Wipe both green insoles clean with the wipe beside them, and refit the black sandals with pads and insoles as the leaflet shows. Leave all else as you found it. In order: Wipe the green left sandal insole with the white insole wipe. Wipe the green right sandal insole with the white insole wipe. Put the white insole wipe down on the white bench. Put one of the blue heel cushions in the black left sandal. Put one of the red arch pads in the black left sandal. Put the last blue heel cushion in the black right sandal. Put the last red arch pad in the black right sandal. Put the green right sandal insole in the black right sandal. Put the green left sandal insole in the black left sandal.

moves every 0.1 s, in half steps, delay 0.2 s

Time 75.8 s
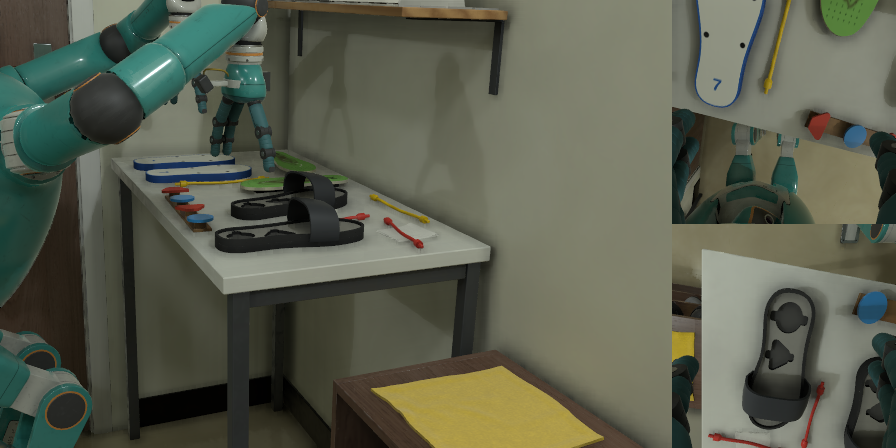C516 R468565567500600500439500579126t500425646i512574647m488574647e428541514 L426557665500600500561500421126t500575645i512426647m488426647e380532713

hold
B501498498
B503493491
B505486482
B507479474
B509473468
B511469463
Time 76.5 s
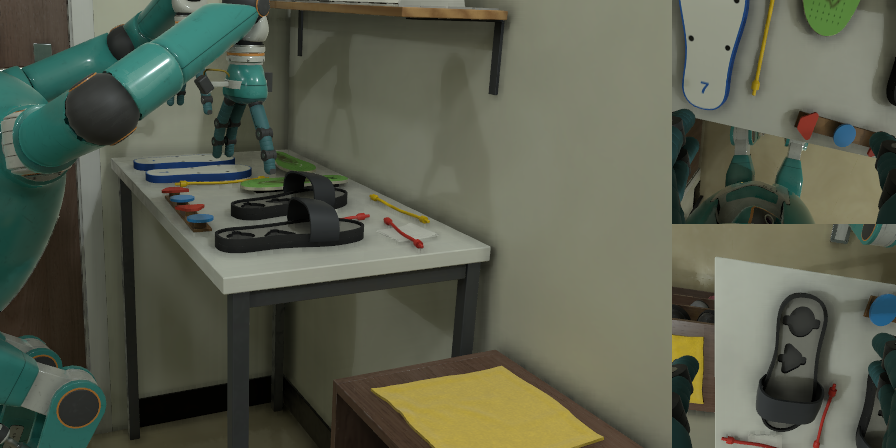C516 R470564560500600500442500581126t500425646i512574647m488574647e428541510 L432557659500600500558500419126t500575645i512426647m488426647e386532710

B511467459
B511466458
B511467459
B511469461
B509473466
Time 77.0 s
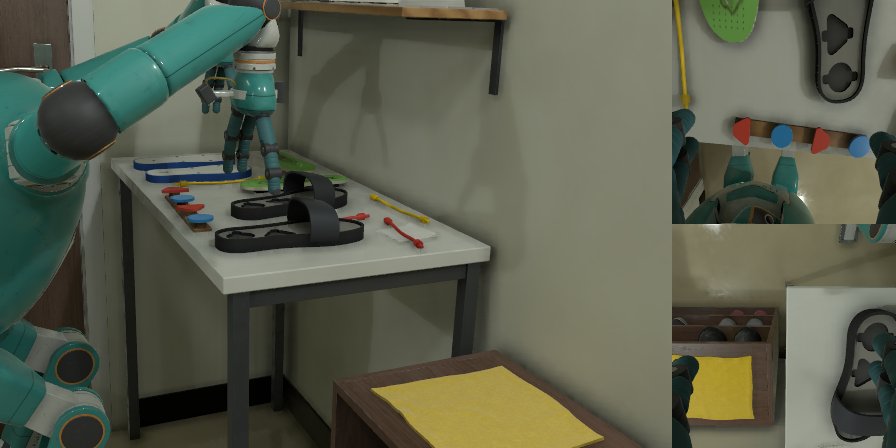C516 R475565529500600500454500589126t500425646i512574647m488574647e427541487 L452557633500600500546500411126t500575645i512426647m488426647e413532691

B508478472
B506484480
B503490488
hold
hold
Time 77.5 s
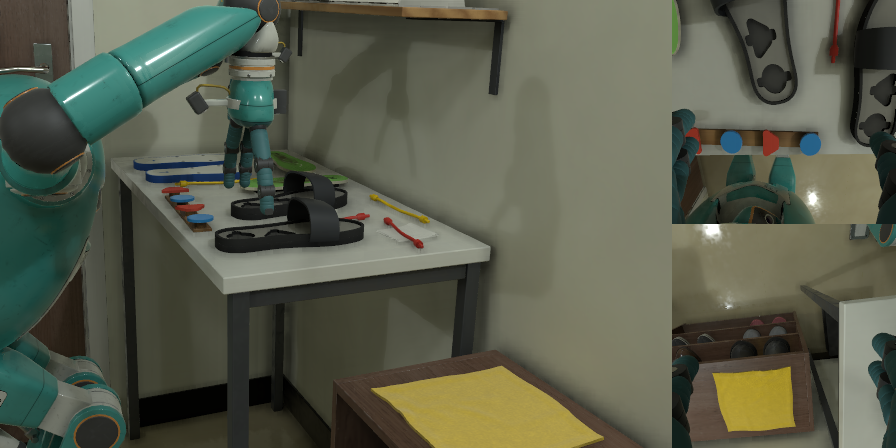C516 R477565507500600500464500593126t500425646i512574647m488574647e423541468 L465557612500600500536500407126t500575645i512426647m488426647e434532673

hold
hold
hold
hold
hold
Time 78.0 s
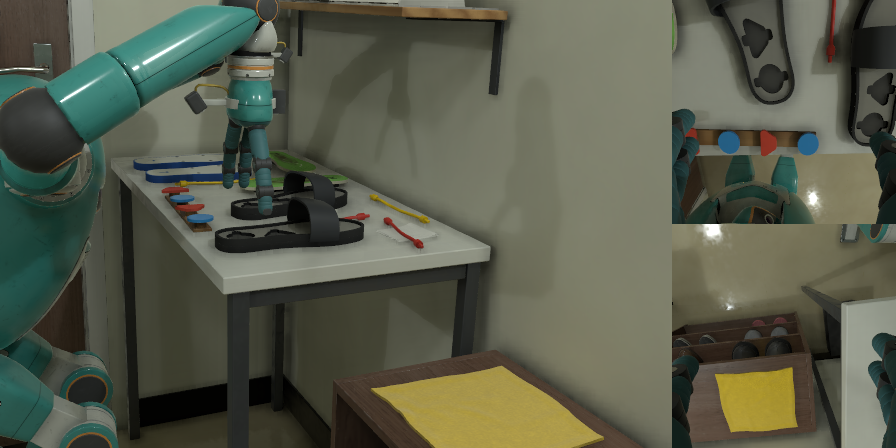C516 R477565506500600500464500593126t500425646i512574647m488574647e423541467 L465557612500600500536500407126t500575645i512426647m488426647e435532672

hold
B501497497
B503492490
B506484481
B509477472
B511472466
B512469462
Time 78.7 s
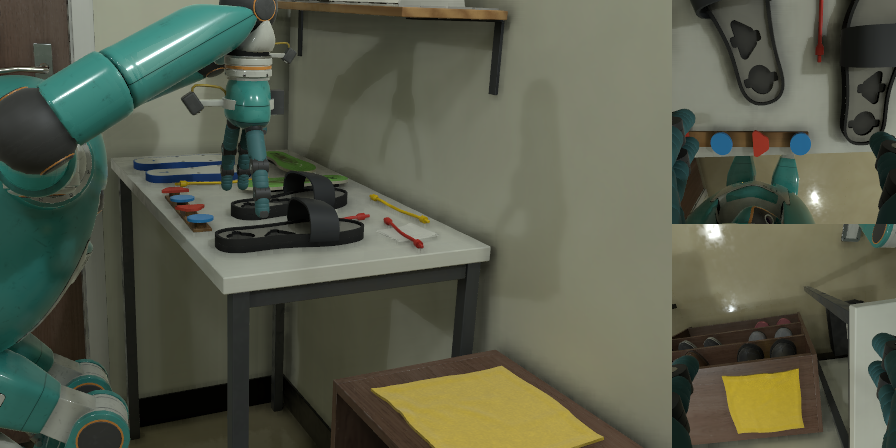C516 R476564501500600499467501594126t500425646i512574647m488574647e422541462 L468557607500600500533500406126t500575645i512426647m488426647e440532667

B512467460
B512466459
B512467460
B511470463
B509474468
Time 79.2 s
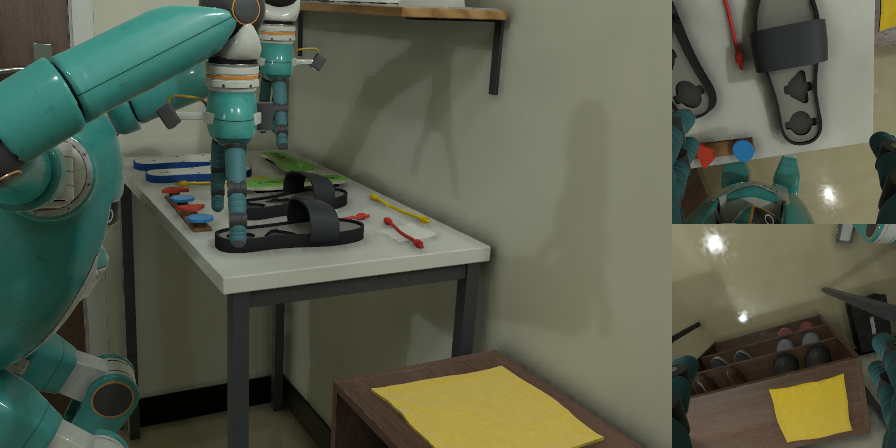C516 R474565470500600500481500598126t500425646i512574647m488574647e415541440 L481557577500600500520500402126t500575645i512426647m488426647e461532640

B508480475
B505486483
B503493492
hold
hold
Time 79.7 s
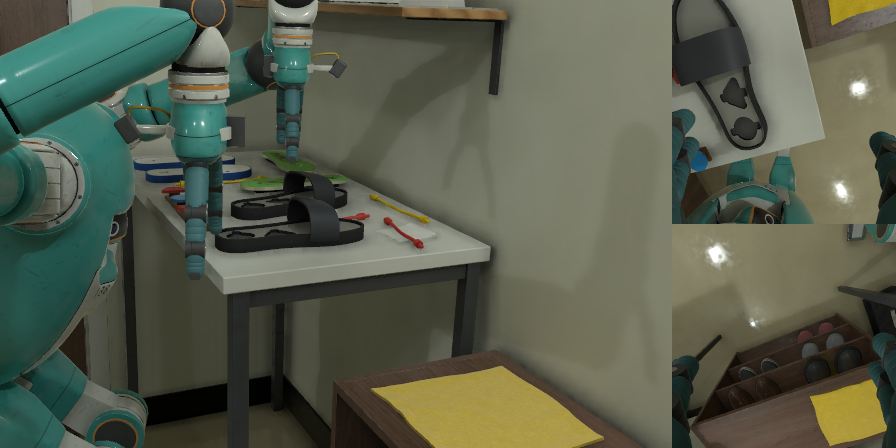C516 R469565447500600500491500600126t500425646i512574647m488574647e407541425 L488557552500600500509500400126t500575645i512426647m488426647e475532618

hold
hold
hold
hold
L504504502500492500500t500498500i500502500m500502500e497492506
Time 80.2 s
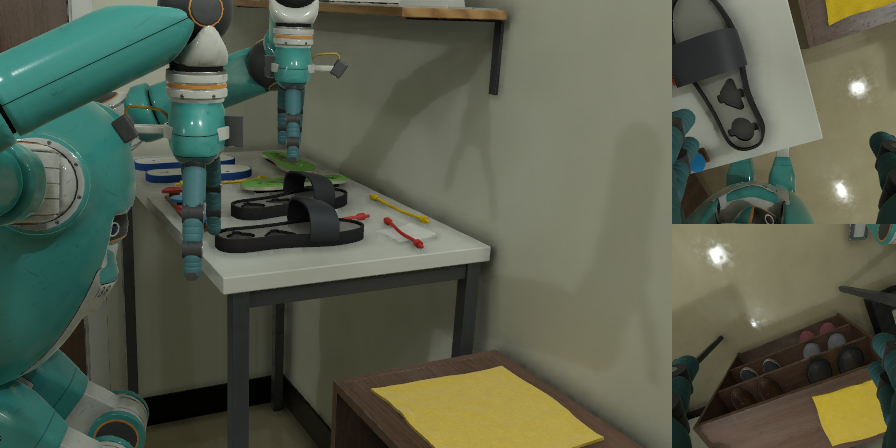C516 R469565447500600500492500600126t500425646i512574647m488574647e407541424 L488557552500600500508500400126t500575645i512426647m488426647e475532618

L509508504500482500500t500490500i500510500m500510500e493480511
L515512505500472500500t500488500i500512500m500512500e491480517
L518516508500466500500t500489500i500511500m500511500e491480517
L519518510500464500500t500492500i500511500m500511500e490482519
L518516508500464500500t500494500i500511500m500511500e490482515
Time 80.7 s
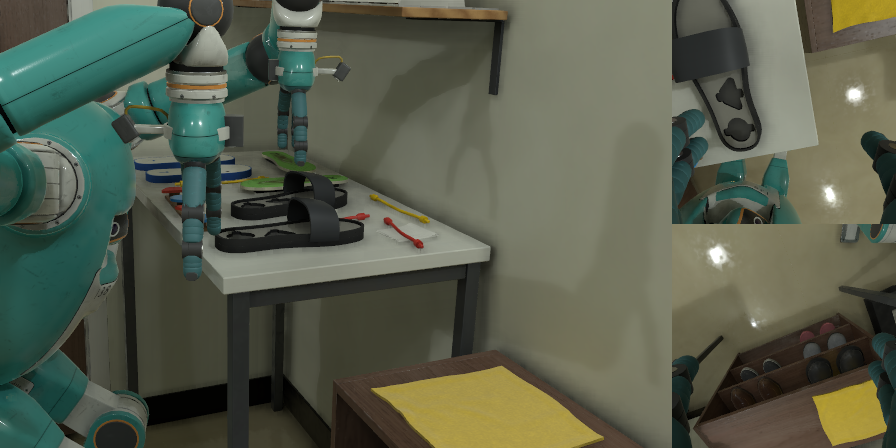C516 R469565447500600500492500600126t500425646i512574647m488574647e407541424 L489559553500600500520500402114t500566646i512435647m488435647e474529620

L518518508500464500500t500495500i500511500m500511500e494488510
L517516506500464500500t500494500i500511500m500511500
L520518507499462498500t500493500i500511500m500511500
L520518507500462500500t500492500i500511500m500511500
L520516507500464500500t500491500i500512500m500512500
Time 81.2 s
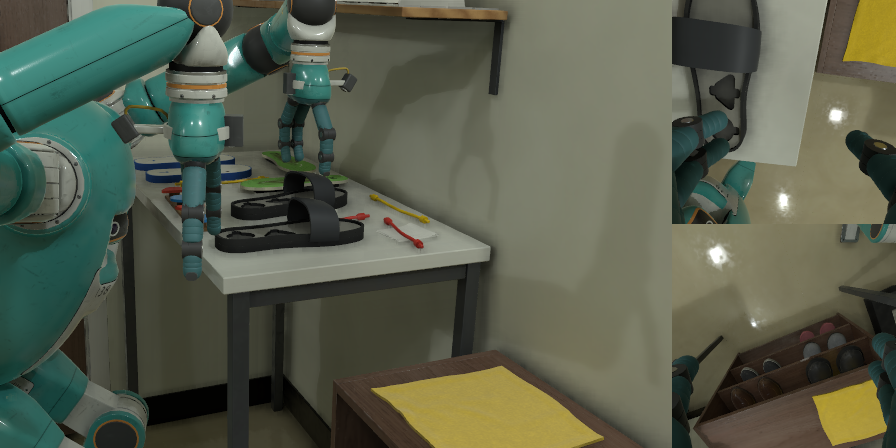C516 R469565447500600500492500600126t500425646i512574647m488574647e407540424 L494563555500600500552500415087t500556646i512451647m488451647e473526623

L519516505500464500500t500491500i500512500m500512500
L518518508500464500500t500491500i500511500m500511500
L518518508500464500500t500491500i500505500m500505500
L518518508500464500500t500489500i500504500m500504500
L517520509500464500500t500488500
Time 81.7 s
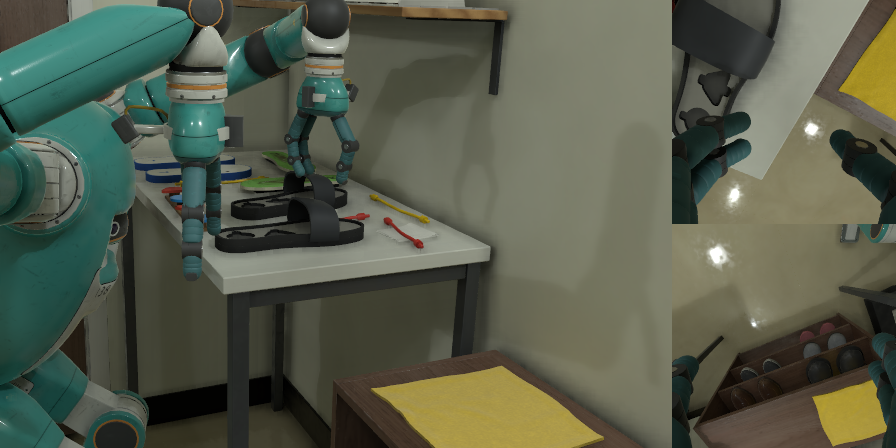C516 R469565447500600500492500600126t500425646i512574647m488574647e407540424 L500568557500600500578500438057t500543646i512469647m488469647e473527624

L517520509500464500500t500492498i500508498m500508498
L518518508500462500500t500497500i500501500m500501500
L518516508500462500500t500498500
L518516508500464500500
L519514509501464497500t500499500i500499500m500499500
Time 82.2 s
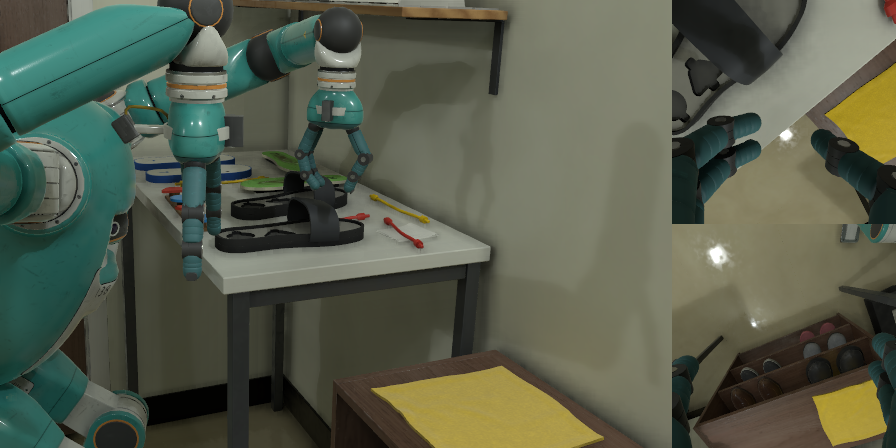C516 R469565447500600500492500600126t500425646i512574647m488574647e407540424 L505573559499600500595501468037t500529645i512475646m488475646e474529625

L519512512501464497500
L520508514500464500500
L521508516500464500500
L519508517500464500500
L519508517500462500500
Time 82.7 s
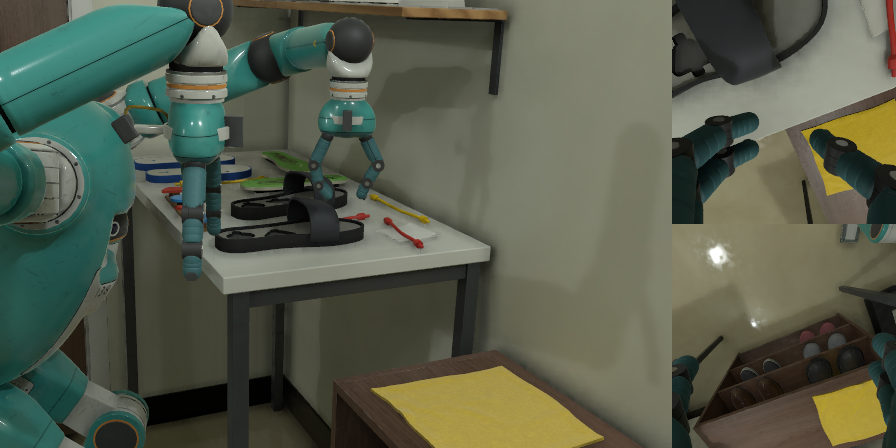C516 R469565447500600500492500600126t500425646i512574647m488574647e407540424 L510577562500600500600500502038t500528646i512473647m488473647e474530626

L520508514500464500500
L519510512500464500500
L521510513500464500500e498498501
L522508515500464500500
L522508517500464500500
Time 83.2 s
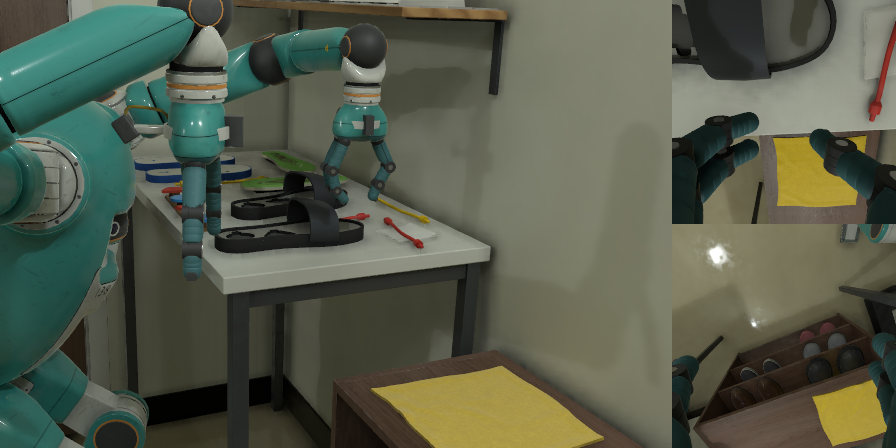C516 R469565447500600500492500600126t500425646i512574647m488574647e407540424 L515579566500600500593500536038t500528646i512473647m488473647e475531628

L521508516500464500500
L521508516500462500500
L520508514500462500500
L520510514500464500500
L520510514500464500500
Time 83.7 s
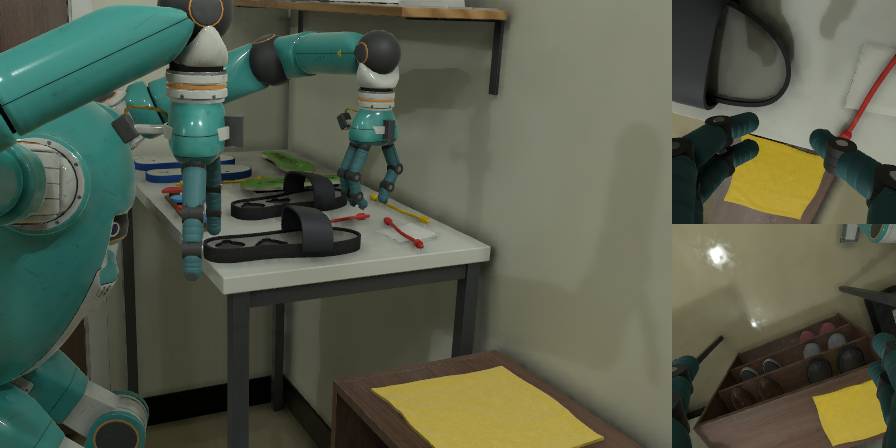C516 R469565447500600500492500600126t500425646i512574647m488574647e407541424 L521581570500600500575500566038t500528646i512473647m488473647e475531628

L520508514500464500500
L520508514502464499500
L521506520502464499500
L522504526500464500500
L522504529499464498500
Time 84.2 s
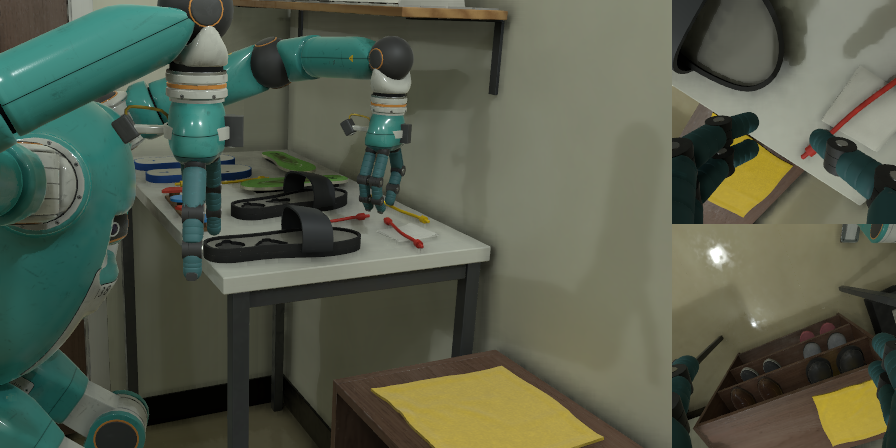C516 R469565447500600500492500600126t500425646i512574647m488574647e407541424 L526584574500600500548500588038t500528646i512473647m488473647e475532628

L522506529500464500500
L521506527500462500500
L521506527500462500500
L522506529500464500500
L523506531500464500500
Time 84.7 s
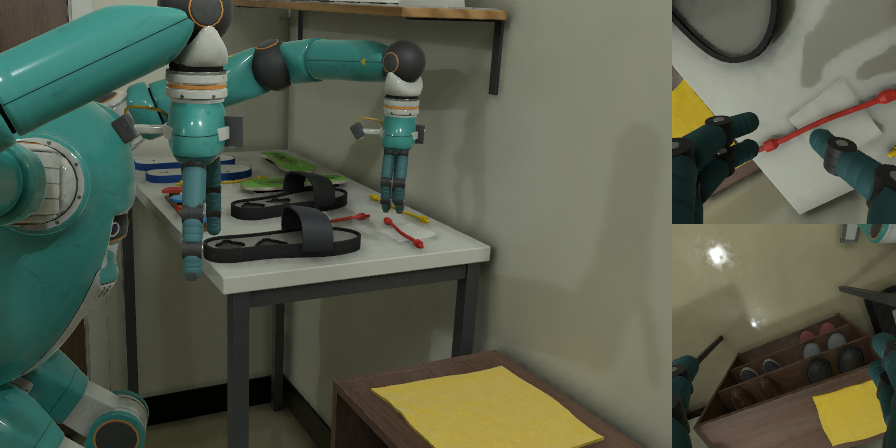C516 R469565447500600500492500600126t500425646i512574647m488574647e407541424 L532585581500600500516500599038t500528646i512473647m488473647e476534629

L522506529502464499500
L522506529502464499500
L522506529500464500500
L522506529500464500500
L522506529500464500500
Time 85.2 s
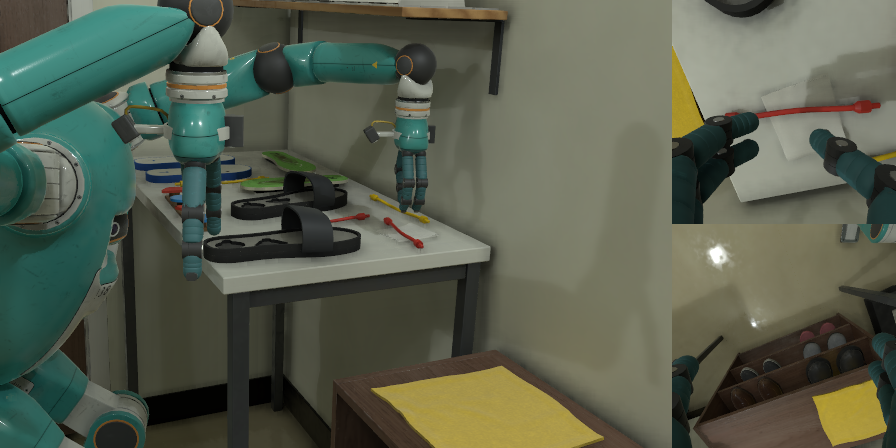C516 R469565447500600500492500600126t500425646i512574647m488574647e407541424 L538587589500600500481500598038t500528646i512473647m488473647e476535630

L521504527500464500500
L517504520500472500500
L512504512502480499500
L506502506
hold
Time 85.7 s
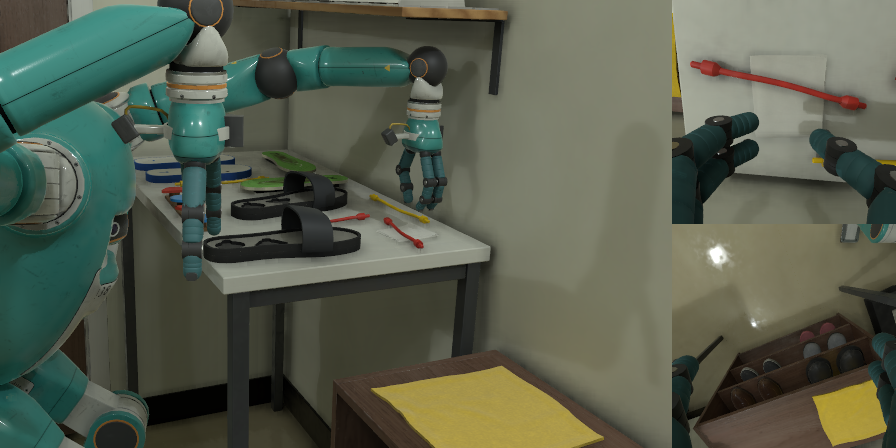C516 R469565447500600500492500600126t500425646i512574647m488574647e407541424 L544588597499600500451500587038t500528646i512473647m488473647e477538629

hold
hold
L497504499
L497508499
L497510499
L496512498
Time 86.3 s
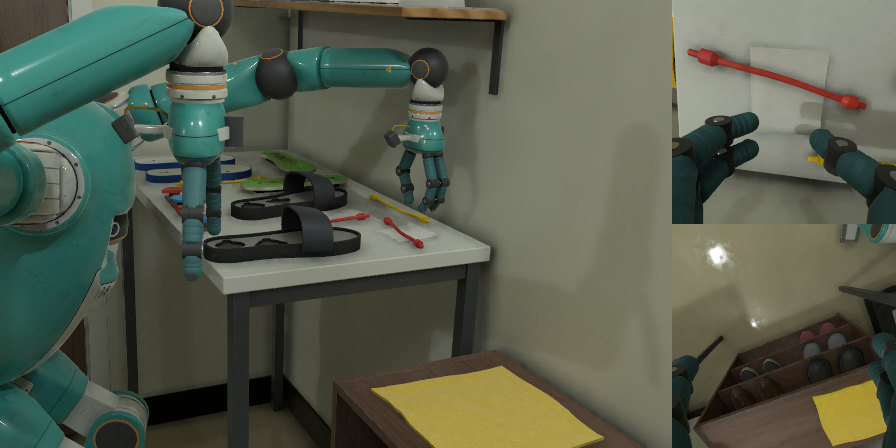C516 R469565447500600500492500600126t500425646i512574647m488574647e407541424 L544589597500600500448500585038t500528646i512473647m488473647e477538629

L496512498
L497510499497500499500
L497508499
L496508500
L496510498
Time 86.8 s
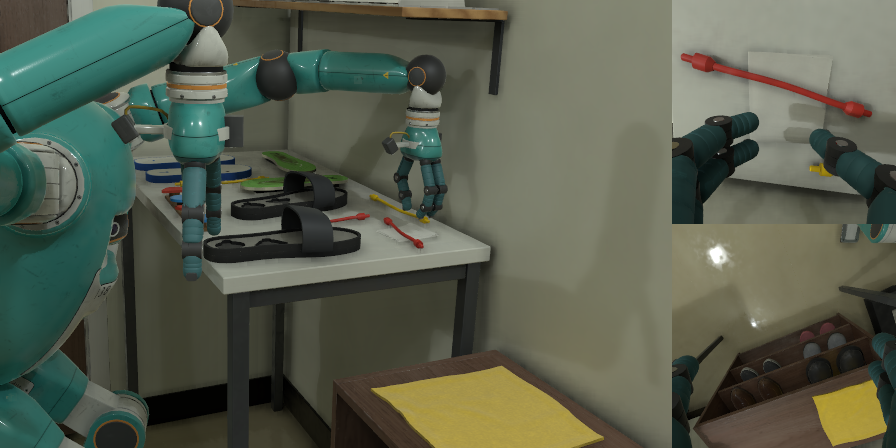C516 R469565447500600500492500600126t500425646i512574647m488574647e407541424 L543592597500600499448501585038t500528646i512473647m488473647e477538631

L496510498
L496510498
L496510500
L497512499
L499512498
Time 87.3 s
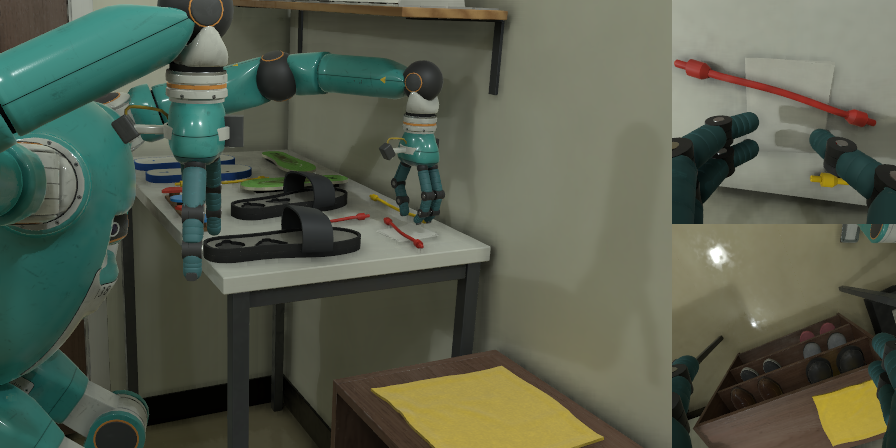C516 R469565447500600500492500600126t500425646i512574647m488574647e407541424 L542594596500600499448501585038t500528646i512473647m488473647e477539633

L499510498
L500510500
L501510502
L500512500
L500512500
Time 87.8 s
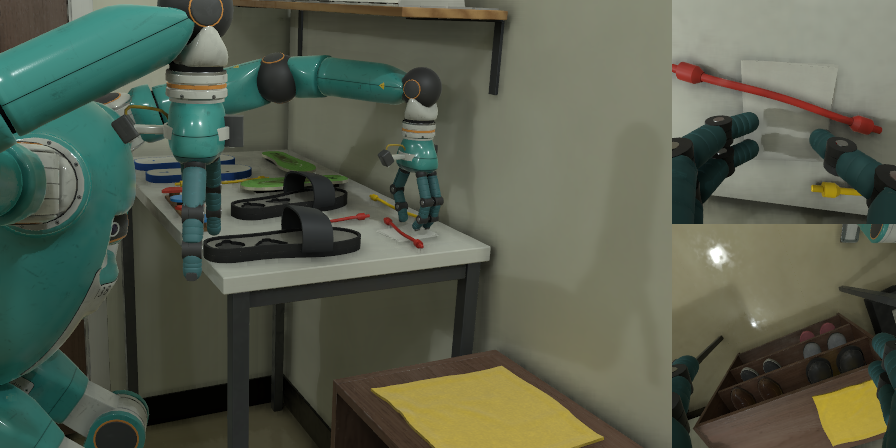C516 R469565447500600500492500600126t500425646i512574647m488574647e407541424 L542597596500600499448501585038t500528646i512473647m488473647e477540634

L500510500
L500510500
L500510500
L500508500
L500500500
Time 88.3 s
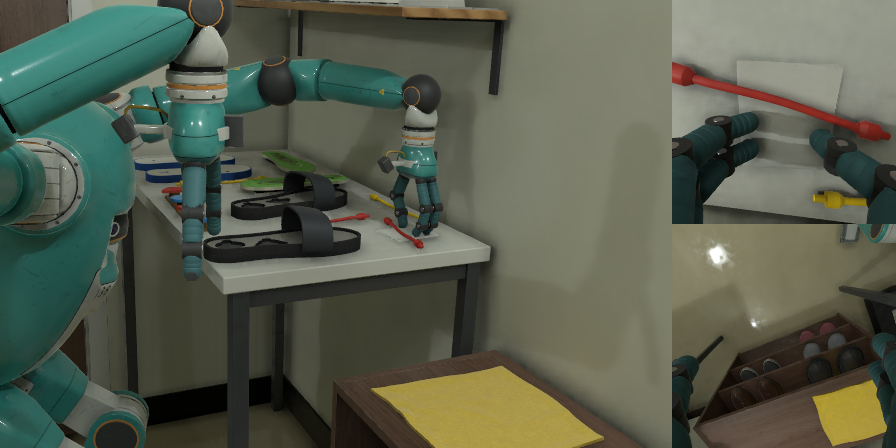C516 R469565447500600500492500600126t500425646i512574647m488574647e407541424 L542600596500600499448501585038t500528646i512473647m488473647e477541634

hold
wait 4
Lt500495500i500505500m500505500
L500502500
L500504500t500495500i500505500m500505500
Lt500495500i500505500m500505500
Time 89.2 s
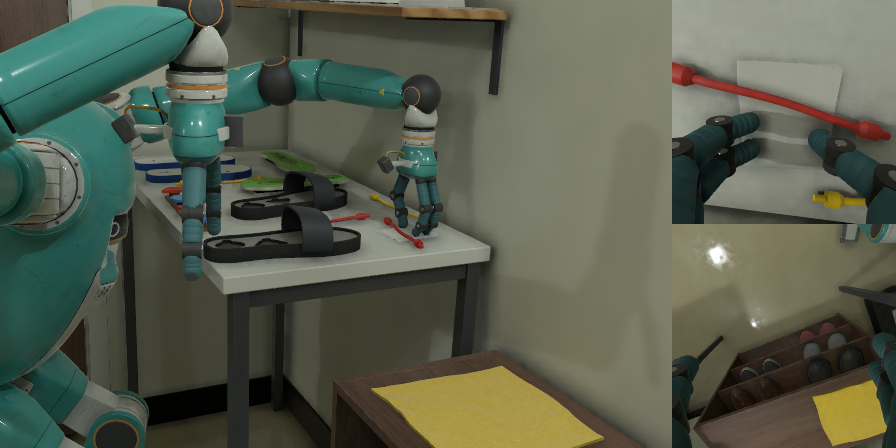C516 R469565447500600500492500600126t500425646i512574647m488574647e407541424 L542600596500600499448501585034t500526646i512475647m488475647e477541635

Lt500495500i500505500m500505500
Lt500495500i500505500m500505500
Lt500495500i500505500m500505500
Lt500495500i500505500m500505500
Lt500495500i500505500m500505500
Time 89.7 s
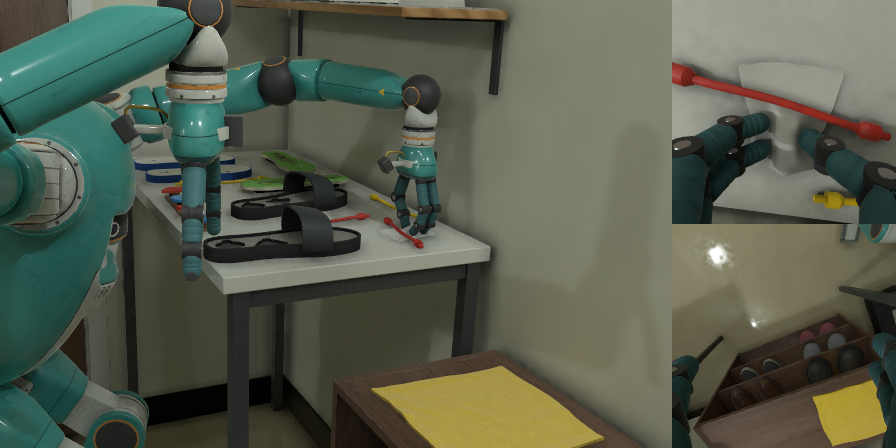C516 R469565447500600500492500600126t500425646i512574647m488574647e407541424 L542600596500600499448501585020t500519646i512482647m488482647e477541635

Lt500495500i500505500m500505500
Lt500495500i500505500m500505500
Lt500495500i500505500m500505500
Lt500495500i500506500m500505500
Lt500495500i500506500m500505500
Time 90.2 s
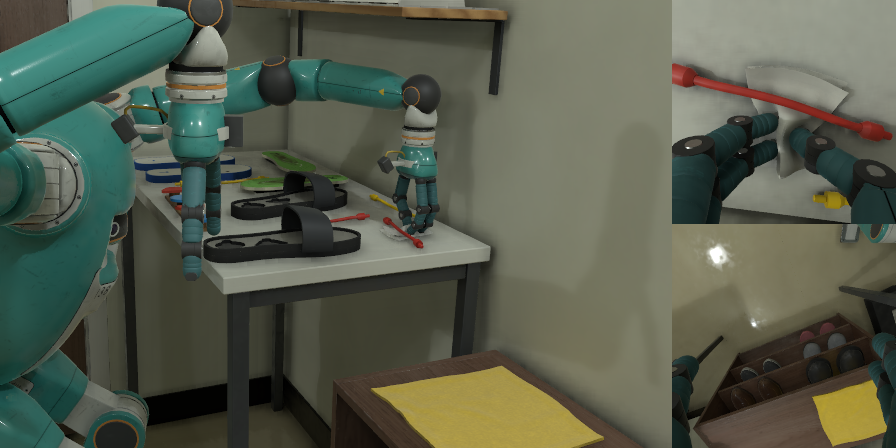C516 R469565447500600500492500600126t500425646i512574647m488574647e407541424 L542600596500600499448501585007t500512646i512488647m488489647e477541635

Lt500494500i500506500m500506500
Lt500499499i500507499m500507499
Li500508499m500508499
Lt500486494i500511495m500510495
L499504503t500473487i500518490m500518490
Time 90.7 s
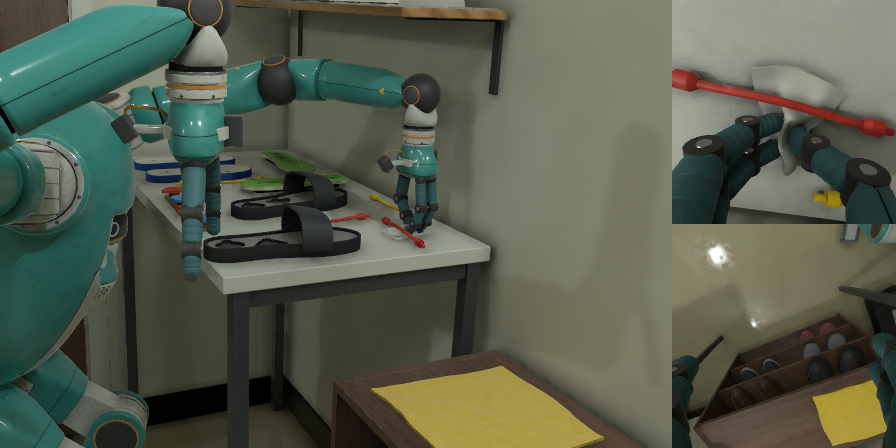C516 R469565447500600500492500600126t500425646i512574647m488574647e407541424 L542600596500600499448501585002t500511647i512492648m488493648e477541634

Lt500464477i500526484m500526484
Lt500465477m500527484
hold
L500504500
hold
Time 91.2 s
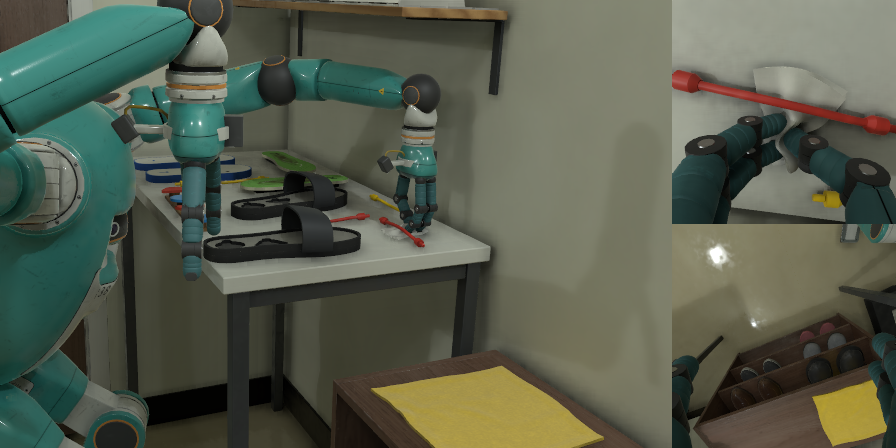C516 R469565447500600500492500600126t500425646i512574647m488574647e407541424 L542600596500600499448501585000t500508646i512494647m488494647e477541635

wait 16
L503504501
L505502501503498501500
L511498503
L515498505
L515498505
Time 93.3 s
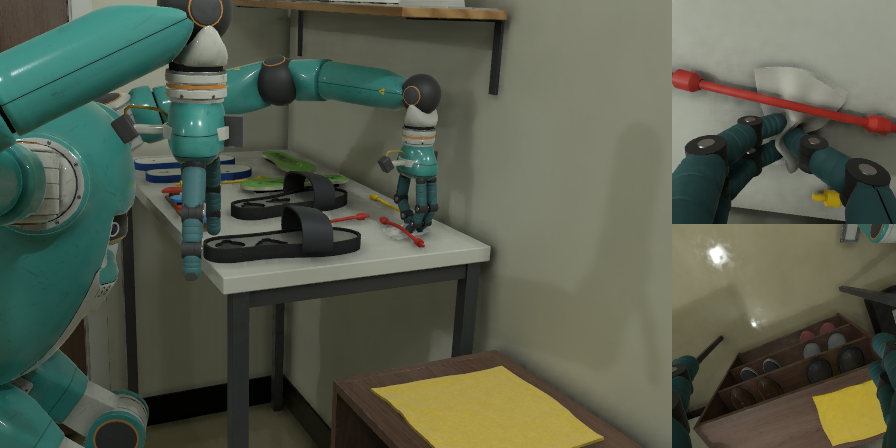C516 R469565447500600500492500600126t500425646i512574647m488574647e407541424 L542600596500600500447500585000t500508646i512494647m488494647e477541634

L516498504
L516498504
L515498505
L515496505
L516496504
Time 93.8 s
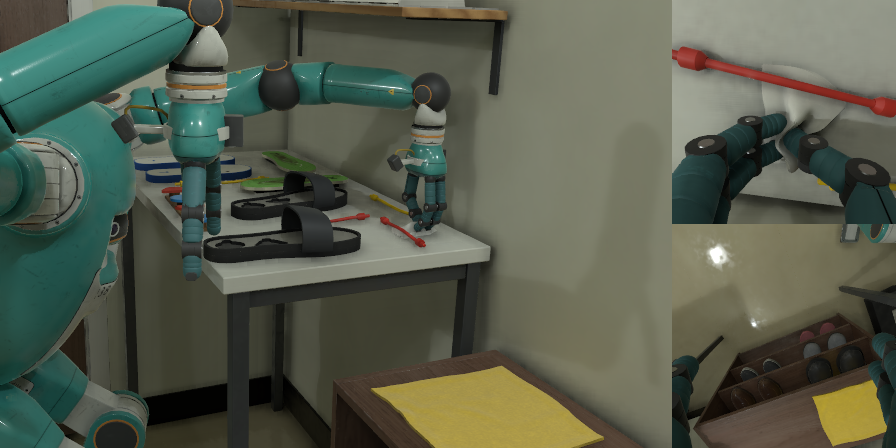C516 R469565447500600500492500600126t500425646i512574647m488574647e407541424 L546599598500600500447500585000t500508646i512494647m488494647e479543629

L513496502
L510492501
L508488502
L505486501
L503486501
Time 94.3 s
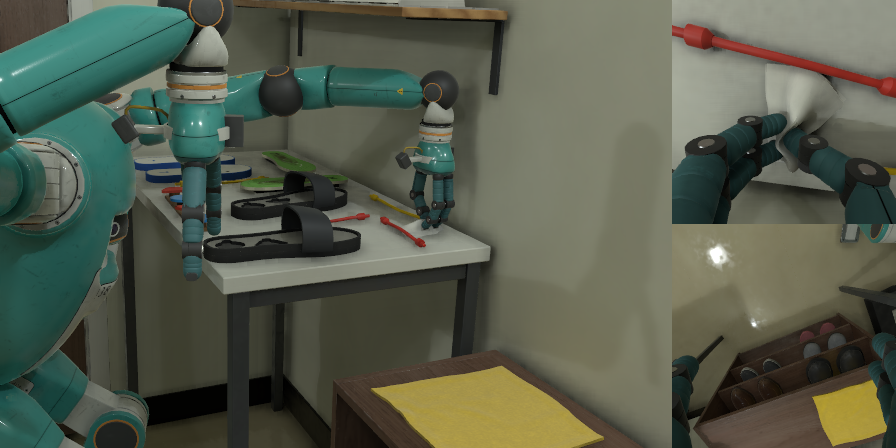C516 R469565447500600500492500600126t500425646i512574647m488574647e407541424 L550598599500600500447500585000t500508646i512494647m488494647e480545623

L503484501
L503484501
L500484500
L498484501
L498484501
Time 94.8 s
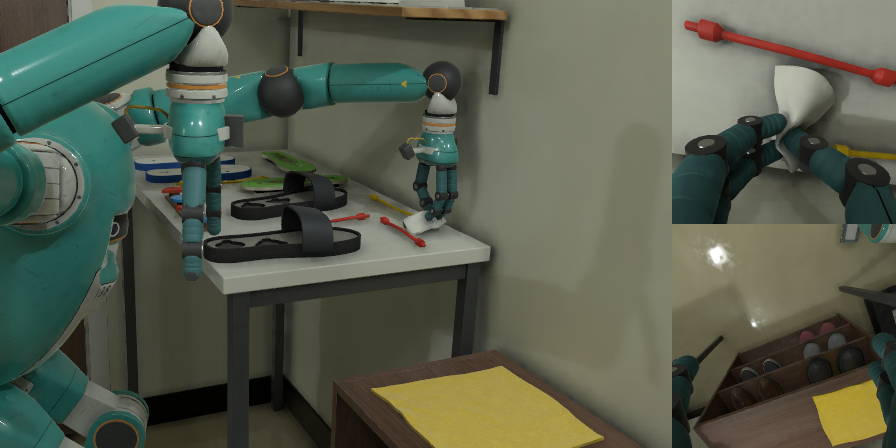C516 R469565447500600500492500600126t500425646i512574647m488574647e407541424 L551594599500600500447500585000t500508646i512494647m488494647e480545619

L500484500
L501484497
L499484498
L500486500
L499488503
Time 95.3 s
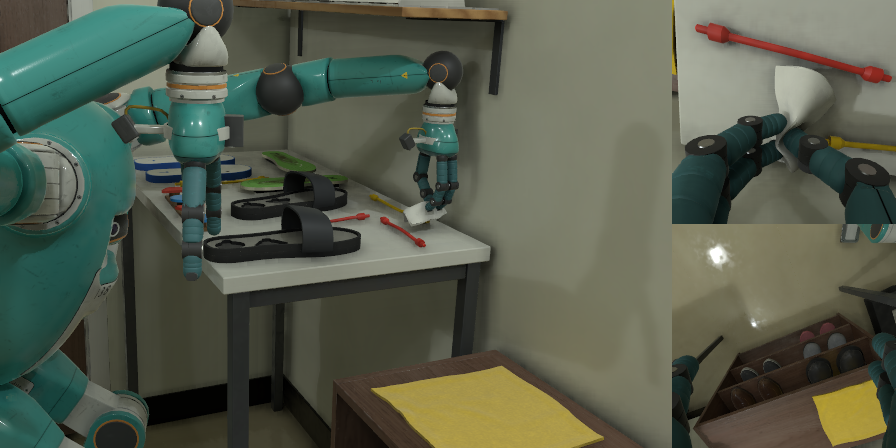C516 R469565447500600500492500600126t500425646i512574647m488574647e407541424 L551589599500600500447500585000t500508646i512494647m488494647e479543616

L498494501
L498496501
hold
hold
hold
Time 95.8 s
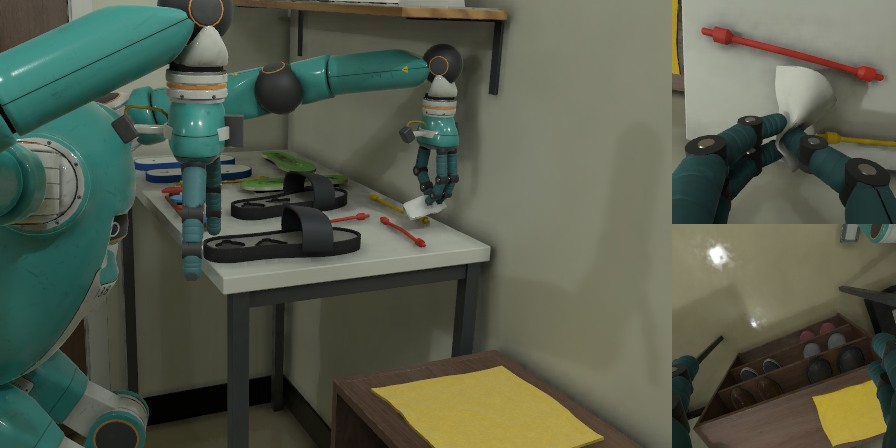C516 R469565447500600500492500600126t500425646i512574647m488574647e407541424 L550587599500600500447500585000t500508646i512494647m488494647e479543615

hold
L489496504500508500500
L475492508500516500500
L459484513498524501500
L447480512498528501500
L452482509498524501500
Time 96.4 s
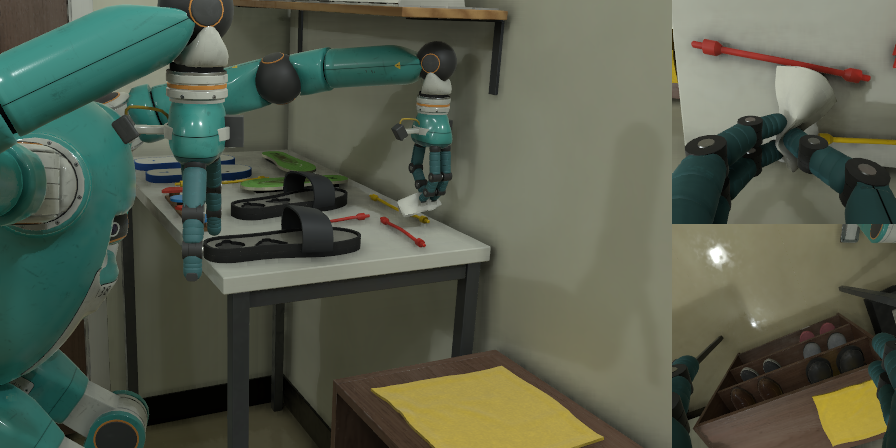C516 R469565447500600500492500600126t500425646i512574647m488574647e407541424 L547585600500600501454499589000t500508646i512494647m488494647e478539623

L465488504498518501500
L481494499500512500500
L493498500
hold
hold
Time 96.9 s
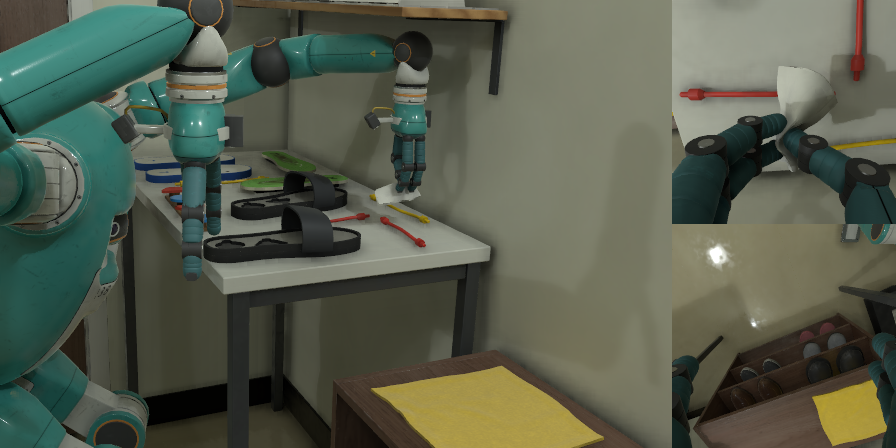C516 R469565447500600500492500600126t500425646i512574647m488574647e407541424 L537582602501600500470500595000t500508646i512494647m488494647e473533639

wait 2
B500502502
B499506505
B497511509
B496516512
B496521516
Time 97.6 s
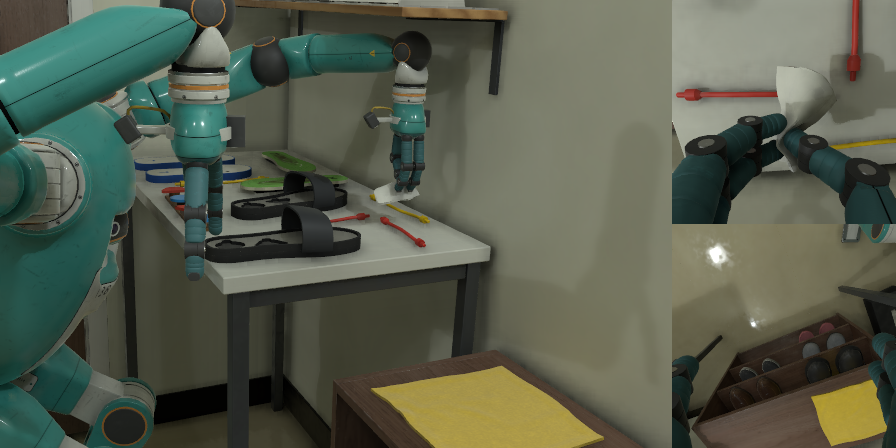C516 R470565448500600500491500600126t500425646i512574647m488574647e408541425 L537582603500600500469500595000t500508646i512494647m488494647e473533641

B495524519
L501500502498500501500 B494528522
B493531525
B492533527
B491535528
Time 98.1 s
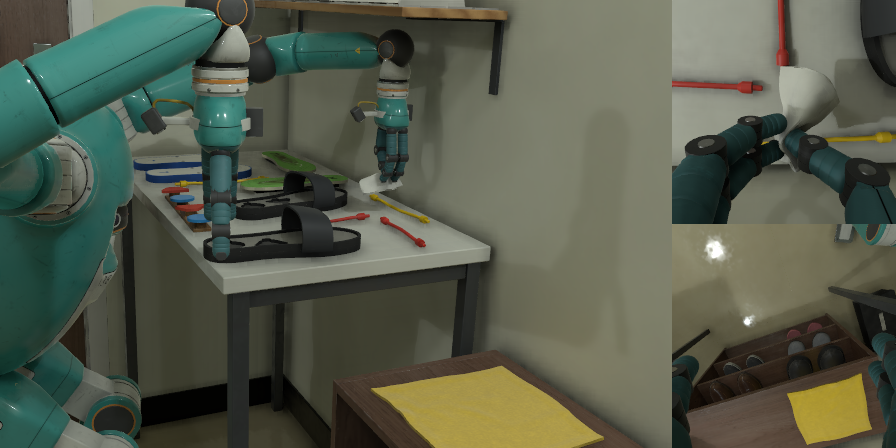C516 R473565466500600500485500599126t500425646i512574647m488574647e412541439 L530582625500600500463500593000t500508646i512494647m488494647e464533658

B491536529
B491537530
B492537530
B492537529
B492535528
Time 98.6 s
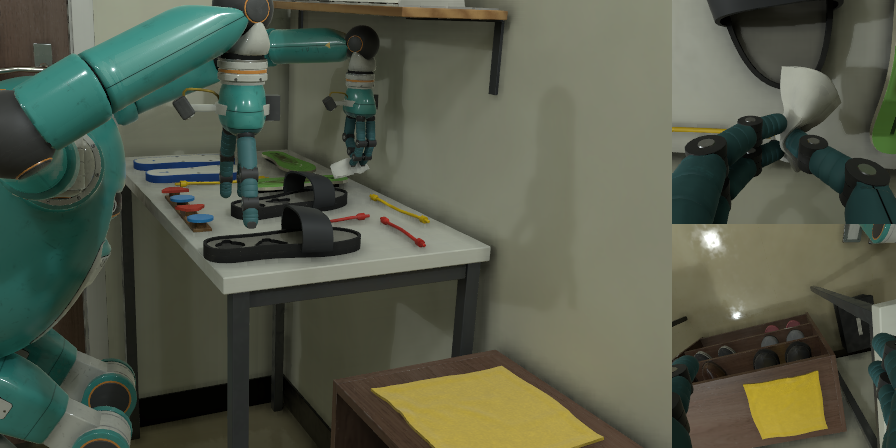C516 R476565495500600500474500597126t500425646i512574647m488574647e418541462 L515582659500600499453501588000t500508646i512494647m488494647e446533685

B492533527
B492531526
B493529523
B495525520
B496521517
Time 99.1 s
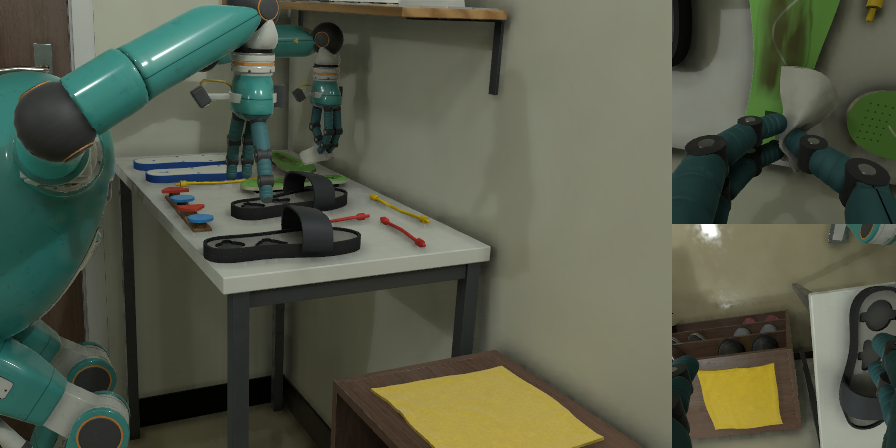C516 R476565524500600500464500593126t500425646i512574647m488574647e422541484 L498582692500600499444501583000t500508646i512494647m488494647e426533710

B496517514
B497513510
B498508506
hold
hold
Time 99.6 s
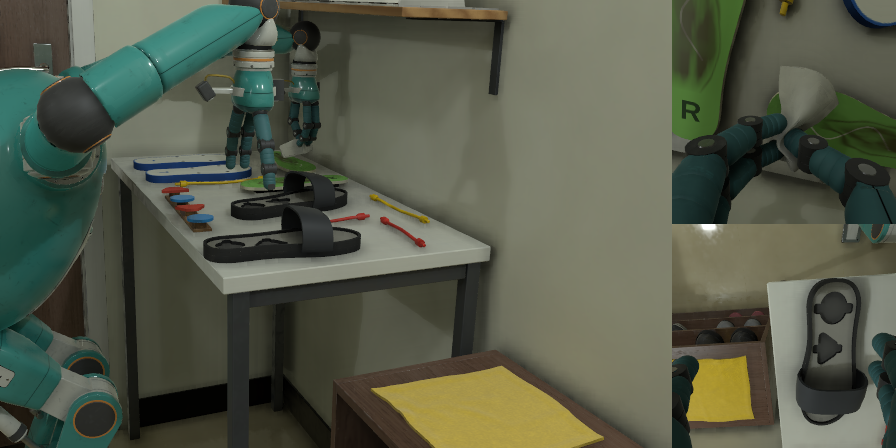C516 R474565541500600500459500591126t500425646i512574647m488574647e423541498 L486582709500600499439501580000t500508646i512494647m488494647e413533723

hold
hold
hold
hold
hold
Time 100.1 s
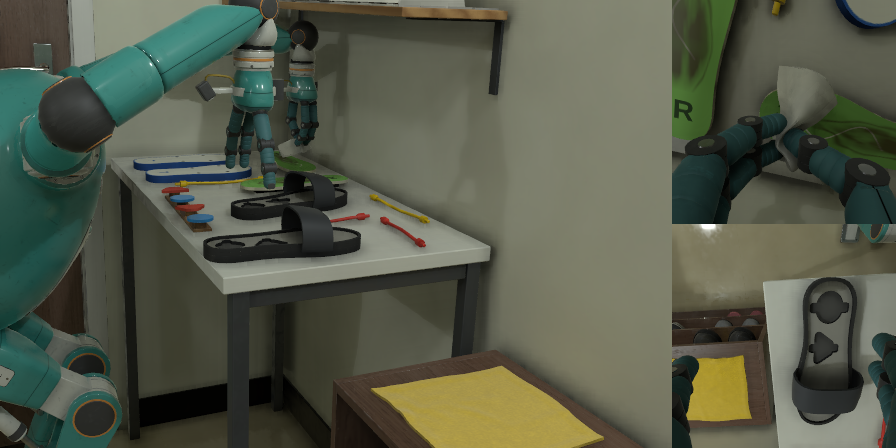C516 R474565541500600500458500591126t500425646i512574647m488574647e423541499 L485582710500600499439500579000t500508646i512494647m488494647e412533723

L499502506500504500500
L496506513500508500500
L495510519500512500500
L494512523500516500500
L494512525500518500500
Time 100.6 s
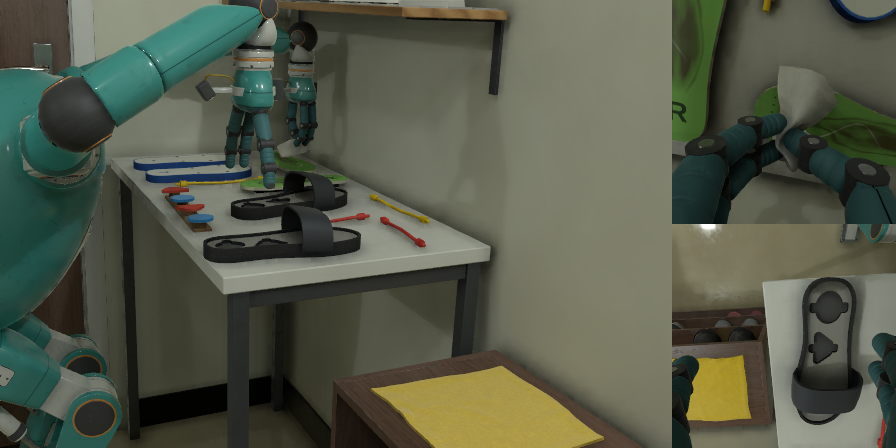C516 R474565541500600500458500591126t500425646i512574647m488574647e423541499 L485583712500600500442500582000t500508646i512494647m488494647e412533724

L494514525502516500500
L496518521502514500500
L497522515500510500500
L498526511500506500500
L499528508500504500500
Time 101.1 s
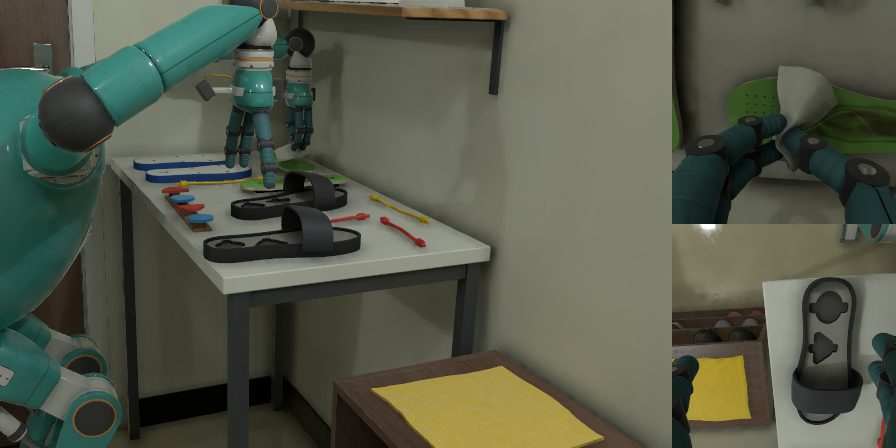C516 R474565541500600500458500591126t500425646i512574647m488574647e423541499 L484587718500600500455500589000t500508646i512494647m488494647e410535728

L499522506500504500500
L499516506
hold
hold
hold
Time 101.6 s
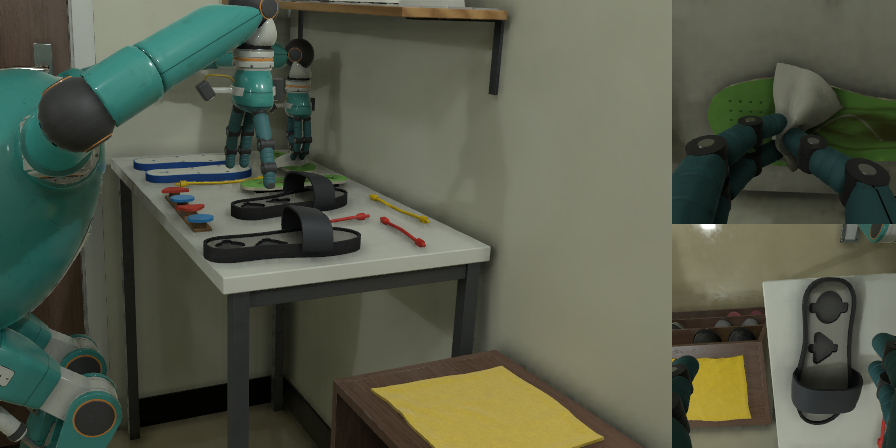C516 R474565541500600500458500591126t500425646i512574647m488574647e423541499 L483593720500600500458500591000t500508646i512494647m488494647e409538731

L500502500
L502504500
L502506500
L500506500
L500506498
L500506500
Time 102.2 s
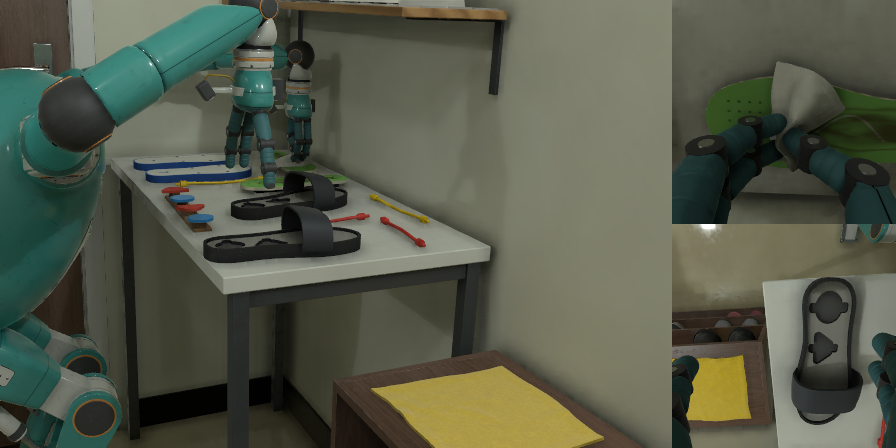C516 R474565541500600500458500591126t500425646i512574647m488574647e423541499 L483594720500600500458500591000t500508646i512494647m488494647e409539731

L500508500500502500500
L500510500
L500510500
L502508500
L500500500
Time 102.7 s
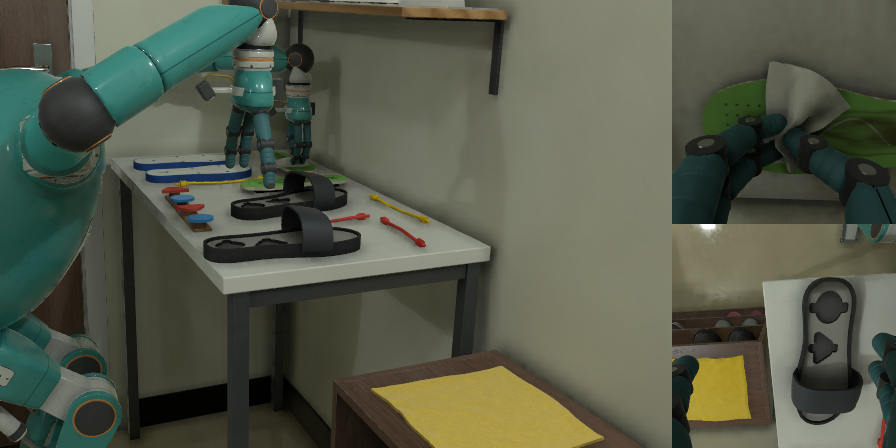C516 R474565541500600500458500591126t500425646i512574647m488574647e423541499 L483595720500600500458500591000t500508646i512494647m488494647e409540731

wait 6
L500502500
L500504500
hold
hold
L499504504
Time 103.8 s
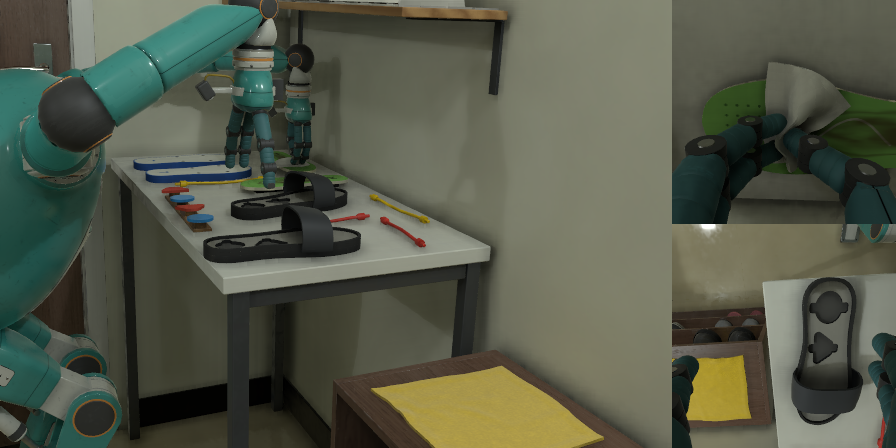C516 R474565541500600500458500591126t500425646i512574647m488574647e423541499 L483595720500600500458500591000t500508646i512494647m488494647e409540731

L496504511
L494506513
L493506516
L493504516
L493504516
hold
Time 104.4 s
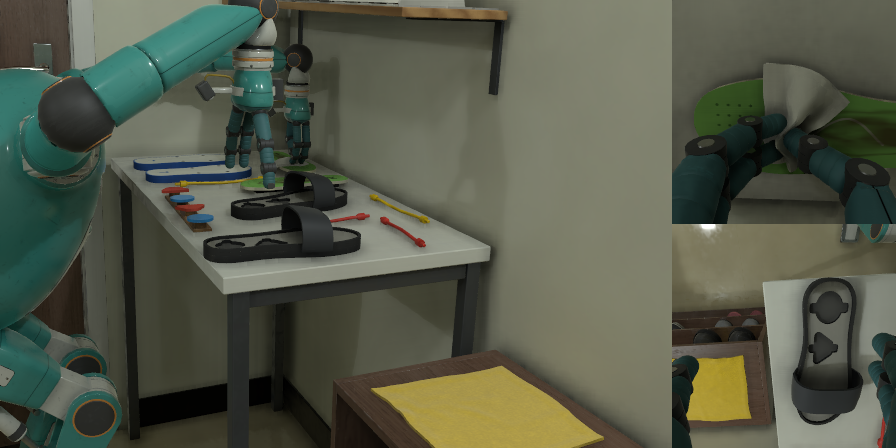C516 R474565541500600500458500591126t500425646i512574647m488574647e423541499 L483595722501600500459500591000t500508645i512494647m488494647e408540732

hold
hold
hold
L497506507
L494506513
L492504522
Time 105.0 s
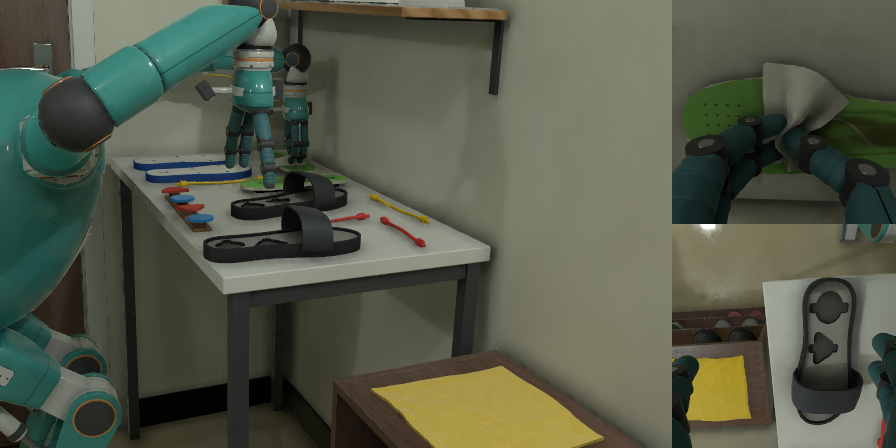C516 R474565541500600500458500591126t500425646i512574647m488574647e423541499 L482595724501600500459500591000t500508645i512494647m488494647e407540733

L489504526
L487506531
L485506531
L485504531
L486504533
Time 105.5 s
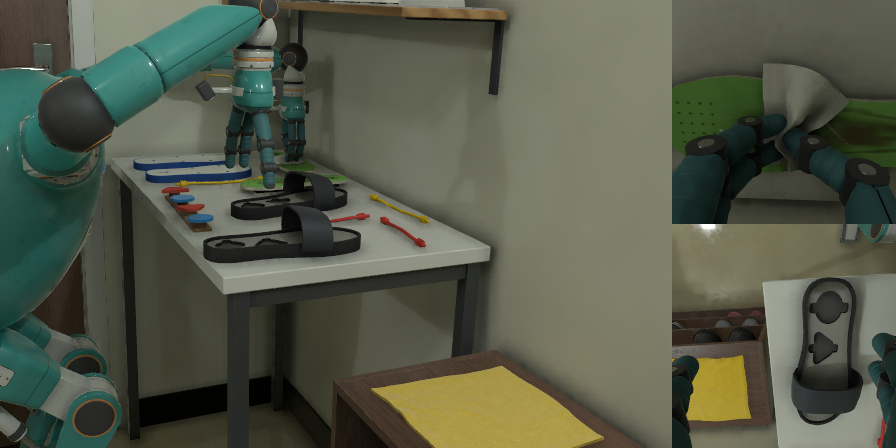C516 R474565541500600500458500591126t500425646i512574647m488574647e423541499 L479595729501600500459500591000t500508645i512494647m488494647e405540736

L486506533500498502500
L485506531
L486504533
L486506533
L485506531
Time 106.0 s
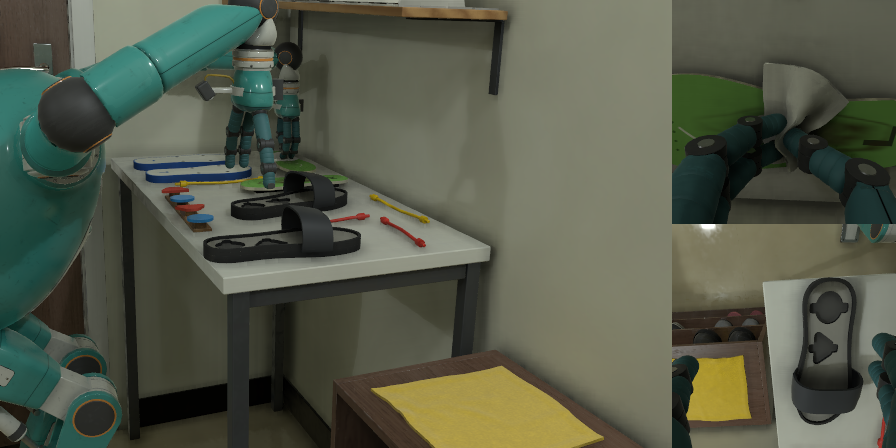C516 R474565541500600500458500591126t500425646i512574647m488574647e423541499 L476595737500600500458500591000t500508645i512494647m488494647e401540740

L486506533
L486506533
L486506533
L486506533
L486506533
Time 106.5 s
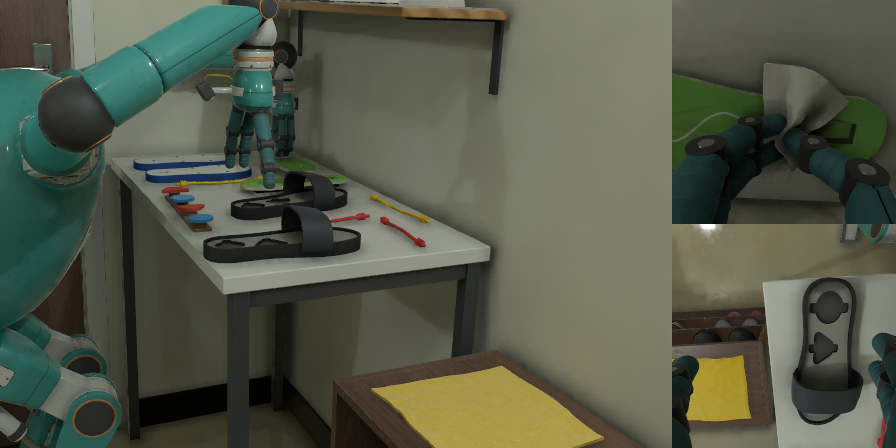C516 R474565541500600500458500591126t500425646i512574647m488574647e423541499 L472595745500600500458500591000t500508645i512494647m488494647e398541743

L486504533
L486504533
L487506529
L489504520
L492504514500500502500
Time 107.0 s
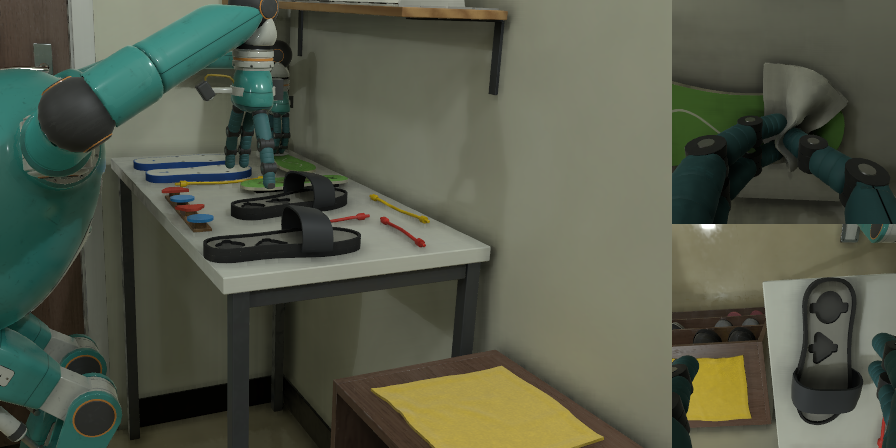C516 R474565541500600500458500591126t500425646i512574647m488574647e423541499 L469595753500600500458500591000t500508645i512494647m488494647e395541745

hold
hold
hold
L500506500
L503506495
L508504488
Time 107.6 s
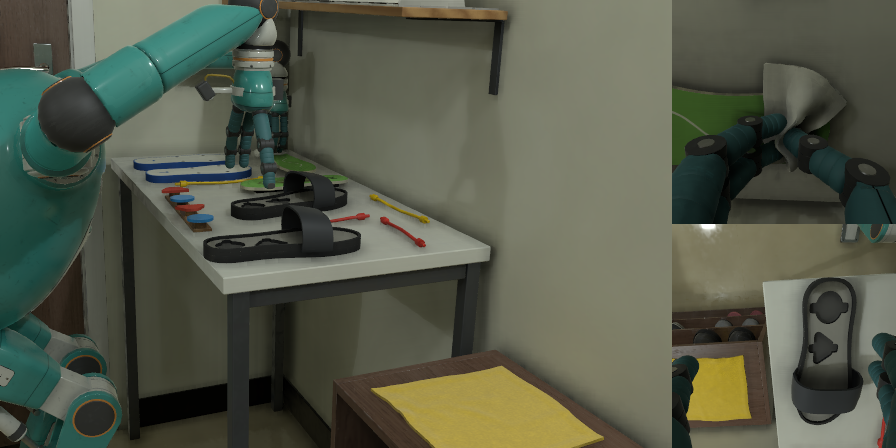C516 R474565541500600500458500591126t500425646i512574647m488574647e423541499 L467595754500600500458500591000t500508645i512494647m488494647e394542746

L513504481
L514504477
L514504475
L511504482
L503504495
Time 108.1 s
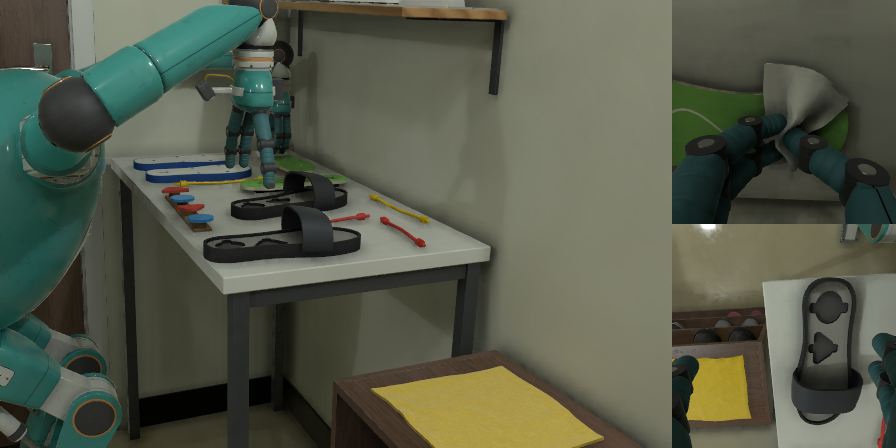C516 R474565541500600500458500591126t500425646i512574647m488574647e423541499 L470595751499600500458500591000t500508646i512494647m488494647e396542744

L495504507
L491504516
L486504523
L484504525
L487506519502500500500
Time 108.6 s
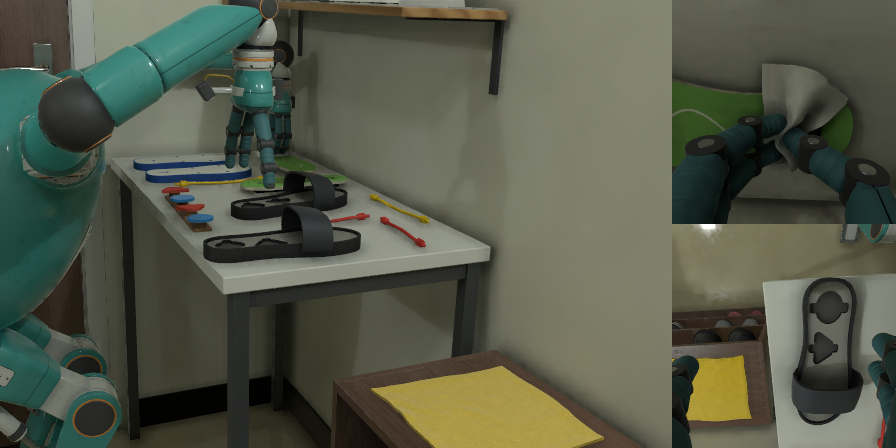C516 R474565541500600500458500591126t500425646i512574647m488574647e423541499 L469595751500600500458500591000t500508645i512494647m488494647e396542744

L495506505
L503504495
L510504486
L514506479
L516506477
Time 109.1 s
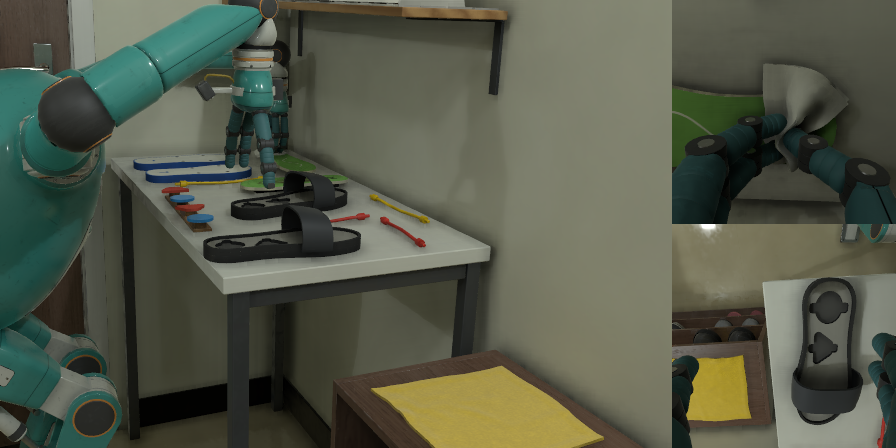C516 R474565541500600500458500591126t500425646i512574647m488574647e423541499 L468595753500600501458500591000t500508646i512494647m488494647e394542746

L511504484
L505504495
L497504507
L491506516
L486506523
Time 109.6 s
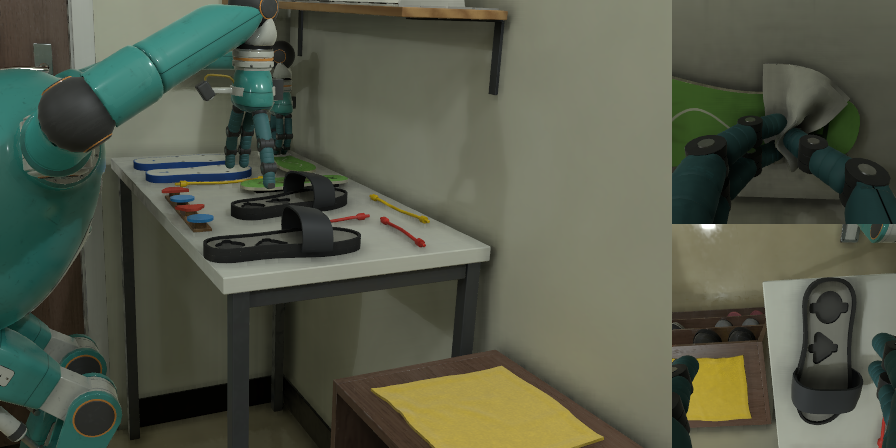C516 R474565541500600500458500591126t500425646i512574647m488574647e423541499 L471595749500600501458499591000t500508646i512494647m488494647e396542744

L485504527
L488506521
L495506507
L501504494
L507506484
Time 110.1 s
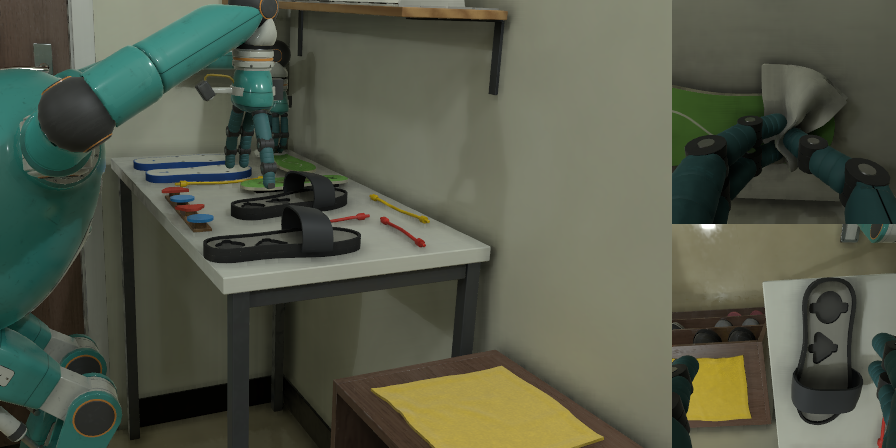C516 R474565541500600500458500591126t500425646i512574647m488574647e423541499 L468595754500600500458500591000t500508645i512494647m488494647e394542746

L510506478
L512504475
L513504473
L513506473
L511504474
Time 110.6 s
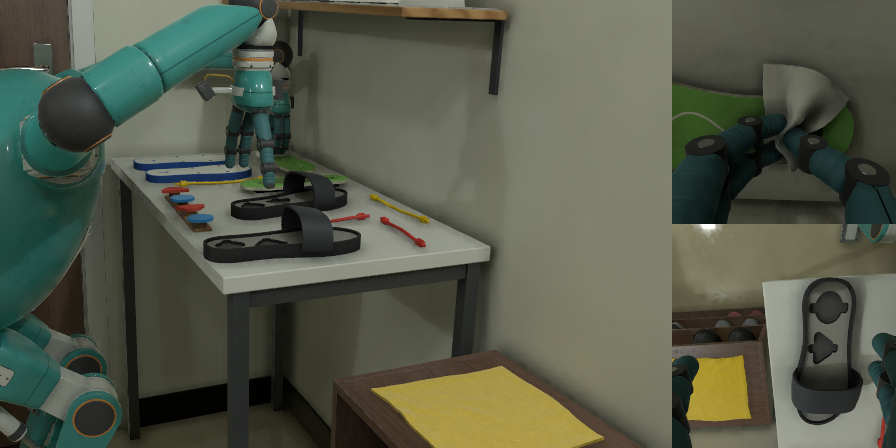C516 R474565541500600500458500591126t500425646i512574647m488574647e423541499 L470595749500600501458499591000t500508646i512494647m488494647e395542745

L512504475
L514504475
L513504473
L511504474
L511504474
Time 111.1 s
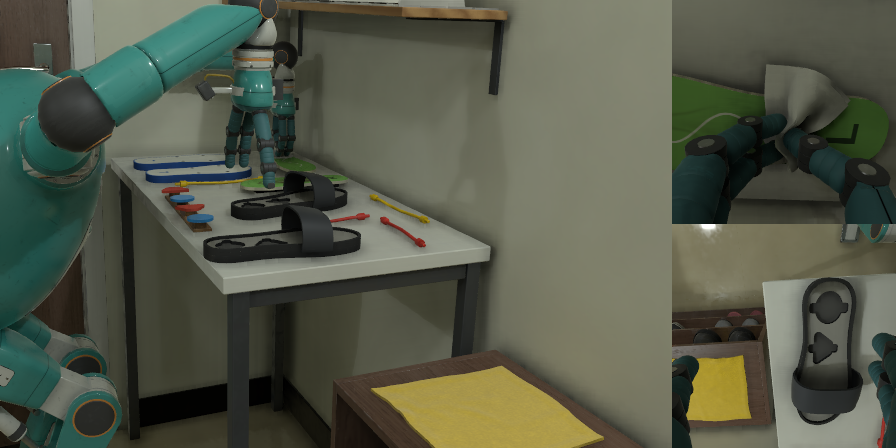C516 R474565541500600500458500591126t500425646i512574647m488574647e423541499 L473595743500600501458499591000t500508646i512494647m488494647e398542742

L511504474
L514504475
L514504475
L511504474
L511504474
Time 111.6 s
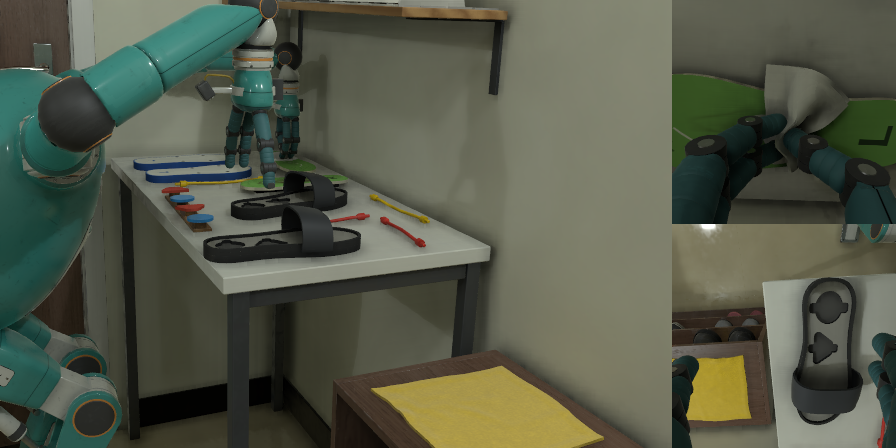C516 R474565541500600500458500591126t500425646i512574647m488574647e423541499 L476595736500600501458499591000t500508646i512494647m488494647e401541740

L512504475
L514504475
L512504475
L511504474
L511504474
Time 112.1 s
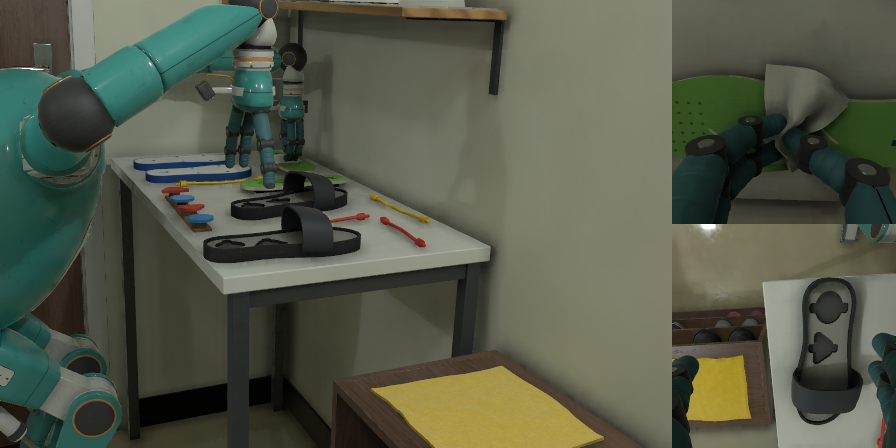C516 R474565541500600500458500591126t500425646i512574647m488574647e423541499 L479595730500600501458499591000t500508646i512494647m488494647e405541737

L512504475
L512504475
L514504475
L514504475
L511504474
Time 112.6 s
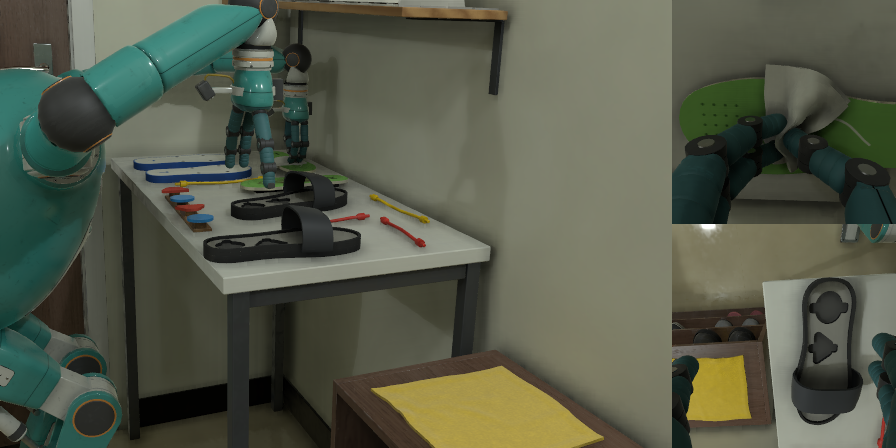C516 R474565541500600500458500591126t500425646i512574647m488574647e423541499 L482595723500600501458499591000t500508646i512494647m488494647e408541734

L511504474
L512504475
L512504475
L510504478
L509504482
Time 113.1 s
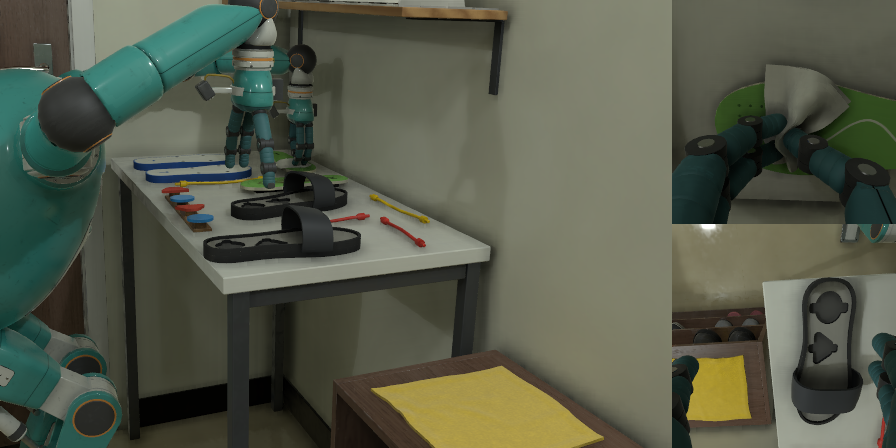C516 R474565541500600500458500591126t500425646i512574647m488574647e423541499 L485595717500600501458499591000t500508646i512494647m488494647e411542730

L506504489
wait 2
L502504498
hold
L502496498
L503490493498502500500
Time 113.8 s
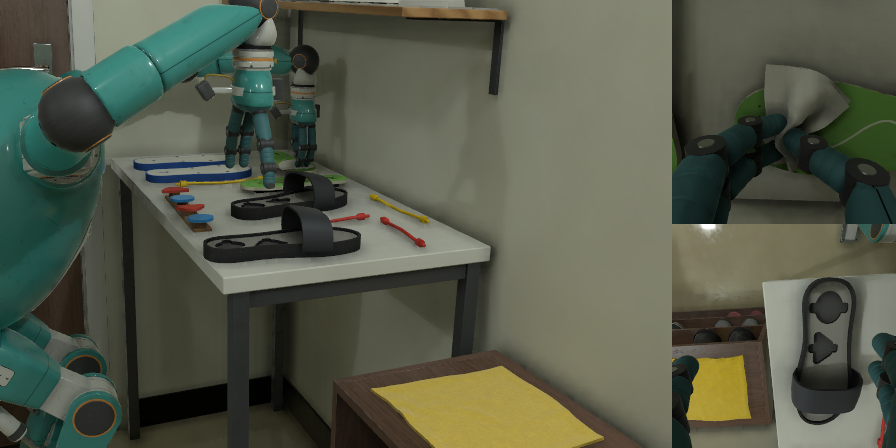C516 R474565541500600500458500591126t500425646i512574647m488574647e423541499 L486595714500600501458499591000t500508646i512494647m488494647e413542727

L508482488
L513474483498504498500
L516472477500506500500
L519480468500508500500
L520488464500510500500
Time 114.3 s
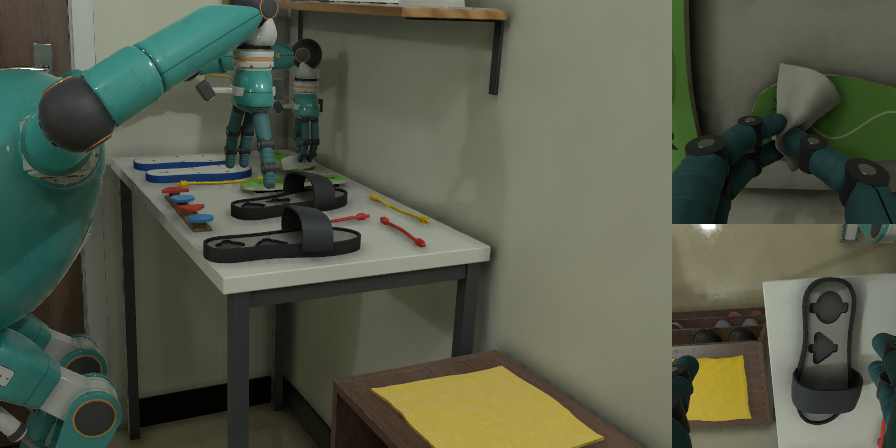C516 R474565541500600500458500591126t500425646i512574647m488574647e423541499 L488591711500600499460501592000t500508645i512494647m488494647e415541725

L522490465500508500500
L524492463500508500500
L523498461500508500500
L521502462502510500500
L523502461502510498500
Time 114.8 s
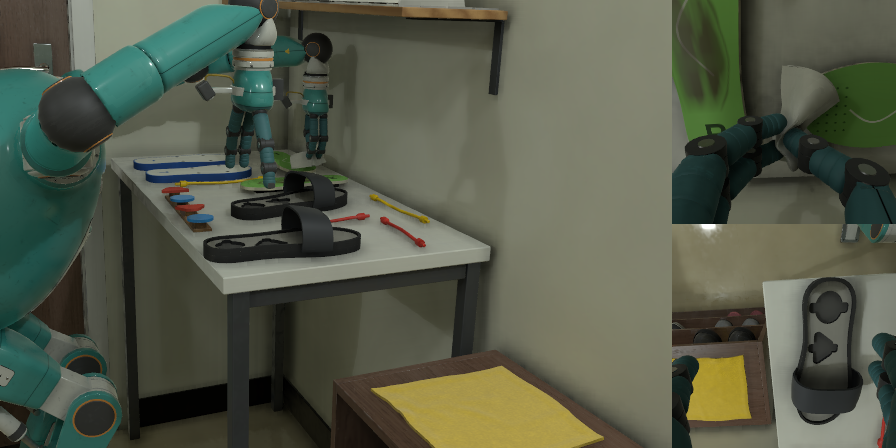C516 R474565541500600500458500591126t500425646i512574647m488574647e423541499 L494588701500600499467501595000t500508645i512494647m488494647e421540714

L523502461500508498500
L523502461500508500500
L520510466500508500500
L517524472500506500500
L513530481
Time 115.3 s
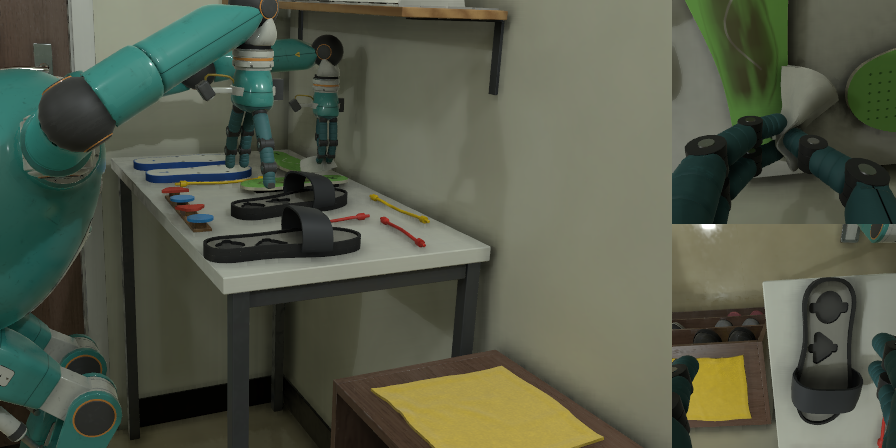C516 R474565541500600500458500591126t500425646i512574647m488574647e423541499 L500589691500600500475500597000t500508645i512494647m488494647e426542700

L508526486500502500500
L505514493
hold
hold
hold
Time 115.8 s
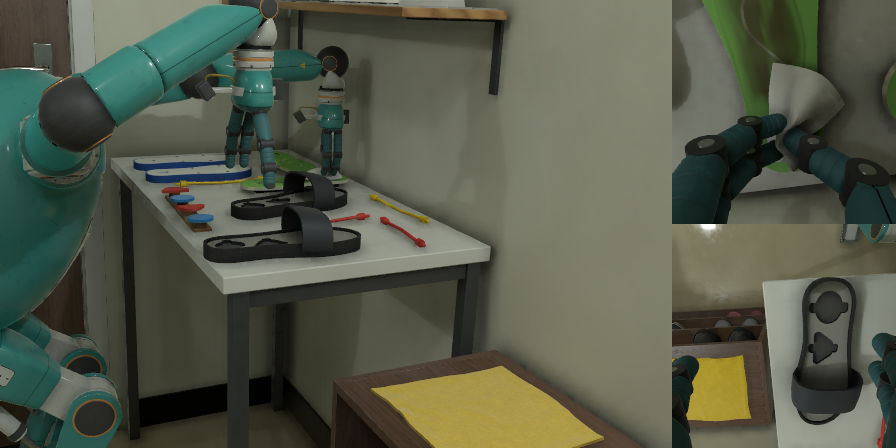C516 R474565541500600500458500591126t500425646i512574647m488574647e423541499 L503594687500600499478501597000t500508645i512494647m488494647e429547693

L500502502
L502504502
L502506502
L500506500502500500500
L500506502
L501506504
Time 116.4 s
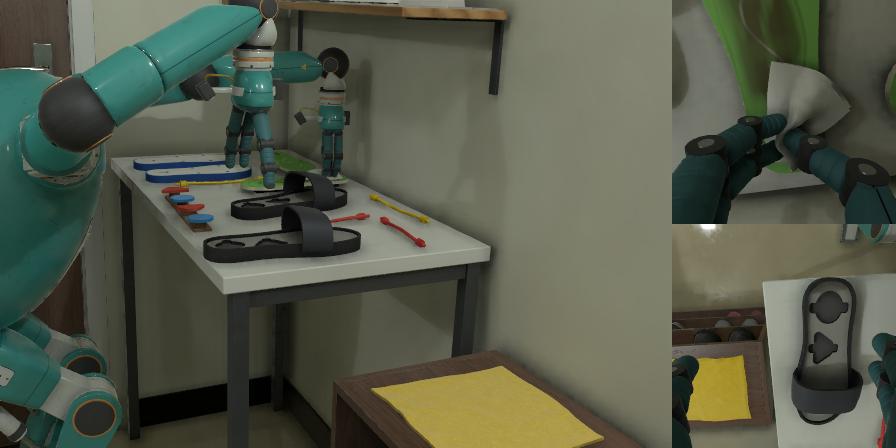C516 R474565541500600500458500591126t500425646i512574647m488574647e423541499 L503595687500600499478501597000t500508645i512494647m488494647e429547692

hold
L500500500
hold
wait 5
L493502497
L487504494
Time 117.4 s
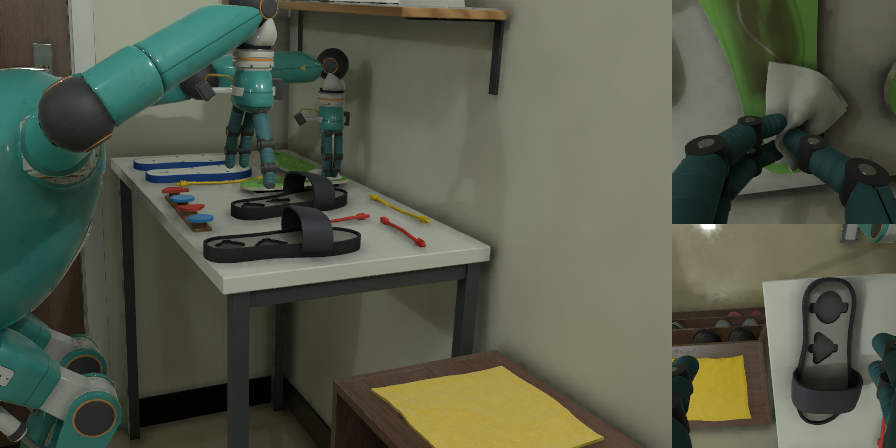C516 R474565541500600500458500591126t500425646i512574647m488574647e423541499 L503595687500600500478500597000t500508645i512494647m488494647e429547693

L482504491
L477504488
L474504489
L474504489
L474504489
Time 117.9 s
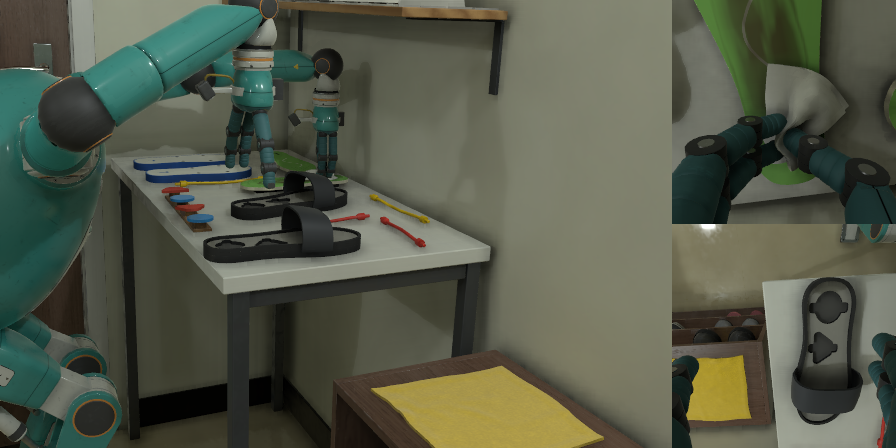C516 R474565541500600500458500591126t500425646i512574647m488574647e423541499 L499595685501600500478500597000t500508645i512494647m488494647e427545701

L475504486
L473504487
L474504489
L474504489
L474504489
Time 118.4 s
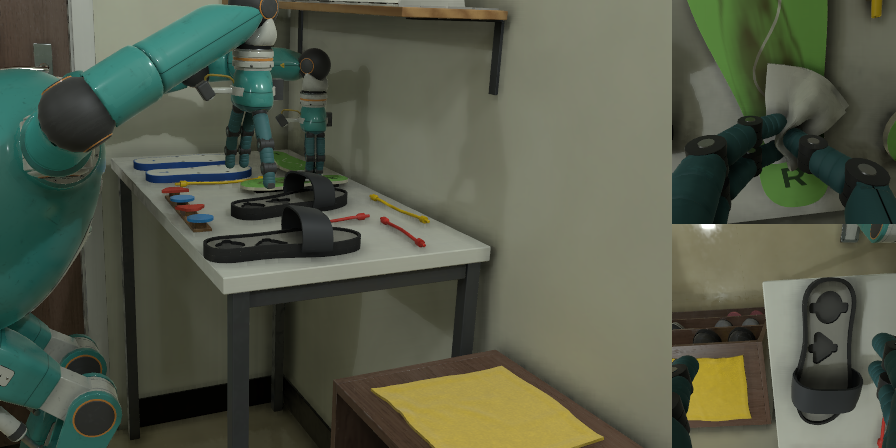C516 R474565541500600500458500591126t500425646i512574647m488574647e423541499 L493595682501600500478500597000t500508645i512494647m488494647e423542710

L475504488
L475504488
L473504487
L473504487
L474504489
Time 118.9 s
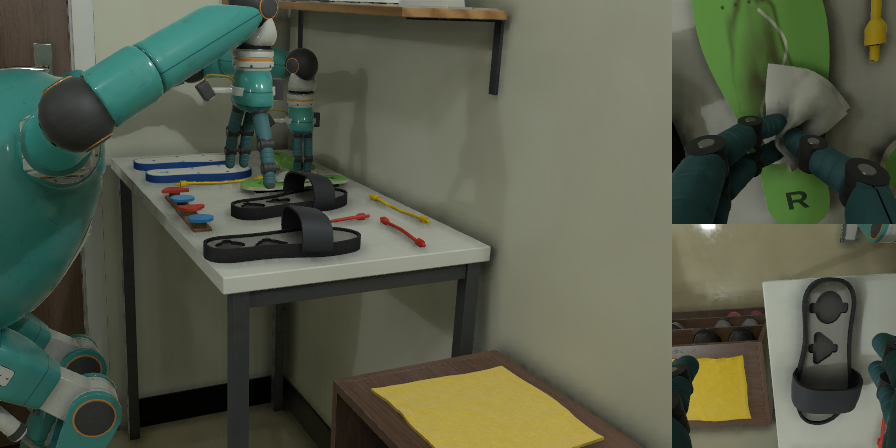C516 R474565541500600500458500591126t500425646i512574647m488574647e423541499 L486595679501600500478500597000t500508645i512494647m488494647e420540715

L474504489
L475504488
L475504488
L474504489
L473504487
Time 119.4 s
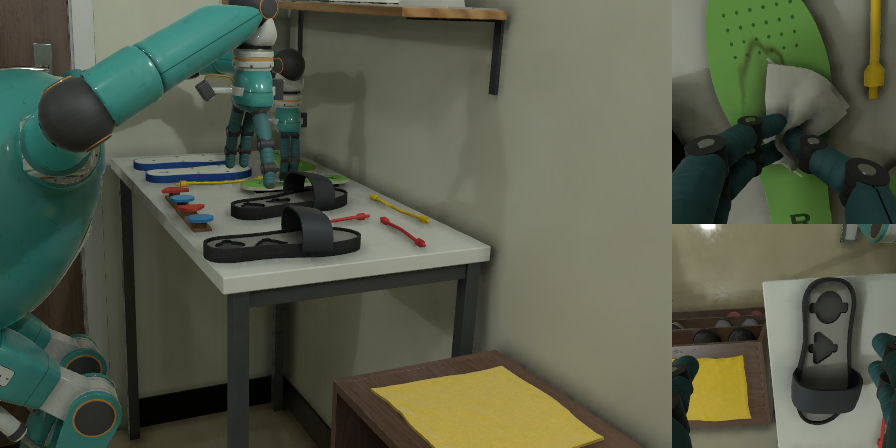C516 R474565541500600500458500591126t500425646i512574647m488574647e423541499 L479595676501600500478500597000t500508645i512494647m488494647e418539719

L475504486
L475504488
L474504489
L474504489
L475504488
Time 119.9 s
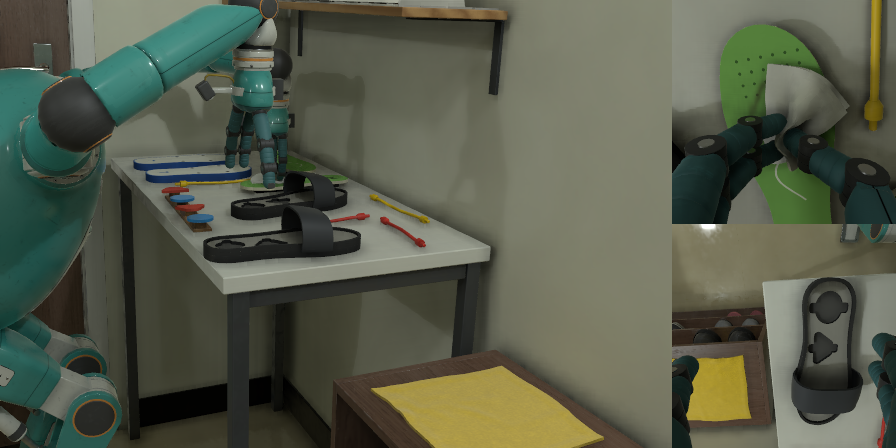C516 R474565541500600500458500591126t500425646i512574647m488574647e423541499 L473595673501600500478500597000t500508645i512494647m488494647e415537722

L475504488
L480504491
L487504494
L493504497
hold
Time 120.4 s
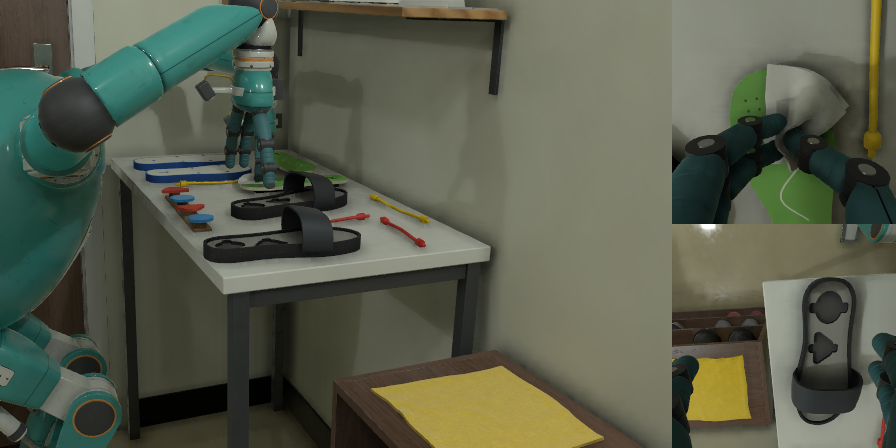C516 R474565541500600500458500591126t500425646i512574647m488574647e423541499 L466595670501600500478500597000t500508645i512494647m488494647e414536723

hold
L500504498
L497504492498502502500
L496504491
L505504495500500502500
L516504501
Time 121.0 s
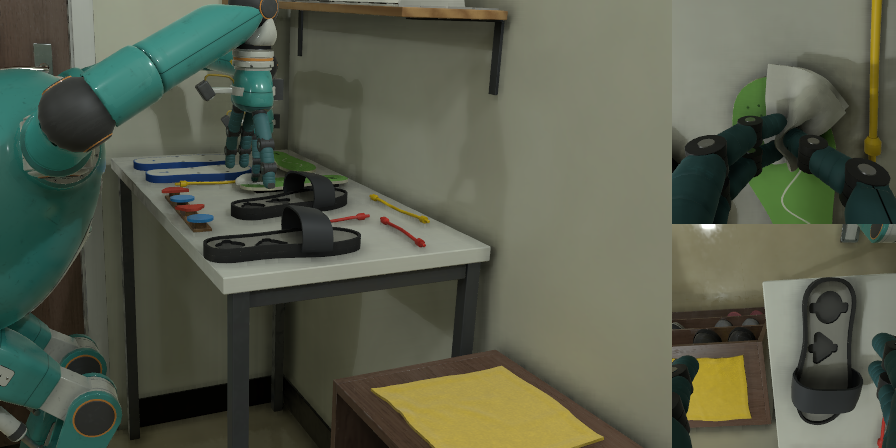C516 R474565541500600500458500591126t500425646i512574647m488574647e423541499 L465595669500600500478500598000t500508645i512494647m488494647e414536724

L523504506
L526504511
L529504513
L529506515
L529506513
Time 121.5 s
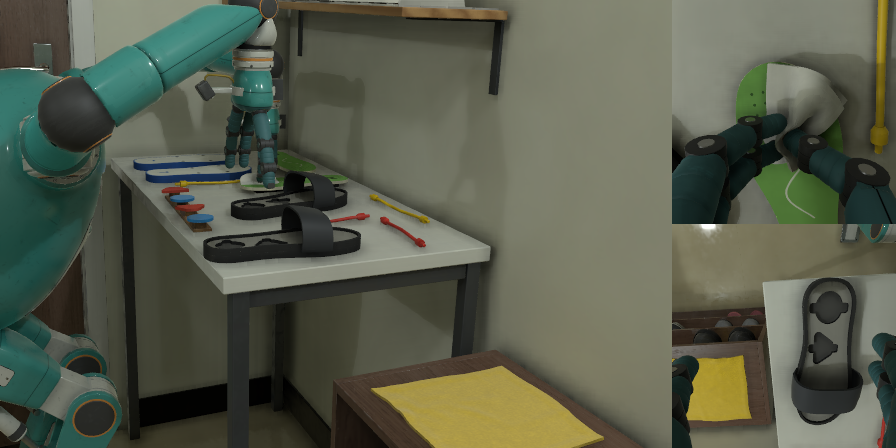C516 R474565541500600500458500591126t500425646i512574647m488574647e423541499 L469595670499600500478500598000t500508645i512494647m488494647e415537722

L529504513
L529506515
L529506515
L529506515
L527506515
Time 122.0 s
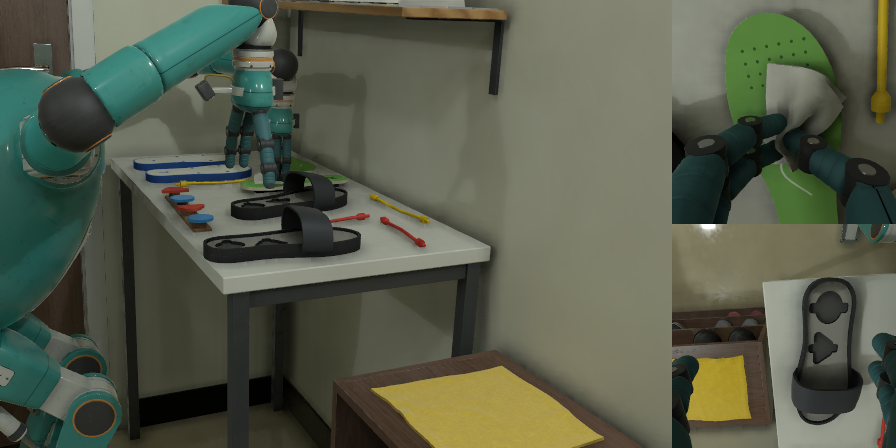C516 R474565541500600500458500591126t500425646i512574647m488574647e423541499 L476595673499600499478500598000t500508645i512494647m488494647e418539719

L527506515
L527506515
L529506515
L529506515
L527506515
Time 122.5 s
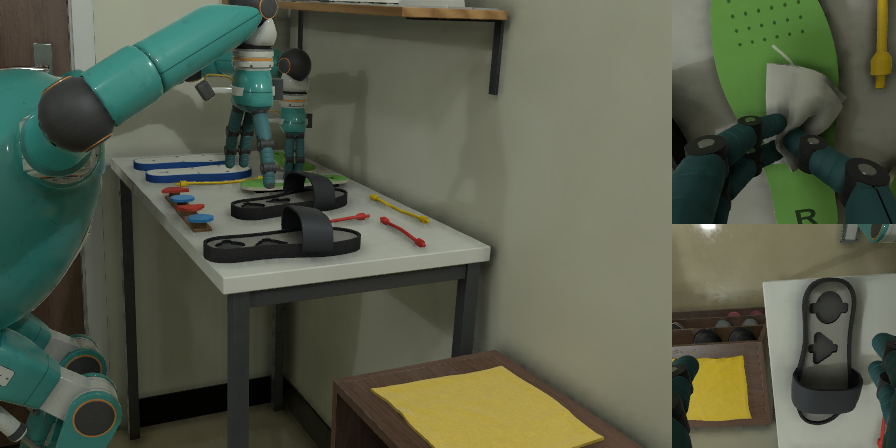C516 R474565541500600500458500591126t500425646i512574647m488574647e423541499 L483595676499600499478500598000t500508645i512494647m488494647e420540716

L528506517
L528506517
L527506515
L529506515
L529506515
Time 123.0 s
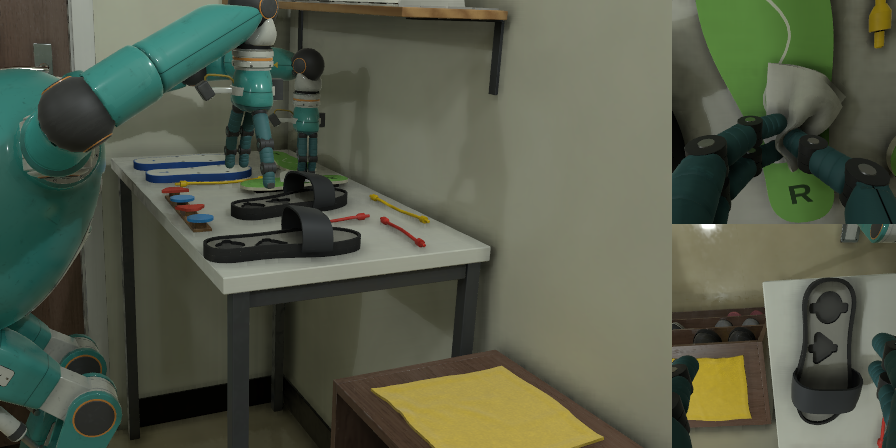C516 R474565541500600500458500591126t500425646i512574647m488574647e423541499 L490595680499600499478500598000t500508645i512494647m488494647e422542711

L527506515
L525506516
L521506512
L516506509
hold
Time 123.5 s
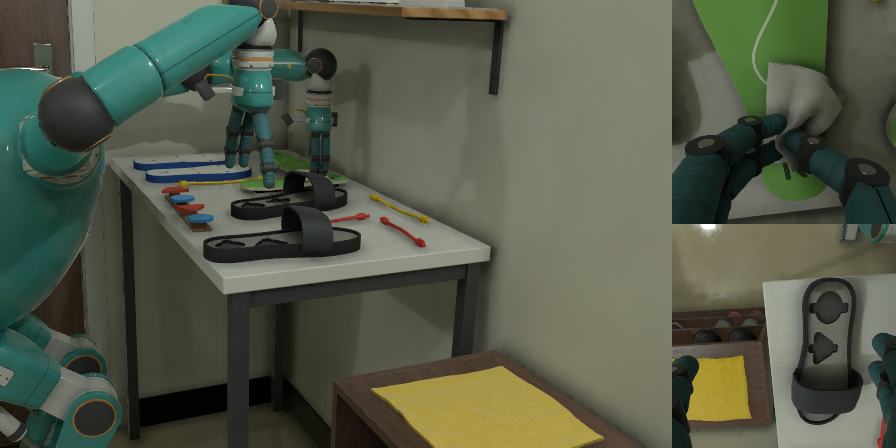C516 R474565541500600500458500591126t500425646i512574647m488574647e423541499 L497595684499600499478500598000t500508645i512494647m488494647e426544705

hold
L500500500
L503494504500498500500
L503486506500496500500
L499476508502492500500
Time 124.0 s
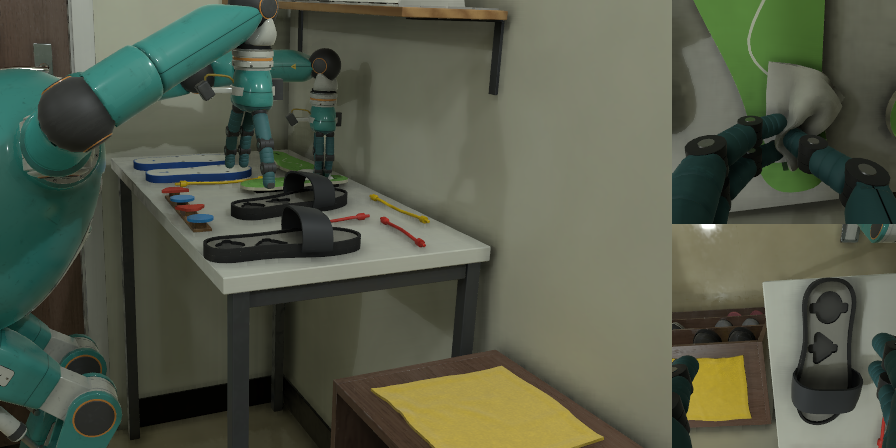C516 R474565541500600500458500591126t500425646i512574647m488574647e423541499 L498595685499600500478500598000t500508645i512494647m488494647e426545702

L496468513502488498500
L496466523500482498500
L495468527500476500500
L493472530500474500500
L493474528500476500500
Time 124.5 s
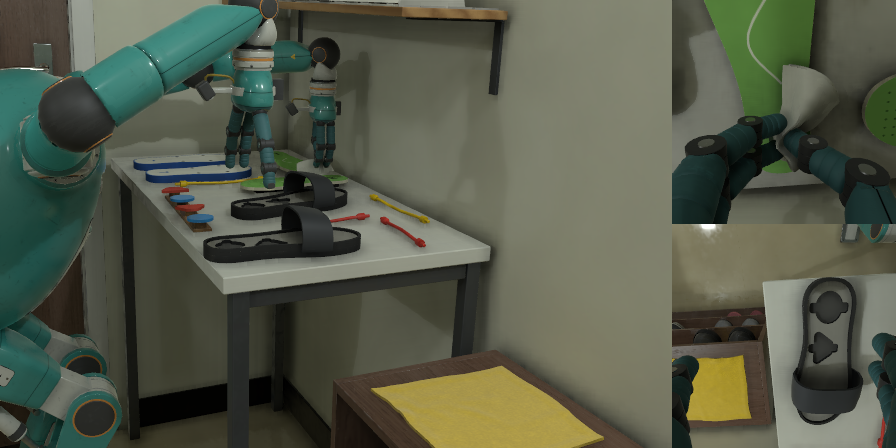C516 R474565541500600500458500591126t500425646i512574647m488574647e423541499 L498589688500600500469500595000t500508645i512494647m488494647e426542703

L496480523500482500500
L497486517500488500500
L498492509500494502500
hold
hold
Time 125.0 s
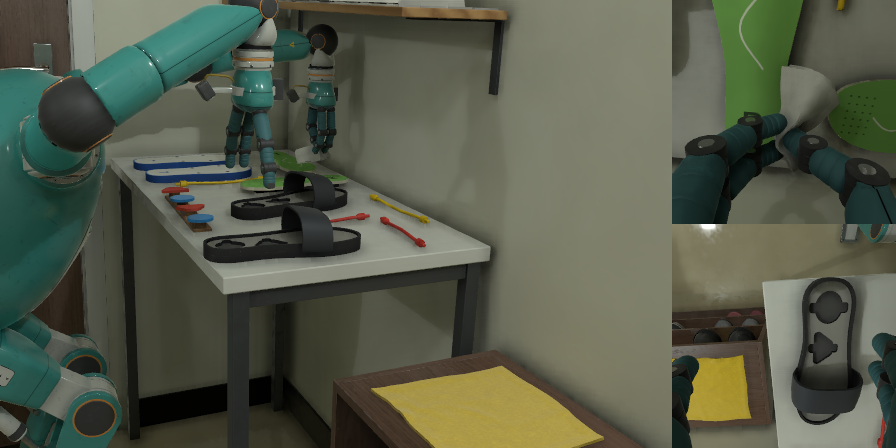C516 R474565541500600500458500591126t500425646i512574647m488574647e423541499 L497583694500600500451500587000t500507645i512494647m488494647e424539705

hold
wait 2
B500498498
B501493495
B502488491
B503484487
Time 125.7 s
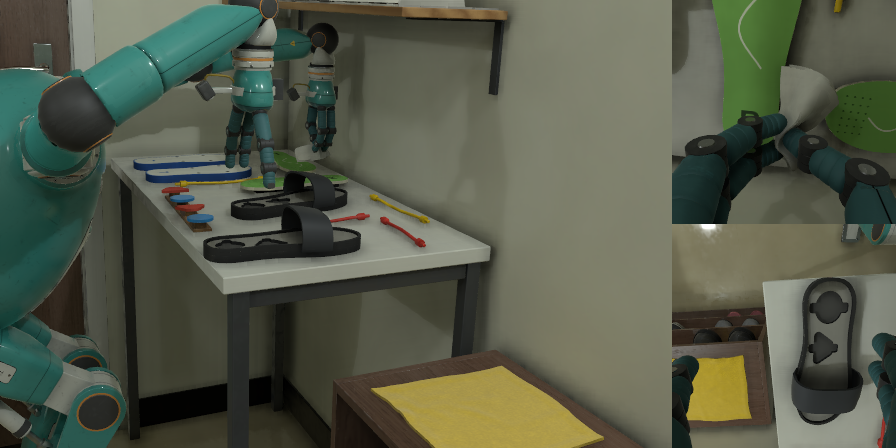C516 R474565541500600500458500591126t500425646i512574647m488574647e423541498 L497582694500600500451500587000t500508645i512494647m488494647e424539704

B504480484
B504475481
B504471478
B505469476
B505467474
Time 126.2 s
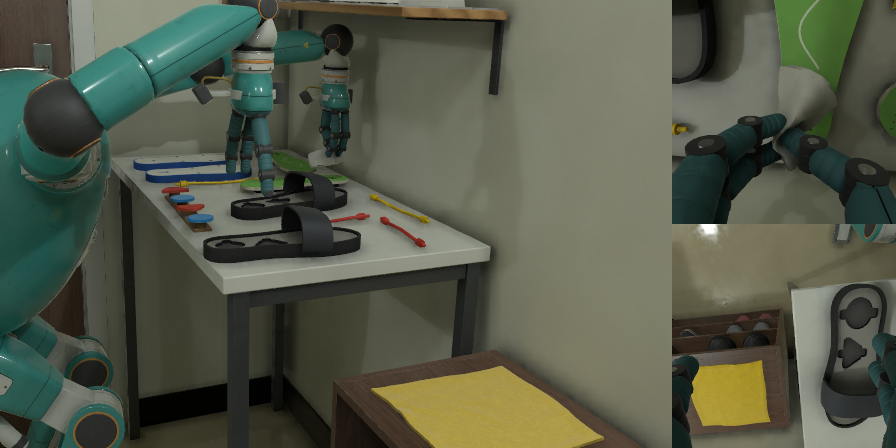C516 R475564527500600500463500593126t500425646i512574647m488574647e422541487 L506582679500600500455500589000t500508645i512494647m488494647e434539692

B506465472
B506463471
B506462471
B505462471
L500500500 B505463471
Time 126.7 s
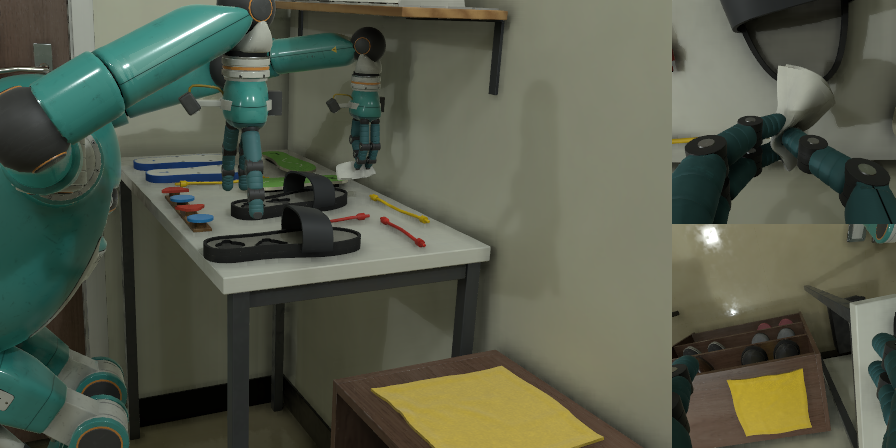C516 R475565499500600500473500596126t500425646i512574647m488574647e419541464 L521582647499600500465500594000t500508645i512494647m488494647e451539667

B505465472
B506466473
L501500502499500498500 B505468475
B505471477
B504475480
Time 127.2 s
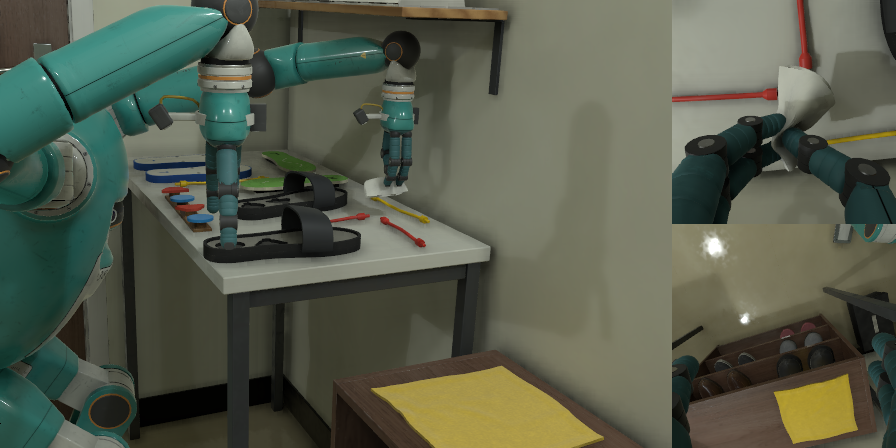C516 R473565469500600500483500599126t500425646i512574647m488574647e412541441 L534582611499600500475500597000t500507645i512494647m488494647e467539639

B503479483
B503483487
B502487490
B502492493
hold
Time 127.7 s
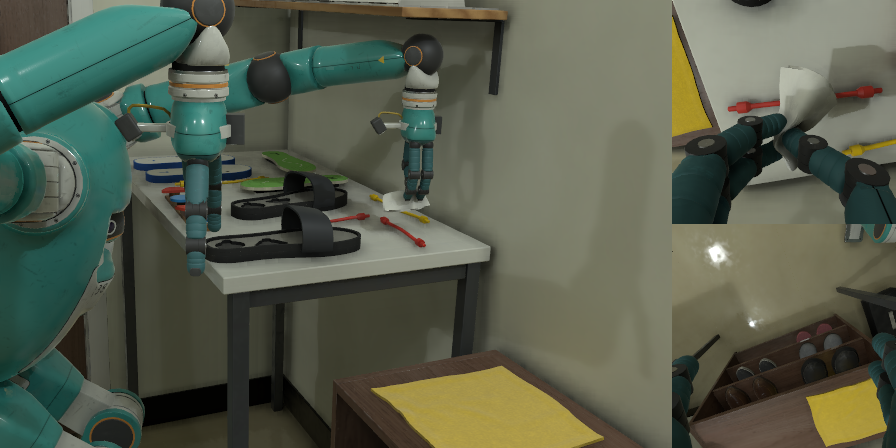C516 R469565449500600500490500600126t500425646i512574647m488574647e407541426 L541582587500600500482500598000t500507645i512494647m488494647e475539620

hold
hold
hold
hold
hold
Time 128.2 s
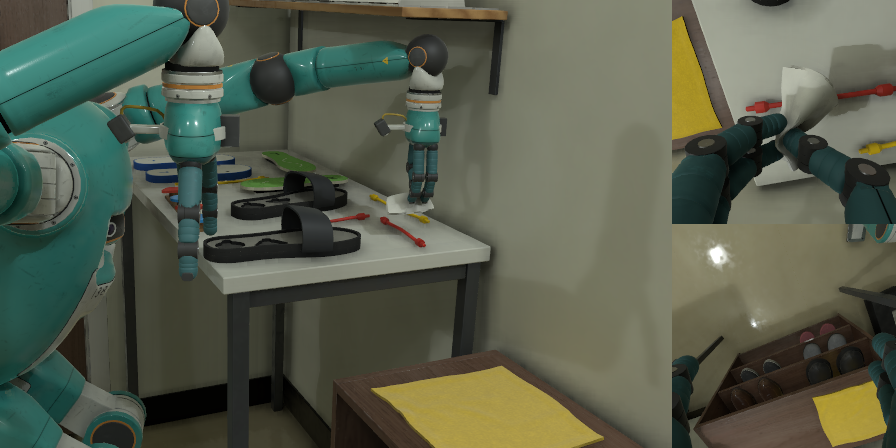C516 R468565447500600500491500600126t500425646i512574647m488574647e406541424 L542582583500600500483500599000t500507645i512494647m488494647e476539617

hold
L502502508500494500500
L506504518500488500500
L510508529500482500500
L514510536500478500500
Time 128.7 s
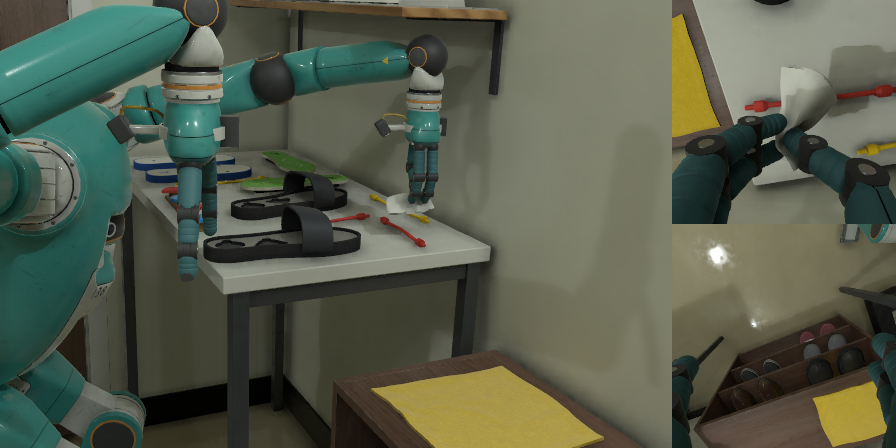C516 R468565447500600500491500600126t500425646i512574647m488574647e406541423 L542583584500600500480500598000t500507645i512494647m488494647e476539617

L513510539500476500500
L513510539500476500500
L512512537500476500500
L511516531500478500500
L508526521500484500500
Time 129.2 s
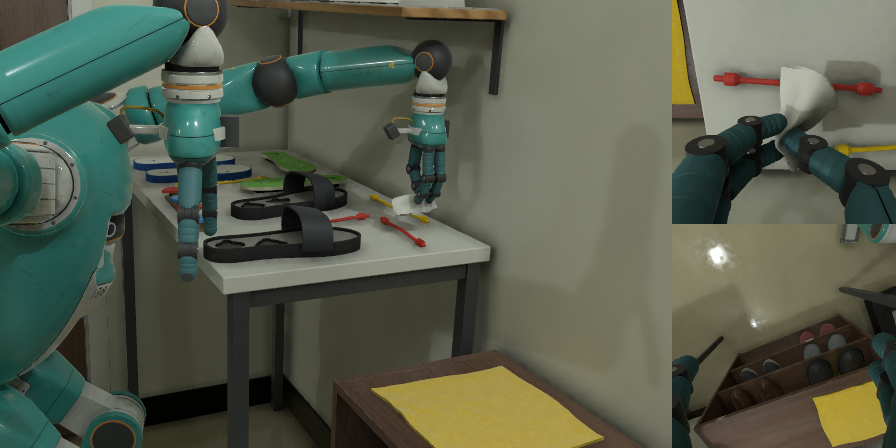C516 R468565447500600500491500600126t500425646i512574647m488574647e406541423 L545585594500600500460500592000t500507645i512494647m488494647e477540621

L504534511500490500500
L504538507500494500500
L503538505500494500500
L502530503500494500500
L502522503
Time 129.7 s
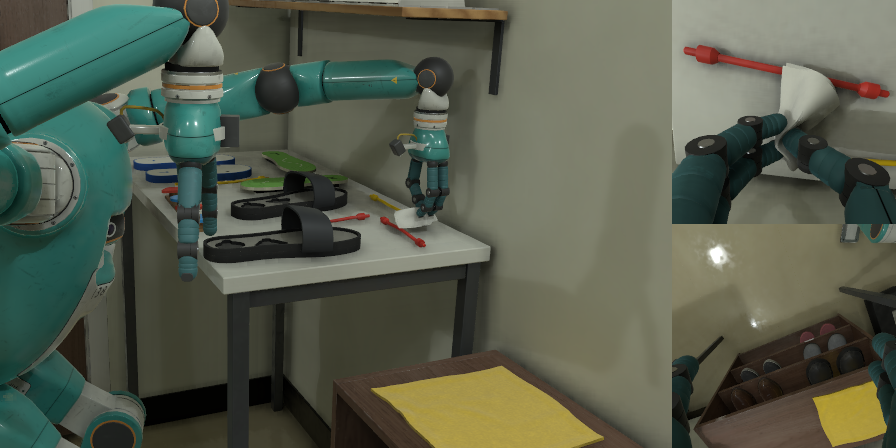C516 R468565447500600500491500600126t500425646i512574647m488574647e406541423 L547594598500600500449500586000t500507645i512494647m488494647e478544625

L501512502
hold
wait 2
L499502498
L497506499
L497508499
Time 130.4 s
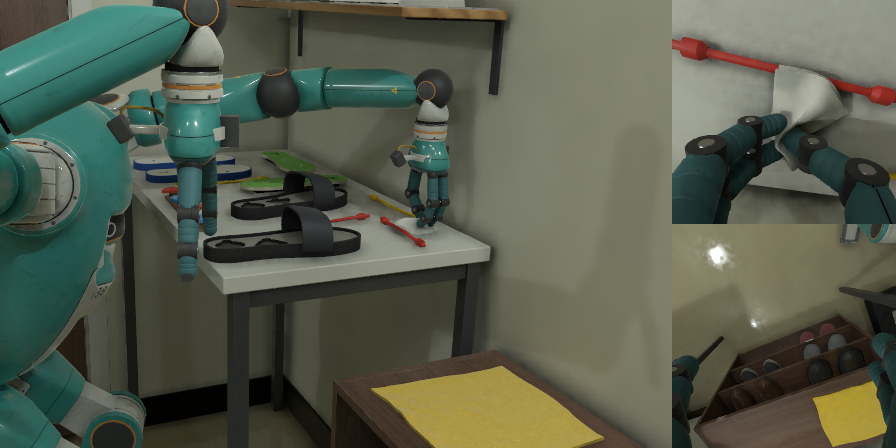C516 R468565447500600500491500600126t500425646i512574647m488574647e406541423 L547597599500600500448500585000t500507645i512494647m488494647e478546627

L497506499
L499506498
L499506498
L497506499
L497506499
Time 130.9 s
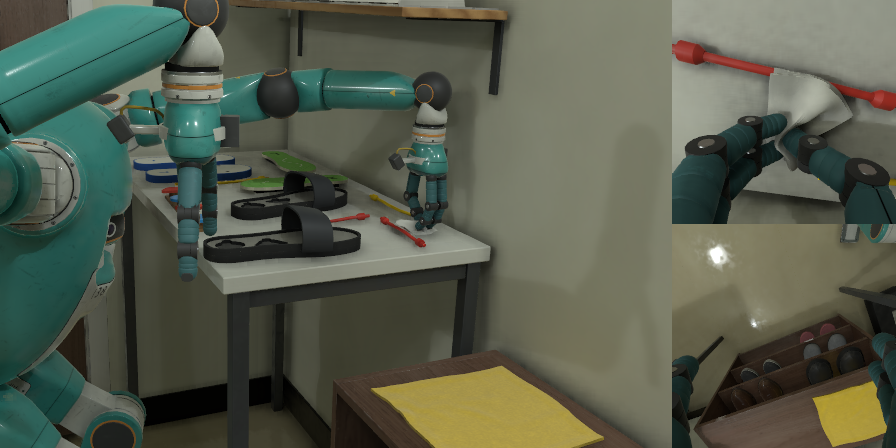C516 R468565447500600500491500600126t500425646i512574647m488574647e406541423 L547599598500600500448500585000t500507645i512494647m488494647e478547628

L499504498500498500500
L500500500500500500500
hold
hold
hold
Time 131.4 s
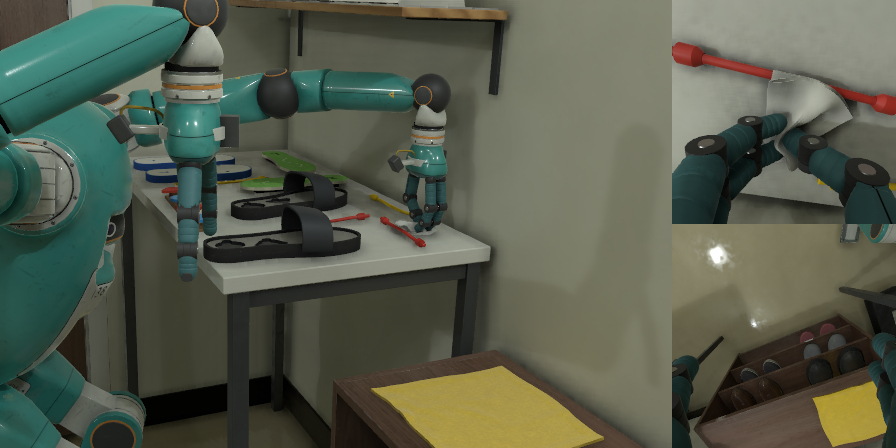C516 R468565447500600500491500600126t500425646i512574647m488574647e406541423 L546600598500600500447500585000t500507645i512494647m488494647e478547629

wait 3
Lt500473483i500521488m500521488
Lt500492493i500504495m500504495
Lt500513499i500486499m500486499
Lt500519501i500481500m500481500
Lt500522502i500479501m500479501
Lt500511501i500489501m500489501
Li500496500m500497500
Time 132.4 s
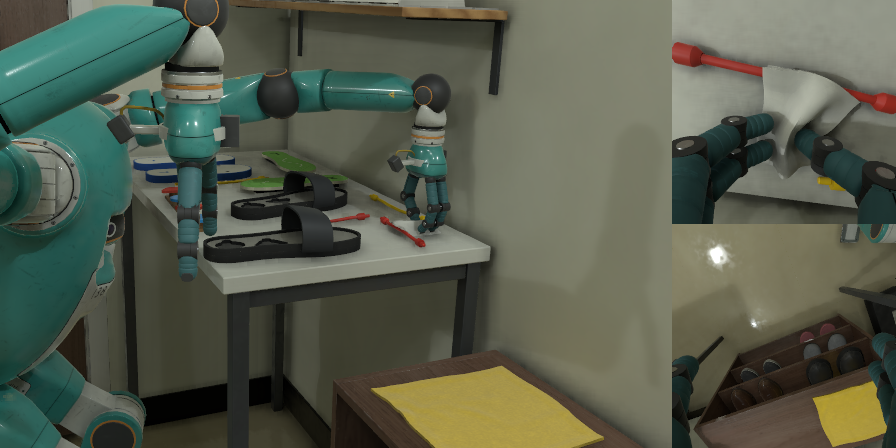C516 R468565447500600500491500600126t500425646i512574647m488574647e406541423 L546600598500600500448500585023t500521645i512481646m488480646e478547629

Lt500499500
Li500501500
hold
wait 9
L500484500500498500500
L500468500500500500500
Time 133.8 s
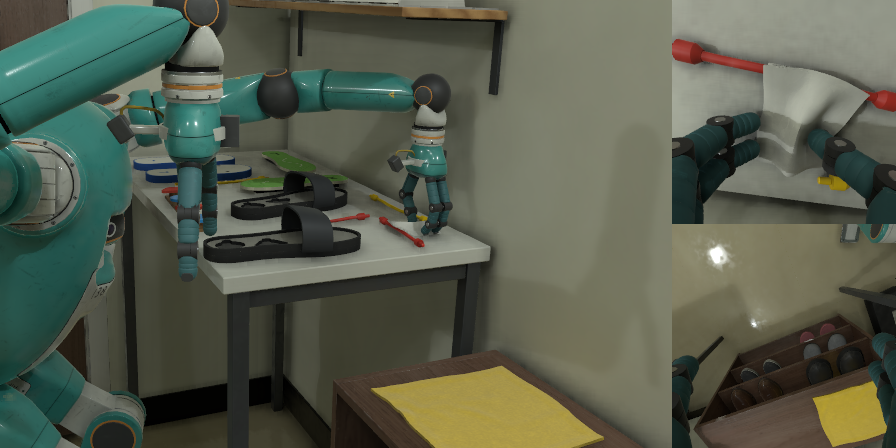C516 R468565447500600500491500600126t500425646i512574647m488574647e406541423 L546600598500600500448500585036t500527645i512474646m488474646e478547629

L495454499500506500500
L487450498500514500500
L480456498500524500500
L474464494500532500500
L470468492501536502500
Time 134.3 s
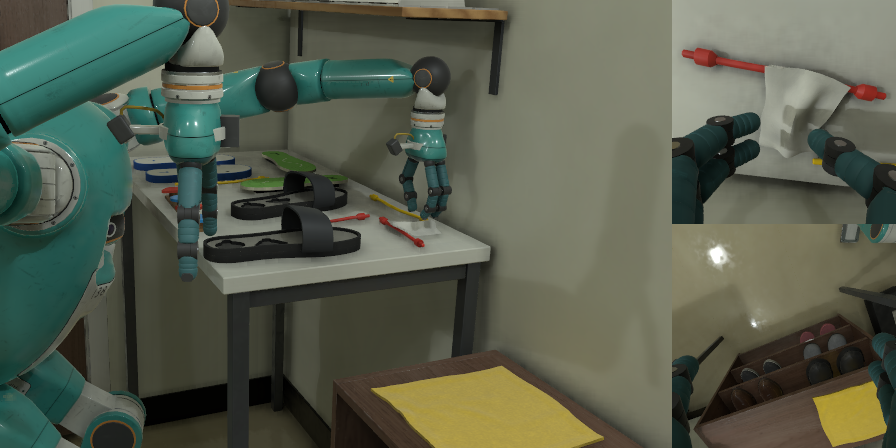C516 R468565447500600500491500600126t500425646i512574647m488574647e406541423 L545591598500600500451500587036t500527645i512474646m488474646e477542628

L467468491501536502500
L465478492500536500500
L465488495500536500500
L465490495500536500500
L466490494500536500500
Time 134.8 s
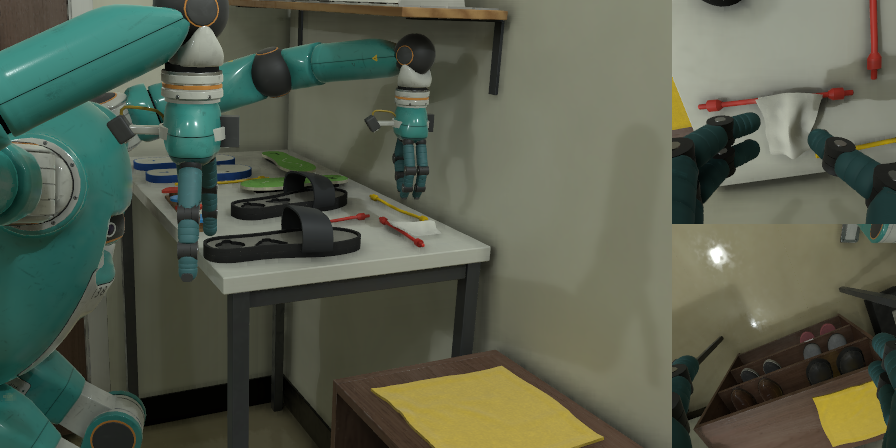C516 R468565446500600500491500600126t500425646i512574647m488574647e406541423 L537582596500600500482500598036t500527645i512474646m488474646e474537635

L466490494500536500500
L465492495498536501500
L464492493499536503500
L464492493501536502500
L465490492500536500500
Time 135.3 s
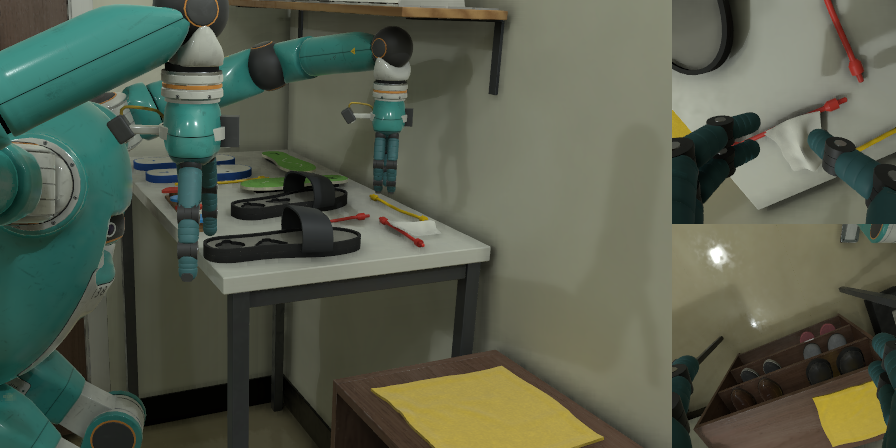C516 R468565447500600500491500600126t500425646i512574647m488574647e406541423 L527580595501600500516500599036t500527645i512474646m488474646e471535643

L465490495500536500500
L465492495501536502500
L464494493501536502500
L462496494500536500500
L463496496498536501500
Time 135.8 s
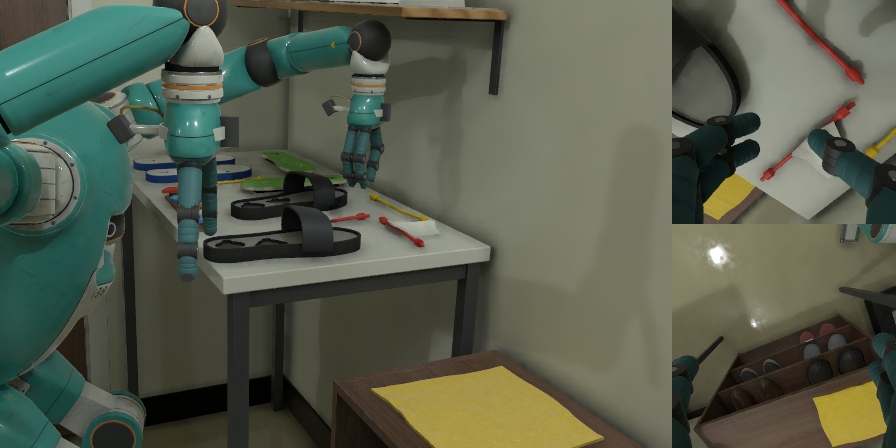C516 R468565447500600500491500600126t500425646i512574647m488574647e406541423 L518577593501600500548499588036t500527645i512474646m488474646e469534648

L465496495498536501500
L465498495500536500500
L464498493500536500500
L464498493501536502500e492492509
L465494495501536502500
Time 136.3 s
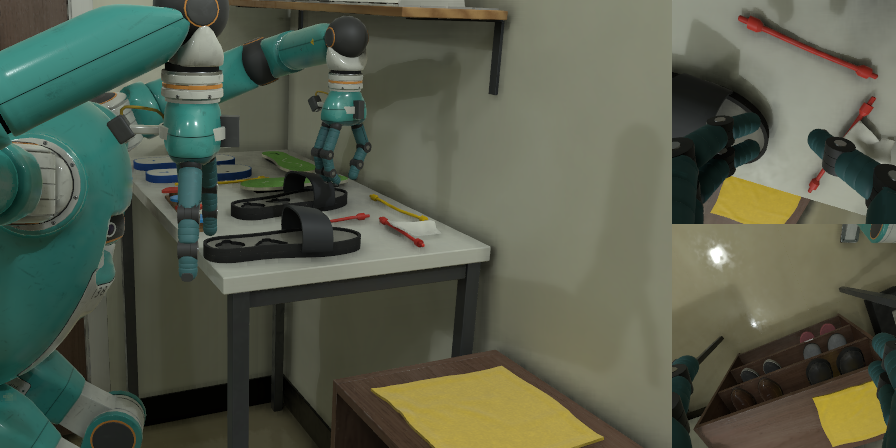C516 R468565447500600500491500600126t500425646i512574647m488574647e406541423 L508576592501600500575499566036t500527645i512474646m488474646e467534653

L465492495500536500500
L462490494500536500500
L461486493500536500500
L460484491501536502500
L459488494499534503500
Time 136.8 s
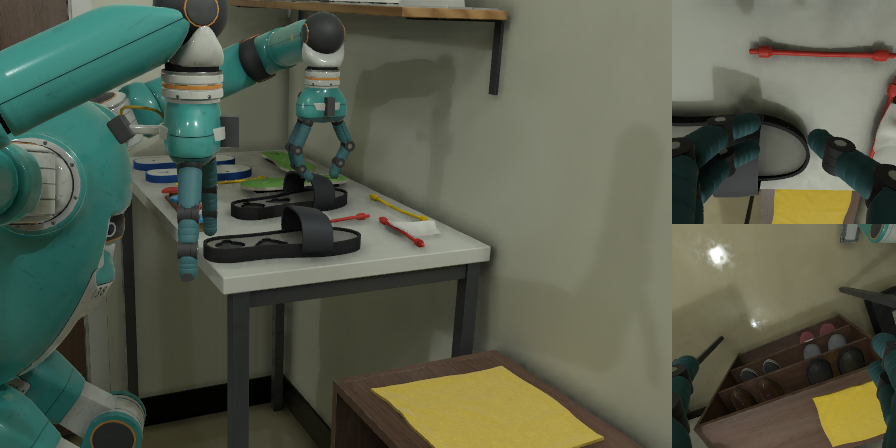C516 R468565447500600500491500600126t500425646i512574647m488574647e406541423 L498575590501600500593499537036t500527645i512474646m488474646e465532655

L467492496498528501500
L479494496500518500500
L491496496501510502500
hold
L500500500500500500500
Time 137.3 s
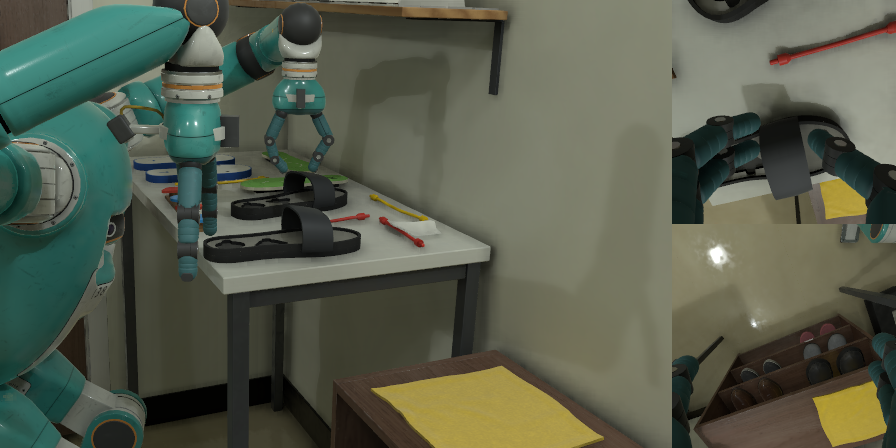C516 R468565447500600500491500600126t500425646i512574647m488574647e406541423 L489572588501600500599499511036t500527645i512474646m488474646e464532657

hold
hold
B499498502
B497494504
B495489508
B493484511
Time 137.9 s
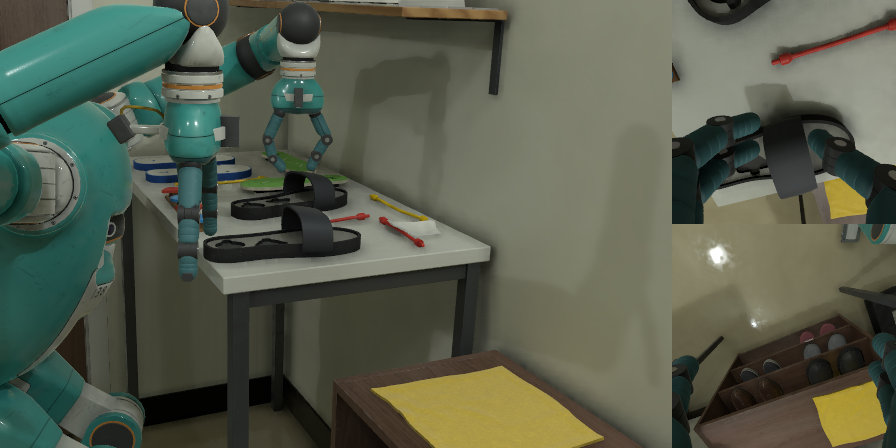C516 R468565447500600500491500600126t500425646i512574647m488574647e406541423 L488572588500600500600500509036t500527645i512474646m488474646e464532656

B491480514
B490477516
B489474519
B487470522
B486468524
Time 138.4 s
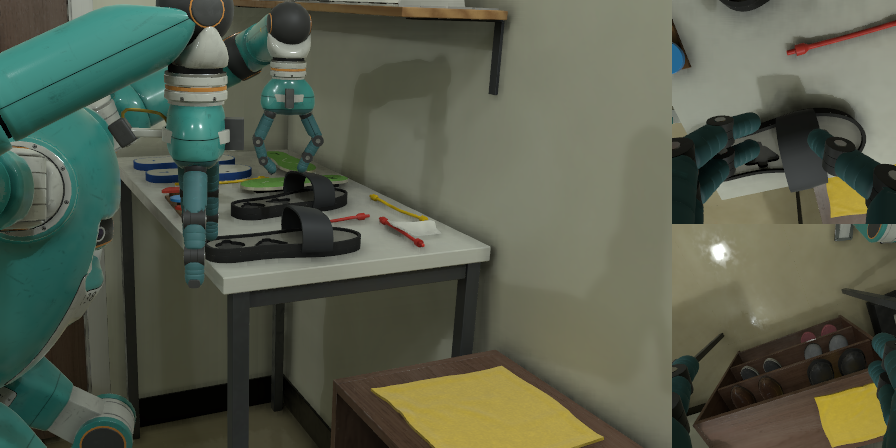C516 R470565441500600500487500599126t500425646i512574647m488574647e409541415 L484572584500600500599500513036t500527645i512474646m488474646e456532651

B485466525
B484464526
B484462527
B484461527
B483462527
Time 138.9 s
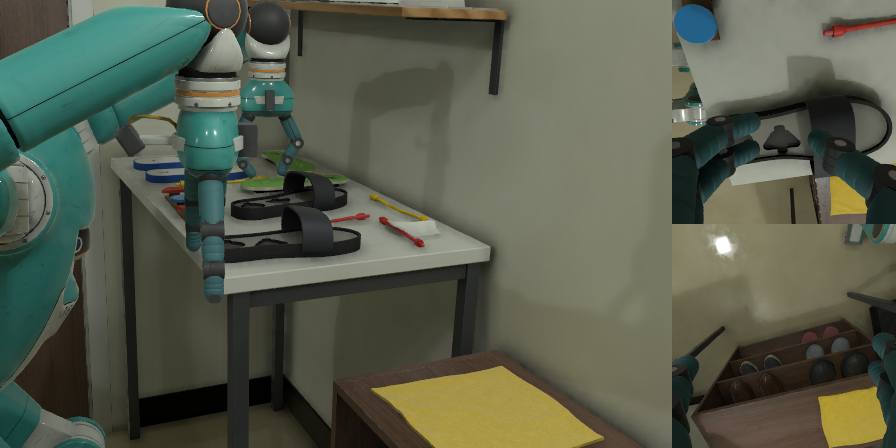C516 R475565432500600500478500598126t500425646i512574647m488574647e416541400 L475572575500600500597500522036t500527645i512474646m488474646e442532639

B483462527
B484463527
B485465525
B486467524
B487469522
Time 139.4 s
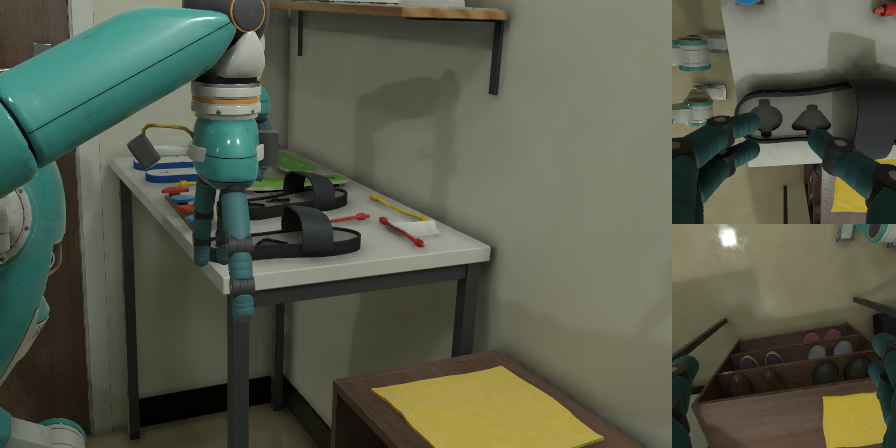C516 R480565421500600500468500595126t500425646i512574647m488574647e426541384 L466571563500600500595500532036t500527645i512474646m488474646e427532624

B488472520
B489475518
B490479516
B492483513
B494487509
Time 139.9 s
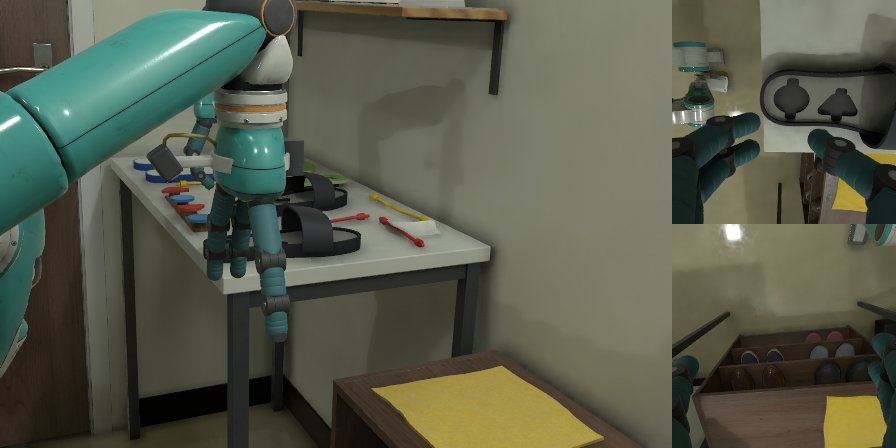C516 R486565413500600500461500592126t500425646i512574647m488574647e434541371 L461572553500600500592500540036t500527645i512474646m488474646e416532611

B496491506
hold
hold
hold
hold
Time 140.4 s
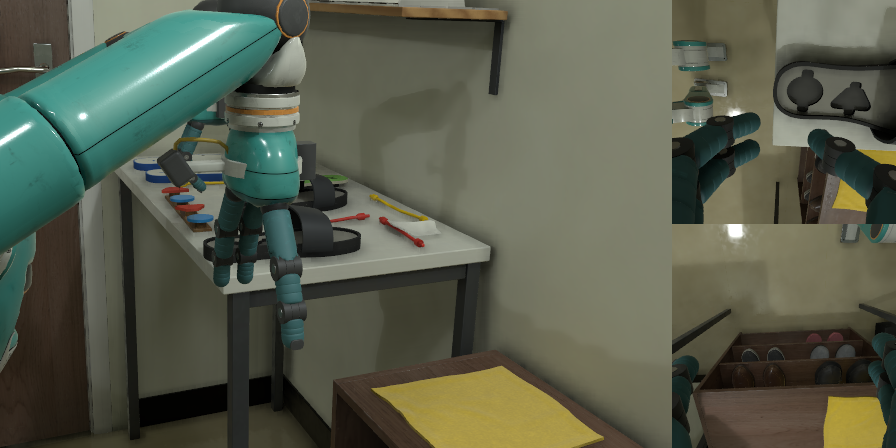C516 R489565410500600500458500591126t500425646i512574647m488574647e438541367 L459572549500600500590500543036t500527645i512474646m488474646e412531605

hold
E504500
E521500
E551500
E585500
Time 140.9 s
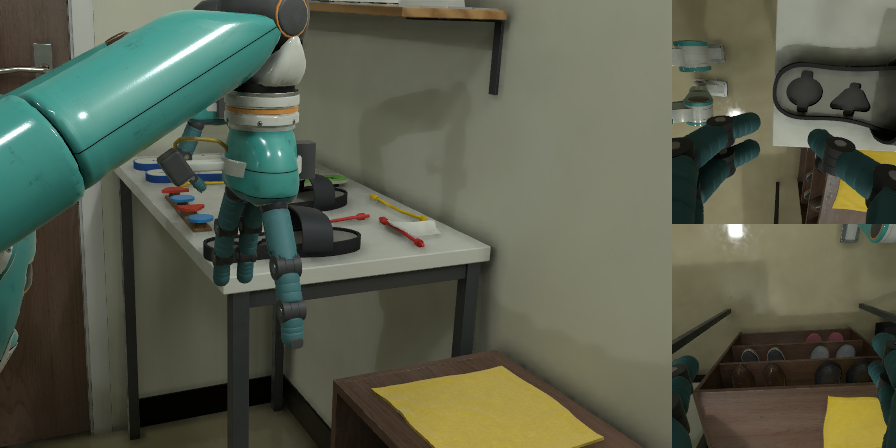C516 R488565410500600500458500591126t500425646i512574647m488574647e438541367 L459572550500600500590500543036t500527645i512474646m488474646e412532605

E615500
E635500
E640500
E632500
E610500
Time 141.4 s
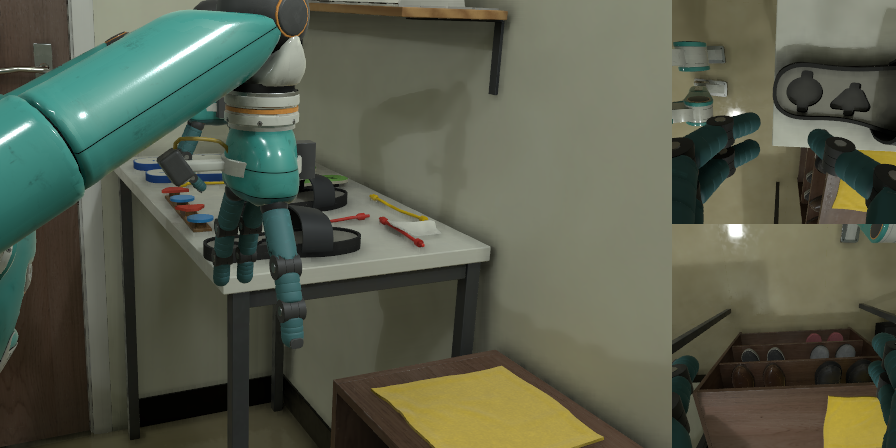C516 R488565410500600500458500591126t500425646i512574647m488574647e438541367 L459572550500600500590500543036t500527645i512474646m488474646e412532605

E577500
hold
hold
hold
hold
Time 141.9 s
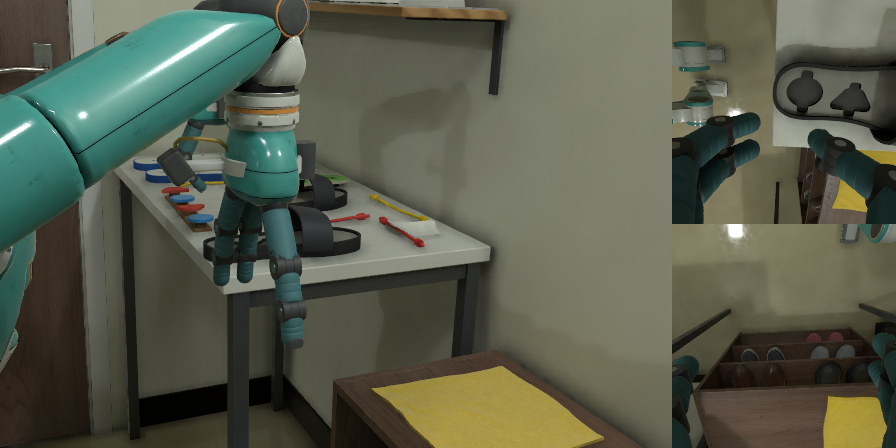C516 R488565410500600500458500591126t500425646i512574647m488574647e438541367 L459572550500600500590500543036t500527645i512474646m488474646e412532605

hold
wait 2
L498502507500492500500t500508500i500492500m500492500
L495504515500484500500
L493508525500474500500
L492512531500468500500
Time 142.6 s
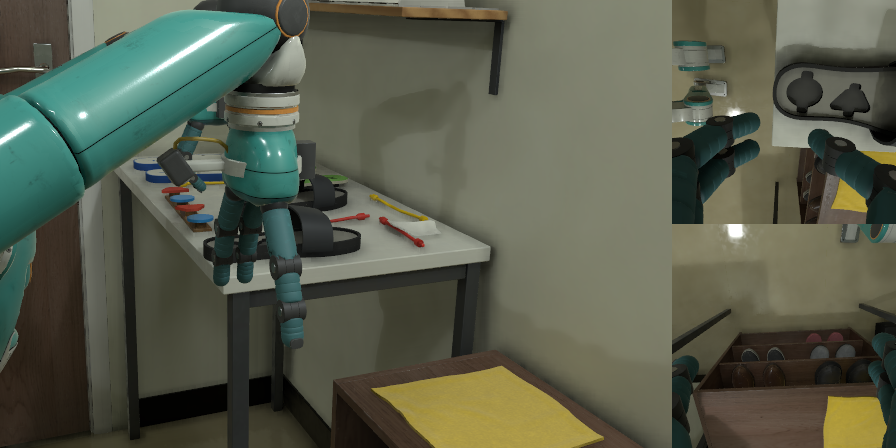C516 R489565410500600500458500591126t500425646i512574647m488574647e438541367 L458572550500600500589500545039t500528645i512473647m488473646e412532606

L491514532500466500500m500499500
L490514530500466500500
L491514532500466500500
L491512532500466500500
L489512533500466500500
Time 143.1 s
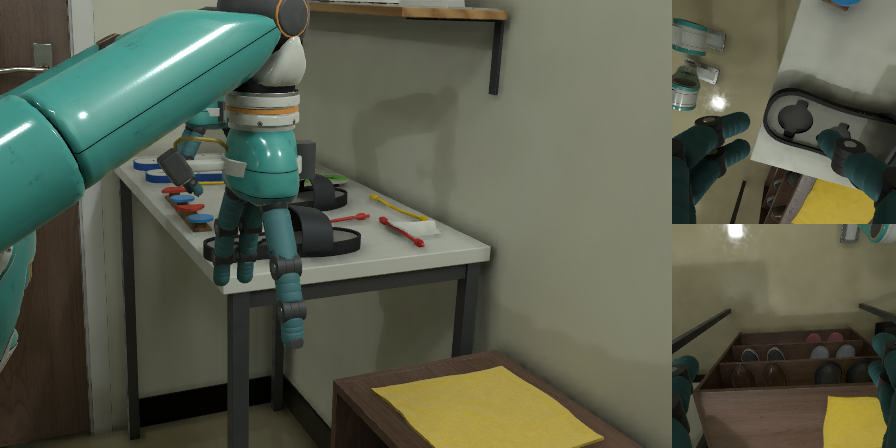C516 R489565410500600500458500591126t500425646i512574647m488574647e438541367 L456575558500600500573500568051t500535645i512467647m488466646e406533611

L488512532500466500500
L490514530500466500500
L491514532500466500500
L491514532500466500500
L491512532500466500500
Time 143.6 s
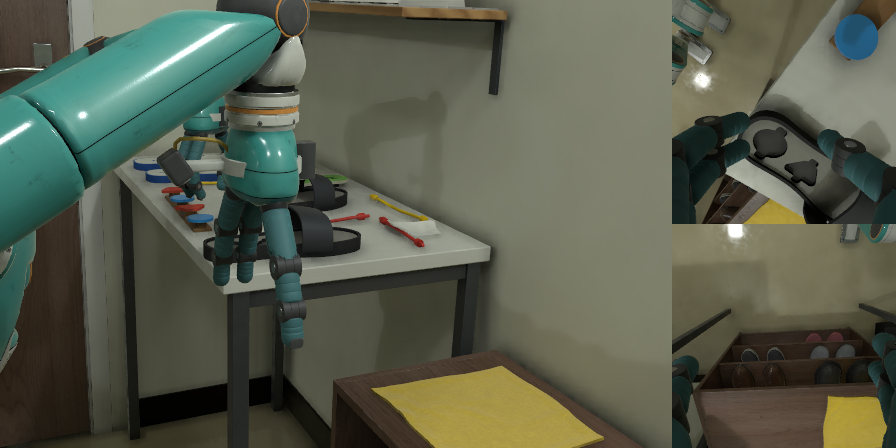C516 R488565410500600500458500591126t500425646i512574647m488574647e438541367 L453578566500600500548500588051t500535645i512467647m488466646e399535616

L491512532500466500500e474498510
L491514532500466500500
L490514530500466500500
L490514530500466500500
L491512532500466500500
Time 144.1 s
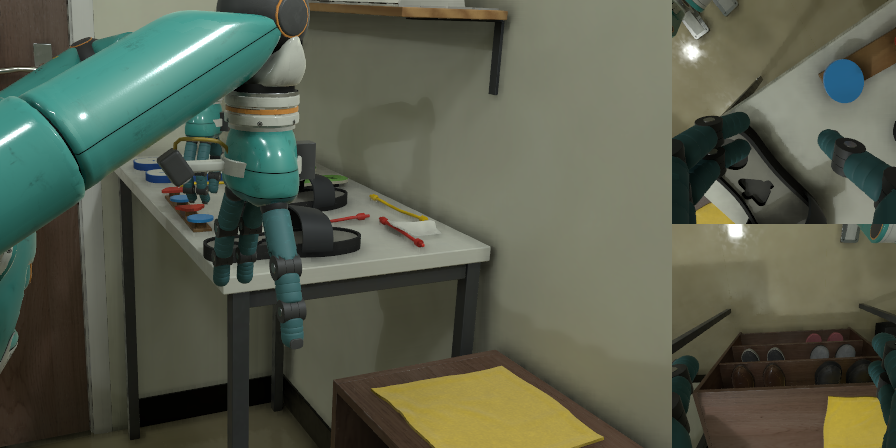C516 R488565410500600500458500591126t500425646i512574647m488574647e438541367 L451582575501600500517500598051t500535645i512467647m488466646e392535619

L491512532500466500500
L491512532500466500500
L491512532500466500500
L488512532500466500500
L490512530500468500500
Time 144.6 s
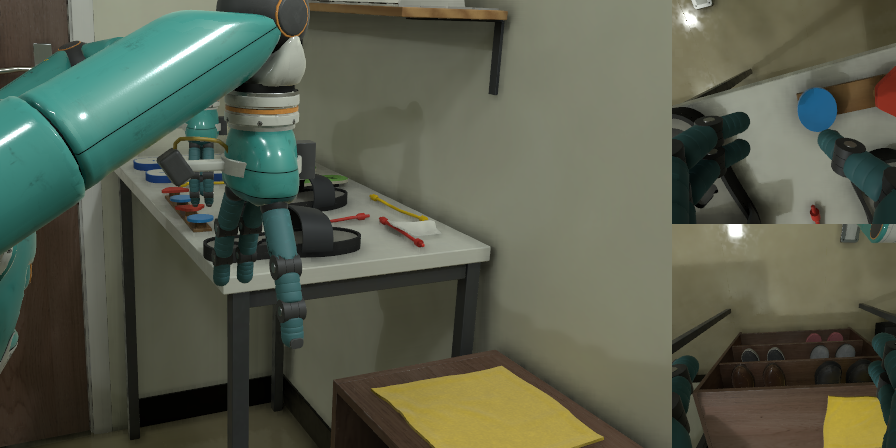C516 R488565410500600500458500591126t500425646i512574647m488574647e438541367 L448585584501600500485500599051t500535645i512467647m488466646e385537622

L491510524500474500500
L495508518501482502500
hold
L500502503500498500500
L500500500
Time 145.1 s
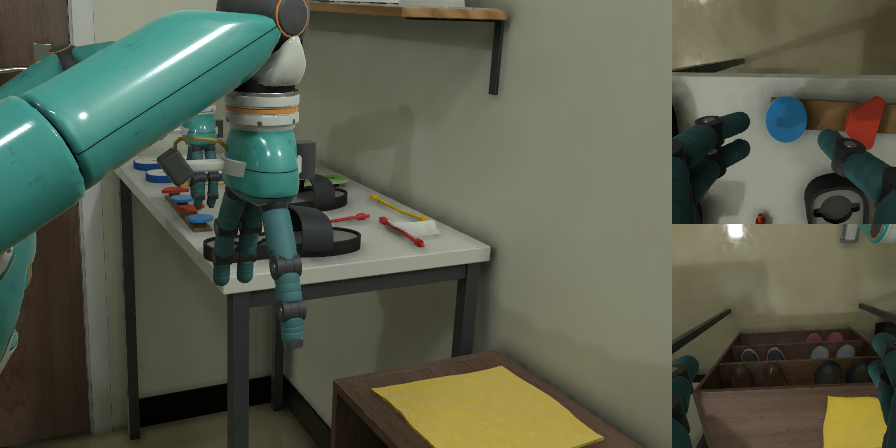C516 R488565410500600500458500591126t500425646i512574647m488574647e438541367 L446588591500600500460500592051t500535645i512467647m488466646e379539624

hold
hold
L502504499
L502512499
L500520500
L500524500
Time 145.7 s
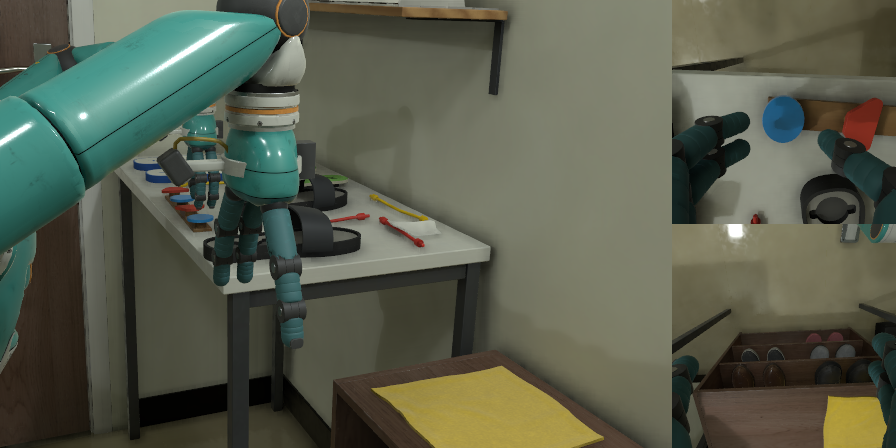C516 R488565410500600500458500591126t500425646i512574647m488574647e438541367 L446589591500600500459500591051t500535645i512467647m488466646e379539624

L500526500500498500500
L498526501
L500522500e496498501
L500516500
hold
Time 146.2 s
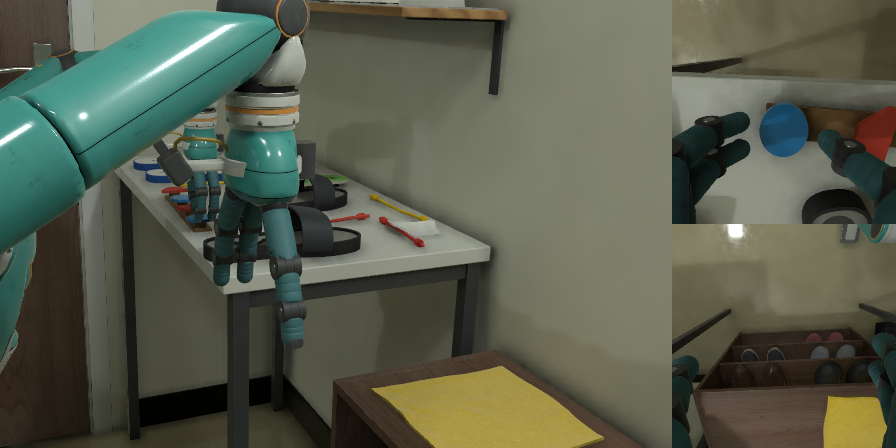C516 R489565410500600500458500591126t500425646i512574647m488574647e438541367 L446595591500600500459500591051t500535645i512467647m488466646e379541625

hold
L500500500
hold
Lt500496500i500504500m500504500
Lt500495500i500505500m500505500
Lt500495500i500505500
Lt500495500i500505500m500505500
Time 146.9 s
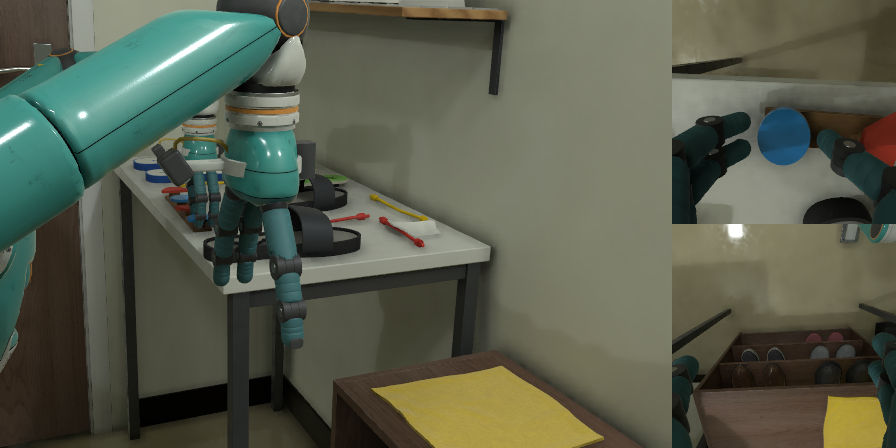C516 R488565410500600500458500591126t500425646i512574647m488574647e438541367 L446597591500600500459500591048t500533645i512468647m488468646e379541625

Lt500495500i500505500m500505500
Lt500495500i500505500m500505500
Lt500495500i500505500m500505500
Lt500498500i500501500m500501500
Lt500495498i500503499m500503499
Lt500491497i500506498m500506498
Li500507498
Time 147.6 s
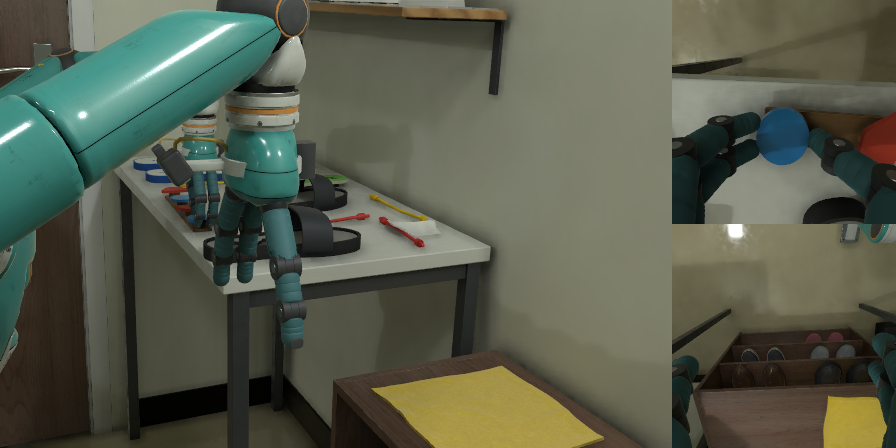C516 R488565410500600500458500591126t500425646i512574647m488574647e438541367 L446597591500600500459500591035t500527646i512475647m488474647e379541625

Lt500491497i500508498m500507498
hold
hold
L500490500498500501500
L500480497
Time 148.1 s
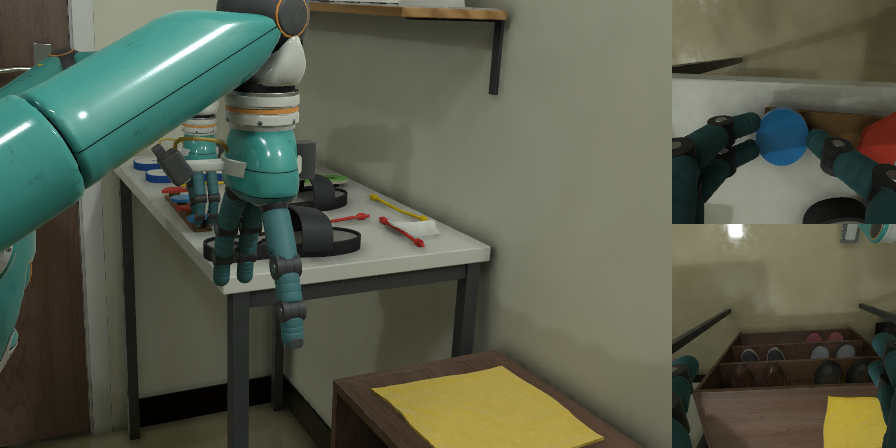C516 R488565410500600500458500591126t500425646i512574647m488574647e438541367 L446597591500600500459500591034t500525645i512475647m488475646e379541625

L507472486
L513472475
L518480469500502500500
L519488464
L520496462
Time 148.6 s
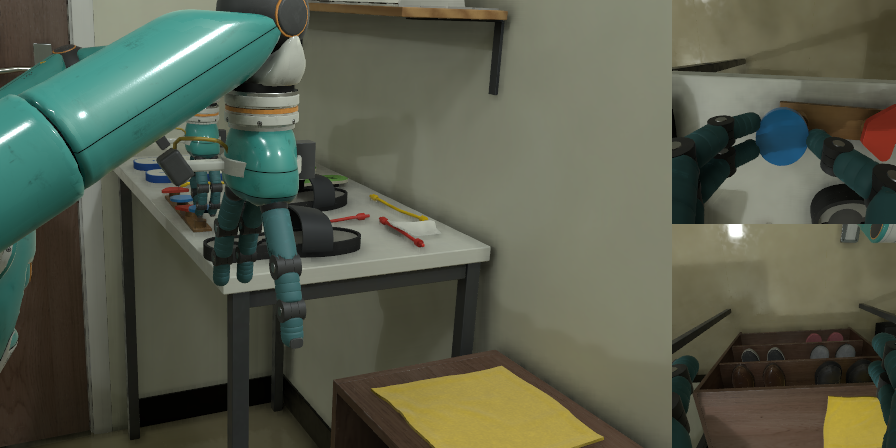C516 R488565410500600500458500591126t500425646i512574647m488574647e438541367 L448591587500600500459500591034t500525645i512475647m488475646e382539624

L521500460
L521500460
L521500460
L521498457
L521498457
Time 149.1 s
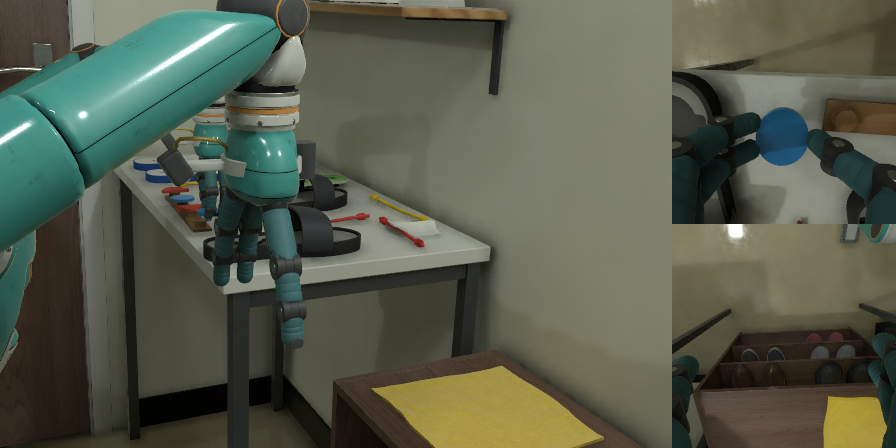C516 R489565410500600500458500591126t500425646i512574647m488574647e438541367 L453591577499600500459500591034t500525645i512475647m488475646e391538620

L521498457
L520500459e534490478
L520500459
L520502459
L521508460
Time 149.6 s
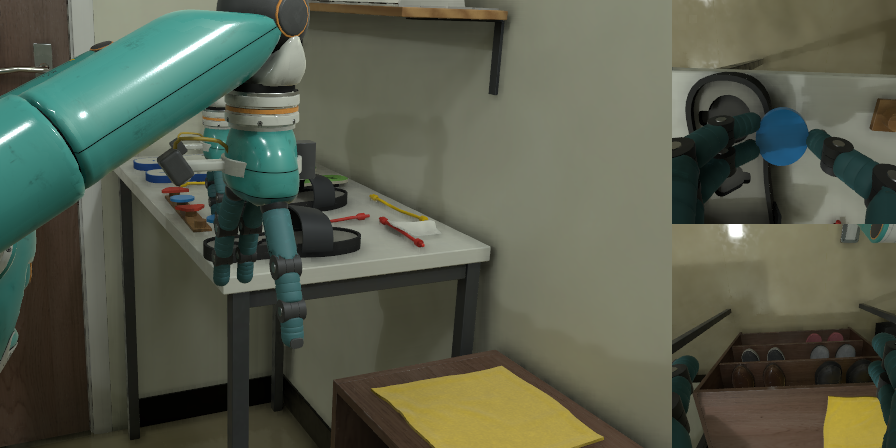C516 R489565410500600500458500591126t500425646i512574647m488574647e438541367 L459590566500600500459500591034t500525645i512475647m488475646e402536615

L521514463
L515516471
L508514482
L503508492499502498500
hold
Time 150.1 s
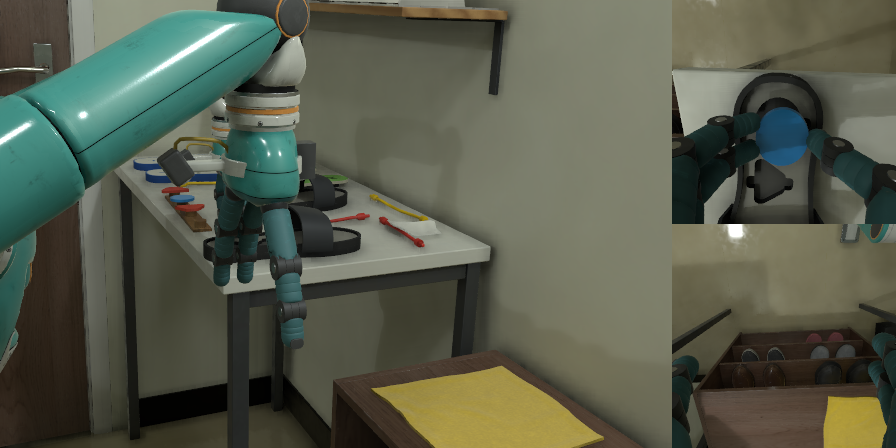C516 R489565410500600500458500591126t500425646i512574647m488574647e438541367 L464593556500600500459500591034t500525645i512475647m488475646e411536609

L500500500500500500500
hold
hold
L498502501
L498504501
L498506501
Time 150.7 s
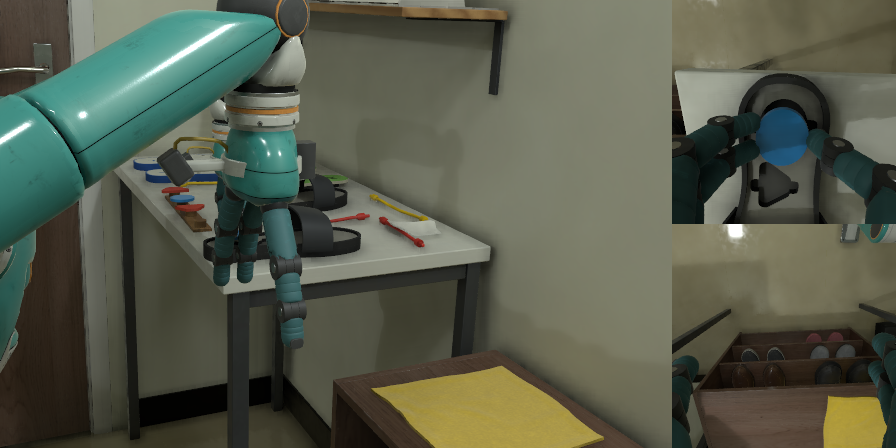C516 R489565410500600500458500591126t500425646i512574647m488574647e438541367 L464594555500600499460500592034t500525645i512475647m488475646e411537609

L498506501
hold
hold
hold
L502500499
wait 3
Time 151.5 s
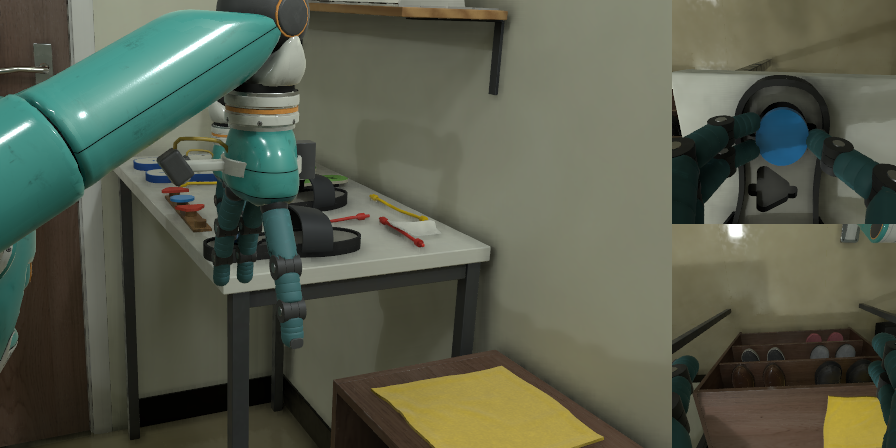C516 R488565410500600500458500591126t500425646i512574647m488574647e438541367 L464595556500600499460501592034t500525645i512475647m488475646e411538609

hold
Lt500496499i500504499m500504499
Lt500499500i500501500m500501500
Lt500501500i500498500m500498500
Lt500502500
hold
Li500499500m500499500
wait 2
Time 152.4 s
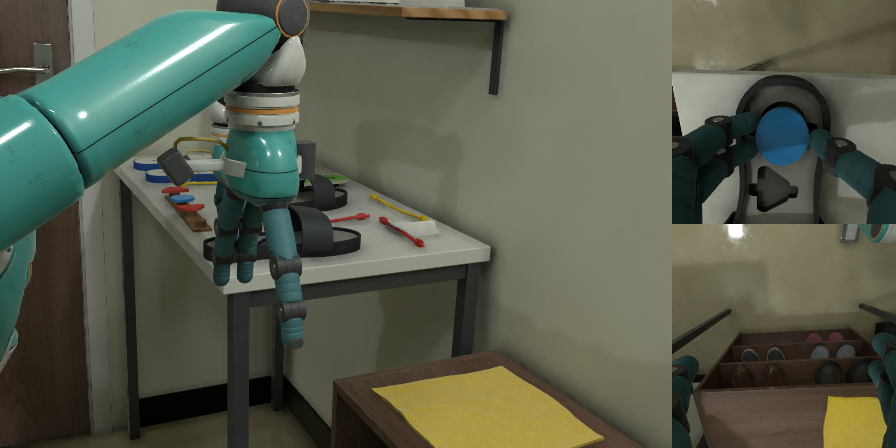C516 R488565410500600500458500591126t500425646i512574647m488574647e438541367 L464595556500600499460501592038t500527645i512473647m488473647e411538609

hold
L500494500
L500486500
L500482500
L500482500t500501500
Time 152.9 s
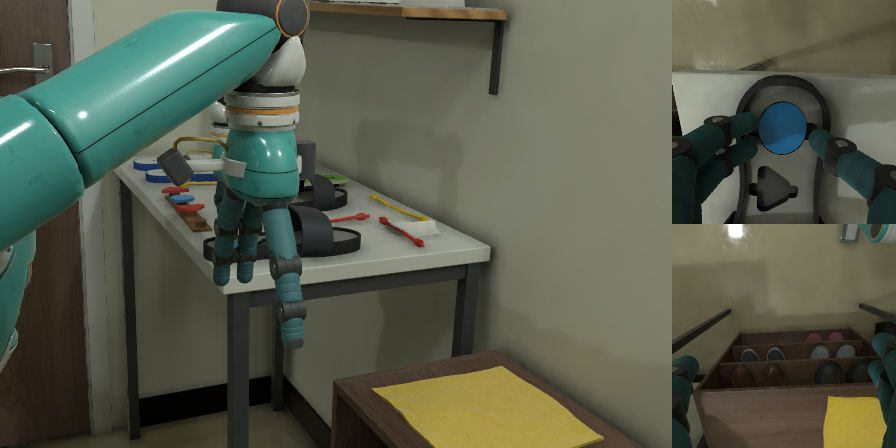C516 R489565410500600500458500591126t500425646i512574647m488574647e438541367 L464595556500600499460500592039t500528645i512472647m488472647e411537609

L500482500
L500484500
L500490500
hold
hold
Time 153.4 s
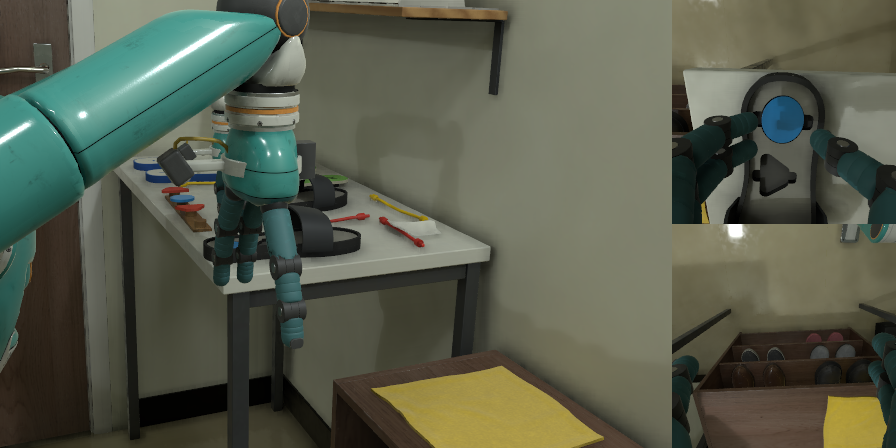C516 R488565410500600500458500591126t500425646i512574647m488574647e438541367 L464590556500600499460501592039t500529645i512472647m488472647e411536609

hold
L493500514
L485502532
L478502548
L475500559
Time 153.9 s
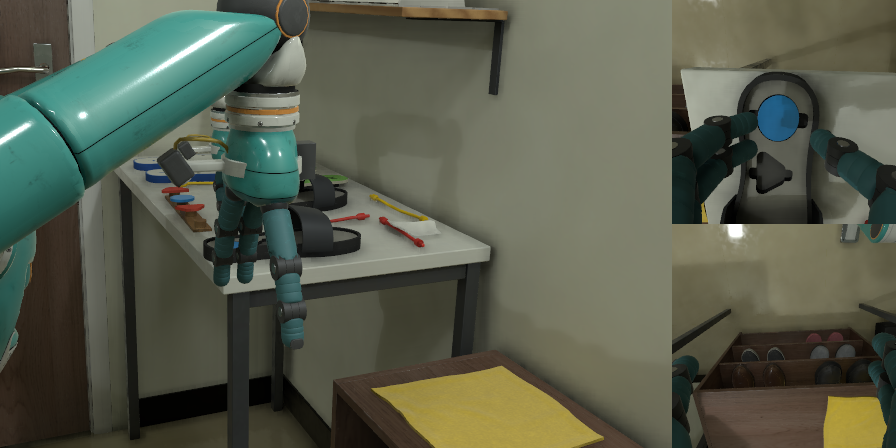C516 R489565410500600500458500591126t500425646i512574647m488574647e438541367 L463589558500600499460500592040t500529645i512472647m488472647e410535609

L470500563e447500531
L470500563
L472498562
L473498563
L473498563
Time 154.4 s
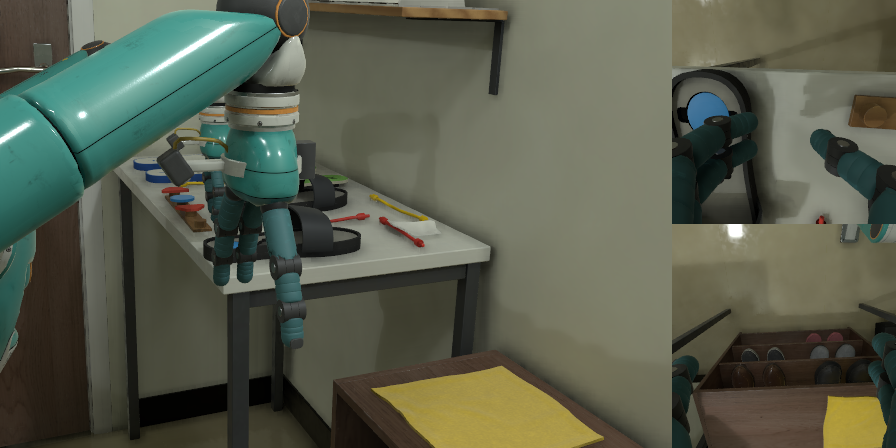C516 R488565410500600500458500591126t500425646i512574647m488574647e438541367 L455589574500600499460501592040t500529645i512472647m488472647e397536618

L473500561
L473500561
L475500559501502502500
L474500558
L472502559
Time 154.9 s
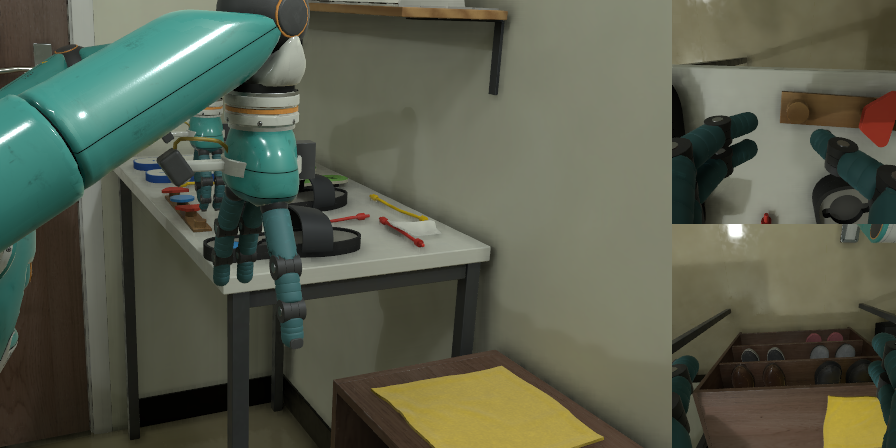C516 R488565410500600500458500591126t500425646i512574647m488574647e438541367 L448589590500600499460501592040t500529645i512472647m488472647e383539623

L470500563
L472498565
L473500563502500499500
L473502561
L473500561
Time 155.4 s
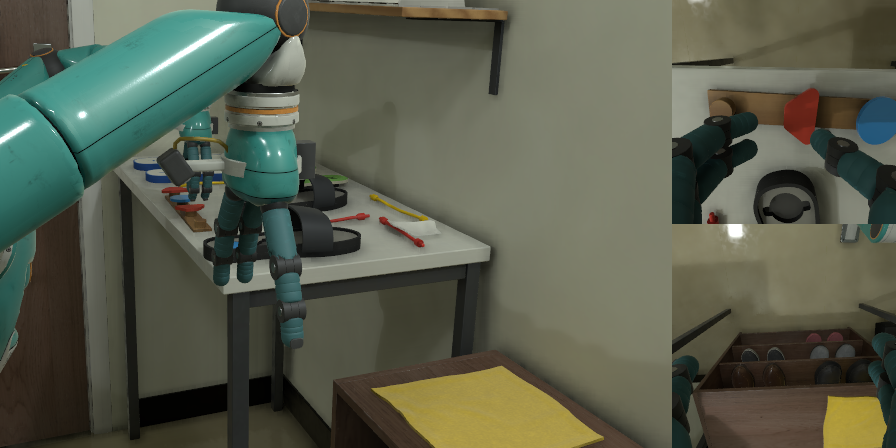C516 R488565410500600500458500591126t500425646i512574647m488574647e438541367 L440589607500600499461500592040t500529645i512472647m488472647e370541626

L473500561
L472500562
L472498562
L472498562
L473500561
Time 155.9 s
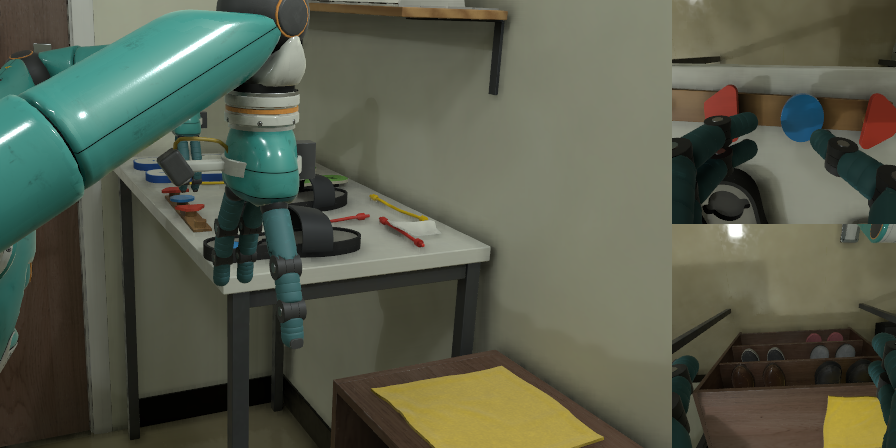C516 R489565410500600500458500591126t500425646i512574647m488574647e438541367 L433589624500600500461500592040t500529645i512472647m488472647e360543627

L473508561
L474516558
L480516544
L487514530
L493508514
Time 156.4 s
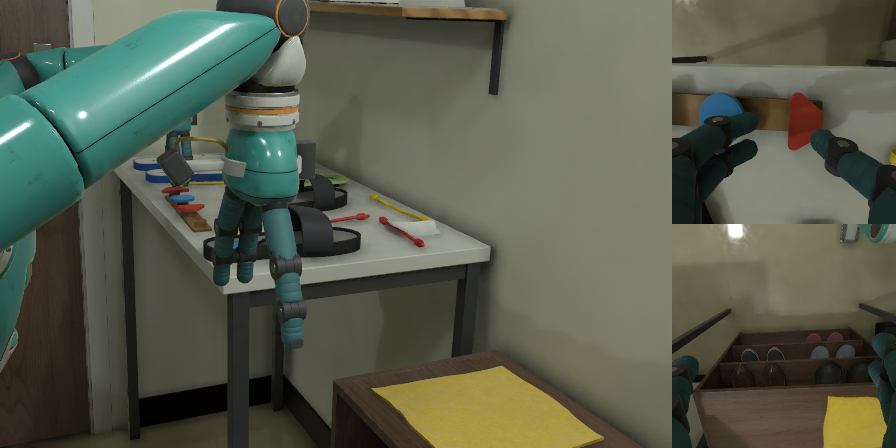C516 R488565410500600500458500591126t500425646i512574647m488574647e438541367 L426591640500600500461500592040t500529645i512472647m488472647e354544626

L498502504
L500500500
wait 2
L500504500
L500510500
L500516500500502500500
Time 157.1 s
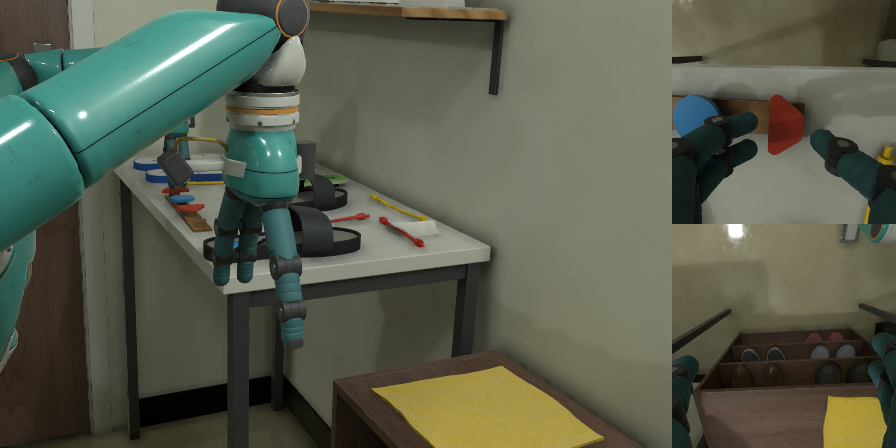C516 R488565410500600500458500591126t500425646i512574647m488574647e438541367 L424593643500600500461500592040t500529645i512472647m488472647e352544626

L500520500
L500516500
L499512498
hold
L498502501
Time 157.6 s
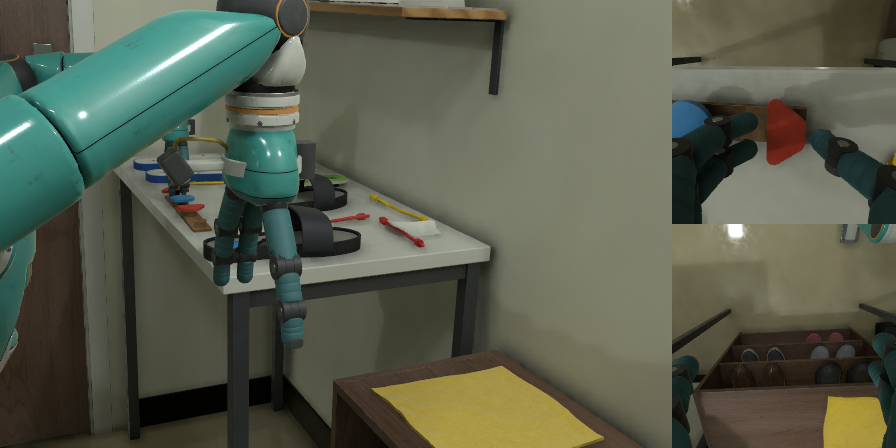C516 R488565410500600500458500591126t500425646i512574647m488574647e438541367 L425596643500600500462500592040t500529645i512472647m488472647e352545626

hold
hold
Lt500496500i500504500m500504500
Li500505500m500505500
Lt500496500i500505500m500505500
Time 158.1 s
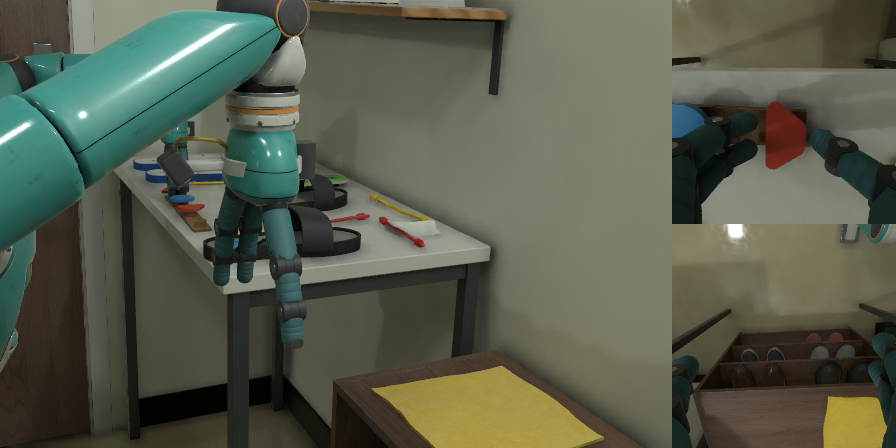C516 R488565410500600500458500591126t500425646i512574647m488574647e438541367 L424597643500600500462500592039t500529645i512472647m488472647e352545626

Lt500496500i500505500m500505500
Lt500496500i500505500m500505500
Lt500496500i500505500m500505500
Lt500499500i500501500m500501500
Lt500495499i500503499m500503499
Lt500492497i500506498m500505498
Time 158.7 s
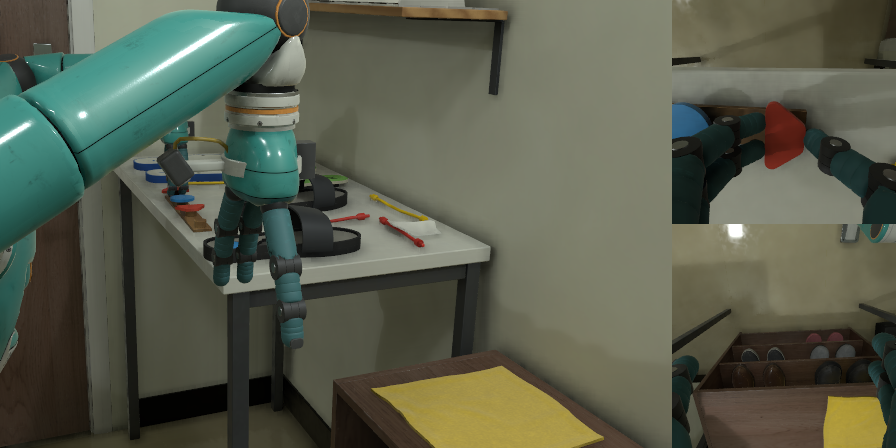C516 R488565410500600500458500591126t500425646i512574647m488574647e438541367 L424597643500600500462500592028t500524646i512479647m488479647e352545626

Lt500491497m500506498
Lt500490497i500508498m500507498
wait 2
L500484500
L500470497
L513464481
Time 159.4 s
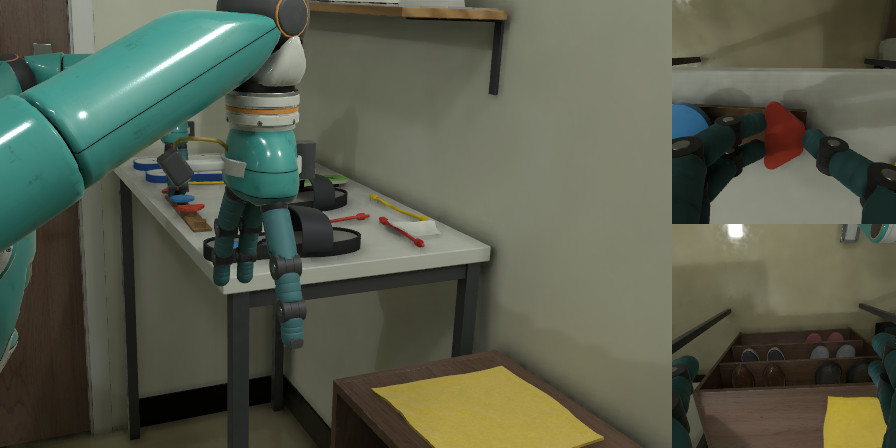C516 R488565410500600500458500591126t500425646i512574647m488574647e438541367 L424597643500600500462500592026t500522645i512480647m488479647e352545626

L524470463
L533482453
L535494448
L538500446
L538502446
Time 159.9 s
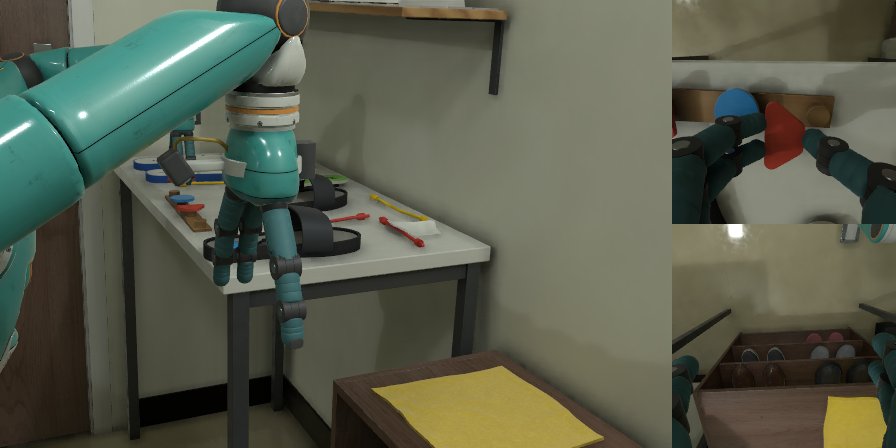C516 R489565410500600500458500591126t500425646i512574647m488574647e438541367 L430590635500600500462500592026t500522645i512480647m488479647e355544626

L538502446
L536502447
L533500447
L533498447e541492496
L536498447
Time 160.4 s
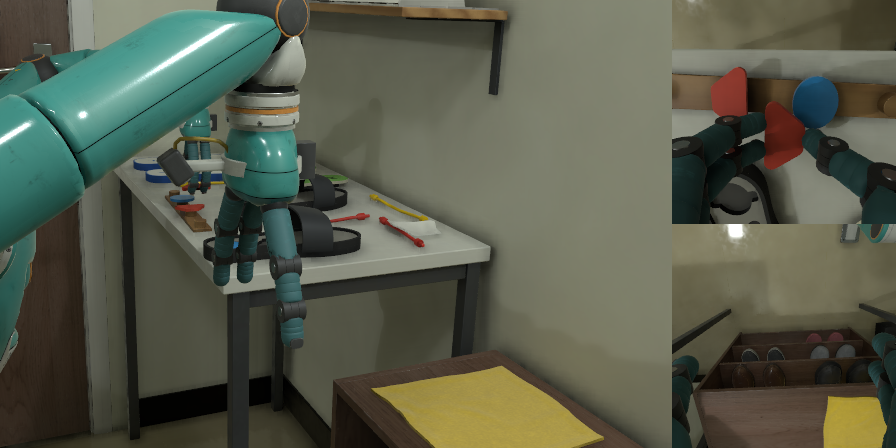C516 R489565410500600500458500591126t500425646i512574647m488574647e438541367 L439590620500600500462500592026t500522645i512480647m488479647e365544627

L538498446
L536502447
L536502450
L535500448
L536500447
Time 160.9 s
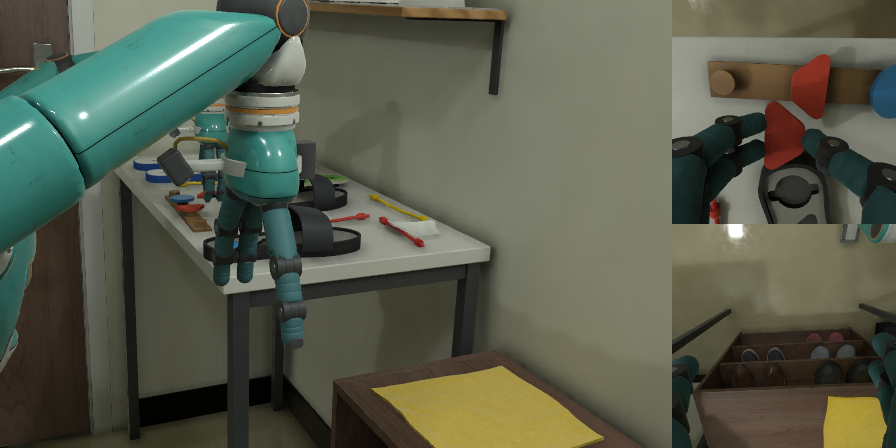C516 R488565410500600500458500591126t500425646i512574647m488574647e438541367 L449590606500600500462500592026t500522645i512480647m488479647e377543626

L535500446
L535500446
L536500447
L538502446e550492478
L538502446
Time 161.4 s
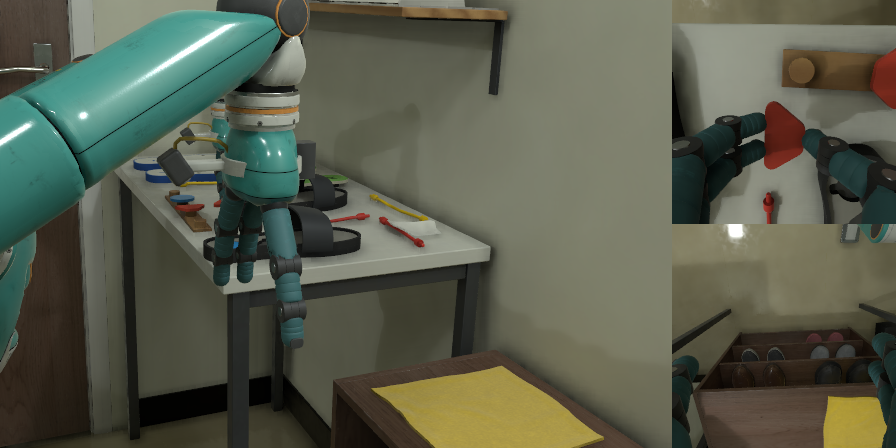C516 R488565410500600500458500591126t500425646i512574647m488574647e438541367 L459590591500600500462500592026t500522645i512480647m488479647e390543622

L535500446
L536500447
L536498447
L536500447
L536500447
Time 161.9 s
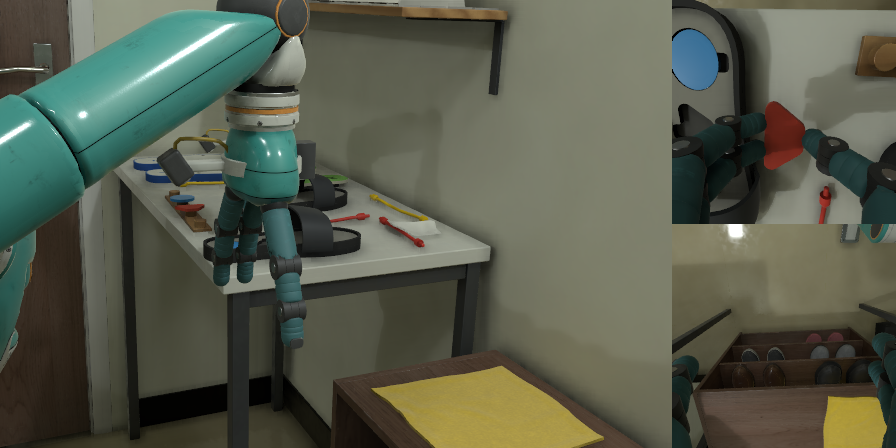C516 R488565410500600500458500591126t500425646i512574647m488574647e438541367 L469590576500600500462500592026t500522645i512480647m488479647e404542615

L535506448
L532510451
L524514463
L516514476
L506510489
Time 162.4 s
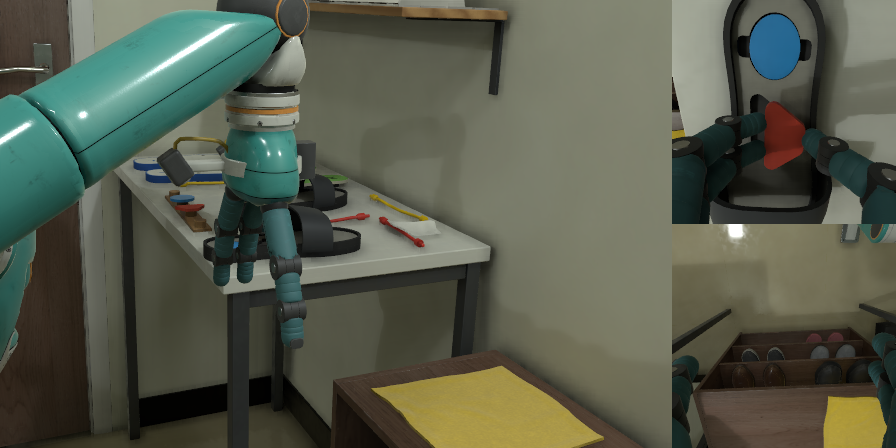C516 R489565410500600500458500591126t500425646i512574647m488574647e438541367 L478592563500600500462500592026t500522645i512480647m488479647e417542606

hold
hold
L500500500
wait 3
L500502500
L500504500
L500506500
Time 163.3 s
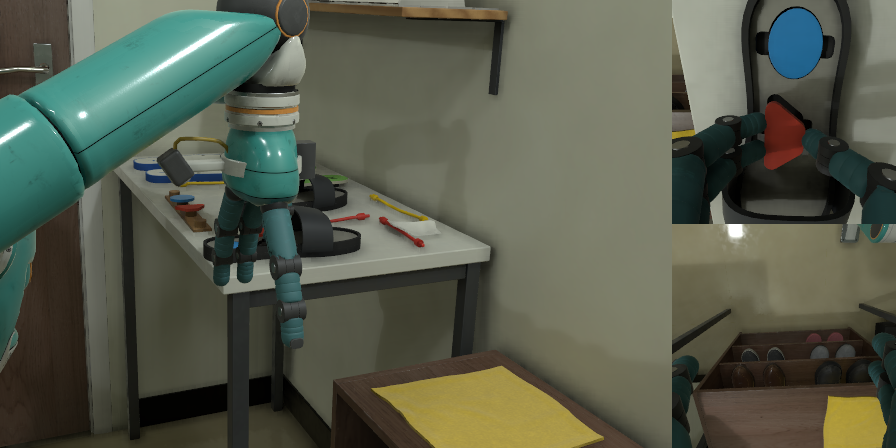C516 R488565410500600500458500591126t500425646i512574647m488574647e438541367 L479593560500600500462500592026t500522645i512480647m488479647e419543604

L500506500
hold
hold
hold
hold
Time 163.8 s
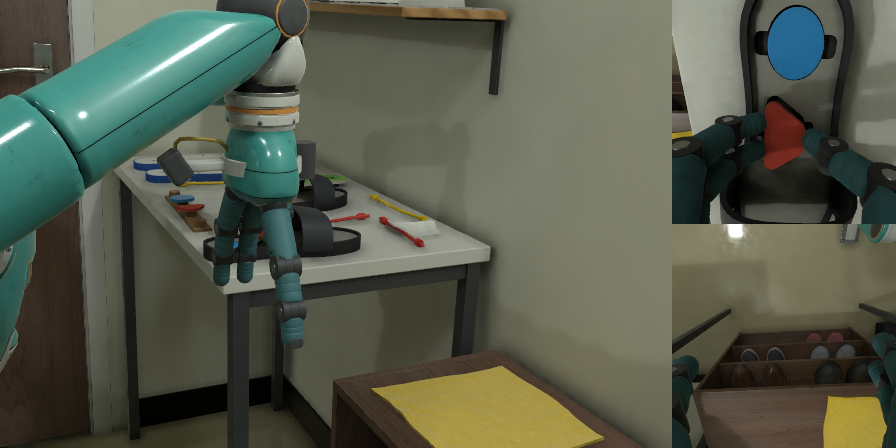C516 R488565410500600500458500591126t500425646i512574647m488574647e438541367 L479594560500600500462500592026t500522645i512480647m488479647e420544604

hold
Lt500496499i500504499m500504499
Lt500499500i500501500m500501500
Lt500501500i500498500m500498500
Lt500502500i500498500m500498500
hold
Lm500499500
Lt500499500i500498500
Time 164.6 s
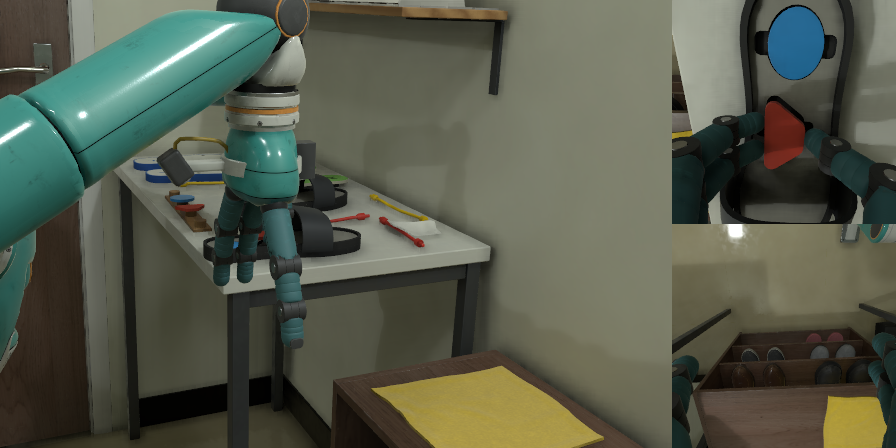C516 R488565410500600500458500591126t500425646i512574647m488574647e438541367 L479594560500600500462500592030t500524646i512478647m488477647e420544604

Li500499500
Lt500499500
Lt500501500
Lt500501500
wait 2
L500492500
L500484500
L497482500
L496484498
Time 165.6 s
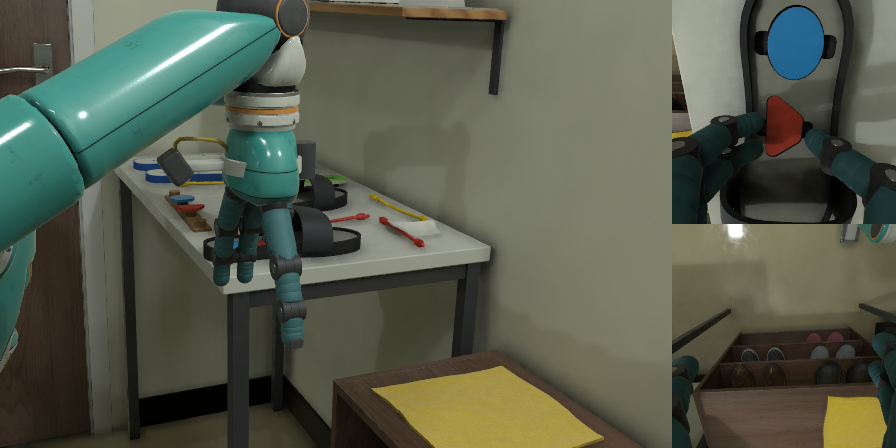C516 R489565410500600500458500591126t500425646i512574647m488574647e438541367 L479594560500600500462500592031t500525646i512476647m488477647e419544604

L499482498
L500482500
L500490500
hold
L500500500
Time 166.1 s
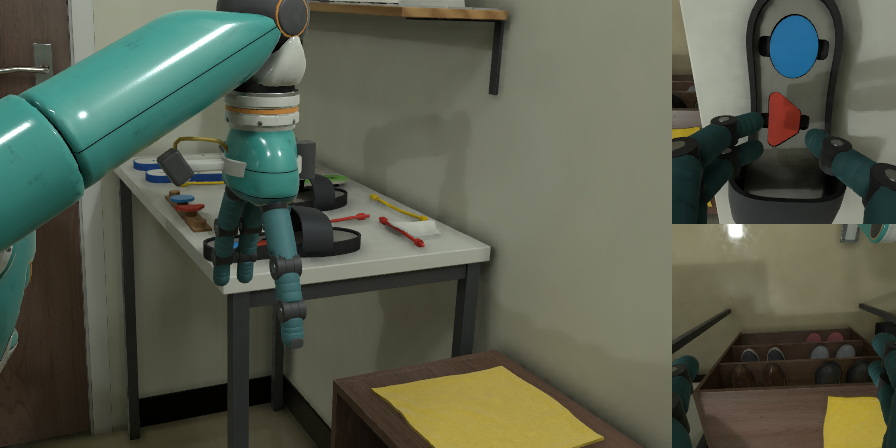C516 R488565410500600500458500591126t500425646i512574647m488574647e438541367 L479589560500600500462500592031t500525646i512476647m488477647e419541604

hold
L498500501t500503500i500497500m500496500
L491500511t500509500i500491500m500491500
L480500526
L471500539e463492530
L463500549i500498499e455498537
L460500554e451500538
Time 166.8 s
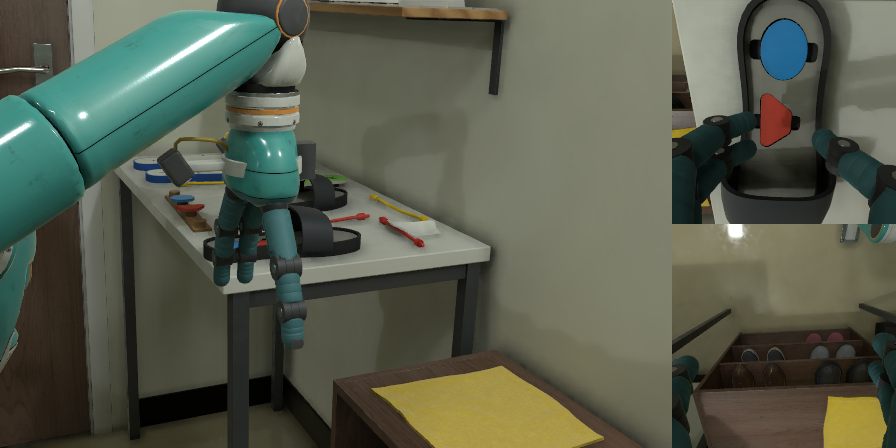C516 R489565410500600500458500591126t500425646i512574647m488574647e438541367 L477589563500600500462500592045t500531646i512470647m488470647e417541606

L461502558
L462500557
L462500554
L462498554
L462498557
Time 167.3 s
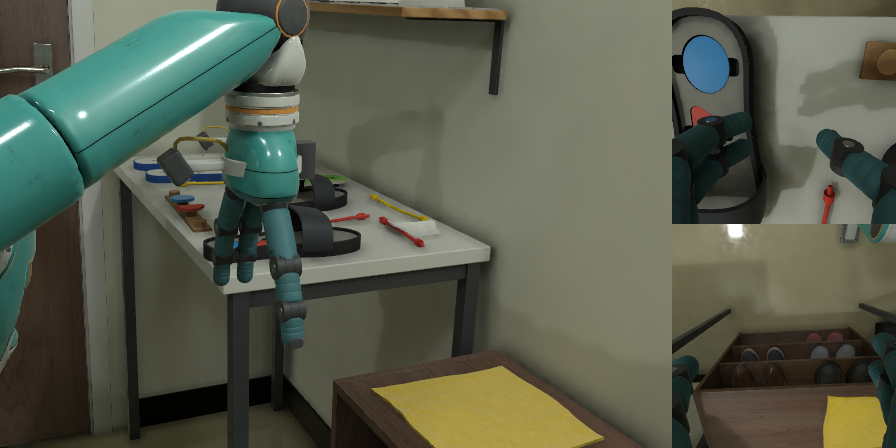C516 R488565410500600500458500591126t500425646i512574647m488574647e438541367 L467589577500600500462500592049t500534646i512468646m488468647e403541616

L461502558
L461504558500498503500
L459502557
L460500554500500500500
L458500555
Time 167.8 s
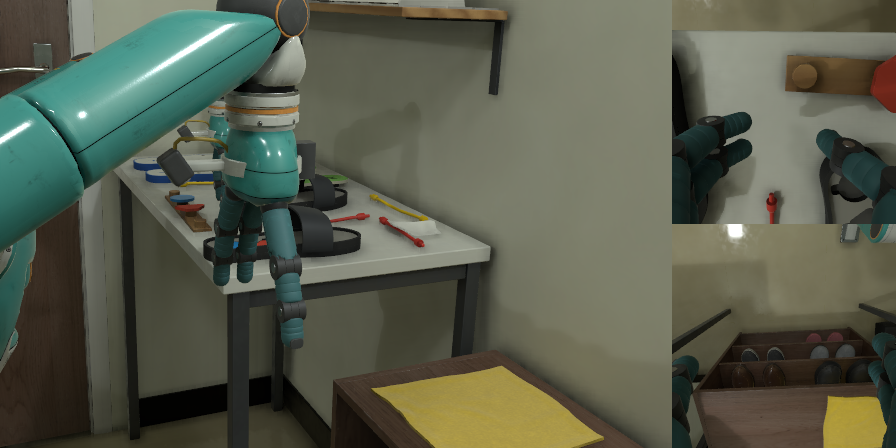C516 R488565410500600500458500591126t500425646i512574647m488574647e438541367 L456589593500600500461500592049t500534646i512468646m488468647e389543623

L458500555
L460498554
L461498553
L460498554
L460500554
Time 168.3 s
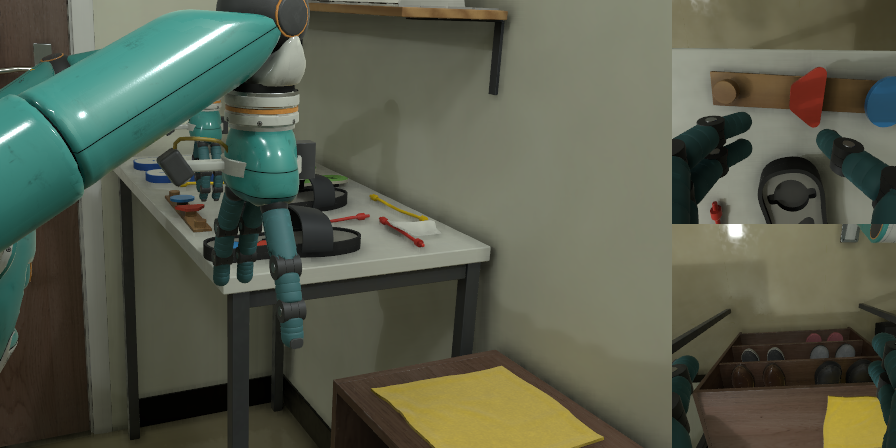C516 R488565410500600500458500591126t500425646i512574647m488574647e438541367 L445589608500600500461500592049t500534646i512468646m488468647e374543626

L460508554
L463516549
L471516539
L481512527
L491508514
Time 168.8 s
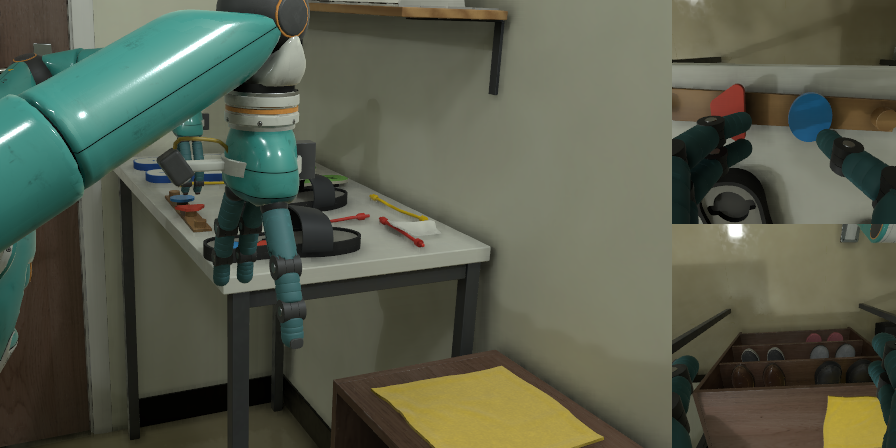C516 R488565410500600500458500591126t500425646i512574647m488574647e438541367 L434590622500600500461500592049t500534646i512468646m488468647e361544627

hold
hold
L500500500500498500500
hold
hold
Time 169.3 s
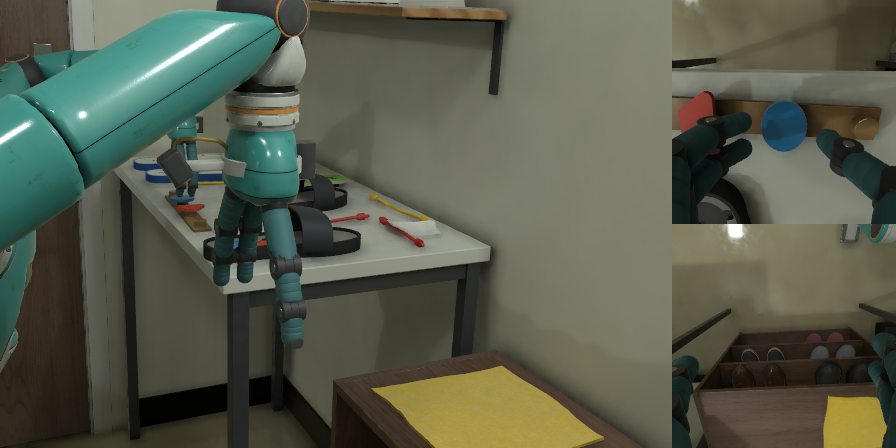C516 R488565410500600500458500591126t500425646i512574647m488574647e438541367 L431592625500600500461500592049t500534646i512468646m488468647e357544627

L500504500
L501510502
L501516502
L500520500
L500518500
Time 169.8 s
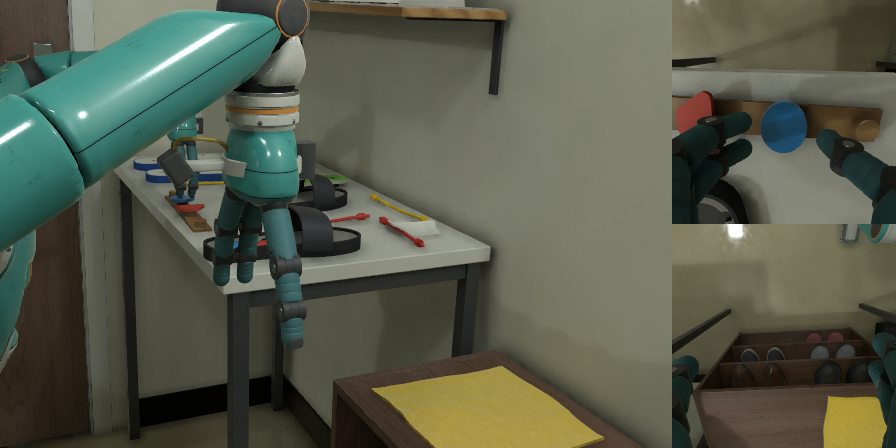C516 R488565410500600500458500591126t500425646i512574647m488574647e438541367 L431593626500600500460500592049t500534646i512468646m488468647e357545627

L498514501
hold
hold
hold
Lt500495500i500505500m500506500
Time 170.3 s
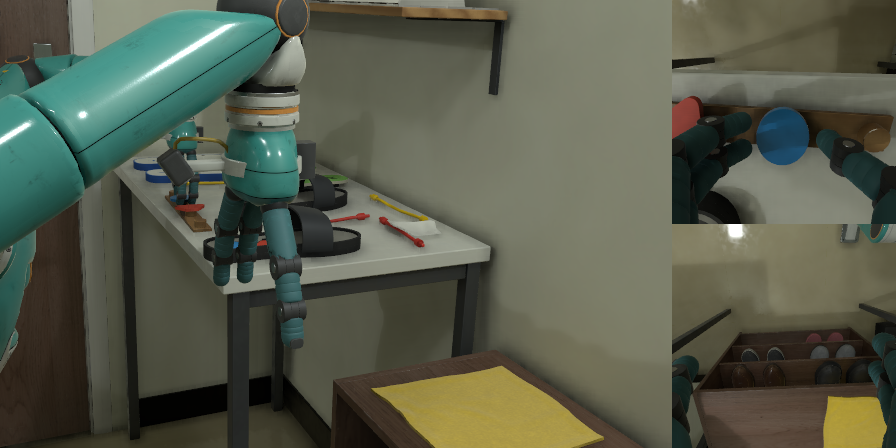C516 R489565410500600500458500591126t500425646i512574647m488574647e438541367 L431597626500600500460500592049t500534646i512468646m488468647e357545627

hold
Lt500495500i500505500
Lt500494500i500505500m500506500
Lt500494500i500505500m500506500
Lt500499500i500505500m500502500
Lt500497499i500501500m500502499
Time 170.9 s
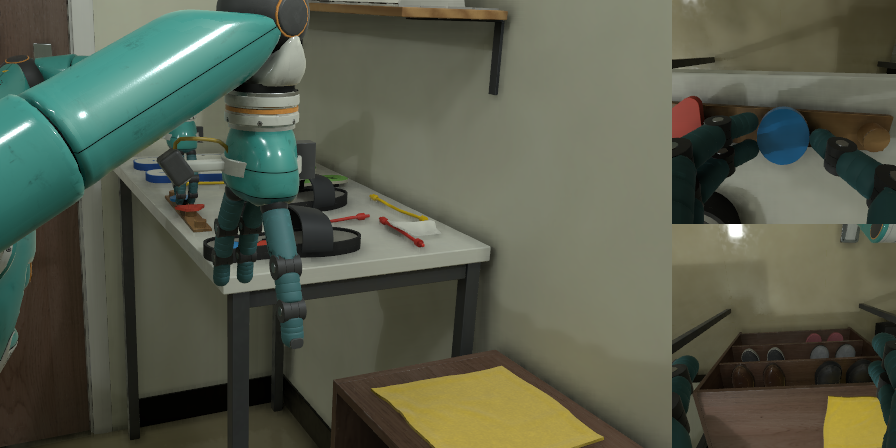C516 R488565410500600500458500591126t500425646i512574647m488574647e438541367 L431597626500600500460500592037t500528646i512474646m488474647e357545627

Lt500493498i500503499m500505498
Lt500489497i500505498m500507498
Li500506498m500508498
Li500507498
hold
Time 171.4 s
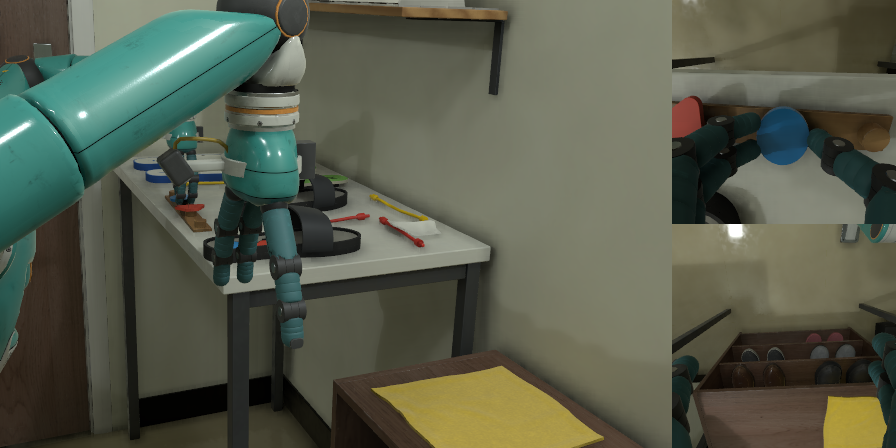C516 R488565410500600500458500591126t500425646i512574647m488574647e438541367 L431597626500600500460500592034t500526646i512475646m488475647e357545627

hold
L500490500
L503478500
L514470498
L527470495e531490499
L537480491500496500500
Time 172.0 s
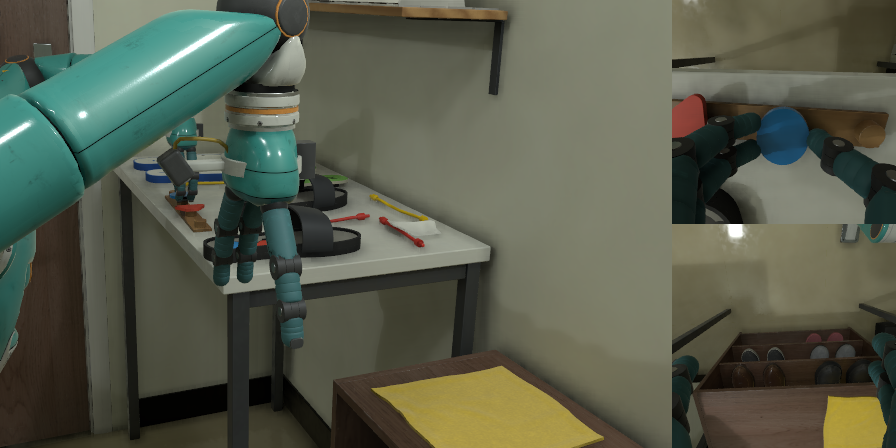C516 R488565410500600500458500591126t500425646i512574647m488574647e438541367 L431595626500600500460500592034t500526646i512475646m488475647e357545627

L545490490500494500500
L547498490501492502500
L549500492502490499500
L550500491502488499500
L549500489500488500500
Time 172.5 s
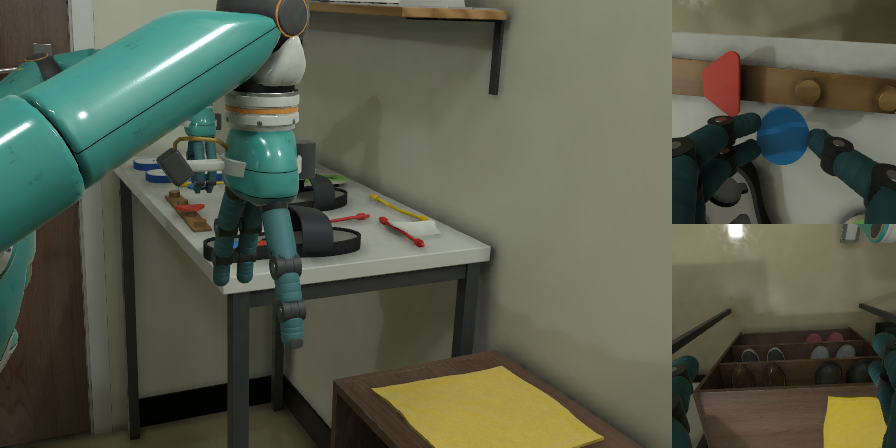C516 R488565410500600500458500591126t500425646i512574647m488574647e438541367 L441590624499600500457500590034t500526646i512475646m488475647e368544627

L549500489500490500500
L549500492502490499500
L547500493502490499500
L547500493500490500500
L546504492500490500500
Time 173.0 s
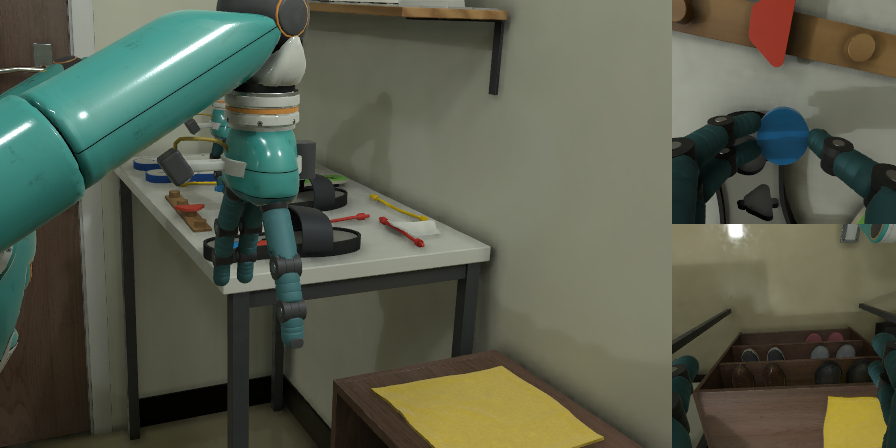C516 R489565410500600500458500591126t500425646i512574647m488574647e438541367 L455590621500600500448500585034t500526646i512475646m488475647e382544625

L543510491500492500500
L532514494
L519514497
L510510499
hold
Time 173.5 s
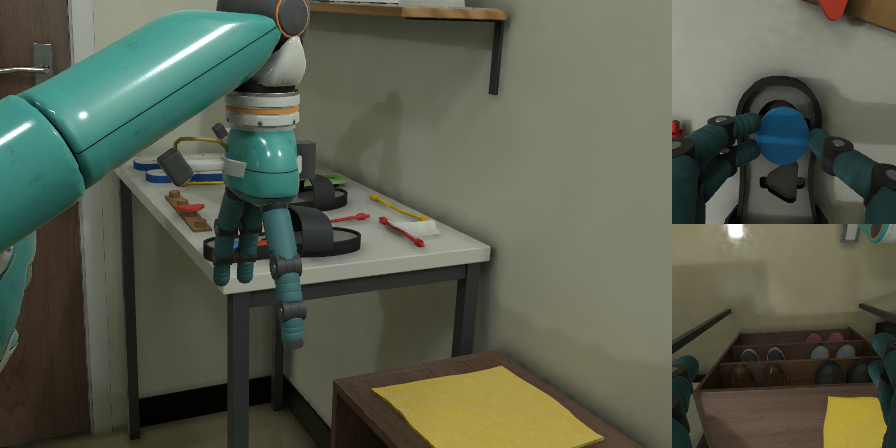C516 R489565410500600500458500591126t500425646i512574647m488574647e438541367 L466592619499600500441500581034t500526646i512475646m488475647e393546622

L500500500
hold
hold
L499502498
L497504500
L497506500500502500500
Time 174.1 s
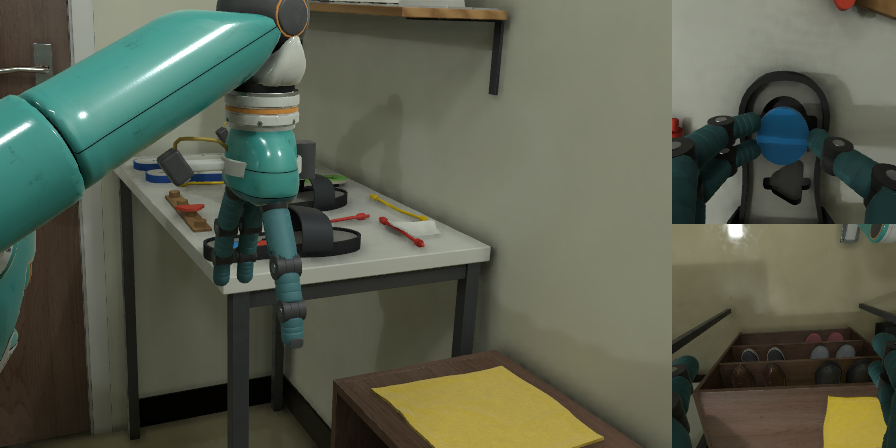C516 R488565410500600500458500591126t500425646i512574647m488574647e438541367 L468593619500600500441500581034t500526646i512475646m488475647e394546622

L497506500
hold
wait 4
Lt500495499i500503499m500504499
Lt500499500i500501500m500501500
Lt500502500i500498500m500498500
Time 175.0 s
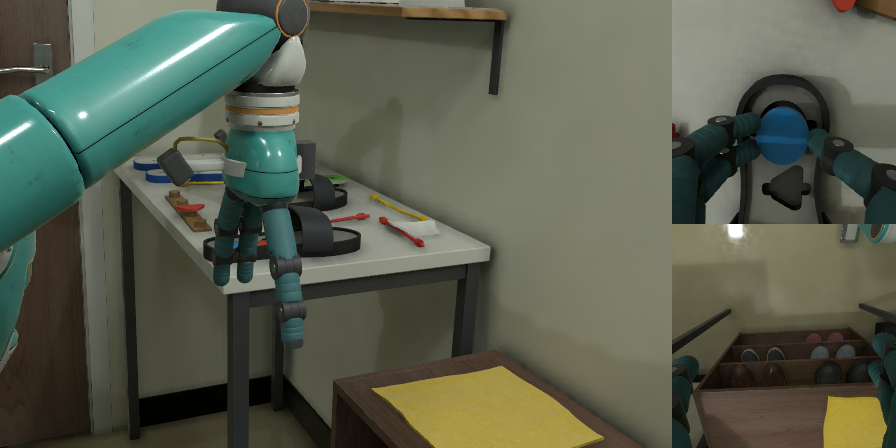C516 R488565410500600500458500591126t500425646i512574647m488574647e438541367 L467594619500600500442500582034t500526646i512475646m488475647e393546622

Lt500502500i500498500m500498500
hold
hold
hold
hold
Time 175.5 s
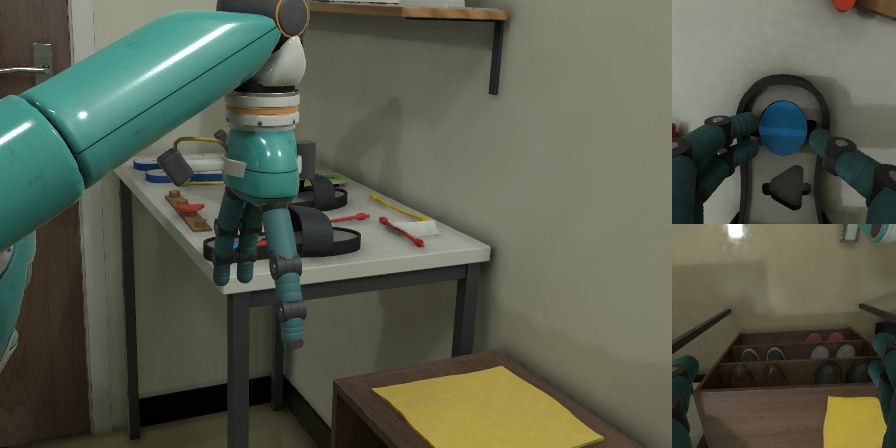C516 R488565410500600500458500591126t500425646i512574647m488574647e438541367 L467594619500600500442500582038t500528646i512473646m488473647e393546622

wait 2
L499492498
L497484500
L497480500
L497482500
L497482500
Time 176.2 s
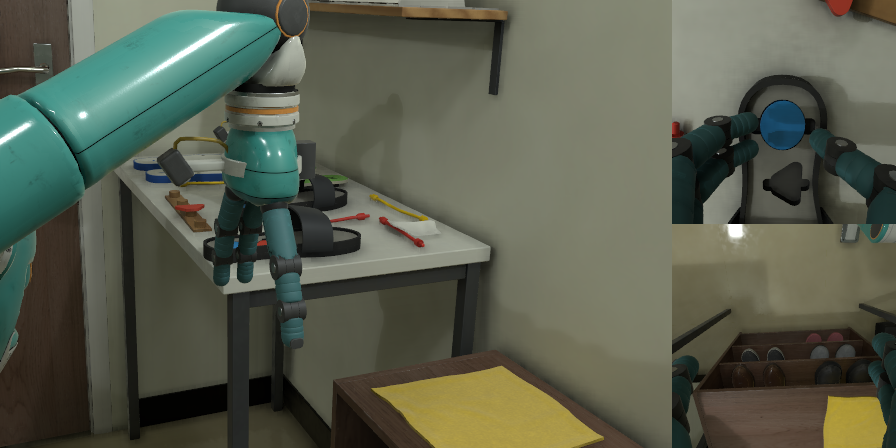C516 R488565410500600500458500591126t500425646i512574647m488574647e438541367 L467592619500600500442500582039t500528646i512473646m488473647e393546622

L497482500
hold
hold
hold
L489500494500504500500t500501499i500499500m500499499
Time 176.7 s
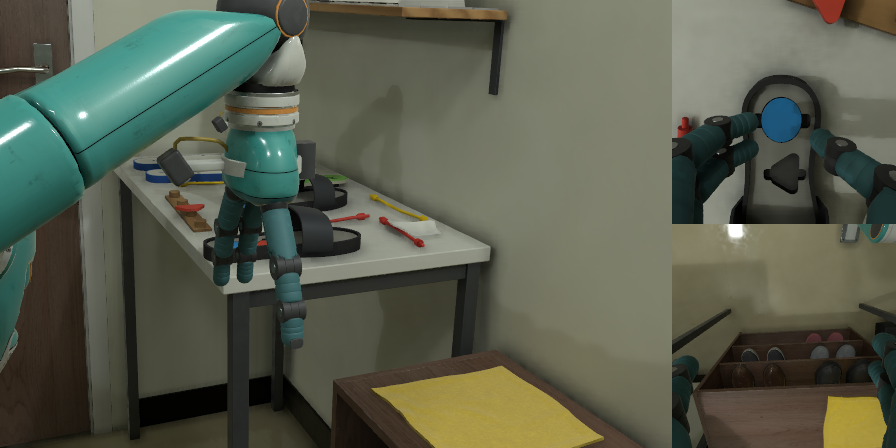C516 R488565410500600500458500591126t500425646i512574647m488574647e438541367 L466588619500600500442500582039t500528646i512473646m488473647e393544622

L474500488500508500500
L460500485500510500500t500501500m500499500
L450502483500512500500e448492514
L446502481500514500500
L447500480499514498500
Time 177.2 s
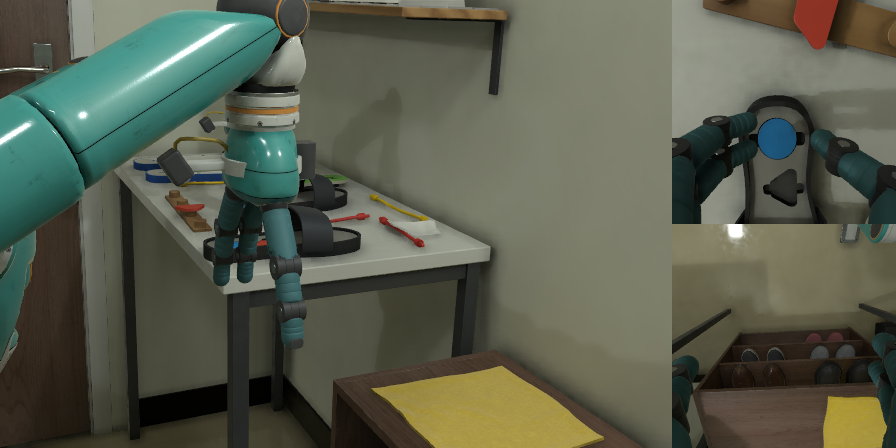C516 R489565410500600500458500591126t500425646i512574647m488574647e438541367 L460588616500600501447499585040t500529645i512472646m488472646e388544623

L446502478498514501500
L448504477498514501500
L450508480500512500500
L454512481500510500500
L467514487
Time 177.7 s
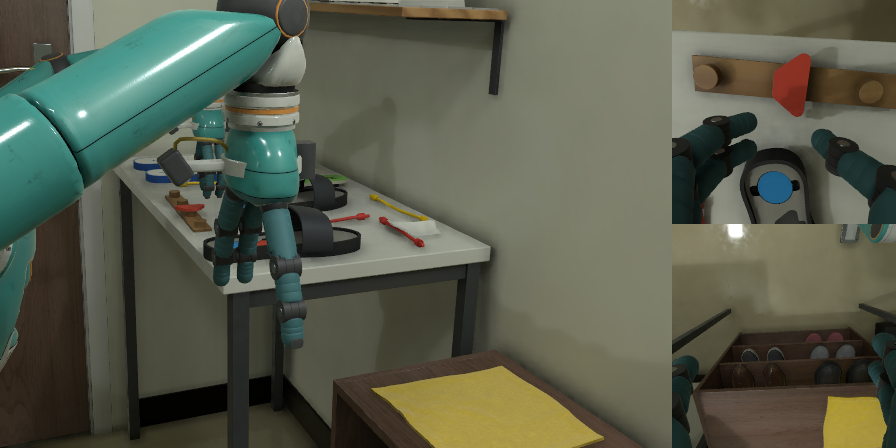C516 R489565410500600500458500591126t500425646i512574647m488574647e438540367 L445589610500600501459500591041t500530646i512472646m488472647e374543626

L479516492
L490512498
hold
hold
hold
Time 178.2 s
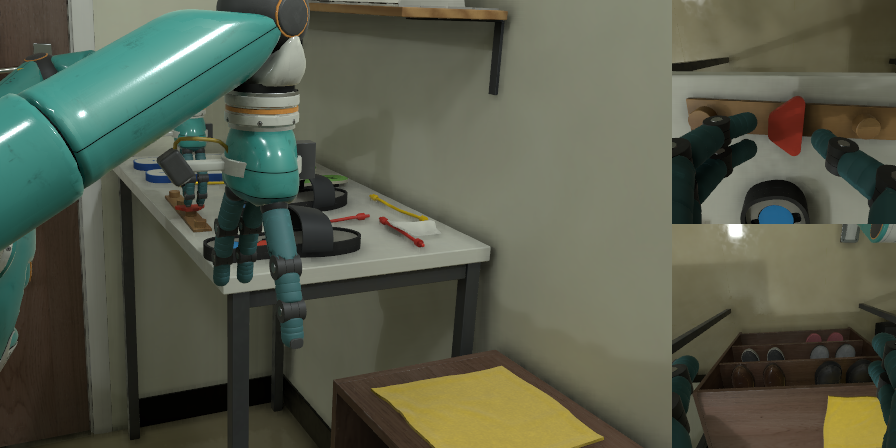C516 R488565410500600500458500591126t500425646i512574647m488574647e438540367 L439593608500600501462500592041t500530646i512472646m488472647e367544627

L500504500
L500508500
L498514501498500501500
L498516501
L500514500
L500510500
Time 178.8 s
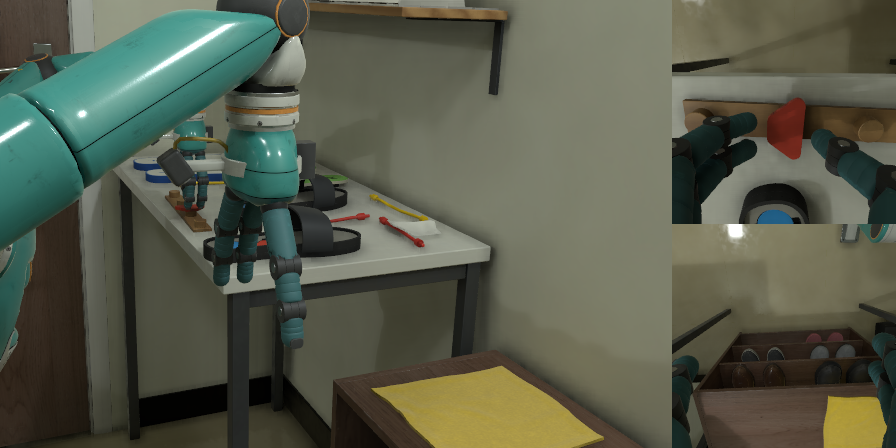C516 R488565410500600500458500591126t500425646i512574647m488574647e438540367 L439594608500600500462500592041t500530646i512472646m488472647e367544627

L500506500
hold
hold
hold
Lt500495500i500505500m500505500
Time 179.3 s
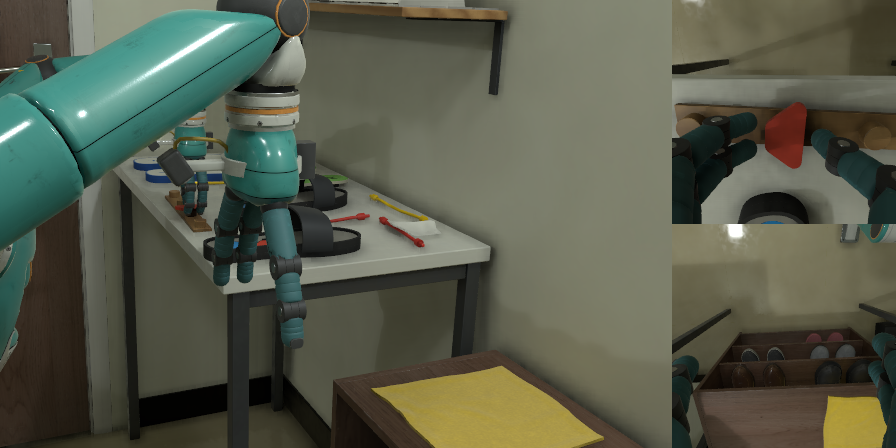C516 R488565410500600500458500591126t500425646i512574647m488574647e438540367 L439597608500600500462500592041t500530646i512472646m488472647e367545627

hold
Lt500495500m500505500
Lt500495500i500505500m500505500
Lt500495500i500505500m500505500
Lt500495500m500505500
Lt500498500i500501500m500501500
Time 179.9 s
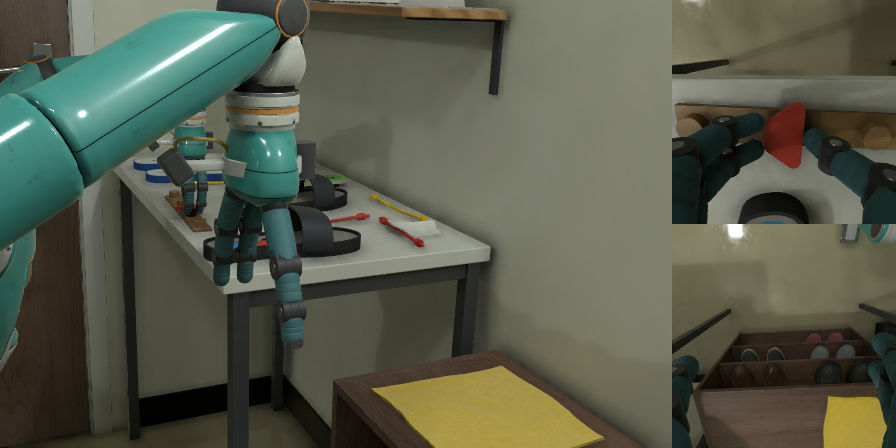C516 R488565410500600500458500591126t500425646i512574647m488574647e438540367 L438597608500600500462500592028t500523646i512478646m488478647e367545627

Lt500495498i500503499m500503499
Lt500492497i500505498m500506498
Lt500491497i500507498m500507498
Lt500490497i500507498m500508498
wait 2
L499490498t500491497
L502478499
L514472504
L526474512
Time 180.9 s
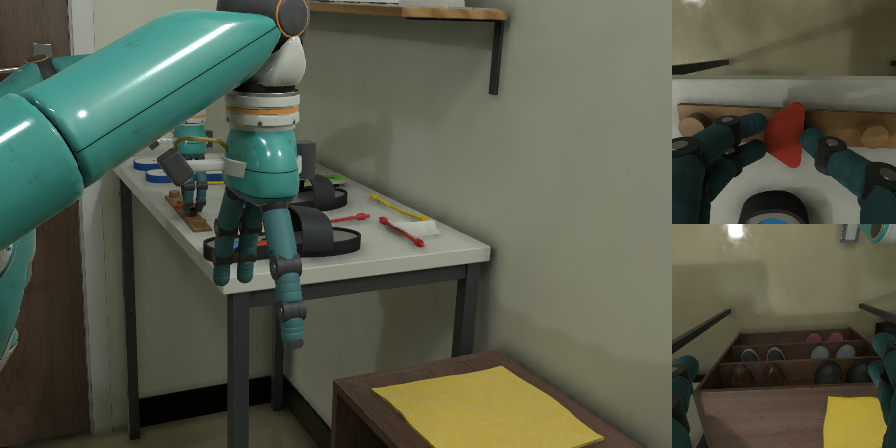C516 R489565410500600500458500591126t500425646i512574647m488574647e438540367 L438595608500600500462500592025t500521646i512479646m488479647e367544627

L533482516500498500500
L536490519500496500500
L540496521500494500500
L544498523500492500500e534496494
L544500526502490499500
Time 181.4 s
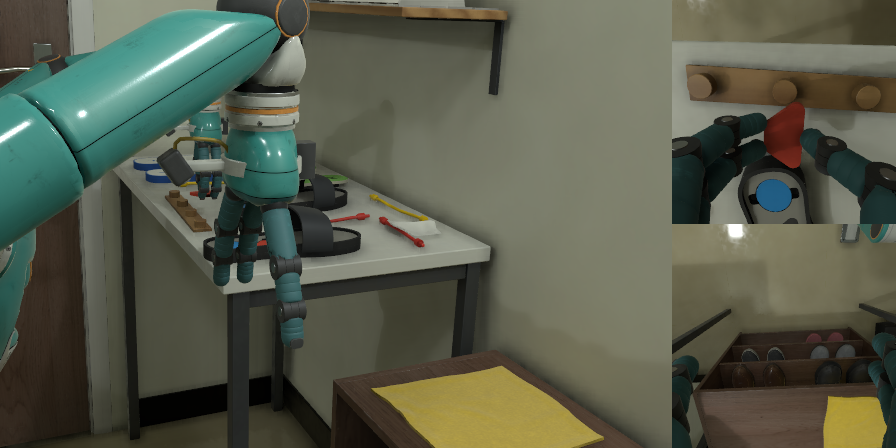C516 R488565410500600500458500591126t500425646i512574647m488574647e438540367 L446590612500600499460500592025t500521646i512479646m488479647e373544627

L541500525502490499500
L540502524500490500500
L543502521500490500500
L543502521502490499500
L543500521502490499500
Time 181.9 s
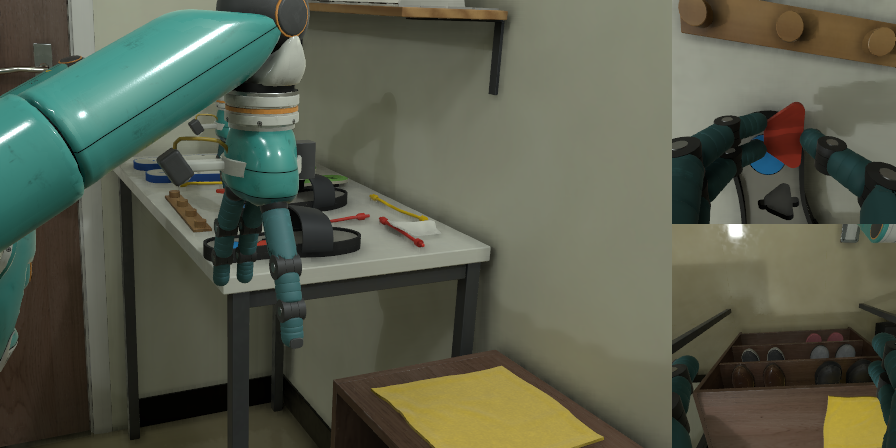C516 R488565410500600500458500591126t500425646i512574647m488574647e438540367 L458590618500600499452501588025t500521646i512479646m488479647e383544625

L541500523502490499500
L542500524502492499500
L542500524500492500500
L541498523500490500500
L541504523502492499500
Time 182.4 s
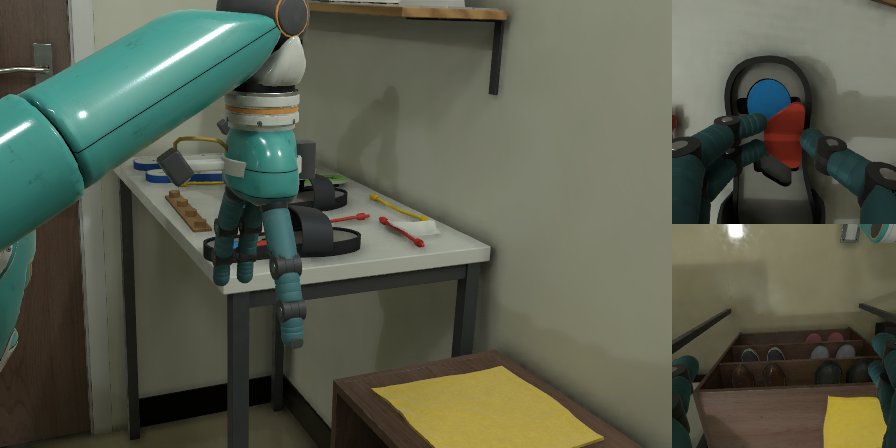C516 R488565410500600500458500591126t500425646i512574647m488574647e438540367 L469590625500600500444500583025t500521646i512479646m488479647e394545621

L538510520502494499500
L530512513
L519512510
L508508506
hold
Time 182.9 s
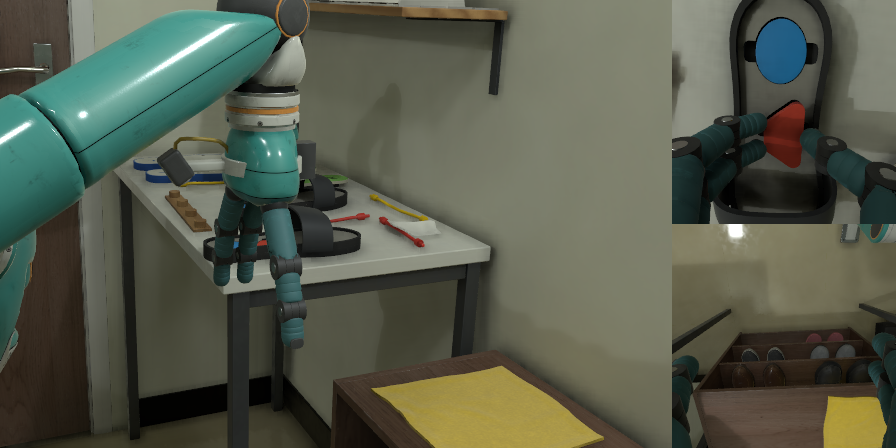C516 R489565410500600500458500591126t500425646i512574647m488574647e438540367 L479592629500600499440501580025t500521646i512479646m488479647e406547616

L500500500
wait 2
L500502500
L502506499
L502508499
L500508500
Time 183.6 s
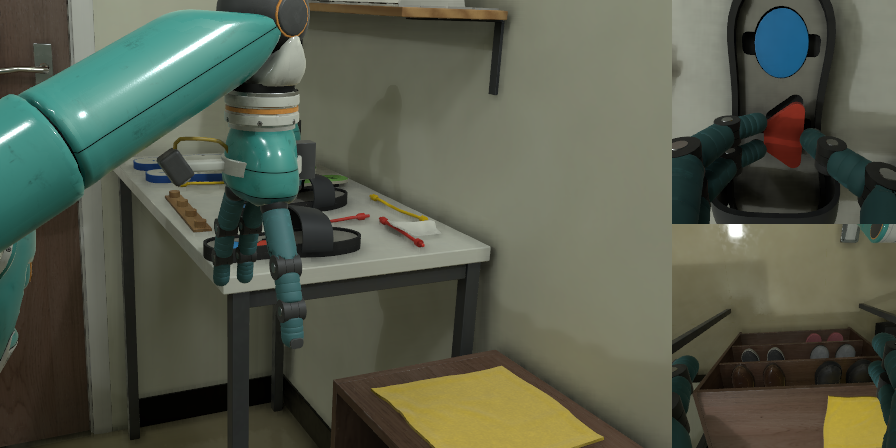C516 R488565410500600500458500591126t500425646i512574647m488574647e438540367 L479593630500600500440500580025t500521646i512479646m488479647e407547615

hold
L500502500500498500500
hold
hold
hold
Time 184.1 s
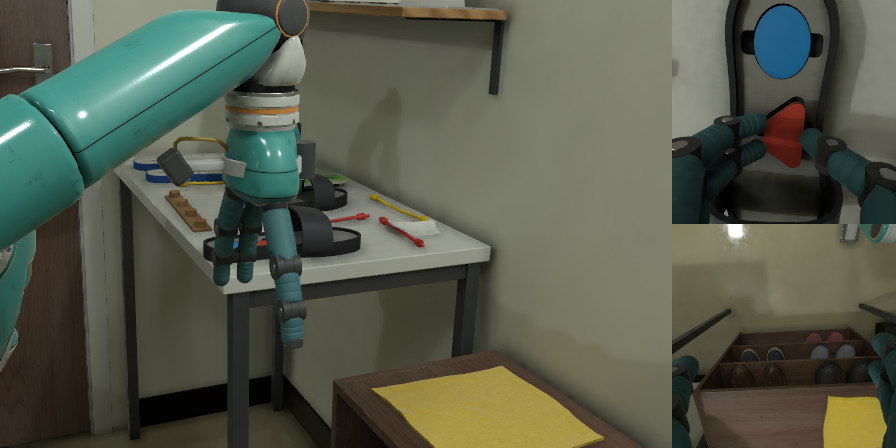C516 R488565410500600500458500591126t500425646i512574647m488574647e438540367 L479594630500600500439500579025t500521646i512479646m488479647e407548616

Lt500496499i500504499m500504499
Lt500499500i500501500m500501500
Lt500501500i500498500m500498500
Lt500502500
Li500498500m500498500
hold
Li500501500
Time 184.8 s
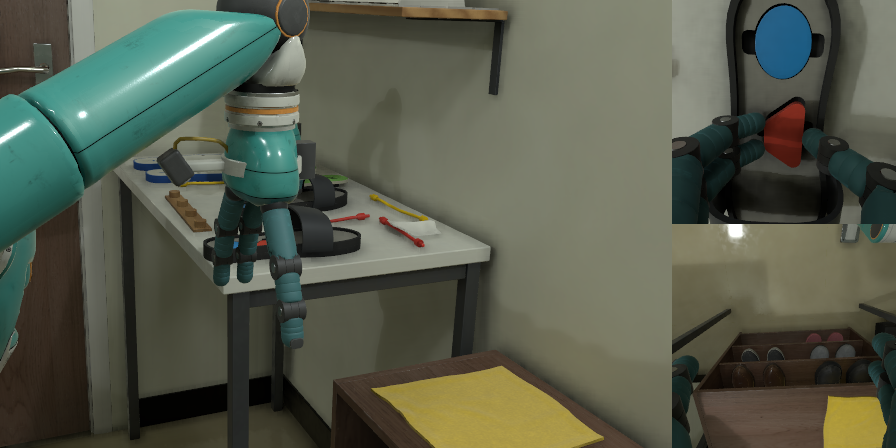C516 R488565410500600500458500591126t500425646i512574647m488574647e438540367 L479595630500600500439500579029t500523646i512478647m488477647e407548616

Li500501500
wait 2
L500492500
L497484500
L496480498m500501500
L497482500
L500482500i500499500
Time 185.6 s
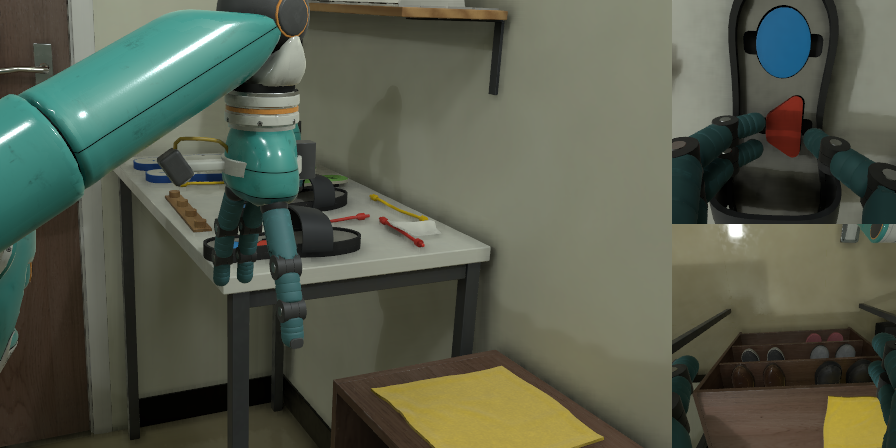C516 R489565410500600500458500591126t500425646i512574647m488574647e438540367 L479593630500600500439500579030t500524646i512478647m488477647e407547615

L502482499
L499488498
hold
hold
hold
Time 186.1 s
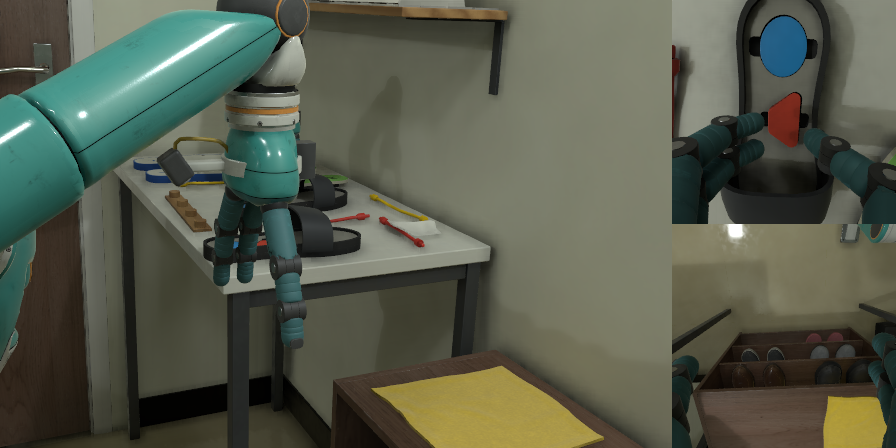C516 R489565410500600500458500591126t500425646i512574647m488574647e438540367 L479588629500600500439500579030t500524646i512477647m488477647e407545615

L500502500
L500506500
L503508500
L503510500
L502512499
L500512500
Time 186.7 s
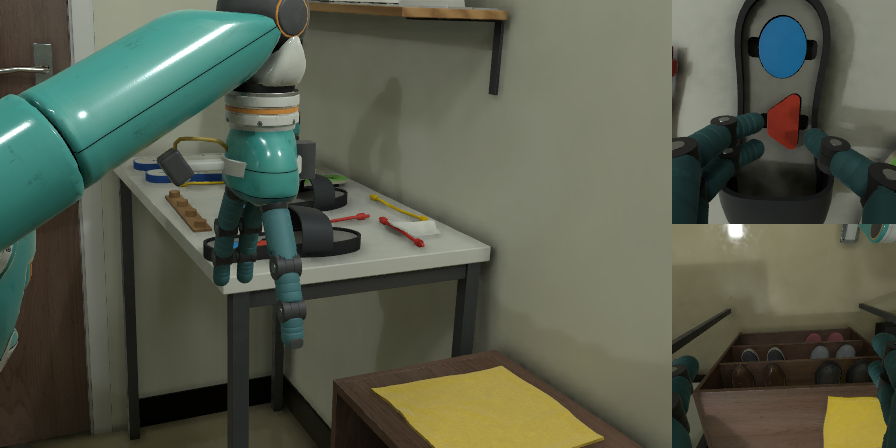C516 R488565410500600500458500591126t500425646i512574647m488574647e438540367 L479589630500600500439500579030t500524646i512477647m488477647e407546615

L503510500
L503510500
L502512499
L502512499
L503510500
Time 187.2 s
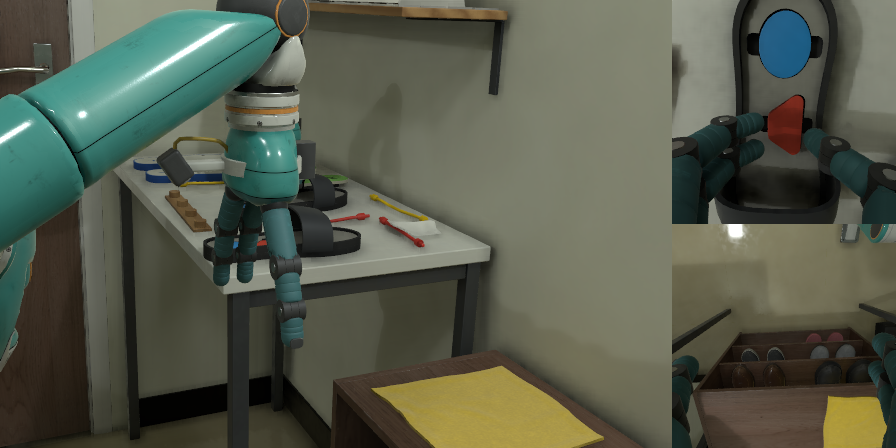C516 R488565410500600500458500591126t500425646i512574647m488574647e438540367 L480592629500600500439500579030t500524646i512477647m488477647e407547615

L503510500
L500508500
L500506500
hold
hold
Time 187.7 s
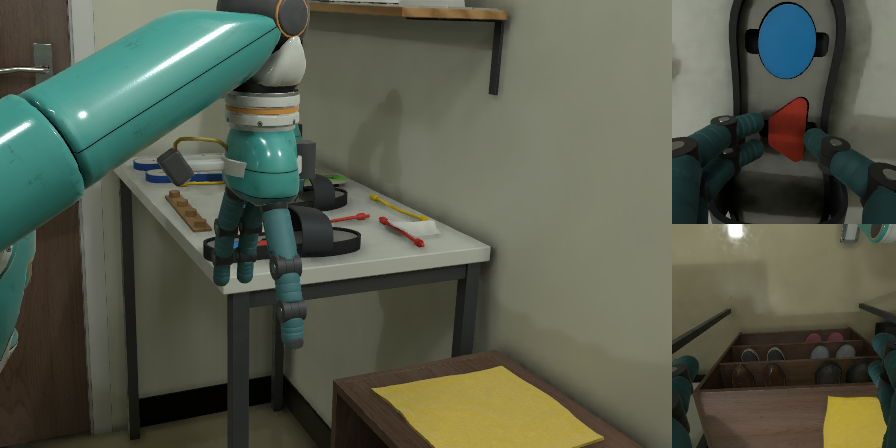C516 R489565410500600500458500591126t500425646i512574647m488574647e438540367 L480595629500600500439500579030t500524646i512477647m488477647e407548615

Lt500497500i500503500m500504500
Lt500494500i500505500m500506500
Li500505500m500506500
Lt500496500i500505500
Lt500496499i500503500m500503499
Lt500499500i500502500m500501500
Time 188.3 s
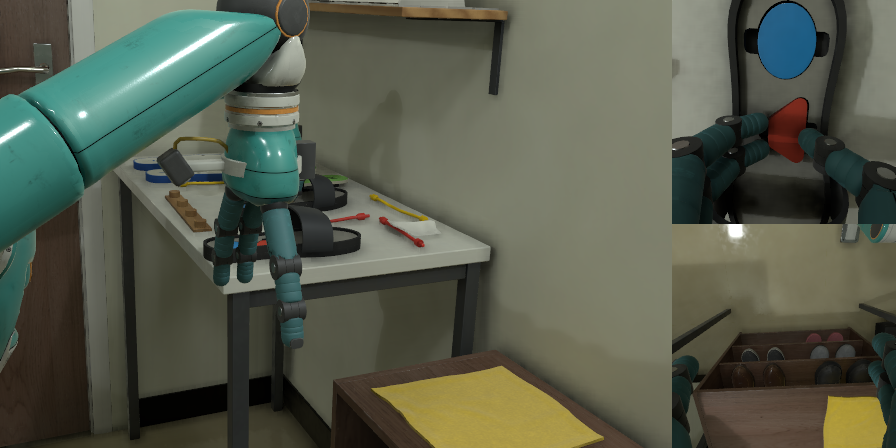C516 R488565410500600500458500591126t500425646i512574647m488574647e438540367 L480595629500600500439500579020t500519646i512481647m488482647e407549615

hold
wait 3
L500488500t500506500i500494500m500494500
L500474500t500515500i500486500m500485500
L493464498501496502500t500518500i500483500m500482500
L482460497501494502500
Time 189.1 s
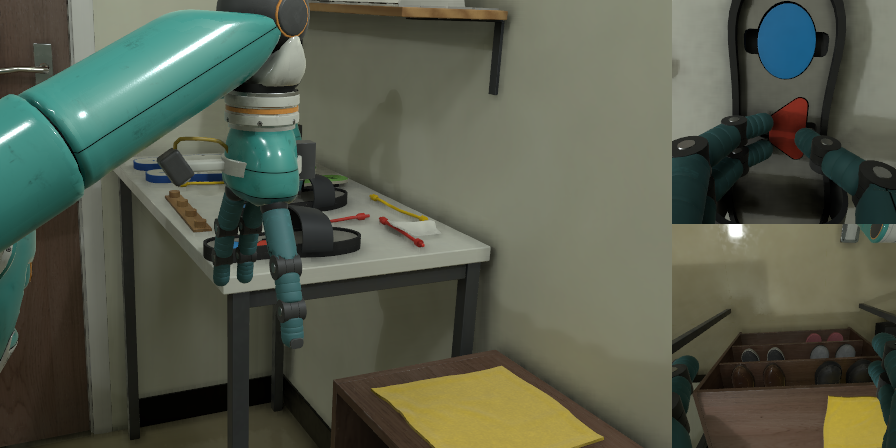C516 R489565410500600500458500591126t500425646i512574647m488574647e438540367 L480595629500600500439500579018t500518646i512483647m488483647e407548615

L473460497500494500500
L468462496500492500500
L460472500500490500500e461478516
L454480503500490500500e453484520
L449486505500490500500
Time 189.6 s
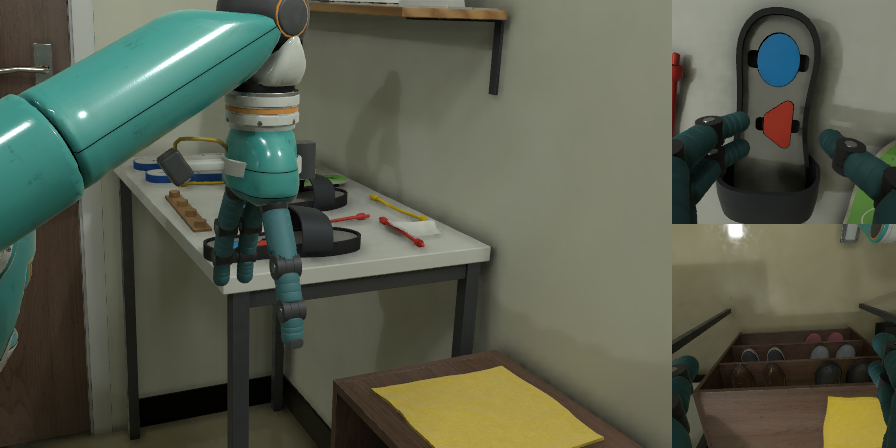C516 R488565410500600500458500591126t500425646i512574647m488574647e438540367 L475584629500600500435500576053t500536646i512466647m488466647e403544617

L450486507498492501500
L460490506498494501500
L474492504500494500500
L487496503
hold
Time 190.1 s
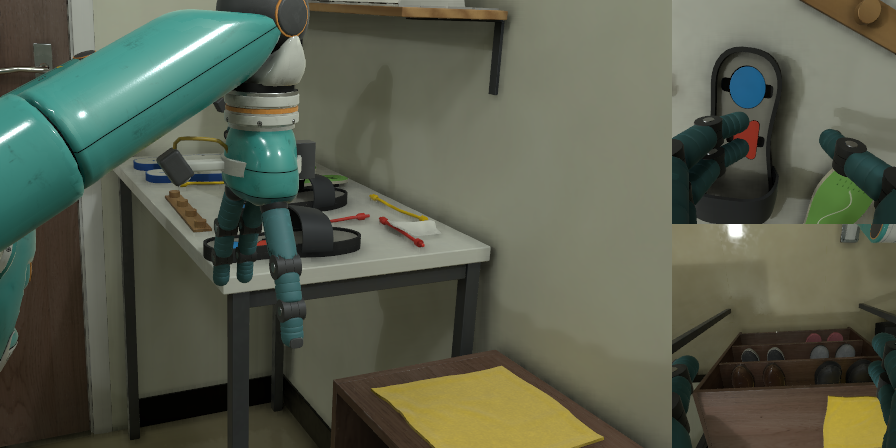C516 R488565410500600500458500591126t500425646i512574647m488574647e438540367 L462580630500600500429500571053t500536646i512466647m488465647e391541622

L500500500
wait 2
B500502499
B501505497
B501509495
B502512494
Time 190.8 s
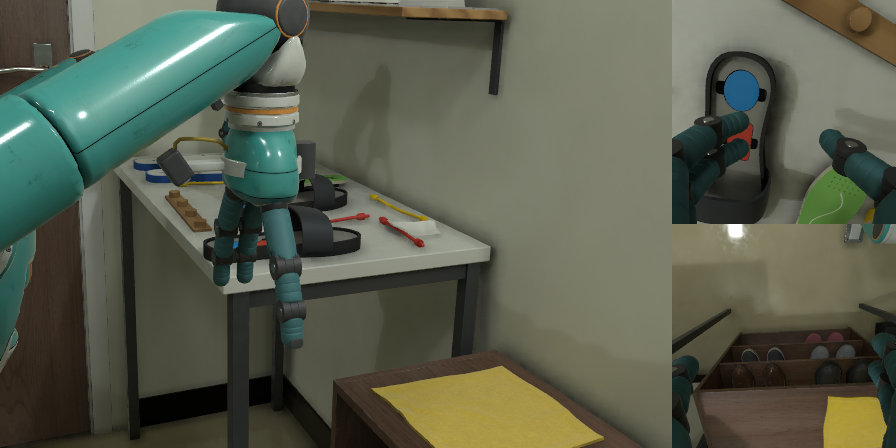C516 R488565410500600500458500591126t500425646i512574647m488574647e438540367 L461580630500600501428500569053t500536646i512466647m488465647e389541622

B502516492
B502519490
B503522488
B504524487
B504527486
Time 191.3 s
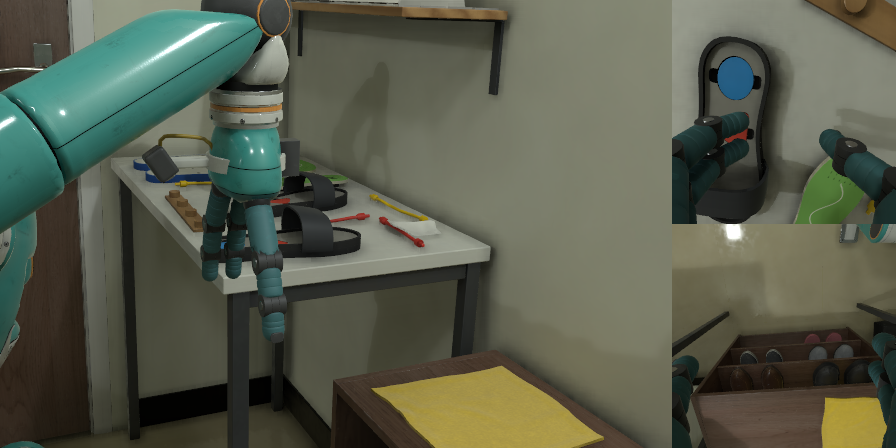C516 R484565414500600500460500592126t500425646i512574647m488574647e432540372 L463580635500600501430500571053t500536646i512466647m488465647e391541629

B504529484
B504532483
B505534482
B505535481
B505537480
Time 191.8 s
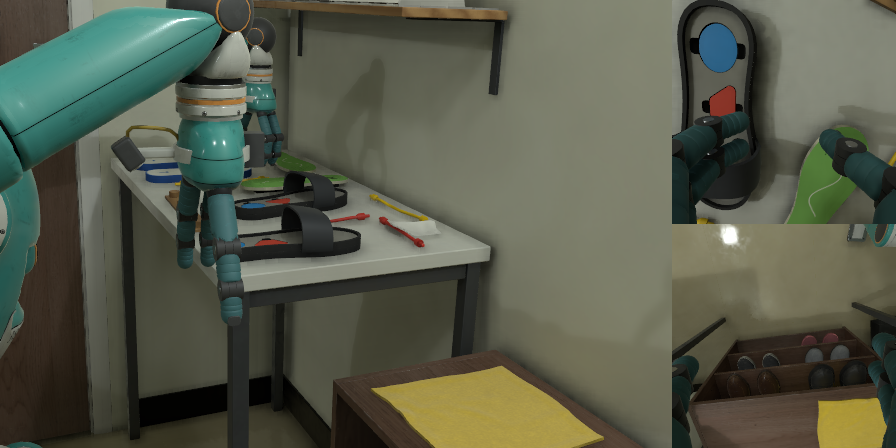C516 R476565421500600500465500594126t500425646i512574647m488574647e422540383 L467580643500600501434500575053t500536646i512466647m488465647e395541641

B505538480
B506538479
B506539479
B506539479
B505539479
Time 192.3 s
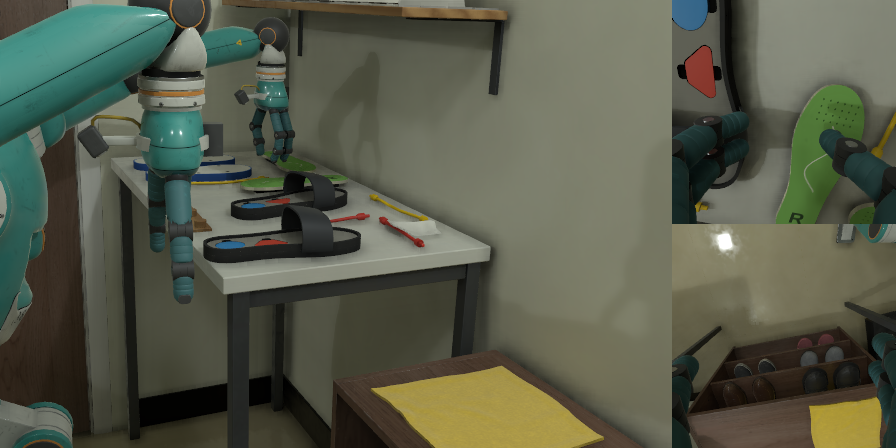C516 R465565433500600500473500596126t500425646i512574647m488574647e408540398 L473580655500600501440500580053t500536646i512466647m488465647e401541658

B505538479
B505537480
B505536481
B505535481
B505533482
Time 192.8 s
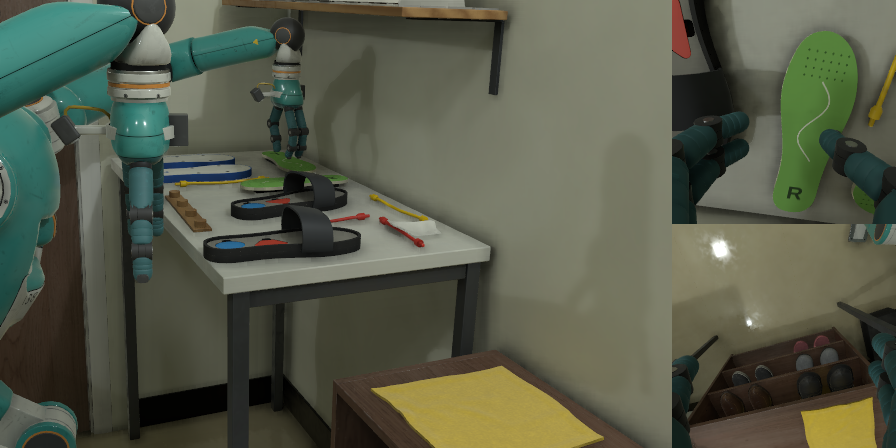C516 R455565445500600500480500598126t500425646i512574647m488574647e396540415 L480580666500600501446500584053t500536646i512466647m488465647e409541675

B505531483
B504529485
B503526486
B503523488
B503520489
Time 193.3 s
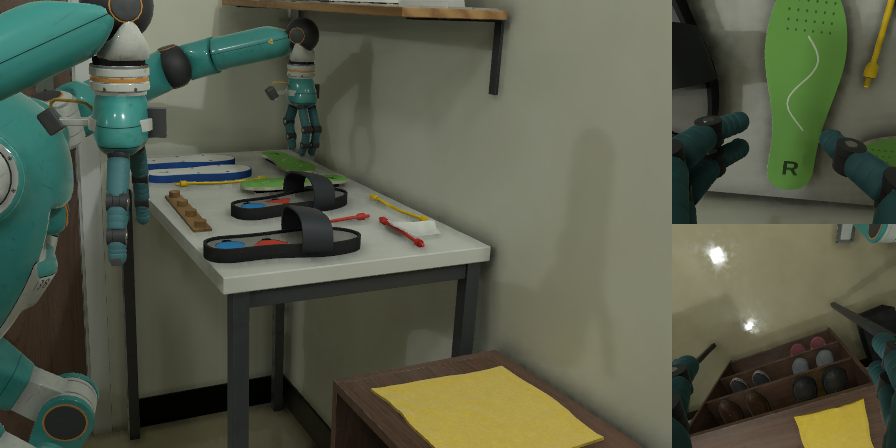C516 R448565457500600500487500599126t500425646i512574647m488574647e386541430 L487580675500600501452500588053t500536646i512466647m488465647e416541689

B503517491
B502514492
B501511494
B501507496
B500504498
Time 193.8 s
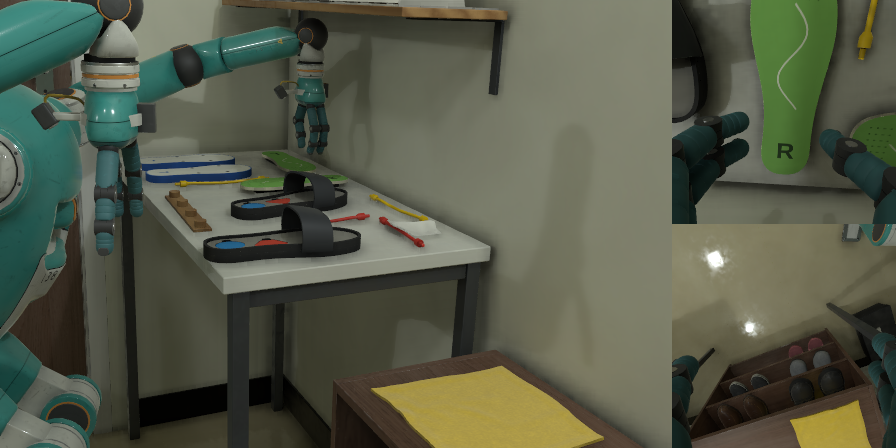C516 R443565464500600500491500600126t500425646i512574647m488574647e381540440 L492580680500600500455500590053t500536646i512466647m488465647e421541697

hold
hold
hold
hold
hold
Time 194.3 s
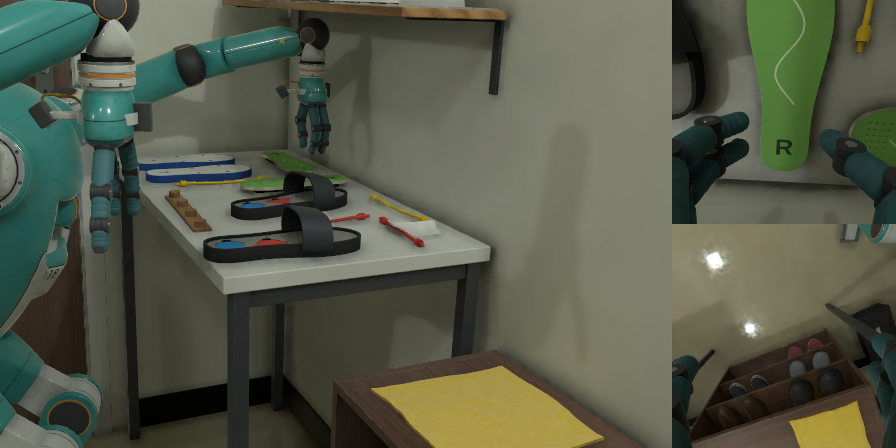C516 R442565465500600500491500600126t500425646i512574647m488574647e380540442 L492580681500600501456500590053t500536646i512466647m488465647e422541698

hold
L500506500t500504500i500495500m500496500
L502514501t500512500i500488500m500488500
L501520503
L499522502
L499524502
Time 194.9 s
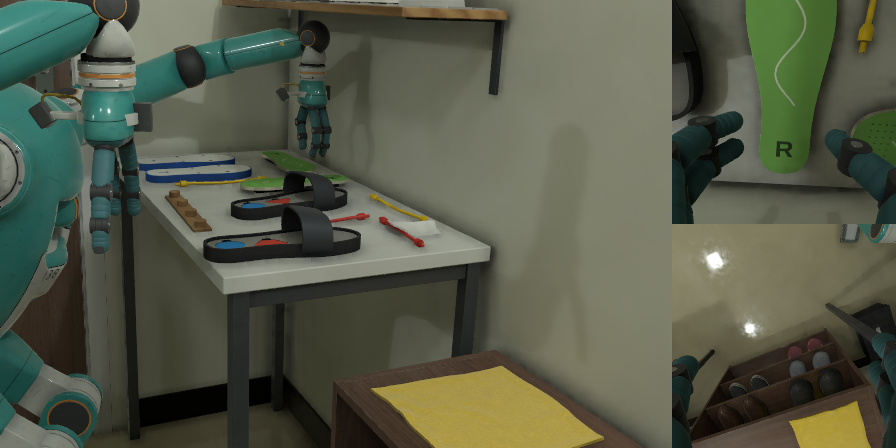C516 R442565465500600500491500600126t500425646i512574647m488574647e380540442 L492582681500600501456500590067t500543646i512459647m488459647e422542698

L499524502
L501524503
L500526504500498500500
L498526504
L499524502
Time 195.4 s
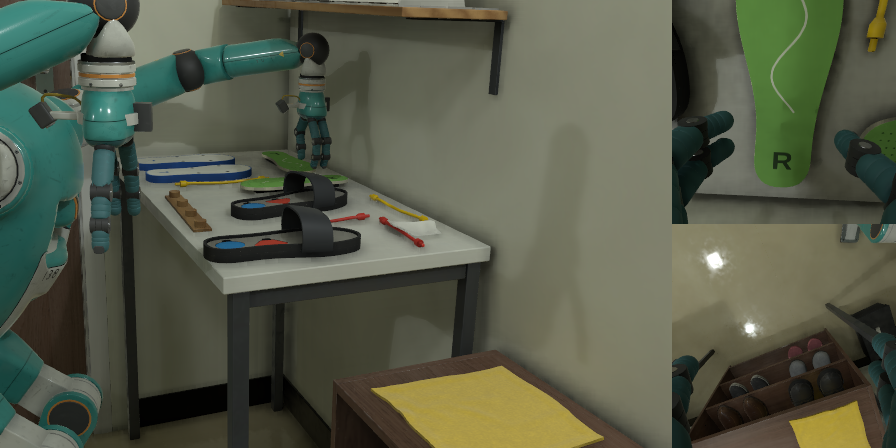C516 R442565465500600500491500600126t500425646i512574647m488574647e380540442 L492588682500600501456500590077t500548646i512454647m488454647e421544700

L499520502
L499514502
L500508500
hold
hold
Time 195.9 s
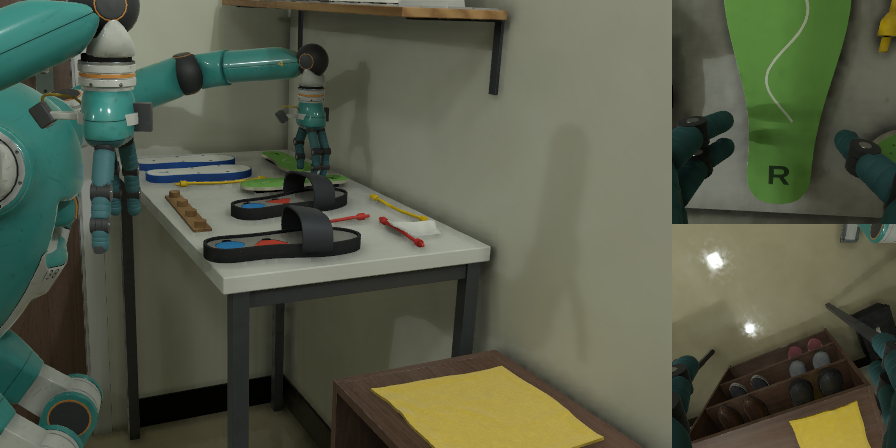C516 R442565465500600500491500600126t500425646i512574647m488574647e380540442 L492593683500600501455500589077t500548646i512454647m488454647e420546701

hold
L500504500
L500508500
L501512503497498501500
L501516503
L502518501500498500500
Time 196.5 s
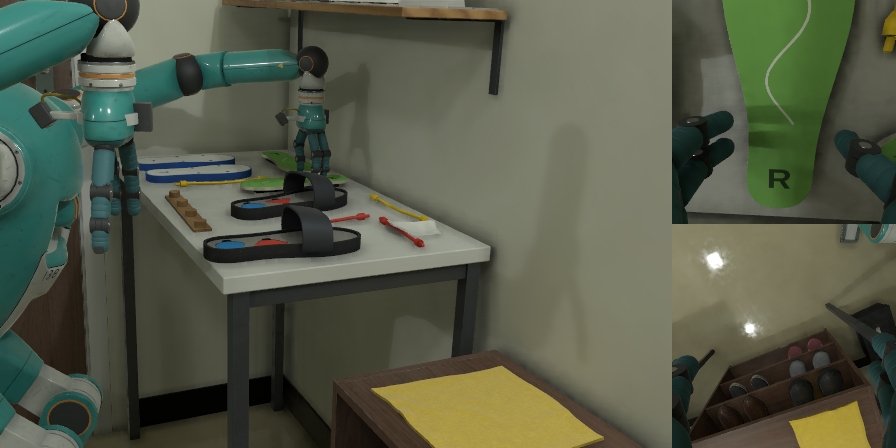C516 R442565465500600500491500600126t500425646i512574647m488574647e380540442 L492595682500600500455500589077t500548646i512454647m488454647e420546701

L500518500500498500500
L500514500
L499510502
hold
hold
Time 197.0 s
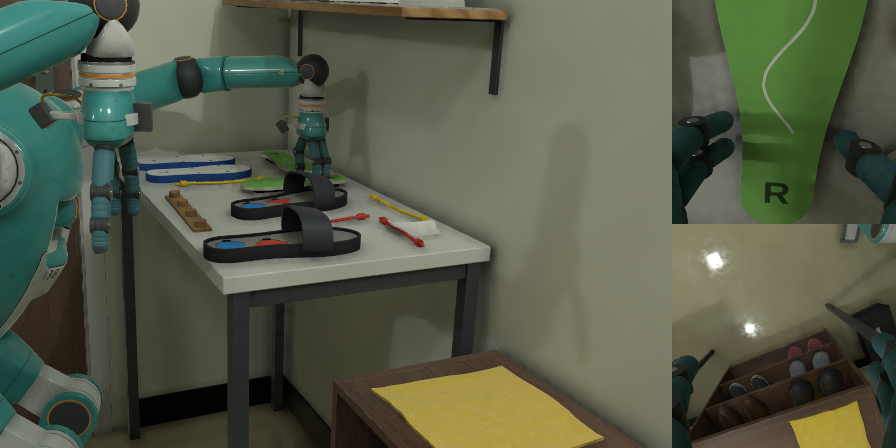C516 R442565465500600500491500600126t500425646i512574647m488574647e380540442 L492599683500600499454500589077t500548646i512454647m488454647e420548702

hold
Lt500495500i500505500m500504500
hold
Li500505500
Lt500496500i500505500m500504500
Lt500496500i500505500m500505500
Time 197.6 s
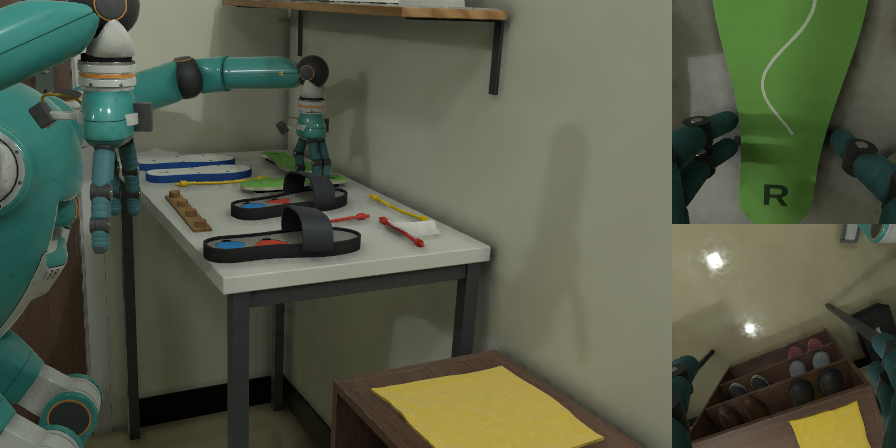C516 R442565465500600500491500600126t500425646i512574647m488574647e380540442 L492599683500600499454500589069t500544646i512458647m488457647e420548702

Lt500496500i500505500
Lt500495500i500505500m500505500
Lt500500499i500500499m500505500
Lm500505500
Lt500496499i500503499m500502499
Lt500487498i500508499m500506498
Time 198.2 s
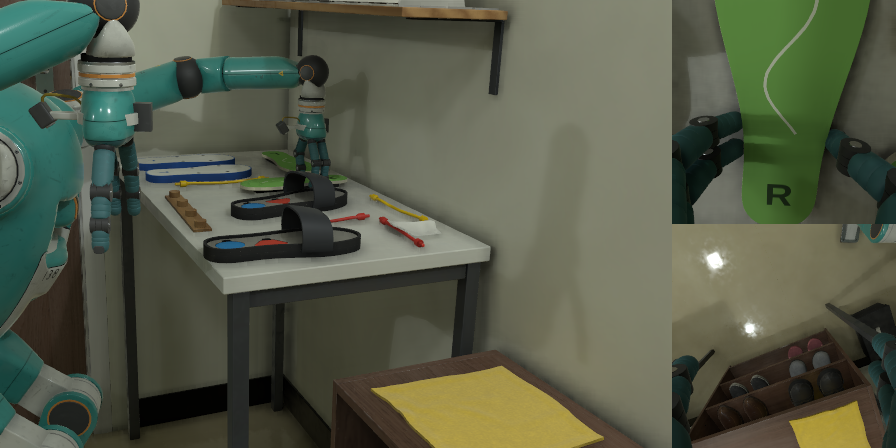C516 R442565465500600500491500600126t500425646i512574647m488574647e380540442 L492599683500600499454500589060t500540646i512462647m488463647e420548702

Lt500481497i500513499m500511498
Lt500481497i500514499m500513498
Lt500481497i500515498m500515498
hold
Li500516497
Lt500482496
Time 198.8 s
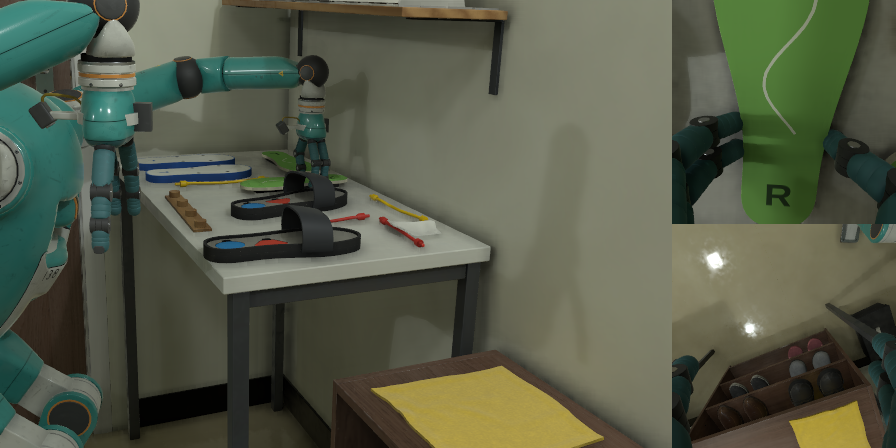C516 R442565465500600500491500600126t500425646i512574647m488574647e380540442 L492599683500600499454501589057t500537645i512463646m488464647e420548702

L501496498
L501492498
L501486498
L500480500
L498476499
L496476498
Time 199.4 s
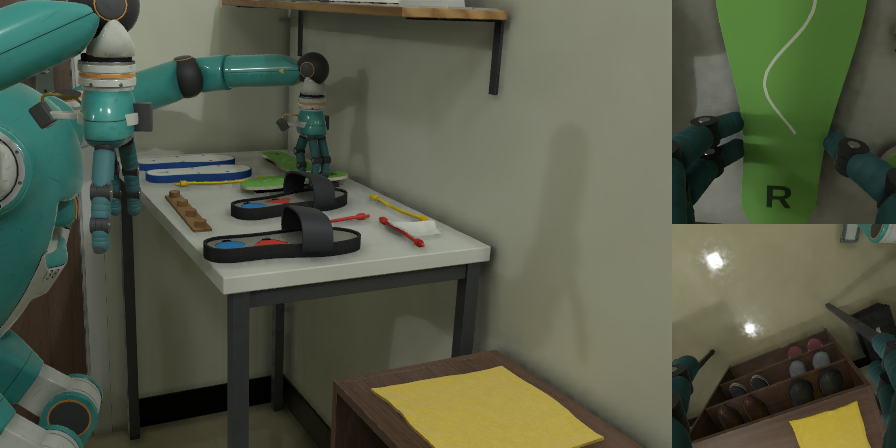C516 R442565465500600500491500600126t500425646i512574647m488574647e380540442 L492597683500600499454501589057t500537645i512464646m488464647e420548702

L495476497
L491476495
L491480495
L492486498
L496492498
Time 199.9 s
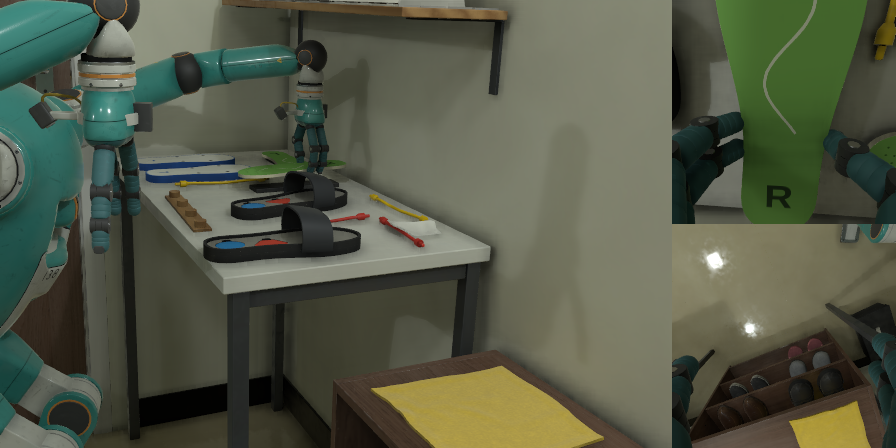C516 R442565465500600500491500600126t500425646i512574647m488574647e380540442 L491591682500600499454501589057t500537645i512464646m488464647e420546701

hold
hold
L500500500
hold
L492498498500504500500
L478496490500510500500
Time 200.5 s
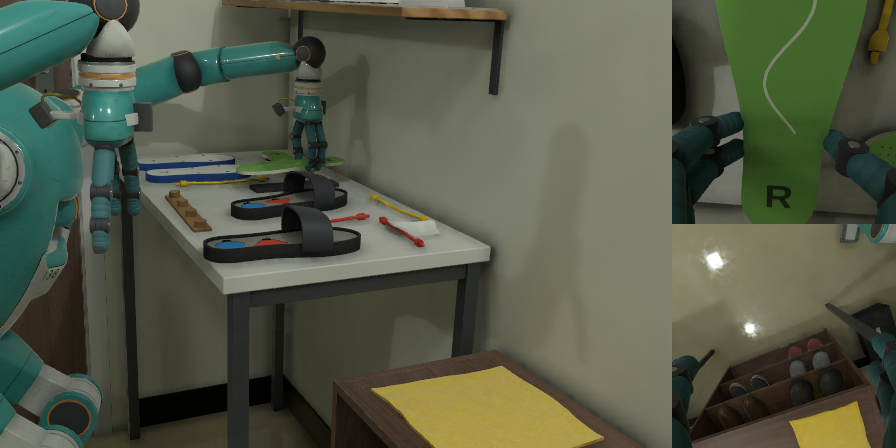C516 R442565465500600500491500600126t500425646i512574647m488574647e380540442 L490589681500600499454501589057t500537645i512464646m488464647e419545701

L461494483500518500500
L448492478500524500500
L440492476500530500500
L436494474499530502500
L439496474499530502500
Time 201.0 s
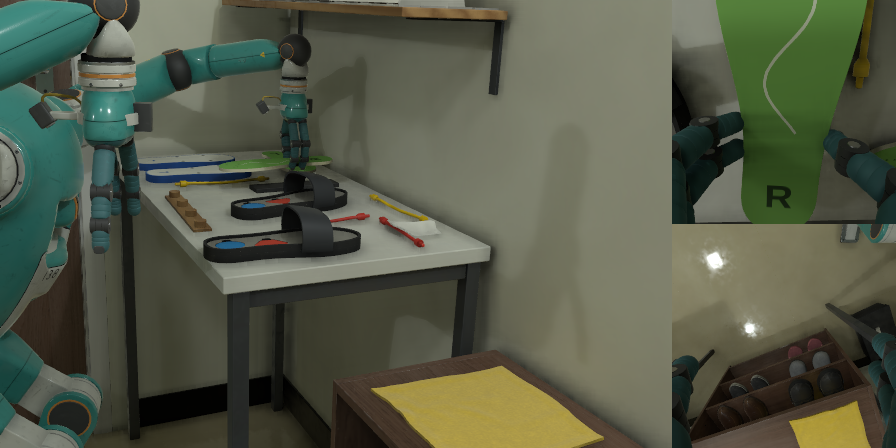C516 R442565465500600500491500600126t500425646i512574647m488574647e380540442 L481588678500600500468500595057t500537645i512464646m488464647e414544705

L447496476501532503500e468490512
L458498477502534501500
L470496477500536500500
L476498478499536502500
L477502479499536502500
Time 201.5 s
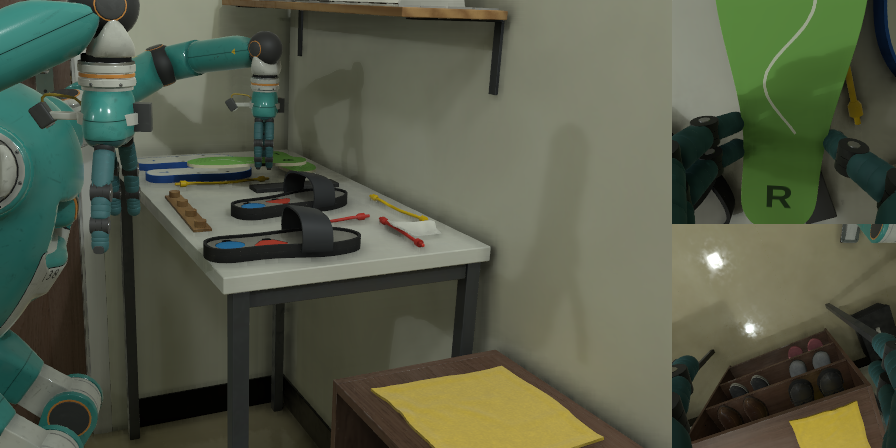C516 R442565465500600500491500600126t500425646i512574647m488574647e380541442 L467587671500600501498499600057t500537645i512464646m488464647e405542709

L476502478499536502500
L476500478499536502500
L476500478500536500500
L474500477500538500500
L474500477499538502500
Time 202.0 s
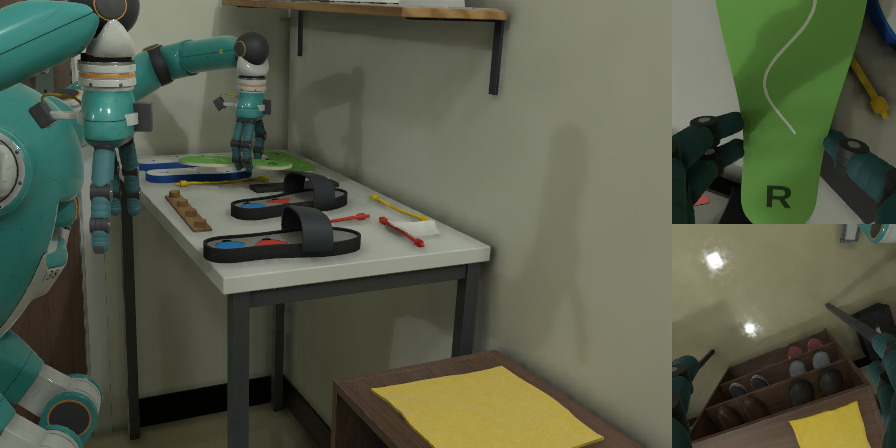C516 R442565465500600500491500600126t500425646i512574647m488574647e380541442 L460587665500600500532500595057t500537645i512464646m488464647e403543710

L473500478499536502500
L476500478500536500500
L477498476500536500500
L480500471499536502500
L483502464499536502500
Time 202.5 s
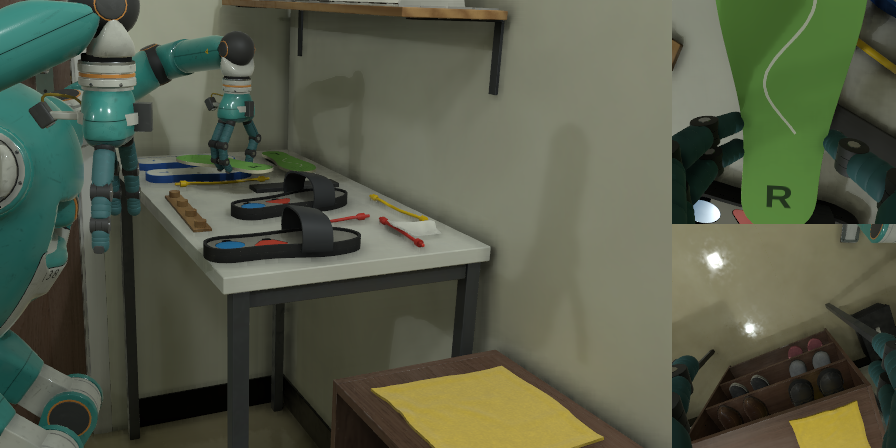C516 R442565465500600500491500600126t500425646i512574647m488574647e380541442 L453587659500600501563500578057t500537645i512464646m488464647e402542710

L487502461500536500500e516490491
L488500459500536500500e519490490
L488498459498536499500
L488500459500536500500
L490500460500536500500
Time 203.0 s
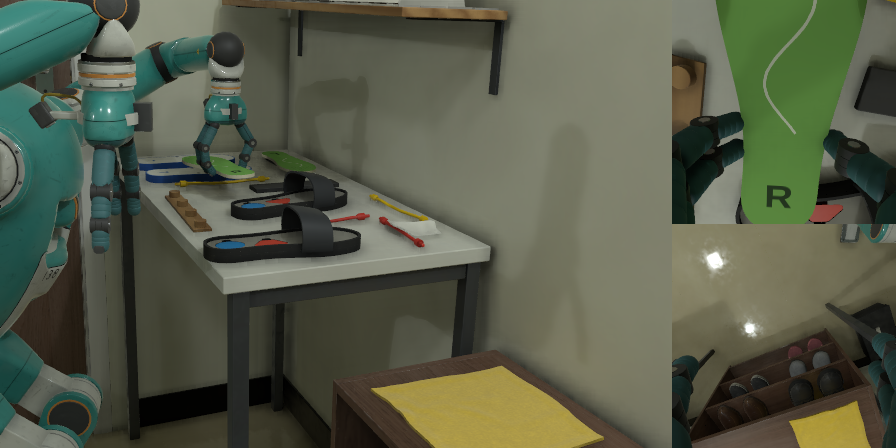C516 R442565465500600500491500600126t500425646i512574647m488574647e380540442 L449587649500600500585500553057t500537645i512464646m488464647e405541708

L489500458500536500500
L488500459500536500500
L488502459500536500500
L488502459499536502500
L490500460499536502500
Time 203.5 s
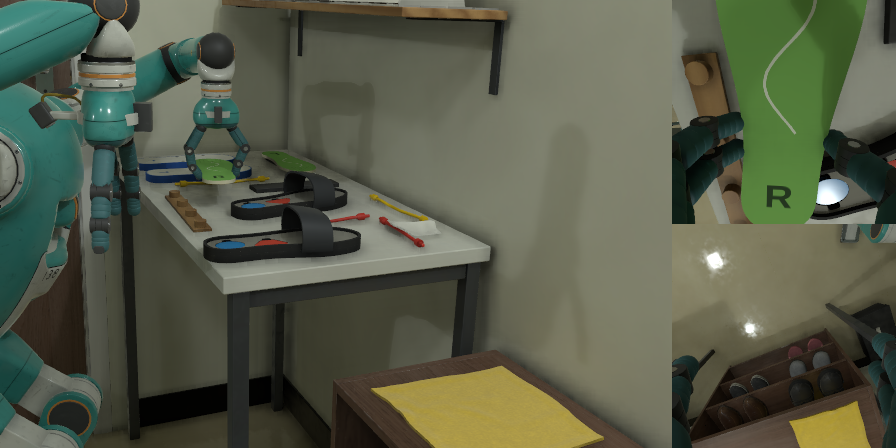C516 R442565465500600500491500600126t500425646i512574647m488574647e380540442 L446587638500600501598500521057t500537645i512464646m488464647e413541704

L492500461500536500500
L495502463500536500500e530496475
L500504463500538500500e530496475
L506504464500536500500
L510504465500536500500
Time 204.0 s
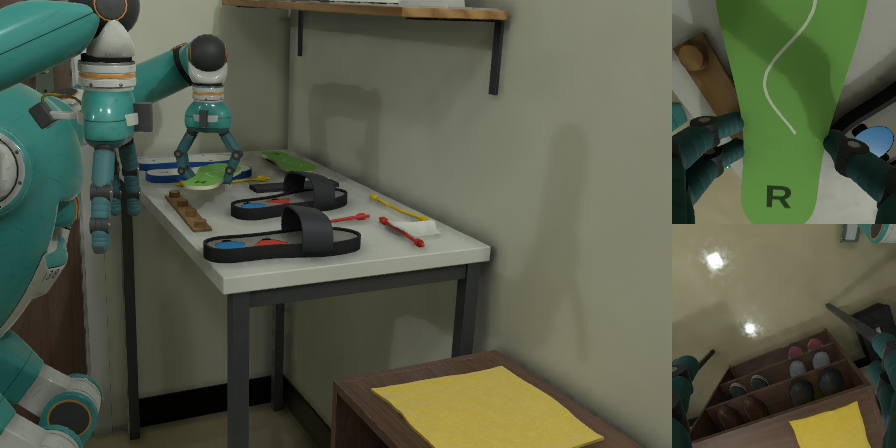C516 R442565465500600500491500600126t500425646i512574647m488574647e380541442 L444588627500600501599500487057t500537645i512464646m488464647e422540698

L512506466500536500500
L510506465500536500500
L509506466500536500500
L509506466500536500500
L510506465501536498500
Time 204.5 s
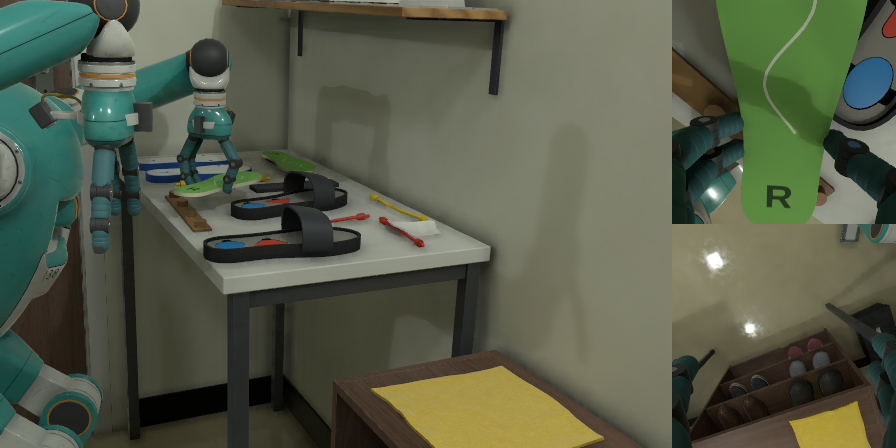C516 R442565465500600500491500600126t500425646i512574647m488574647e380540442 L447589617500600501589501454057t500537645i512464646m488464647e431542690

L510504465501536498500
L510504465500536500500e523504470
L510504469500532500500e519502474
L506502476500524500500e514500478
L503502486500514500500
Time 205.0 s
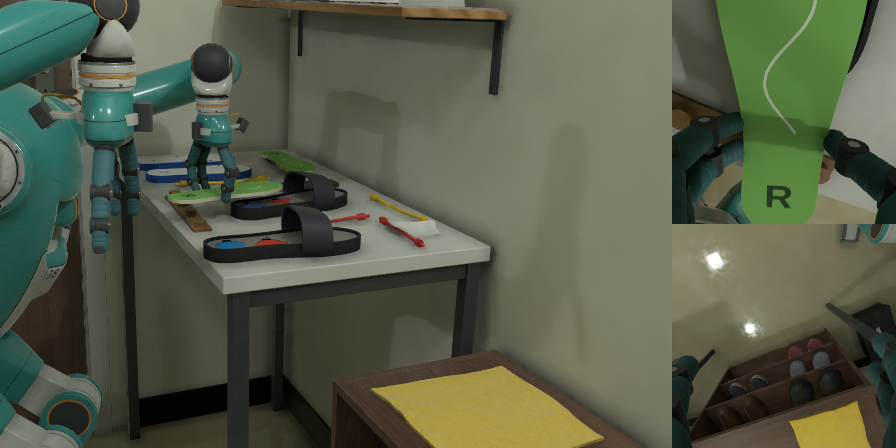C516 R442565465500600500491500600126t500425646i512574647m488574647e380540442 L449591608500600501568501427057t500537645i512464646m488464647e439544681

hold
hold
hold
L506500506
L514502512
L520506518498500499500
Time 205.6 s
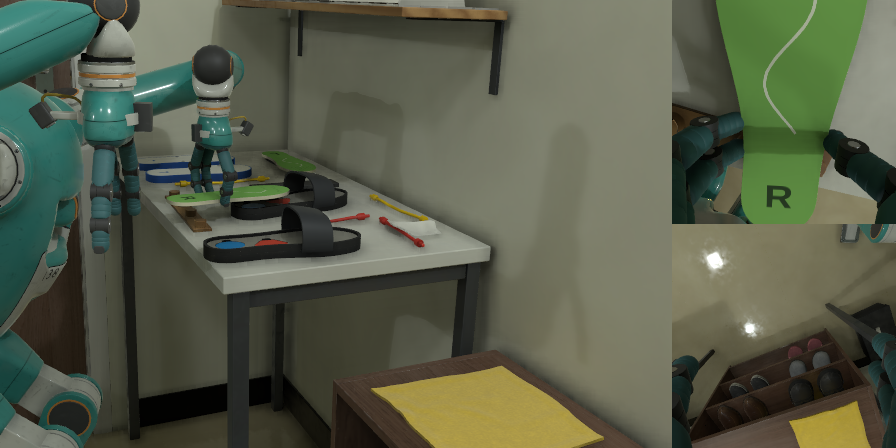C516 R442565465500600500491500600126t500425646i512574647m488574647e380540442 L450591606500600501561501421057t500537645i512464646m488464647e441544678

L525508521
L529506523
L529504523501500498500
L529502523
L527500522
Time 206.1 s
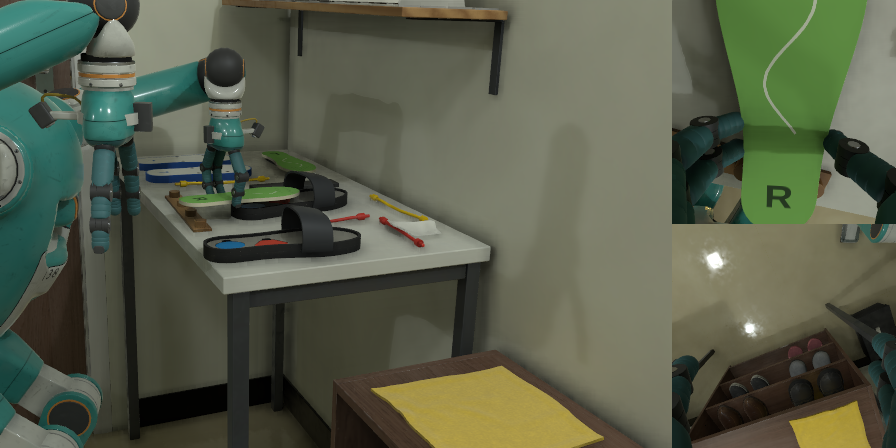C516 R442565465500600500491500600126t500425646i512574647m488574647e380540442 L456593610501600501561500421057t500537645i512464646m488464647e439546682

L527500522
L529500523
L531500522
L531500522
L529502523
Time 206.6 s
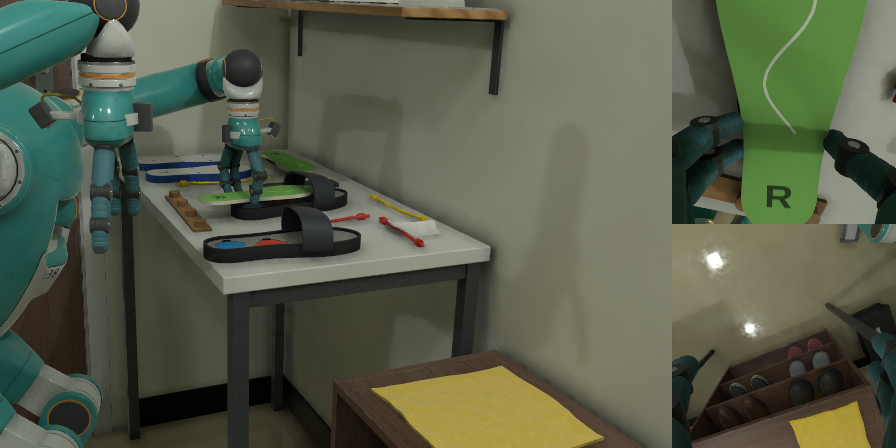C516 R442565465500600500491500600126t500425646i512574647m488574647e380540442 L463593616501600501561500421057t500537645i512464646m488464647e437547685

L528502524
L530500525
L529498523
L529498523
L527500522500500500500
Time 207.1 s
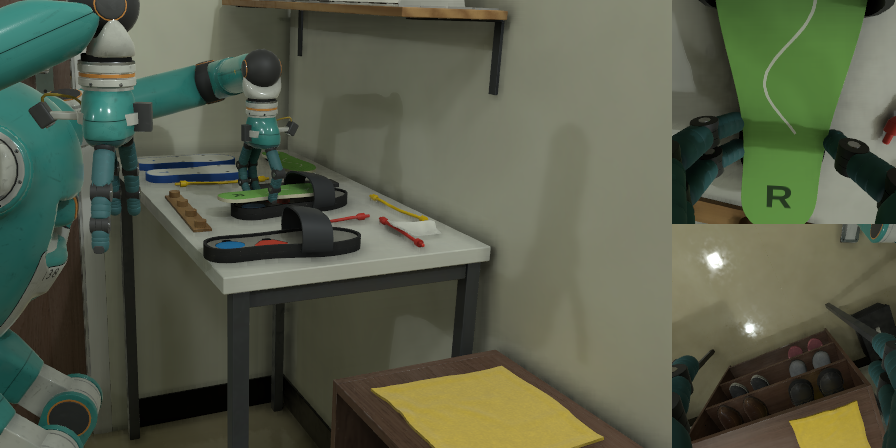C516 R442565465500600500491500600126t500425646i512574647m488574647e380540442 L472593623501600501561500421057t500537645i512464646m488464647e436549687

L523502517
L515500510
L506500506
L502500501
hold
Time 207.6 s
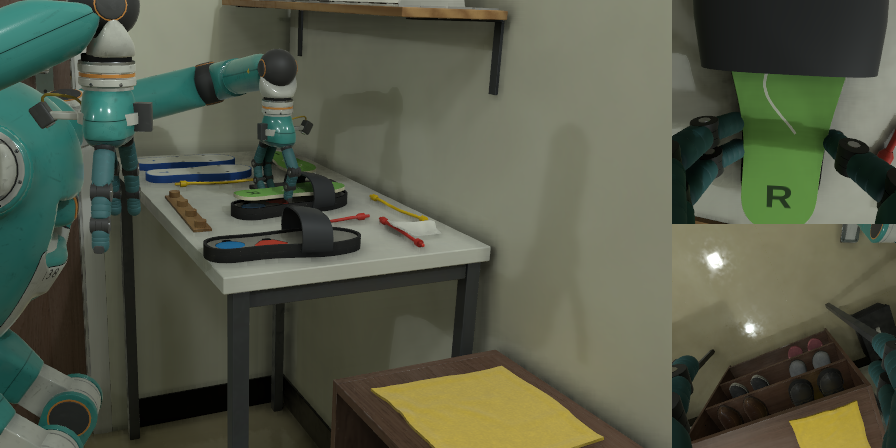C516 R442565465500600500491500600126t500425646i512574647m488574647e380540442 L478593627501600501561500421057t500537645i512464646m488464647e436549687

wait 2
L498500499499500502500
L498502499498500504500
L498504499
L501504498498500504500
L501504498
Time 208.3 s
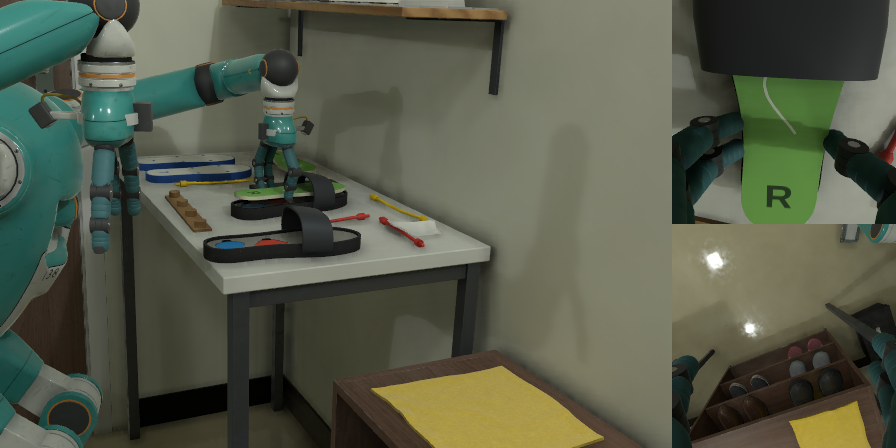C516 R442565465500600500491500600126t500425646i512574647m488574647e380540442 L478593628500600500561500421057t500537645i512464646m488464647e436550687

L501504498499500502500t500482497i500516496m500514498
hold
hold
hold
hold
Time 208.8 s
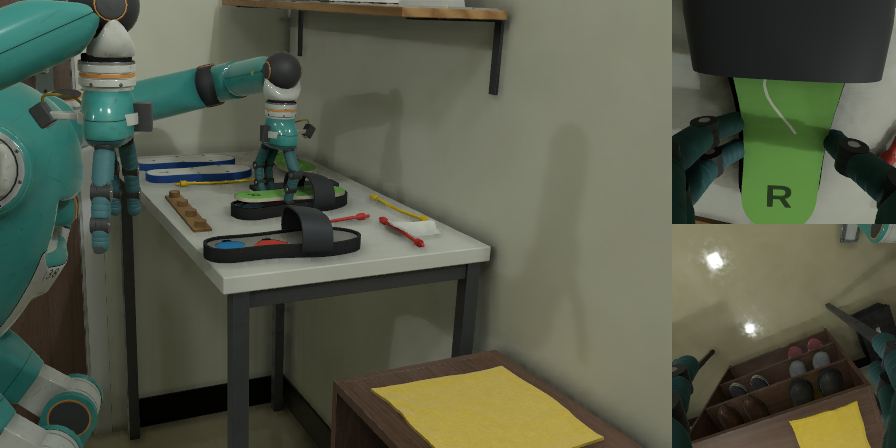C516 R442565465500600500491500600126t500425646i512574647m488574647e380540442 L478594627498600499561501421057t500538646i512464646m488464647e436550687

hold
Lt500490499i500508499m500507499
Lt500499500i500500501m500501500
Lt500501500i500499500m500498500
Lt500503500i500498500m500497500
Li500498500
Li500498500m500498500
Lm500498500
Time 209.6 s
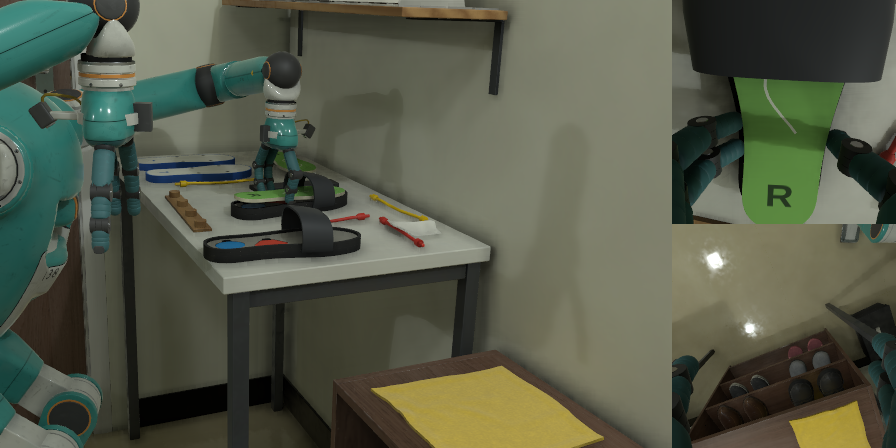C516 R442565465500600500491500600126t500425646i512574647m488574647e380540442 L478594627498600499561500421062t500541646i512462646m488462647e436550687

hold
L500500500499500502500
hold
hold
L498496499
L496490498
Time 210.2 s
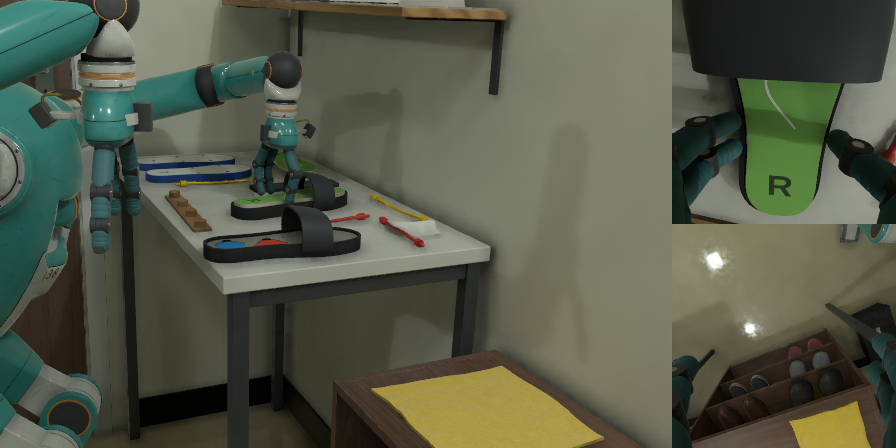C516 R442565465500600500491500600126t500425646i512574647m488574647e380540442 L478594627497600499561501421064t500542646i512460646m488460647e436550687

L498484499
L498486499e496484500
L500492500e497490501
L500496500
hold
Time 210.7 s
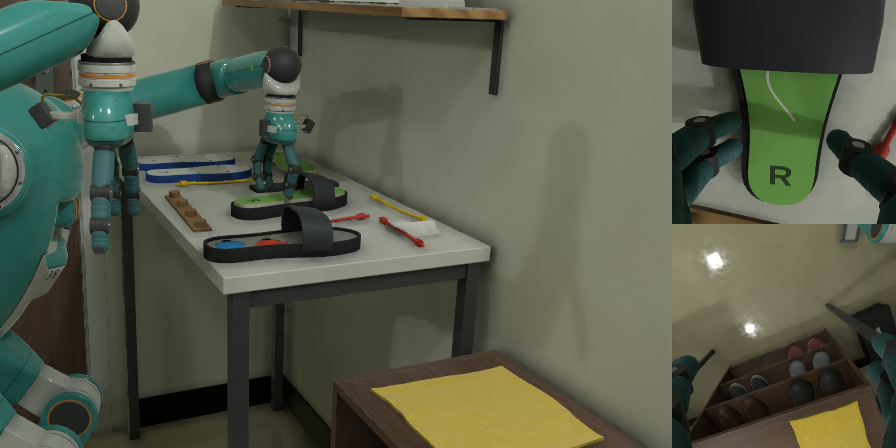C516 R442565465500600500491500600126t500425646i512574647m488574647e380541442 L477592627497600499561501421064t500542646i512460646m488460647e436548687

hold
L497500496
L492502493501500498500
L488502489
L484502487501500498500
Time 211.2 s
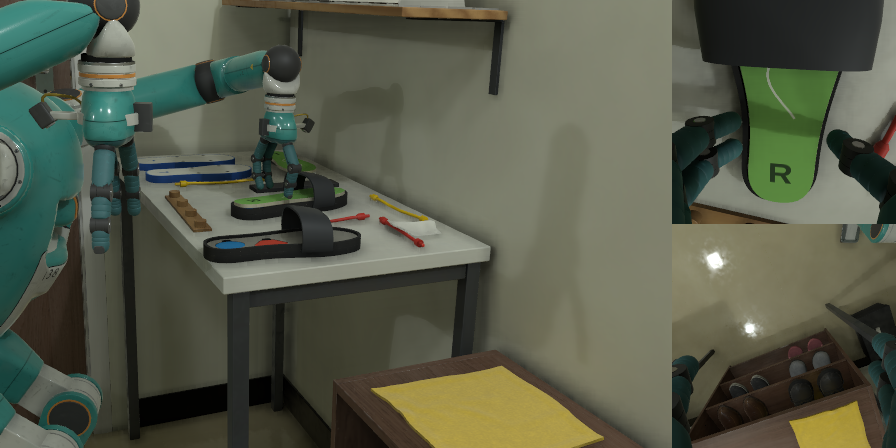C516 R442565465500600500491500600126t500425646i512574647m488574647e380540442 L477591626497600499561501421064t500542646i512460646m488460647e436548687

L484502484501500498500
L483504486501500498500
L486508488499500497500
L491510491
L496512495501500498500
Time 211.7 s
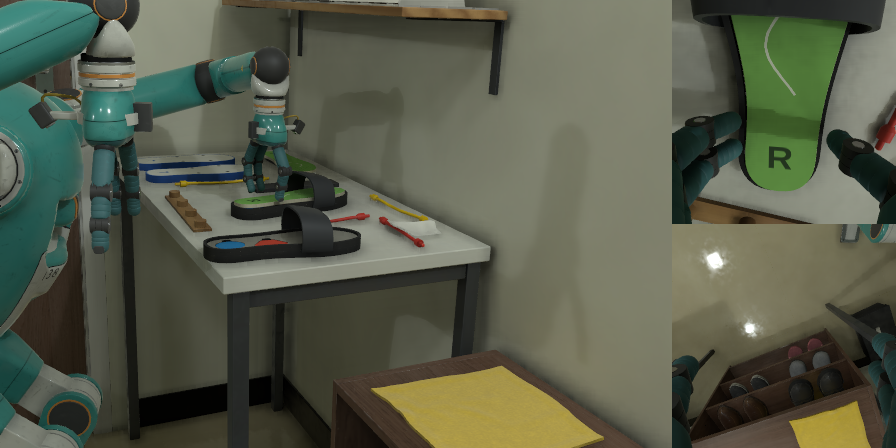C516 R442565465500600500491500600126t500425646i512574647m488574647e380540442 L473592623499600500561500421064t500542646i512460646m488460647e436548686

L498510499
L500506500
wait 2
L499500502
hold
L499500502
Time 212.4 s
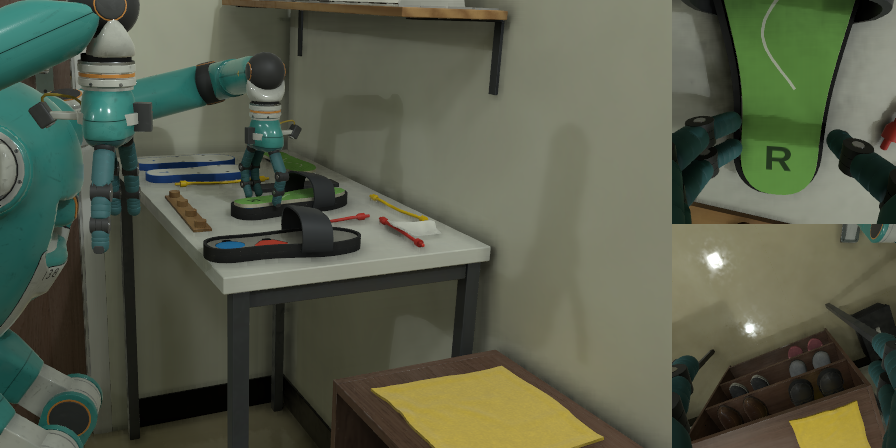C516 R442565465500600500491500600126t500425646i512574647m488574647e380540442 L472594622501600500561500421065t500542646i512460646m488460647e436549686

L499500502
L496500503
hold
L499500502
L499500502
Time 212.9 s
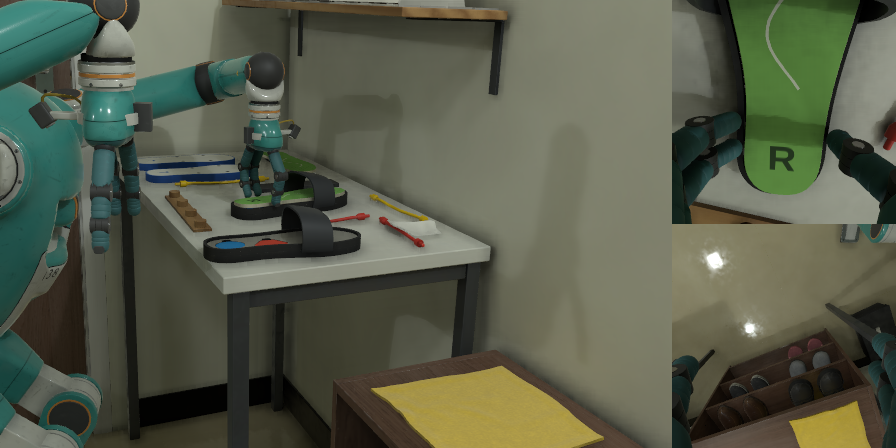C516 R442565465500600500491500600126t500425646i512574647m488574647e380540442 L472594622501600500561500421065t500542646i512460646m488460647e436549687

hold
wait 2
L499500502
hold
L498500504
hold
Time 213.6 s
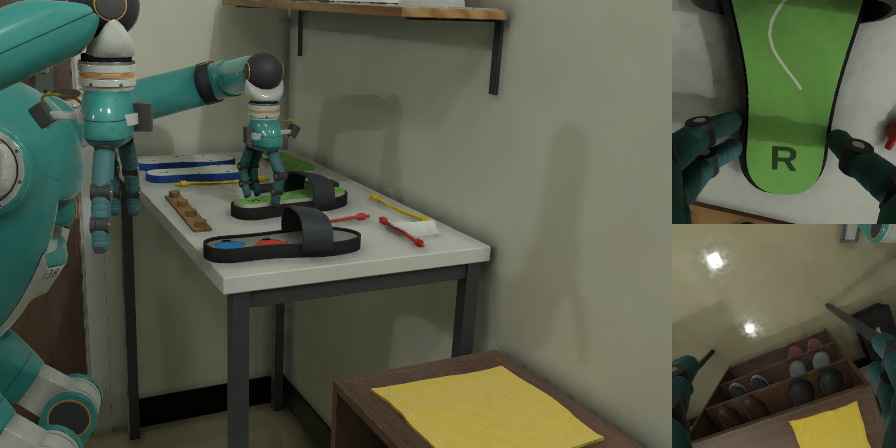C516 R442565465500600500491500600126t500425646i512574647m488574647e380540442 L471594623501600500561500421065t500542646i512460646m488460647e436549687

L499500502
L499500502
hold
hold
hold
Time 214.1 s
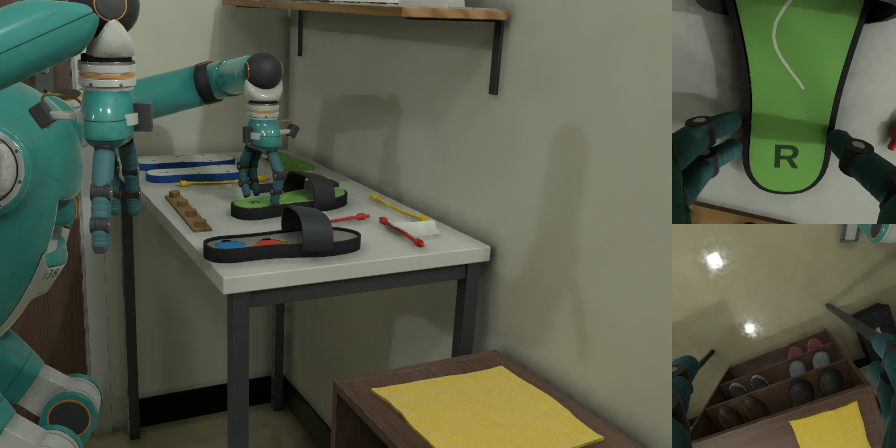C516 R442565465500600500491500600126t500425646i512574647m488574647e380540442 L471594623501600500561500421065t500542646i512460646m488460647e435549688

L500496500t500492500i500508501m500508500
L500492500499500502500t500488500i500512501m500512500
L503490504t500488500i500512500m500512500
L506492506502500501500t500487500i500513500m500512500
L511494506t500496499i500503499m500503499
L515498506t500490497i500508498m500507498
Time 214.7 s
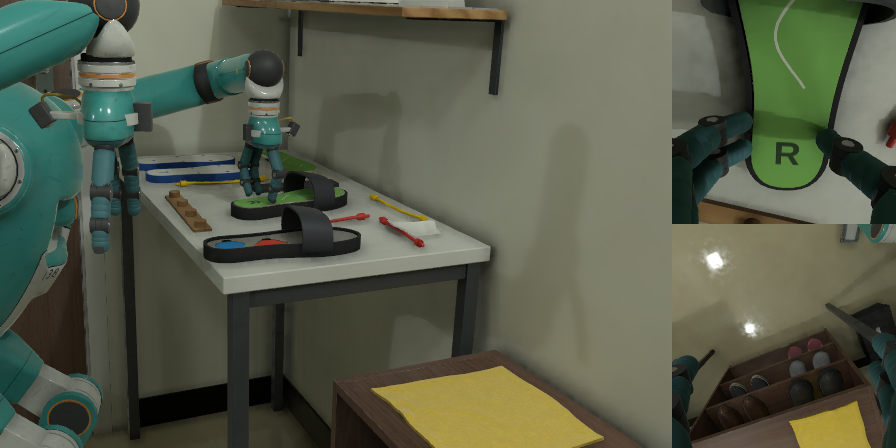C516 R442565465500600500491500600126t500425646i512574647m488574647e380540442 L471593624500600499561500421045t500531646i512470647m488470647e435549688

L517500507t500498500i500502500m500501500
L517502507t500492498i500506499m500506499
L515502506t500501501i500501501m500501501
L512502507t500497500i500503500m500503500
L509502505t500503502i500499501m500500501
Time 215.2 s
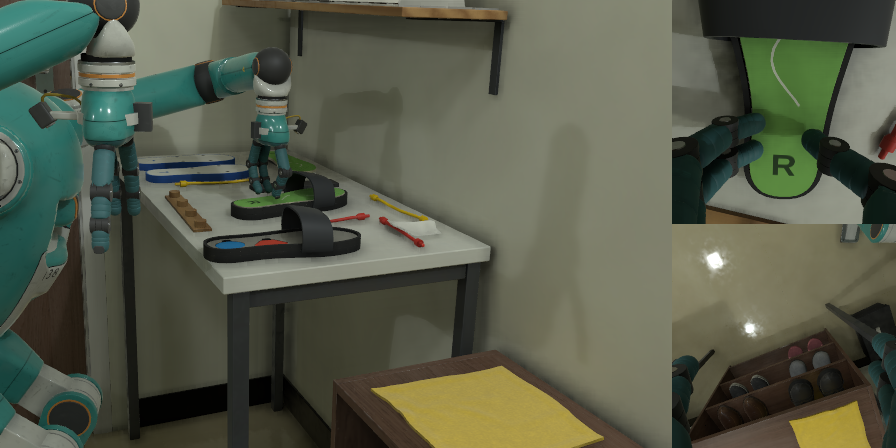C516 R442565465500600500491500600126t500425646i512574647m488574647e380540442 L475592626500600500561500421026t500521645i512479646m488477646e436549687

L504504502
L500504500t500502500
hold
hold
hold
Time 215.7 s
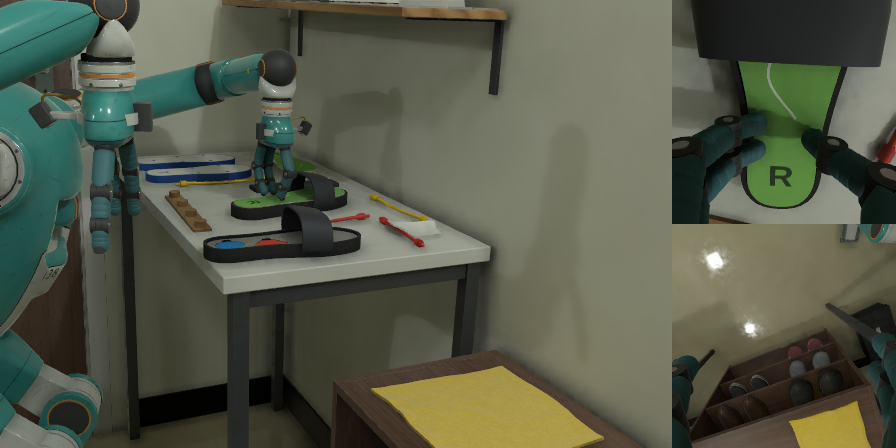C516 R442565465500600500491500600126t500425646i512574647m488574647e380540442 L477593626500600500561501421026t500522646i512479647m488479647e436549687

hold
L500502500
L500504500
L500506500
L501506498
L501504498
L500506500
L500508500
L502510501
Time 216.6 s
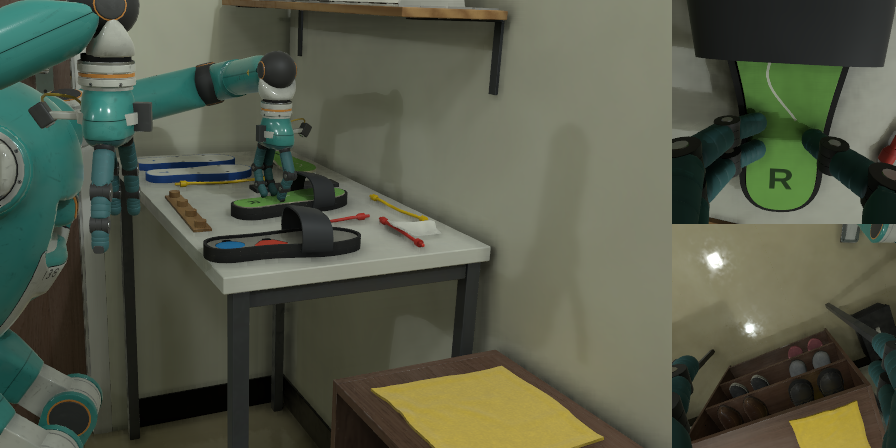C516 R442565465500600500491500600126t500425646i512574647m488574647e380540442 L477594626500600501561501421026t500522645i512479647m488479647e436550687

hold
L503512499i500499500
Lt500500501
L502500501
hold
L500502500
hold
Lt500501500
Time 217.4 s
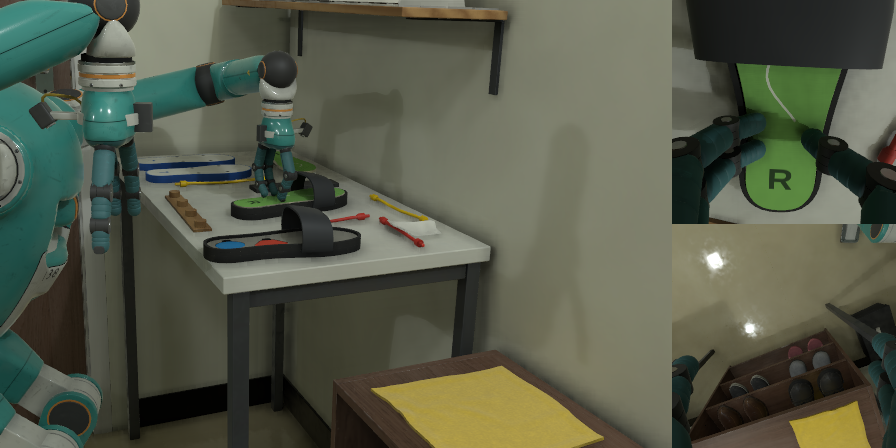C516 R442565465500600500491500600126t500425646i512574647m488574647e380540442 L477594626500600500561501421026t500522646i512479646m488479647e436550687

hold
hold
L500506500
L500510500
hold
L500512500
hold
L500514500
hold
Li500501500
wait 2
L500492500t500509500i500493500m500492500
L497482501t500520500i500482500m500481500
L489468512500494500500t500525500i500476500m500475500
L478460527500486500500t500517500m500482500
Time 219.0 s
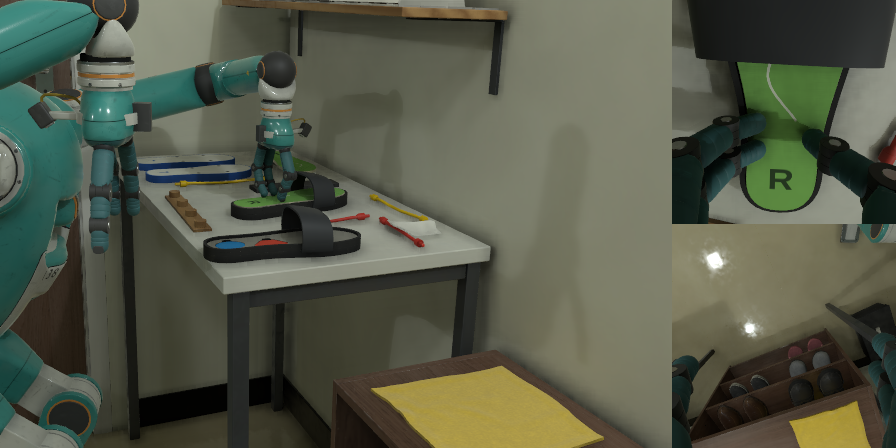C516 R442565465500600500491500600126t500425646i512574647m488574647e380540442 L477594627500600500561501421030t500524645i512478646m488477647e436550687

L472458539500482500500
L471466548500480500500
L475482555500478500500m500499500
L480492562499476502500
L482500566499474502500
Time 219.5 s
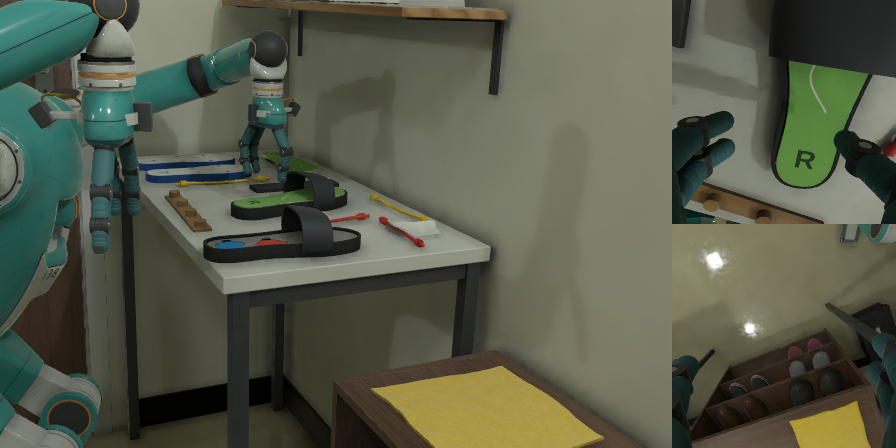C516 R442565465500600500491500600126t500425646i512574647m488574647e380540442 L471584634500600500570500429076t500547646i512454646m488454647e430546693

L483502564500474500500
L484502562500476500500
L486502563500476500500
L488500564502476501500
L487500561502474501500
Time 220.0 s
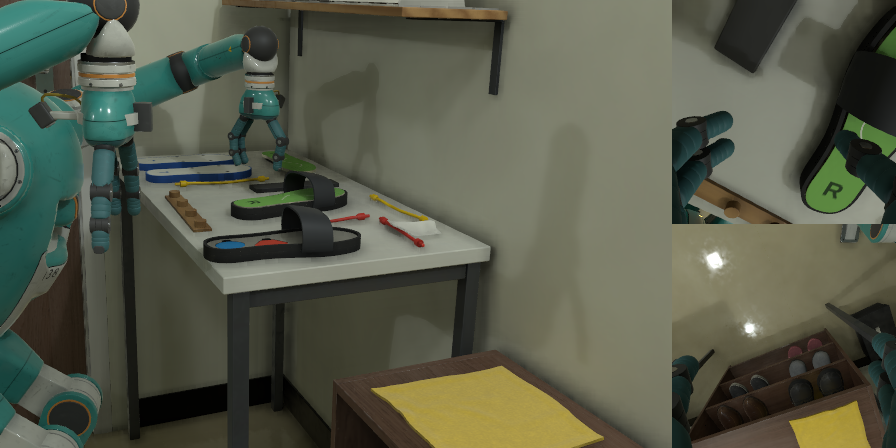C516 R442565465500600500491500600126t500425646i512574647m488574647e380540442 L466584651500600499585500447077t500548646i512454646m488454647e417545704

L489500562500476500500
L492502564500478500500
L500504566500478500500
L507504566500480500500e472494510
L513504564500480500500e478494506
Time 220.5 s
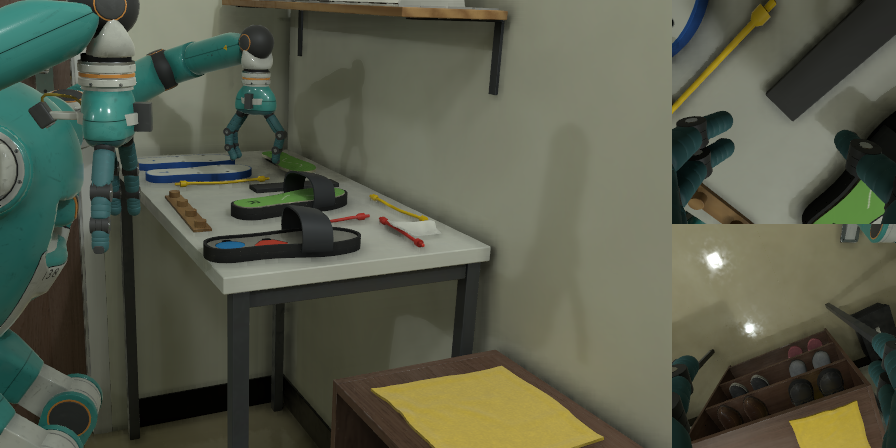C516 R442565465500600500491500600126t500425646i512574647m488574647e380540442 L463584669500600499595500468077t500548646i512454646m488454647e404545710

L513504564502480501500
L513506564502480501500
L513508564500480500500
L512508566501482498500
L511506568501482498500
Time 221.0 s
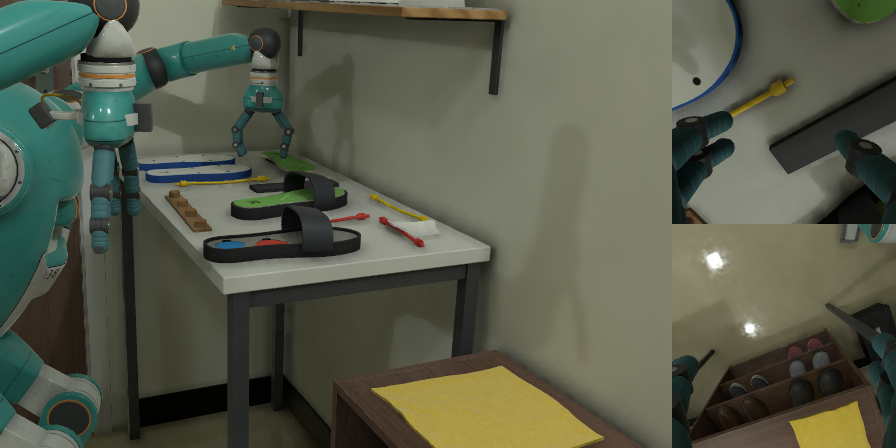C516 R442565465500600500491500600126t500425646i512574647m488574647e380540442 L466585686499600499599501487077t500548646i512454646m488454647e398545712

L512504566500480500500
L510506565502480501500
L510506565502480501500
L509504567500480500500
L509504567501480498500
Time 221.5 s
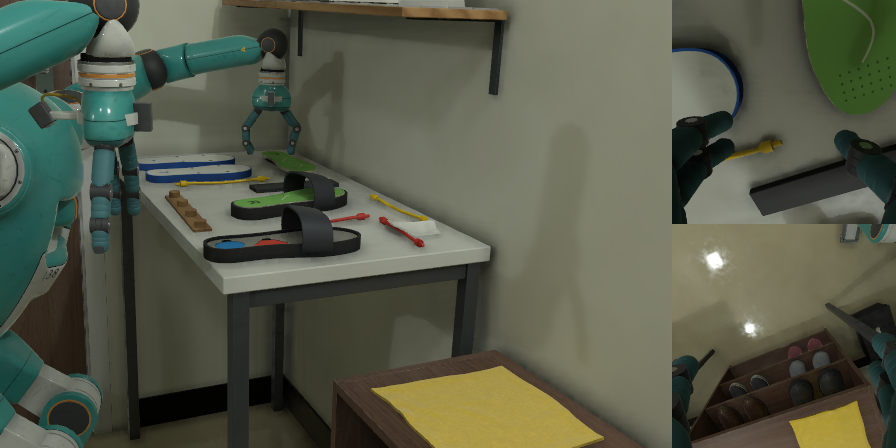C516 R442565465500600500491500600126t500425646i512574647m488574647e380540442 L469587704499600499600501505077t500548646i512454646m488454647e397546713

L507504566503480499500
L508504564502482501500
L511506563500482500500
L509506562501480498500
L508508564503480499500
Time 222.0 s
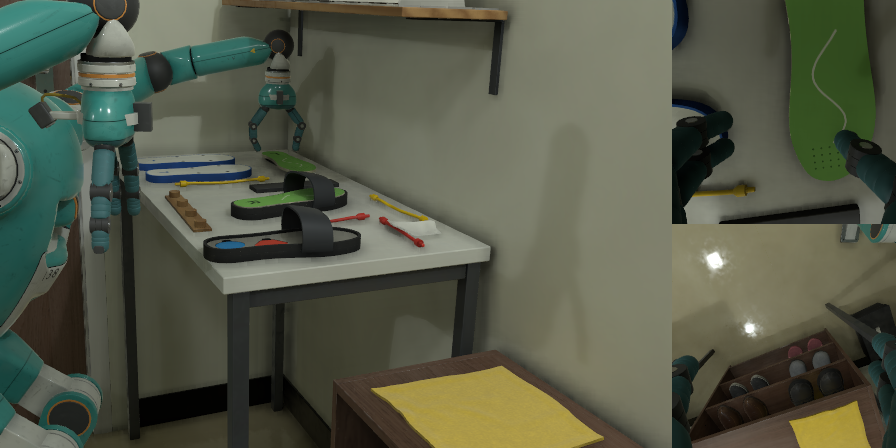C516 R442565465500600500491500600126t500425646i512574647m488574647e380540442 L471588722499600499597501523077t500548646i512454646m488454647e400547712

L508518561502484501500
L508530552500486500500e524504490
L506530540501490498500
L504522527
L500512513502498501500
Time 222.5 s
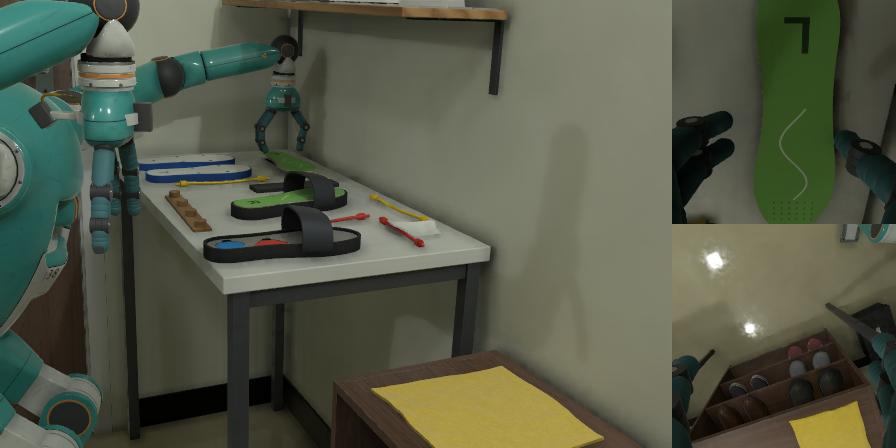C516 R442565465500600500491500600126t500425646i512574647m488574647e380540442 L473592738499600499592501539077t500548646i512454646m488454647e407549710

L501504503
hold
hold
hold
L502504501
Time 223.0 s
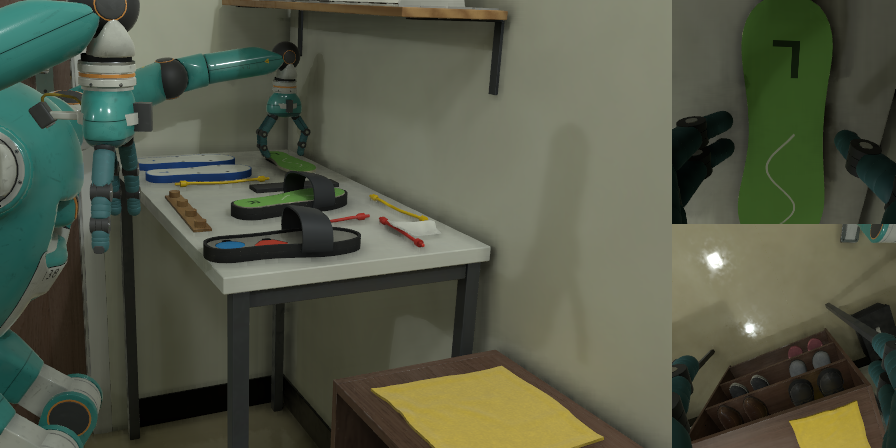C516 R442565465500600500491500600126t500425646i512574647m488574647e380540442 L474595742499600499591501541077t500548646i512454646m488454647e408550709

L503508499501500498500
L503512499
L502514501
L502512501
L502508501
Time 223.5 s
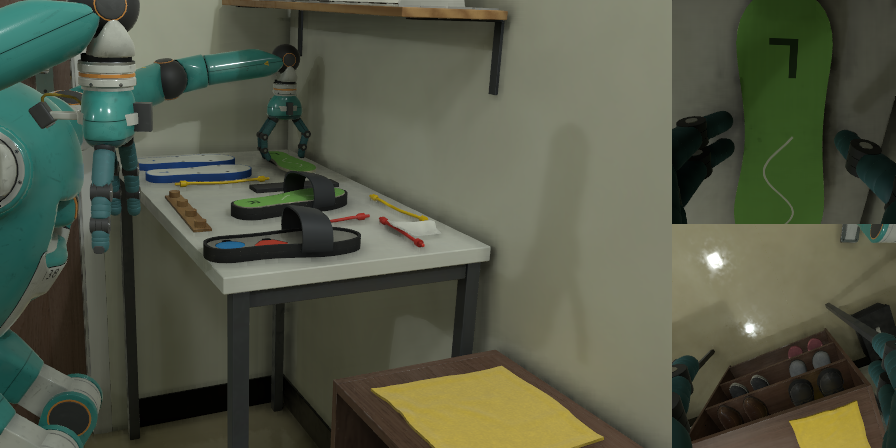C516 R442565465500600500491500600126t500425646i512574647m488574647e380540442 L474597742500600500591500541077t500548646i512454646m488454647e408550710

L500504500
hold
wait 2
Lt500495500i500505500m500505500
hold
Li500505500m500505500
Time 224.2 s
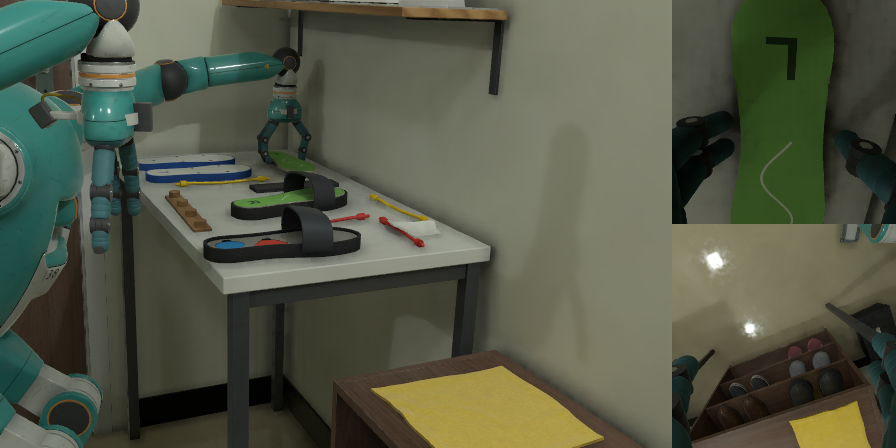C516 R442565465500600500491500600126t500425646i512574647m488574647e380540442 L474599742500600500591500541077t500548646i512454646m488454647e408551710

Lt500496500i500505500m500505500
Lt500496500i500505500m500505500
Lt500495500i500505500m500505500
Lt500495500i500505500m500505500
Lt500500499i500505500m500500499
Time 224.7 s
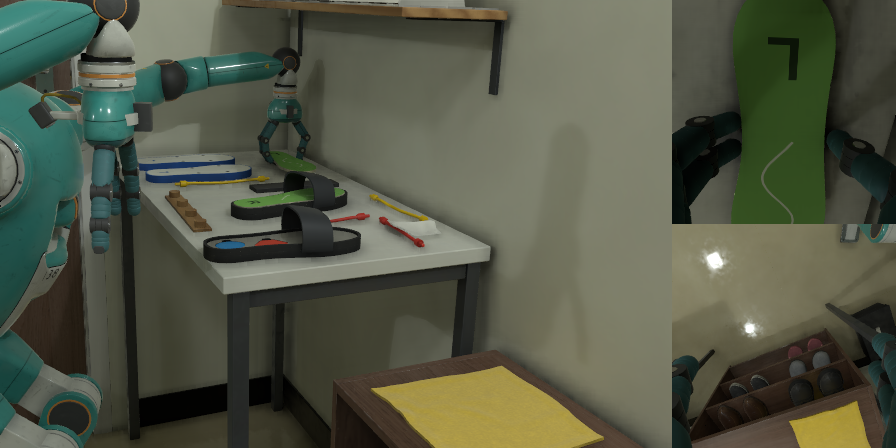C516 R442565465500600500491500600126t500425646i512574647m488574647e380540442 L474599742500600500591500541063t500541646i512461646m488461647e408551710

Lt500494499m500505499
Lt500486498i500508499m500510499
Lt500480496i500512498m500514498
Li500513498
Lt500481496i500515497m500515497
hold
Lm500515498
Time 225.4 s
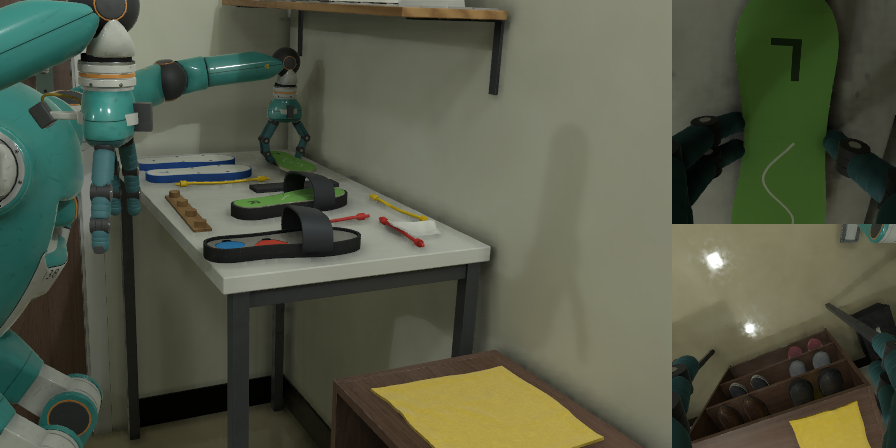C516 R442565465500600500491500600126t500425646i512574647m488574647e380540442 L474599742500600500591500541057t500538645i512464646m488463646e408551710

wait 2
L500486500
L498470499
L491458495
L481452489500496500500
L475456479500490500500
L474464468500486500500
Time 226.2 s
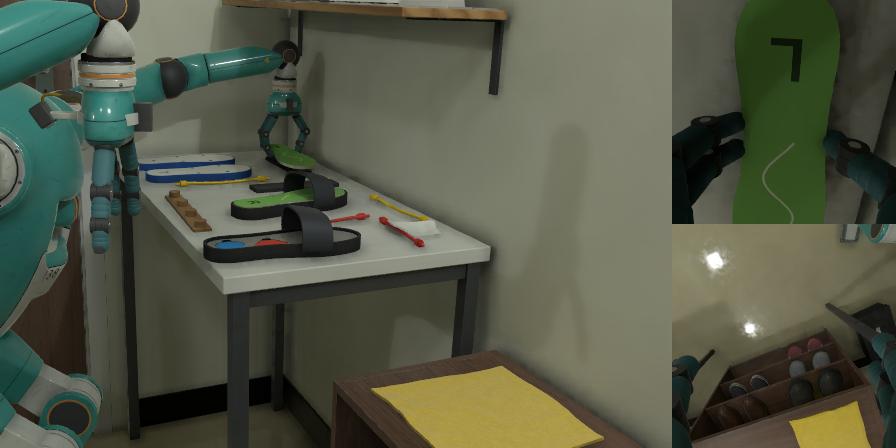C516 R442565465500600500491500600126t500425646i512574647m488574647e380540442 L474593741500600500591500541057t500538645i512464646m488463647e407549710

L480476453500480500500
L487486445500476500500
L489492441499474502500
L490492440499474502500
L487492440500474500500
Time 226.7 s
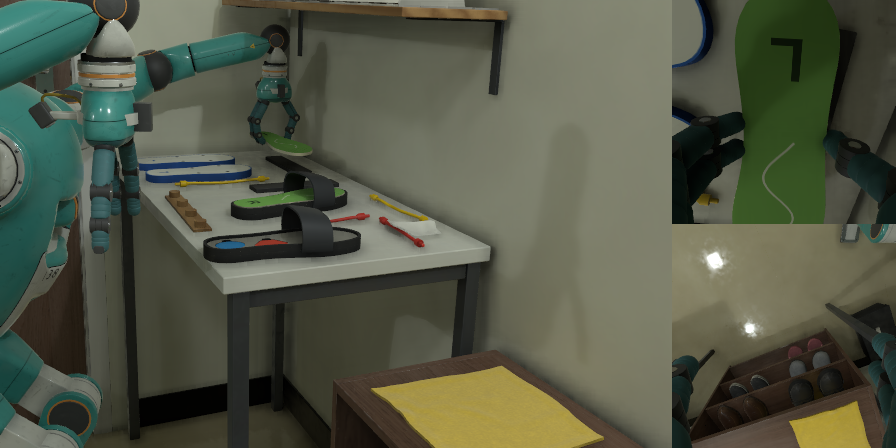C516 R442565465500600500491500600126t500425646i512574647m488574647e380540442 L468585731501600501584499554057t500538645i512464646m488463647e398546713

L485492440498474499500
L485492440497474501500
L485490440497474501500
L487488440500474500500
L487488440500474500500
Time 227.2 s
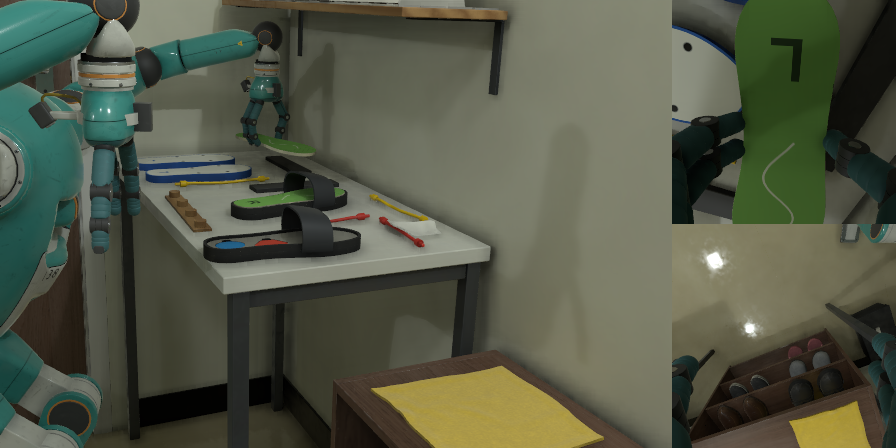C516 R442565465500600500491500600126t500425646i512574647m488574647e380540442 L465583715500600501568499573057t500538645i512464646m488463647e393545714

L487488440497476501500
L489490441497478501500
L490492440500480500500
L491492441500482500500
L492492439497482501500
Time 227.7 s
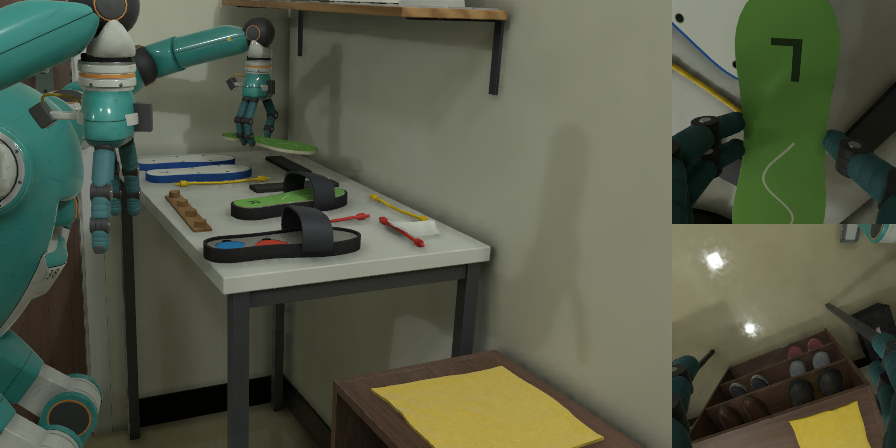C516 R442565465500600500491500600126t500425646i512574647m488574647e380540442 L461580699500600500550500587057t500538645i512464646m488463647e391544714

L492494439497480501500
L491492438500480500500e515492494
L489490437500482500500
L490490440500482500500
L492494439499482502500
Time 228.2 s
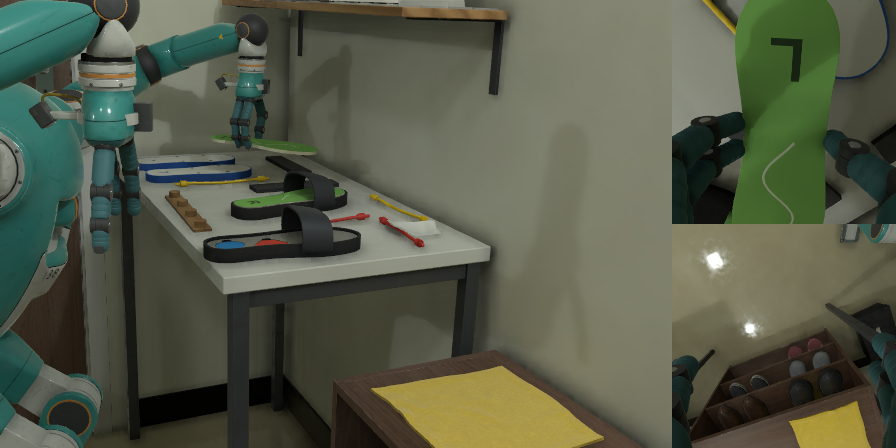C516 R442565465500600500491500600126t500425646i512574647m488574647e380540442 L459578682500600501533499594057t500538645i512464646m488463647e395543713

L497494439497482501500
L501496439498484499500
L502498437500484500500
L503498436500484500500
L502500437498486499500e537492479
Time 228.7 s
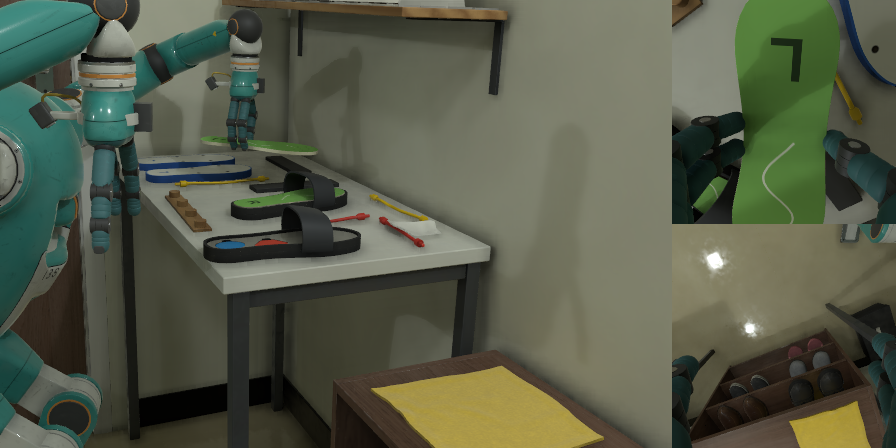C516 R442565465500600500491500600126t500425646i512574647m488574647e380540442 L457576665500600500517500599057t500538645i512464646m488463647e403542710

L504500438498486499500e538492477
L505500441500484500500e541494475
L506500444499484502500e540492472
L503500456497488501500
L500500470498492499500
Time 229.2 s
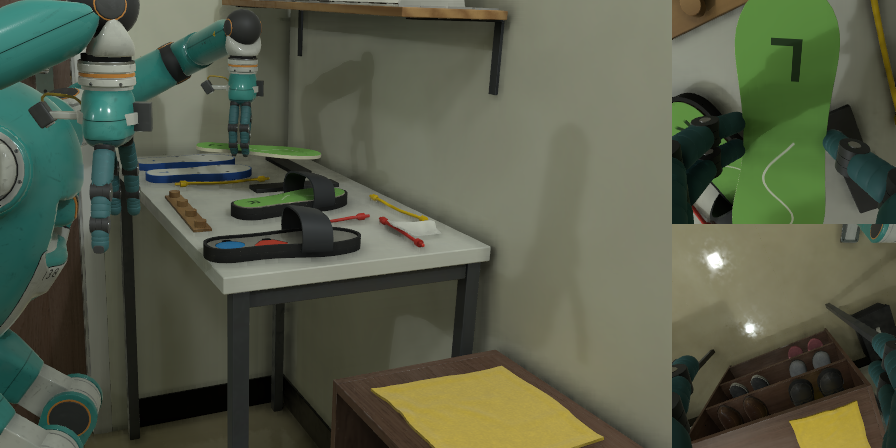C516 R442565465500600500491500600126t500425646i512574647m488574647e380540442 L458576648500600501502499600057t500538645i512464646m488463647e414540704

L499500486
hold
hold
hold
hold
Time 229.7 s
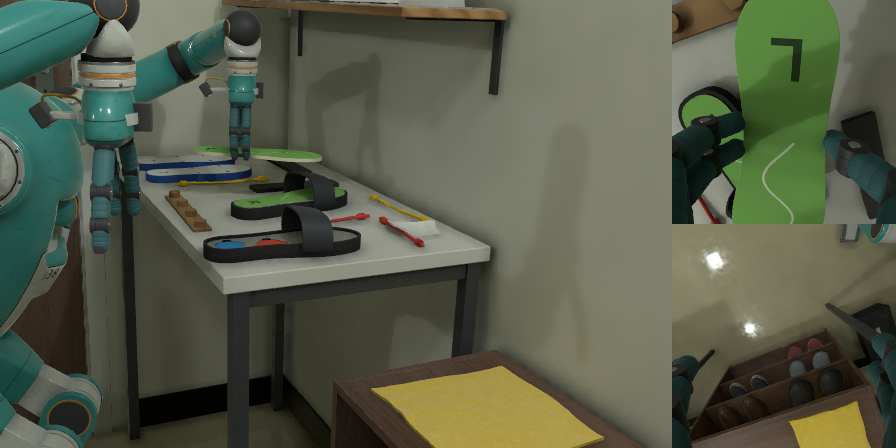C516 R442565465500600500491500600126t500425646i512574647m488574647e380540442 L459576641500600500496500600057t500538645i512464646m488463647e418540700

B499497501
B499494503
B499491504
B498489505
B497486506
B497483507
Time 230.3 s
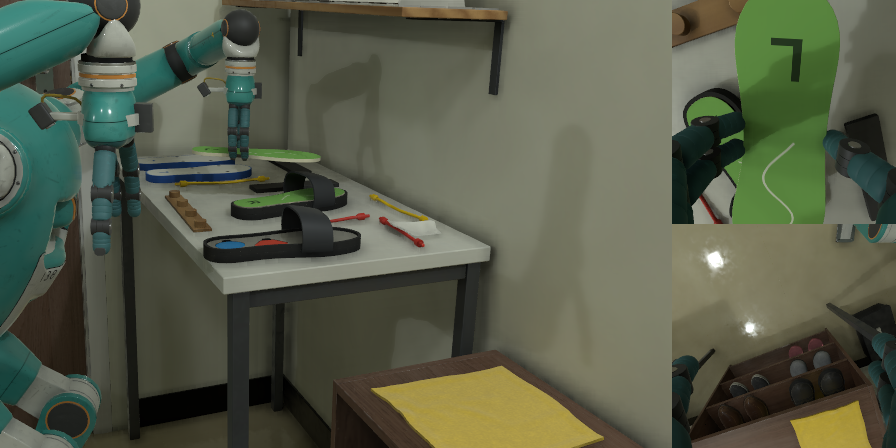C516 R443565463500600500491500600126t500425646i512574647m488574647e381540440 L458576640500600500495500600057t500538645i512464646m488463647e417540699

B496480508
B496477509
B495475511
B495473512
B495471513
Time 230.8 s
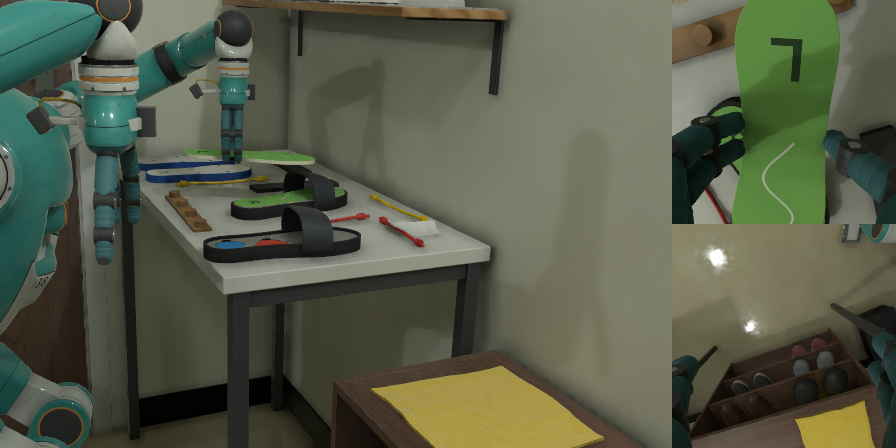C516 R446565455500600500488500599126t500425646i512574647m488574647e384540431 L455576632500600500492500600057t500538645i512464646m488463647e413540691

B495469513
B494467514
B494466515
B493464515
B493463515
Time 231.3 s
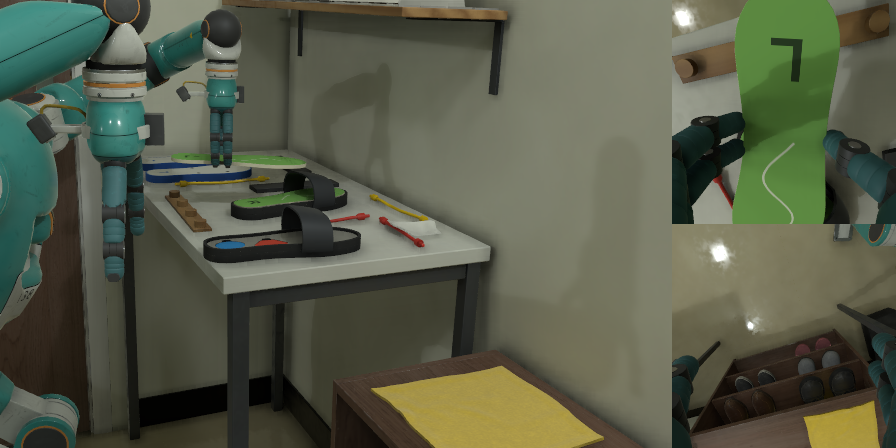C516 R450565443500600500483500598126t500425646i512574647m488574647e389540416 L451576620500600500487500599057t500538645i512464646m488463647e406540677

B493462516
B493461517
B493461517
B493460517
B493460517
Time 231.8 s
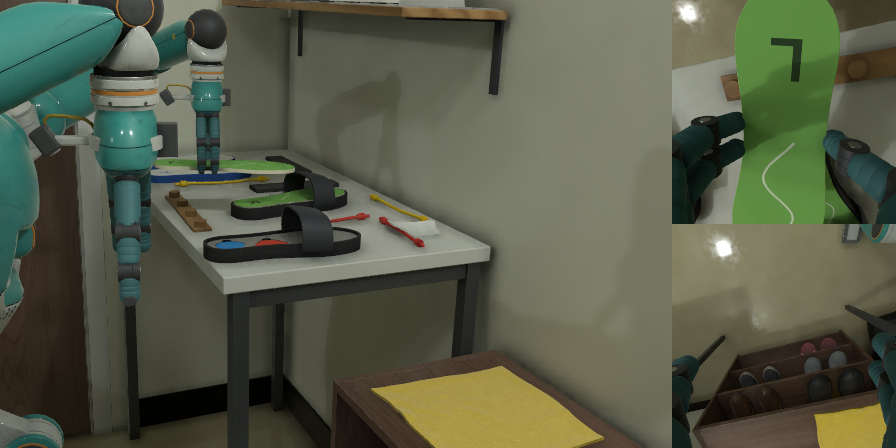C516 R457565429500600500477500597126t500425646i512574647m488574647e397540398 L446576606500600500481500598057t500538645i512464646m488463647e398540660

B493460517
B493460517
B493461517
B494462517
B494463516
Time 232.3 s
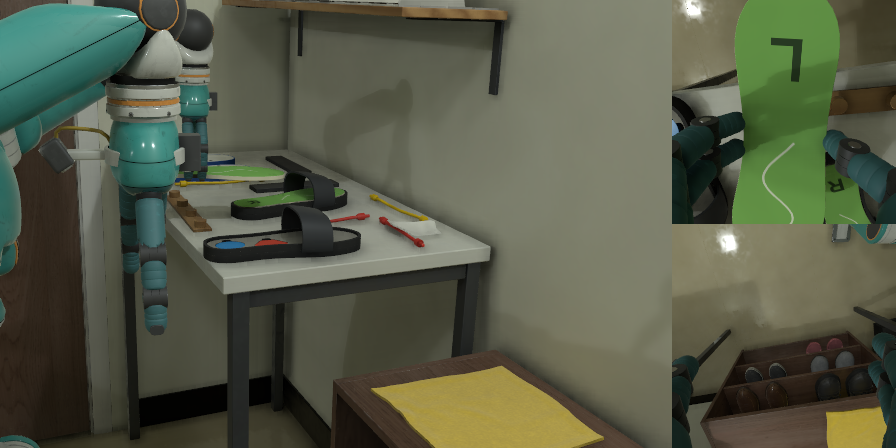C516 R464565414500600500470500596126t500425646i512574647m488574647e407540380 L443576590500600500475500597057t500538645i512464646m488463647e391540641

L500500500501500501500 B494464515
B493465515
B494467514
B494469513
B495471512
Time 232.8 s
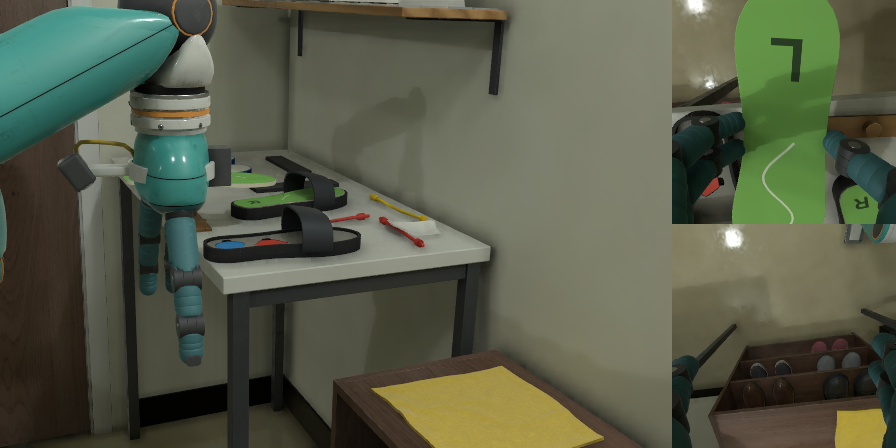C516 R472565401500600500465500594126t500425646i512574647m488574647e418540363 L440576575499600500469499595057t500538645i512464646m488463647e386539623

B495473512
B495475511
B496477510
B497480508
B497483507
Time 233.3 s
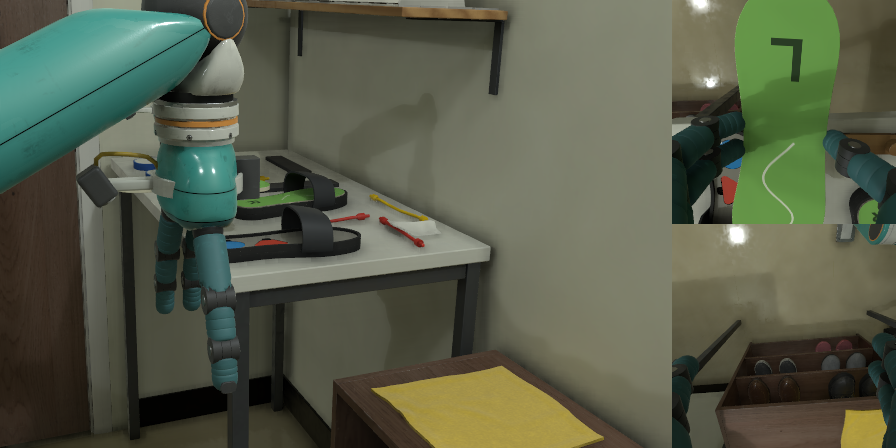C516 R479565391500600500461500592126t500425646i512574647m488574647e426540351 L439576564499600500465500594057t500538645i512464646m488463647e383539609

B497485506
B497488506
B498491504
B499494502
hold
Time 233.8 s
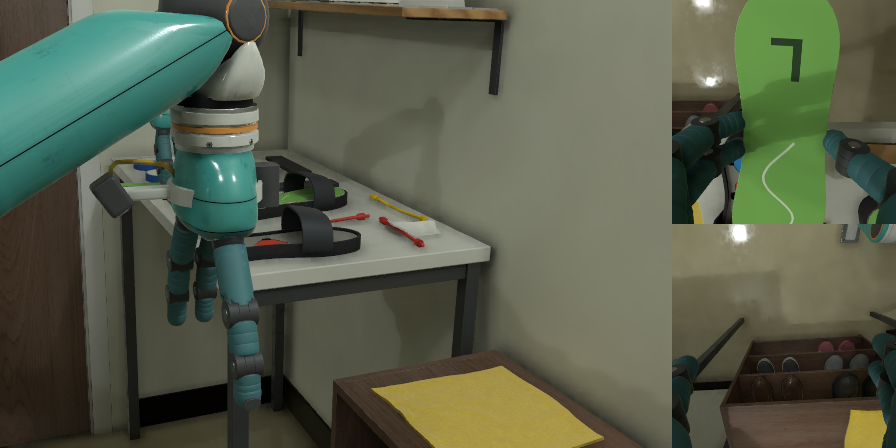C516 R483565386500600500458500591126t500425646i512574647m488574647e431540344 L438576558499600500463499593057t500538645i512464646m488463647e381539600

hold
hold
L502506496
L506512489
L508520485
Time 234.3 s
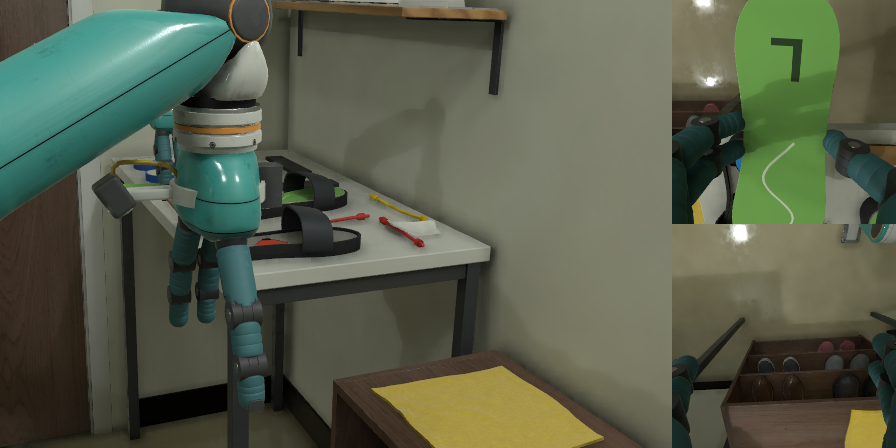C516 R483565385500600500458500591126t500425646i512574647m488574647e432540342 L439576557499600500462500593057t500538645i512464646m488463647e381539599

L510524481
L510526478
L511526477501498499500
L511526479
L510528481
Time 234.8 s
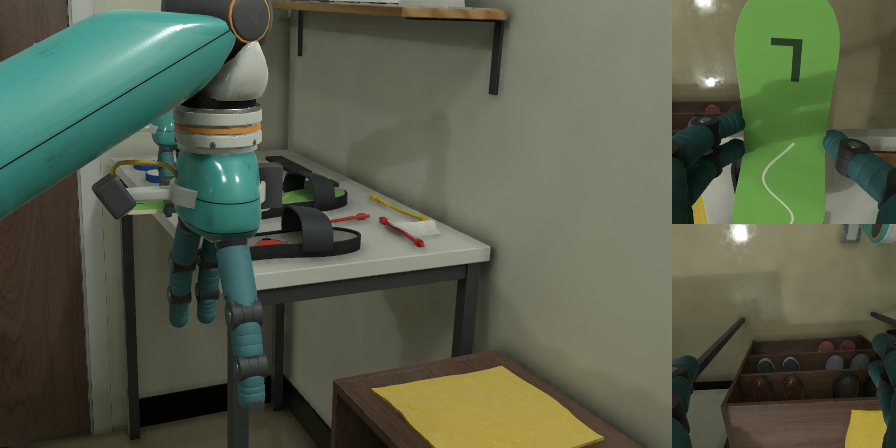C516 R483565385500600500458500591126t500425646i512574647m488574647e432540342 L441582552499600500462499593057t500538645i512464646m488463647e385541598

L511528485
L513526488
L519522497499500499500
L522520507
L526514511
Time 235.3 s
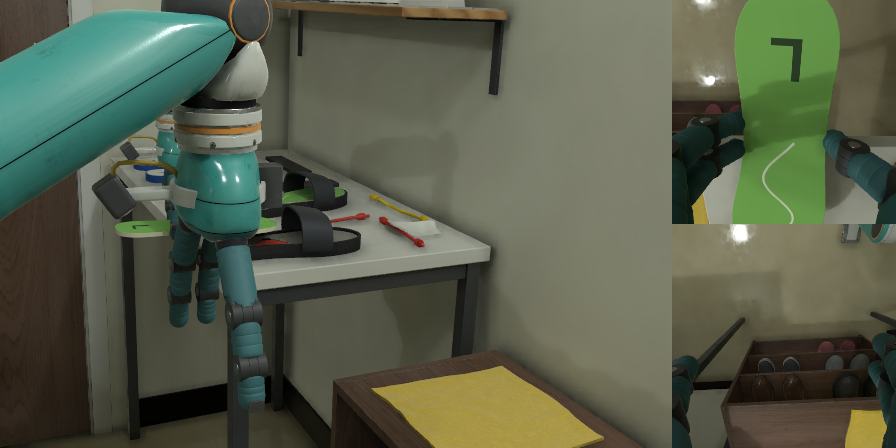C516 R483565385500600500458500591126t500425646i512574647m488574647e432540342 L444589548500600501461499592057t500538645i512464646m488463647e390544597

L529508512
L532504512
L532502515
L532502515
L533502513
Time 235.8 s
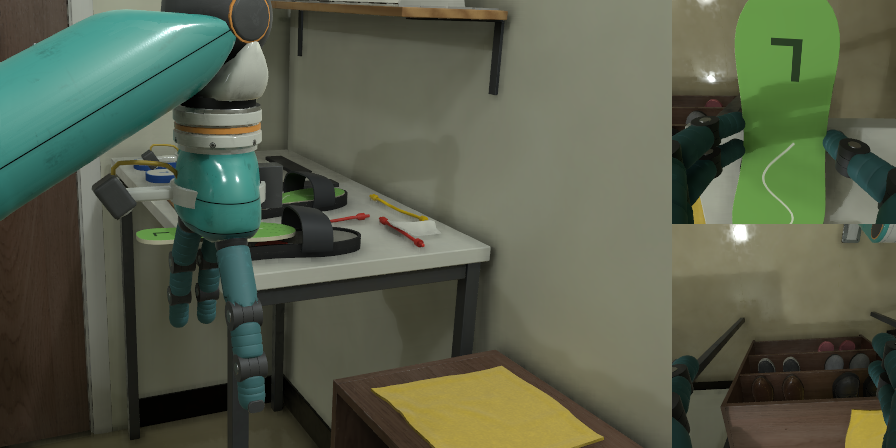C516 R483565385500600500458500591126t500425646i512574647m488574647e432540342 L452592551500600500462500592057t500538645i512464646m488463647e393546596

L533502513
L533500513
L533500513
L532500512
L532500512e516492488
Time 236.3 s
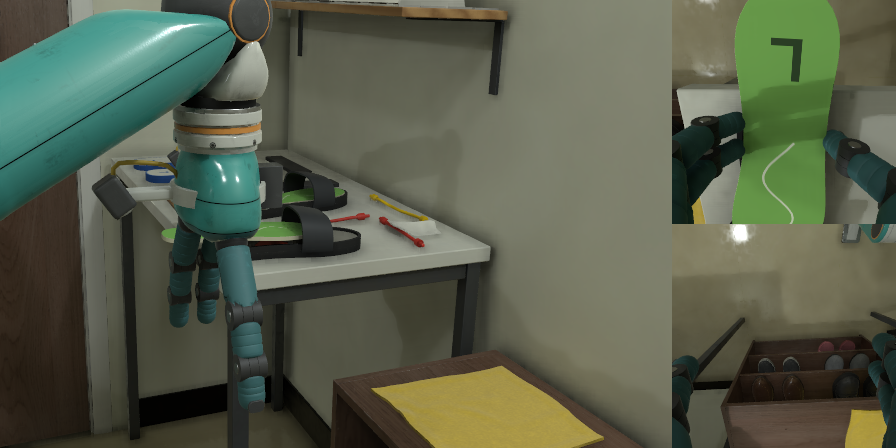C516 R483565385500600500458500591126t500425646i512574647m488574647e432540342 L461593555500600500462500592057t500538645i512464646m488463647e398547594

L533500513e516492488
L533498513e521500487
L533500513
L532500515
L530500513
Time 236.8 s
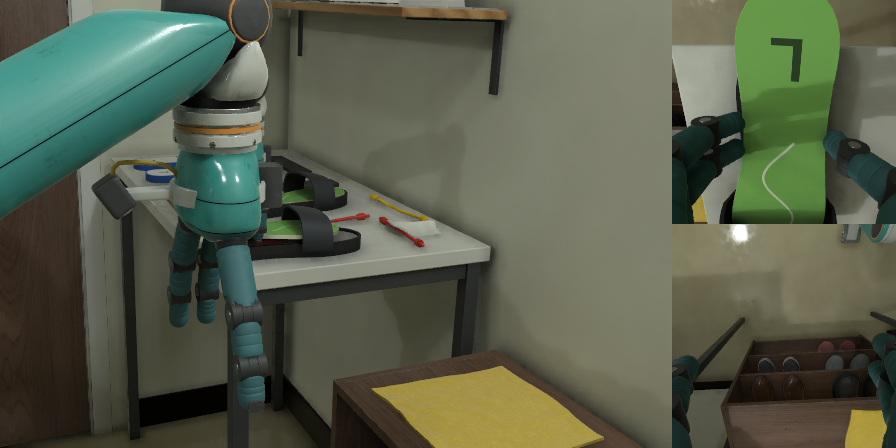C516 R483565385500600500458500591126t500425646i512574647m488574647e432540342 L470593558500600500461500592057t500538645i512464646m488463647e403547591

L525500510
L517500507
L508500503
hold
L500500500
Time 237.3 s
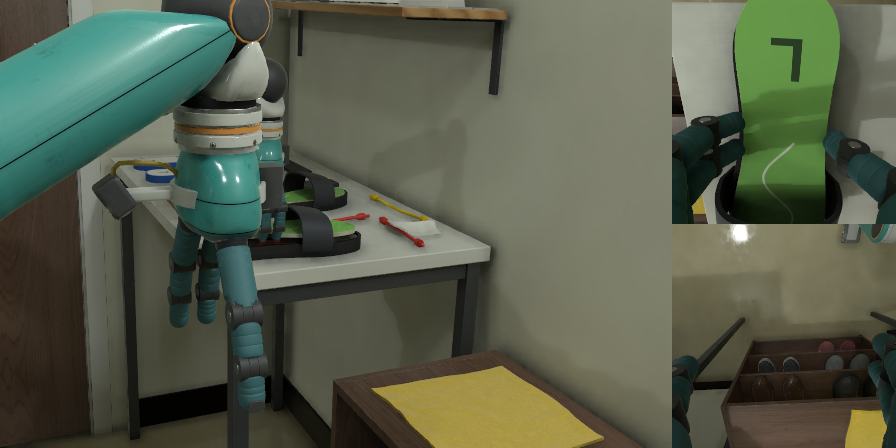C516 R483565385500600500458500591126t500425646i512574647m488574647e432540342 L476593561500600500461500592057t500538645i512464646m488463647e408548588

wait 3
L500500500500500503500
L503502500
L503504500500500503500
L501504499500500503500
L501502499497500503500
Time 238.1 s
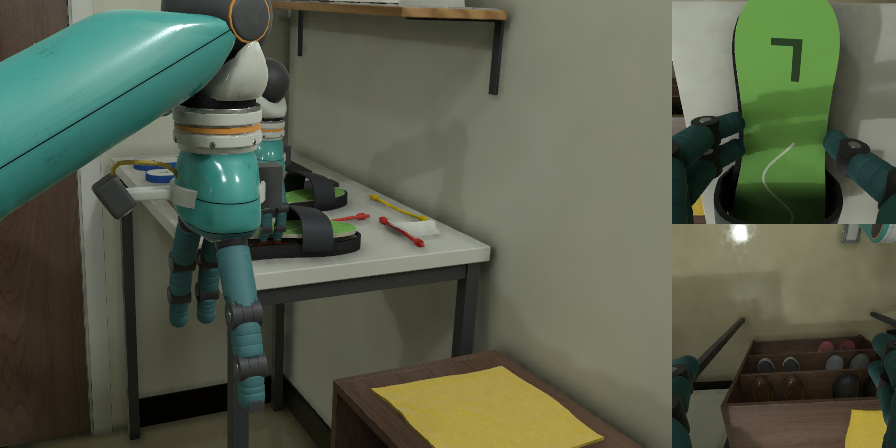C516 R483565385500600500458500591126t500425646i512574647m488574647e432540342 L477593561499600500462499592057t500538645i512464646m488463647e409548587

L501502499
L500502500
L500500500501500501500
hold
hold
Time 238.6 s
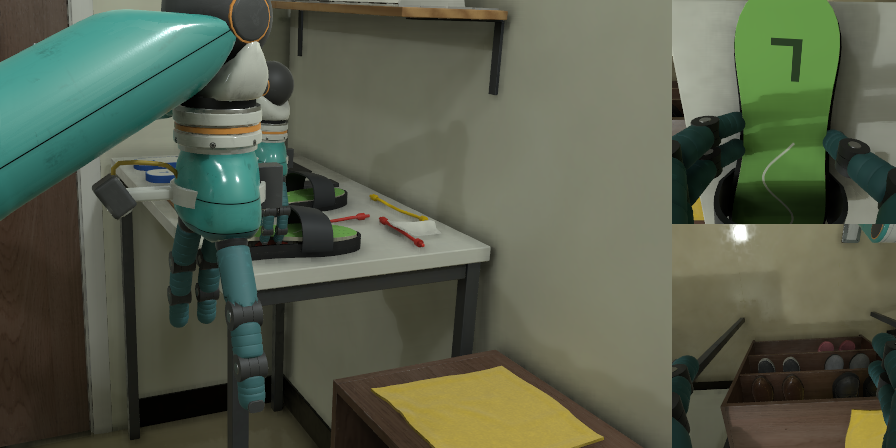C516 R483565385500600500458500591126t500425646i512574647m488574647e432540342 L477594561497600499462500592057t500538645i512464646m488463647e410548587

hold
hold
L501500501
hold
hold
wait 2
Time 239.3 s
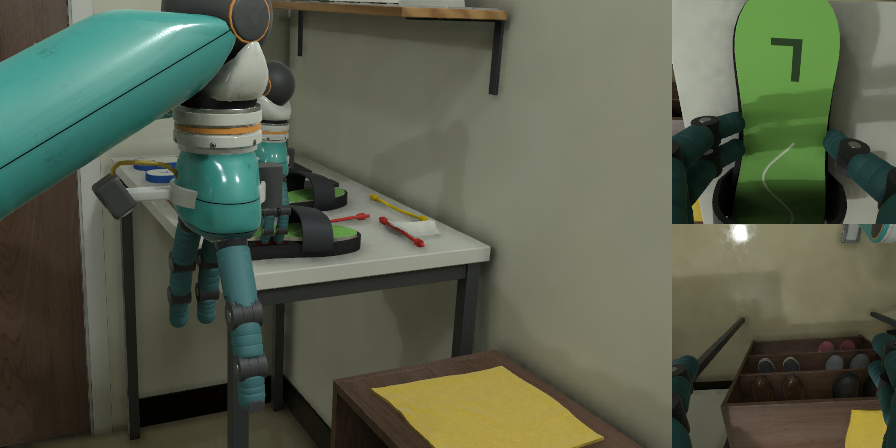C516 R483565385500600500458500591126t500425646i512574647m488574647e432540342 L477594561496600500462499592057t500538645i512464646m488463647e410548586

hold
L501500499
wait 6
Lt500491499i500508499m500508499
Lt500501500i500501500m500501500
Lt500501500i500498500m500498500
Lt500502500i500497500m500497500
Li500497500m500497500
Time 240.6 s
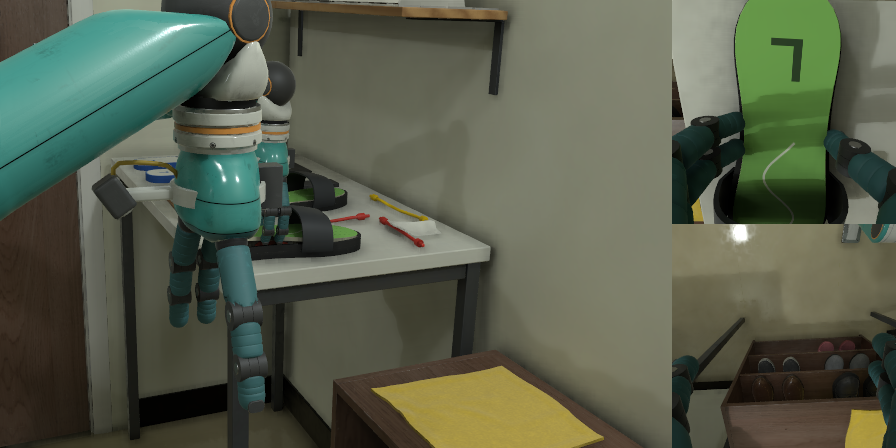C516 R483565385500600500458500591126t500425646i512574647m488574647e432540342 L477594561496600500462499592060t500540645i512464646m488463647e410548586

hold
Lt500501500i500498500
hold
hold
hold
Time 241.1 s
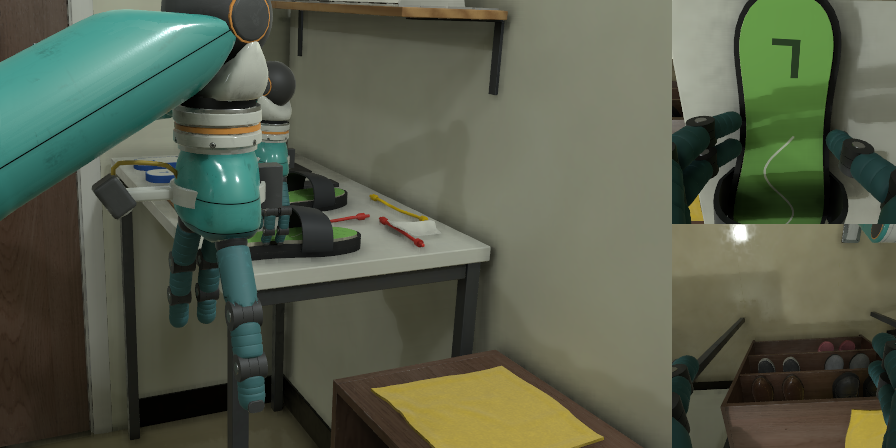C516 R483565385500600500458500591126t500425646i512574647m488574647e432540342 L477594561496600500462499592065t500542645i512460646m488459647e410548586

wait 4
L495500497499500499500
L489500494500500497500
L484500491502500496500
L481500488500500494500
L477500486
L475500487
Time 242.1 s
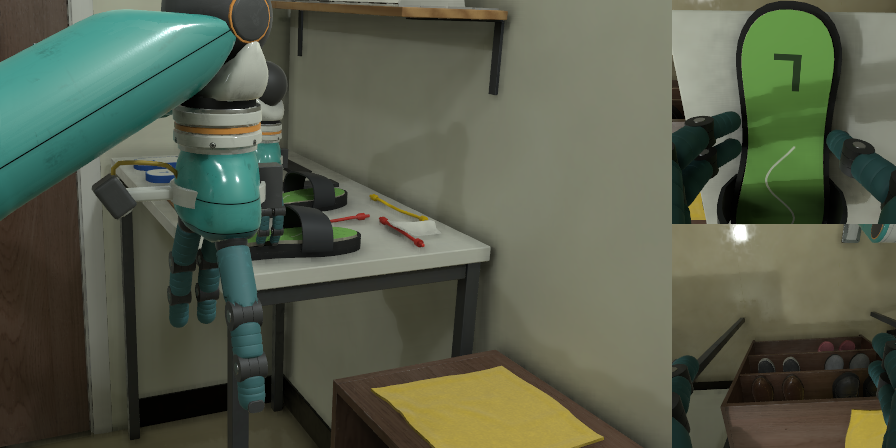C516 R483565385500600500458500591126t500425646i512574647m488574647e432540342 L475594559499600500462499592065t500542645i512460646m488459647e408548588

L477500489
L478502490
L481502493
L486502494
hold
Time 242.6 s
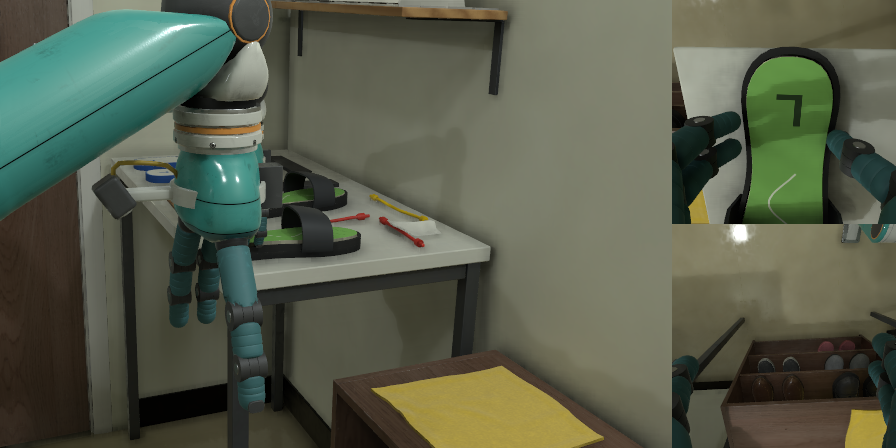C516 R483565385500600500458500591126t500425646i512574647m488574647e432540342 L469594556500600500461500592065t500542645i512460646m488459647e404548591

L499500499
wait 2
L500500503
L498500504
L498500504
L498500504
hold
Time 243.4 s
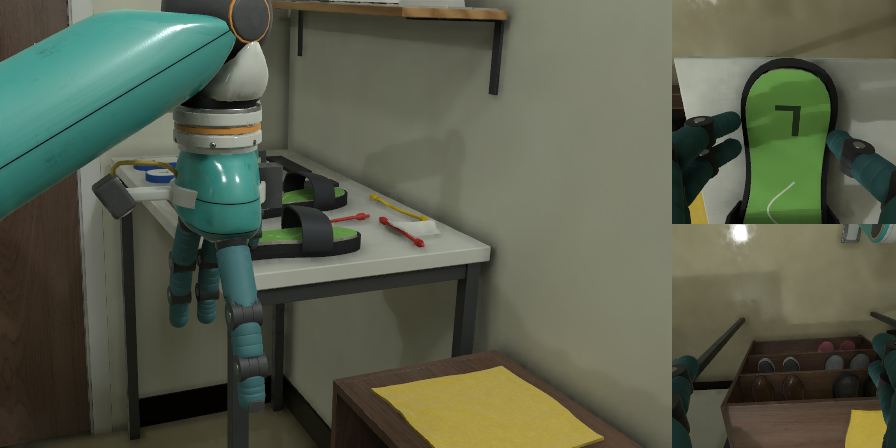C516 R483565385500600500458500591126t500425646i512574647m488574647e432540342 L467594556500600500461500592065t500542645i512460646m488459647e403548592

L498502504
L498502504
L498500504
hold
hold
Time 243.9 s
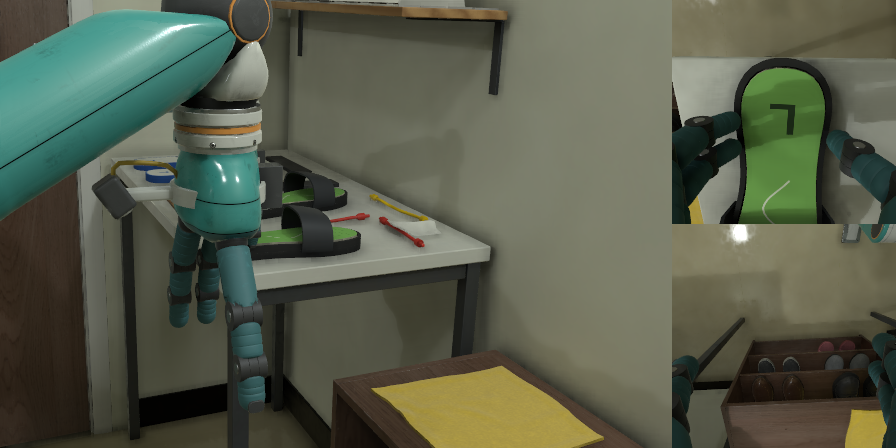C516 R483565385500600500458500591126t500425646i512574647m488574647e432540342 L467595557500600500461500592065t500542645i512460646m488459647e402548592

hold
L500496500t500491500i500508500m500508500
L501492501500502500500t500488500i500512500m500512500
L504490502t500488500i500512500m500512500
L507490502t500488500i500512500m500512500
L511492503t500498500i500502500m500502500
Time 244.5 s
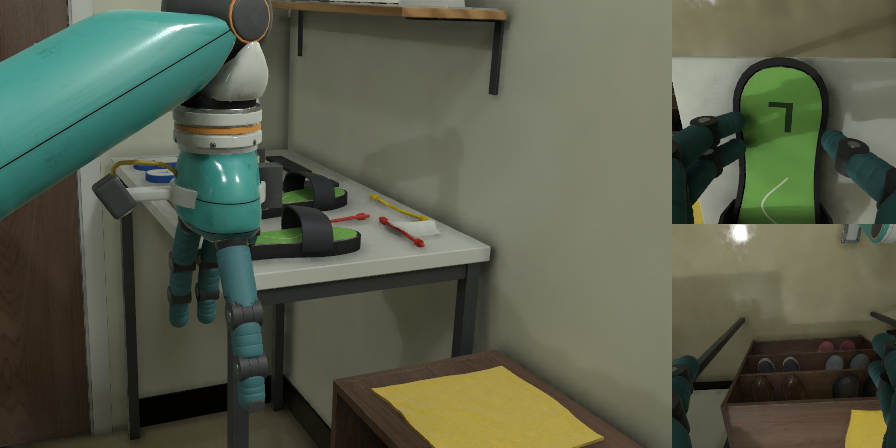C516 R483565385500600500458500591126t500425646i512574647m488574647e432540342 L467594557500600500462500593052t500535645i512466647m488465647e402548592

L514496504t500492498i500506499m500506499
L515500505t500499500i500502500m500502500
L517500507t500493499i500505499m500506499
L517500507t500499501i500502500m500503500
L515500505t500496499i500503499m500504499
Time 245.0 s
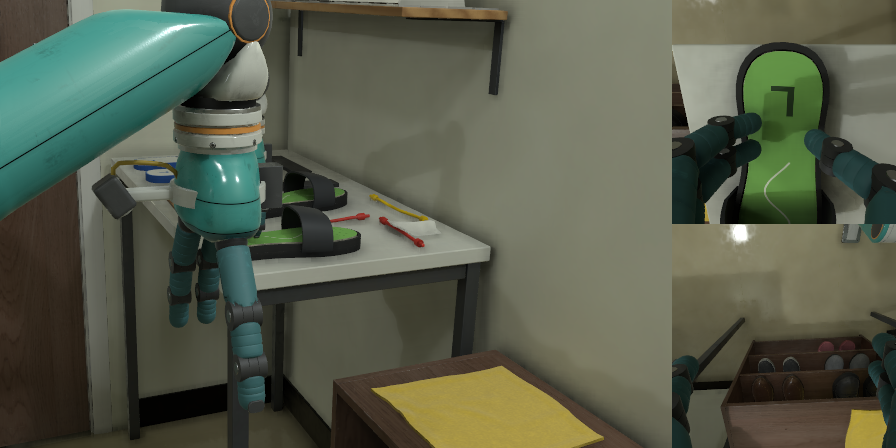C516 R483565385500600500458500591126t500425646i512574647m488574647e432540342 L470592558500600500462500593031t500523645i512476646m488476646e404548591

L518500505t500491497i500508498m500508498
L517502504t500498500i500501500m500501500
L510504502t500504501i500499501m500498501
L504506502t500506502
Li500498501
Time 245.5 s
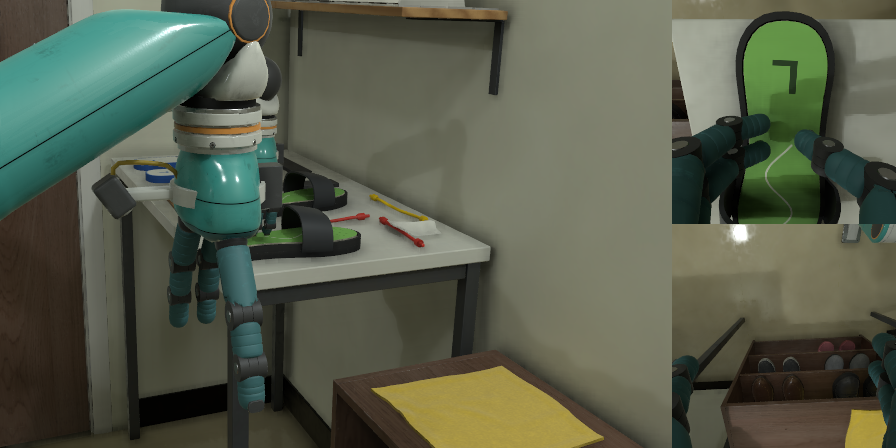C516 R483565385500600500458500591126t500425646i512574647m488574647e432540342 L474592560500600500462500593017t500516643i512482645m488483645e407548589

hold
hold
L500502500
hold
L500504500
L500504500
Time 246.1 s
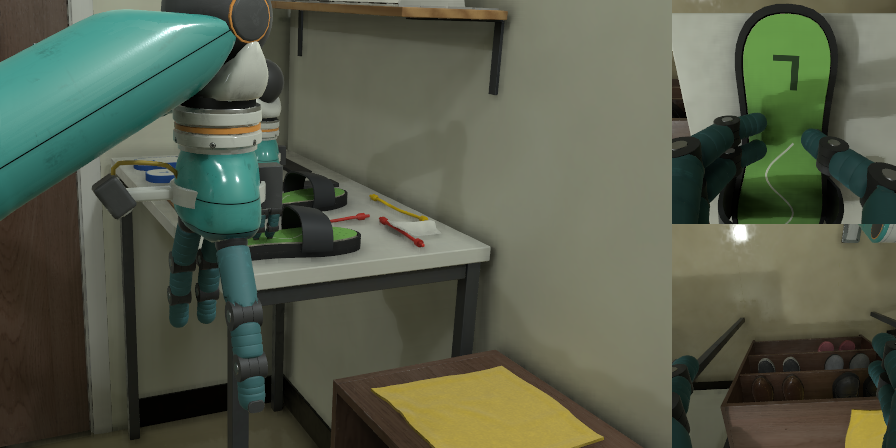C516 R483565385500600500458500591126t500425646i512574647m488574647e432540342 L475593560500600500462500593026t500522645i512479646m488479646e407548588

L500504500
L500504500
L500506500
L500506500
L500508500
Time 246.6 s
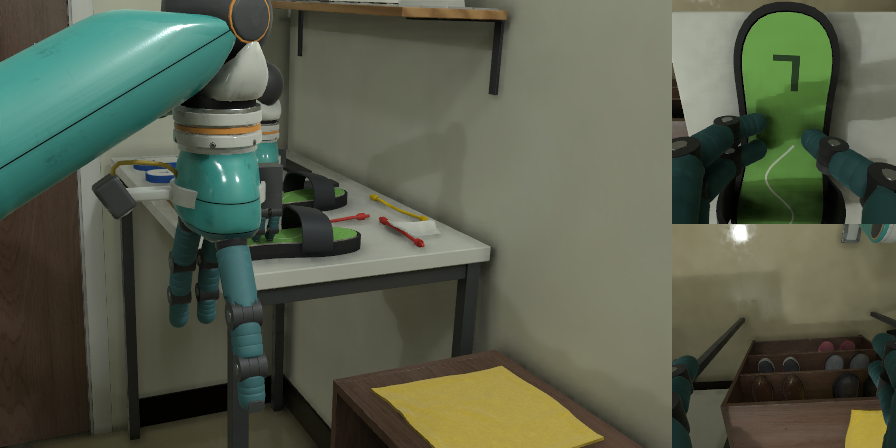C516 R483565385500600500458500591126t500425646i512574647m488574647e432540342 L475594560500600500462500593026t500522645i512479646m488479646e407549589

L500510500500500500500
hold
Lm500499501
Lt500501501
Li500499501m500498501
hold
L499504501t500510501i500489501m500488501
L500494500t500522500i500478500m500477500
L497480500t500533498i500466498m500466498
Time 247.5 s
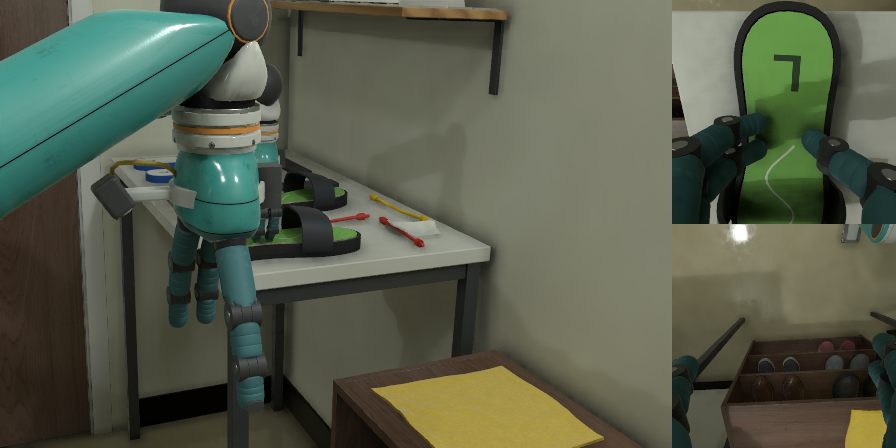C516 R483565385500600500458500591126t500425646i512574647m488574647e432540342 L475594560501600500462500593026t500522645i512479646m488479647e407549589

L493466501t500529498i500469498m500468497
L483460505500502500500t500524499i500475499m500475499
L470466505501504501500t500522500i500483501m500484501
L464470505500506500500t500516501i500488501m500488502
L461470505500506500500t500508501i500490501m500491501
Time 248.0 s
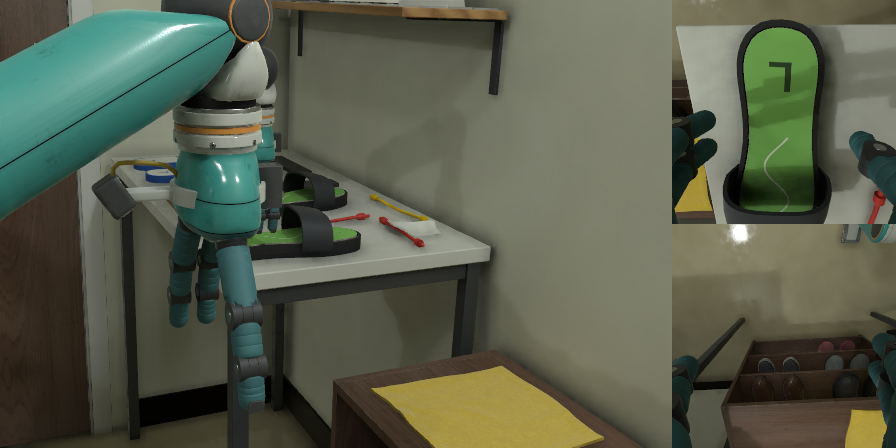C516 R483565385500600500458500591126t500425646i512574647m488574647e432540342 L472587561500600500463500593107t500562645i512438646m488438646e406546589

L461470505500506500500t500503500i500494500
L464472505499506501500t500501500e470478511
L464474508500506503500e465470509
L460476509501508501500e464474511
L458478507500508500500e465484512
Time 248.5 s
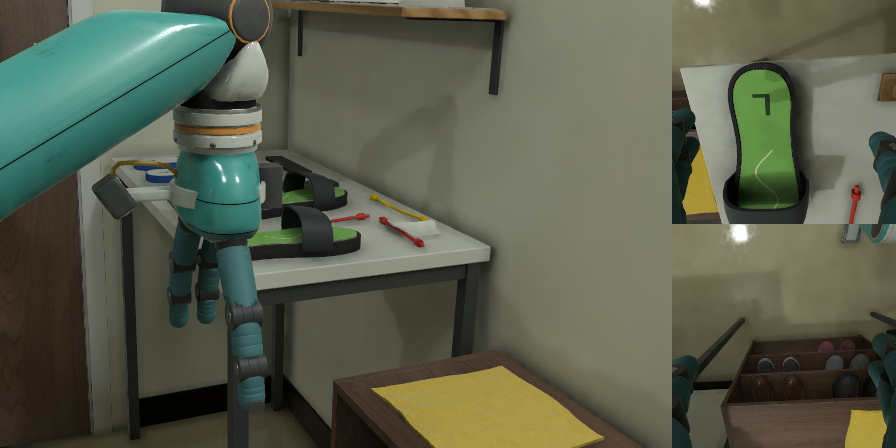C516 R483565385500600500458500591126t500425646i512574647m488574647e432540342 L462579562500600500468500595126t500575645i512426647m488426647e398542593

L458482507499508501500
L460482509499510501500
L457482509500510500500
L455482510500508500500
L455484513500508500500
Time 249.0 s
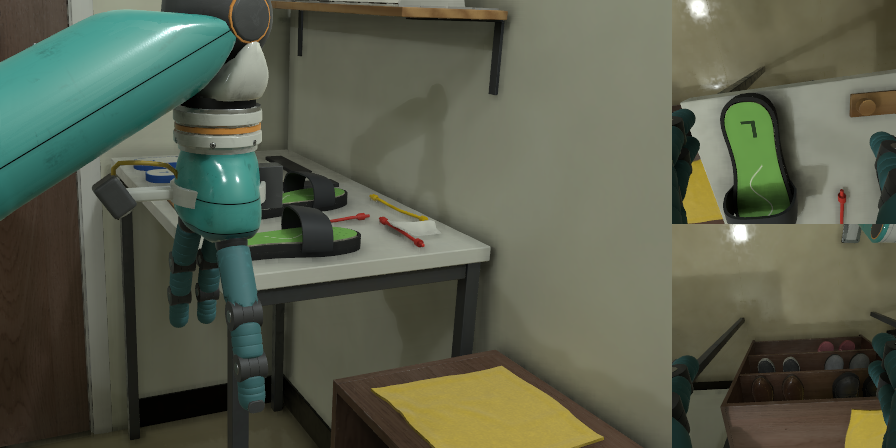C516 R483565385500600500458500591126t500425646i512574647m488574647e432540342 L451574564500600500477500597126t500575645i512426647m488426647e388538596

L457484512500508500500
L458482510500508500500
L464484508500508503500
L473488505500506503500
L483492502500504500500
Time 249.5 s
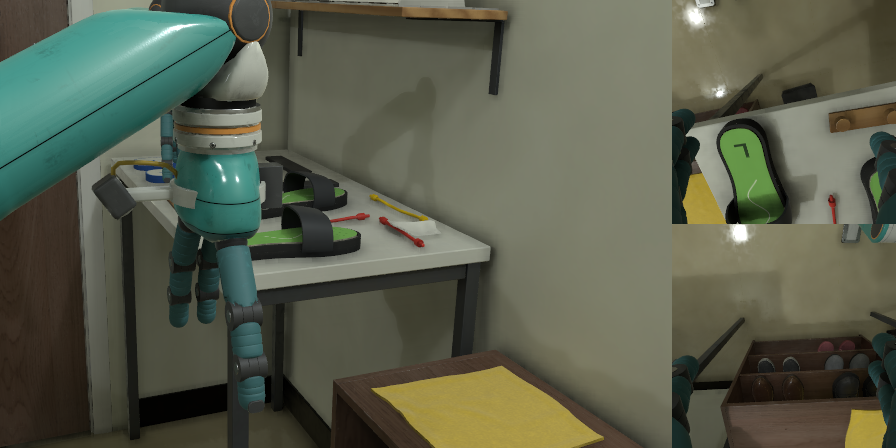C516 R483565385500600500458500591126t500425646i512574647m488574647e432540342 L439569567500600500484500599126t500575645i512426647m488426647e378537599

hold
hold
hold
hold
hold
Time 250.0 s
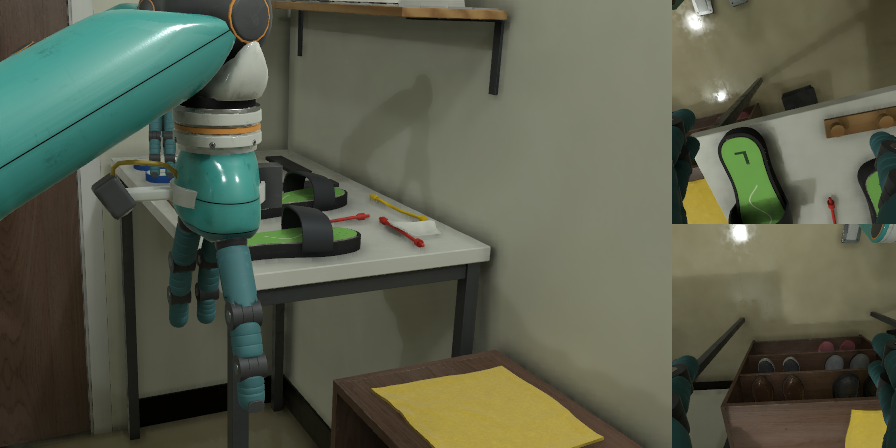C516 R483565385500600500458500591126t500425646i512574647m488574647e432540342 L436568567500600500487500599126t500575645i512426647m488426647e374537600

hold
hold
hold
hold
hold
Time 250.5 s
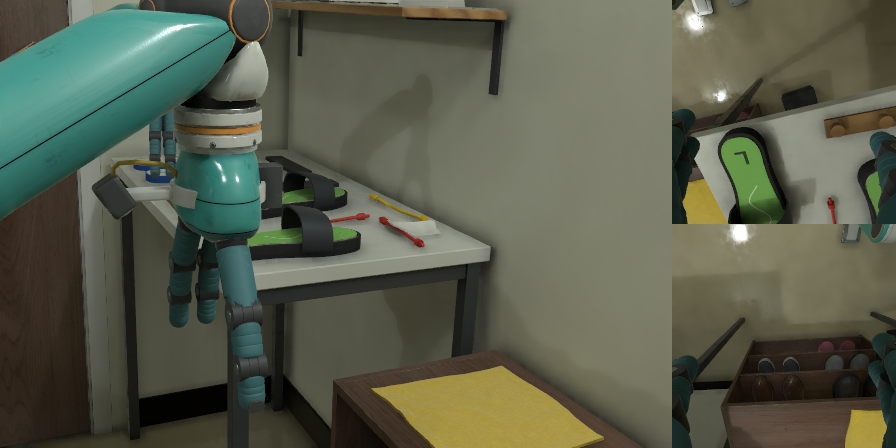C516 R483565385500600500458500591126t500425646i512574647m488574647e432540342 L436568567500600500486500599126t500575645i512426647m488426647e374537600

done
